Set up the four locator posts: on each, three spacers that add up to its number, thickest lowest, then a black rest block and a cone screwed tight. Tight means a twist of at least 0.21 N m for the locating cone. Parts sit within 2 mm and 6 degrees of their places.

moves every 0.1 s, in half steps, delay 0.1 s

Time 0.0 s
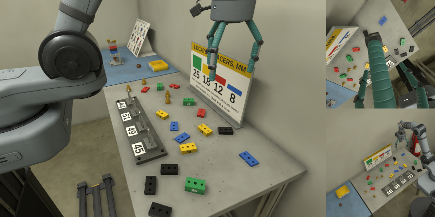C533 R546551377500600500536500407128e493462357

hold
B500505500
B500517500
B500532499
B500545499
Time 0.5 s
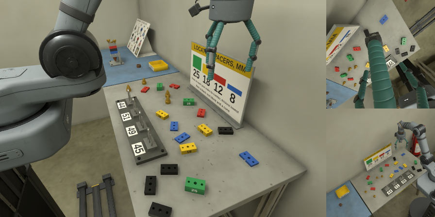C533 R544551382500600501536501407128e490462363

B499553499
B499555499
B500550499
B500541499
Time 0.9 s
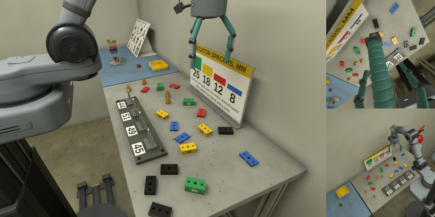C533 R535550405500600500536500407128e482462385

B500528500
B500513500
hold
hold
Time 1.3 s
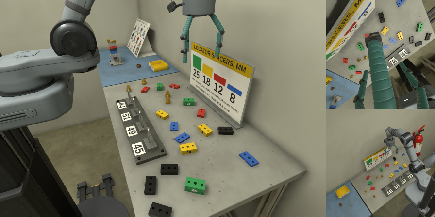C533 R532550412500600500536500407128e479462393

hold
hold
hold
hold
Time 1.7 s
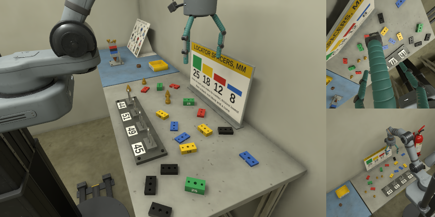C533 R532551412500600500535500406128e479462392

hold
hold
hold
hold
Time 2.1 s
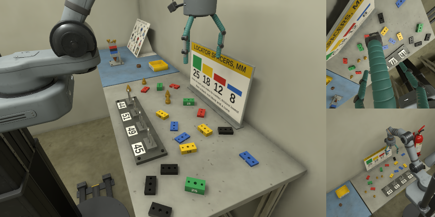C533 R532551411500600500535500406128e479462392

R500508500e500508500
R500522500e500522500
R500538500e500536500
R500548500e502542500
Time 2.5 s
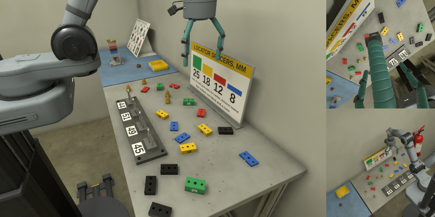C533 R532555411500600500535500406128e479466392

R500552500e502542502
R500544500e500540500
R500532500e498538498
R500518500e496532499
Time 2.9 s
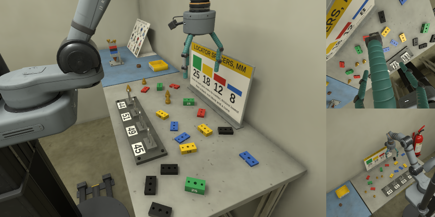C533 R532565411500600500535500406128e479475392

hold
hold
hold
hold
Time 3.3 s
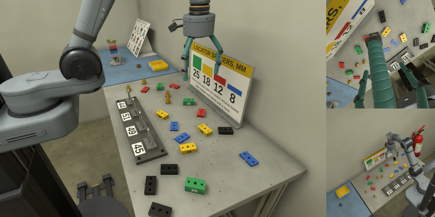C533 R532566411500600500535500406128e479477392

hold
R500504512500500500460
R500512526500500500460
R502538548500498500460
R503566568500498500460
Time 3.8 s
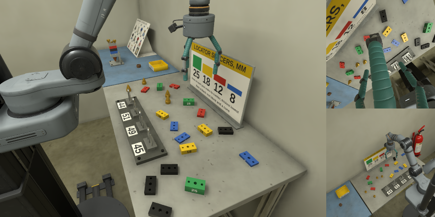C533 R533568415500600500535500406117e481479396

R501584581500498500460
R501588583500496498460
R501590583502496498461
R503590581
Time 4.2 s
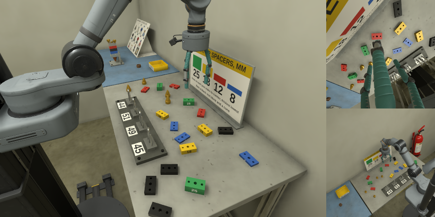C533 R533586433499600499538500407081e488489410

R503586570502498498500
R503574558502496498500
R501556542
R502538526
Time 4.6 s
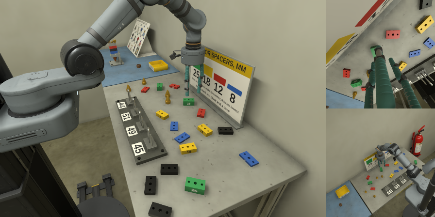C533 R533604447499600499540500408056e492501421

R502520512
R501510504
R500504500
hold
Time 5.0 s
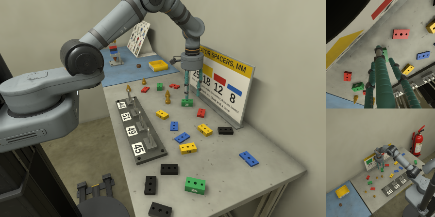C533 R534609449500600500540500408056e493503422

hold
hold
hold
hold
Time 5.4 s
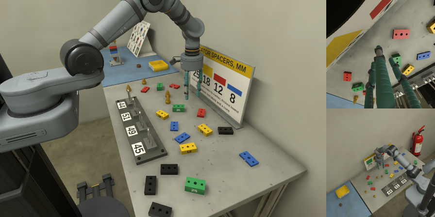C533 R534609449500600500540500408056e493502422

R493488493
R483478483
R466482463
R451494451
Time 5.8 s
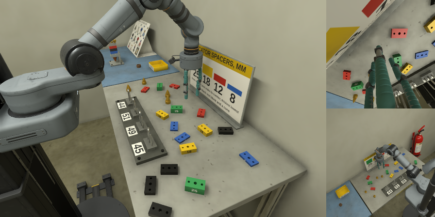C533 R531606447500600500540500408056e490496419

R459508458498502500500
R473516474
R488514490
R497510496500500502500
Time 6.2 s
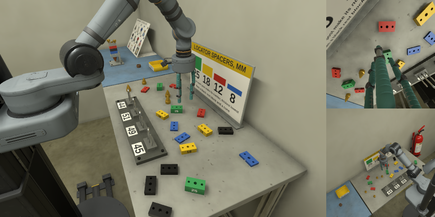C533 R523607439501600500539500408056e488492416

hold
hold
hold
R498490498
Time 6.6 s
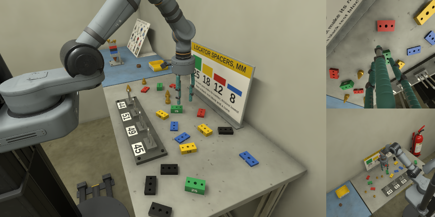C533 R523608439500600500539500408056e488493416

R493482493
R481486481500498500500
R471496472
R476510476500498500500
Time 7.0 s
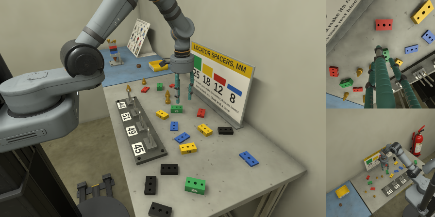C533 R520606436500600500540500408056e485489413

R486516488
R493514497498498502500
R498510498
hold
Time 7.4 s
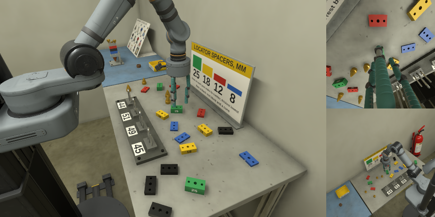C533 R517608433500600500541500409056e486489413

R500502500
hold
hold
hold
R500514502
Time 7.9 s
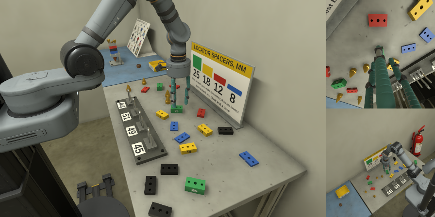C533 R517609433500600500541500409056e486490413

R500528502
R500534502
R502534500
R500528500
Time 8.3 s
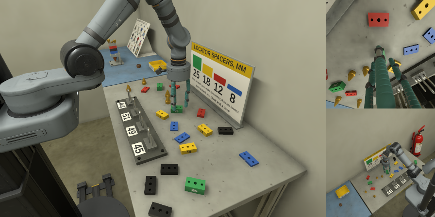C533 R517615434499600500541500409056e489494416

R500518500
R500510500
R500506500
R500502500
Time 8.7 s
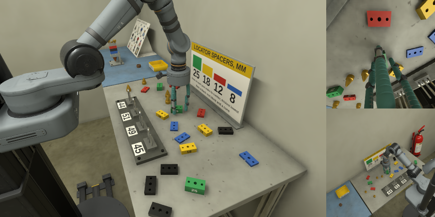C533 R517619433500600500541500409056e491496416

hold
hold
hold
R500500500500500500460
R500500500500500500460
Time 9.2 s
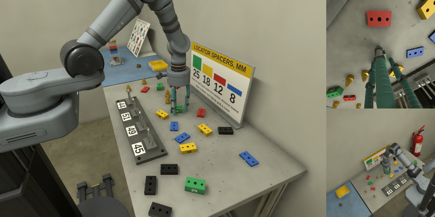C533 R517619433500600500541500409053e491496416

R500500500500500500460
R500500500500500500460
R500500500500500500460
R500500500500500500490
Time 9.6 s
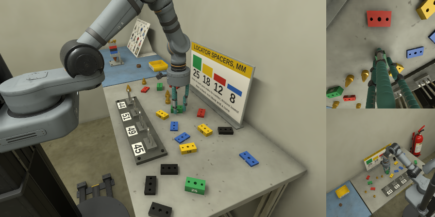C533 R517619433500600500541500409038e491496416

R500500500500500500490
R500500500500500500490
R498492498
R495476497500504500500
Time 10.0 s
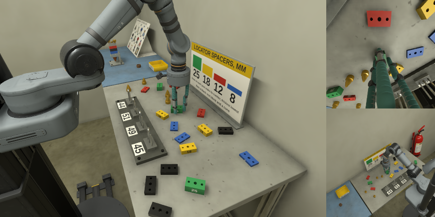C533 R517618433500600500541500409038e490495416

R485456484500514500500
R466436467500530500500
R450428452500542500500
R438428441500550502500
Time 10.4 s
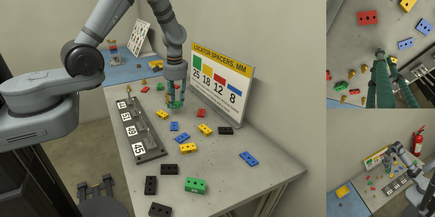C533 R511606427501600501521500402038e481484409

R431434436498554502500
R428440433499554504500
R424444431499556504500
R424448429498556502500
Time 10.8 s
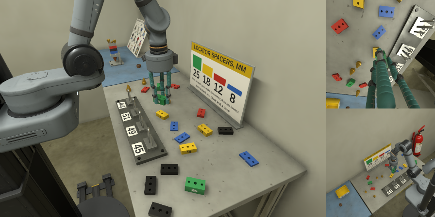C533 R495592413501600501480502402038e463471395

R438460441496546503500e428478441
R462478464497530505500e472492440
R478490477499520504500e499498441
R483494483501516504500e501498447
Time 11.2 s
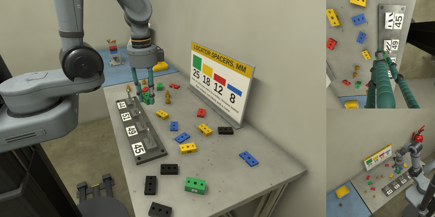C533 R485586403500600500455500411038e452468382

R479492483502516502500e498498452
R479492483502516502500e493498457
R481494481500518502500e492500463
R481500481500518502500e498502466
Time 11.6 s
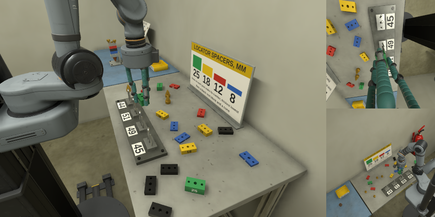C533 R481584399500600500444500417038e451468373

R481506485500518502500e503502471
R488508490e506502485
R497506496e505502495
R500504502e506500499
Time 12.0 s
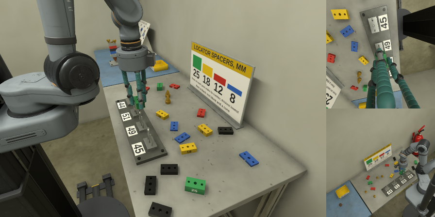C533 R478586397499600500437500422038e452468369

Re504500499
hold
hold
R498516502
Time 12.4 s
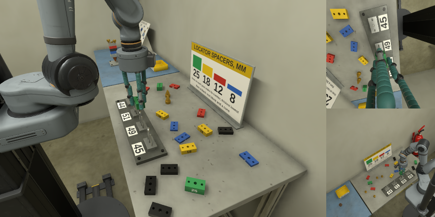C533 R478586397499600500438500422038e452468369

R497530505e524508520
R497530505e523510518
R498522502e516510512
R500514500e509508507
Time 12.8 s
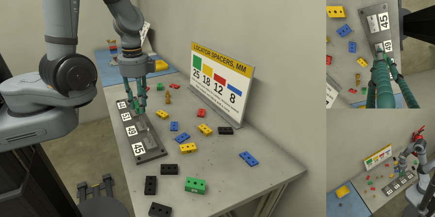C533 R478592398499600500438499422038e457470373

R500510500e507506503
R500510500e507506503
R500512500e507508507
R500520500e512512510
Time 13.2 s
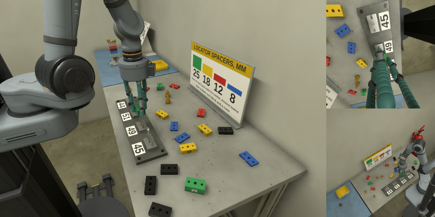C533 R478595398499600500438499422038e458471374

R500530500e516518514
R500540500e522524521
R500548500e524534524
R498554500e525536528
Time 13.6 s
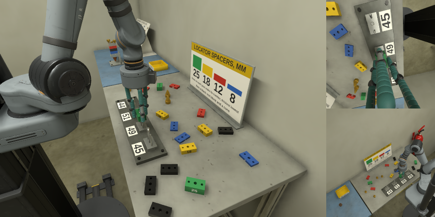C533 R478604398499600500438499422038e463477379

R498550500e523536527
R500532500e512528512
R500512500e502516500
R500502500500500500500e500506500
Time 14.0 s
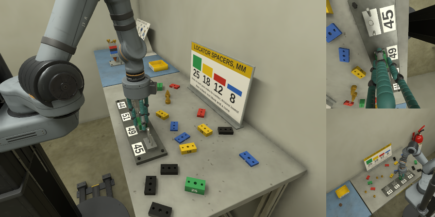C533 R478611398499600500437500422038e466482383

Re500506498
hold
hold
R500504500500500500518
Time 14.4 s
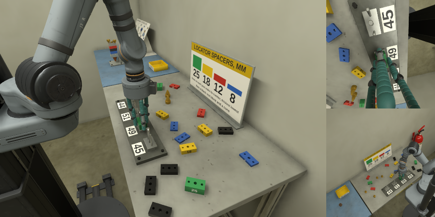C533 R478611398499600500437499422038e466482382

hold
hold
hold
hold
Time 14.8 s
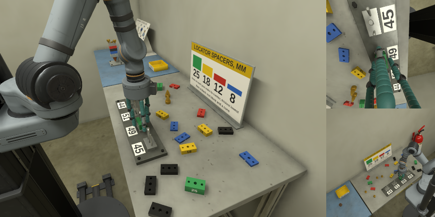C533 R478612398499600500437499422056e466483382

hold
R500496500
R500482500
R500464500e479480469
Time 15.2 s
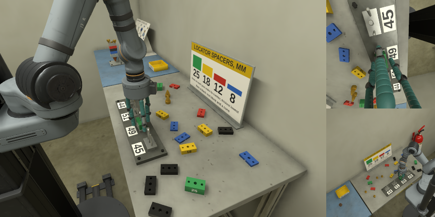C533 R478610398499600500437499422056e465481381

R500438500
R501418504
R511422529
R523440557498498500500
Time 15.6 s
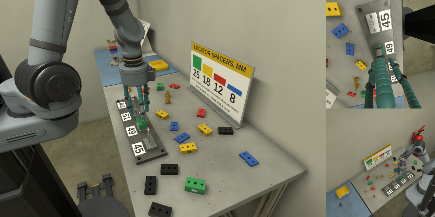C533 R478594400500600501437500422056e457474372

R534470584498494500500
R539494601500490500500
R542508609500484500500
R542514609500482500500
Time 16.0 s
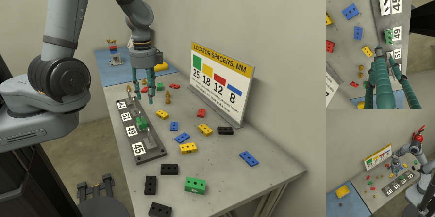C533 R487591421499600500444499417056e463477385

R544516608502482498500
R544518606503480495500
R542520607504480497500
R541522605504482497500
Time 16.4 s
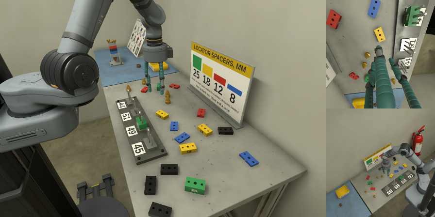C533 R496595444499600500456500410056e471486405

R544524606503482495500
R542524607501480496500
R541526605502480498500
R543530604504480497500
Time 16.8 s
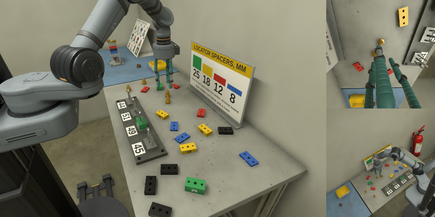C533 R506600467499600500470500405056e478499424

R543532604503480495500
R541532603503482495500
R535532592503484495500
R531532576503484495500
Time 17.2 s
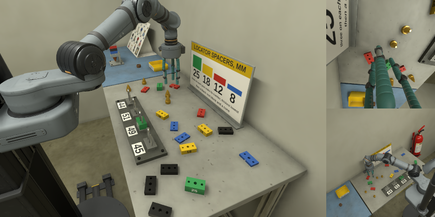C533 R514607489500600501483501401056e481517442

R523530551503488495500
R515524530502494498500
R510516514502498498500
R505510507
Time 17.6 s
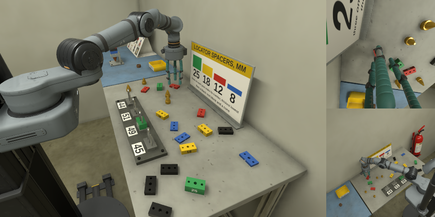C533 R517612496501600501489501401056e481528449

hold
hold
R500502500
hold
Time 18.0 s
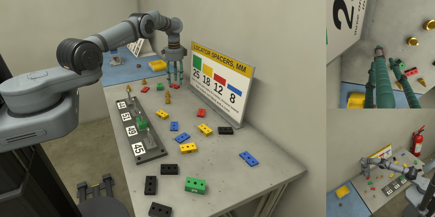C533 R518613497502600502489502401056e481528449

hold
hold
R502508502
R505516503
R503522504
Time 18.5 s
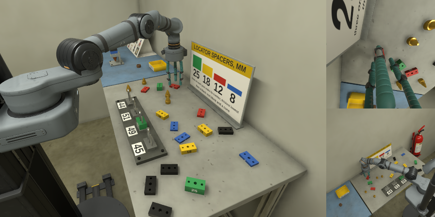C533 R518614497502600502489502401056e481530450

R500524502
R500518500
R500512500
R500506500
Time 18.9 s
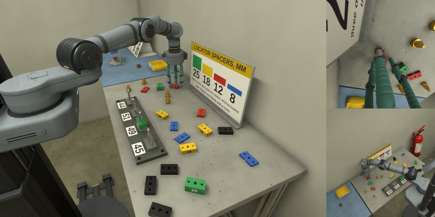C533 R518619497502600502489502401056e482533450

R500504500
hold
hold
hold
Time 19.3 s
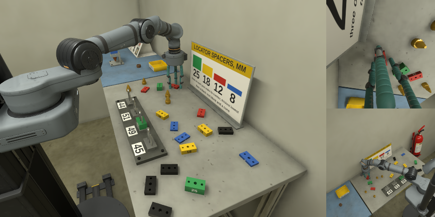C533 R518619497502600502489502401056e482533450

R500500500500500500460
R500500500500500500460
R500500500500500500460
R500500500500500500460
R500500500500500500460
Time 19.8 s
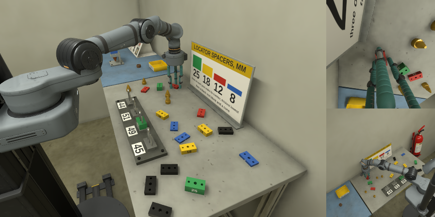C533 R518619497502600502489502401039e482533450

R500500500500500500490
R500500500500500500490
R500500500500500500490
R500492498
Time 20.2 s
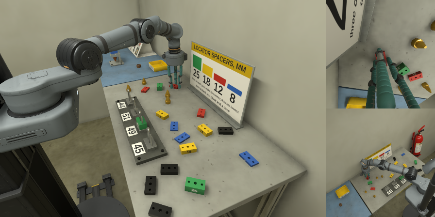C533 R518619497502600502489502401038e482533450

R499476496
R493454483500504500500
R483436458500506500500
R473432432500510502500e497400432
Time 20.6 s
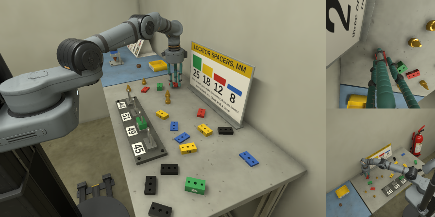C533 R517612495503600502487502401038e481521445

R465438412500514502500e490404416
R462448403498516502500
R459456399497516505500
R457464398497518505500
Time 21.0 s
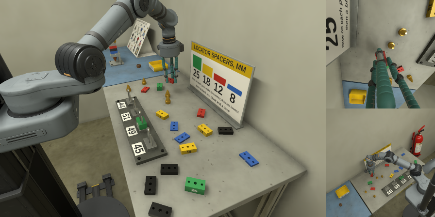C533 R510599476503600503477504403038e477500426

R459468395496518503500
R459470395498518502500
R459474395499518504500
R456478394497518505500
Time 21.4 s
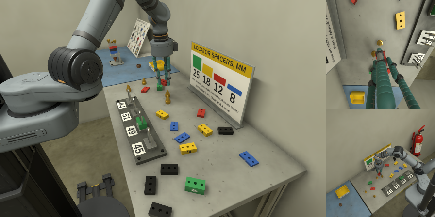C533 R500592453503600503464504407038e471486406

R458480393496518503500
R459480395498516502500
R458482393498516502500
R458486393496518503500
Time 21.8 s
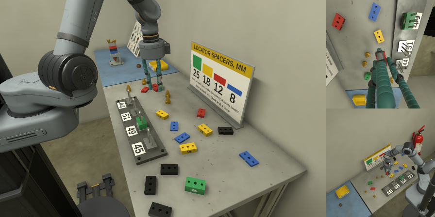C533 R491588429503600502452503412038e462477386

R458488393496518503500
R460490401498516502500
R465494410498516502500
R473498432496512503500
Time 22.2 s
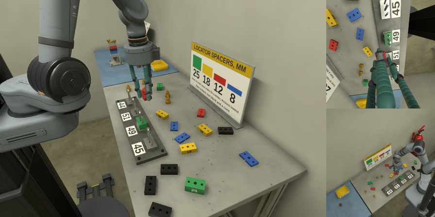C533 R481585407503600502441503419038e454471369

R482504454496506503500
R492508475498504502500
R496506490
R500504498
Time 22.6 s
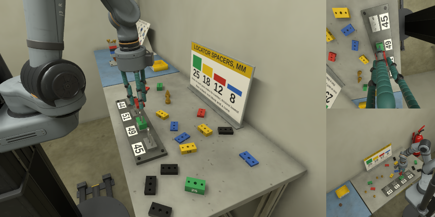C533 R478586398502600501437502422038e452470365

hold
R500502502
hold
hold
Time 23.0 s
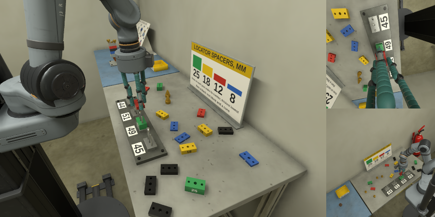C533 R478587398502600501437501422038e452470365

hold
R500514500
R500528502
R500528502
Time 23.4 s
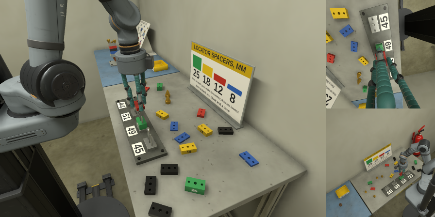C533 R478590398502600500437501422038e454471368

R500522502
R498514500502500498500
R500510500
R500510500
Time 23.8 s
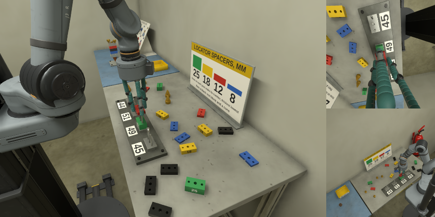C533 R478594398503600501437502422038e455472370

R500512500
R500520500e507514505
R500530500e510520511
R500542500
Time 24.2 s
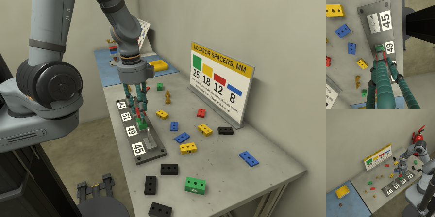C533 R478599398502600501437502422038e457475373

R500546500
R500532500
R500512500
R500502500
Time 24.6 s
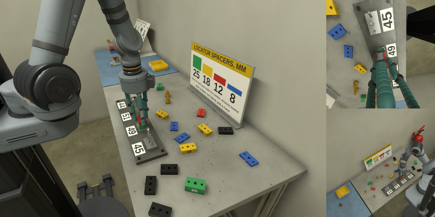C533 R478606398502600501437502422038e460479377

hold
hold
R500502500500498500518
hold
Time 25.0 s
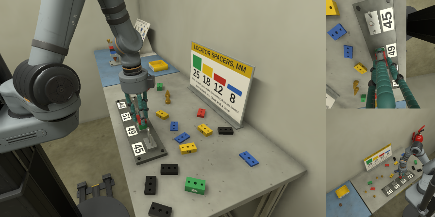C533 R478606398502600501438502422039e461479377

hold
hold
hold
hold
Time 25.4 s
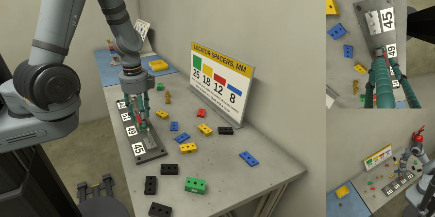C533 R478606398502600501438502422056e461479377

R500490500
R500472500
R499450508
R498430523500502500500
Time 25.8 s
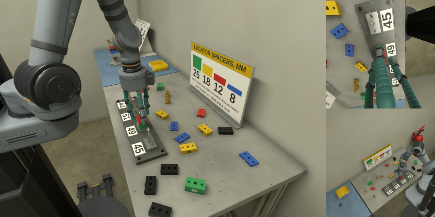C533 R478600399503600501438503422056e457476373

R496434551498506500500
R495460592498510500500
R493484619498516502500
R490496625500524502500
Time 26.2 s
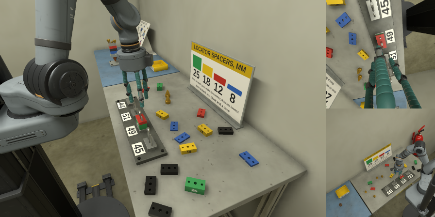C533 R477590416502600500432502427056e456474380

R490502623500528502500
R489504621502528500500e510536587
R491510621502528500500e506536584
R489514619502528500500
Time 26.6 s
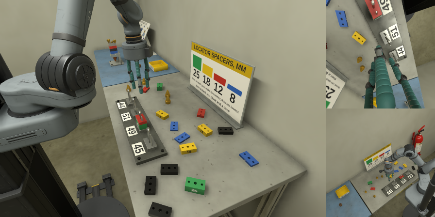C533 R475591443501600499418501443056e458481400

R492518623502528500500
R492524623502528500500
R491532617502528500500
R492540615504530499500
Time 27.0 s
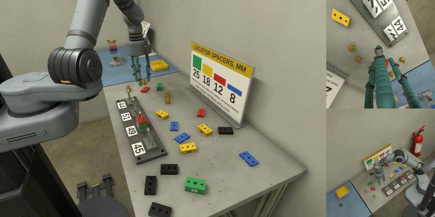C533 R473597473500600498406500465056e459492423

R494550602504528499500
R495560582504526499500
R497558555504520499500
R500546526504514499500
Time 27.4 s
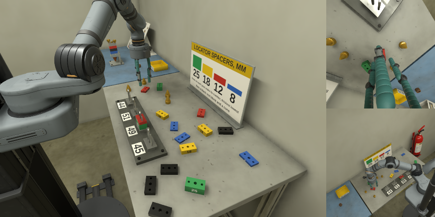C533 R471608488500600499402499482056e459505440

R502530510504508497500
R502516502
R500508500502500500500
hold
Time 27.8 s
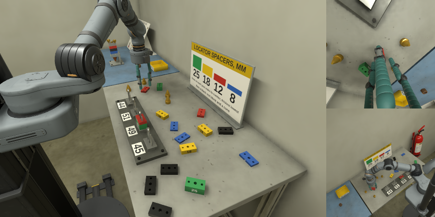C533 R471612490500600500401500485056e459508441

hold
hold
R502510500
R504520501
R504526501
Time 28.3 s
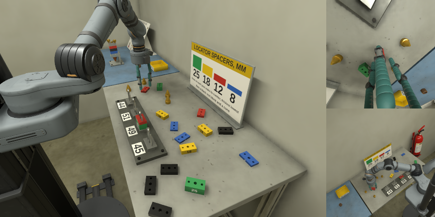C533 R472614490500600500401500485056e460509442

R502524500
R500520500
R500514500
R500508500
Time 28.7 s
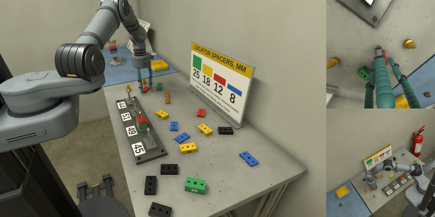C533 R472619490500600500401500485056e460512443

hold
hold
R500500500500500500460
R500500500500500500460
R500500500500500500460
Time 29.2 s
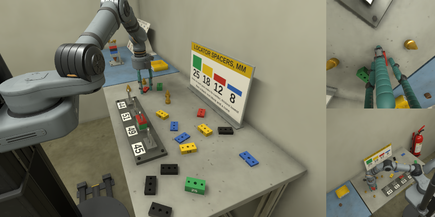C533 R472620490500600500401500485054e460512443

R500500500500500500460
R500500500500500500460
R500500500500500500490
R500500500500500500490
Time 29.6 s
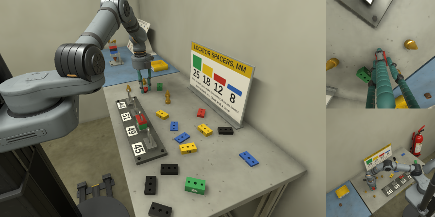C533 R472620490500600500401500485038e460512443

R500500500500500500490
R500498500
R500484498
R500466490500496500500
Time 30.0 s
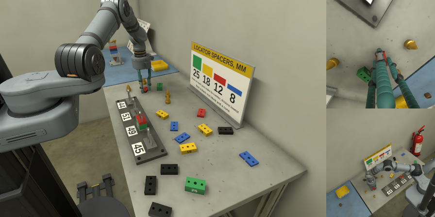C533 R472618490500600500401500485038e460511443

R502448465500492500500
R504436439498488500500
R507434416498482500500
R507440404498478502500
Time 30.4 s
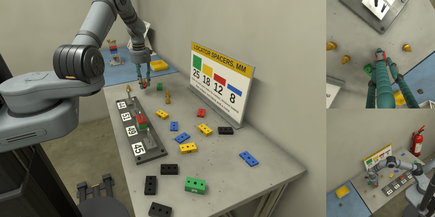C533 R473605478501600501403501476038e460498430

R508446397498476502500
R507450393496474503500e501452407
R507456392496474501500e497456409
R508460389498474500500
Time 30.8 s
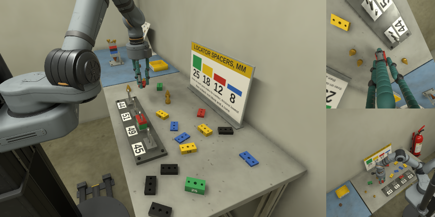C533 R474594455501600501409501458038e459486409

R509464391498474502500
R508466389496474503500
R508470387496476501500
R508474385498476500500
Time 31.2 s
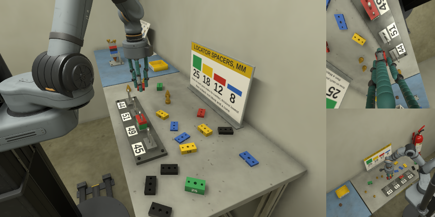C533 R476587430500600501419501441038e457476388

R508478385498474500500
R508482387496474503500
R508492399496478503500
R507502416498480500500
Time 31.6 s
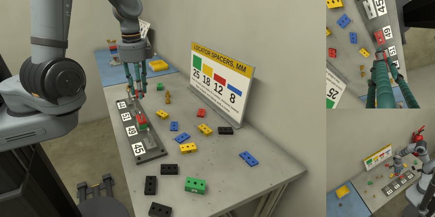C533 R477583406499600501432500427038e453471369

R505512442498486500500
R503518467498492500500
R502516488
R502510498
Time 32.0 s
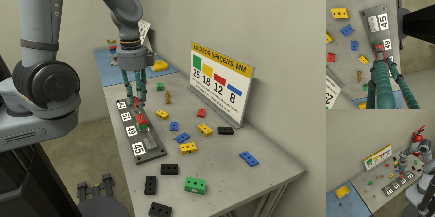C533 R478586398499600500437500422038e453471365

hold
R500502500
hold
R500500500
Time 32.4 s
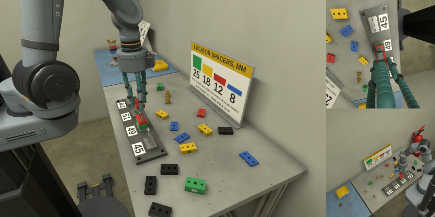C533 R478587398500600500437500422038e453471365

hold
hold
R498516502
R498530502
R498530502
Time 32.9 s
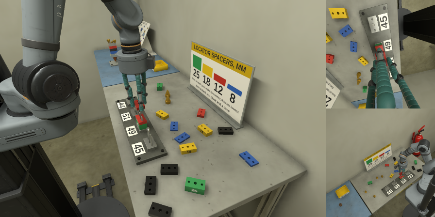C533 R478590398499600500437500422038e454472368

R500522500
R500516500
R500512500
R500510500
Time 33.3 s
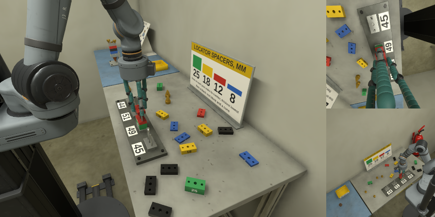C533 R478594398500600500437500422038e456473370

R500512500
R500520500
R500528500
R500530500e506516511
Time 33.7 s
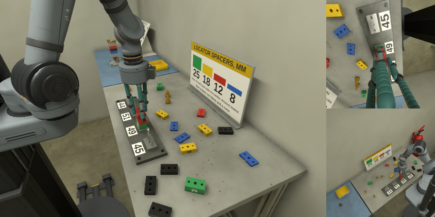C533 R478599398499600500437499422038e459475373

R500526500
R500516500
R500508500
hold
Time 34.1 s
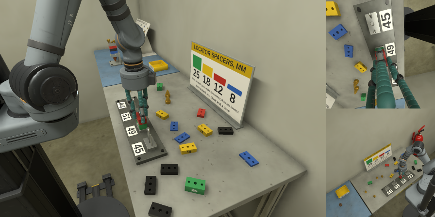C533 R478603398500600500437500422038e460478375

hold
R500502500500500500518
hold
hold
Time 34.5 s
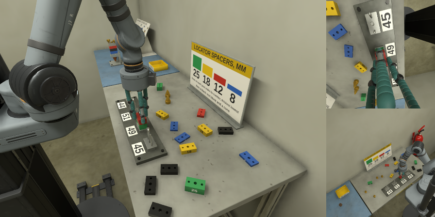C533 R478603398500600500437500422044e460478375

hold
hold
hold
R500496500
R500480500
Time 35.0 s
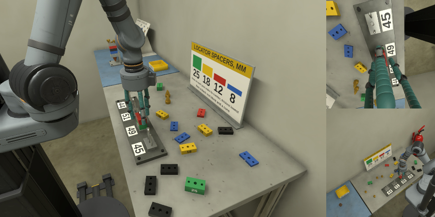C533 R478603398500600500437500422056e460478375

R499462496
R504446473500502500500
R509440446500504500500
R516456414500508500500
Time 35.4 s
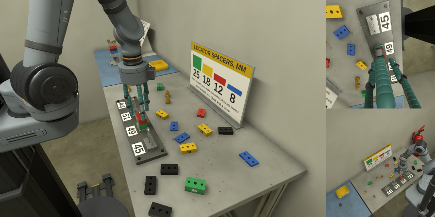C533 R478594394500600501436500423056e454472364

R522482389498512500500
R525498378498516500500
R524506376498520500500e490502439
R522516377498520500500e499508443
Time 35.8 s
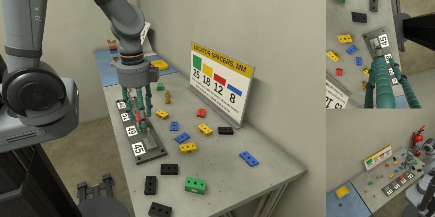C533 R483590370500600501429501430056e450471349

R521524379498520500500e510514448
R523536383498520498500
R522548389498520498500
R518560412498518498500
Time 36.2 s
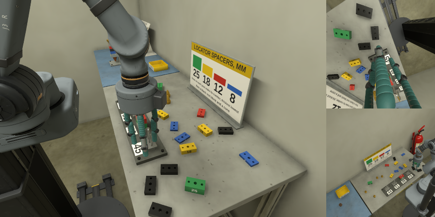C533 R487596344499600501419500441056e455475337

R512566435498518498500
R508556462498514498500
R503542483498508498500
R501526496498504498500
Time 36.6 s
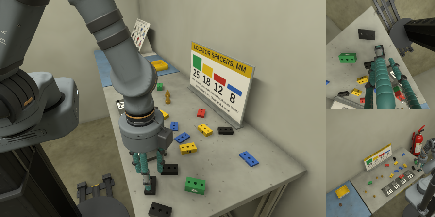C533 R490609332499600501413500451056e465483332

R500512498
R500504500
R500502500
hold
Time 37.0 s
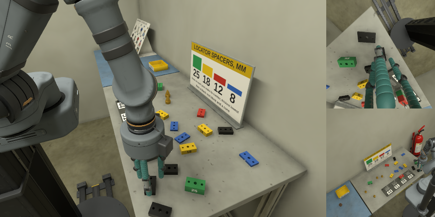C533 R490611332500600500412500452056e466484333

hold
R498512500
R496522501500502500500
R498528500
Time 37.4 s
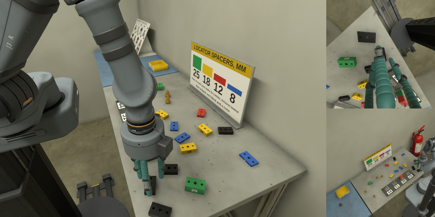C533 R489613332500600500412500452056e468485333

R500528500
R500522500
R500514500
R500508500
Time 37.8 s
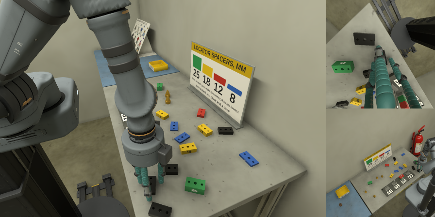C533 R489618332500600500412500453056e471489333

hold
hold
hold
R498500500500500500460
R500500500500500500460
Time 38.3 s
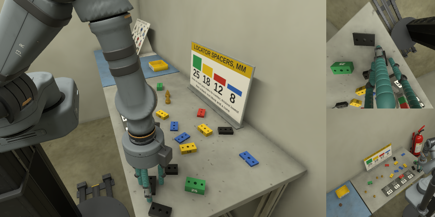C533 R489619332500600500412500453056e471489333

R500500500500500500460
R500500500500500500460
R500500500500500500460
R500500500500500500490
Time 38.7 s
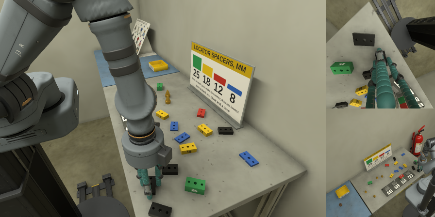C533 R489619332500600500412500453039e471489333

R500500500500500500490
R500500500500500500490
R500490500
R500472500
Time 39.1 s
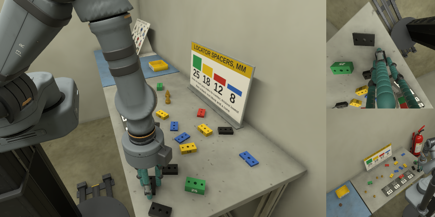C533 R489619332500600500412500453038e471489333

R499446506500498500500
R497416519500494500500
R493404542500490500500
R487410569500486502500
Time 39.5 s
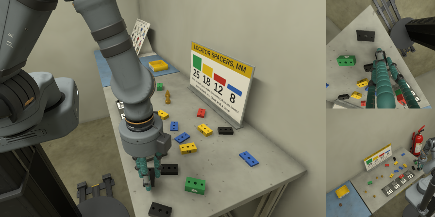C533 R489605335501600500413501450038e459477336

R484422590500484502500
R482438602500482502500
R480454613500482502500
R479466617500482502500
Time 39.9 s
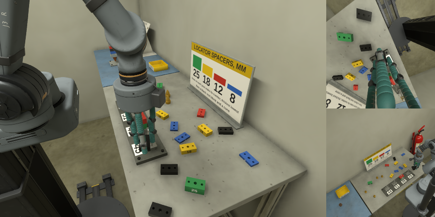C533 R485589355501600499420500440038e448470345

R479476621502482502500
R479484621502482502500
R479492617502482502500
R481498604502482502500
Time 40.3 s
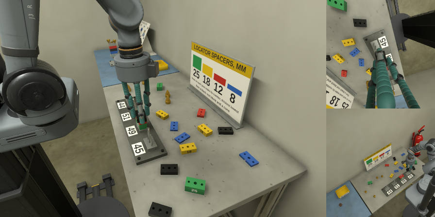C533 R481584381500600499429500429038e449469356

R483504584502484502500
R489510557502490502500
R495510531502494502500
R498508512
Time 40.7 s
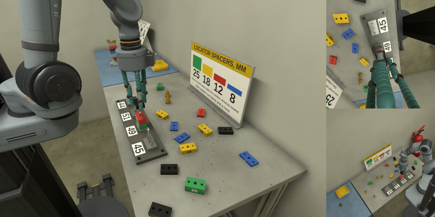C533 R478585397499600499436499423038e452471365

hold
R500502500
hold
R500500500
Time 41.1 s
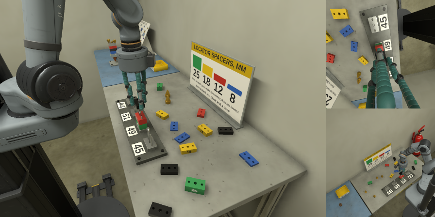C533 R478586397499600500437500422038e453471365

hold
hold
R498514500
R496528503e510512513
R498530502500500498500e508514513
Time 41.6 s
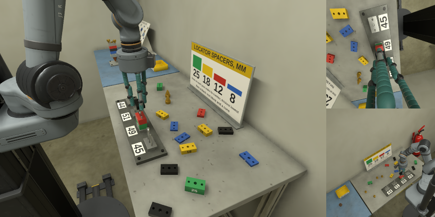C533 R478589398499600500437499422038e454472367

R500522500
R500514500
R500510502
R500510500
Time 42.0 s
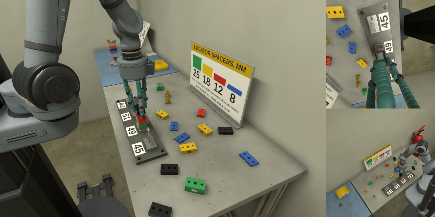C533 R478594398500600500437500422038e455474369

R500512500
R500520500
R500524500
R500516500
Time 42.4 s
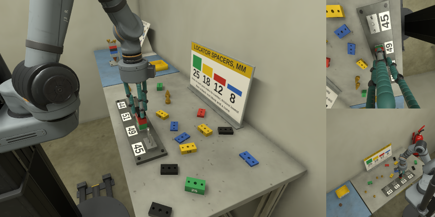C533 R478598398500600500437500422038e458476372

hold
R500502500
R500504500
hold
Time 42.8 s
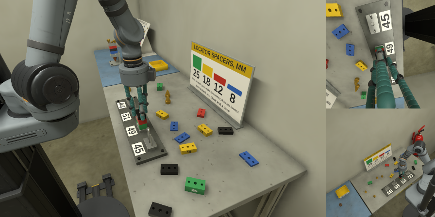C533 R478599398500600500437500422038e458476373

hold
R500502498500500500517
hold
R500500500
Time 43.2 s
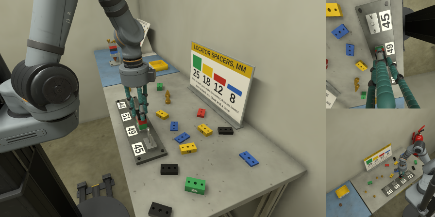C533 R478600398500600500437500422043e458476373

hold
hold
hold
R500492500
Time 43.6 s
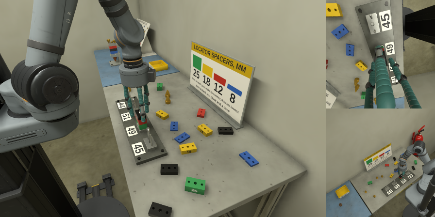C533 R478600398500600500437500422056e458476373

R500474500
R512462484500498500500
R529460457500494500500
R550470431500488500500
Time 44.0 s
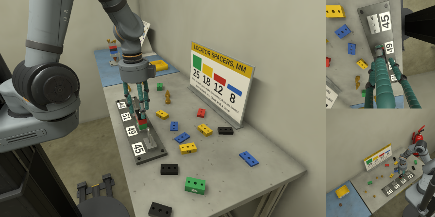C533 R480593395500600500438500421056e456473366

R563484413500478500500
R568496406498468500500
R567504404498464500500
R567510404498462498500
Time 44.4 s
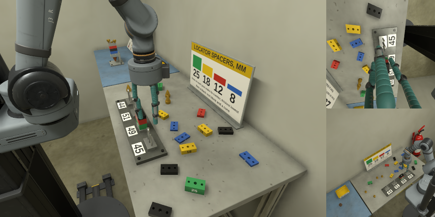C533 R495591374499600501458500409056e460474355

R567512404498462498500
R569516404498462498500
R570520406500462498500
R568526406500462498500
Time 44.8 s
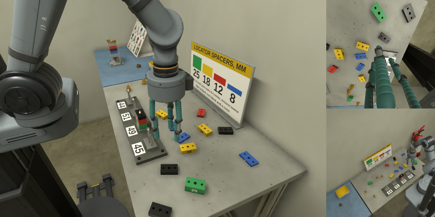C533 R508593355499600501482500402056e469479345

R566534406498462498500
R559542417497462496500e546548456
R550548433497464496500
R533548454499470496500
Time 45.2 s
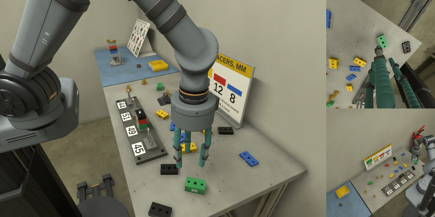C533 R521601336499600501511501401056e480489336

R518542477500480498500
R509530492498488498500
R504516499
R500506502
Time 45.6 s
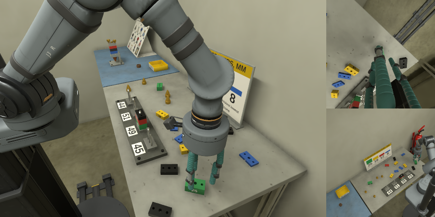C533 R525609331499600500524500403056e484493334

hold
R500502500
hold
hold
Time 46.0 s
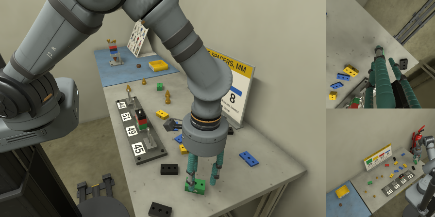C533 R525610331500600500524500403056e484493334

hold
R498512502
R498526502
R498532502
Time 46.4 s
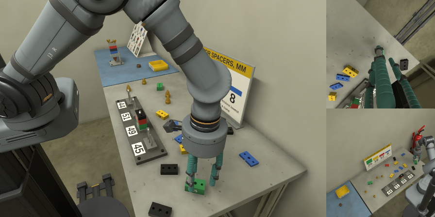C533 R524613331500600500524500403055e485495334

R500532500
R500526500
R500518500
R500510500
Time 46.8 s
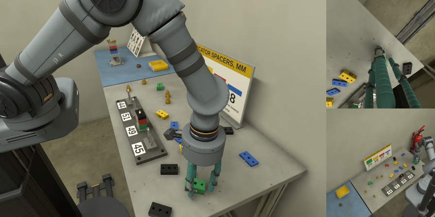C533 R524618331500600500524500403056e488499334

R500504500
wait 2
R500500500500500500460
R500500500500500500460
R500500500500500500460
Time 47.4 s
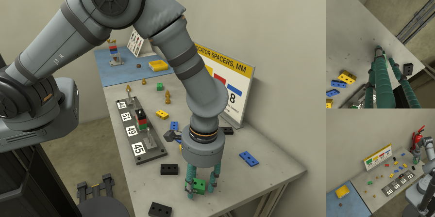C533 R524619331500600500524500403053e488499334

R500500500500500500460
R500500500500500500460
R500500500500500500490
R500500500500500500490
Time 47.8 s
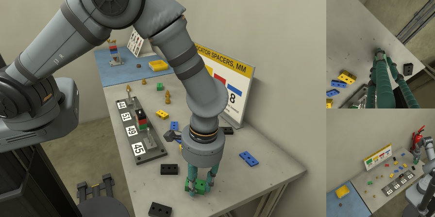C533 R524619331500600500524500403038e488499334

R500500500500500500490
R498492502
R497476505500504500500
R486456514500512500500
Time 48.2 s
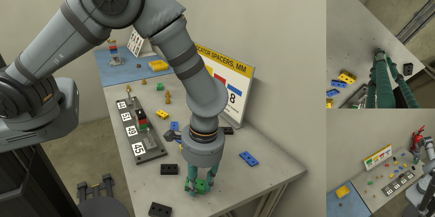C533 R524618331500600500524500403038e487497334

R467440534500524500500
R452434552500536500500
R442434566500542502500
R435440571501544504500
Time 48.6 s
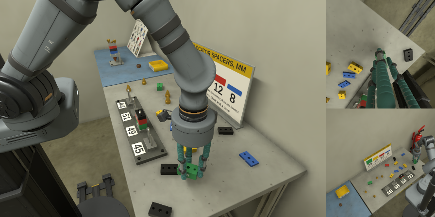C533 R516604340501600500502500400038e475484340

R433446574501546504500
R431450576501546504500
R429452576500546502500
R433458574500544502500
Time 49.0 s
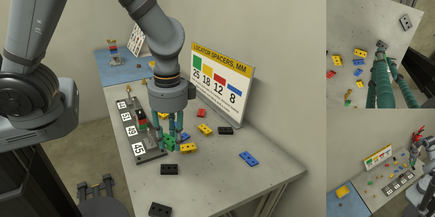C533 R501592357501600499468499405038e461474348

R440468567503544504500
R454480552503538504500
R467490536500526502500
R481498521500516502500
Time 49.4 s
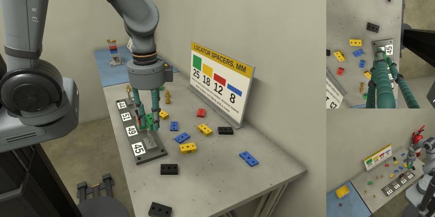C533 R490586369500600499441500419038e452470352

R491504510
R498506502e504508497
hold
R500500500
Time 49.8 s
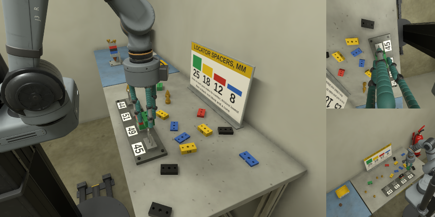C533 R488587371499600499437499422038e453471352

hold
hold
hold
hold
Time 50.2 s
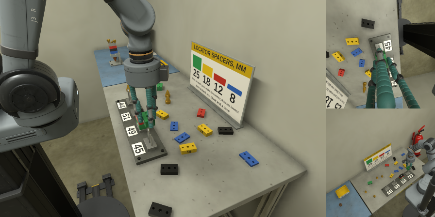C533 R488587372499600500437499422038e453471352

R499506504
R497514509
R497518507
R498518502
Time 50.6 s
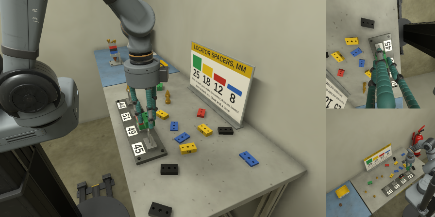C533 R488589373499600499437499422038e455472353

R500518500
R500520498
R500516500
R500510500
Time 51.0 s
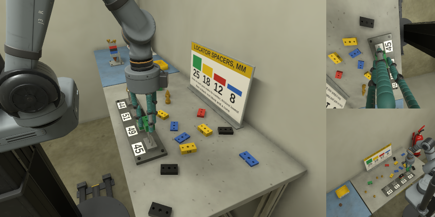C533 R488594372499600499437499422038e457473355

R500510500
R500512500
R500520500
R500530500
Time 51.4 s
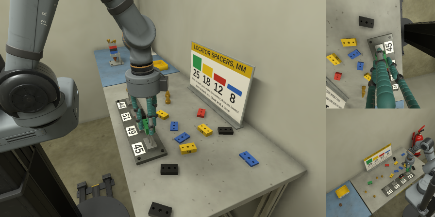C533 R488596373499600500437499422038e460475356

R500538500
R500546500
R502548500
R502546500
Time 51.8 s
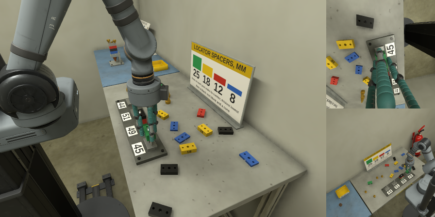C533 R488606372499600499437499422038e467480360

R500530502
R500512502
hold
hold
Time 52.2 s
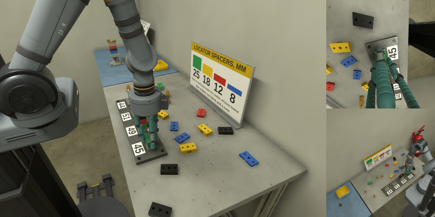C533 R488611373499600500437499422038e469483362

R502500500500500500518
hold
R500500500
hold
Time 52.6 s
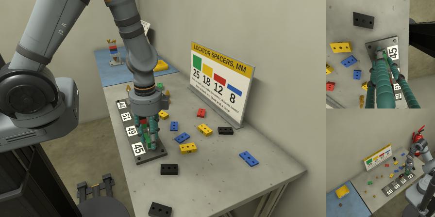C533 R488611373499600500437499422052e470483362

hold
hold
R500490500
R500474500
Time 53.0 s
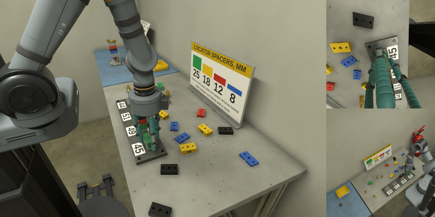C533 R488610373499600500437499422056e469482362

R500448500
R500418500
R517416516500502500500
R546438543500506500500
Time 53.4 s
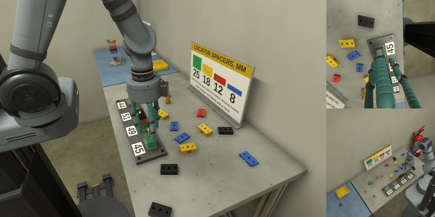C533 R489595374500600500437500422056e459474356

R572470567500514500500
R586498581500524500500
R589516585500528500500
R587524583500530498500
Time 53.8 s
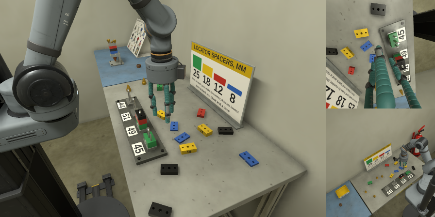C533 R506593390499600500426500433056e471478367

R587528583501532496500
R589532583501534494500
R588536581501532496500e561560563
R586540581503532495500e561570561
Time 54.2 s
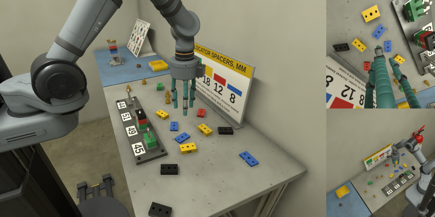C533 R525600408500600500411500454056e486490382

R579542574503532495500
R570542566503532493500
R555538550501526494500
R536532533501518496500
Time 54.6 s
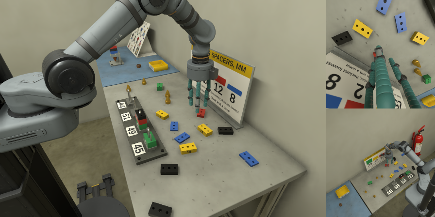C533 R541609422502600500403502475056e497504394

R519524517503510495500
R507514505
R502506500502502498500
R500504500
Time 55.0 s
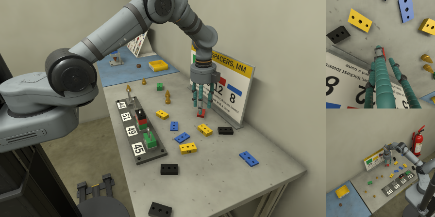C533 R543612424503600501402504480056e499507396

hold
hold
hold
R500510502
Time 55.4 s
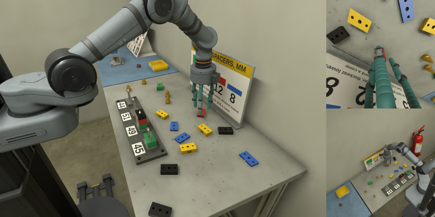C533 R543612424504600502402504480056e499507396

R502520502
R502524502
R500524500
R500520500
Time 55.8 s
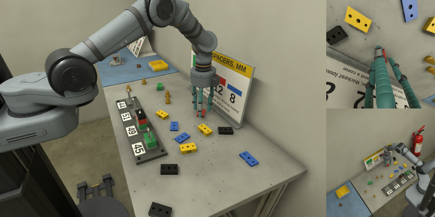C533 R543617424503600501402504480056e500510397

R500514500
hold
R500504500
R500502500500500498500
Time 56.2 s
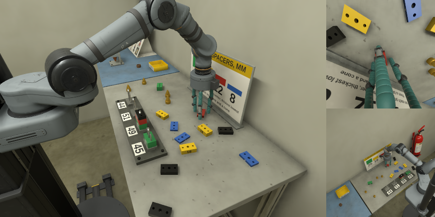C533 R543619424503600501402504480056e500511397

R500500500
hold
hold
R500500500500500500460
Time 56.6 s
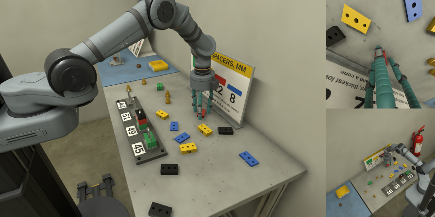C533 R543619424504600501402505480056e500511397

R500500500500500500460
R500500500500500500460
R500500500500500500460
R500500500500500500460
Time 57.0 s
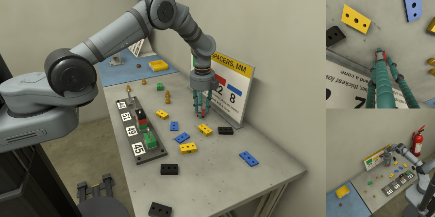C533 R543619424504600501402505480039e500511397

hold
R498498500
R493486495500498500500
R485470484500496500500
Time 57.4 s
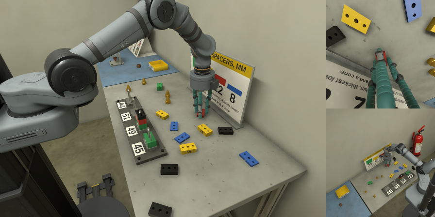C533 R543618424504600501402505479038e499510397

R464454463500490502500
R442448445500482502500
R430446430500476502500
R423448425498472502500
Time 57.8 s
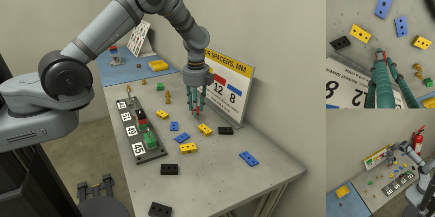C533 R531607413505600503406506467038e490496386

R419452424499470504500
R418456422499470504500
R418456420499470504500
R418458420497470505500
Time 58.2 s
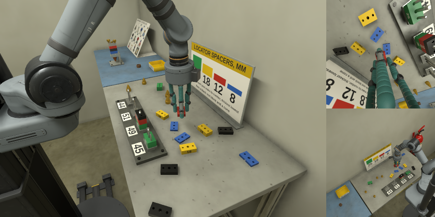C533 R513597396504600503416505447038e475482371

R418460422497472505500
R419462424498472502500
R426468429498472502500
R435474438499472504500
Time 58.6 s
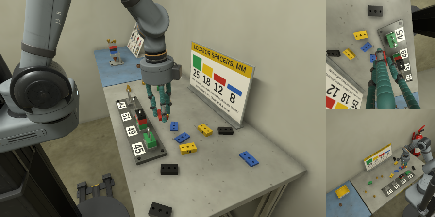C533 R496589379504600503429505429038e458473357

R452486455499480504500
R471496470498488502500
R485502484
R495506497500498502500
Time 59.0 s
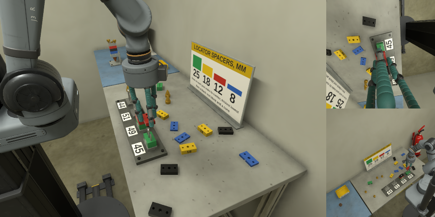C533 R488587372502600503437504422038e451470351

R500506500
hold
hold
hold
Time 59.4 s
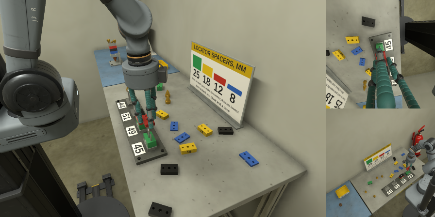C533 R488588372501600503437503422038e452471351

R498514502500498500500
R498528502500496500500
R500530502e515514506
R500522500e511512502
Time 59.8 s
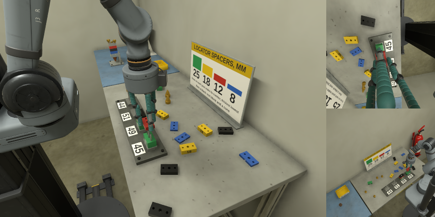C533 R488593372501600503439503421038e455473353

R498514498
R500510500
R502512502
R500514500
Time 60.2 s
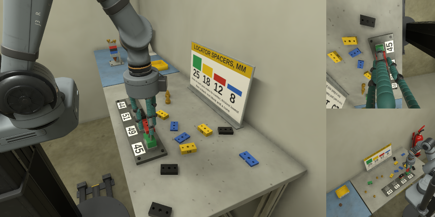C533 R488596372501600503439503421038e457474354

R500520500
R500528500
R500536500
R500538500
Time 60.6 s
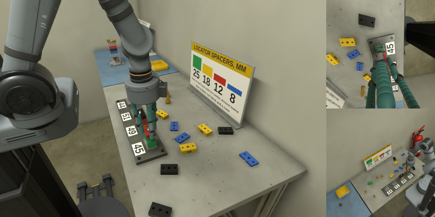C533 R488602372501600503439503421038e462477356

R500526500
R500512500
R500504500
hold
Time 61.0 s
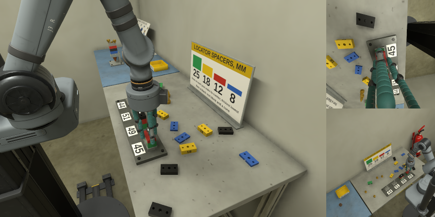C533 R488606372502600503439504421038e464479358

hold
R500502500500500500518
hold
hold
hold
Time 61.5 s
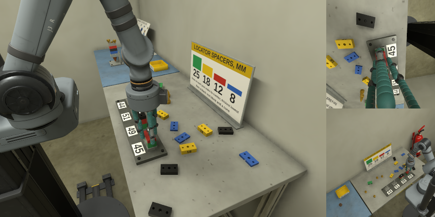C533 R488606372502600503439504421045e464479358

hold
hold
R500490500
R500474500
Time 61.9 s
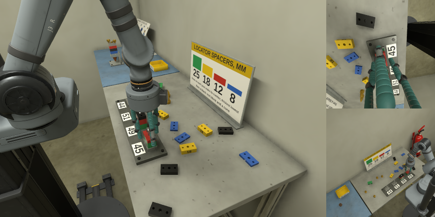C533 R488606372501600503439503421056e464478357

R504454499
R512432498
R539438492
R578468483
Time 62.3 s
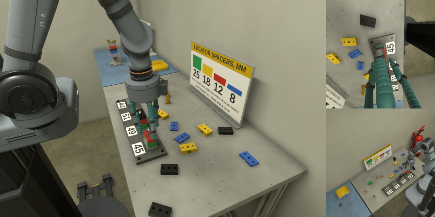C533 R490594372502600504439504421056e457473353

R606496479
R614512477498500500500
R610520478
R610522478498500498500
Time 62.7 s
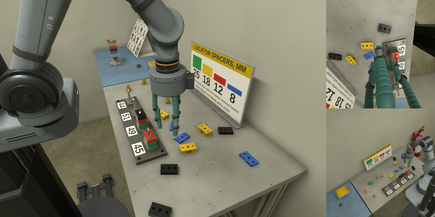C533 R512593367501600503439503421056e473480353

R610524478496500499500
R610528478
R610530478
R610532476
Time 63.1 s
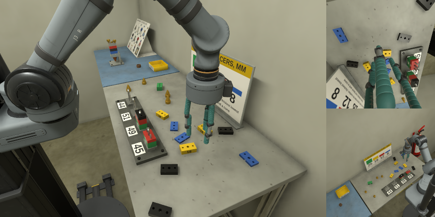C533 R536598363499600502439501421056e491492354

R608534476498500498500
R608534478
R600534482497500496500
R588534482
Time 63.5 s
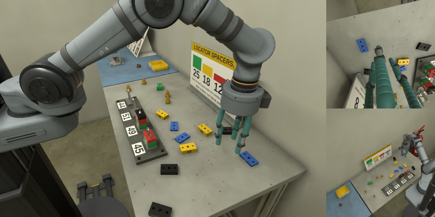C533 R559605358498600501439500421056e508510355

R566530485497500496500
R545524491
R528518495
R512512498
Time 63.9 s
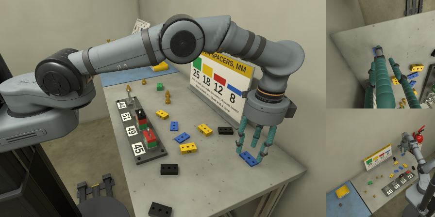C533 R572611355499600500439500421056e515525357

R504506499
R502502500
hold
hold
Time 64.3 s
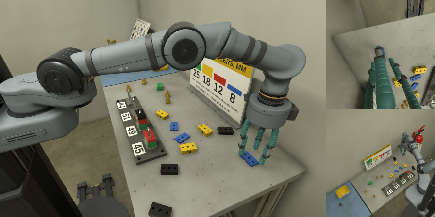C533 R572612355500600500439500421056e515526357

hold
R500510500
R500520500
R500526502
R502526500
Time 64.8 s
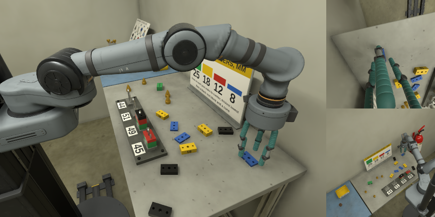C533 R572615355500600500439500421056e515528357

R502520500
R500514500
hold
R500502500
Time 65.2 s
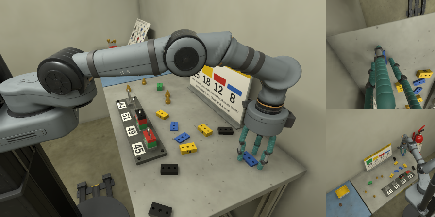C533 R572619355500600500439500421056e516530357

hold
hold
R500500500500500500460
R500500500500500500460
R500500500500500500460
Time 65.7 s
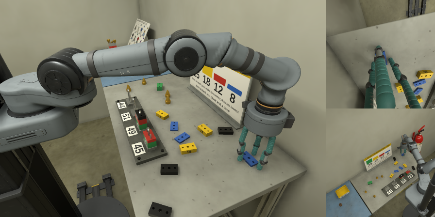C533 R573619355500600500439500421045e516530357

R500500500500500500460
R500500500500500500460
hold
hold
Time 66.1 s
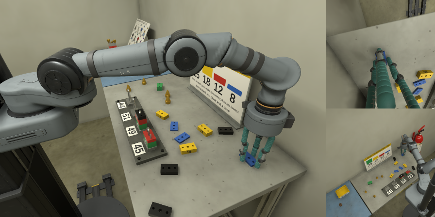C533 R573619355500600500439500421038e516530357

hold
R496494501
R486482502e489472492
R463470508
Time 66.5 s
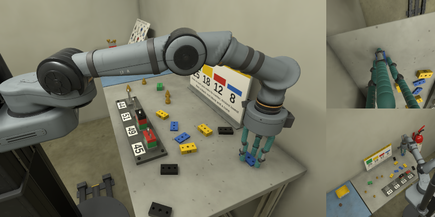C533 R571618355500600500439500421038e515527356

R433462513
R408456517
R396454519
R392456520
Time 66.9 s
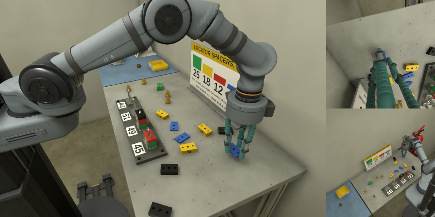C533 R553609359502600500439501421038e502505354

R390458520
R392460520
R392460522501502504500
R392462522
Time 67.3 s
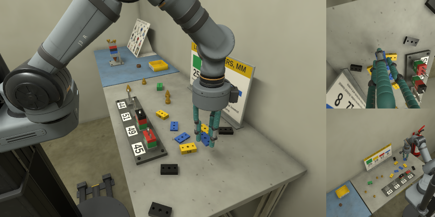C533 R530599364502600500438501421038e484488354

R390462522
R390464522499500506500
R392464522
R398468519501502504500
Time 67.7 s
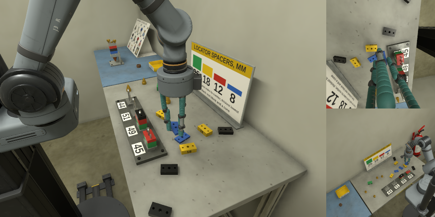C533 R506591369502600499438501421038e465476354

R410474517501502504500
R427482514e450486490
R451492510
R473500506
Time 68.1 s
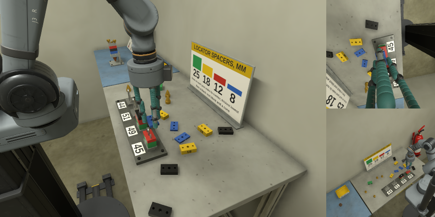C533 R489587371501600499437500422038e453471352

R490504504
R500506502
hold
hold
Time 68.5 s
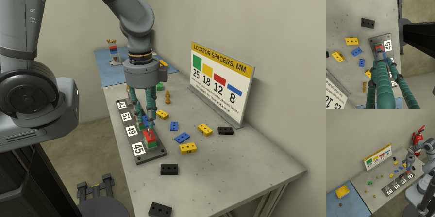C533 R488588372500600500437500422038e453472352

hold
R498516502
R497530505
R499528504
R500522500
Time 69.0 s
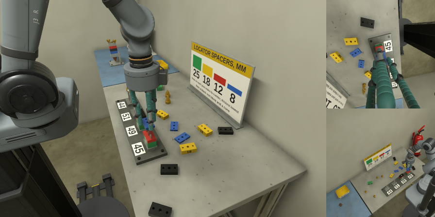C533 R488592372500600499437499422038e456473354

R500516498
R500510500
R500510500
R500514500
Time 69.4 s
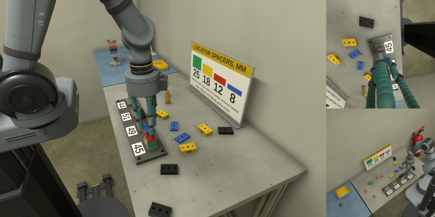C533 R488596372500600500437500422038e458474355

R500520500
R500526500
R500526500
R500520500
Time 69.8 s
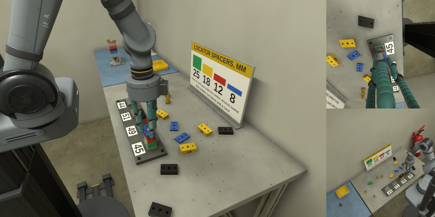C533 R488600372500600500437499422038e462477357

R500512500
R500506500
hold
R500502500
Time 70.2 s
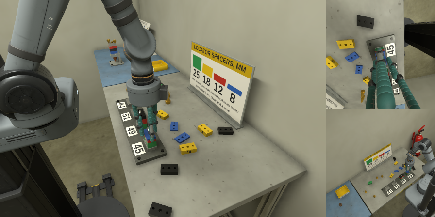C533 R488603372500600500437500422038e463478358

hold
hold
R500502500500500500518
hold
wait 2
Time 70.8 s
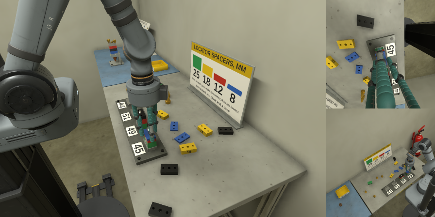C533 R488603372500600500437500422046e463478358

hold
hold
R500490500
R500472500
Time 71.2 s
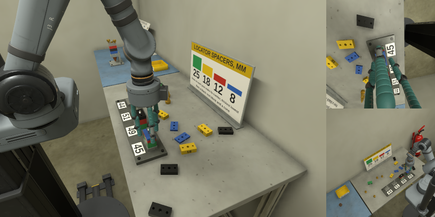C533 R488603372500600500437500422056e462477358

R507454491500494500500
R520442474500486500500
R537452451500468500500
R552480431498444500500
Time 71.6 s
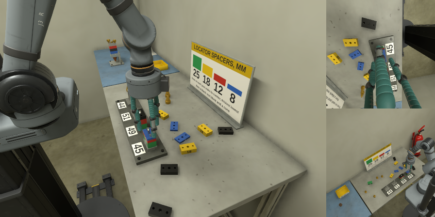C533 R491592369501600500444501417056e456473351

R558514424498428502500
R557542426498420502500
R545560440500420498500
R531574456500420498500
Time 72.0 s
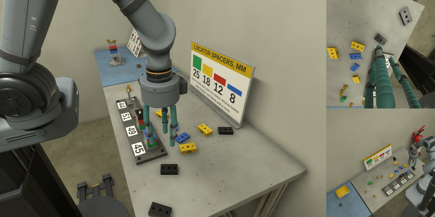C533 R503597353499600500496500400056e467479345

R518570473498428498500e543548491
R508554489500444498500e528534495
R502534498500464498500e521520503
R500518500e509510503
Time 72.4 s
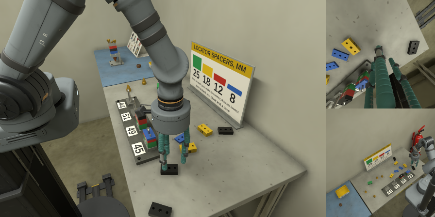C533 R506610348499600500544501410056e476487343

R500508500500498498500
hold
R500500500500500500500
hold
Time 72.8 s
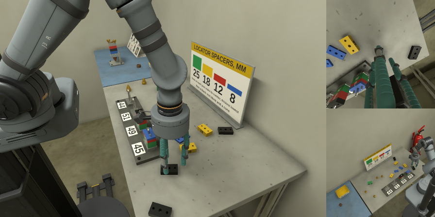C533 R506612348500600500547500412056e476488343

hold
hold
R498510500
R498520502
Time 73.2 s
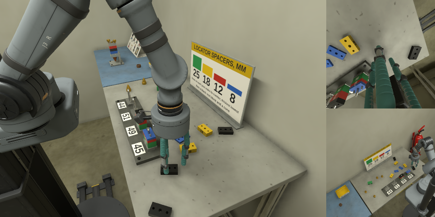C533 R506612348500600500547500412056e476488344

R498526502
R500526500
R500520500
R500514500
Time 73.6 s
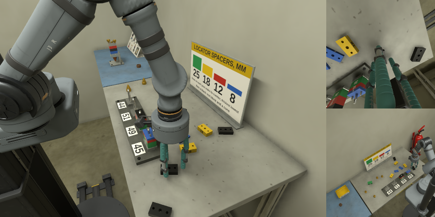C533 R506617348500600500547500412056e480492344

R500508500
hold
hold
R500500500
hold
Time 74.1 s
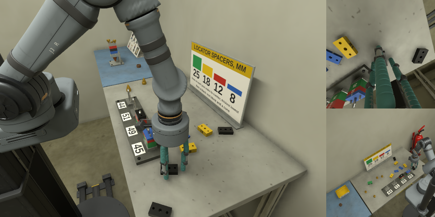C533 R506619348500600500547500412056e480492344

hold
R500500500500500500460
R500500500500500500460
R500500500500500500460
R500500500500500500460
R500500500500500500460
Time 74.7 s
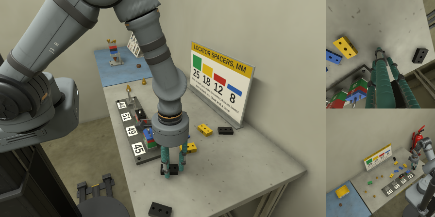C533 R506619348500600500547500412039e480492344

R500500500500500500490
R500500500500500500490
R500500500500500500490
R500492500
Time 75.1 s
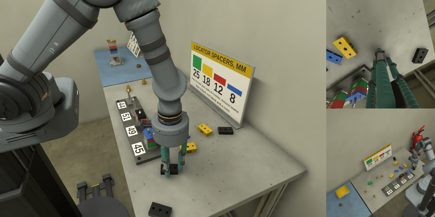C533 R506619348500600500547500412038e480492344

R500476500500506500500
R497450505500520500500
R493424509500540500500
R485408519500556500500
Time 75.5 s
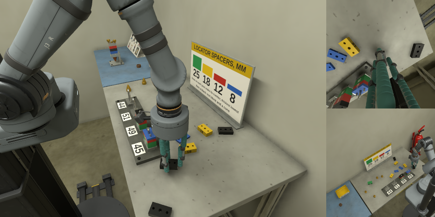C533 R505608349500600500532500405038e473485344

R475404532500564502500
R463412549500566502500
R454426564500568502500
R447448570498568502500
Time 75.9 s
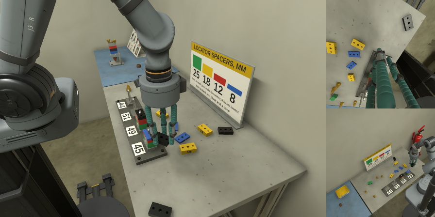C533 R498589359501600500482500402038e458473347

R448472567500568502500
R458492553500560502500
R470506537501544504500
R483510521503526504500
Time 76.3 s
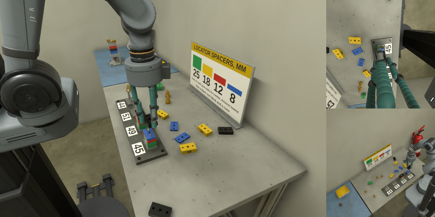C533 R489586371500600499441499419038e452471352

R495508509502512500500
R498504502
R498502500
R500502500
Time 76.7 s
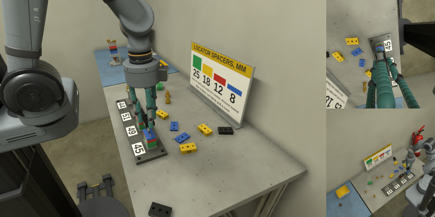C533 R488588372500600500437500422038e453471352

hold
hold
hold
R498512500
R498526502500498502500
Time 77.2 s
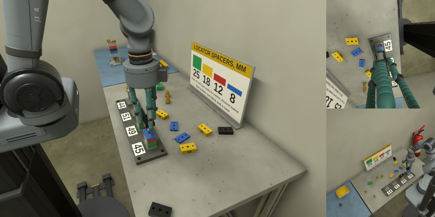C533 R488588372500600500437500422038e454471353

R498528502
R500520502500500500500
R498514500e504510501
R498510500
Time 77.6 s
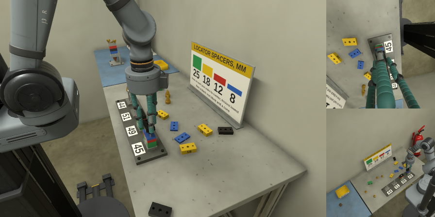C533 R488594372499600500437499422038e457474355

R500508500
R500512500
R500520500
R500524498
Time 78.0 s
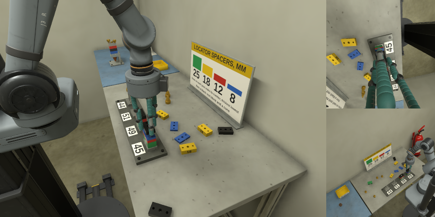C533 R488598372499600500437499422038e460475356

R500516500
hold
R500502500
R500504500
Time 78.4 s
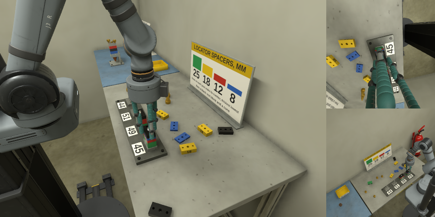C533 R488600372499600500438499422038e461476357

hold
hold
hold
R500502500500500500512
hold
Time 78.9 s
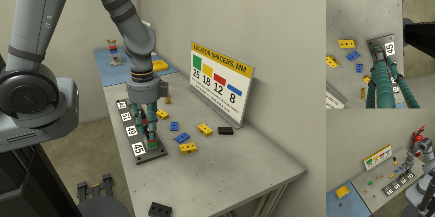C533 R488600372500600500437500422038e461476357

hold
hold
hold
hold
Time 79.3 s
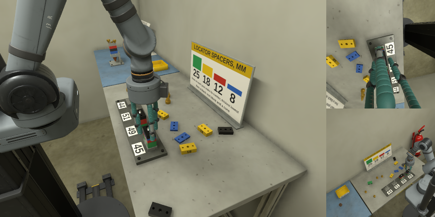C533 R488601372500600500437500422050e461476357

R500490500
R500474500
R508458501500494500500
R522444498500484500500
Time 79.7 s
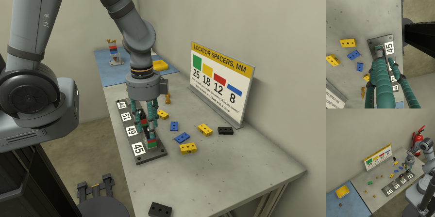C533 R488595372500600500439500421050e458474355

R544456497500466500500
R566488497500444500500
R578518495498430500500
R579534497498426500500
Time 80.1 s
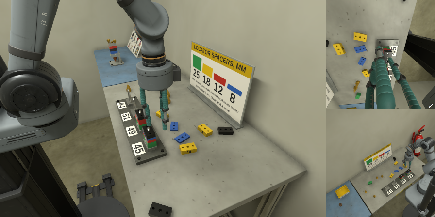C533 R503592371499600500480500402050e464476355

R572542496500424500500
R568548495502422498500
R564552496501424496500
R558556497499426496500
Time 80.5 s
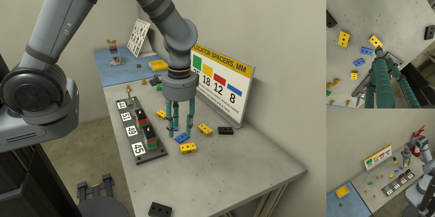C533 R516601370499600500531501405050e479485358

R546552499500436498500
R530542499500452498500
R514528500500472498500
R504514499500488498500
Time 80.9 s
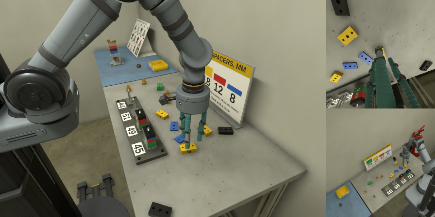C533 R523611370499600500564500423050e487492359

R500506500
hold
R500502500
hold
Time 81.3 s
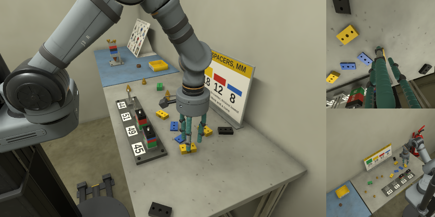C533 R523612370500600500565500424050e488493360

hold
hold
R500510500
R498520500e502518498
R498524500e504518499
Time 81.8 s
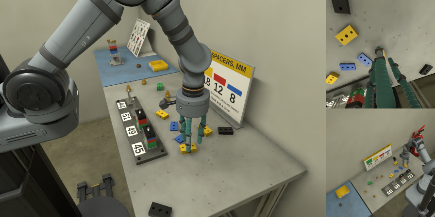C533 R524614370500600500565500424050e488495360

R498524498
R500520500
R500514502
R500508500
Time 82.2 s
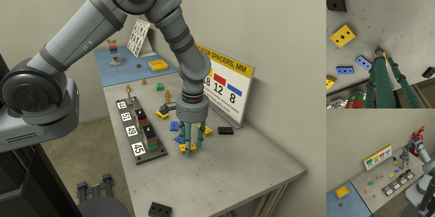C533 R523618370500600500565500424050e490497360

hold
hold
hold
R500500500500498500460
R500500500500498500460
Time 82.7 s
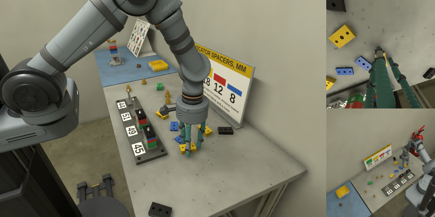C533 R523619370500600500565500424049e490498360

R500500500500500500460
R500500500500502500460
R500500500500500500490
R500500500500500500490
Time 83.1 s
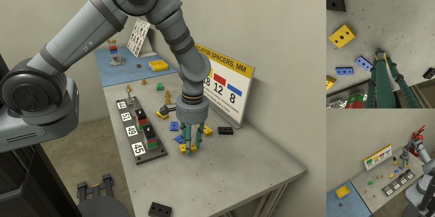C533 R523619370500600500565500424038e490498360

R500492502500500500490
R498476502
R488454512500492500500
R473436533500484500500
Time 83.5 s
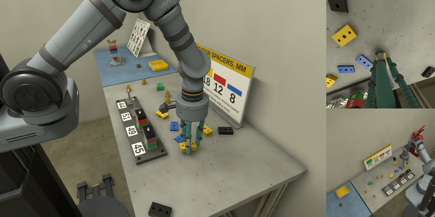C533 R522613371500600500567500426038e487494360

R456432556500472500500
R443440570500462500500
R434450580498452502500
R431460584498448502500
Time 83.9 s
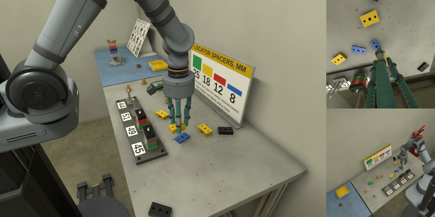C533 R511600386501600500585499447038e475483366

R429466587500446502500
R429470587500444502500
R429474587498446502500
R427478589498446502500
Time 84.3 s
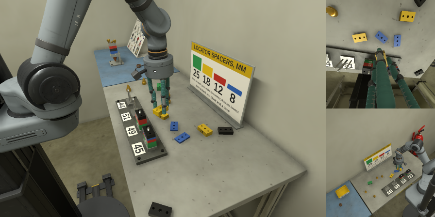C533 R495593405501600499599499486038e465478376

R428480591500446502500
R427482589500446502500
R427482589500446502500e473504543
R427484589500446502500
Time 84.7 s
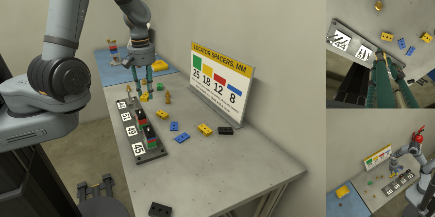C533 R479589425501600499596499528038e458477386

R427488587500446502500
R425492589500446502500
R431494586500450502500
R441496574500456502500
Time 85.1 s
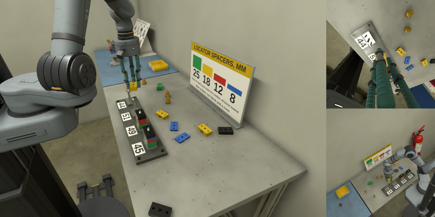C533 R463587444501600498577501564038e453478399

R454500556502466502500
R470504537502478502500
R482504523502488502500
R493506509
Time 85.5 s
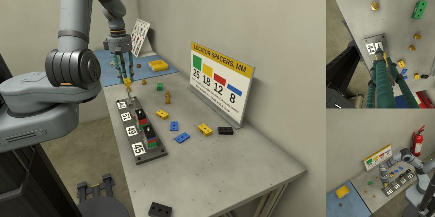C533 R456587454500600499563501578038e450480407

hold
R500502498
R500502498
hold
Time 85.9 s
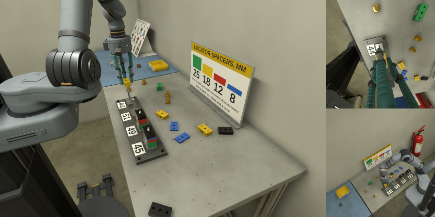C533 R456588454500600499563501577038e450481407

hold
hold
R503506495500498498500
R505512493
R503516495
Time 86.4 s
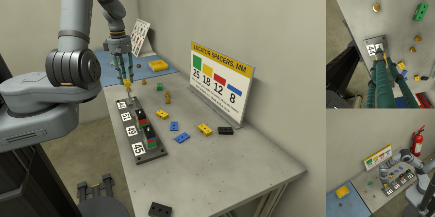C533 R456589453500600499563500578038e450481407

R502516498
R500518500
R500518500
R500514500
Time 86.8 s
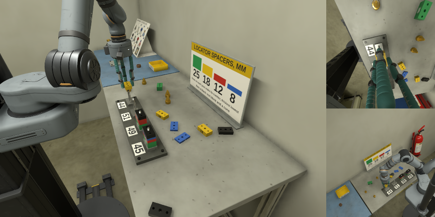C533 R456594453501600499563500578038e450483409

R500510498
R500510500
R500514500
R500520500
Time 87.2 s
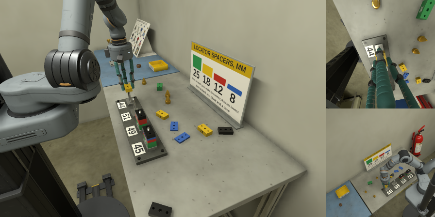C533 R456596453500600499563500578038e451484410

R500528500
R500538500
R500546500
R500548500
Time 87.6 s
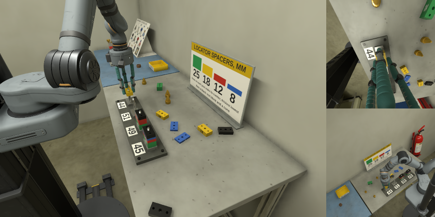C533 R456603453500600499563501578038e451488414

R500544500
R500528500
R500512500
R500504500
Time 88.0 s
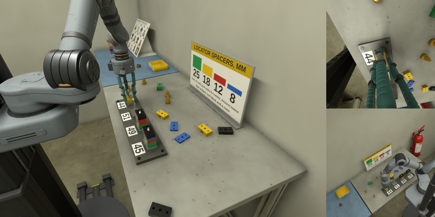C533 R456611453500600499563500578038e451492417

hold
hold
R500502500498500500518
hold
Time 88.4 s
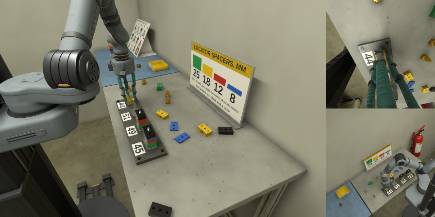C533 R456611453500600499563500578038e451492417

hold
hold
hold
hold
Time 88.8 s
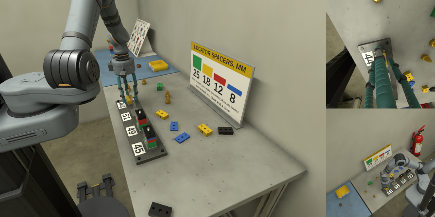C533 R456612453500600499563501578056e451492418

R500492500
R500476500
R500450500
R500422498
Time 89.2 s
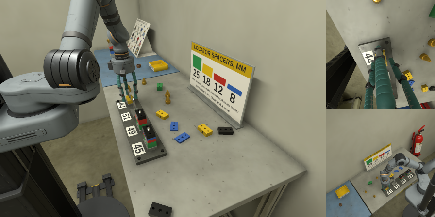C533 R456608453500600499563501578056e451488415

R513414490500498500500
R538420473500494500500
R566442457498490500500
R586474443498486500500e534490446
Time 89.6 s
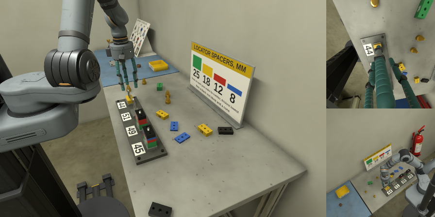C533 R462590449500600500560500580056e454479403

R595502436500482500500
R597520434500480500500
R591536438500482500500
R586552445500480498500
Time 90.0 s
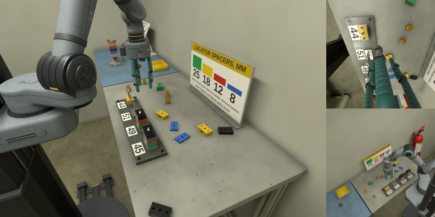C533 R482591435500600500548500587056e463481394

R570564454500480498500
R549570466500480498500
R529564481500484498500
R513548492500488498500
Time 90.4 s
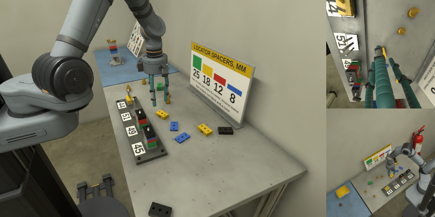C533 R496606426499600500535500594056e473489396

R504530499502492498500
R500516500
R500506500500500500500
R500502500
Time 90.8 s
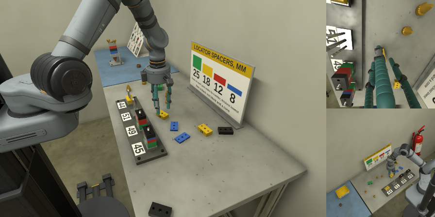C533 R497612426500600500530500595056e475491397

hold
hold
hold
R500510500
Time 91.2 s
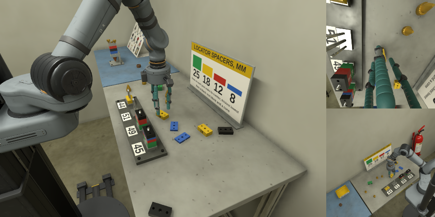C533 R497612426500600500530500595056e475491397

R500520502
R500524502
R500524500
R500520500
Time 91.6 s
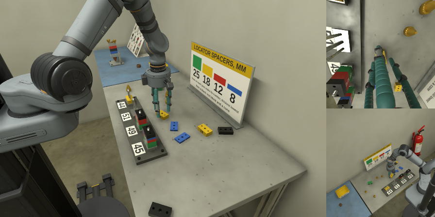C533 R497617426500600500530500595056e476495399

R500514500
R500508500
hold
hold
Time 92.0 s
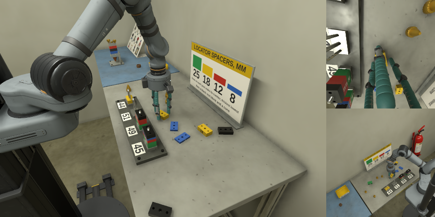C533 R497619426500600500530500595056e477496400

hold
R500500500500500500460
R500500500500500500460
R500500500500500500460
R500500500500500500460
R500500500500500500460
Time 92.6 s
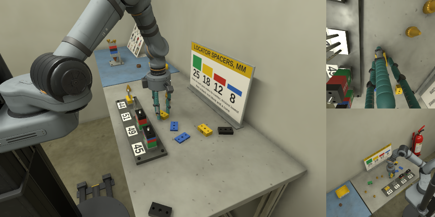C533 R497619426500600500530500595041e477496400

R500500500500500500490
R500500500500500500490
R500500500500500500490
R500490500
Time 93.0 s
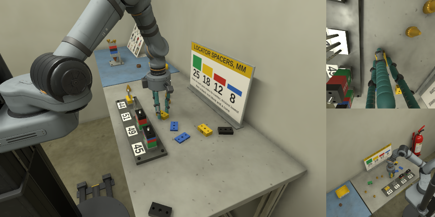C533 R497619426500600500531500595038e477496400

R498474500500502500500
R493450505500506500500
R484422511500510500500
R469408521498514500500
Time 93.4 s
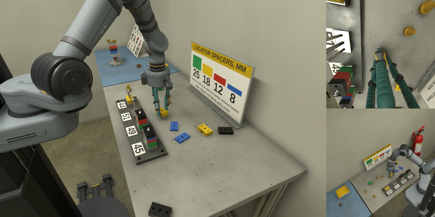C533 R496610427500600501534499594038e472489396

R449410535498516500500
R432422545498516500500e446464495
R420436554498518502500e450476504
R412452559498518502500
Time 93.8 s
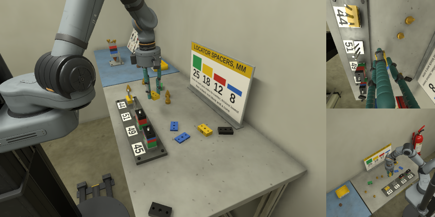C533 R484592435501600500545500589038e461480395

R409468562498518502500
R411480561500518502500
R420492554500516502500
R436500541500514502500
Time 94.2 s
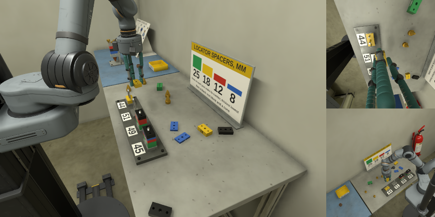C533 R464585448500600499557501582038e453479402

R458508527500510500500
R478512516500506500500
R491508508
R498504502
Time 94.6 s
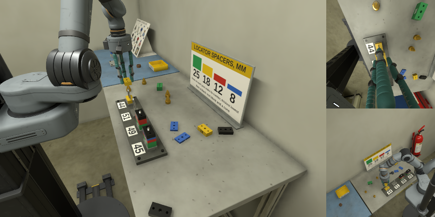C533 R456587453500600498563501578038e450480407

hold
R502502498
hold
hold
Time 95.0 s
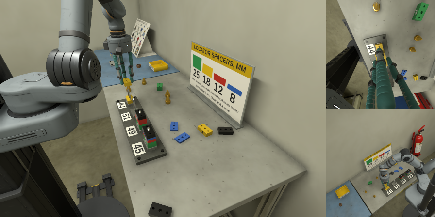C533 R456588453500600499563501578038e450480407

hold
R502514498
R502528498
R502528498502502500500
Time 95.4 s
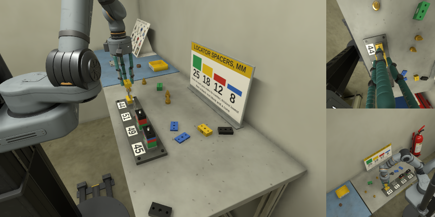C533 R457591453500600499563501578038e451481408

R500522500
R500516500
R500510500
R500510500
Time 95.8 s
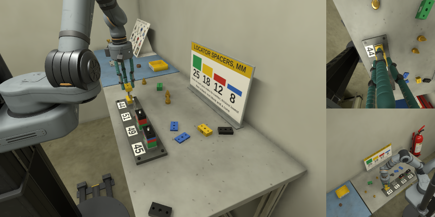C533 R457595453500600500563500578038e451483409

R500512500
R500520500
R500530500
R500542500
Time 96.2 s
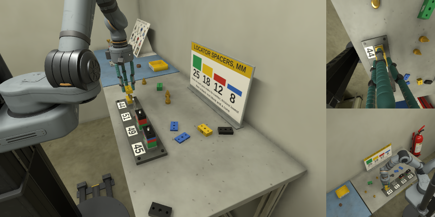C533 R457600453500600499563500577038e451485411

R500548500
R500536500
R500516500
hold
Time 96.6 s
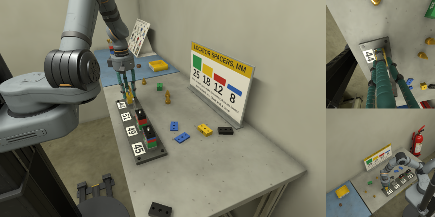C533 R457607453500600500563500577038e451489415

hold
R500502500500498500518
hold
R500502500500500500500
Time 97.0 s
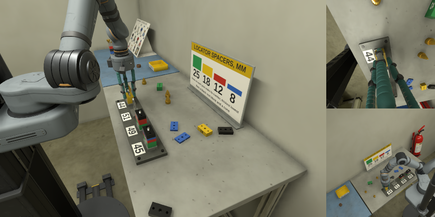C533 R457607453500600500563500578043e451489415

hold
hold
hold
R500490500
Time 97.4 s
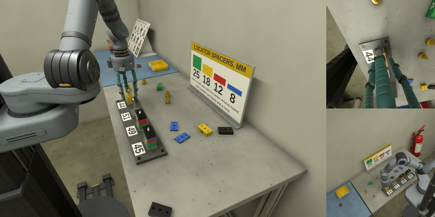C533 R456607453500600500563500578056e451489415

R500474500
R502448498
R504420497
R521416482500504500500
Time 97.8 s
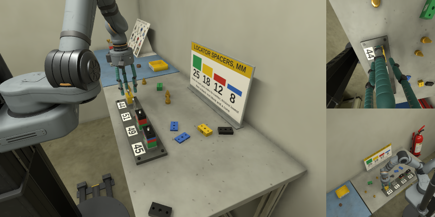C533 R457596453500600500563500578056e451483409

R552434457498508500500
R578464434498512500500
R589494427500516500500e535498442
R589516425500520500500
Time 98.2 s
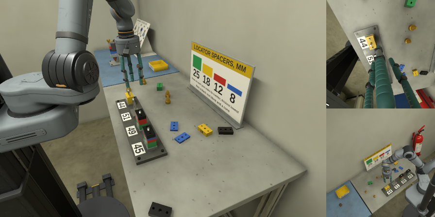C533 R472587441500600500569500572056e456478396

R589528423498522500500
R587536427498522500500
R586542429500520498500
R584546430500520498500
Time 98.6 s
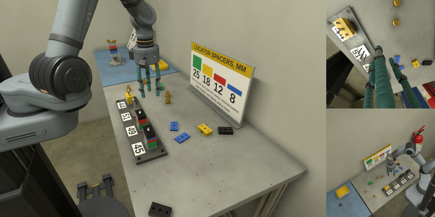C533 R491595424499600500580501560056e466481388

R582550430500520498500
R575552437500520498500
R564550447500520498500
R548544460500516498500
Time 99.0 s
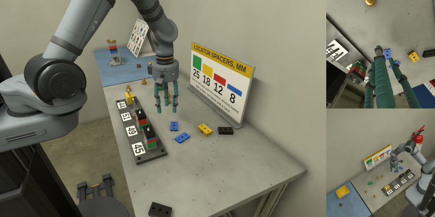C533 R507606410499600500588501547056e478488384

R530536475500512498500
R516524489
R506512497502502498500
R500506500
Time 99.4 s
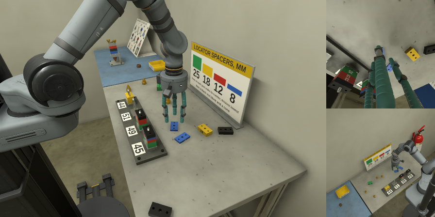C533 R511612406500600500591500542056e483492383

hold
hold
hold
R498510500
R496520501
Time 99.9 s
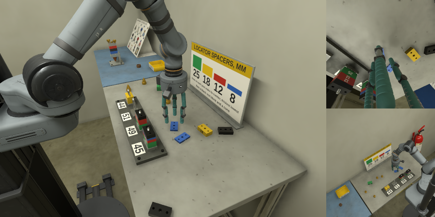C533 R511613406500600500591500542056e483493384

R496526501498502500500
R498528500
R500522500
R500514500
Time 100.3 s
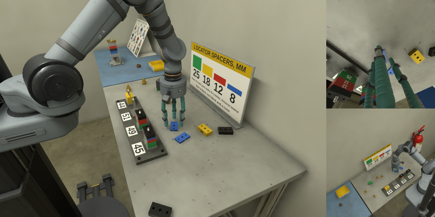C533 R511619406500600499591501541056e485496386

R500506500
R500504500
hold
hold
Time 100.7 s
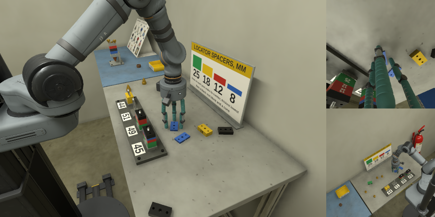C533 R511620406500600500591500541056e485497386

hold
R500500500500500500460
R500500500500500500460
R500500500500500500460
R500500500500500500460
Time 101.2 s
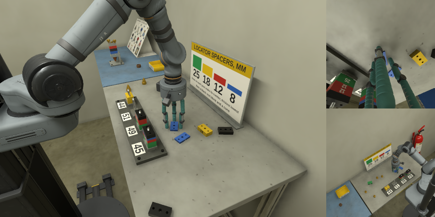C533 R511620406500600500591500541044e485497386

R500500500500500500460
hold
hold
hold
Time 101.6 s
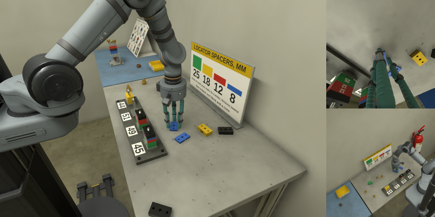C533 R511620406500600500591500541038e485497386

R498490500
R496472501500498500500
R486448510500494500500
R468428528500490500500
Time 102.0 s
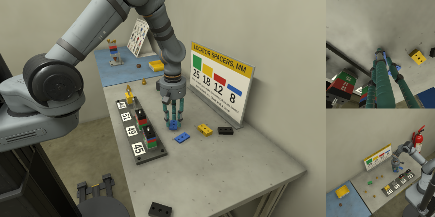C533 R510615406500600500591500542038e482492385

R447420545498486500500
R431426560498482500500e437460510
R422438569498480502500
R415446573498480502500
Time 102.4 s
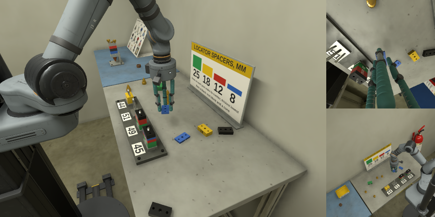C533 R498599417501600500585499553038e469483387

R413454575498480502500
R409462578500480502500
R409468578500480502500
R408474580500480502500
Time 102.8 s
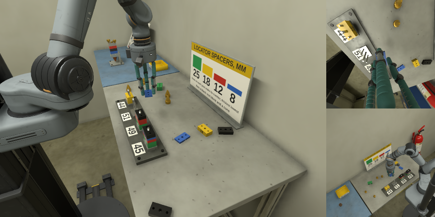C533 R479589434501600499576500565038e458478394

R413482575500480502500
R422492567500482502500
R440502552500486502500
R459510535500488502500
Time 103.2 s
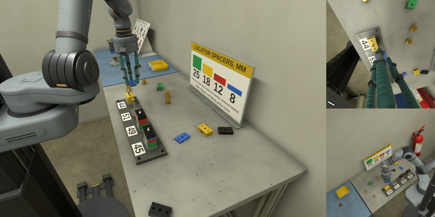C533 R460586450500600499566501575038e451479404

R479512518
R493510507
R500506500
hold
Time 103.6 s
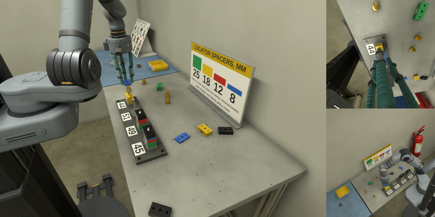C533 R456588453500600499563501578038e450480407

R500500500
hold
hold
R500516498500496500500
R502530498500494500500
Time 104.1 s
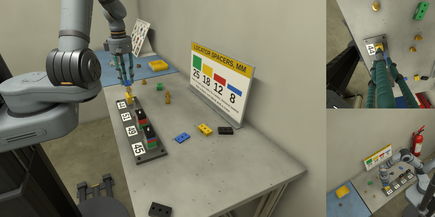C533 R456590453500600499562501578038e451481408

R502528498
R500522498
R500516500
R500512500
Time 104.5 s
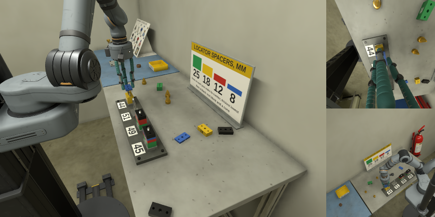C533 R457595453500600499561501579038e451483410

R500510500
R500512500
R500520500
R500526500
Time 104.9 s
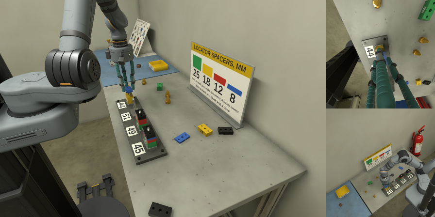C533 R457598453500600499561501579038e451485412

R500524500
R500520500
R500514500
R500508500
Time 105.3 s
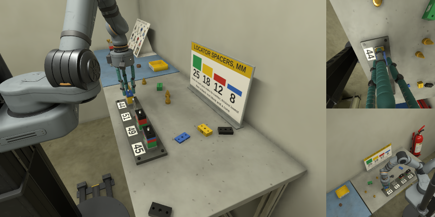C533 R456603453500600499561501579038e451487414

hold
hold
R500502500500500500513
hold
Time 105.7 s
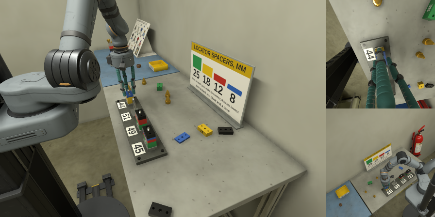C533 R456603453500600499561501579038e451487414

hold
hold
hold
hold
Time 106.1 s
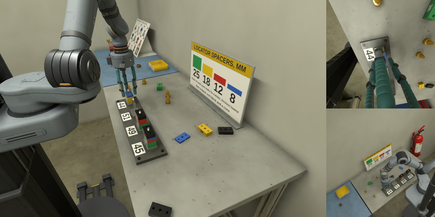C533 R456603453500600499561501579051e451487414

R500490500
R500472500
R509454494
R528438483500502498500
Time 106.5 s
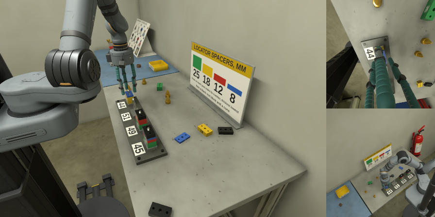C533 R457598453500600499561501579051e451484411

R556446469500510498500
R584474454500522498500
R600498445500534498500e542504457
R606508442500548498500
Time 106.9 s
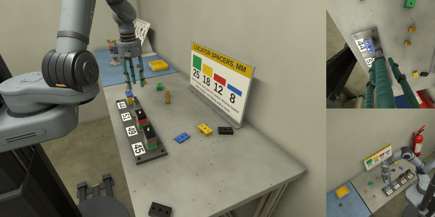C533 R474591443501600499573500568051e458481400

R606512440501556496500
R606514442503560493500
R604516444503562493500
R604516444503564495500
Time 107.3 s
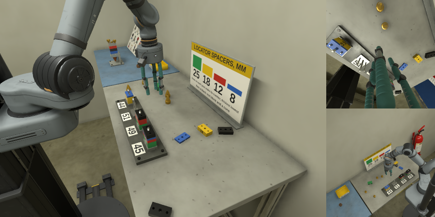C533 R497594430504600500596496529051e468483393

R604518442503564495500
R602520443503562493500
R604522442505562493500
R604522444505562493500
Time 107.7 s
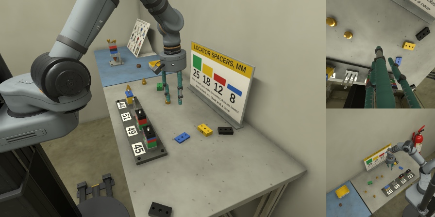C533 R520598417506600500598494480051e480488387

R604522444507562495500
R604524444507562495500
R604526444507562493500
R602526445507562493500
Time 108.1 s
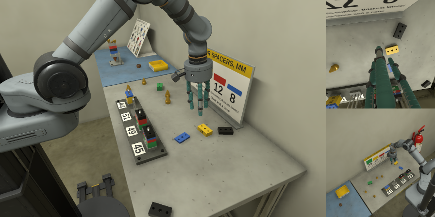C533 R543603404510600501577493437051e493496381

R597526448507558495500
R586526456507550495500e545552476
R568524467505538495500
R545518478503526495500
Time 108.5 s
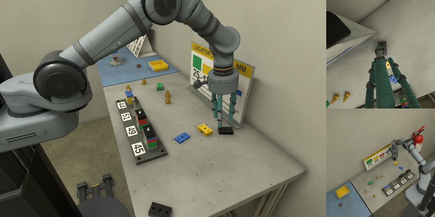C533 R561609394512599502547496412051e504507376

R527512492501514496500
R510508500
R502506502
hold
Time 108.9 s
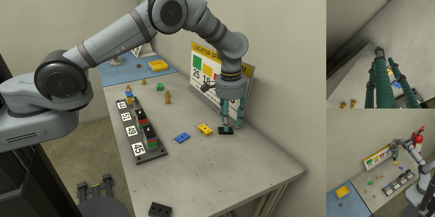C533 R565611392513599501542496409051e506510376

R500502500
hold
hold
hold
R498508502
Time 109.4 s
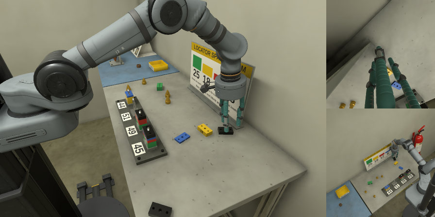C533 R565612392514599501542496409051e505510376

R496520503500498502500
R496526501
R500526500
R500520500
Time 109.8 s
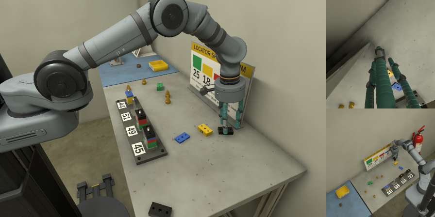C533 R564616393513599502543496410051e507513376

R500514500
hold
R500504500
hold
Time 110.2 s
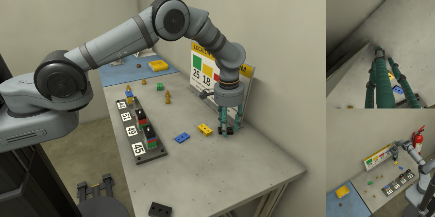C533 R564619393513599502543496410051e507514376

R500500500
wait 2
R500500500500500500460
R500500500500500500460
R500500500500500500460
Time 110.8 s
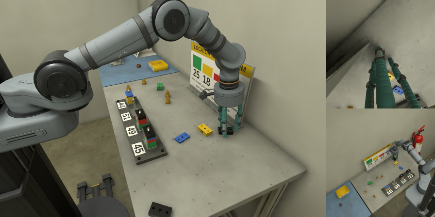C533 R564619393513599502543496410049e507514376

R500500500500500500460
R500500500500500500461
hold
R500498500
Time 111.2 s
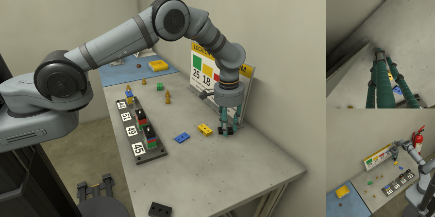C533 R564619393513599502543496410039e507514376

R500482500
R494464503
R470448515500492500500
R442438532498484502500
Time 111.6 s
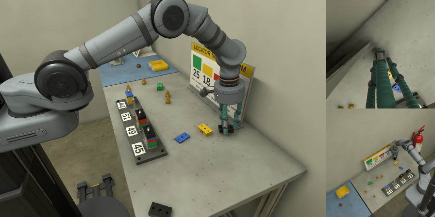C533 R563614393513599502543496410039e504508376

R420440545497472505500
R409452549497460505500
R403462554497450505500
R400466555495444507500
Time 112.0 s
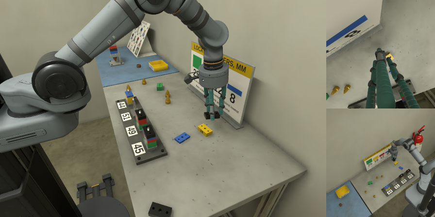C533 R543601405511599503568495427039e491495380

R398470557497440507500
R398474557497440507500
R398476555497440507500
R398476557499440506500
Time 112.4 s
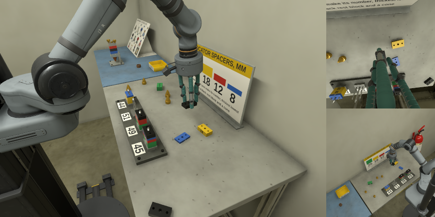C533 R523596415507600505591496459039e479486384

R398478559501440506500e452482514
R396480558501440506500
R396482558501440504500
R396482560501440504500
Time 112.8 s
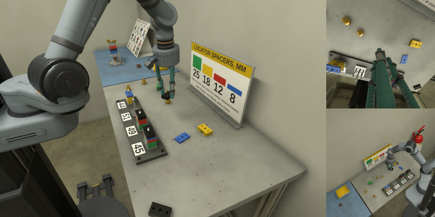C533 R501591428502600507600498504039e468482387

R396484560503440504500
R396486558503442504500
R396486556505442503500
R400488555505442503500
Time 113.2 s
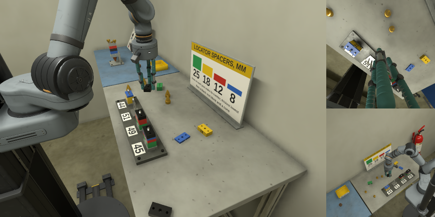C533 R478588441497600508588499547039e459479393

R409492549504450501500
R422496543504460501500
R442500532504472501500
R465502520502484502500
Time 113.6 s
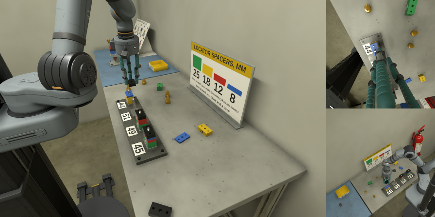C533 R460586451493599509566497575039e453479399

R483504509500492502500
R496504503
R502504500
hold
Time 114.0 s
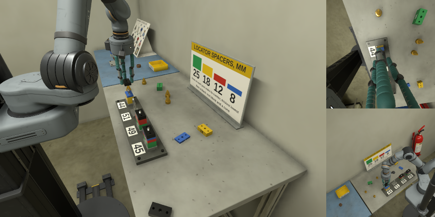C533 R456588453492599509562497578039e453479400

hold
hold
R502514498
R502528498
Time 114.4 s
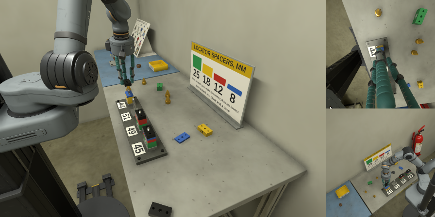C533 R457590453492599509562498578039e453480401

R502528498502500500500
R500520498
R500512498
R500510500
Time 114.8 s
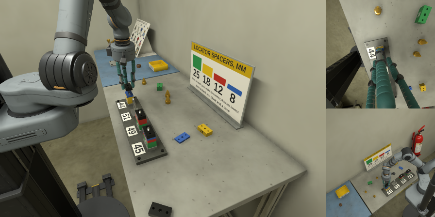C533 R457594453492599510562497578039e453482402

R500510500
R500512500
R500520500
R500526500
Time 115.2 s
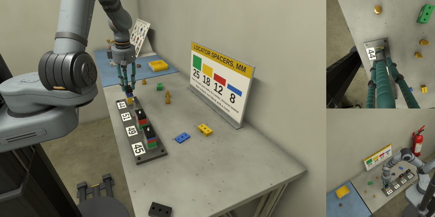C533 R457597453492599510562497578039e453483404

R500516500
R500504500
R500502500
R500504500
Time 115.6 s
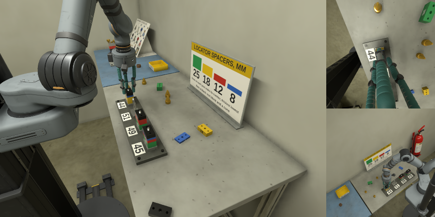C533 R457600453492599510562497578039e454484406

hold
hold
R500502500500500500517
hold
hold
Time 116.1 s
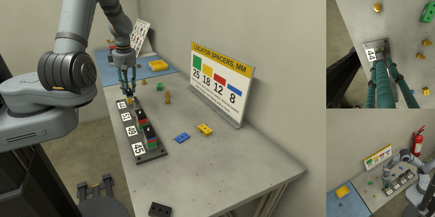C533 R457600453493599511562496578040e454485406

hold
hold
hold
R500490500
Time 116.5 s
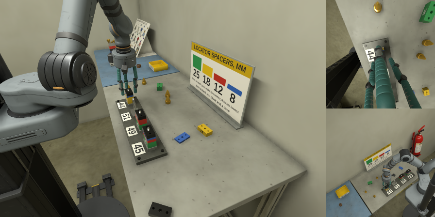C533 R457601453492599510562496578056e454485406

R500472500
R512456512498502500500
R532450537498504498500
R551468563496510499500
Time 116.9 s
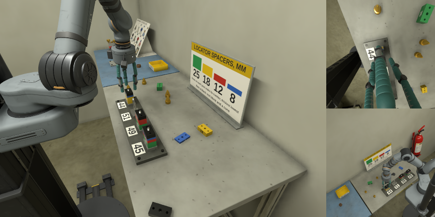C533 R459593455493599510563497578056e455482405

R566496582494516499500
R576520593493520497500e538558585
R576532593493524497500
R575538589495524495500
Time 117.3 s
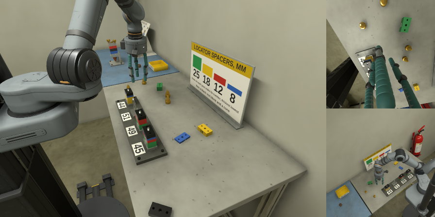C533 R473593473494600506572500569056e463493423

R573544589495524495500
R568550584495524495500
R561550573497524492500
R545544553499520492500
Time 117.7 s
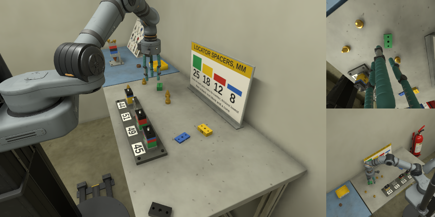C533 R489603491497600501584502555056e470509442

R528536532499514494500
R517526517501508496500
R508516509502504498500
R502508502
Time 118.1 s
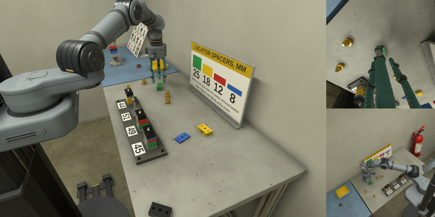C533 R494610498499600499589501546056e471517448

hold
R500502500
hold
hold
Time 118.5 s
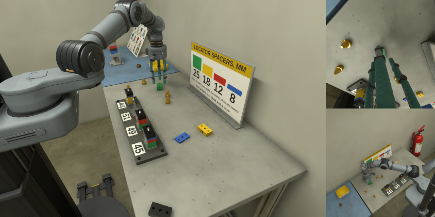C533 R494610498500600500589500546056e471517448

hold
R500510502
R502522502
R502530502
R500530502
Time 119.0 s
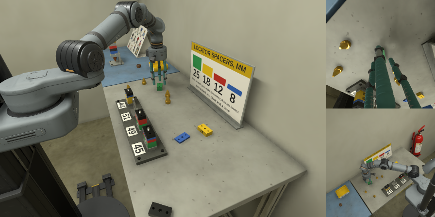C533 R495614498500600500589500546056e471519449

R498524500
R498516500
R500510500
hold
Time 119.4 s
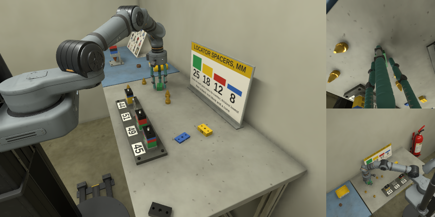C533 R495618498500600500589500546056e472522449

hold
hold
R500500500500500500460
R500500500500500500460
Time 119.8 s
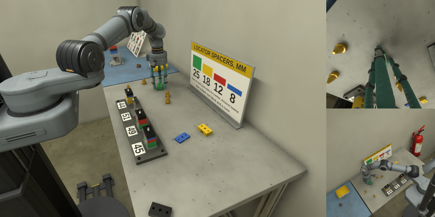C533 R495619498500600500589500546052e472522449

R500500500500500500460
R500500500500500500460
R500500500500500500460
hold
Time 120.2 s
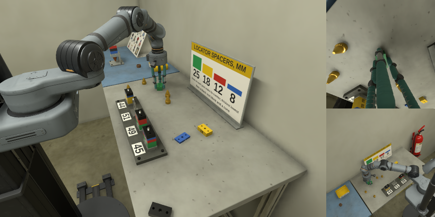C533 R495619498500600500589500546038e472522449

R500498498
R497486492
R493470481500498500500
R482454452500494500500
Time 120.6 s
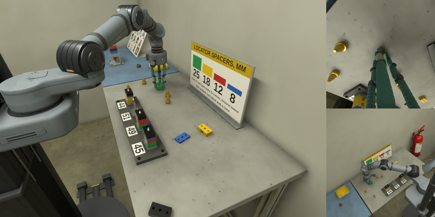C533 R494616496500600500588500547038e471518447

R469444424500488500500
R462442407498484502500
R459446399496484503500
R459450397496484503500
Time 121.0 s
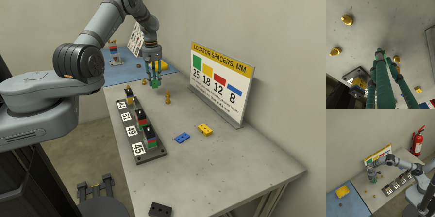C533 R486604477501600501583498556038e467500430

R459452397496482503500
R459452395496482503500e473440411
R459454395496482503500e473450409
R458456393494482503500e471446408
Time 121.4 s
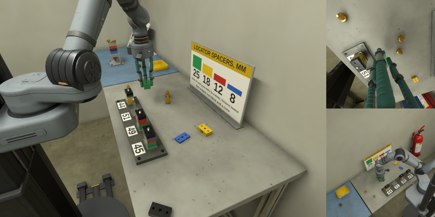C533 R477593455501600501574499567038e460486408

R459458395496482503500
R460466405496484503500
R466472416496484503500
R476484439496488503500
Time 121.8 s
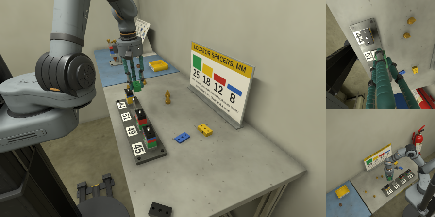C533 R468586434500600500565499576038e454476389

R486494462496492503500
R493502483
R497506494
hold
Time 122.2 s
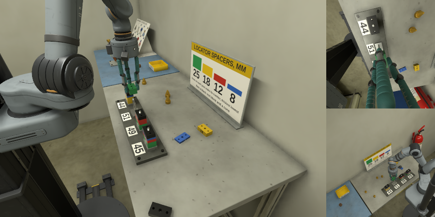C533 R466585428499600499562501578038e453474386

R500502500
hold
hold
hold
R502514498
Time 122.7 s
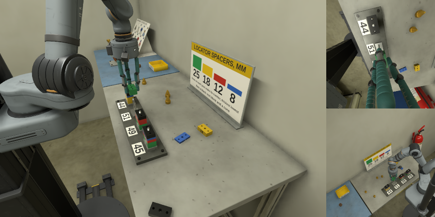C533 R466586428499600499562501578038e453475386

R501528494500500498500
R501528496
R500520500502500500500
R498514500
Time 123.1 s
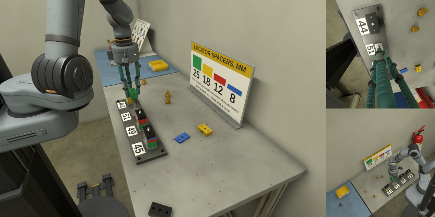C533 R467591428500600499563501578038e454476389

R500510500
R500510500
R500514500
R500520500
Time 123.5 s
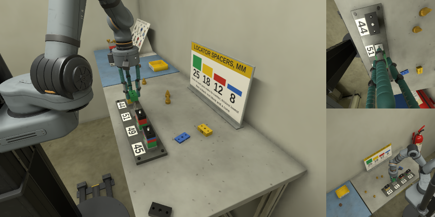C533 R466594428500600499562501578038e454477390

R500528500
R500542500
R500552500
R500556500
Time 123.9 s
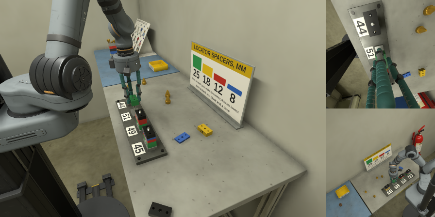C533 R466602428500600499563501578038e456482396

R500552500
R500532500
R500512500
R500502500
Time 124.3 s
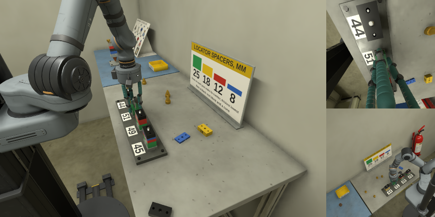C533 R466611428500600499563501578038e457486400

hold
hold
R500502500498500500518
hold
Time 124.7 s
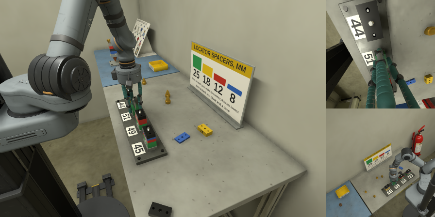C533 R466611428500600499563501578039e457486401

hold
hold
hold
hold
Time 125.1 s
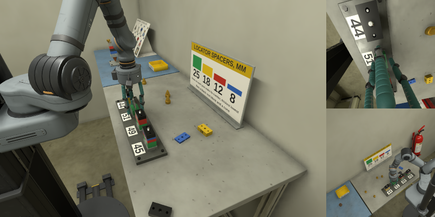C533 R466611428500600499563501578056e457487401

R500490500
R500474500
R500450500
R500426500
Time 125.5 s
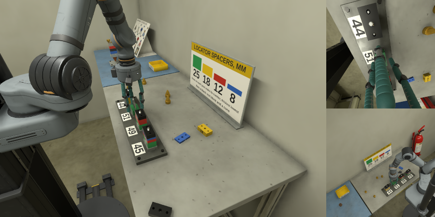C533 R466605428500600499563501578056e456483397

R515418493
R542426483500498500500
R570454472
R593486462498498500500
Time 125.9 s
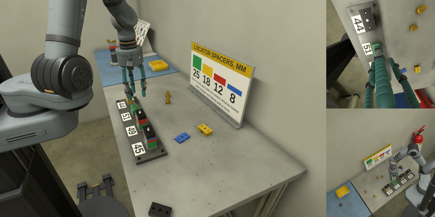C533 R475590424500600500562500579056e457476386

R606508456498496500500e547518478
R608518456500494498500
R606522454500494498500
R606524456500494498500
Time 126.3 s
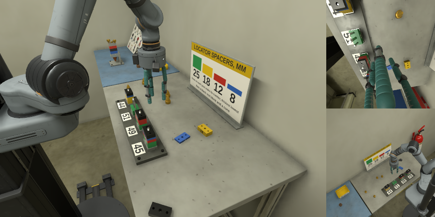C533 R498593414499600499558501581056e469481382

R605528459502494498500
R605532459502494498500
R604534457500494498500
R603538459499494496500
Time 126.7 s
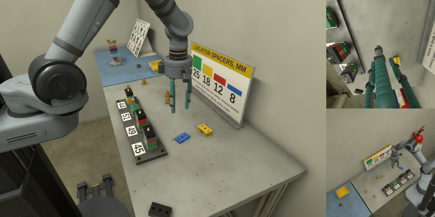C533 R521600404498600500554501584056e484489380

R593540462499494496500
R582538466501494496500
R563534476501496496500
R540530485
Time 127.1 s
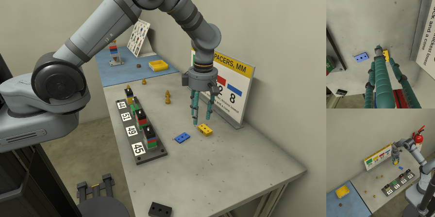C533 R538608397499600500551500586056e496499378

R521522494500498498500
R508512499500498498500
R500506500
R500504500
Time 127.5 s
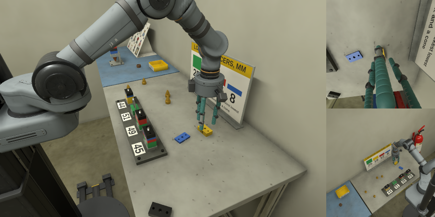C533 R541611396500600500550500587056e498502378

hold
hold
hold
hold
R498510500
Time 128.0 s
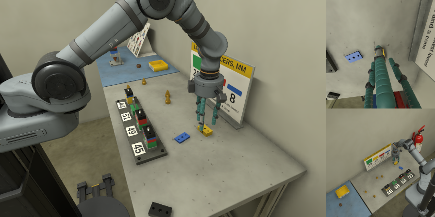C533 R541612396500600500550500587056e498502378

R498520500
R498524500
R500524500
R500520500
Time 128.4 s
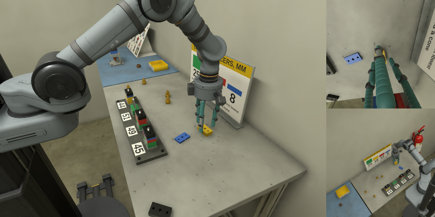C533 R541616396500600500550500587056e500505379

R500514500
R500508500
hold
R500500500
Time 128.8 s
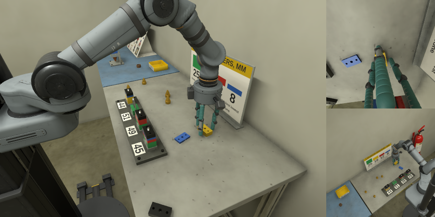C533 R541619396500600500550500586056e500506379

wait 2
R500500500500500500460
R500500500500500500460
R500500500500500500460
R500500500500500500460
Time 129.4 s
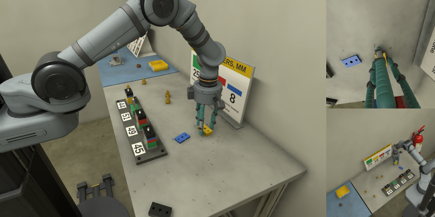C533 R541619396500600500550500586040e500506379

R500500500500500500460
hold
hold
hold
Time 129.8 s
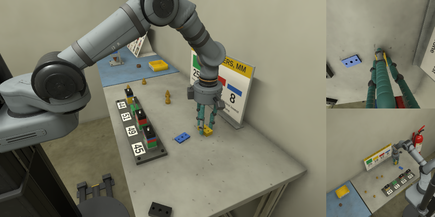C533 R541619396500600500550500586038e500506379

R496494501
R490480504
R471466511500502500500
R445456523
R424452533498504500500
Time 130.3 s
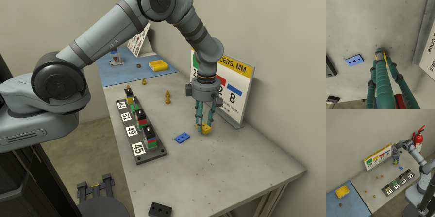C533 R536613398500600500551499586038e494499379

R413450537498506502500e439450510
R405452540e434454507
R403456540500504502500
R403458540500506502500
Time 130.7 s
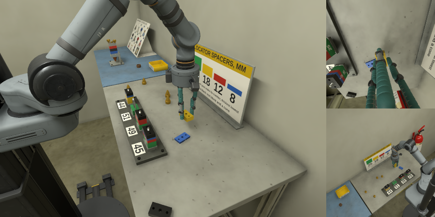C533 R517603406501600500554500584038e479487381

R403460540499506504500
R402462542499506504500
R402462542500506502500
R402462542500506502500
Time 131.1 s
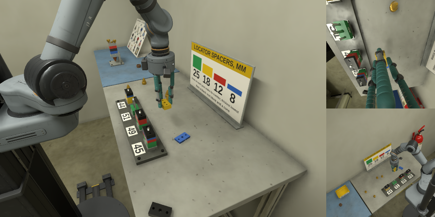C533 R495594416501600500558500582038e465479383

R401464540499506504500
R407470539499506504500
R419476536
R436484529500504502500
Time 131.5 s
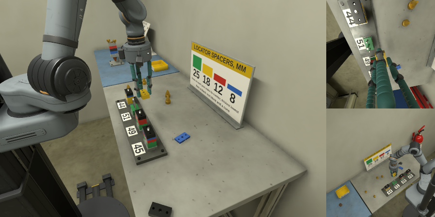C533 R475587424500600499561500579038e455474384

R455492520
R475500510
R491504506
R498504502
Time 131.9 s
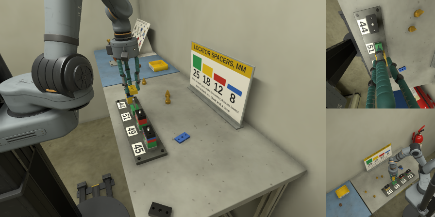C533 R466585428500600499562501578038e453474386

R500502500
hold
hold
R500500500
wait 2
R500514498500502500500
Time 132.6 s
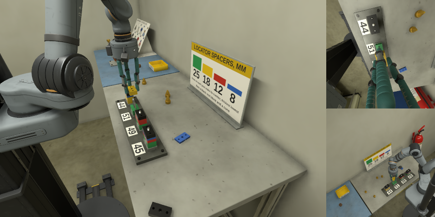C533 R466586428500600499562501578038e453474386

R502528498
R502528500500502498500
R500522500
R500514498500500500500
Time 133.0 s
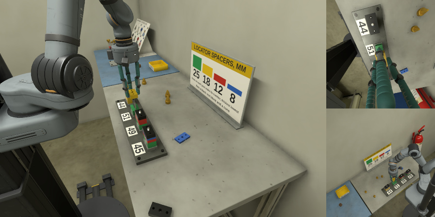C533 R467591428500600499564501577038e453476389

R500510498
R500510500
R500512500
R500520500
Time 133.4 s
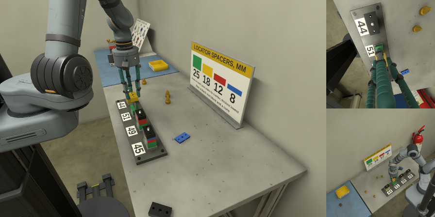C533 R466594428500600499563501577038e454477390

R500530500
R500542500
R500548500
R500534500
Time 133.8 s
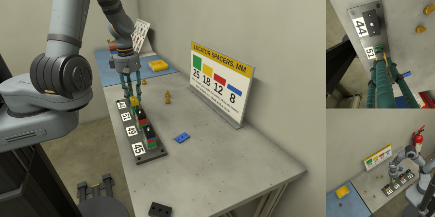C533 R466602428500600499563501577038e456482396

R500514500
R500502500
hold
hold
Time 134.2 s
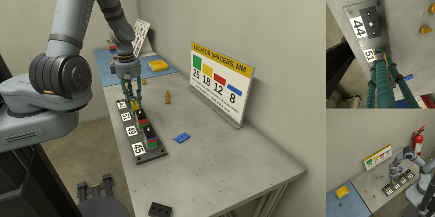C533 R466605428500600499563501577038e456482397

R500502500500500500518
hold
hold
hold
hold
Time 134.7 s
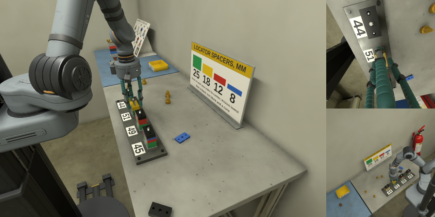C533 R466605428500600499563501577056e456483397

hold
R500490500
R500476500
R502454500
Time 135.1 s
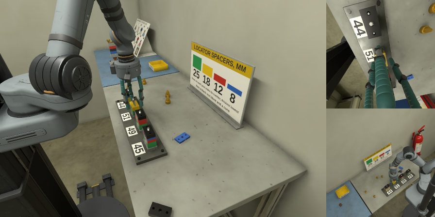C533 R466604428500600499563501577056e456481395

R506428497
R525428482500508500500
R558452456498520500500
R583478438498532500500e524498445
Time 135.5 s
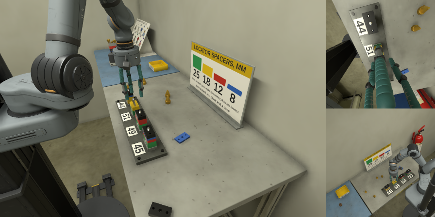C533 R470590425500600500567500575056e456475385

R592498430500546500500
R590510431500554500500
R588518433500556498500
R589526435500556498500
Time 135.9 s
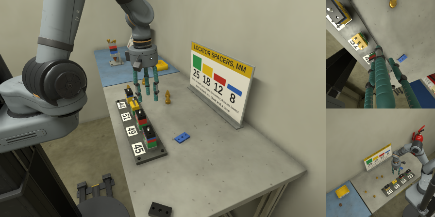C533 R490590410499600500589501546056e464477376

R589532435500558498500
R587538435500558498500
R581546438500556498500
R571552448500554498500
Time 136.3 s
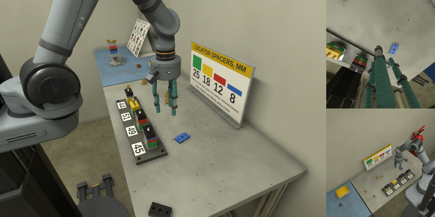C533 R509597395499600500600501504056e476483371

R556556458500554498500
R538552472499546496500
R520542487499532496500
R508528497500518498500
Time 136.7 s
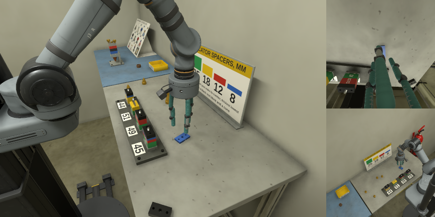C533 R520610387499600500594501466056e486491370

R502516500
R500506502
R498502502
hold
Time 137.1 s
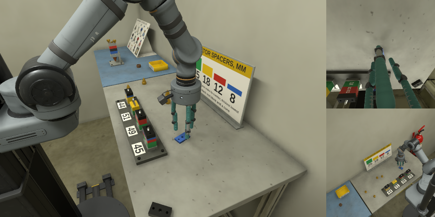C533 R520612387500600500593500463056e487492371

hold
hold
R498510500
R494520501
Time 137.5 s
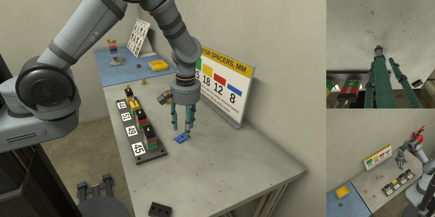C533 R520613387500600500593500463056e487493371

R496526501
R500526500
R502520500
R500514500
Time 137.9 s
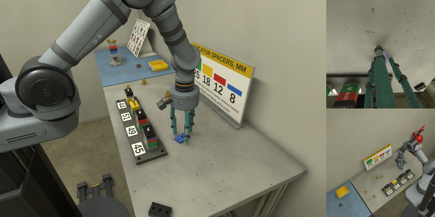C533 R519618387500600500593500463056e489496372

R500508500
hold
R500500500
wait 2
R500500500500500500460
R500500500500500500460
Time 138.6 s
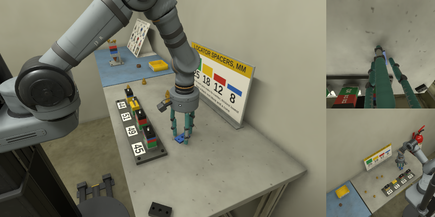C533 R519619387500600500593500463056e490497372

R500500500500500500460
R500500500500500500460
R500500500500500500460
R500500500500500500490
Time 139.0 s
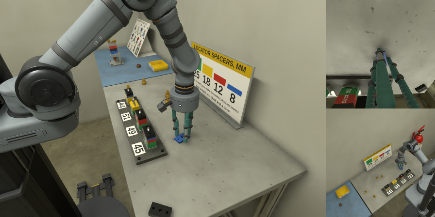C533 R519619387500600500593500463039e490497372

R500500500500500500490
R500500500500500500490
R500490502
R498474502500498500500
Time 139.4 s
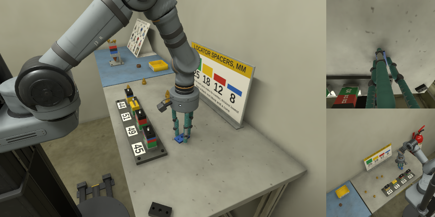C533 R519619387500600500593500463038e489496372

R487454508500486500500e470472491
R471432521498472500500
R451422536498462500500
R433428551498452502500
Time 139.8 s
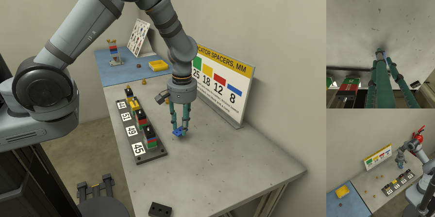C533 R515607390501600500597499477038e479487372

R423438559498446502500
R417446562498444502500
R413456565499446504500
R412462567501446504500
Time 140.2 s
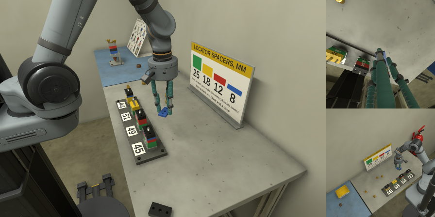C533 R498593403501600499598499518038e466478376

R410468569500444502500
R406472570498444502500
R411478565499446504500
R423486559501448504500
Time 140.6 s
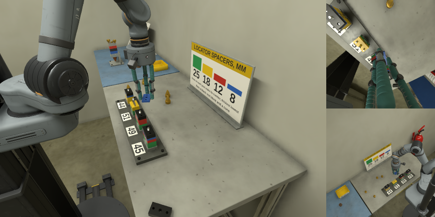C533 R476586420501600499579500561038e456474381

R441494546500458502500
R458502531500470502500
R475506518500484502500
R491506508500494502500
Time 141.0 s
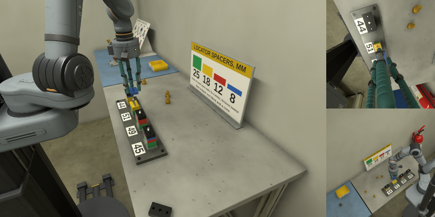C533 R467586428500600499563501577038e453474386

R498504500
R500504500
hold
hold
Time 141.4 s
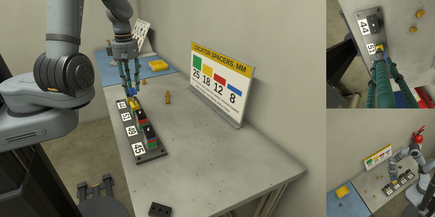C533 R466587428499600499562501578038e453474387

hold
R500514498500498500500
R501528496500496500500
R502528498
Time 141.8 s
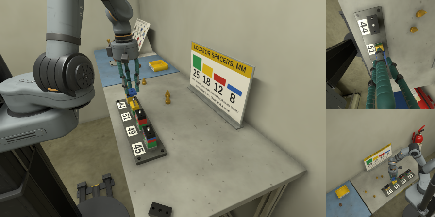C533 R466590428499600499561502579038e454475389

R500520500
R500514500
R500510498e497512496
R500510500e500510500
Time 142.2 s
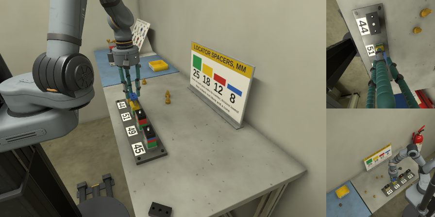C533 R466593428499600498561502579038e454477390

R500514500
R500522502
R500528500
R500524500
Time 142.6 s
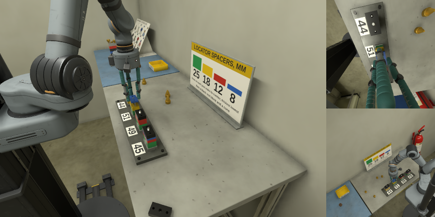C533 R466597428499600498561502579038e455479393

R500518500
R500512500
R500508500
hold
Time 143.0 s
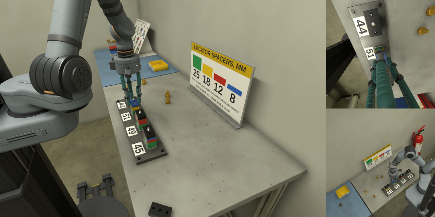C533 R466601428499600499561502579038e455481394

hold
R500502500500500500518
hold
hold
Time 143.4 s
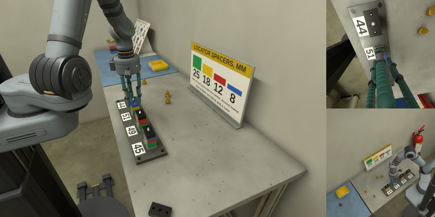C533 R466601428499600499561501579039e455481394

hold
hold
hold
R500490500
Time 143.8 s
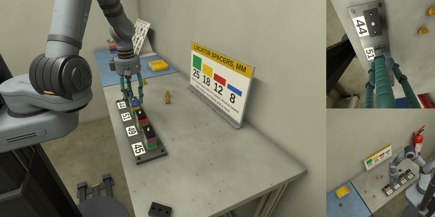C533 R466601428499600499561501579056e455481394

R500472500
R504454487
R510442464500504500500
R520446434500514500500
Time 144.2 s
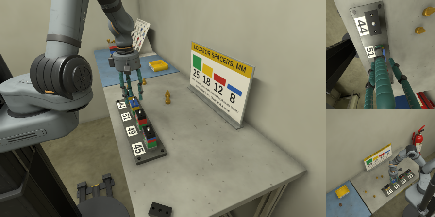C533 R467594426500600499561501579056e454476386

R529464406498526500500
R533482389498542500500
R534492385500556498500
R534498385498564498500
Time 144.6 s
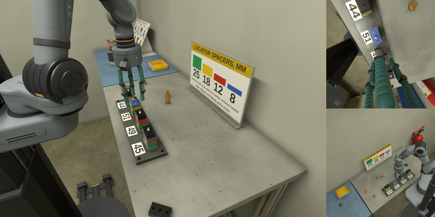C533 R473587405500600500579500561056e451471367

R534502385498568500500
R536504387498570500500
R536506385498570498500
R536510385498570498500
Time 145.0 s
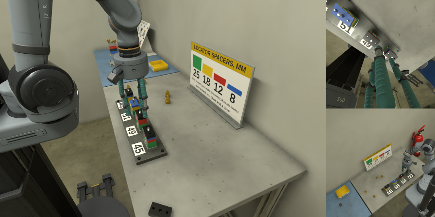C533 R480587379499600500599501513056e449470353

R534512387498570498500
R534516387498570498500
R536518387498570498500e517514453
R536522387498570498500e522520450
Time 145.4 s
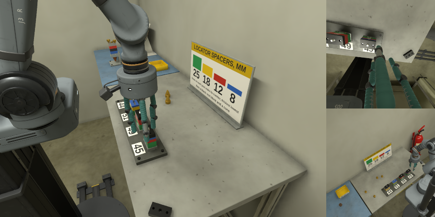C533 R487590354499600500592501460056e452472342

R534526387498570498500
R535534391498568498500
R535542393498568498500
R531548404498564498500
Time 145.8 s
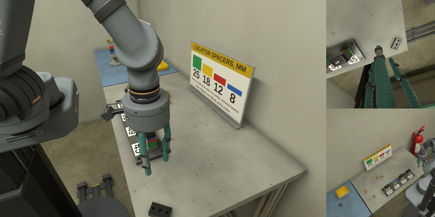C533 R495597330499600501558501419056e460478330

R526554421498556498500
R518554446498544498500
R512546472498528498500
R507530491498514498500
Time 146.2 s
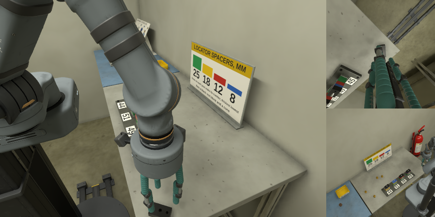C533 R499608314499600501523501403056e469486322

R502516500
R500506500498500498500
R500502500
hold
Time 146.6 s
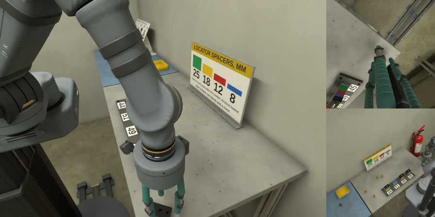C533 R499611314500600500519500402056e470487322

hold
R498512500
R496522501
R496528501
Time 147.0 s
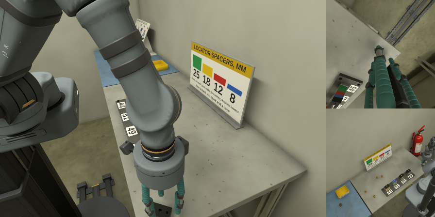C533 R499613314500600500520500402056e472488321

R498528500
R500522500
R500516500
R502508500
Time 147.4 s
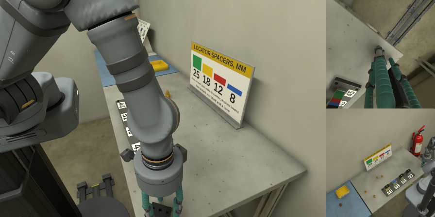C533 R498618314500600500520500402056e475492321

R500504500
hold
hold
hold
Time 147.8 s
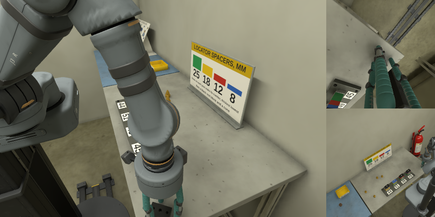C533 R499619314500600500520500402056e475492321

R500500500500500500460
R500500500500500500460
R500500500500500500460
R500500500500500500460
R500500500500500500460
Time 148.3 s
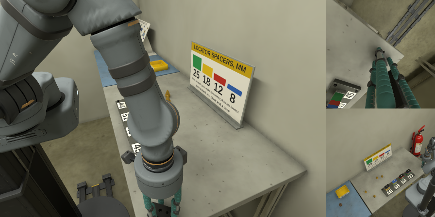C533 R499619314500600500520500402039e475492321

R500500500500500500490
R500500500500500500490
R500500500500500500490
R500490500
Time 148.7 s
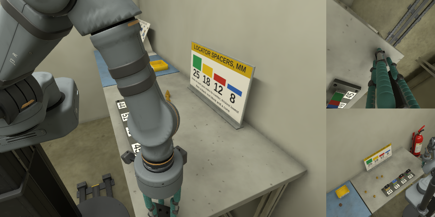C533 R499619314500600500520500402038e475492321

R498474502500498500500
R494452515500490500500
R491430534500478500500
R483422557500466500500
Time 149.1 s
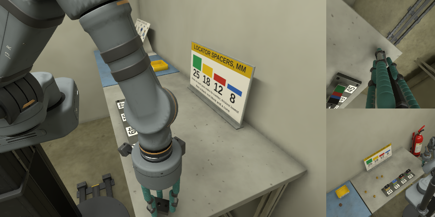C533 R498609317500600500528500404038e468485324

R476428579500454502500
R473440594500444502500
R472452602500438502500
R469460606500436502500
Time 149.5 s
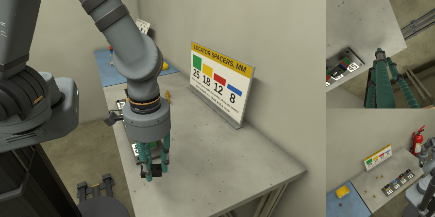C533 R492596337501600499563499423038e457474337

R467466609500436502500
R467472611501436504500
R467476611503436504500
R468480613502436502500
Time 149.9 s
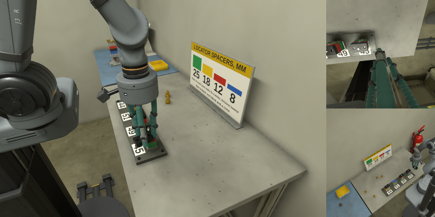C533 R485589361501600499592499462038e450470347

R466482613500436502500
R466484615501436504500e499502543
R468486617503436504500
R466490613502436502500
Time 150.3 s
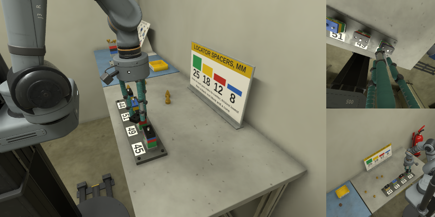C533 R478585385500600498600500509038e449470357

R466492615502436502500
R466494615500436502500
R466496613500436502500
R468498604502442502500
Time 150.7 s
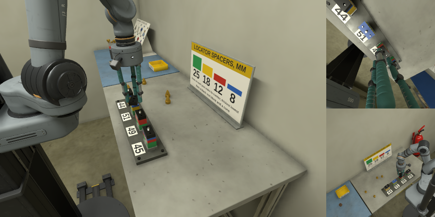C533 R471584410500600498583501555038e451471372

R473502594502452502500
R477504573502464500500
R486506549502478500500
R492506528502488500500
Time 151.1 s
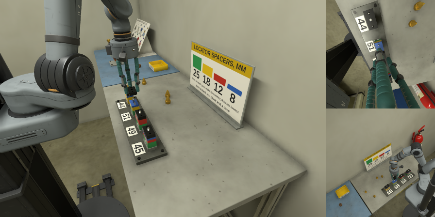C533 R466585427500600499564501577038e452473385

R498506511
R500504502
hold
R500500500
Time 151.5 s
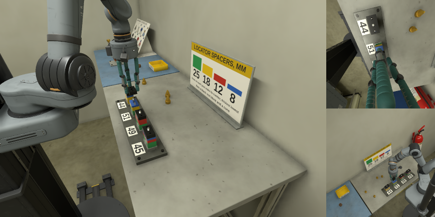C533 R466586428500600499563500578038e453474386

R500500500
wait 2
R500514498
R501528496500498500500
R502528498
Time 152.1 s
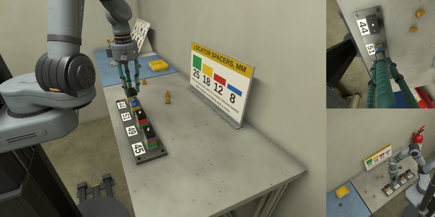C533 R466590428500600499562500578038e453475388

R500522498
R500514498
R500510500
R500510500
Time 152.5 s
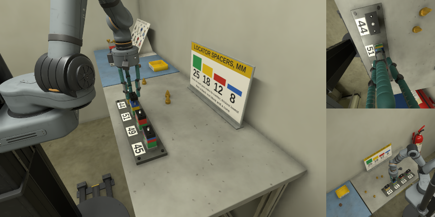C533 R466594427500600499562500578038e454476390

R500512500
R500520500e501512508
R500524500e502520510
R500518500e504510510
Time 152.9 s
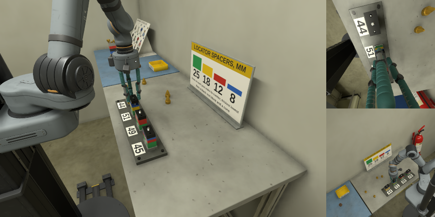C533 R466598428500600499562501578038e454479393

R500508500e503502508
Re500500502
R500500500
R500500500500500500500
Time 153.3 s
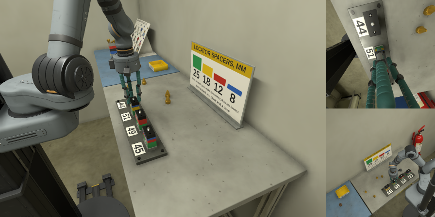C533 R466599428500600499562500578038e455479394

hold
R500502500500500500512
hold
hold
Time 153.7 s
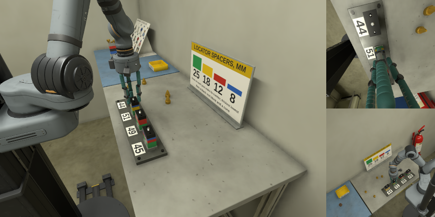C533 R466599427500600499562500578043e455479393

R500500500
R500496500
R500480500
R505464503
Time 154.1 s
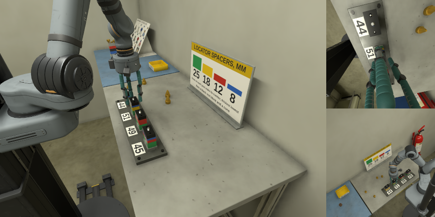C533 R466598428500600499562500578051e455478392

R530454519500494500500
R557456539498488500500
R582484555498478502500
R596514565500470500500
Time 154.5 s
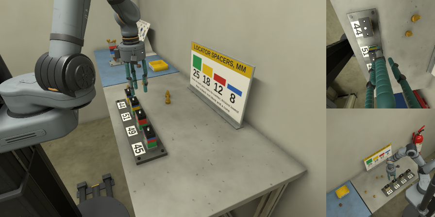C533 R478590435499600499554501584051e460478395

R600534567500466498500
R598542565502464498500
R586548557502464498500
R573550547502466498500
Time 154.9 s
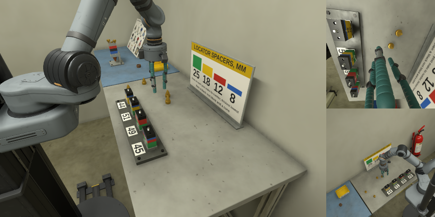C533 R498598449499600499530502595051e473490410

R550544532504474497500
R527534518504480497500e518534513
R511520506
R504510501
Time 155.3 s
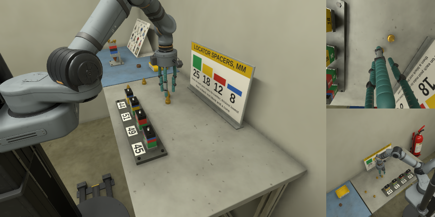C533 R505605453499600500515500599051e478498414

R500506502
hold
hold
hold
R500518500500498500493
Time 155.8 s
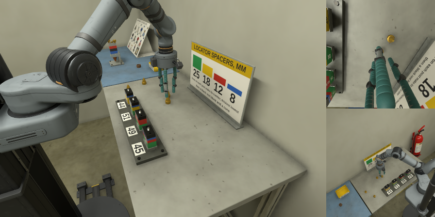C533 R505606454500600500516500599051e478498414

R500538502
R501546504500500500500
R500546502
R500536500
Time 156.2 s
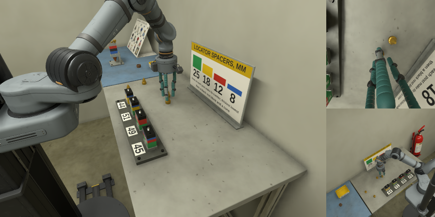C533 R505614454500600500515500599044e480503417

R500524500
R500514500
hold
R500502500
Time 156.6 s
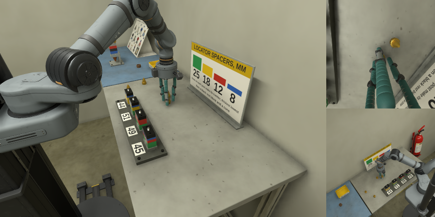C533 R505619454500600500515500599044e481506418

hold
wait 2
R500500500500500500460
R500500500500500500460
R500500500500500500460
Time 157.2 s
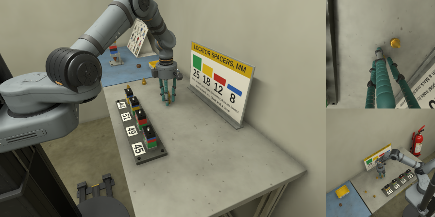C533 R505619454500600500515500599041e481506418

R500500500500500500462
hold
hold
hold
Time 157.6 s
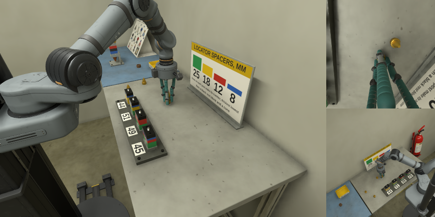C533 R505619454500600500515500599026e481506418

hold
R500490498
R497472492500498500500
R486452474500492500500
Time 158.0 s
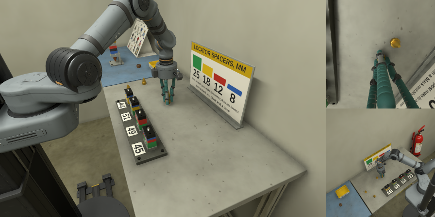C533 R505618454500600500515500599026e480504417

R471436448500486500500
R461428425498480500500
R455430412498476502500
R452436404498474502500
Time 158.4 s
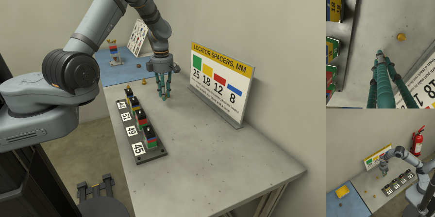C533 R499604441501600501502499600026e472489402

R449440401496474503500
R447446401496474503500
R447448399496474503500
R450454403496474503500
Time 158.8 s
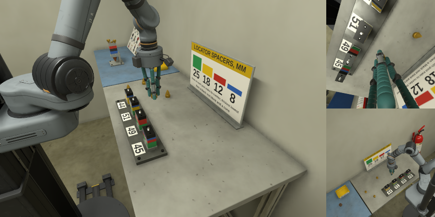C533 R487591420501600501483499598026e461476381

R453462410497474505500
R462474429499478504500
R474488450498486502500
R485498470498492500500
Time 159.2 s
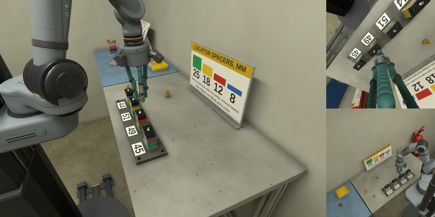C533 R477583401500600501465499594026e452470366

R494504489498496500500
hold
R502502502
hold
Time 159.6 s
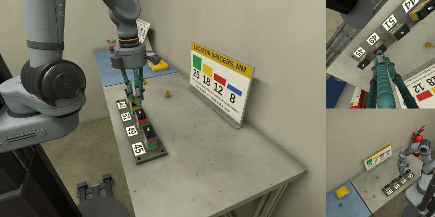C533 R477584400500600500463500593026e452470366

R500500500
hold
hold
R500510500500504500500
R500522500500506500500
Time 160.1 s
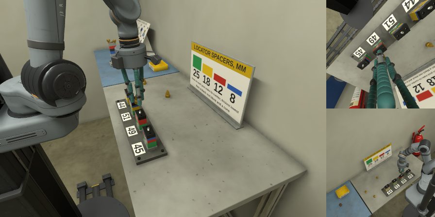C533 R477585400500600500464500593026e452470366

R502530500500496500500
R502530500500484500500
R500526500502484500500
R500522500502490500500
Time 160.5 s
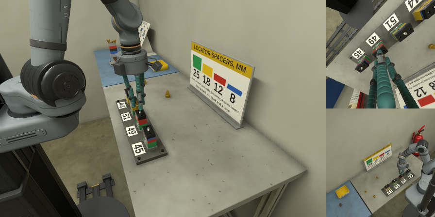C533 R477591400500600500459500591026e455472370

R500516500500494500500
R500512500500492500500
R500508500500492500500
R500506500502502498500
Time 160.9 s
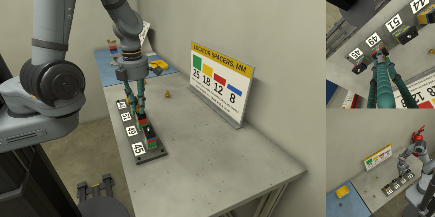C533 R477595400499600500453500588026e457473372

R500502500502542498500
R500502500500586500500e499506496
R500502500500606500500
R500502500500610500500
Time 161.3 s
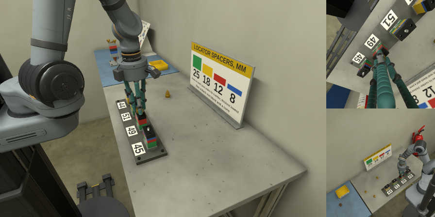C533 R477595400500600500494500600026e456474372

R500502502500608502500
R500502500502608500500
R500502500502608500500
R500502500502608502500
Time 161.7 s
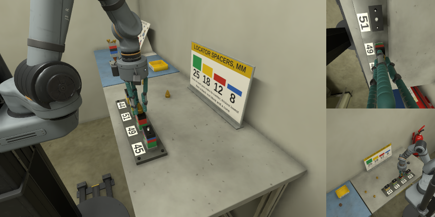C533 R477595400501600500570499572026e456474371

R500502500500610502500e498508498
R500502502502608502500
R500502500502608500500
R500502500502608502500
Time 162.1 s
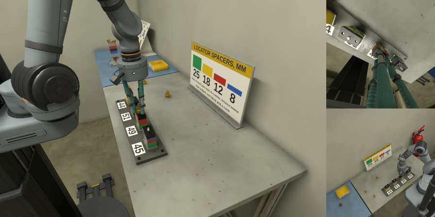C533 R477595400501600500600499497026e455475371

R500502500502608502500
R500502500502608500500
R500502500500608500500e493508495
R500502500500608500500
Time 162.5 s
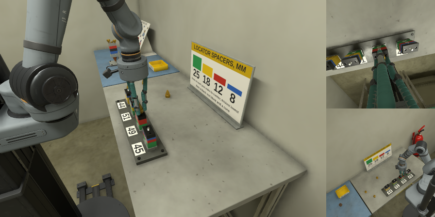C533 R477595400500600500565500424026e455475370

R500502500502608500500
R500502500502610500500
R500502500502608500500
R500502500502608500500
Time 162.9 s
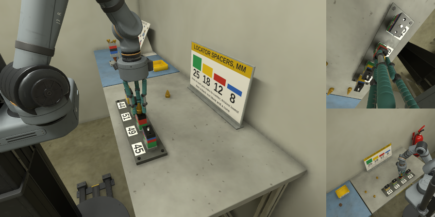C533 R477595400500600500487500401026e454476370

R500502500502610500500
R500502500502608500500
R500502500502606500500
R500502500502608500500
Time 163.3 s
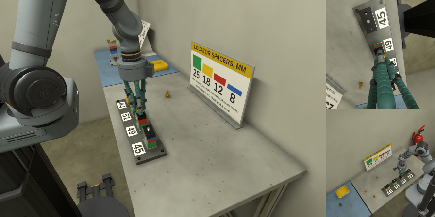C533 R477595400500600500418500443026e454477369

R500502500500608500500
R500502500500608500500
R500502500502608500500
R500502500502600500500e493510495
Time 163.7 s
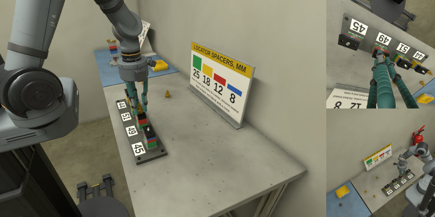C533 R477595400500600500402500522026e453478369

R500502500500564500500
hold
hold
hold
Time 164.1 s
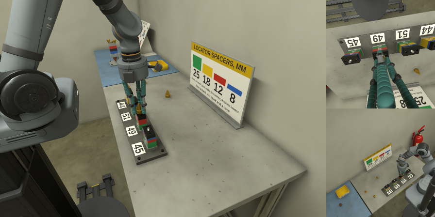C533 R477595400500600500418500557026e452478368

R500502500500500502513
hold
hold
hold
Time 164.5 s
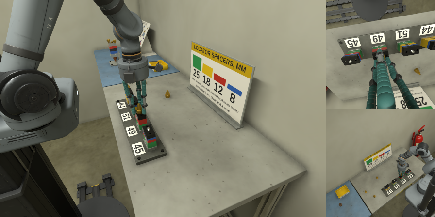C533 R477595400499600500418500557038e453479368

hold
hold
R500500500500474498500
R500500500500430498500
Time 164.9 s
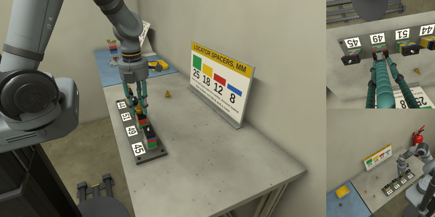C533 R477595400500600500414500551039e452479368

R500500502500402500500
R500500500500394500500
R502500500500392500500
R500500500500392500500
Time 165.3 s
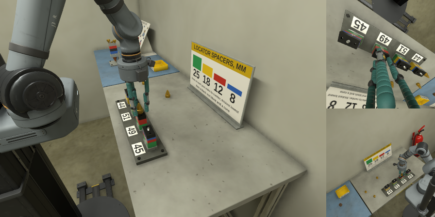C533 R477595400500600500403500474039e454477369

R500498500498392500500
R500500500498392500500
R500500500500392500500
R500500500500392500500e500498500
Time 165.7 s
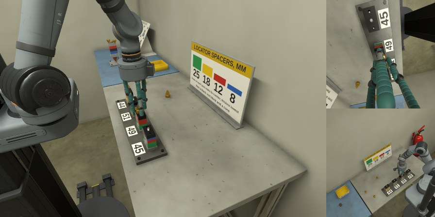C533 R477595400500600500454500411039e455476370

R500500500500392500500
R500500500500392500500
R500500500500392500500
R500500500500392500500
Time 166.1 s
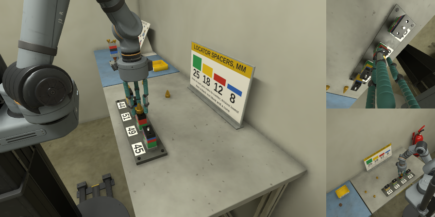C533 R477595400500600500535500406039e455475370

R500500500500392500500
R500500500498392500500
R500498500498394500500
R500500500500392500500
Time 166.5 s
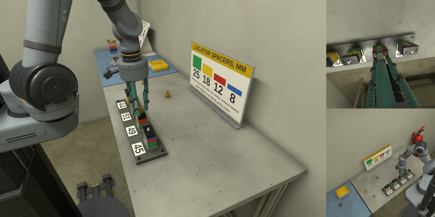C533 R477595400500600500593500463039e456475371

R500500498500392500500e498504498
R500500500500392500500
R500500500500392500500
R502500502500392500500
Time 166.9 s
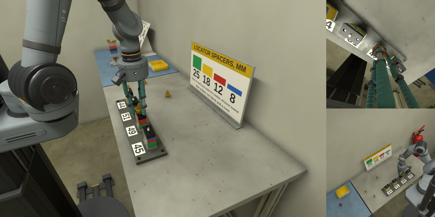C533 R477595400500600500590500544039e456475371

R500500500500392500500
R500500498500392498500
R500500500500392498500
R500500500498392500500
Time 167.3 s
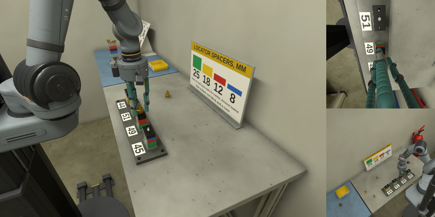C533 R477595400500600500528500596039e456474372

R500500500498392500500
R500498500500392500500
R500498500500418500500
R500500500500460500500
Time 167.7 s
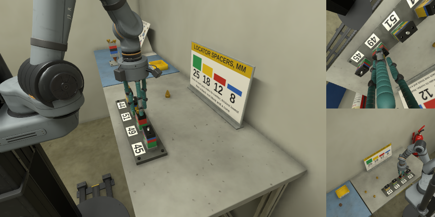C533 R477595400500600500455500589039e457473372

hold
hold
hold
R500500498500502500461
hold
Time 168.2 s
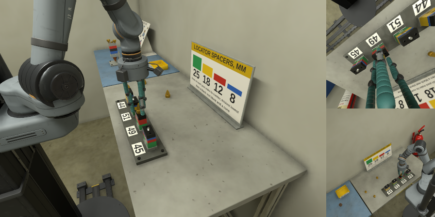C533 R477595400500600500451500587039e457473372

R500500500500500500500
hold
hold
hold
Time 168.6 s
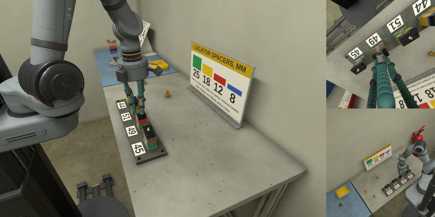C533 R477595400500600500451500587027e457473372

hold
hold
R500500500500524500500
R500500500500568500500e497502494
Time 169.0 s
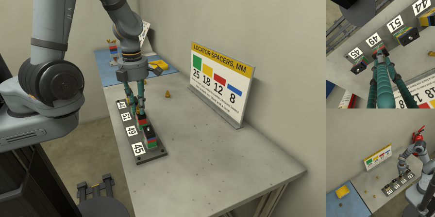C533 R477595400500600500453500588026e457473372

R500500500500598500500
R500500500500606500500
R500500500500608500500
R500500500500606500500
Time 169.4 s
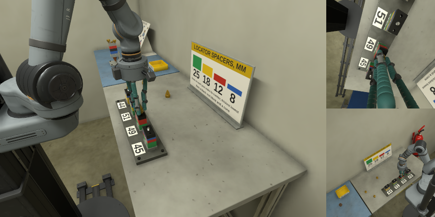C533 R477595400500600500524500597026e456474372

R500500500500608500500
R500500500500608500500e497504494
R500500500500606500500
R500500500500606500500
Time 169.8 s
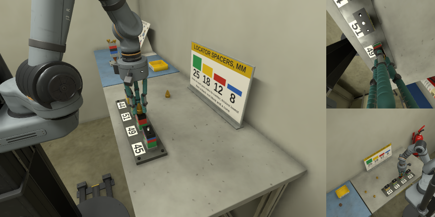C533 R477595400500600500592500539026e456474371

R500500500500608500500
R500500500500608500500
R500500500500608500500
R500500500500608500500
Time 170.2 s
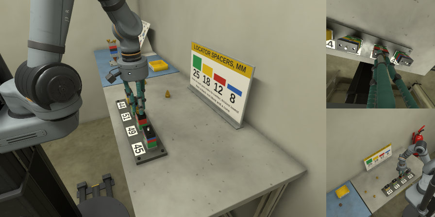C533 R477595400500600500595500468026e456474371

R500500500500606500500
R500500500500608500500
R500500500500608500500
R500500500500608500500e490510491
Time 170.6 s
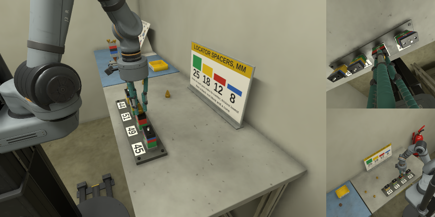C533 R477595400500600500540500409026e456475371

R500500500500608500500
R500500500502608500500
R500500500500606500500
R500500500500606500500
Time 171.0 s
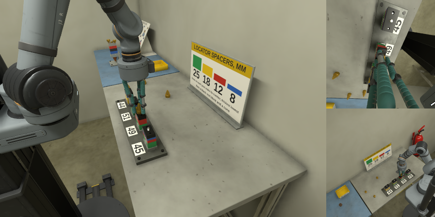C533 R477595400500600500460500408026e455476370

R500500500500606500500
R500500500500608500500e491508493
R500500500500608500500
R500500500500608498500
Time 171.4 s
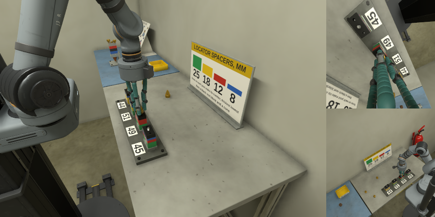C533 R477595400500600500405499468026e454478369

R500500500500606500500
R500500500500606500500
R500500500500582500500
R500500500500540500500
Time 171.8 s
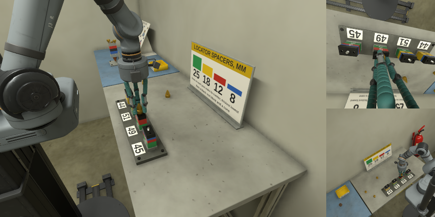C533 R477595400500600500411500545026e453478368

hold
hold
R500500500500500500513
hold
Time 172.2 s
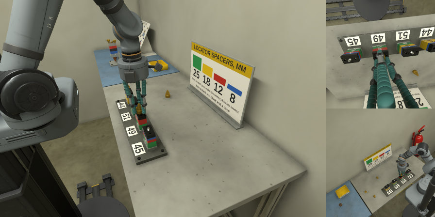C533 R477595400500600500415500553026e453478368

hold
hold
R500500500500492500500
R500500500500454500500
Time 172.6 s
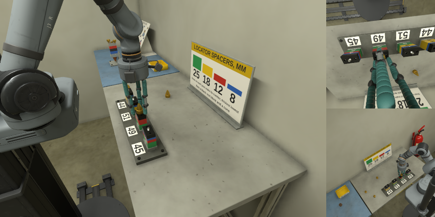C533 R477595400500600500415500553039e453478368

R500500500500414500500
R502500500500396500500
R500500500500392500500
R500500500500392500500
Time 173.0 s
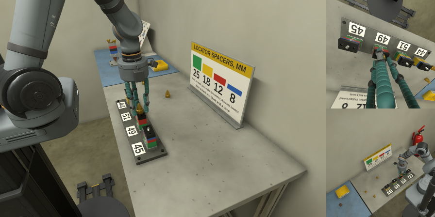C533 R477595400500600500400500491039e454477369

R500500500500392500500
R500500500500394500500
R500500500500394500500e500500500
R500500500500392500500
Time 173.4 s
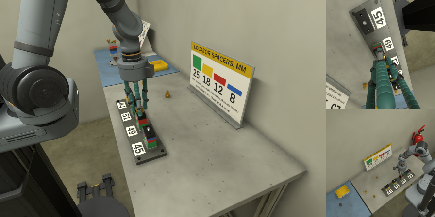C533 R477595400500600500439500421039e454476370

R500500500500392500500
R500500500500394500500
R500500500500394500500
R500500500500392500500
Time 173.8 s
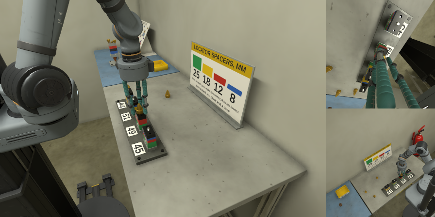C533 R477595400500600500517500402039e455475370

R500500500500394500500
R500500500500394500500
R500500500500392498500
R500500500500392498500
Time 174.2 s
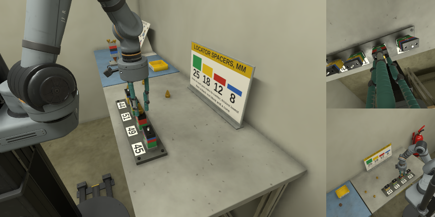C533 R477595400500600501584500446039e456475371

R500500500498394500500
R500500500498394500500
R500502500500394500500e498500500
R500500500500392500500
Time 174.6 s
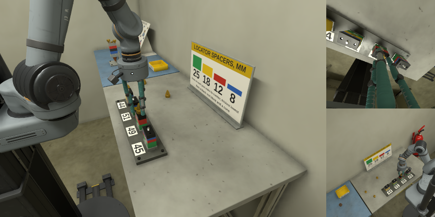C533 R477595400500600500597500525039e456474371

R500500498500392500500
R500500500500394500500
R500500502500394498500
R500500500500392498500
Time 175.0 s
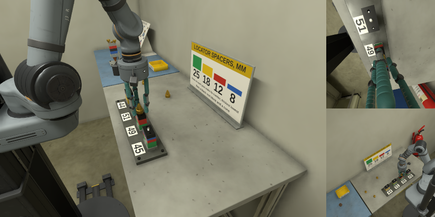C533 R477595400500600501547500588039e456474372

R500500500498394500500
R500500500498394500500
R502500500500400500500
R500500498500438500500
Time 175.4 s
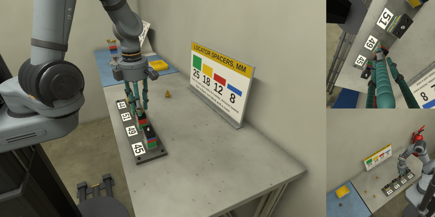C533 R477595400500600500468500595039e457473372

R500500500500480500500
hold
hold
R500500500500500500461
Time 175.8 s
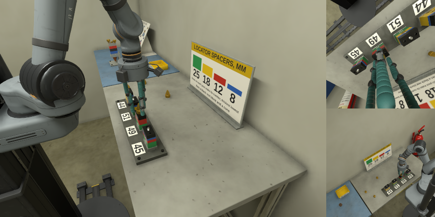C533 R477595400500600500451500587039e457473373

hold
hold
hold
hold
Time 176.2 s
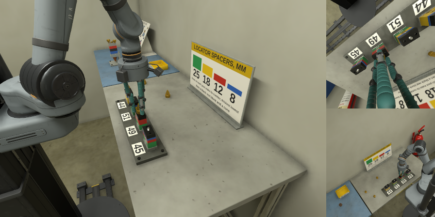C533 R477595400499600500451500587027e457473373

hold
R500500500500508500500
R500500500500546500500e497504492
R500500500500588500500
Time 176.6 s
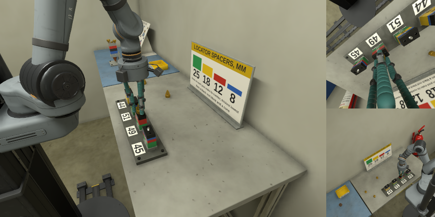C533 R477595400499600500458500591026e457474372

R500500500500604500500
R500500500500606500500
R500500500500606500500
R500500500500606500500
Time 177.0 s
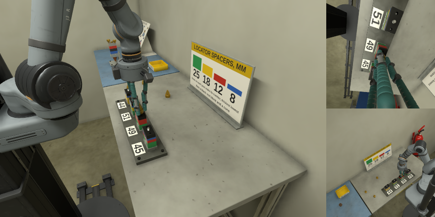C533 R477595400500600500544500590026e456474372

R500500500500608500500
R500500500500608500500
R500500500500606500500e497504496
R500500500500608500500
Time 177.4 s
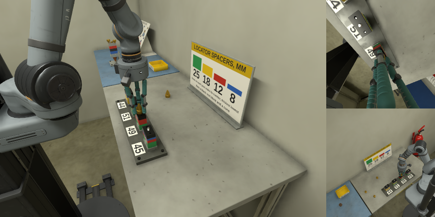C533 R477595400500600500596500529026e456474371

R500500500500608500500
R500500500500606500500
R500500500500608500500
R500500500500608500500
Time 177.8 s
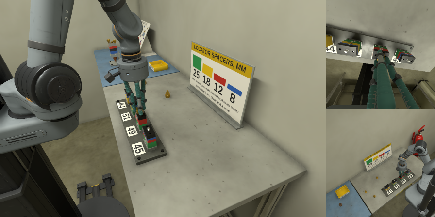C533 R477595400500600500591500458026e456475371

R500500500500606500500e493506495
R500500500500606500500
R500500500500608500500
R500500500500608500500
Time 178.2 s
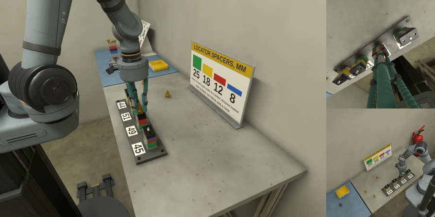C533 R477595400500600500531500405026e455476371

R500500500500608500500
R500500500500608500500e490506491
R500500500500606500500
R500500500502606500500
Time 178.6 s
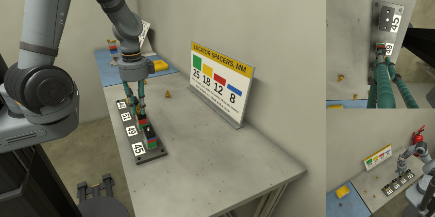C533 R477595400500600499450499413026e454477370

R500500500502608500500
R500500500500608500500
R500500500500606500500
R500500500500608500500
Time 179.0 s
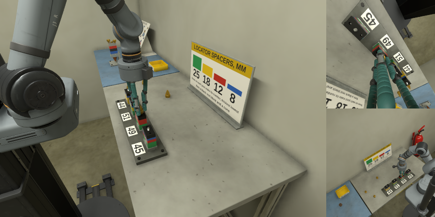C533 R477595400500600500403500477026e454478369

R500500500500608500500
R500500500500598500500
R500500500500560500500
R500500500500522500500
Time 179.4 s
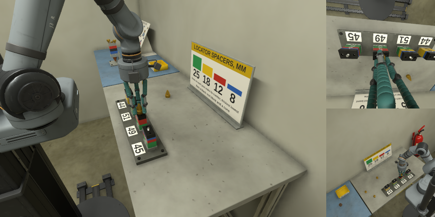C533 R477596400500600500413500550026e453478369

hold
hold
R500500500500498500513
hold
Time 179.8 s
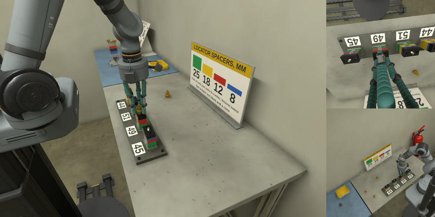C533 R477596400500600500415500553027e453478369

hold
hold
R500500500500492500500
R500500500500454500500
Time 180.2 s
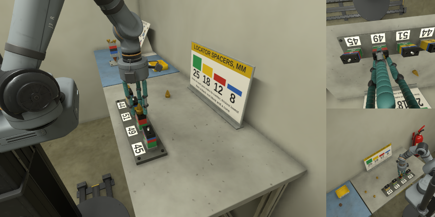C533 R477596400500600500415500552039e453478369

R500500500500414500500
R500500500500396500500
R500500500500394500500
R500500500500394500500
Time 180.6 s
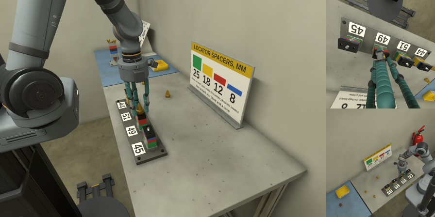C533 R477596400500600500400500491039e454477369

R500500500500392500500
R500500500500392500500e498502498
R502500500500394500500
R500500500500394500500
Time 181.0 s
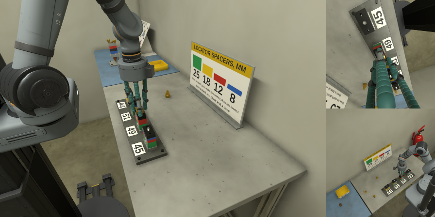C533 R477596400500600500440500420039e454477370

R500500500500394500500
R500500502500394500500
R500500500500392500500
R500500500500392500500
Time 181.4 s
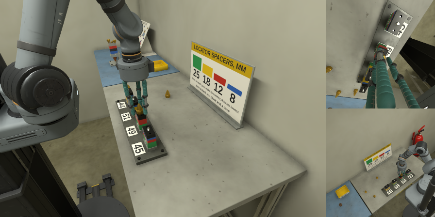C533 R477595400500600500518500402039e455476370

R500500500500394500500
R500500500500394500500
R500500498500392500500
R500500500500392500500
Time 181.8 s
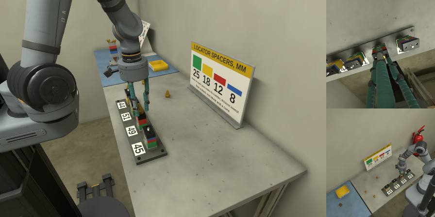C533 R477595400500600500584500446039e456475371

R500500500498394498500
R500500500498392498500
R500500500500392500500
R500500500500394500500
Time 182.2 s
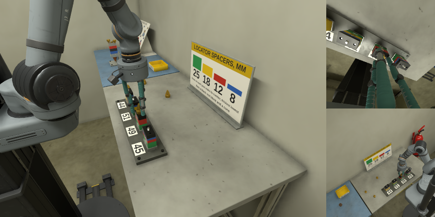C533 R477595400500600500597500526039e456474372

R500500500500394500500e502502498
R500500500498394500500
R500500500498392500500
R500500500500392500500
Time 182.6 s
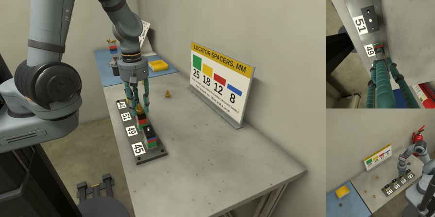C533 R477595400500600500547500588039e457474372

R502500500500392500500
R500500500500392500500
R500500500500402500500
R500500500500440500500
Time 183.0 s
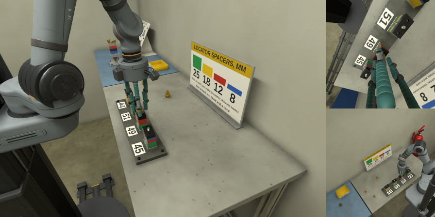C533 R477595400499600500467500595039e457474372

hold
R500500500500498498500
hold
R500500500500500500500
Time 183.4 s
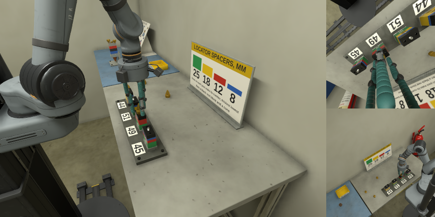C533 R477595400500600500451500587039e457474373

hold
hold
R500500500500500500461
hold
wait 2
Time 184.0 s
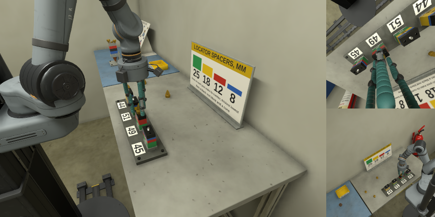C533 R477595400500600500451500587039e457474373

hold
hold
hold
hold
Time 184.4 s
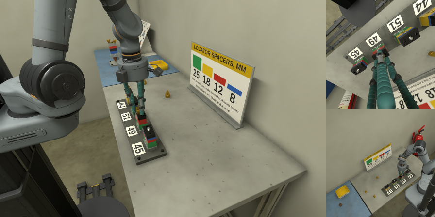C533 R477595400500600500451500587027e457474373

R500500500500508500500
R500500500500546500500
R500500500500586500500
R500500500500602500500e499506494
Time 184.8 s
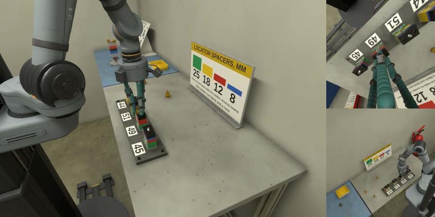C533 R477595400500600500474500597026e457474373

R500500500500606500500
R500500500500608500500
R500500500500608500500
R500500500500606500500
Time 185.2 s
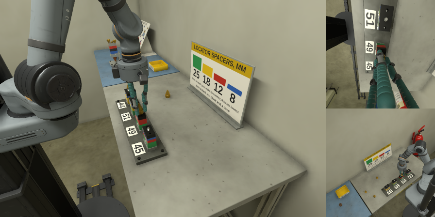C533 R477595400500600500553500585026e456474372

R500500500500608500500
R500500500500606500500
R500500500500606500500
R500500500500606500500e493504493
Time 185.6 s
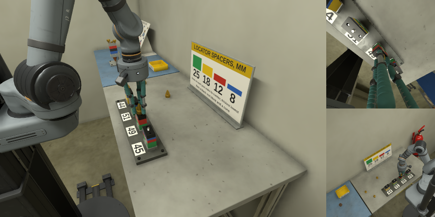C533 R477596400500600500598500519026e456474372

R500500500500608500500
R500500500502608500500
R500500500500608500500
R500500500500606500500
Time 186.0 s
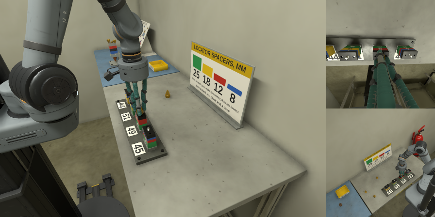C533 R477596400500600500581500441026e456475371

R500500500500606500500
R500500500500608500500
R500500500500606500500
R500500500500606500500e493506493
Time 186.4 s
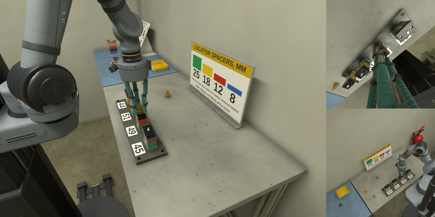C533 R477596400500600500501500400026e455476371

R500500500500608500500
R500500500500608500500
R500500500500608500500
R500500500500606500500
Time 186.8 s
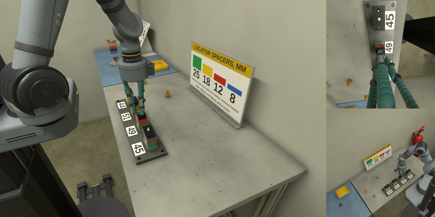C533 R477596400500600500435500424026e454477370

R500500500500606500500
R500500500500606500500
R500500500500608500500
R500500500500608500500
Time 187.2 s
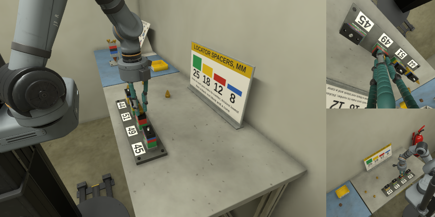C533 R477596400500600500400500496026e454477369

R500500500500600500500e491508493
R500500500500560500500
R500500500500520500500
hold
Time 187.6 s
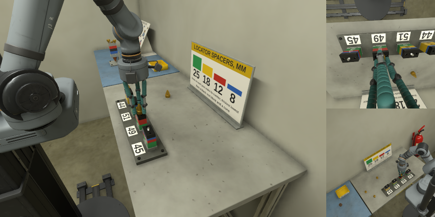C533 R477596400500600500414500552026e453479368

hold
R500500500500500500513
hold
hold
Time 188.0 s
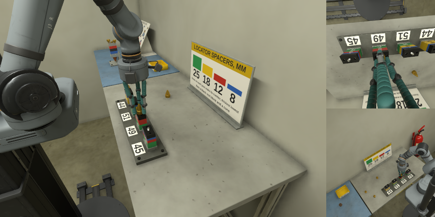C533 R477596400500600500414500552030e453479368

hold
hold
hold
R500500500500478500500
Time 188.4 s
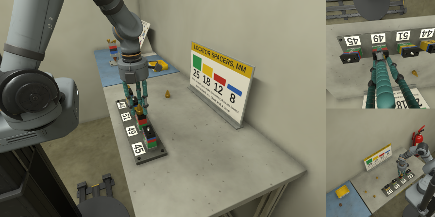C533 R477596400500600500414500552039e453479368

R500500500500436500500
R500500500500408500500
R500500500500400500500
R500500500500400500500
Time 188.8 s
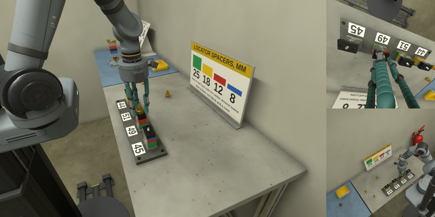C533 R477596400500600500400500493039e454478369

R500500500500400500500
R500500500500400500500
R500500500500400498500
R500500500500400498500
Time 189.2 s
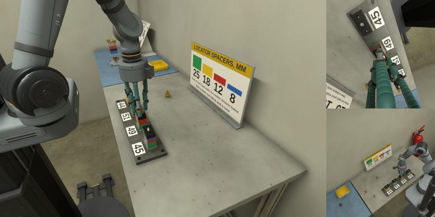C533 R477596400500600500433500425039e454476370

R500500500498400500500
R500500500498400500500
R500500500500402500500
R500500500500400500500
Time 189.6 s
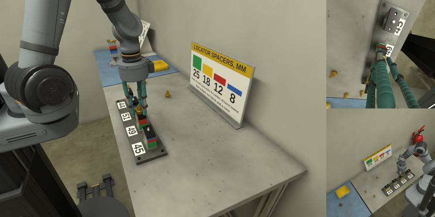C533 R477596400500600500504500400039e455475371

R500500500500400500500
R500500500500400500500e500502500
R500500500500400500500
R500500500500424500500
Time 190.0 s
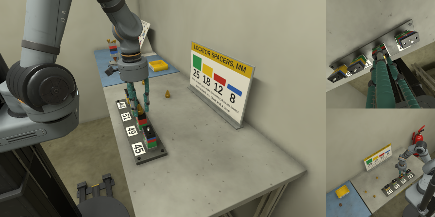C533 R477596400500600501573500431039e455475371

R500502500498464500500
hold
R500500500500500500500
hold
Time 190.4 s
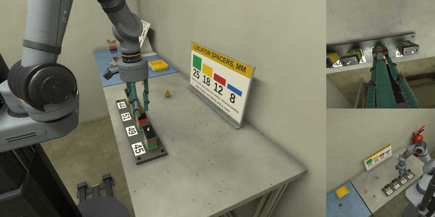C533 R477596400500600500583500444039e456475371

hold
R500500500500500500461
hold
hold
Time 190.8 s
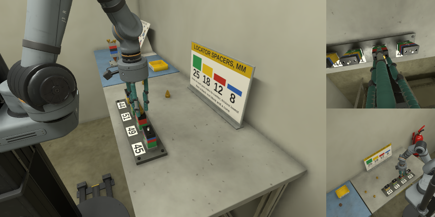C533 R477596400500600500583500444032e456475371

hold
R500500500
hold
R500500500500524500500
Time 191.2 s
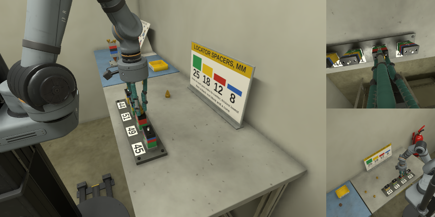C533 R477596400500600500583500444026e456475371

R500500500500564500500
R500500500500592500500
R500500500500600500500
R500500500500600500500
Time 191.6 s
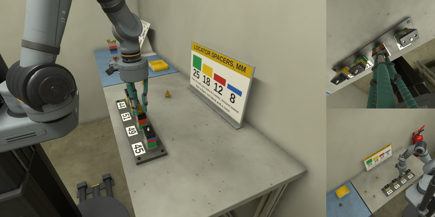C533 R477596400500600500535500406026e456475371

R500500500500600500500e493508493
R500500500500600500500
R500500500502600500500
R500500500502594500500
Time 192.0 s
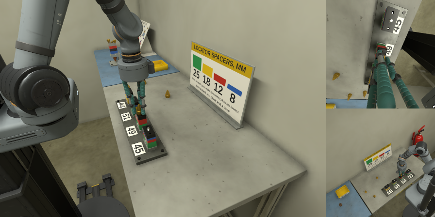C533 R477596400500600500459500409026e455477370

R500500500500576500500
R500500500500566500500
R500500500500564500500
R500500500500564500500
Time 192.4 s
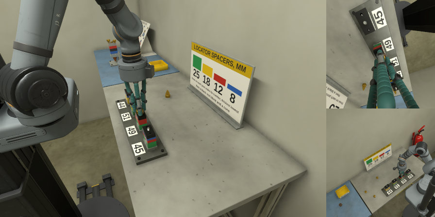C533 R477596400500600500418500443026e454477370

R500500500500562500500
R500500500500548500500
R500500500500524500500
hold
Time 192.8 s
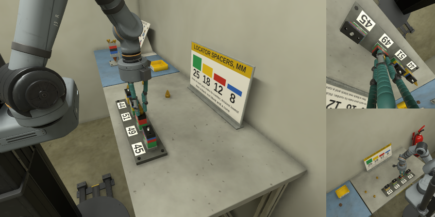C533 R477596400500600500404500473026e454477370

hold
R500500500500518500500
R500500500500534500500
R500500500500526500500
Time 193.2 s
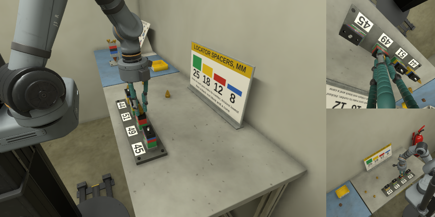C533 R477596400500600500401500486026e454477370

hold
hold
R500500500500520500500
R500500500500534500500
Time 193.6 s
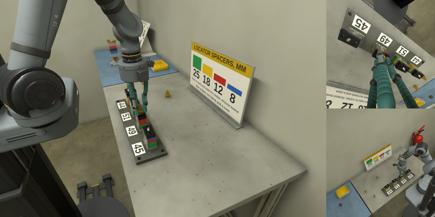C533 R477596400500600500400500494026e454478370

R500500500500526500500
hold
hold
R500500500500502500518
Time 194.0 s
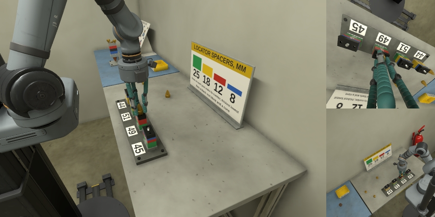C533 R477596400500600500400500504026e454478369

hold
hold
hold
hold
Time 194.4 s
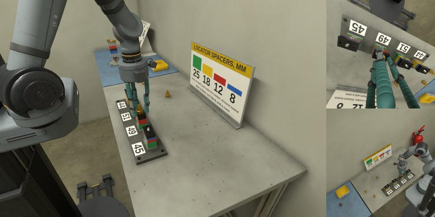C533 R477596400500600500400500505044e454478369

hold
R500496500
R500482500
R500462502
R496442511500498500500
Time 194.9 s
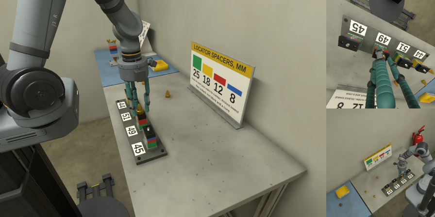C533 R477593400500600500400500505044e452476367

R490436526500494500500
R484454551500480500500
R477476573498462500500
R473492583498440500500
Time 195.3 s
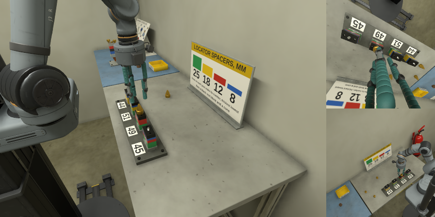C533 R474582408500600500400500494044e450473369

R471498586500422500500
R473502583500410500500
R473504581500406502500
R473508583500404502500
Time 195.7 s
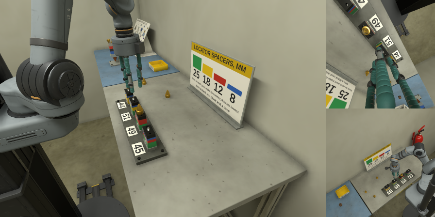C533 R468581426500600499422500437044e452475383

R473510583502402500500e498522561
R473512583502402500500
R472512579502402500500
R475516581502402502500
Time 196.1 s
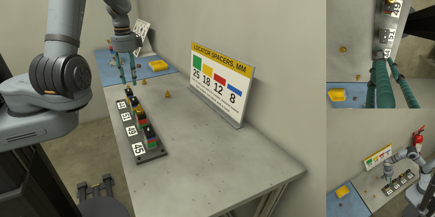C533 R463583445500600499487499401044e452480399

R475518581502404502500
R473520581502402500500
R473520581502402500500
R472522579502402500500
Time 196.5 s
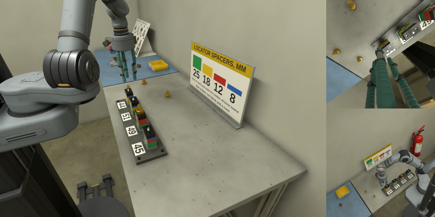C533 R457588463500600499558500419044e451486415

R474526579502402500500
R476532577502402500500
R476536575502406500500
R477542569502418500500
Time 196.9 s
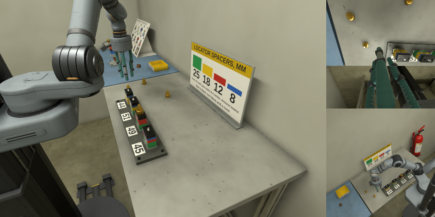C533 R451594481500600499598500480044e448493432

R480546562502432500500
R488544540502454500500e492540538
R495536519502474500500e497528517
R499520506504488499500e499514506
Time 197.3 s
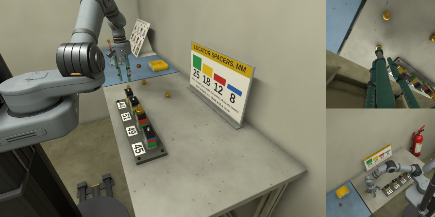C533 R448604492500600499597501525044e446502442

R500508500e500504500
R500504498e501504494
R500502500e501506496
R502502500500500500500e500498502
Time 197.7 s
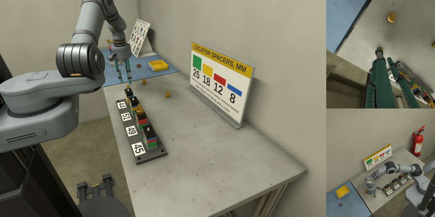C533 R448606492500600500596500528044e446503441

Re500498502
hold
hold
R502516500
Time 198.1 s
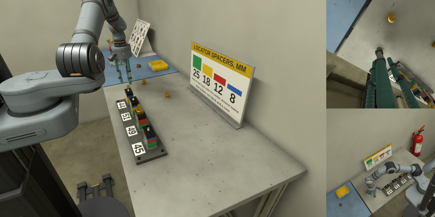C533 R448606492500600500596500528044e446503441

R502536502
R502546502
R500546502
R500536500
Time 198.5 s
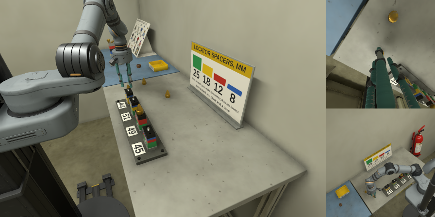C533 R448614493500600500596500528044e446508444

R500524500
R500512500
R500506500
hold
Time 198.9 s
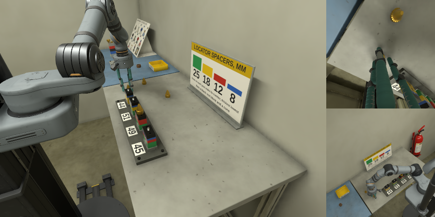C533 R448618493500600500596500528044e446510445

hold
hold
R500500500500500500460
R500500500500500500460
R500500500500500500460
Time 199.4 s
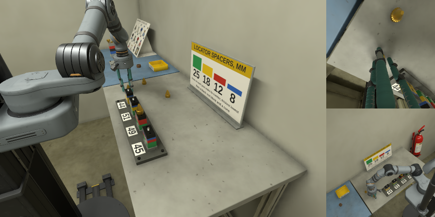C533 R448619493500600500596500528040e446511445

R500500500500500500460
hold
hold
hold
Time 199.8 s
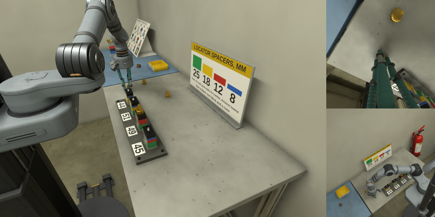C533 R448619493500600500596500528027e446511445

hold
R500490500500498500500
R500476498500494500500
R502458489500480500500
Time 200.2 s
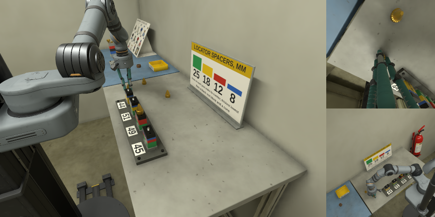C533 R448616493500600500595500530027e446509444

R504440477498458500500
R508432464498436500500
R511436454498420500500
R512442447498410500500
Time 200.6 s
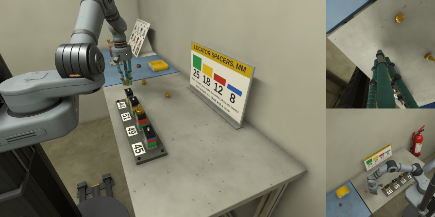C533 R450603485500600501572500569027e447497435

R511446443498408500500
R512450439498408500500
R514454435498410500500
R515456433498410500500
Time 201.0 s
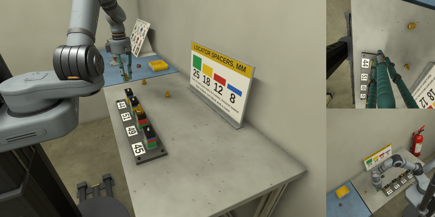C533 R452592472499600501510499599027e449486422

R515460431498408500500
R515468431498410498500e504472437
R515474431498414498500
R512484439498428500500
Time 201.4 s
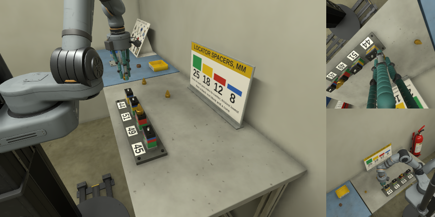C533 R455584457500600501445499584027e450479407

R509500458498450500500
R505512479498472500500
R501510494
R500504498
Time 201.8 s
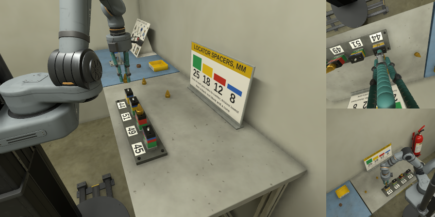C533 R457585451499600500426500567027e450478403

R500502500
R500502500500500500500
hold
hold
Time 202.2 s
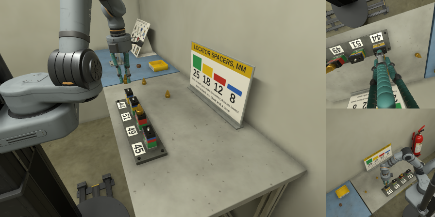C533 R457586451499600500426500567026e450478404

R502510500500504500500
R502520500500506500500
R502528500500496500500
R502528502502484498500
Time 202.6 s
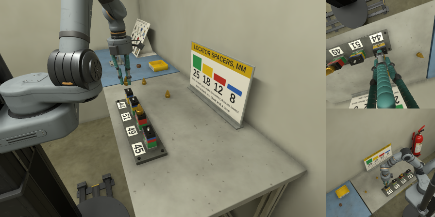C533 R457590451499600499426500568026e451479406

R502526500502486498500
R500520500500492500500
R500514500500494500500
R500510502500494500500
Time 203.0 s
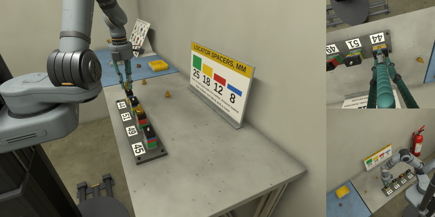C533 R457595451500600500421500561026e451481408

R500508500500494500500
R500506500500502500500
R500504500500542500500
R500504500500586500500
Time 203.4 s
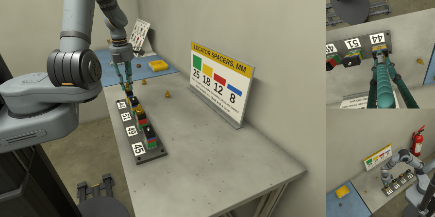C533 R457596451500600500428500570026e451482409

R500504500500606500500
R502504500500608500500
R502504500500608500500
R500504500500610500500
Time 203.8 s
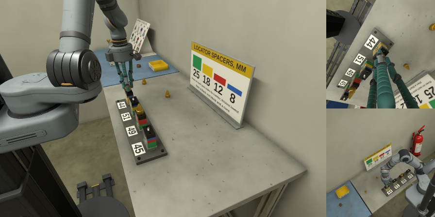C533 R457596451500600500501500600026e451482409

R500504500500610500500
R500504500500610500500
R502504500500610500500
R502504500500610500500
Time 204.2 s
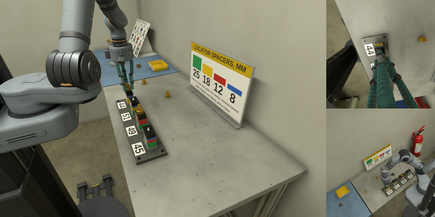C533 R457596451500600500581500558026e451482408

R502504500500608500500
R502504500500610500500
R502504500500610500500
R502504500500610500500
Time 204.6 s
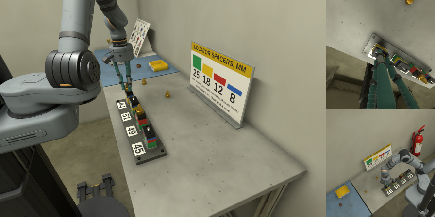C533 R457596451500600500598500479026e451483408

R502504500500610500500
R502504500500608500500
R502504500500608500500
R502504500500610500500
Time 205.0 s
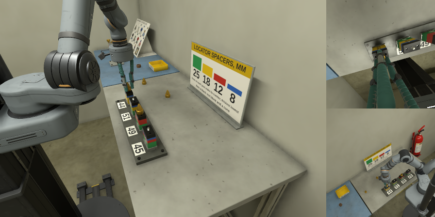C533 R457596451500600500559500419026e451483408

R502502500500610500500e494526477
R502502498500610500500
R500502498502608500500
R502502500500610500500
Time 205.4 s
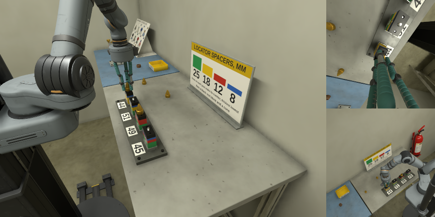C533 R457596451500600500480500402026e450487405

R500502500500610500500
R500502498500610500500e494514491
R500502498500610500500
R500502498500608500500
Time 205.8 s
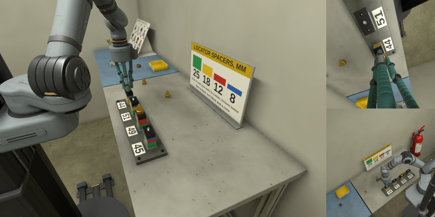C533 R457596451500600500413500450026e449489403

R502502500500608500500
R500502498500600500500
R500502498500562500500
hold
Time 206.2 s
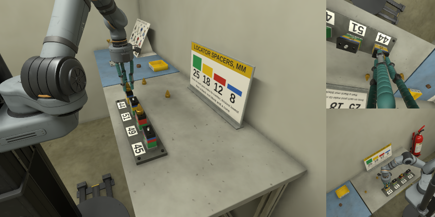C533 R457596451500600500401500515026e449490402

R500502500500502500500
hold
R500504500500500500512
hold
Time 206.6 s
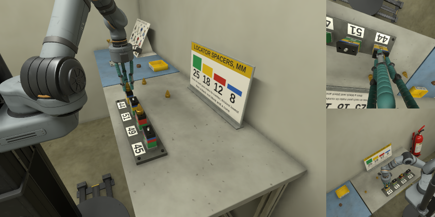C533 R457596451500600500401500517028e449490402

hold
hold
R500498500500492500500
R500498500500454500500
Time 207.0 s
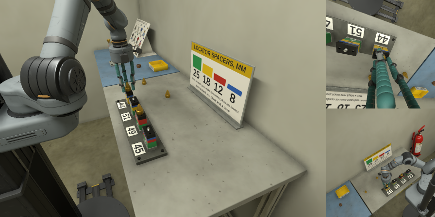C533 R457596451500600500401500514038e449490403

R500500500500414500500
R500500500500396500500
R500500500500392500500
R500500500500392500500
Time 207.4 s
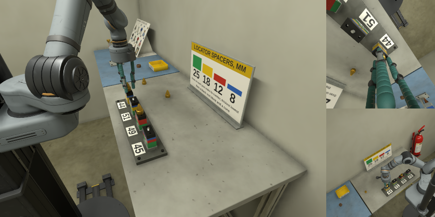C533 R457596451500600500417500444038e450488404

R500500500500394500500
R500500500500392498500
R500500500500392498500e498500500
R500500500500394500500
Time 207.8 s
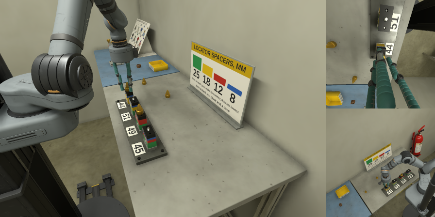C533 R457596451500600500486500401038e450487404

R500500498498394500500
R502500500500392500500
R500500502500394500500
R500500500500392500500
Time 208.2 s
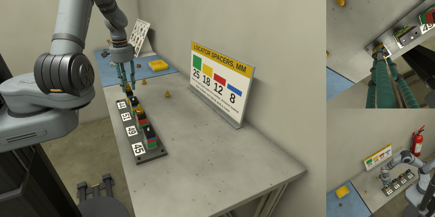C533 R457596451500600500563500422038e450486405

R500500500500392500500
R500500500500394500500
R500500500500394500500
R500500500498392498500
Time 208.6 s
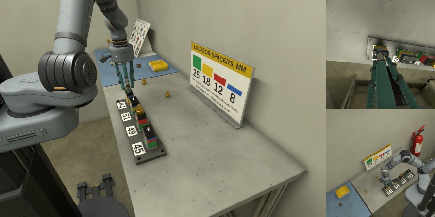C533 R457596451500600500600500504038e451484406

R500500500500392498500
R500500500500392500500e500502500
R500500500500394500500
R500500500500394500500
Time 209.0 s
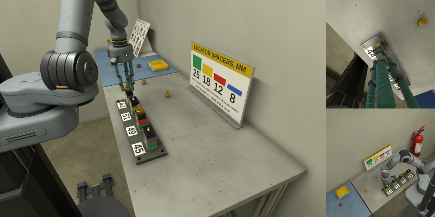C533 R457596451500600500572500569038e451484407

R500500500500392500500
R500500502500392498500
R500500500500394498500
R500500500500392500500
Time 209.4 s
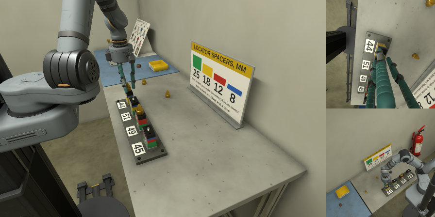C533 R457596451500600500498500600038e451483408

R500500500500394500500
R500500500500392498500
R500500500500400498500
R500500500500438500500
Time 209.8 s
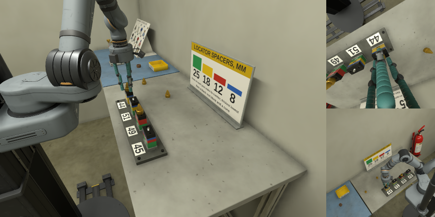C533 R457596451500600500427500568038e451482409

hold
hold
hold
R500500500500500500461
hold
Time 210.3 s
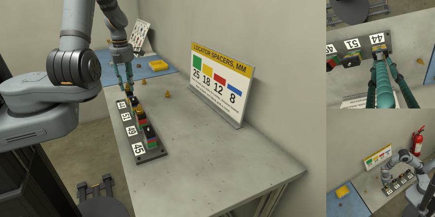C533 R457596451500600500421500561038e451482409

hold
hold
hold
hold
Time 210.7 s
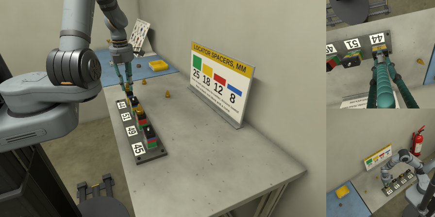C533 R457596451500600500420500561027e451482409

hold
hold
R500500500500524500500
R500500500500568500500e499506496
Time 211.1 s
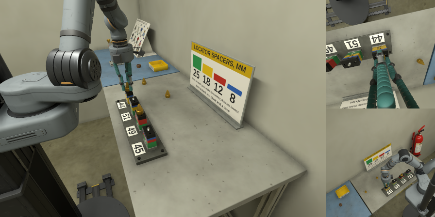C533 R457596451500600500422500563026e451482409

R500500500500598500500
R500500500500606500500
R500500500498606500500
R500500500500606500500
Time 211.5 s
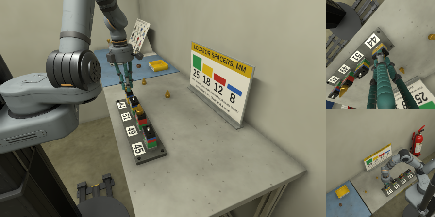C533 R457596451500600500483500599026e451482408

R500500500500606500500
R500500500500608500500
R500500500500608500500
R500500500500606502500
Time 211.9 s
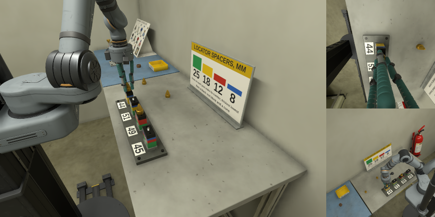C533 R457596451500600500561500579026e451483408

R500500500500606502500
R500500500500606500500
R500500500500606500500
R500500500500606500500
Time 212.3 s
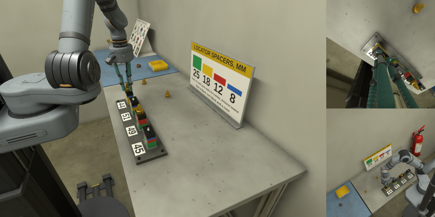C533 R457596451500600500600500509026e451483408

R500500500500606500500e495516485
R500500500502608500500
R500500500502606500500
R500500500500606500500
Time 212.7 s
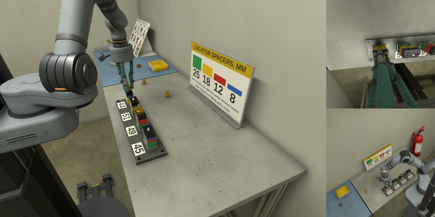C533 R457596451500600500575500434026e451486406

R500500500500608500500
R500500500500608500500
R500500500500606500500e496510490
R500500500502606500500
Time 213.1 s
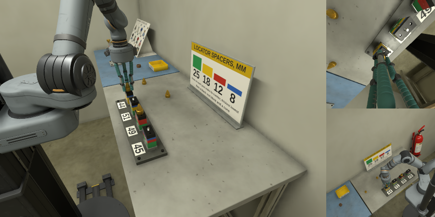C533 R457596451500600499502499400026e450487405

R500500500502606500500
R500500500500608500500
R500500500500606500500
R500500500500606500500
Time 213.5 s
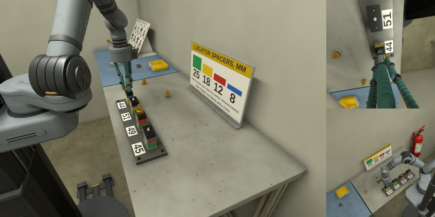C533 R457596451500600500428500430026e450488404

R500500500500606500500
R500500500500606500500
R500500500500584500500
R500500500500540500500
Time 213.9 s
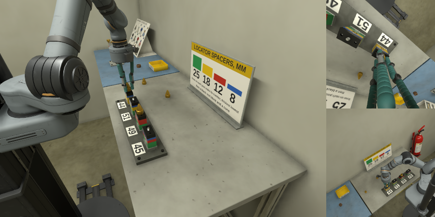C533 R457596451500600500400500502026e449490403

hold
hold
R500500500500498500513
hold
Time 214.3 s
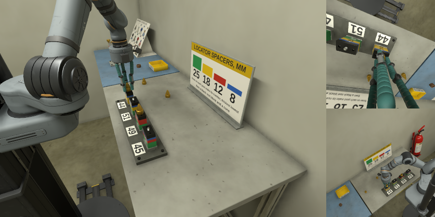C533 R457596451500600500401500512026e449490403

R500500500500500500500
hold
hold
hold
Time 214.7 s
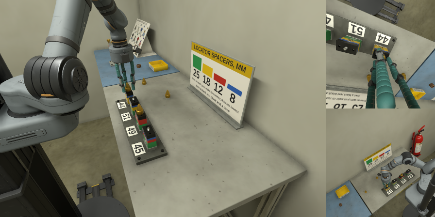C533 R457596451500600500401500512039e449490403

R500500500500492500500
R500500500500454500500
R500500500500414500500e500500500
R500500500500396500500
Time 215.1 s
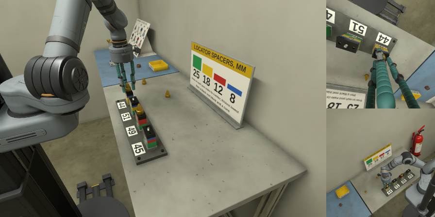C533 R457596451500600500401500488039e449489403

R500500500500392500500
R500500500500394500500
R500500500500394500500
R500500500500392500500
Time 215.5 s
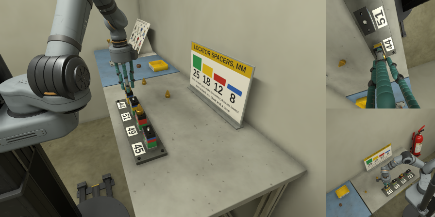C533 R457597451500600500442500419039e450488404

R500500500500394500500
R500500500500394500500
R500500500500392500500
R500500500500394500500
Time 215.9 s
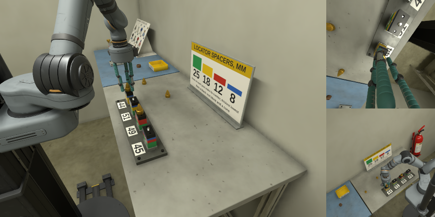C533 R457596451500600501520501402039e451486405

R500500500500394498500
R500500500500394498500e498502502
R500500500498392500500
R500500500498394500500
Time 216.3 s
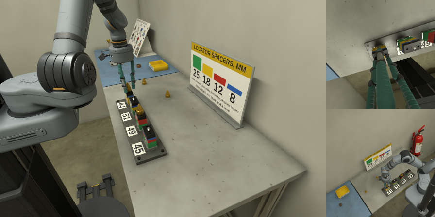C533 R457596451500600500585500448039e451485406

R500500500500394500500
R500500500500394500500
R500500498500394500500
R500500500500394500500
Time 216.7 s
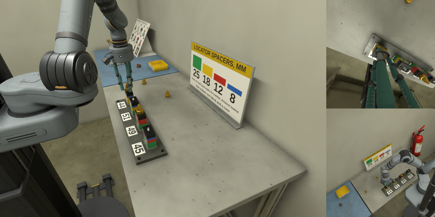C533 R457596451500600500596500527039e451484407

R500500500500392498500
R500500502500392498500
R500500500498394500500
R500500500498394500500e498504502
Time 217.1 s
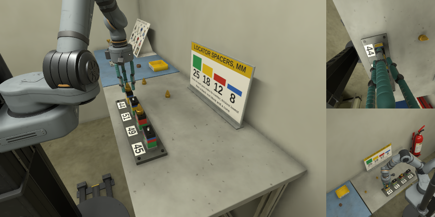C533 R457596451500600500545500589039e451483408

R502500500500394500500
R500500498500394500500
R500500500500392500500
R500500502500392500500
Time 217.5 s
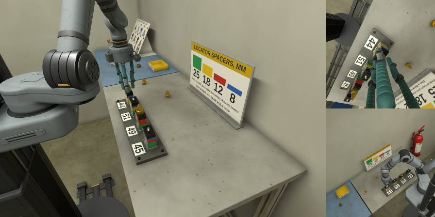C533 R457596451500600500465500594039e451483409

R500500500500402500500
R500500500500438500500
R500500500
hold
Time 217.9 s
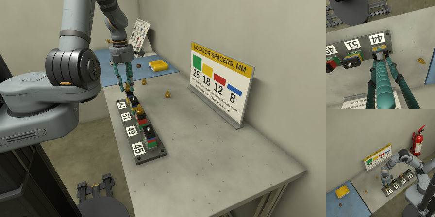C533 R457596451500600500419500559039e451482409

hold
R500500500500500500461
hold
hold
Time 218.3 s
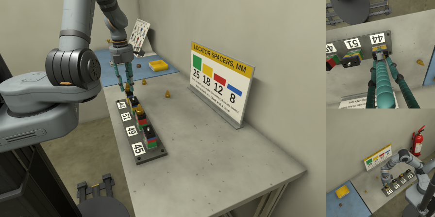C533 R457596451500600500419500559033e451482409

hold
hold
hold
R500500500500524500500
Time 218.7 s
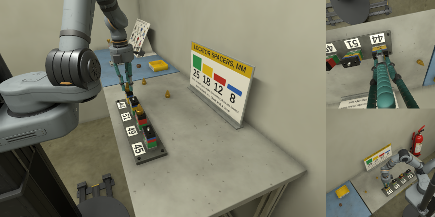C533 R457597451500600500420500559026e451482409

R500500500500568500500
R500500500500598500500
R500500500500606500500
R500500500500608500500
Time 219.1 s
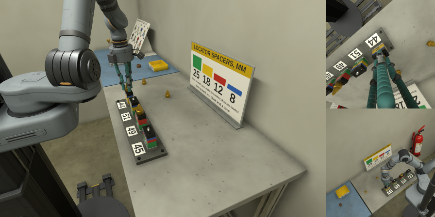C533 R457597451500600500472500596026e451482409

R500500500500608500500
R500500500500608500500
R500500500500608500500
R500500500500606500500e496510490
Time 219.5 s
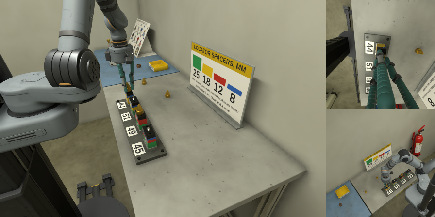C533 R457597451500600500552500586026e451483409

R500500500500606500500
R500500500500608500500
R500500500500608500500
R500500500500606500500
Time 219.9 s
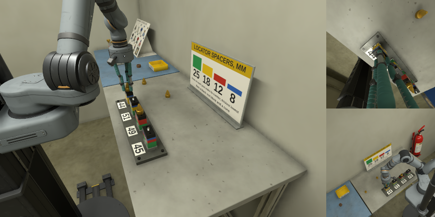C533 R457597451500600500598500520026e451484407

R500500500500608500500e497510492
R500500500500606500500
R500500500502606500500
R500500500500608500500
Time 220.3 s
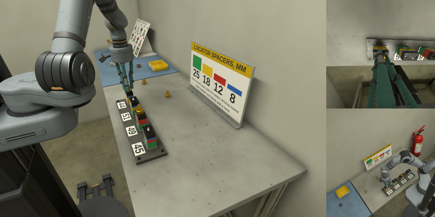C533 R457597451500600500582500442026e450486406

R500500500500608500500
R500500500502608500500
R500500500502608500500
R500500500500606500500
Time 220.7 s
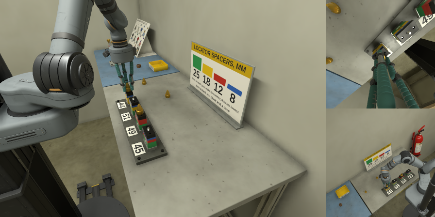C533 R457597451500600500512500401026e450487406

R500500500500606500500
R500500500500606500500
R500500500500608500500
R500500500500608500500e496512488
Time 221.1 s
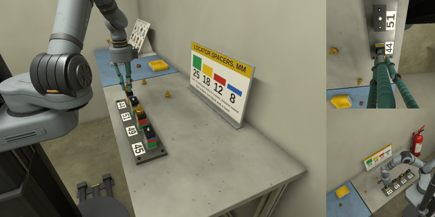C533 R457597451500600500436500423026e450488405

R500500500500606500500
R500500500500608500500
R500500500500606500500
R500500500500582500500
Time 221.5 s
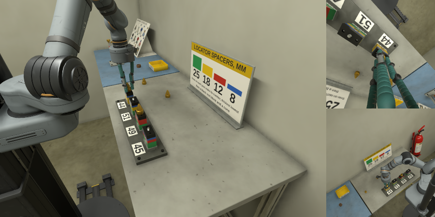C533 R457597451500600500400500495026e449490403

R500500500500538500500
hold
hold
R500500500500500500513
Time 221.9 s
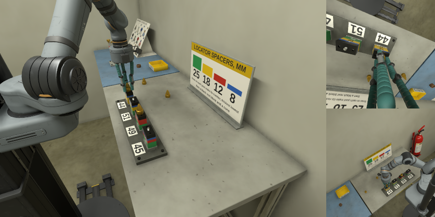C533 R457597451500600500401500512026e449490403

hold
hold
hold
hold
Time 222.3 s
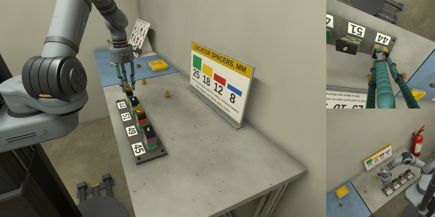C533 R457597451500600500401500512039e449490403

hold
R500500500500492500500
R500500500500454500500
R500500500500414500500
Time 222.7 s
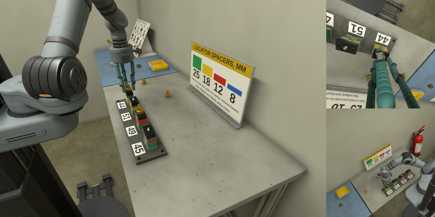C533 R457597451500600500400500497039e449490403

R500500500500398500500
R500500500500394500500
R500500500500392500500
R500500500500394500500
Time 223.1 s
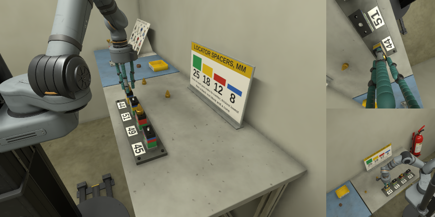C533 R457597451500600500441500419039e450488405

R500500500500394500500
R500500500500394500500
R500500500500394500500e500500500
R500500500500394500500
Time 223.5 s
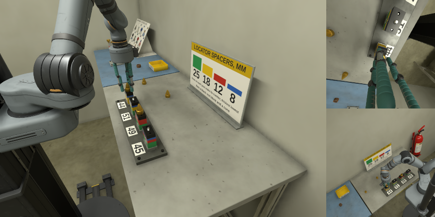C533 R457597451500600500509500400039e450487405

R500500500500394500500
R502500502500394500500
R500500500500394500500
R500500500500392500500
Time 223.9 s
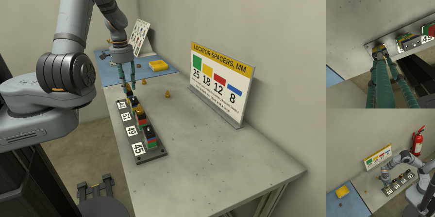C533 R457597451500600500579500439039e451485406

R500500498500394500500
R500500500500394500500
R500500500500394498500
R500500500500394498500
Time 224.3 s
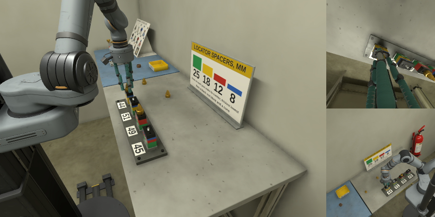C533 R457597451500600501599500516039e451484407

R500500500498394500500
R500500500498392500500e501500504
R500500500500392500500
R500500500500394500500
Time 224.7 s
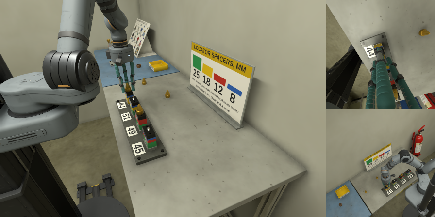C533 R457597451500600500555500583039e451484408

R500500500500394498500
R500500502500394498500
R500500500500394500500
R500500500500394500500
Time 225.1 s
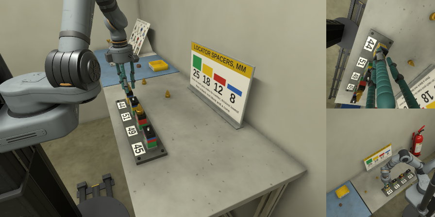C533 R457597451500600500477500597039e451482409

R500500500500394500500
R500500500500402500500
R500500500500440500500
R500500500500480498500e499506496
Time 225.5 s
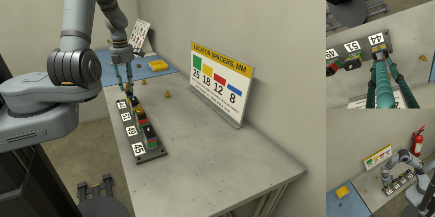C533 R457597451500600500421499562039e451482410

hold
R500498498500500500500
R500500500
hold
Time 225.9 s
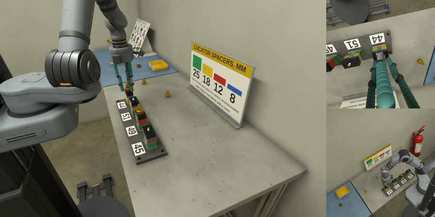C533 R457597451500600500420500561039e451482409

hold
hold
R500500500500500500461
hold
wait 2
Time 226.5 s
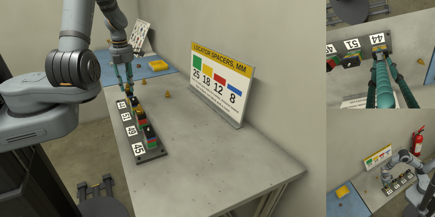C533 R457597451500600500420500561032e451483409

hold
hold
hold
hold
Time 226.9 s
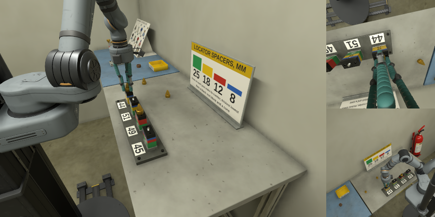C533 R457597451500600500420500561026e451483409

R500500500500524500500
R500500500500568500500
R500500500500598500500
R500500500500604500500
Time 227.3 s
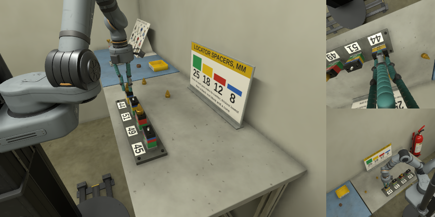C533 R457597451500600500454500589026e451483409

R500500500500606500500
R500500500500606500500
R500500500500606500500
R500500500500608500500
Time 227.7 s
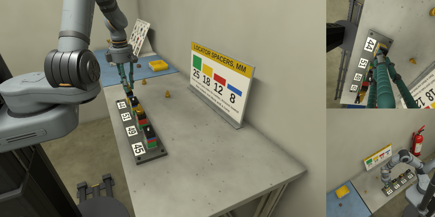C533 R457597451500600500524500597026e451483409

R500500500500608500500
R500500500500606500500
R500500500500606500500
R500500500500606500500
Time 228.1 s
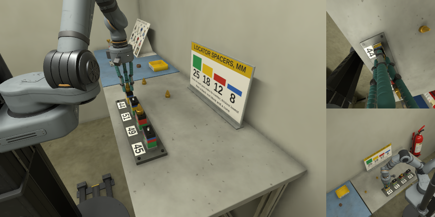C533 R457597451500600500588500548026e451484408

R500500500500606500500
R500500500500606500500
R500500500500606500500e496516487
R500500500500606500500
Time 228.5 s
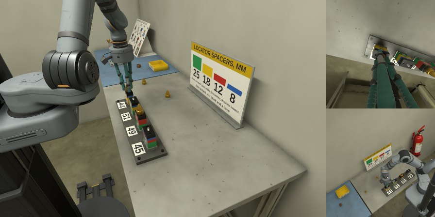C533 R457597451500600499595500469026e451485407

R500500500502606500500
R500500500502608500500
R500500500502606500500
R500500500502606500500
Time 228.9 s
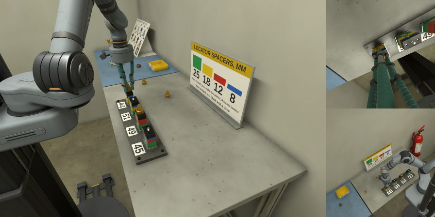C533 R457597451500600500542500409026e450487406

R500500500500606500500
R500500500500606500500
R500500500500606500500
R500500500500606500500
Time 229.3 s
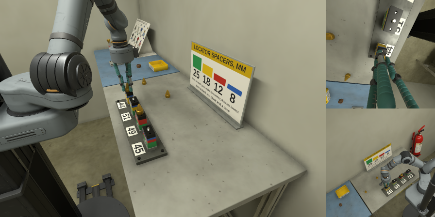C533 R457597451500600500463500407026e450488405

R500500500500608500500
R500500500500606500500
R500500500500606500500e496512490
R500500500500608500500
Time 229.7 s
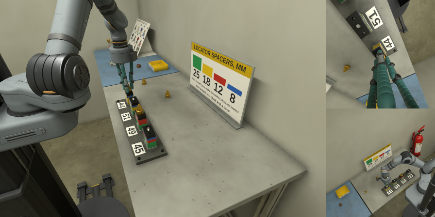C533 R457597451500600500407500464026e449489404

R500500500500582500500
R500500500500538500500
hold
hold
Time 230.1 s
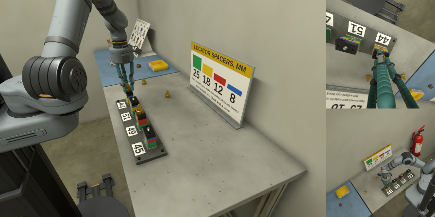C533 R457597451500600500401500511026e449490403

R500500500500500500513
hold
hold
hold
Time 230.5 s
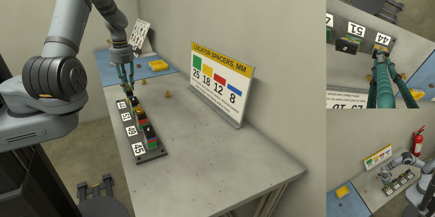C533 R457597451500600500401500511039e449490403

R500500500500492500500
R500500500500456500500
R500500500500420500500
R500500500500402500500
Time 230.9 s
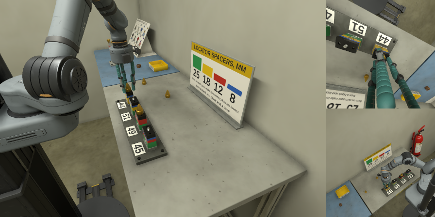C533 R457597451500600500401500488039e450489404

R500500500500400500500
R500500500500400500500
R500500500500400500500
R500500500500400500500
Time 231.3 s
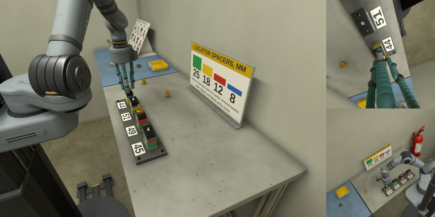C533 R457597451500600500437500422039e450488405

R500498500500400500500
R500500500500400500500
R500500500500400500500e500500500
R500500500500398500500
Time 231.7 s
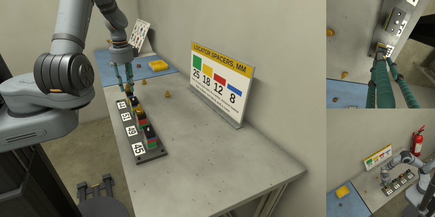C533 R457597451500600500509500400039e450487406

R500500500500400500500
R500500500500400500500
R500500502500400500500
R500500500500400500500
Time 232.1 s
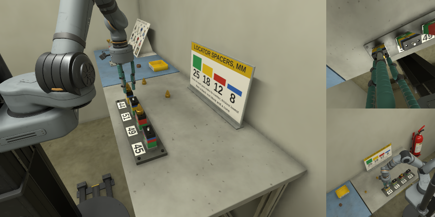C533 R457597451500600500576500436039e451485407

R500500498500400498500
R500500500500400498500
R500500502500406500500
R500500500498442500500
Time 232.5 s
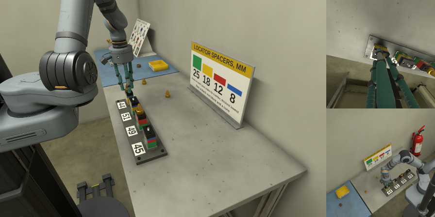C533 R457597451500600500600500507039e451484408

hold
R500500500500498500500
hold
hold
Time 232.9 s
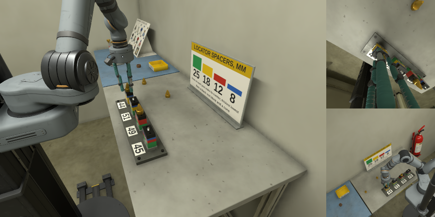C533 R457597451500600500597500524039e451484408

R500500500500502500461
hold
R500500500500500500500
hold
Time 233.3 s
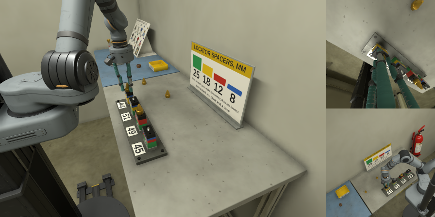C533 R457597451500600500597500523028e451484408

hold
hold
R500500500500508500500
R500500500500544500500
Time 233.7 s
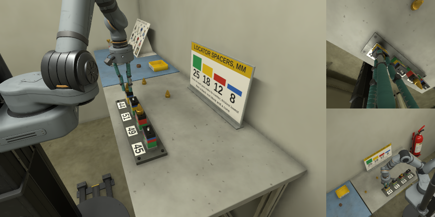C533 R457597451500600500598500521026e451484408

R500500500500582500500e499506494
R500500500500598500500
R500500500500602500500
R500500500500602500500
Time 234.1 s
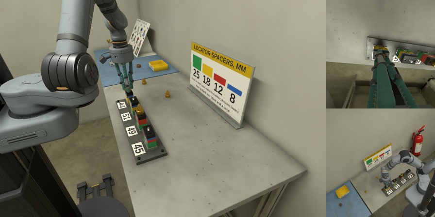C533 R457597451500600500588500453026e451485407

R500500500500602500500e497510492
R500500500500602500500
R500500500502602500500
R500500500502602500500
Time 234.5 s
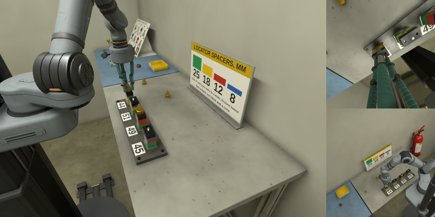C533 R457597451500600500529500404026e450487406

R500500500500598500500
R500500500500584500500
R500500500500570500500
R500500500500566500500
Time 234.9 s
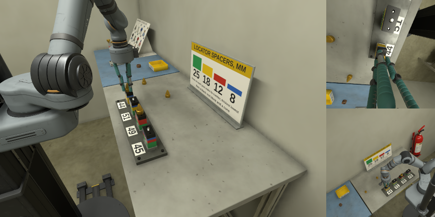C533 R457597451500600500465500406026e450488405

R500500500500564500500
R500500500500564500500
R500500500500560500500
R500500500500538500500
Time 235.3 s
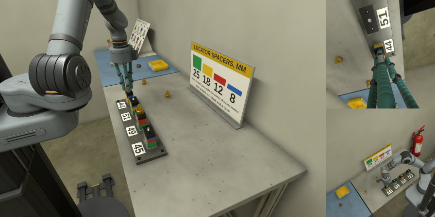C533 R457597451500600500427500432026e450488405

R500500500500516500500
hold
hold
R500500500500504500517
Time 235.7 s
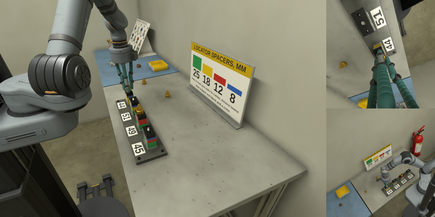C533 R457597451500600500423500436026e450488405

hold
hold
hold
hold
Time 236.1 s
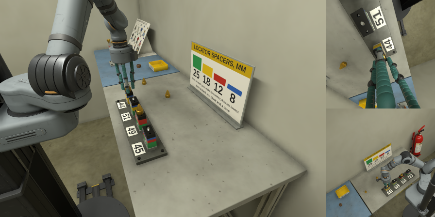C533 R457597451500600500423500437043e450488405

hold
R500492500
R500476500
R500456502
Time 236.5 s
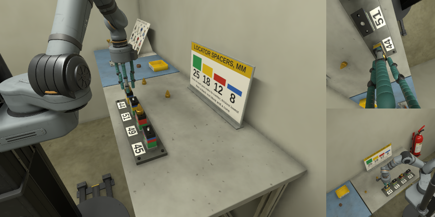C533 R457595451500600500422500437043e450487404

R501438508500498500500
R504442526500488500500
R510464549500474500500
R513488569498452500500
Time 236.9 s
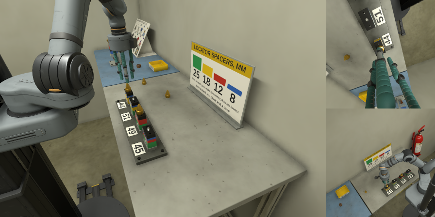C533 R458583457500600501429500430043e451484404

R512502575498432498500
R512508575500420500500e510532563
R514512571502414500500
R514516571502412500500
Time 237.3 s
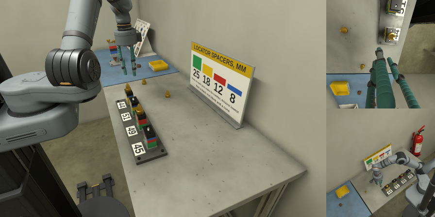C533 R461584473499600499480499402043e453490419

R512518573502410500500
R512520571502410500500
R514522571502412498500
R513524569502412498500
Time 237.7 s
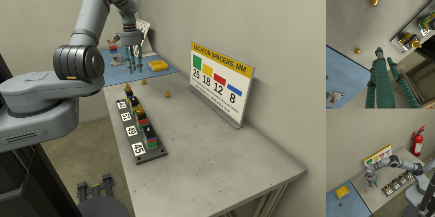C533 R464589489500600499546499411043e455497435

R513526569502410500500
R513530569502410500500
R513532567502412500500
R510536563502416500500
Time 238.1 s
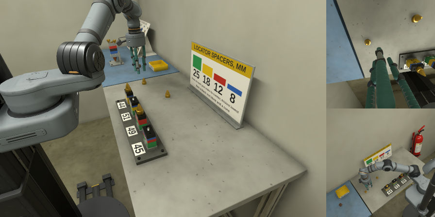C533 R467595504499600499592500461043e455507449

R512542559504422499500
R509542545504438497500
R506536527502460498500
R502524514502478500500
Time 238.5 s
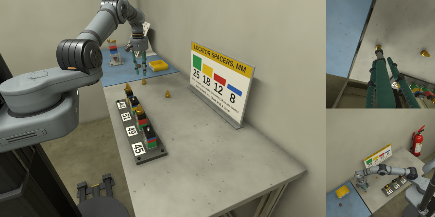C533 R469604514500600499600500507043e455516459

R503514504
R502506500
hold
hold
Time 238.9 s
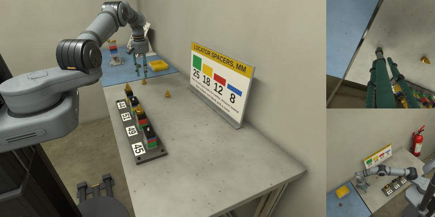C533 R469606514500600500599500511043e455518459

hold
R502520502e503516504
R504538501e505528503
R502546502e505534503
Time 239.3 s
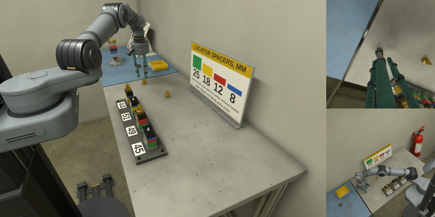C533 R470610514500600500599500510043e456521460

R500546502
R500538500
R500526500
R500514500
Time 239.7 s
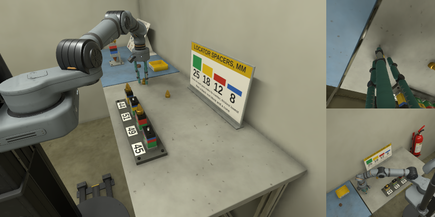C533 R470618515500600500599500510043e456526461

R500506500
R500502500
hold
hold
R500500500500498500460
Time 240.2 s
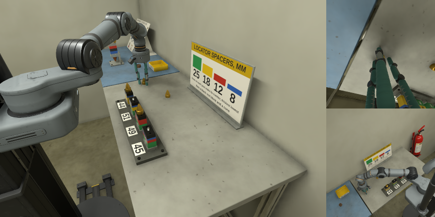C533 R470619515500600500599500510043e456527461

R500500500500498500460
R500500500500500500460
R500500500500500500463
hold
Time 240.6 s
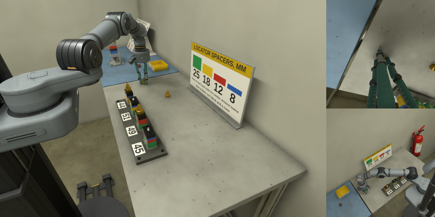C533 R470619515500600500599500511029e456527461

hold
hold
hold
R500490500
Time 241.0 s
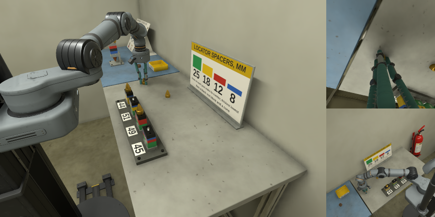C533 R470619515500600500599500511026e456527461

R500474498500496498500
R500450488500486500500
R499424472500472500500
R500414447498456500500
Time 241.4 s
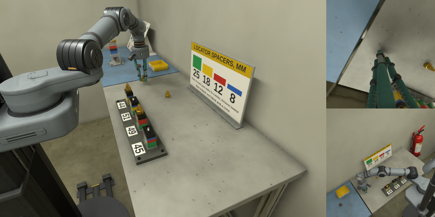C533 R470609512500600501597499523026e456518456

R498418425498442500500
R497428409498434502500
R498438399496428503500
R497448393496428501500
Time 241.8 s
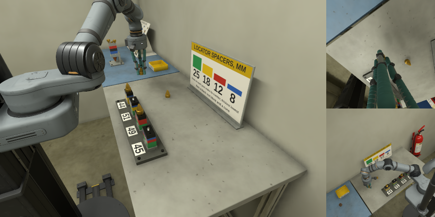C533 R469593493500600502575499566026e457499438

R496456389496428501500
R496462387496428501500
R497468385496428501500
R497474385496428501500
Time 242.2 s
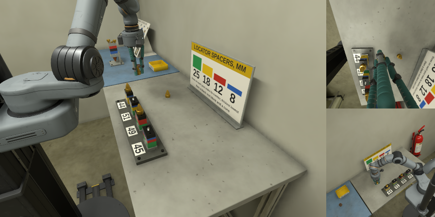C533 R468584469501600501530498596026e456485416

R497478383496428503500
R497484383496428503500
R497488383496428501500
R496494389496430501500
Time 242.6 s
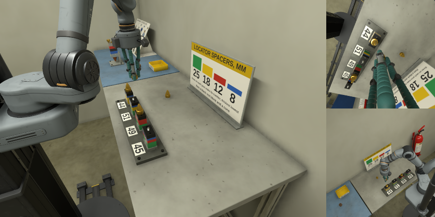C533 R467581443500600501475499597026e454476395

R496502403498438500500
R498508425498450500500
R500512451498468502500
R500514474498484502500
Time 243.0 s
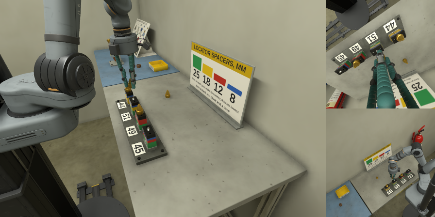C533 R467582426499600501441499581026e452472382

R500512490498494500500
R500506498
hold
hold
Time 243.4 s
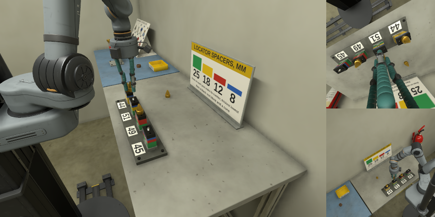C533 R467584425499600500439500579026e452472383

R500500500
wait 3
R500510502500504500500e498510500
R502522502500506500500e504514510
R502528502502496500500
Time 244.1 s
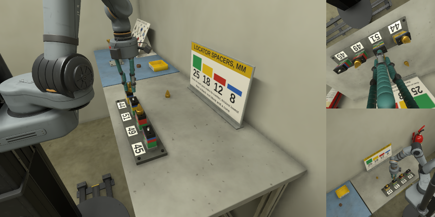C533 R467586425499600499440500580026e453474384

R500530502502484498500
R500526500500486498500
R500520500500492500500
R500516500500494500500
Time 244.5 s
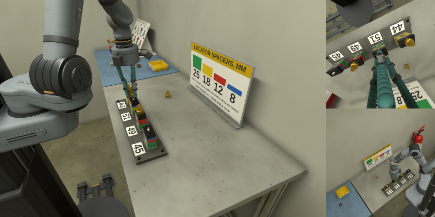C533 R467592426500600500434500575026e454476387

R500512500500494500500
R500508498500494500500
R500506500500502500500
R500502500500542500500
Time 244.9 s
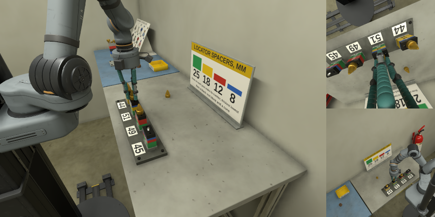C533 R467594425500600500431500572026e454477389

R500502500500586500500
R500502500500604500500
R500502500500608500500
R500502500500608500500
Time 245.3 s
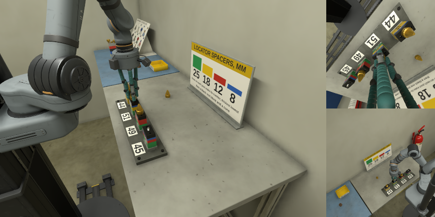C533 R467594425500600500488500599026e454477388

R500502500500608500500e497506494
R500502500500610500500
R500502500502610500500
R500502500500608500500
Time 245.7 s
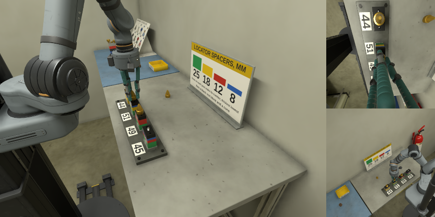C533 R467595425500600500566500576026e454478387

R500502500500608500500
R500502500500608500500
R500502500500608500500e495510493
R500502500502608500500
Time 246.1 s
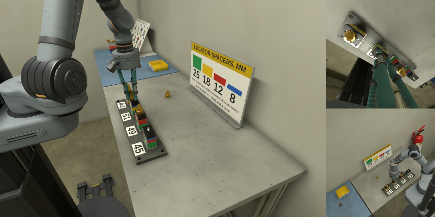C533 R467595425500600500600500502026e453479387

R500502500502608500500
R500502500500608500500
R500502500500608500500
R500502500500608500500
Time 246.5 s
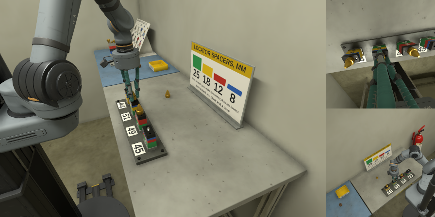C533 R467595425500600500569500428026e452480386

R500502500500608500500
R500502500500606500500
R500500500500608500500e493512493
R500500500500608500500
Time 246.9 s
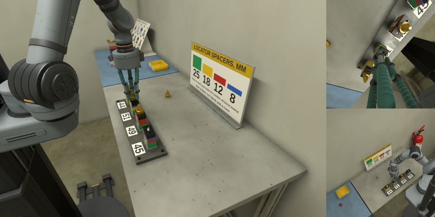C533 R467595425500600500494500400026e451482385

R500500500502610500500
R500500500502608500500
R500500500500606500500
R500500500500608500500
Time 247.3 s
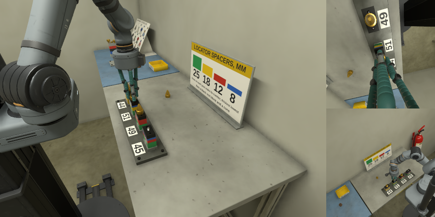C533 R467595425500600500422500438026e450483384

R500500500500610500500
R500500500500608500500
R500500500500600500500e491512493
R500500500500562500500
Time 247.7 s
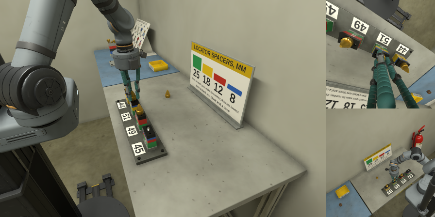C533 R467595425500600500401500515026e449485383

hold
hold
hold
R500502500500500500513
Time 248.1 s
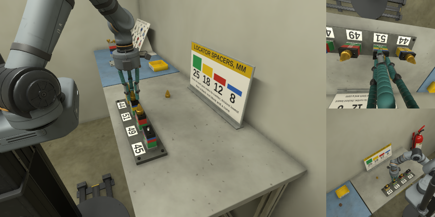C533 R467595425500600500406500533026e449486382

hold
hold
hold
hold
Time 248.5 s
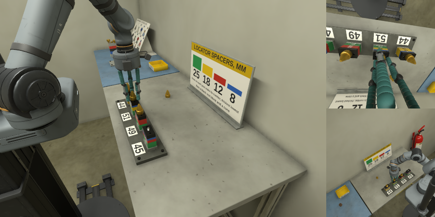C533 R467595426500600500406500533039e449486383

hold
R500498500500476500500
R500498500500432500500
R500500500500404500500
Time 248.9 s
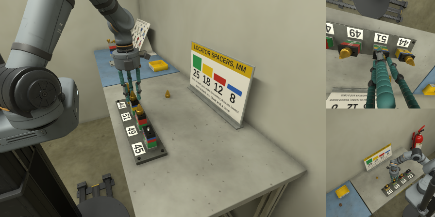C533 R467595425500600500400500509039e449485383

R500500502500396500500
R500500500500394500500
R500500500500394500500
R500500500500394500500
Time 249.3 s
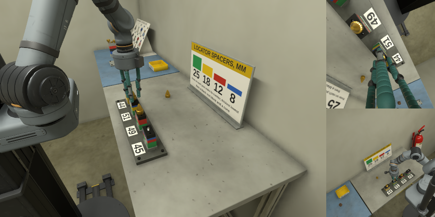C533 R467595426500600500425500434039e451483384

R500500500500394500500
R500500500500394500500
R500498500500394500500e500498500
R500500500500392500500
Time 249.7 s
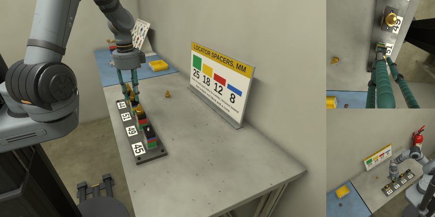C533 R467595426500600500497500400039e451482385

R500500498500394500500
R500500500500394500500
R502500502500394500500
R500500500500394500500
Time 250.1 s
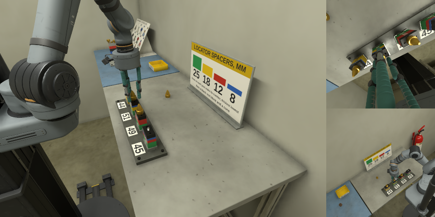C533 R467595426500600500578500438039e452480386

R500500500500394500500
R500500500500394498500
R500500500500394498500
R500498500500394500500e502498502
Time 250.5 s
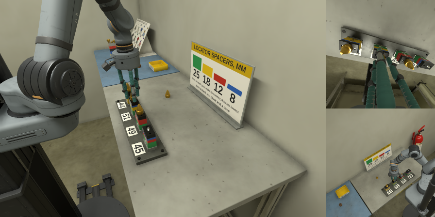C533 R467595426500600501600500505039e453479387

R500500500498396500500
R500500500498394500500
R500500500500394500500
R500500500500394500500
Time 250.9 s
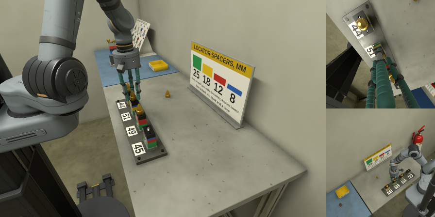C533 R467595426500600500565500576039e454478387

R500498500500394498500
R500500500500394498500
R500500500500394500500e500504500
R500500500498394500500
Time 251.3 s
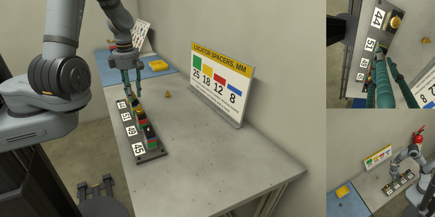C533 R467594426500600500488500599039e454477388

R500500498500394500500
R500500500500418500500
R500500502500462500500
hold
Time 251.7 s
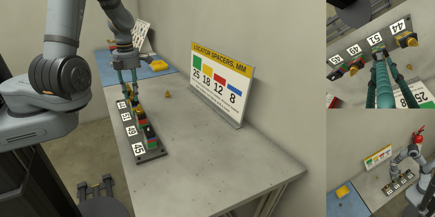C533 R467594426500600500436500577039e454477388

hold
R500500500500502500461
hold
hold
hold
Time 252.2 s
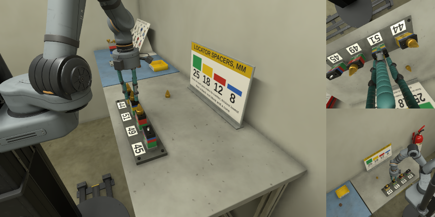C533 R467594426500600500436500577032e454477389

hold
hold
R500500500500508500500
R500500500500544500500
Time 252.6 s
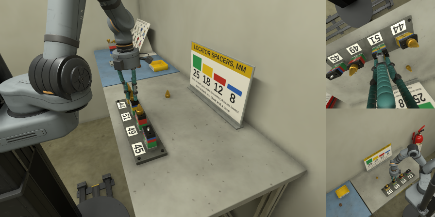C533 R467594425500600500437500578026e454477389

R500500500500584500500
R500500500500602500500
R500500500500606500500
R500500500500606500500
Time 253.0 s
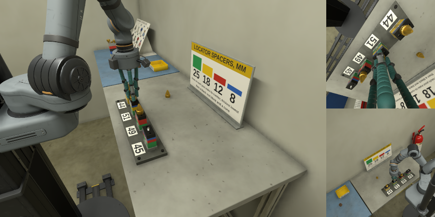C533 R467594425500600500496500600026e454477388

R500500500500604500500e494510491
R500500500500606500500
R500500500500606500500
R500500500500606500500
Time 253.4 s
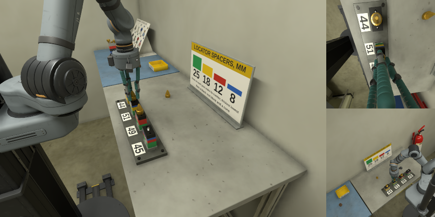C533 R467595425500600500569500572026e453479387

R500500500500606500500
R500500500500606500500
R500500500500604500500
R500500500500606500500
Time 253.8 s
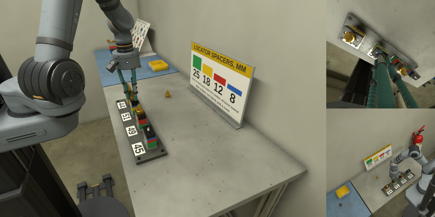C533 R467595425500600500600500499026e453479386

R500500500500606500500
R500500500500606500500
R500500500500606500500
R500500500500606500500e492512491
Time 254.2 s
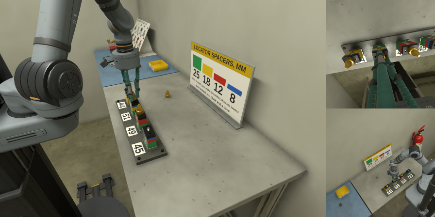C533 R467595425500600500568500426026e452480386

R500500500500606500500
R500500500502606500500
R500500500500606500500
R500500500500606500500
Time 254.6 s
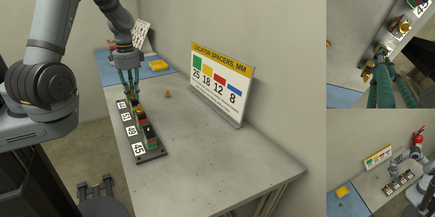C533 R467595425500600500493500400026e451482385

R500500500502606500500
R500500500500604500500
R500500500500606500500
R500500500500606500500
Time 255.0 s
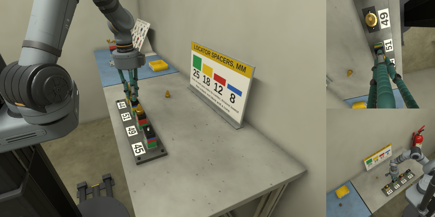C533 R467595425500600500423500436026e450483384

R500500500500606500500
R500500500500606500500e489514492
R500500500500598500500
R500500500500560500500
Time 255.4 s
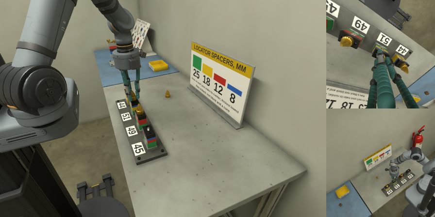C533 R467595425500600500401500512026e449486383

R500500500500520500500
hold
hold
R500500500500500500513
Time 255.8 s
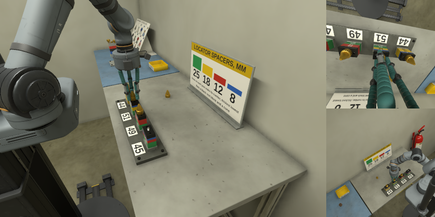C533 R467595425500600500404500529026e448486382

hold
hold
hold
R500500500500492500500
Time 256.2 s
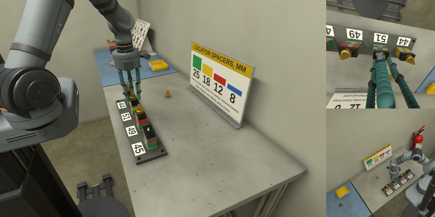C533 R467595425500600500404500530039e448486382

R500500500500454500500
R500500500500414500500
R500500500500398500500
R500500502500396500500
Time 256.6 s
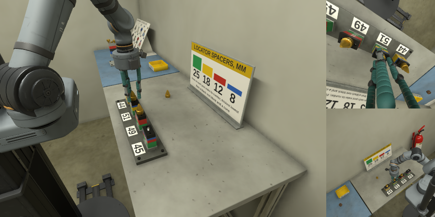C533 R467595426500600500403500476039e450484383

R500500500500394500500
R500500500500394500500
R500498500500394500500
R500500500500394500500
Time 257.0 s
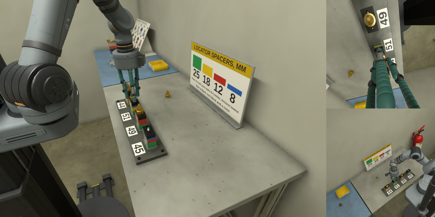C533 R467595426500600500452500412039e451482384

R500500500500396500500
R500500500500394500500
R500500500500394500500
R500500500500396500500e500500500
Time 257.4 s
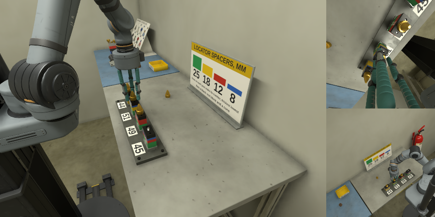C533 R467595426500600500540500408039e452480385

R500500500500396500500
R500500498500394498500
R502500500500394498500
R500500502498394500500
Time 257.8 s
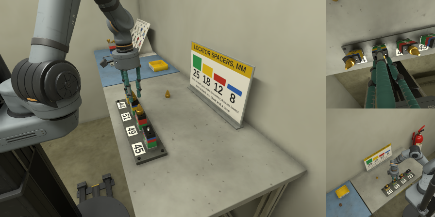C533 R467595425500600500590500456039e452480386

R500500500498394500500
R500500500500396500500
R500500500500396500500
R500500500500394500500
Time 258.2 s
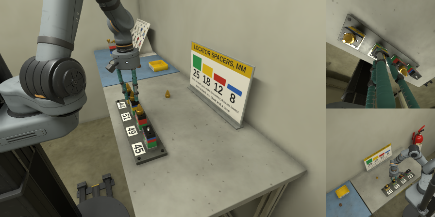C533 R467595426500600500594500535039e453478387

R500500500498394500500
R500500500500394500500e500504500
R500500500500394500500
R500500498500394498500
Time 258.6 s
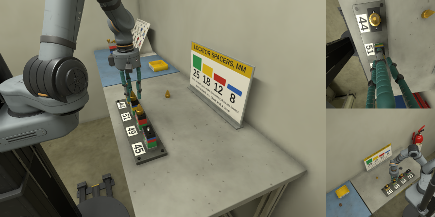C533 R467595426500600500538500592039e454478387

R500500500500394498500
R500500502500394500500
R500500500500396500500
R500500498500402500500
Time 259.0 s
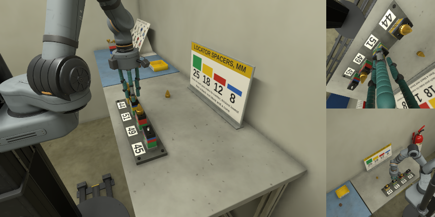C533 R467595426500600500459500591039e454477388

R500500500500438500500
hold
hold
hold
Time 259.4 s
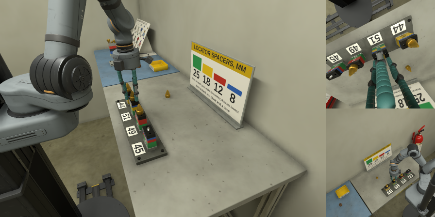C533 R467595426500600500436500577039e454477389

R500500500500500500461
hold
hold
hold
hold
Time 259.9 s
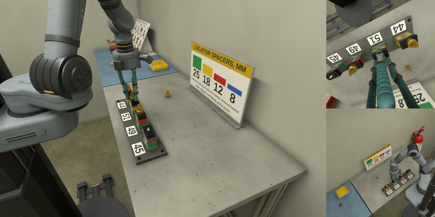C533 R467595425500600500436500577027e454477389

hold
hold
hold
R500500500500524498500
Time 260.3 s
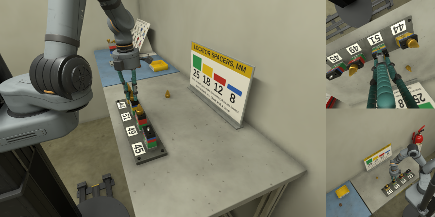C533 R467595425500600500436500577026e454477389

R500500500500568500500
R500500500500596500500
R500500500500604500500e497506496
R500500500500606500500
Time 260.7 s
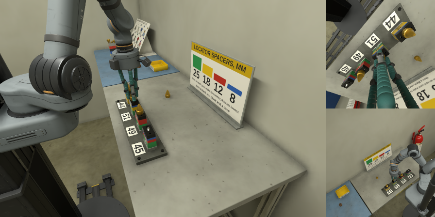C533 R467595425500600500485500599026e454477388

R500500500500606500500
R500500500500606502500
R500500500500606500500
R500500500500604500500e494508491
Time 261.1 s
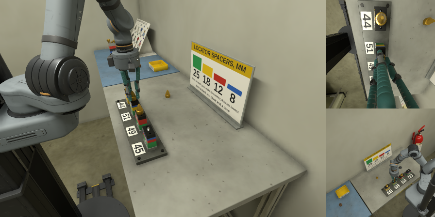C533 R467595425500600500562500579026e454478388

R500500500500606500500
R500500500502606500500
R500500500502606500500
R500500500500606500500
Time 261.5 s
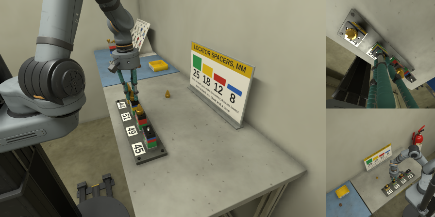C533 R467595425500600500600500509026e453479387

R500500500500604500500
R500500500502604500500
R500500500502606500500
R500500500502606500500
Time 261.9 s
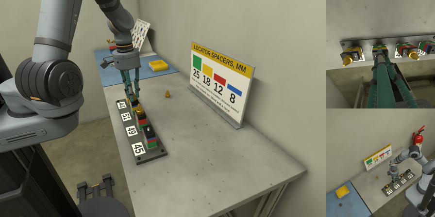C533 R467595425500600500575500434026e452480386

R500500500500604500500
R500500500500604500500e492510491
R500500500502606500500
R500500500502606500500
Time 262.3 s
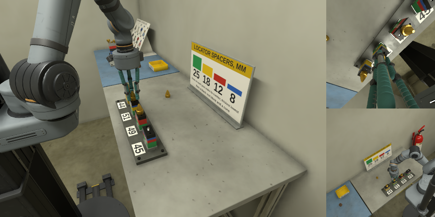C533 R467595425500600500504500400026e451482385

R500500500500606500500
R500500500500604500500
R500500500500606500500
R500500500500606500500
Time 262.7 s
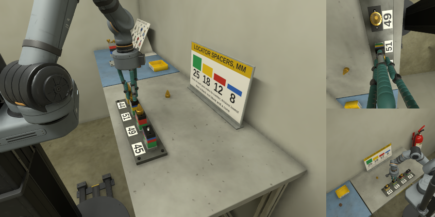C533 R467595425500600500430500429026e450483384

R500500500500604500500
R500500500500606500500
R500500500500606500500e491512493
R500500500500580500500
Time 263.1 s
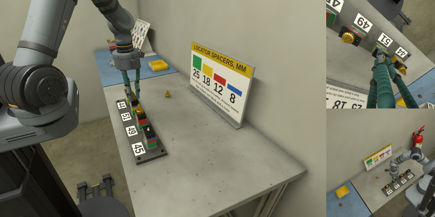C533 R467595425500600500400500502026e449485383

R500500500500538500500
R500500500500510500500
hold
hold
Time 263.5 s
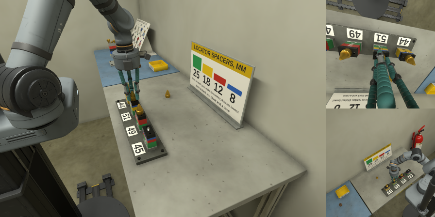C533 R467595425500600500404500529026e449485383

R500500500500500500513
hold
hold
hold
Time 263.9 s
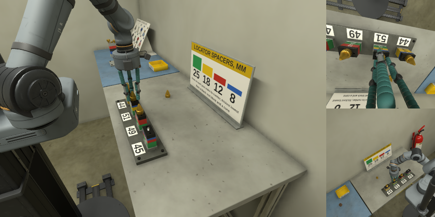C533 R467595426500600500404500529039e449485383

hold
hold
R500500500500474500500
R500500500500432500500
R500500500500404500500
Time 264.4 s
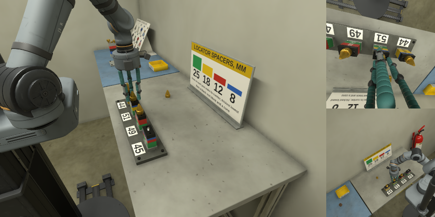C533 R467595425500600500401500514039e449485383

R500500502500394500500
R500500500500394500500
R500500500500394500500
R500500500500394500500
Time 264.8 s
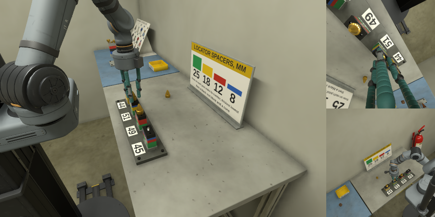C533 R467595425500600500421500439039e451483384

R500500500500394500500
R500500500500394500500e502498502
R500500500500394500500
R500500500500394500500
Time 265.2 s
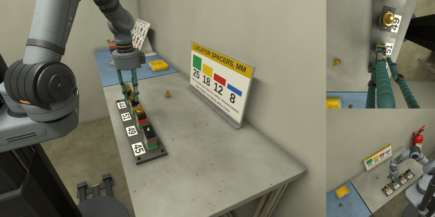C533 R467595426500600500491500400039e452482385

R502500500500396500500
R500500500498394500500
R500500500500394500500
R500500500500394500500
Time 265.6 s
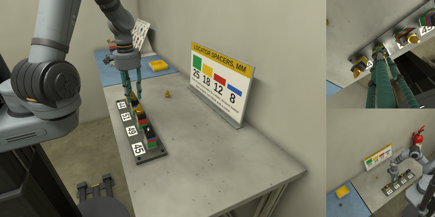C533 R467595426500600500566500425039e453480386

R500500500500394500500
R500500500500396500500e500500500
R500500500500394498500
R500500500500394498500
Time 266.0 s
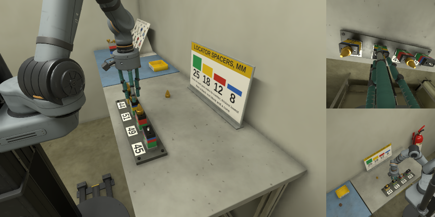C533 R467595425500600500600500497039e453479387

R500500502500394500500
R500500500498394500500
R500500498498394500500
R500500500500396500500
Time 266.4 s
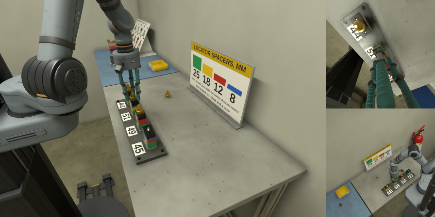C533 R467595425500600500571500571039e454478388

R500500500500394500500
R500500500500394498500
R500500500500394498500e498502502
R500500500500394500500
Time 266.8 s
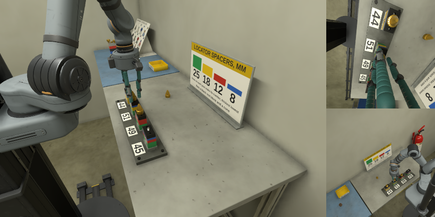C533 R467595426500600500497500600039e454477388

R500500500500394500500
R500500500500418500500
R500500502500462500500
R500500500
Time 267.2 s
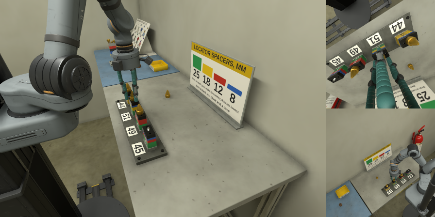C533 R467595426500600500435500576039e454477389

hold
hold
R500500500500502500461
hold
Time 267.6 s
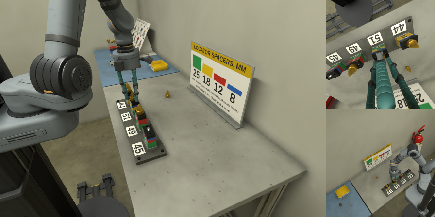C533 R467595426500600500435500576039e454477389

hold
hold
hold
hold
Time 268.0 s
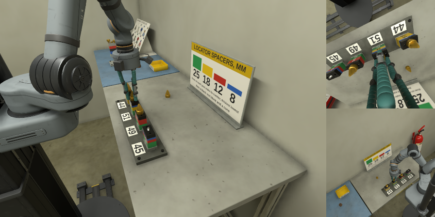C533 R467595425500600500435500576026e454477389

hold
hold
R500500500500524500500
R500500500500566500500
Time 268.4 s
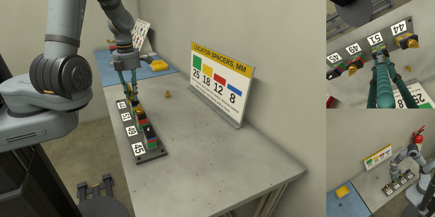C533 R467595425500600500441500581026e454477389

R500500500500596500500
R500500500500604500500
R500500500500606500500e497506496
R500500500500606500500
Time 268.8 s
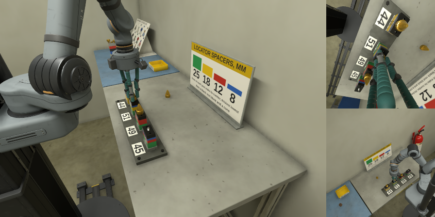C533 R467595425500600500514500599026e454477388

R500500500500606500500
R500500500500606500500
R500500500500606500500e497506496
R500500500500606500500
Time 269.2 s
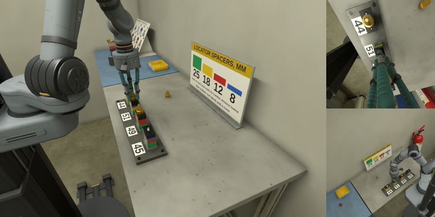C533 R467595425500600500582500558026e453478388

R500500500500606500500
R500500500500606500500
R500500500500606500500e494508491
R500500500500606500500
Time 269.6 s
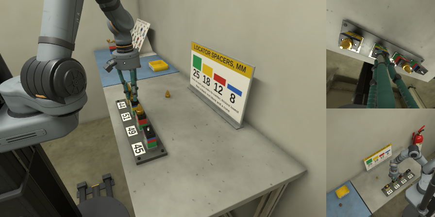C533 R467595425500600499598500480026e453480387

R500500500502606500500
R500500500502606500500
R500500500502606500500
R500500500502606500500
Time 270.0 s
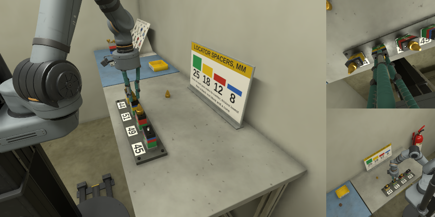C533 R467595425500600499553500415026e452481386

R500500500502606500500
R500500500500606500500
R500500500500606500500
R500500500500606500500e492510491
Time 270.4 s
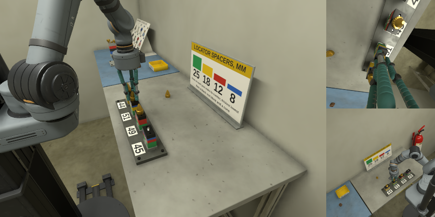C533 R467595425500600500464500407026e452482385

R500500500500606500500
R500500500500606500500
R500500500500604500500
R500500500500606500500
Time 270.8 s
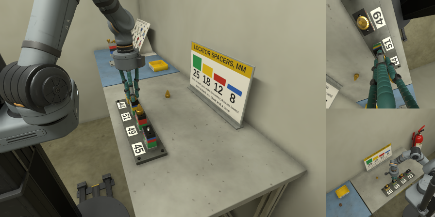C533 R467595426500600500412499453026e451484384

R500500500500606500500
R500500500500606498500
R500500500500582498500
R500500500500538500500
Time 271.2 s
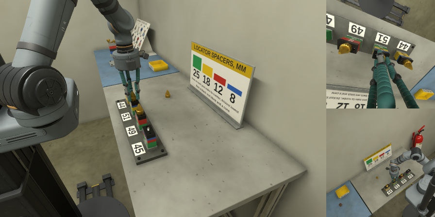C533 R467595425500600500403500525026e449485383

R500500500500508500500
hold
hold
R500500500500500500513
hold
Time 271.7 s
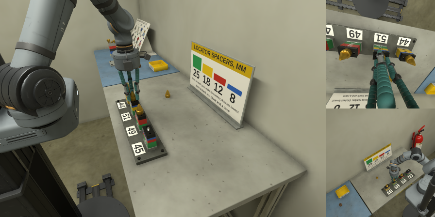C533 R467595425500600500404500529027e449485383

hold
hold
hold
hold
R500500500500476500500e498502498
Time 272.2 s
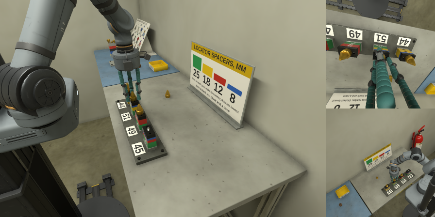C533 R467595426500600500404500529039e449485383

R500500500500434500500
R500500500500408500500
R500500500500400500500
R500500500500398500500
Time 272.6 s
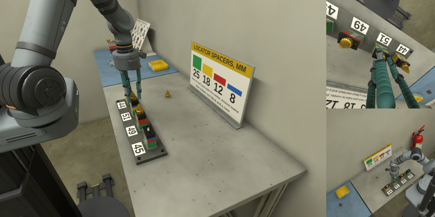C533 R467595426500600500403500477039e450484384

R500500500500398500500
R500500500500398500500
R500500500500398500500
R500500500500398500500e502496502
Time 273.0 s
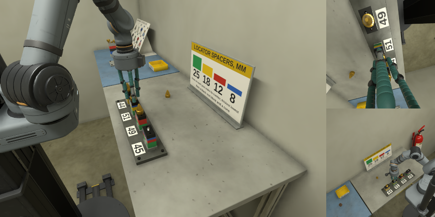C533 R467595425500600500448500415039e451482385

R500500500500400500500
R500500500500400500500
R502500502500398500500
R500500500500398500500
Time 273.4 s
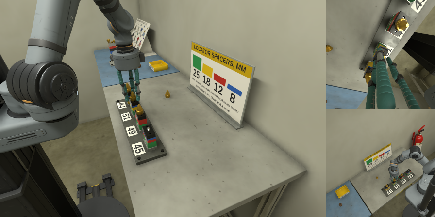C533 R467595425500600500523500403039e452481386

R500500500500398498500
R500500500500398498500
R500500500498398500500e500500500
R500500500498398500500
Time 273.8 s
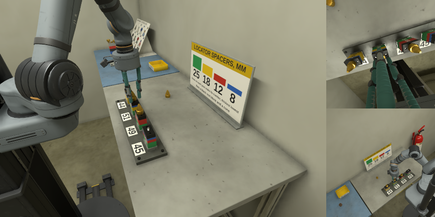C533 R467595426500600500585500448039e453480386

R500500498500398500500
R500500500500422500500
R500500502500466500500
R500500500500492500500
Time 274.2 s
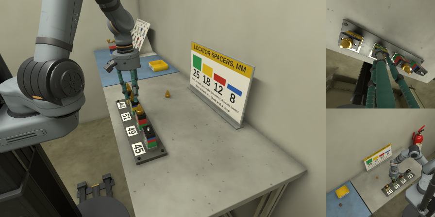C533 R467595426500600500600500510039e453479387

hold
hold
R500500500498502500461
hold
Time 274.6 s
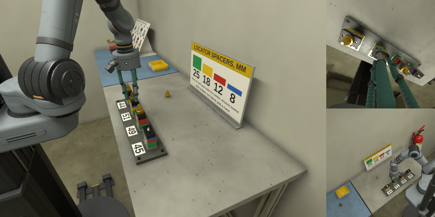C533 R467595425500600500599500511039e453479387

R500500500500500500500
R500500500
hold
hold
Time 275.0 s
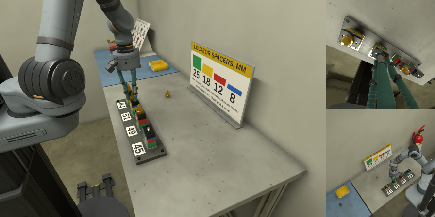C533 R467595425500600500599500510027e453479387

R500500500500524500500
R500500500500568500500
R500500500500596500500
R500500500500604500500
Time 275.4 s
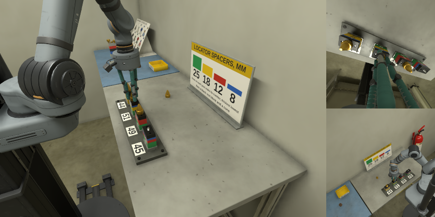C533 R467595425500600500597500476027e453480387

R500500500500604500500
R500500500500606500500
R500500500500606500500e492512491
R500500500500606500500
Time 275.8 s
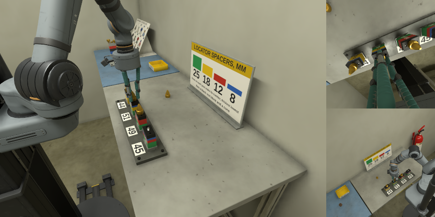C533 R467595425500600500550500413027e452481386

R500500500500606500500
R500500500500606500500
R500500500500596500500
R500500500500578500500
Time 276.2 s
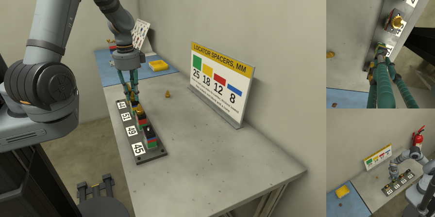C533 R467595425500600500472500404027e451482385

R500500500500568500500
R500500500500566500500
R500500500500564500500
R500500500500564500500
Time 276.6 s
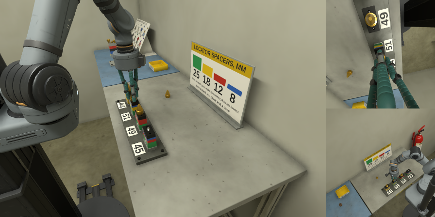C533 R467595425500600500428500430027e451483384

R500500500500552500500
R500500500500528500500
hold
hold
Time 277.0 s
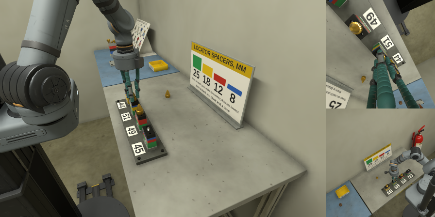C533 R467595425500600500411500454027e451483384

R500500500500532500500
R500500500500558500500
R500500500500542500500
R500500500500516500500
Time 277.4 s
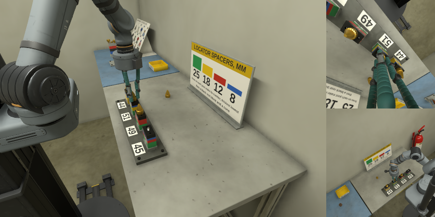C533 R467595425500600500402500478026e450484384

hold
hold
R500500500500504500518
hold
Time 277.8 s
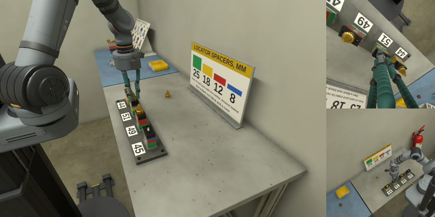C533 R467595425500600500402500481027e450484384

hold
hold
hold
hold
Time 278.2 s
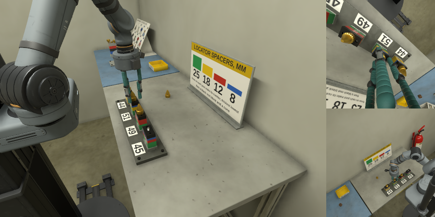C533 R467595425500600500402500482044e450484384

R500498500
R500484500
R500466500
R502444502500498500500
R505434507500494500500
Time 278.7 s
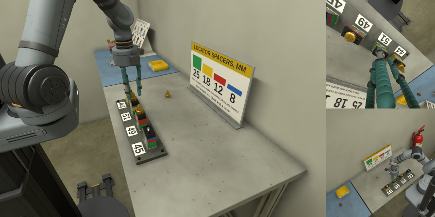C533 R467588426500600500402500481044e449481381

R518448521500480500500
R533470539498460500500
R543494550498438500500e529520540
R545510553500420498500
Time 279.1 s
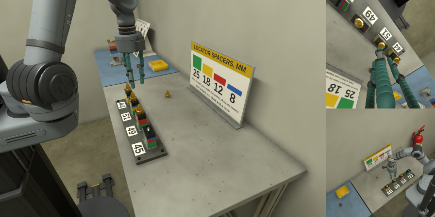C533 R473580433499600500411499454044e453481384

R545518551500410498500
R543522552500408500500
R543526552500406500500
R543528550502406500500
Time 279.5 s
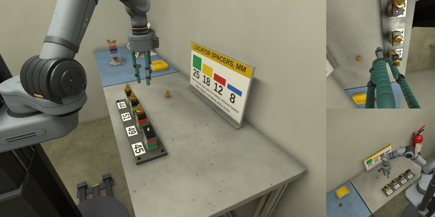C533 R483585444499600499462499407044e461486397

R540528548502406500500
R540530546502406498500
R540532548502406498500
R540534546502406500500e527538540
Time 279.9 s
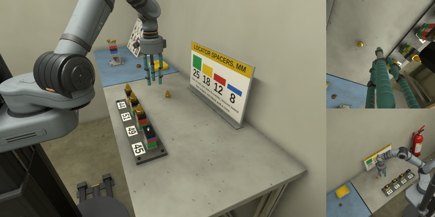C533 R492592455500600499533499406044e469493408

R540536546502406500500e527540540
R540536544502406498500e526538544
R538536545502414498500e526540546
R535538543502426500500
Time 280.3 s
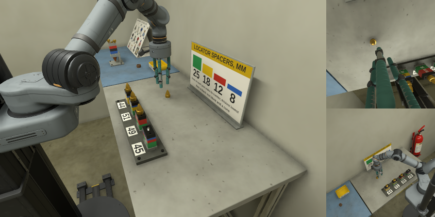C533 R501600465499600499586500449044e475502418

R528534532502446500500
R520526521502466498500
R510514511502484498500
R502508502
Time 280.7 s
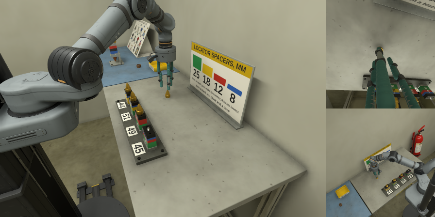C533 R505606470499600499597500476044e478508424

hold
R500502500
hold
hold
hold
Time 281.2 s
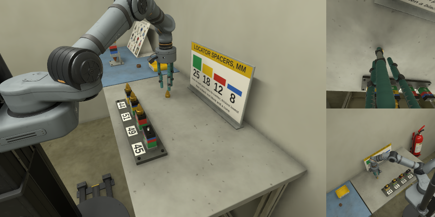C533 R506606470500600500597500476044e478508424

R500518500
R502536502
R502546502
R500546502
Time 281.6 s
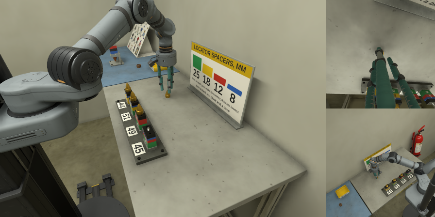C533 R506613470500600500597500476044e479512426

R498536500
R500524500
R500512500
R500506500
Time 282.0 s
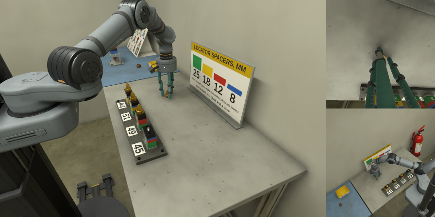C533 R506619470500600500597500476044e480516427

R500502500
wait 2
R500500500500500500460
R500500500500500500460
R500500500500500500460
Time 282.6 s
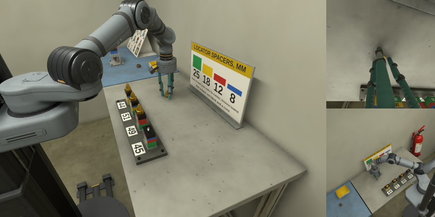C533 R506619470500600500597500476039e480516427

R500500500500500500461
hold
hold
hold
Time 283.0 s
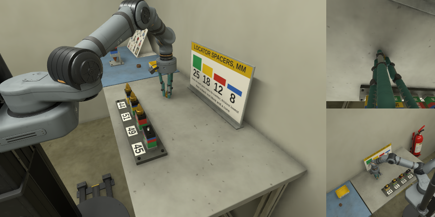C533 R506619470500600500597500476026e480516427

hold
R499490496500498500500
R498474490500496500500
R495454470500488500500
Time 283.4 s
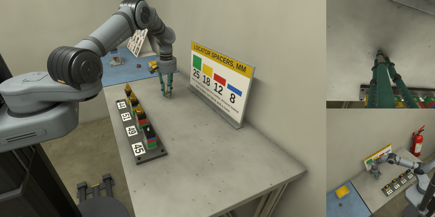C533 R506618470500600500597500477026e479514425

R488438441500476500500
R484432415500462500500
R482432402498450502500
R479436394496442503500
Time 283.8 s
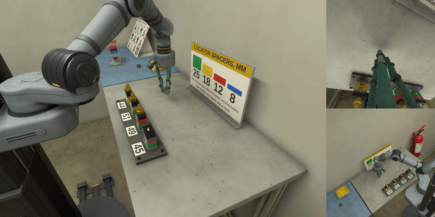C533 R503604456501600501600499500026e475498409

R479442394496440503500e473440409
R478446392496440503500
R480446388496438503500
R479450386496438501500
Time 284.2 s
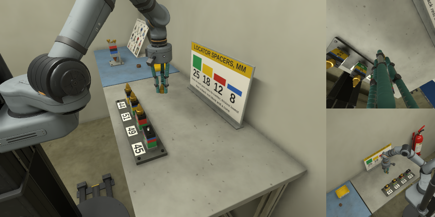C533 R498591432500600501590499544026e468485388

R477454386496438501500
R477458386498438502500
R479462384498438502500
R479468382496438503500
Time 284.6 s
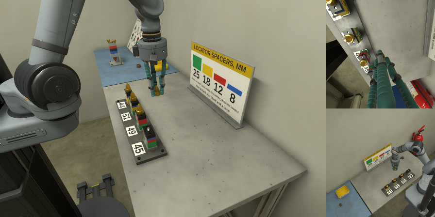C533 R493580404500600501555499584026e458475367

R479476382496438503500
R480492388498440500500
R482514402498448500500
R486528427496458501500
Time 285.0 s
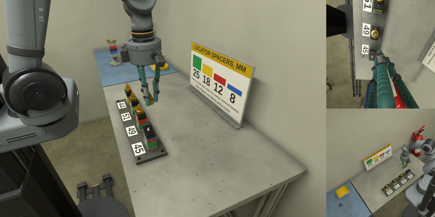C533 R488578382500600501518499598026e449471352

R494534462498472500500
R498528488498486500500
R500516498
R500506500
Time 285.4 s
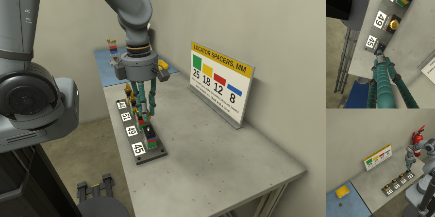C533 R487585375499600500500500600026e450472352

hold
R500500500
hold
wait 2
R500510500500504500500
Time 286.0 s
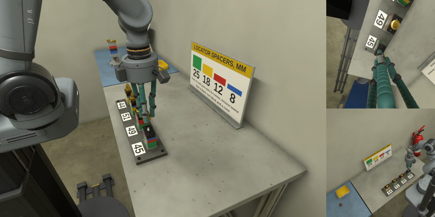C533 R487585375500600500500500600026e451472352

R500522500502506500500
R502528500502494500500
R502530500500484500500
R500526498500484500500
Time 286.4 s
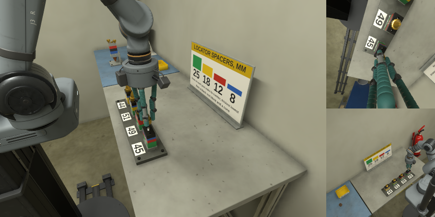C533 R487590374499600500498500600026e454474354

R500520500500490498500
R500514500500492498500
R500510500500492500500
R500508500500494500500
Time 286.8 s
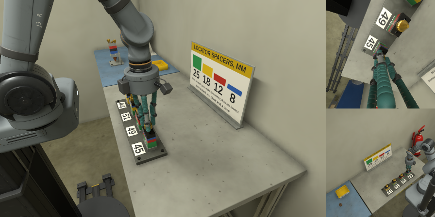C533 R487595374500600500489500599026e456475355

R500508500500502500500
R500504500500542500500e497506494
R500502500500586500500
R500502500500606500500
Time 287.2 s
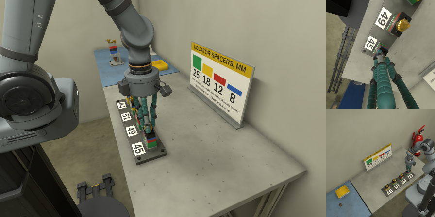C533 R487596374500600500510500599026e456476355

R500502500500610500500
R500502500500608500500
R500502500500608500500
R500502500500610500500
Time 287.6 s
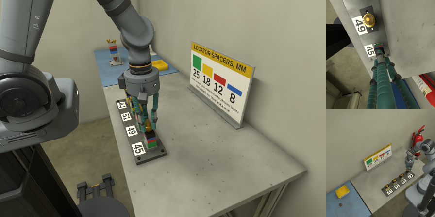C533 R487596374500600500580500559026e456476355

R500502500500608500500
R500502500500608500500
R500502500500608500500
R500502500500608500500
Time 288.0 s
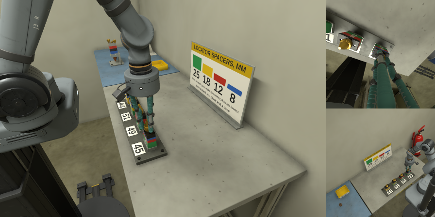C533 R487596374500600500598500480026e456476355

R500502500500608500500e487510496
R500502500500608500500
R500502500500610498500
R500502500500608500500
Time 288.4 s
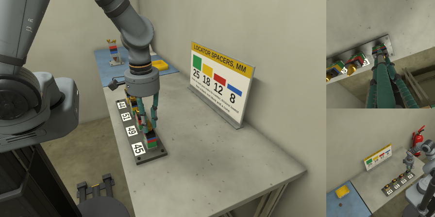C533 R487596374500600500552500414026e455477354

R500502500500608500500
R500502500500608500500
R500502500502608500500e495508497
R500502500500608500500
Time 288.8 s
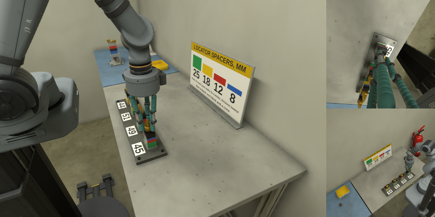C533 R487596374500600500471500404026e454478354

R500502500500608500500
R500502500500610500500
R500502500500608500500e491510497
R500502500500608498500
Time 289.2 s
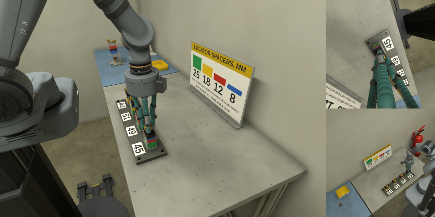C533 R487596374499600500410499457026e453479353

R500502500500608498500
R500502500500606500500
R500502500500608500500
R500502500500608500500
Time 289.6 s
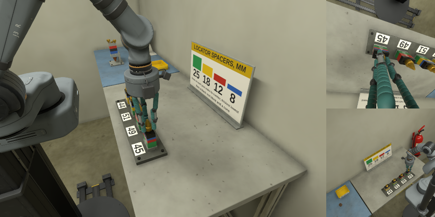C533 R487596374500600500407500537026e451480353

R500502500500602500500
R500502500500562500500
R500502500500522500500
hold
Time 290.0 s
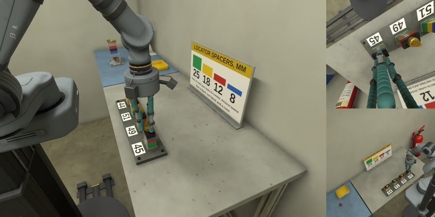C533 R487596374500600500445500583026e451481353

hold
R500502500500498500513
hold
hold
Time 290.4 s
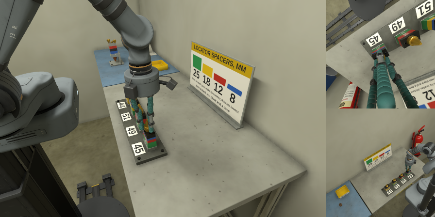C533 R487596374500600500445500583028e451481353

hold
hold
hold
R500500500500492500500
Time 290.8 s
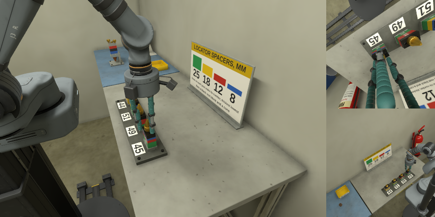C533 R487596374500600500444500583039e451481353

R500500500500454500500
R500500500500414500500
R502500502500394500500
R502500500500392500500
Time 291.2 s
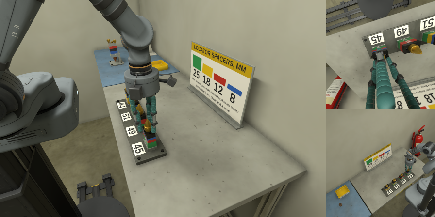C533 R487596374500600500414500550039e452480353

R500500500500394500500
R500500500500392500500
R500500500500392500500
R500500500500392500500
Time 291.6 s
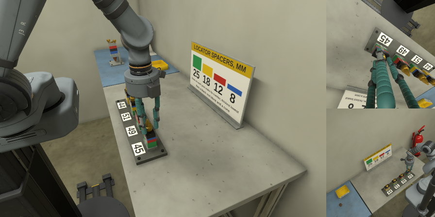C533 R487596374500600500405500470039e454478354

R500500500500392500500
R500500500500392500500
R500500500498392500500
R500500500498394500500
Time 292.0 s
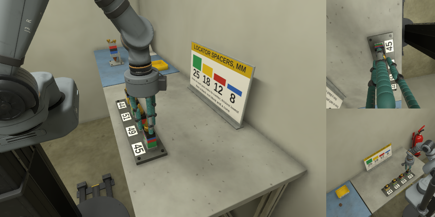C533 R487596374500600500458500409039e455477354

R500500500500394500500e498500498
R500500500500392500500
R500500498500392500500
R500500500500392500500
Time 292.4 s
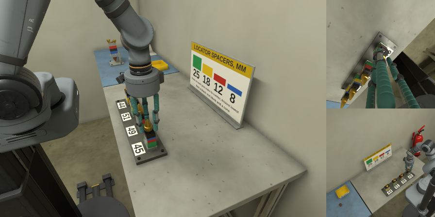C533 R487596374500600500538500408039e455477354

R500500500500392500500
R500500500500392500500
R500500500498392500500
R500500500498392500500
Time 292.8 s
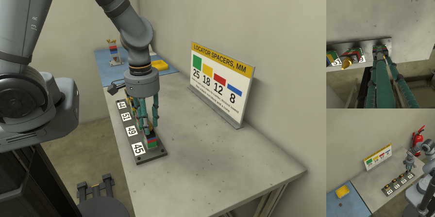C533 R487596374500600501594500466039e456476355

R500500500500394500500
R500500500500394500500e500500498
R500500500500392500500
R500500500498392500500
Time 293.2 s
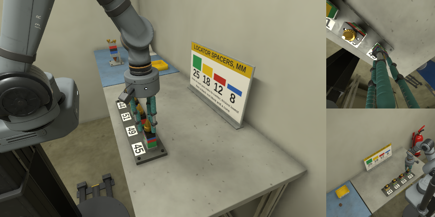C533 R487596374500600501588500547039e456476355

R500500500498392500500
R500500500500392500500
R500500500500392500500
R500500498500400500500
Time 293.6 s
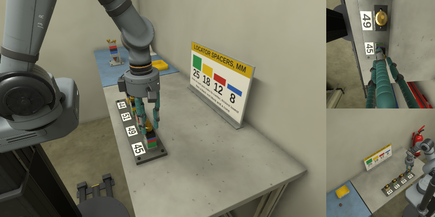C533 R487596374500600500525500597039e457475356

R500500500500438500500
hold
hold
hold
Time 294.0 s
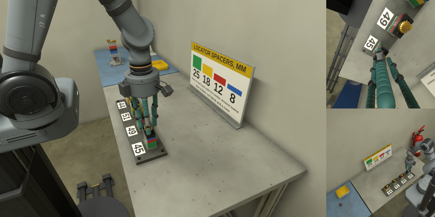C533 R487596374500600500488500599039e457475356

R500500500500500500461
hold
hold
hold
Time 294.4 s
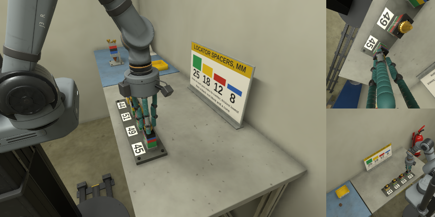C533 R487596374500600500487500599027e457475356

hold
hold
hold
hold
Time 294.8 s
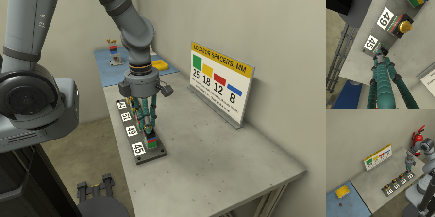C533 R487596374500600500488500599026e457475356

R500500500500524500500
R500500500500568500500e495504495
R500500500500598500500
R500500500500606500500
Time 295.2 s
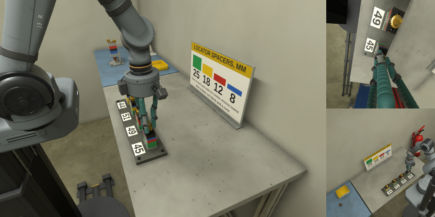C533 R487596374500600500531500595026e457476355

R500500500500608500500
R500500500500608500500
R500500500500606500500
R500500500500608500500e495504495
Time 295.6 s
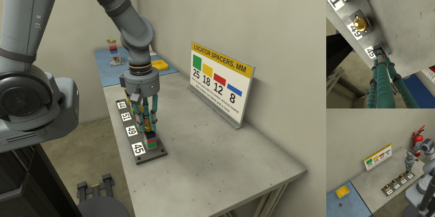C533 R487596374500600500591500541026e457476355

R500500500500606500500
R500500500500606500500
R500500500500608500500
R500500500500608500500
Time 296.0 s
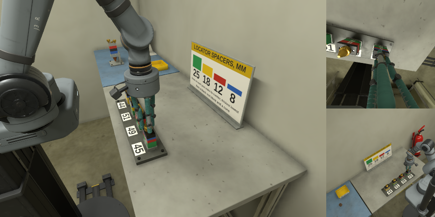C533 R487596374500600500592500461026e456476355

R500500500500606500500
R500500500500606500500
R500500500500608500500
R500500500500608500500
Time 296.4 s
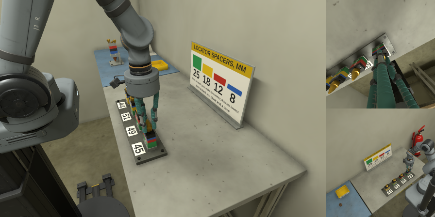C533 R487596374500600500524500403026e456476355

R500500500500606500500
R500500500500606500500
R500500500500608500500e485514494
R500500500500608500500
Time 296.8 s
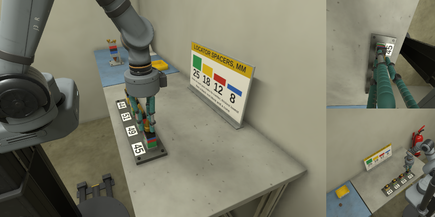C533 R487596374499600499454499411026e455478354

R500500498502608498500
R500500500500608500500
R500500500500606500500
R500500500500606500500
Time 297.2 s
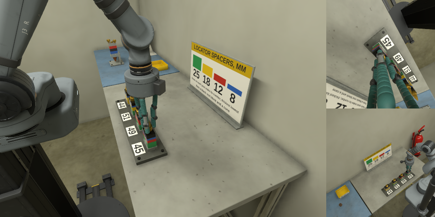C533 R487596374500600500403500474026e454479354

R500500500500608500500
R500500500500608500500
R500500500500606500500
R500500500500608500500e491508497
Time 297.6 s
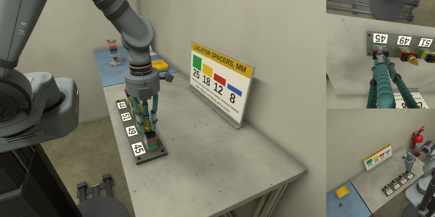C533 R487596374500600500415500553026e453479354

R500500500500584500500
R500500500500540500500
hold
hold
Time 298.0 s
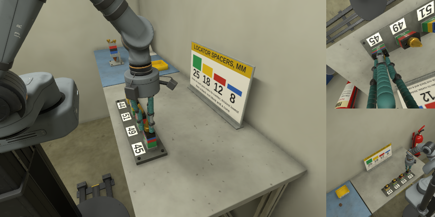C533 R487596374500600500441500581026e452480353

R500500500500498500513
hold
R500500500500500500500
hold
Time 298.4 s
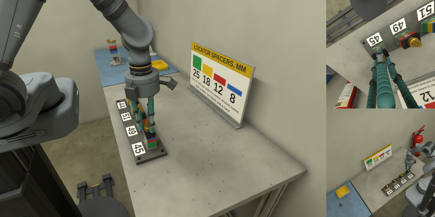C533 R487596374500600500441500581037e452480353

hold
hold
R500500500500492500500
R500500500500454500500
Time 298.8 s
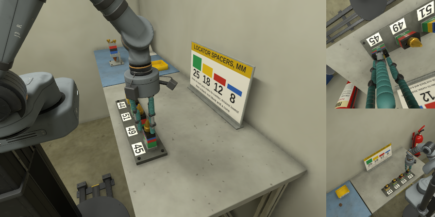C533 R487596374500600500439500579039e452480353

R500500500500414500500
R500500500500396500500
R502498500500392500500
R500500500500392500500
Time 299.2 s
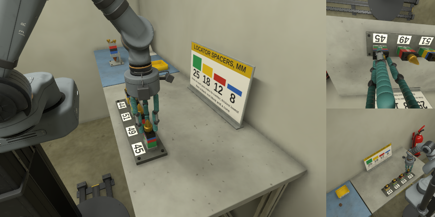C533 R487596374500600500400500507039e453479354

R500500500500394500500
R500500500500394500500e500500500
R500500500500392500500
R500500498500392500500
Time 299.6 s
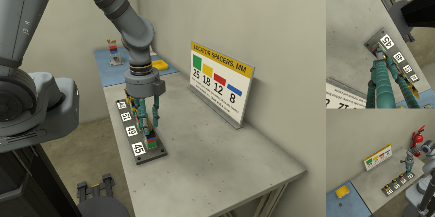C533 R487596374500600500420500440039e454478354

R502500500500394500500
R500500500500394500500
R498500500500394500500
R498500500500392500500
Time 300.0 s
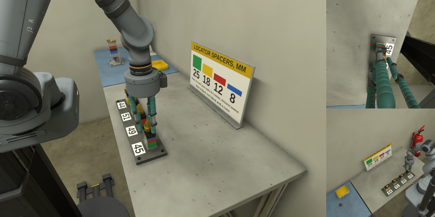C533 R487596374500600500490500400039e455477354

R502500500500394500500
R502500500500394500500
R500500500500392500500
R498500500498392500500
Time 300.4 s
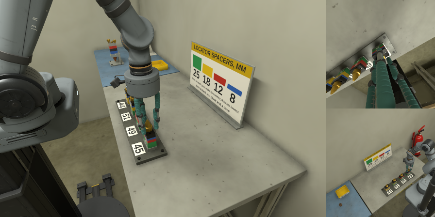C533 R487596374500600501567500425039e456476355

R500500500498394498500
R502500502500394500500
R500500500500392500500e499502496
R500500498500392500500
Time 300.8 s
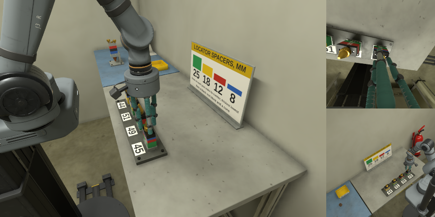C533 R487596374500600500600500499039e456476355

R498500498500394500500
R500500500498394500500
R500502502498392500500
R500500502500392500500
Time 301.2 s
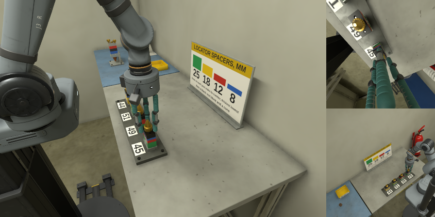C533 R487596374500600500569500572039e457476355

R500500500500392500500
R500500498500394500500
R500500500500400500500
R500500500500438498500
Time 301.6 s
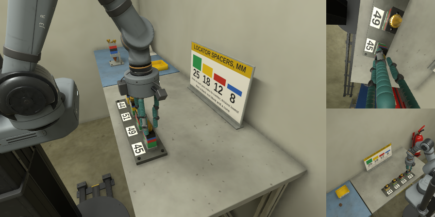C533 R487596374500600500496500600039e457475356

R500500500
R500500500500498500500
hold
hold
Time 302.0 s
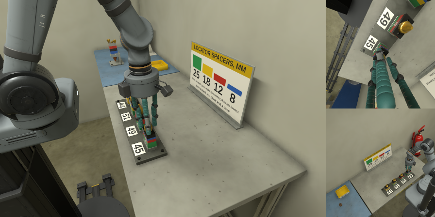C533 R487596374500600500486500599039e457475356

R500500500500500500461
hold
hold
hold
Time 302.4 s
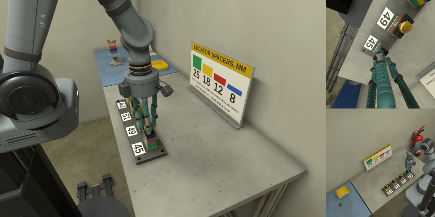C533 R487596374500600500486500599028e457475356

hold
hold
R500500500500508500500
R500500500500546500500e495504495
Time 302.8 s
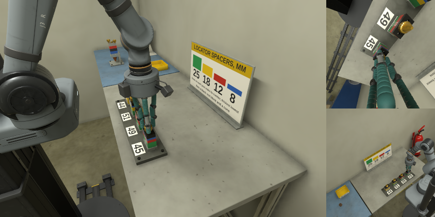C533 R487596374500600500489500599026e457475356

R500500500500586500500
R500500500500604500500
R500500500500608500500
R500500500500608500500
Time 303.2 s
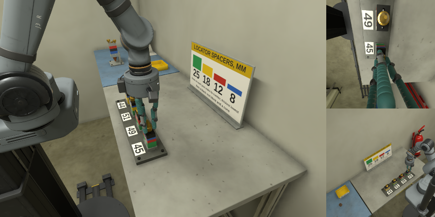C533 R487596374500600500558500581026e456475355

R500500500500608500500
R500500500500608500500
R500500500500608500500e495504495
R500500500502606500500
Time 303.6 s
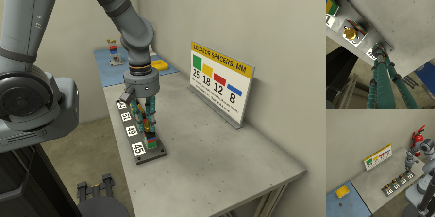C533 R487596374500600500600500502026e456476355

R500500500502606500500
R500500500500608500500
R500500500500608500500
R500500500502608500500
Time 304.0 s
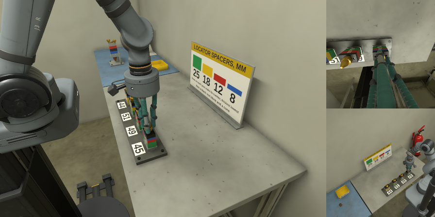C533 R487596374500600500576500435026e456476355

R500500500502608500500
R500500500500608500500
R500500500500606500500
R500500500500606500500
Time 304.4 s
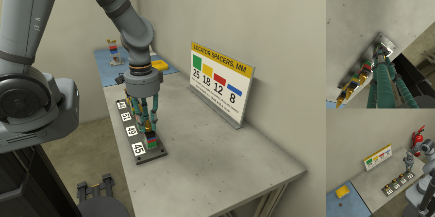C533 R487596374500600500504500400026e456476355

R500500500500608500500
R500500500500608500500
R500500500500606500500e483512493
R500500500500608500500
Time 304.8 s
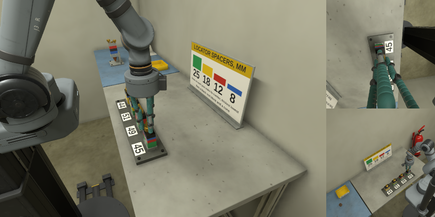C533 R487596374499600499429499429026e455478354

R500500500502608498500
R500500500500606498500
R500500500500606500500
R500500500500608500500
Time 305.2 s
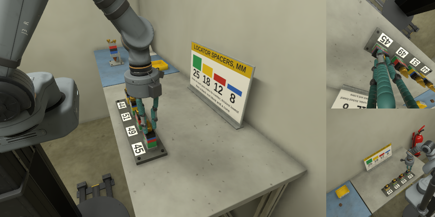C533 R487596374500600500400500504026e454479354

R500500500500608500500
R500500500500608500500e491506497
R500500500500600500500
R500500500500562500500
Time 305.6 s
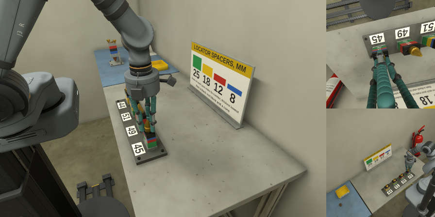C533 R487597374500600500434500575026e453480354

hold
hold
hold
R500500500500500500513
hold
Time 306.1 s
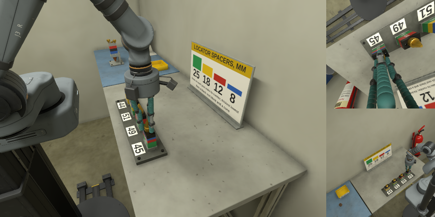C533 R487597374500600500441500580026e452480354

hold
hold
hold
hold
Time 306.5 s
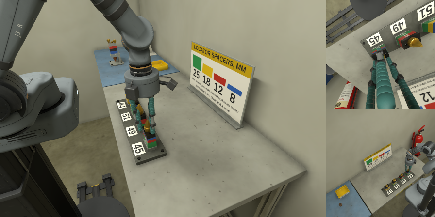C533 R487597374500600500441500580039e452480354

R500500500500476500500
R500500500500432500500
R500500500500402500500
R502500500500392500500
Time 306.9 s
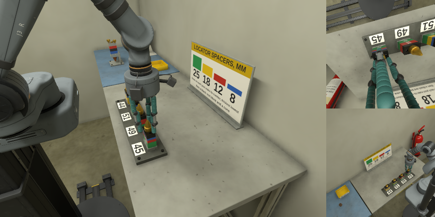C533 R487597374500600500412500547039e453479354

R500500500500392500500
R500500500500394500500e500500500
R500500500500394500500
R500498500500392500500
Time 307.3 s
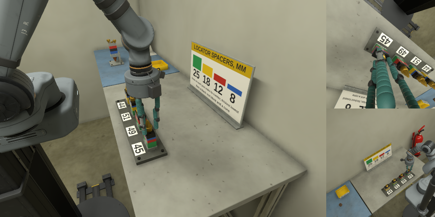C533 R487596374500600500406500467039e454479354

R500500500500392500500
R500500500500394500500
R500500500500394500500
R500500500500392500500
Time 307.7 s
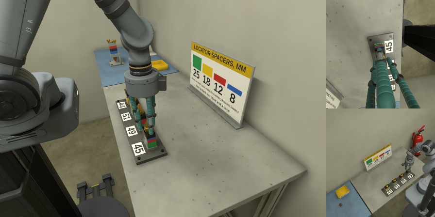C533 R487596374500600500460500408039e455477354

R500500500500392500500
R500500500500394500500
R500500500500394500500
R500500500500394500500e502502502
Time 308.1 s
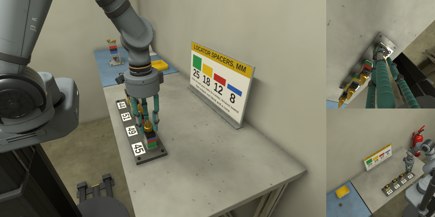C533 R487596374500600501550500413039e456476355

R500500500498392500500
R500500500498394500500
R500500500500392500500
R500502500500392500500
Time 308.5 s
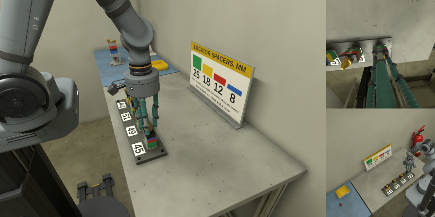C533 R487596374500600500595500468039e456476355

R500500500500392500500
R500500500500392500500
R500500500500394500500e500500498
R500500500500394500500
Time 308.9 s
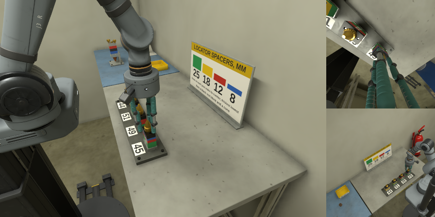C533 R487597374500600500588500548039e457476355

R500500500500392500500
R502500500500394498500
R502500500500392498500
R500500500498392500500
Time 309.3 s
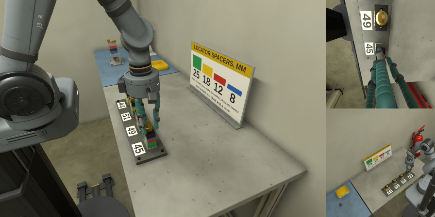C533 R487596374500600501524499597039e457475355

R498500500498418500500
R500500500500462500500
hold
hold
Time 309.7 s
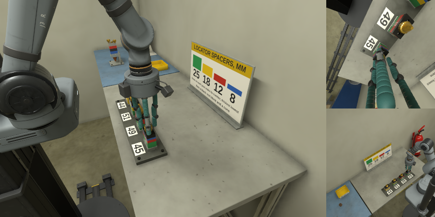C533 R487596374500600500486500599039e458475356

hold
R500500500500500500461
hold
hold
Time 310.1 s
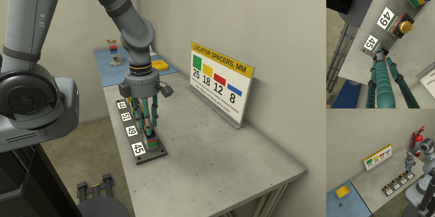C533 R487596374500600500486500599032e458475356

hold
hold
hold
R500500500500526500500
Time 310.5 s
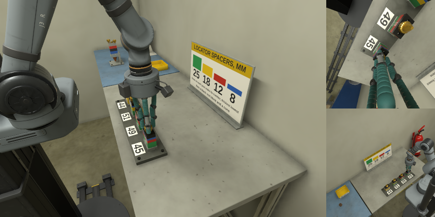C533 R487596374500600500486500599026e458475356

R500500500500568500500e495506495
R500500500500598500500
R500500500500606500500
R500500500500606500500
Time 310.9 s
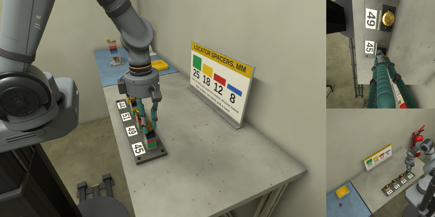C533 R487597374500600500550500587026e457476355

R500500500500606500500
R500500500500608500500
R500500500500608500500
R500500500500608500500
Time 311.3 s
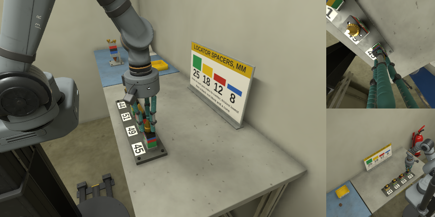C533 R487597374500600500597500523026e457476355

R500500500500608500500e495504497
R500500500500608500500
R500500500500608500500
R500500500500608500500
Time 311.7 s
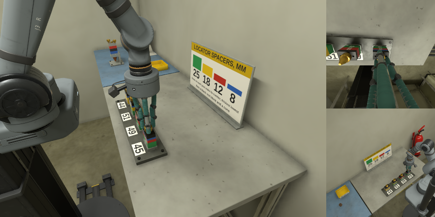C533 R487597374500600500582500443026e456476355

R500500500500606500500
R500500500500606500500
R500500500500608500500
R500500500500608500500
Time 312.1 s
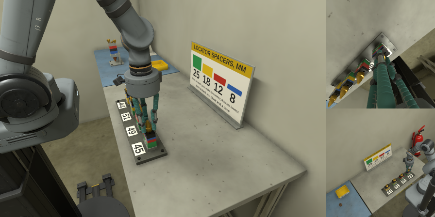C533 R487597374500600500514500401026e456477355

R500500500500606500500
R500500500500606500500e485510494
R500500500500608500500
R500500500500608498500
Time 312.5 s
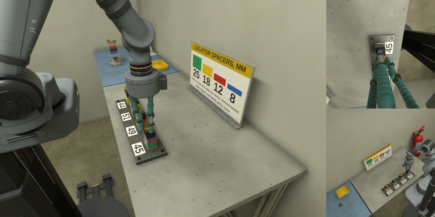C533 R487597374499600500437499422026e455478354

R500500500500608498500
R500500500500606498500
R500500500500606500500
R500500500500606500500e491508497
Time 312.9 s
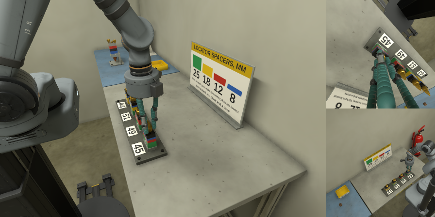C533 R487597374500600500400500493026e454479354

R500500500500608500500
R500500500500608500500
R500500500500608500500
R500500500500584500500
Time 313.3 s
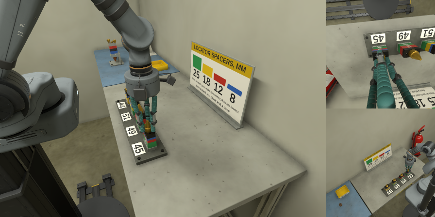C533 R487597374500600500428500569026e453480354

R500500500500538500500
hold
R500500500500500500500
hold
R500500500500500500513
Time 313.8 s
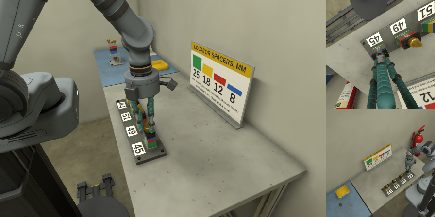C533 R487597374500600500441500580026e453480354

hold
hold
hold
hold
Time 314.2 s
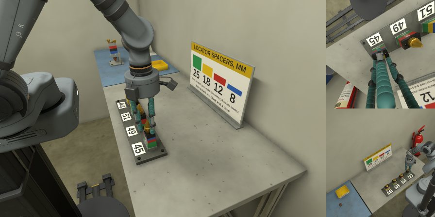C533 R487597374500600500441500580039e453480354

hold
R500500500500478500500
R500500500500438500500
R500500500500412500500
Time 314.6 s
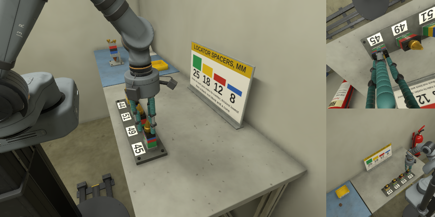C533 R487597374500600500424500565039e453480354

R502500500500404500500
R500500500500402500500
R500500500500404500500
R500500500500404500500e500498500
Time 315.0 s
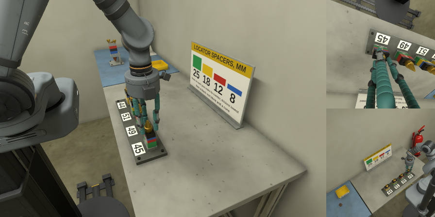C533 R487597374500600500400500497039e454478354

R500500500500402500500
R500500498500402500500
R500500500500404500500
R500500500500404500500
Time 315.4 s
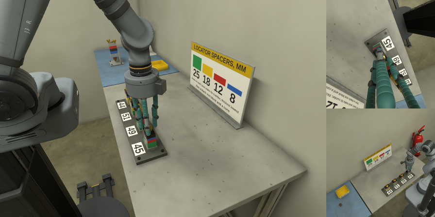C533 R487597374500600500429500430039e455478354

R500500500500404500500
R500500500500404500500
R500500500500402500500
R500500500500404500500e500500500
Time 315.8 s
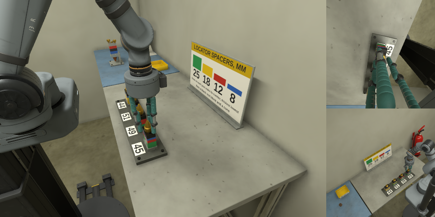C533 R487597374500600500496500400039e456477355

R500500500500404500500
R500500500500404500500
R500500500500404500500
R502500502498426500500
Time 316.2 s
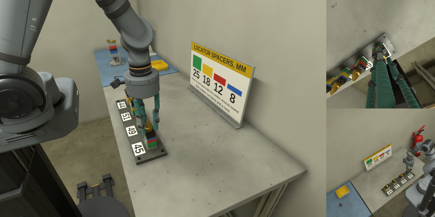C533 R487597374500600501565500424039e456477355

R500500500498464500500
R498500500500492500500
hold
hold
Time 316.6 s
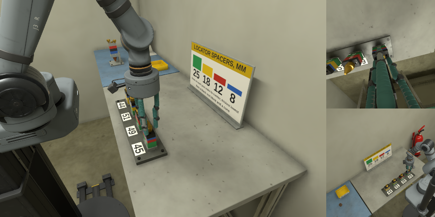C533 R487597374500600500576500435039e456476355

R500500500500500500461
hold
hold
hold
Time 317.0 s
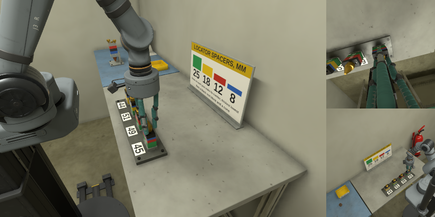C533 R487597374500600500576500435028e456476355

hold
hold
R500500500500522500500
R500500500500560500500
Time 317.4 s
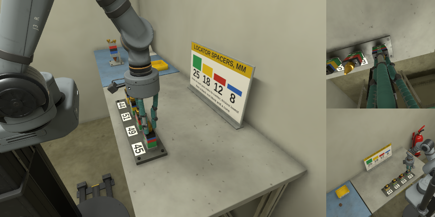C533 R487597374500600500571500430027e456476355

R500500500500586500500e496504499
R500500500500594500500
R500500500500594500500
R500500500500594500500
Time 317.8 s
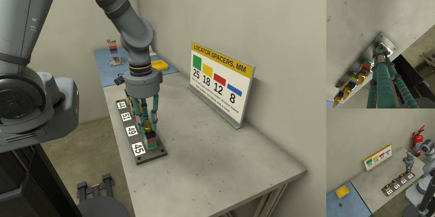C533 R487597374500600500510500401027e456477355

R500500500500592500500
R500500500500594500500e493506497
R500500500500594500500
R500500500500594500500
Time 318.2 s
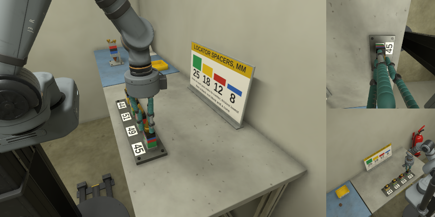C533 R487597374500600500442500418027e455478355

R500500500500588500500
R500500500500574500500
R500500500500566500500
R500500500500564500500
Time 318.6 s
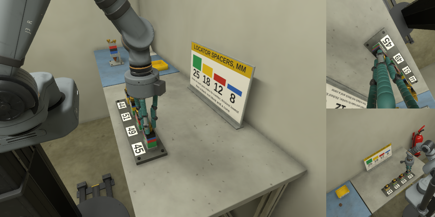C533 R487597374500600500406500465027e455478354

R500500500500564500500
R500500500500564500500e493504497
R500500500500550500500
R500500500500526500500
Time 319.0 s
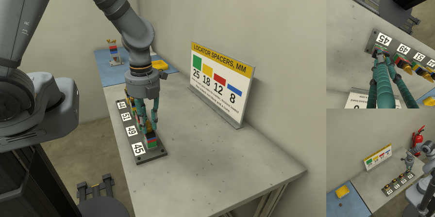C533 R487597374500600500400500507027e454479354

hold
hold
R500500500500528500500
R500500500500550498500
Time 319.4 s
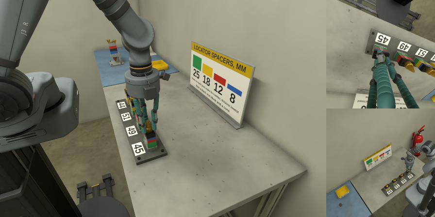C533 R487597374499600500402499520027e454479354

R500500500500538498500
hold
hold
hold
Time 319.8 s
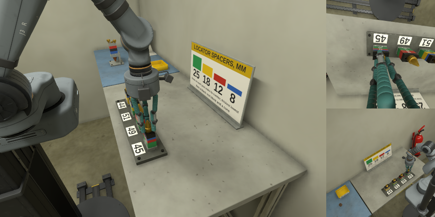C533 R487597374500600500406500535026e453479354

R500500500500518502500
R500500500500534502500
R500500500500526500500
hold
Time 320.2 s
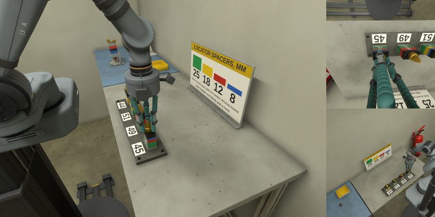C533 R487597374500600500412500548026e454479354

hold
R500500500500502500537
hold
hold
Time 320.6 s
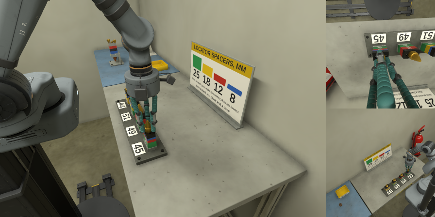C533 R487597374500600500413500549031e454479354

R500500500500502500500
hold
hold
hold
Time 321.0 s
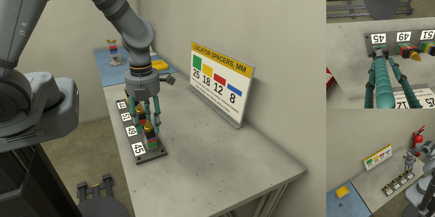C533 R487597374500600500413500550063e454479354

hold
R500498500
R500486500
R500470500
R500444500
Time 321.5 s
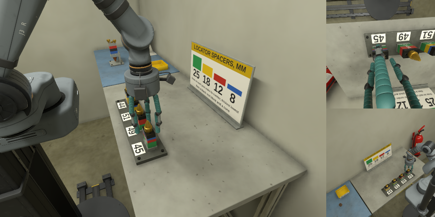C533 R487595374500600500413500550064e452478353

R500420500
R500410500
R500414500
R500436500
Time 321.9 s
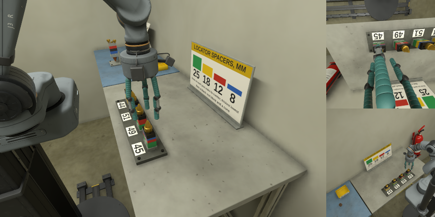C533 R487577374500600500413500550064e444472347

R502460500
R502482500
hold
hold
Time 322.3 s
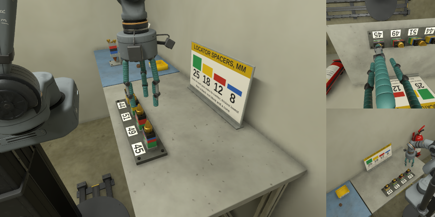C533 R487569374500600500413500550064e442471346

hold
hold
hold
hold
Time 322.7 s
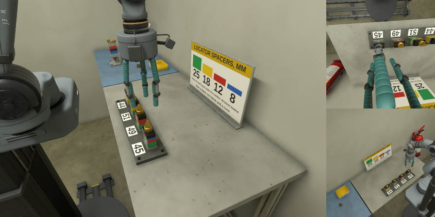C533 R487569374500600500413500550064e442471346

hold
hold
hold
hold
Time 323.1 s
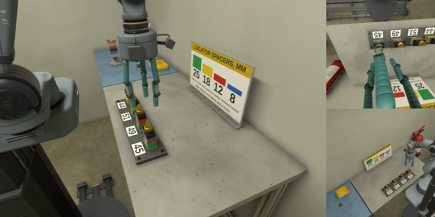C533 R487569374500600500413500550064e442471346

done
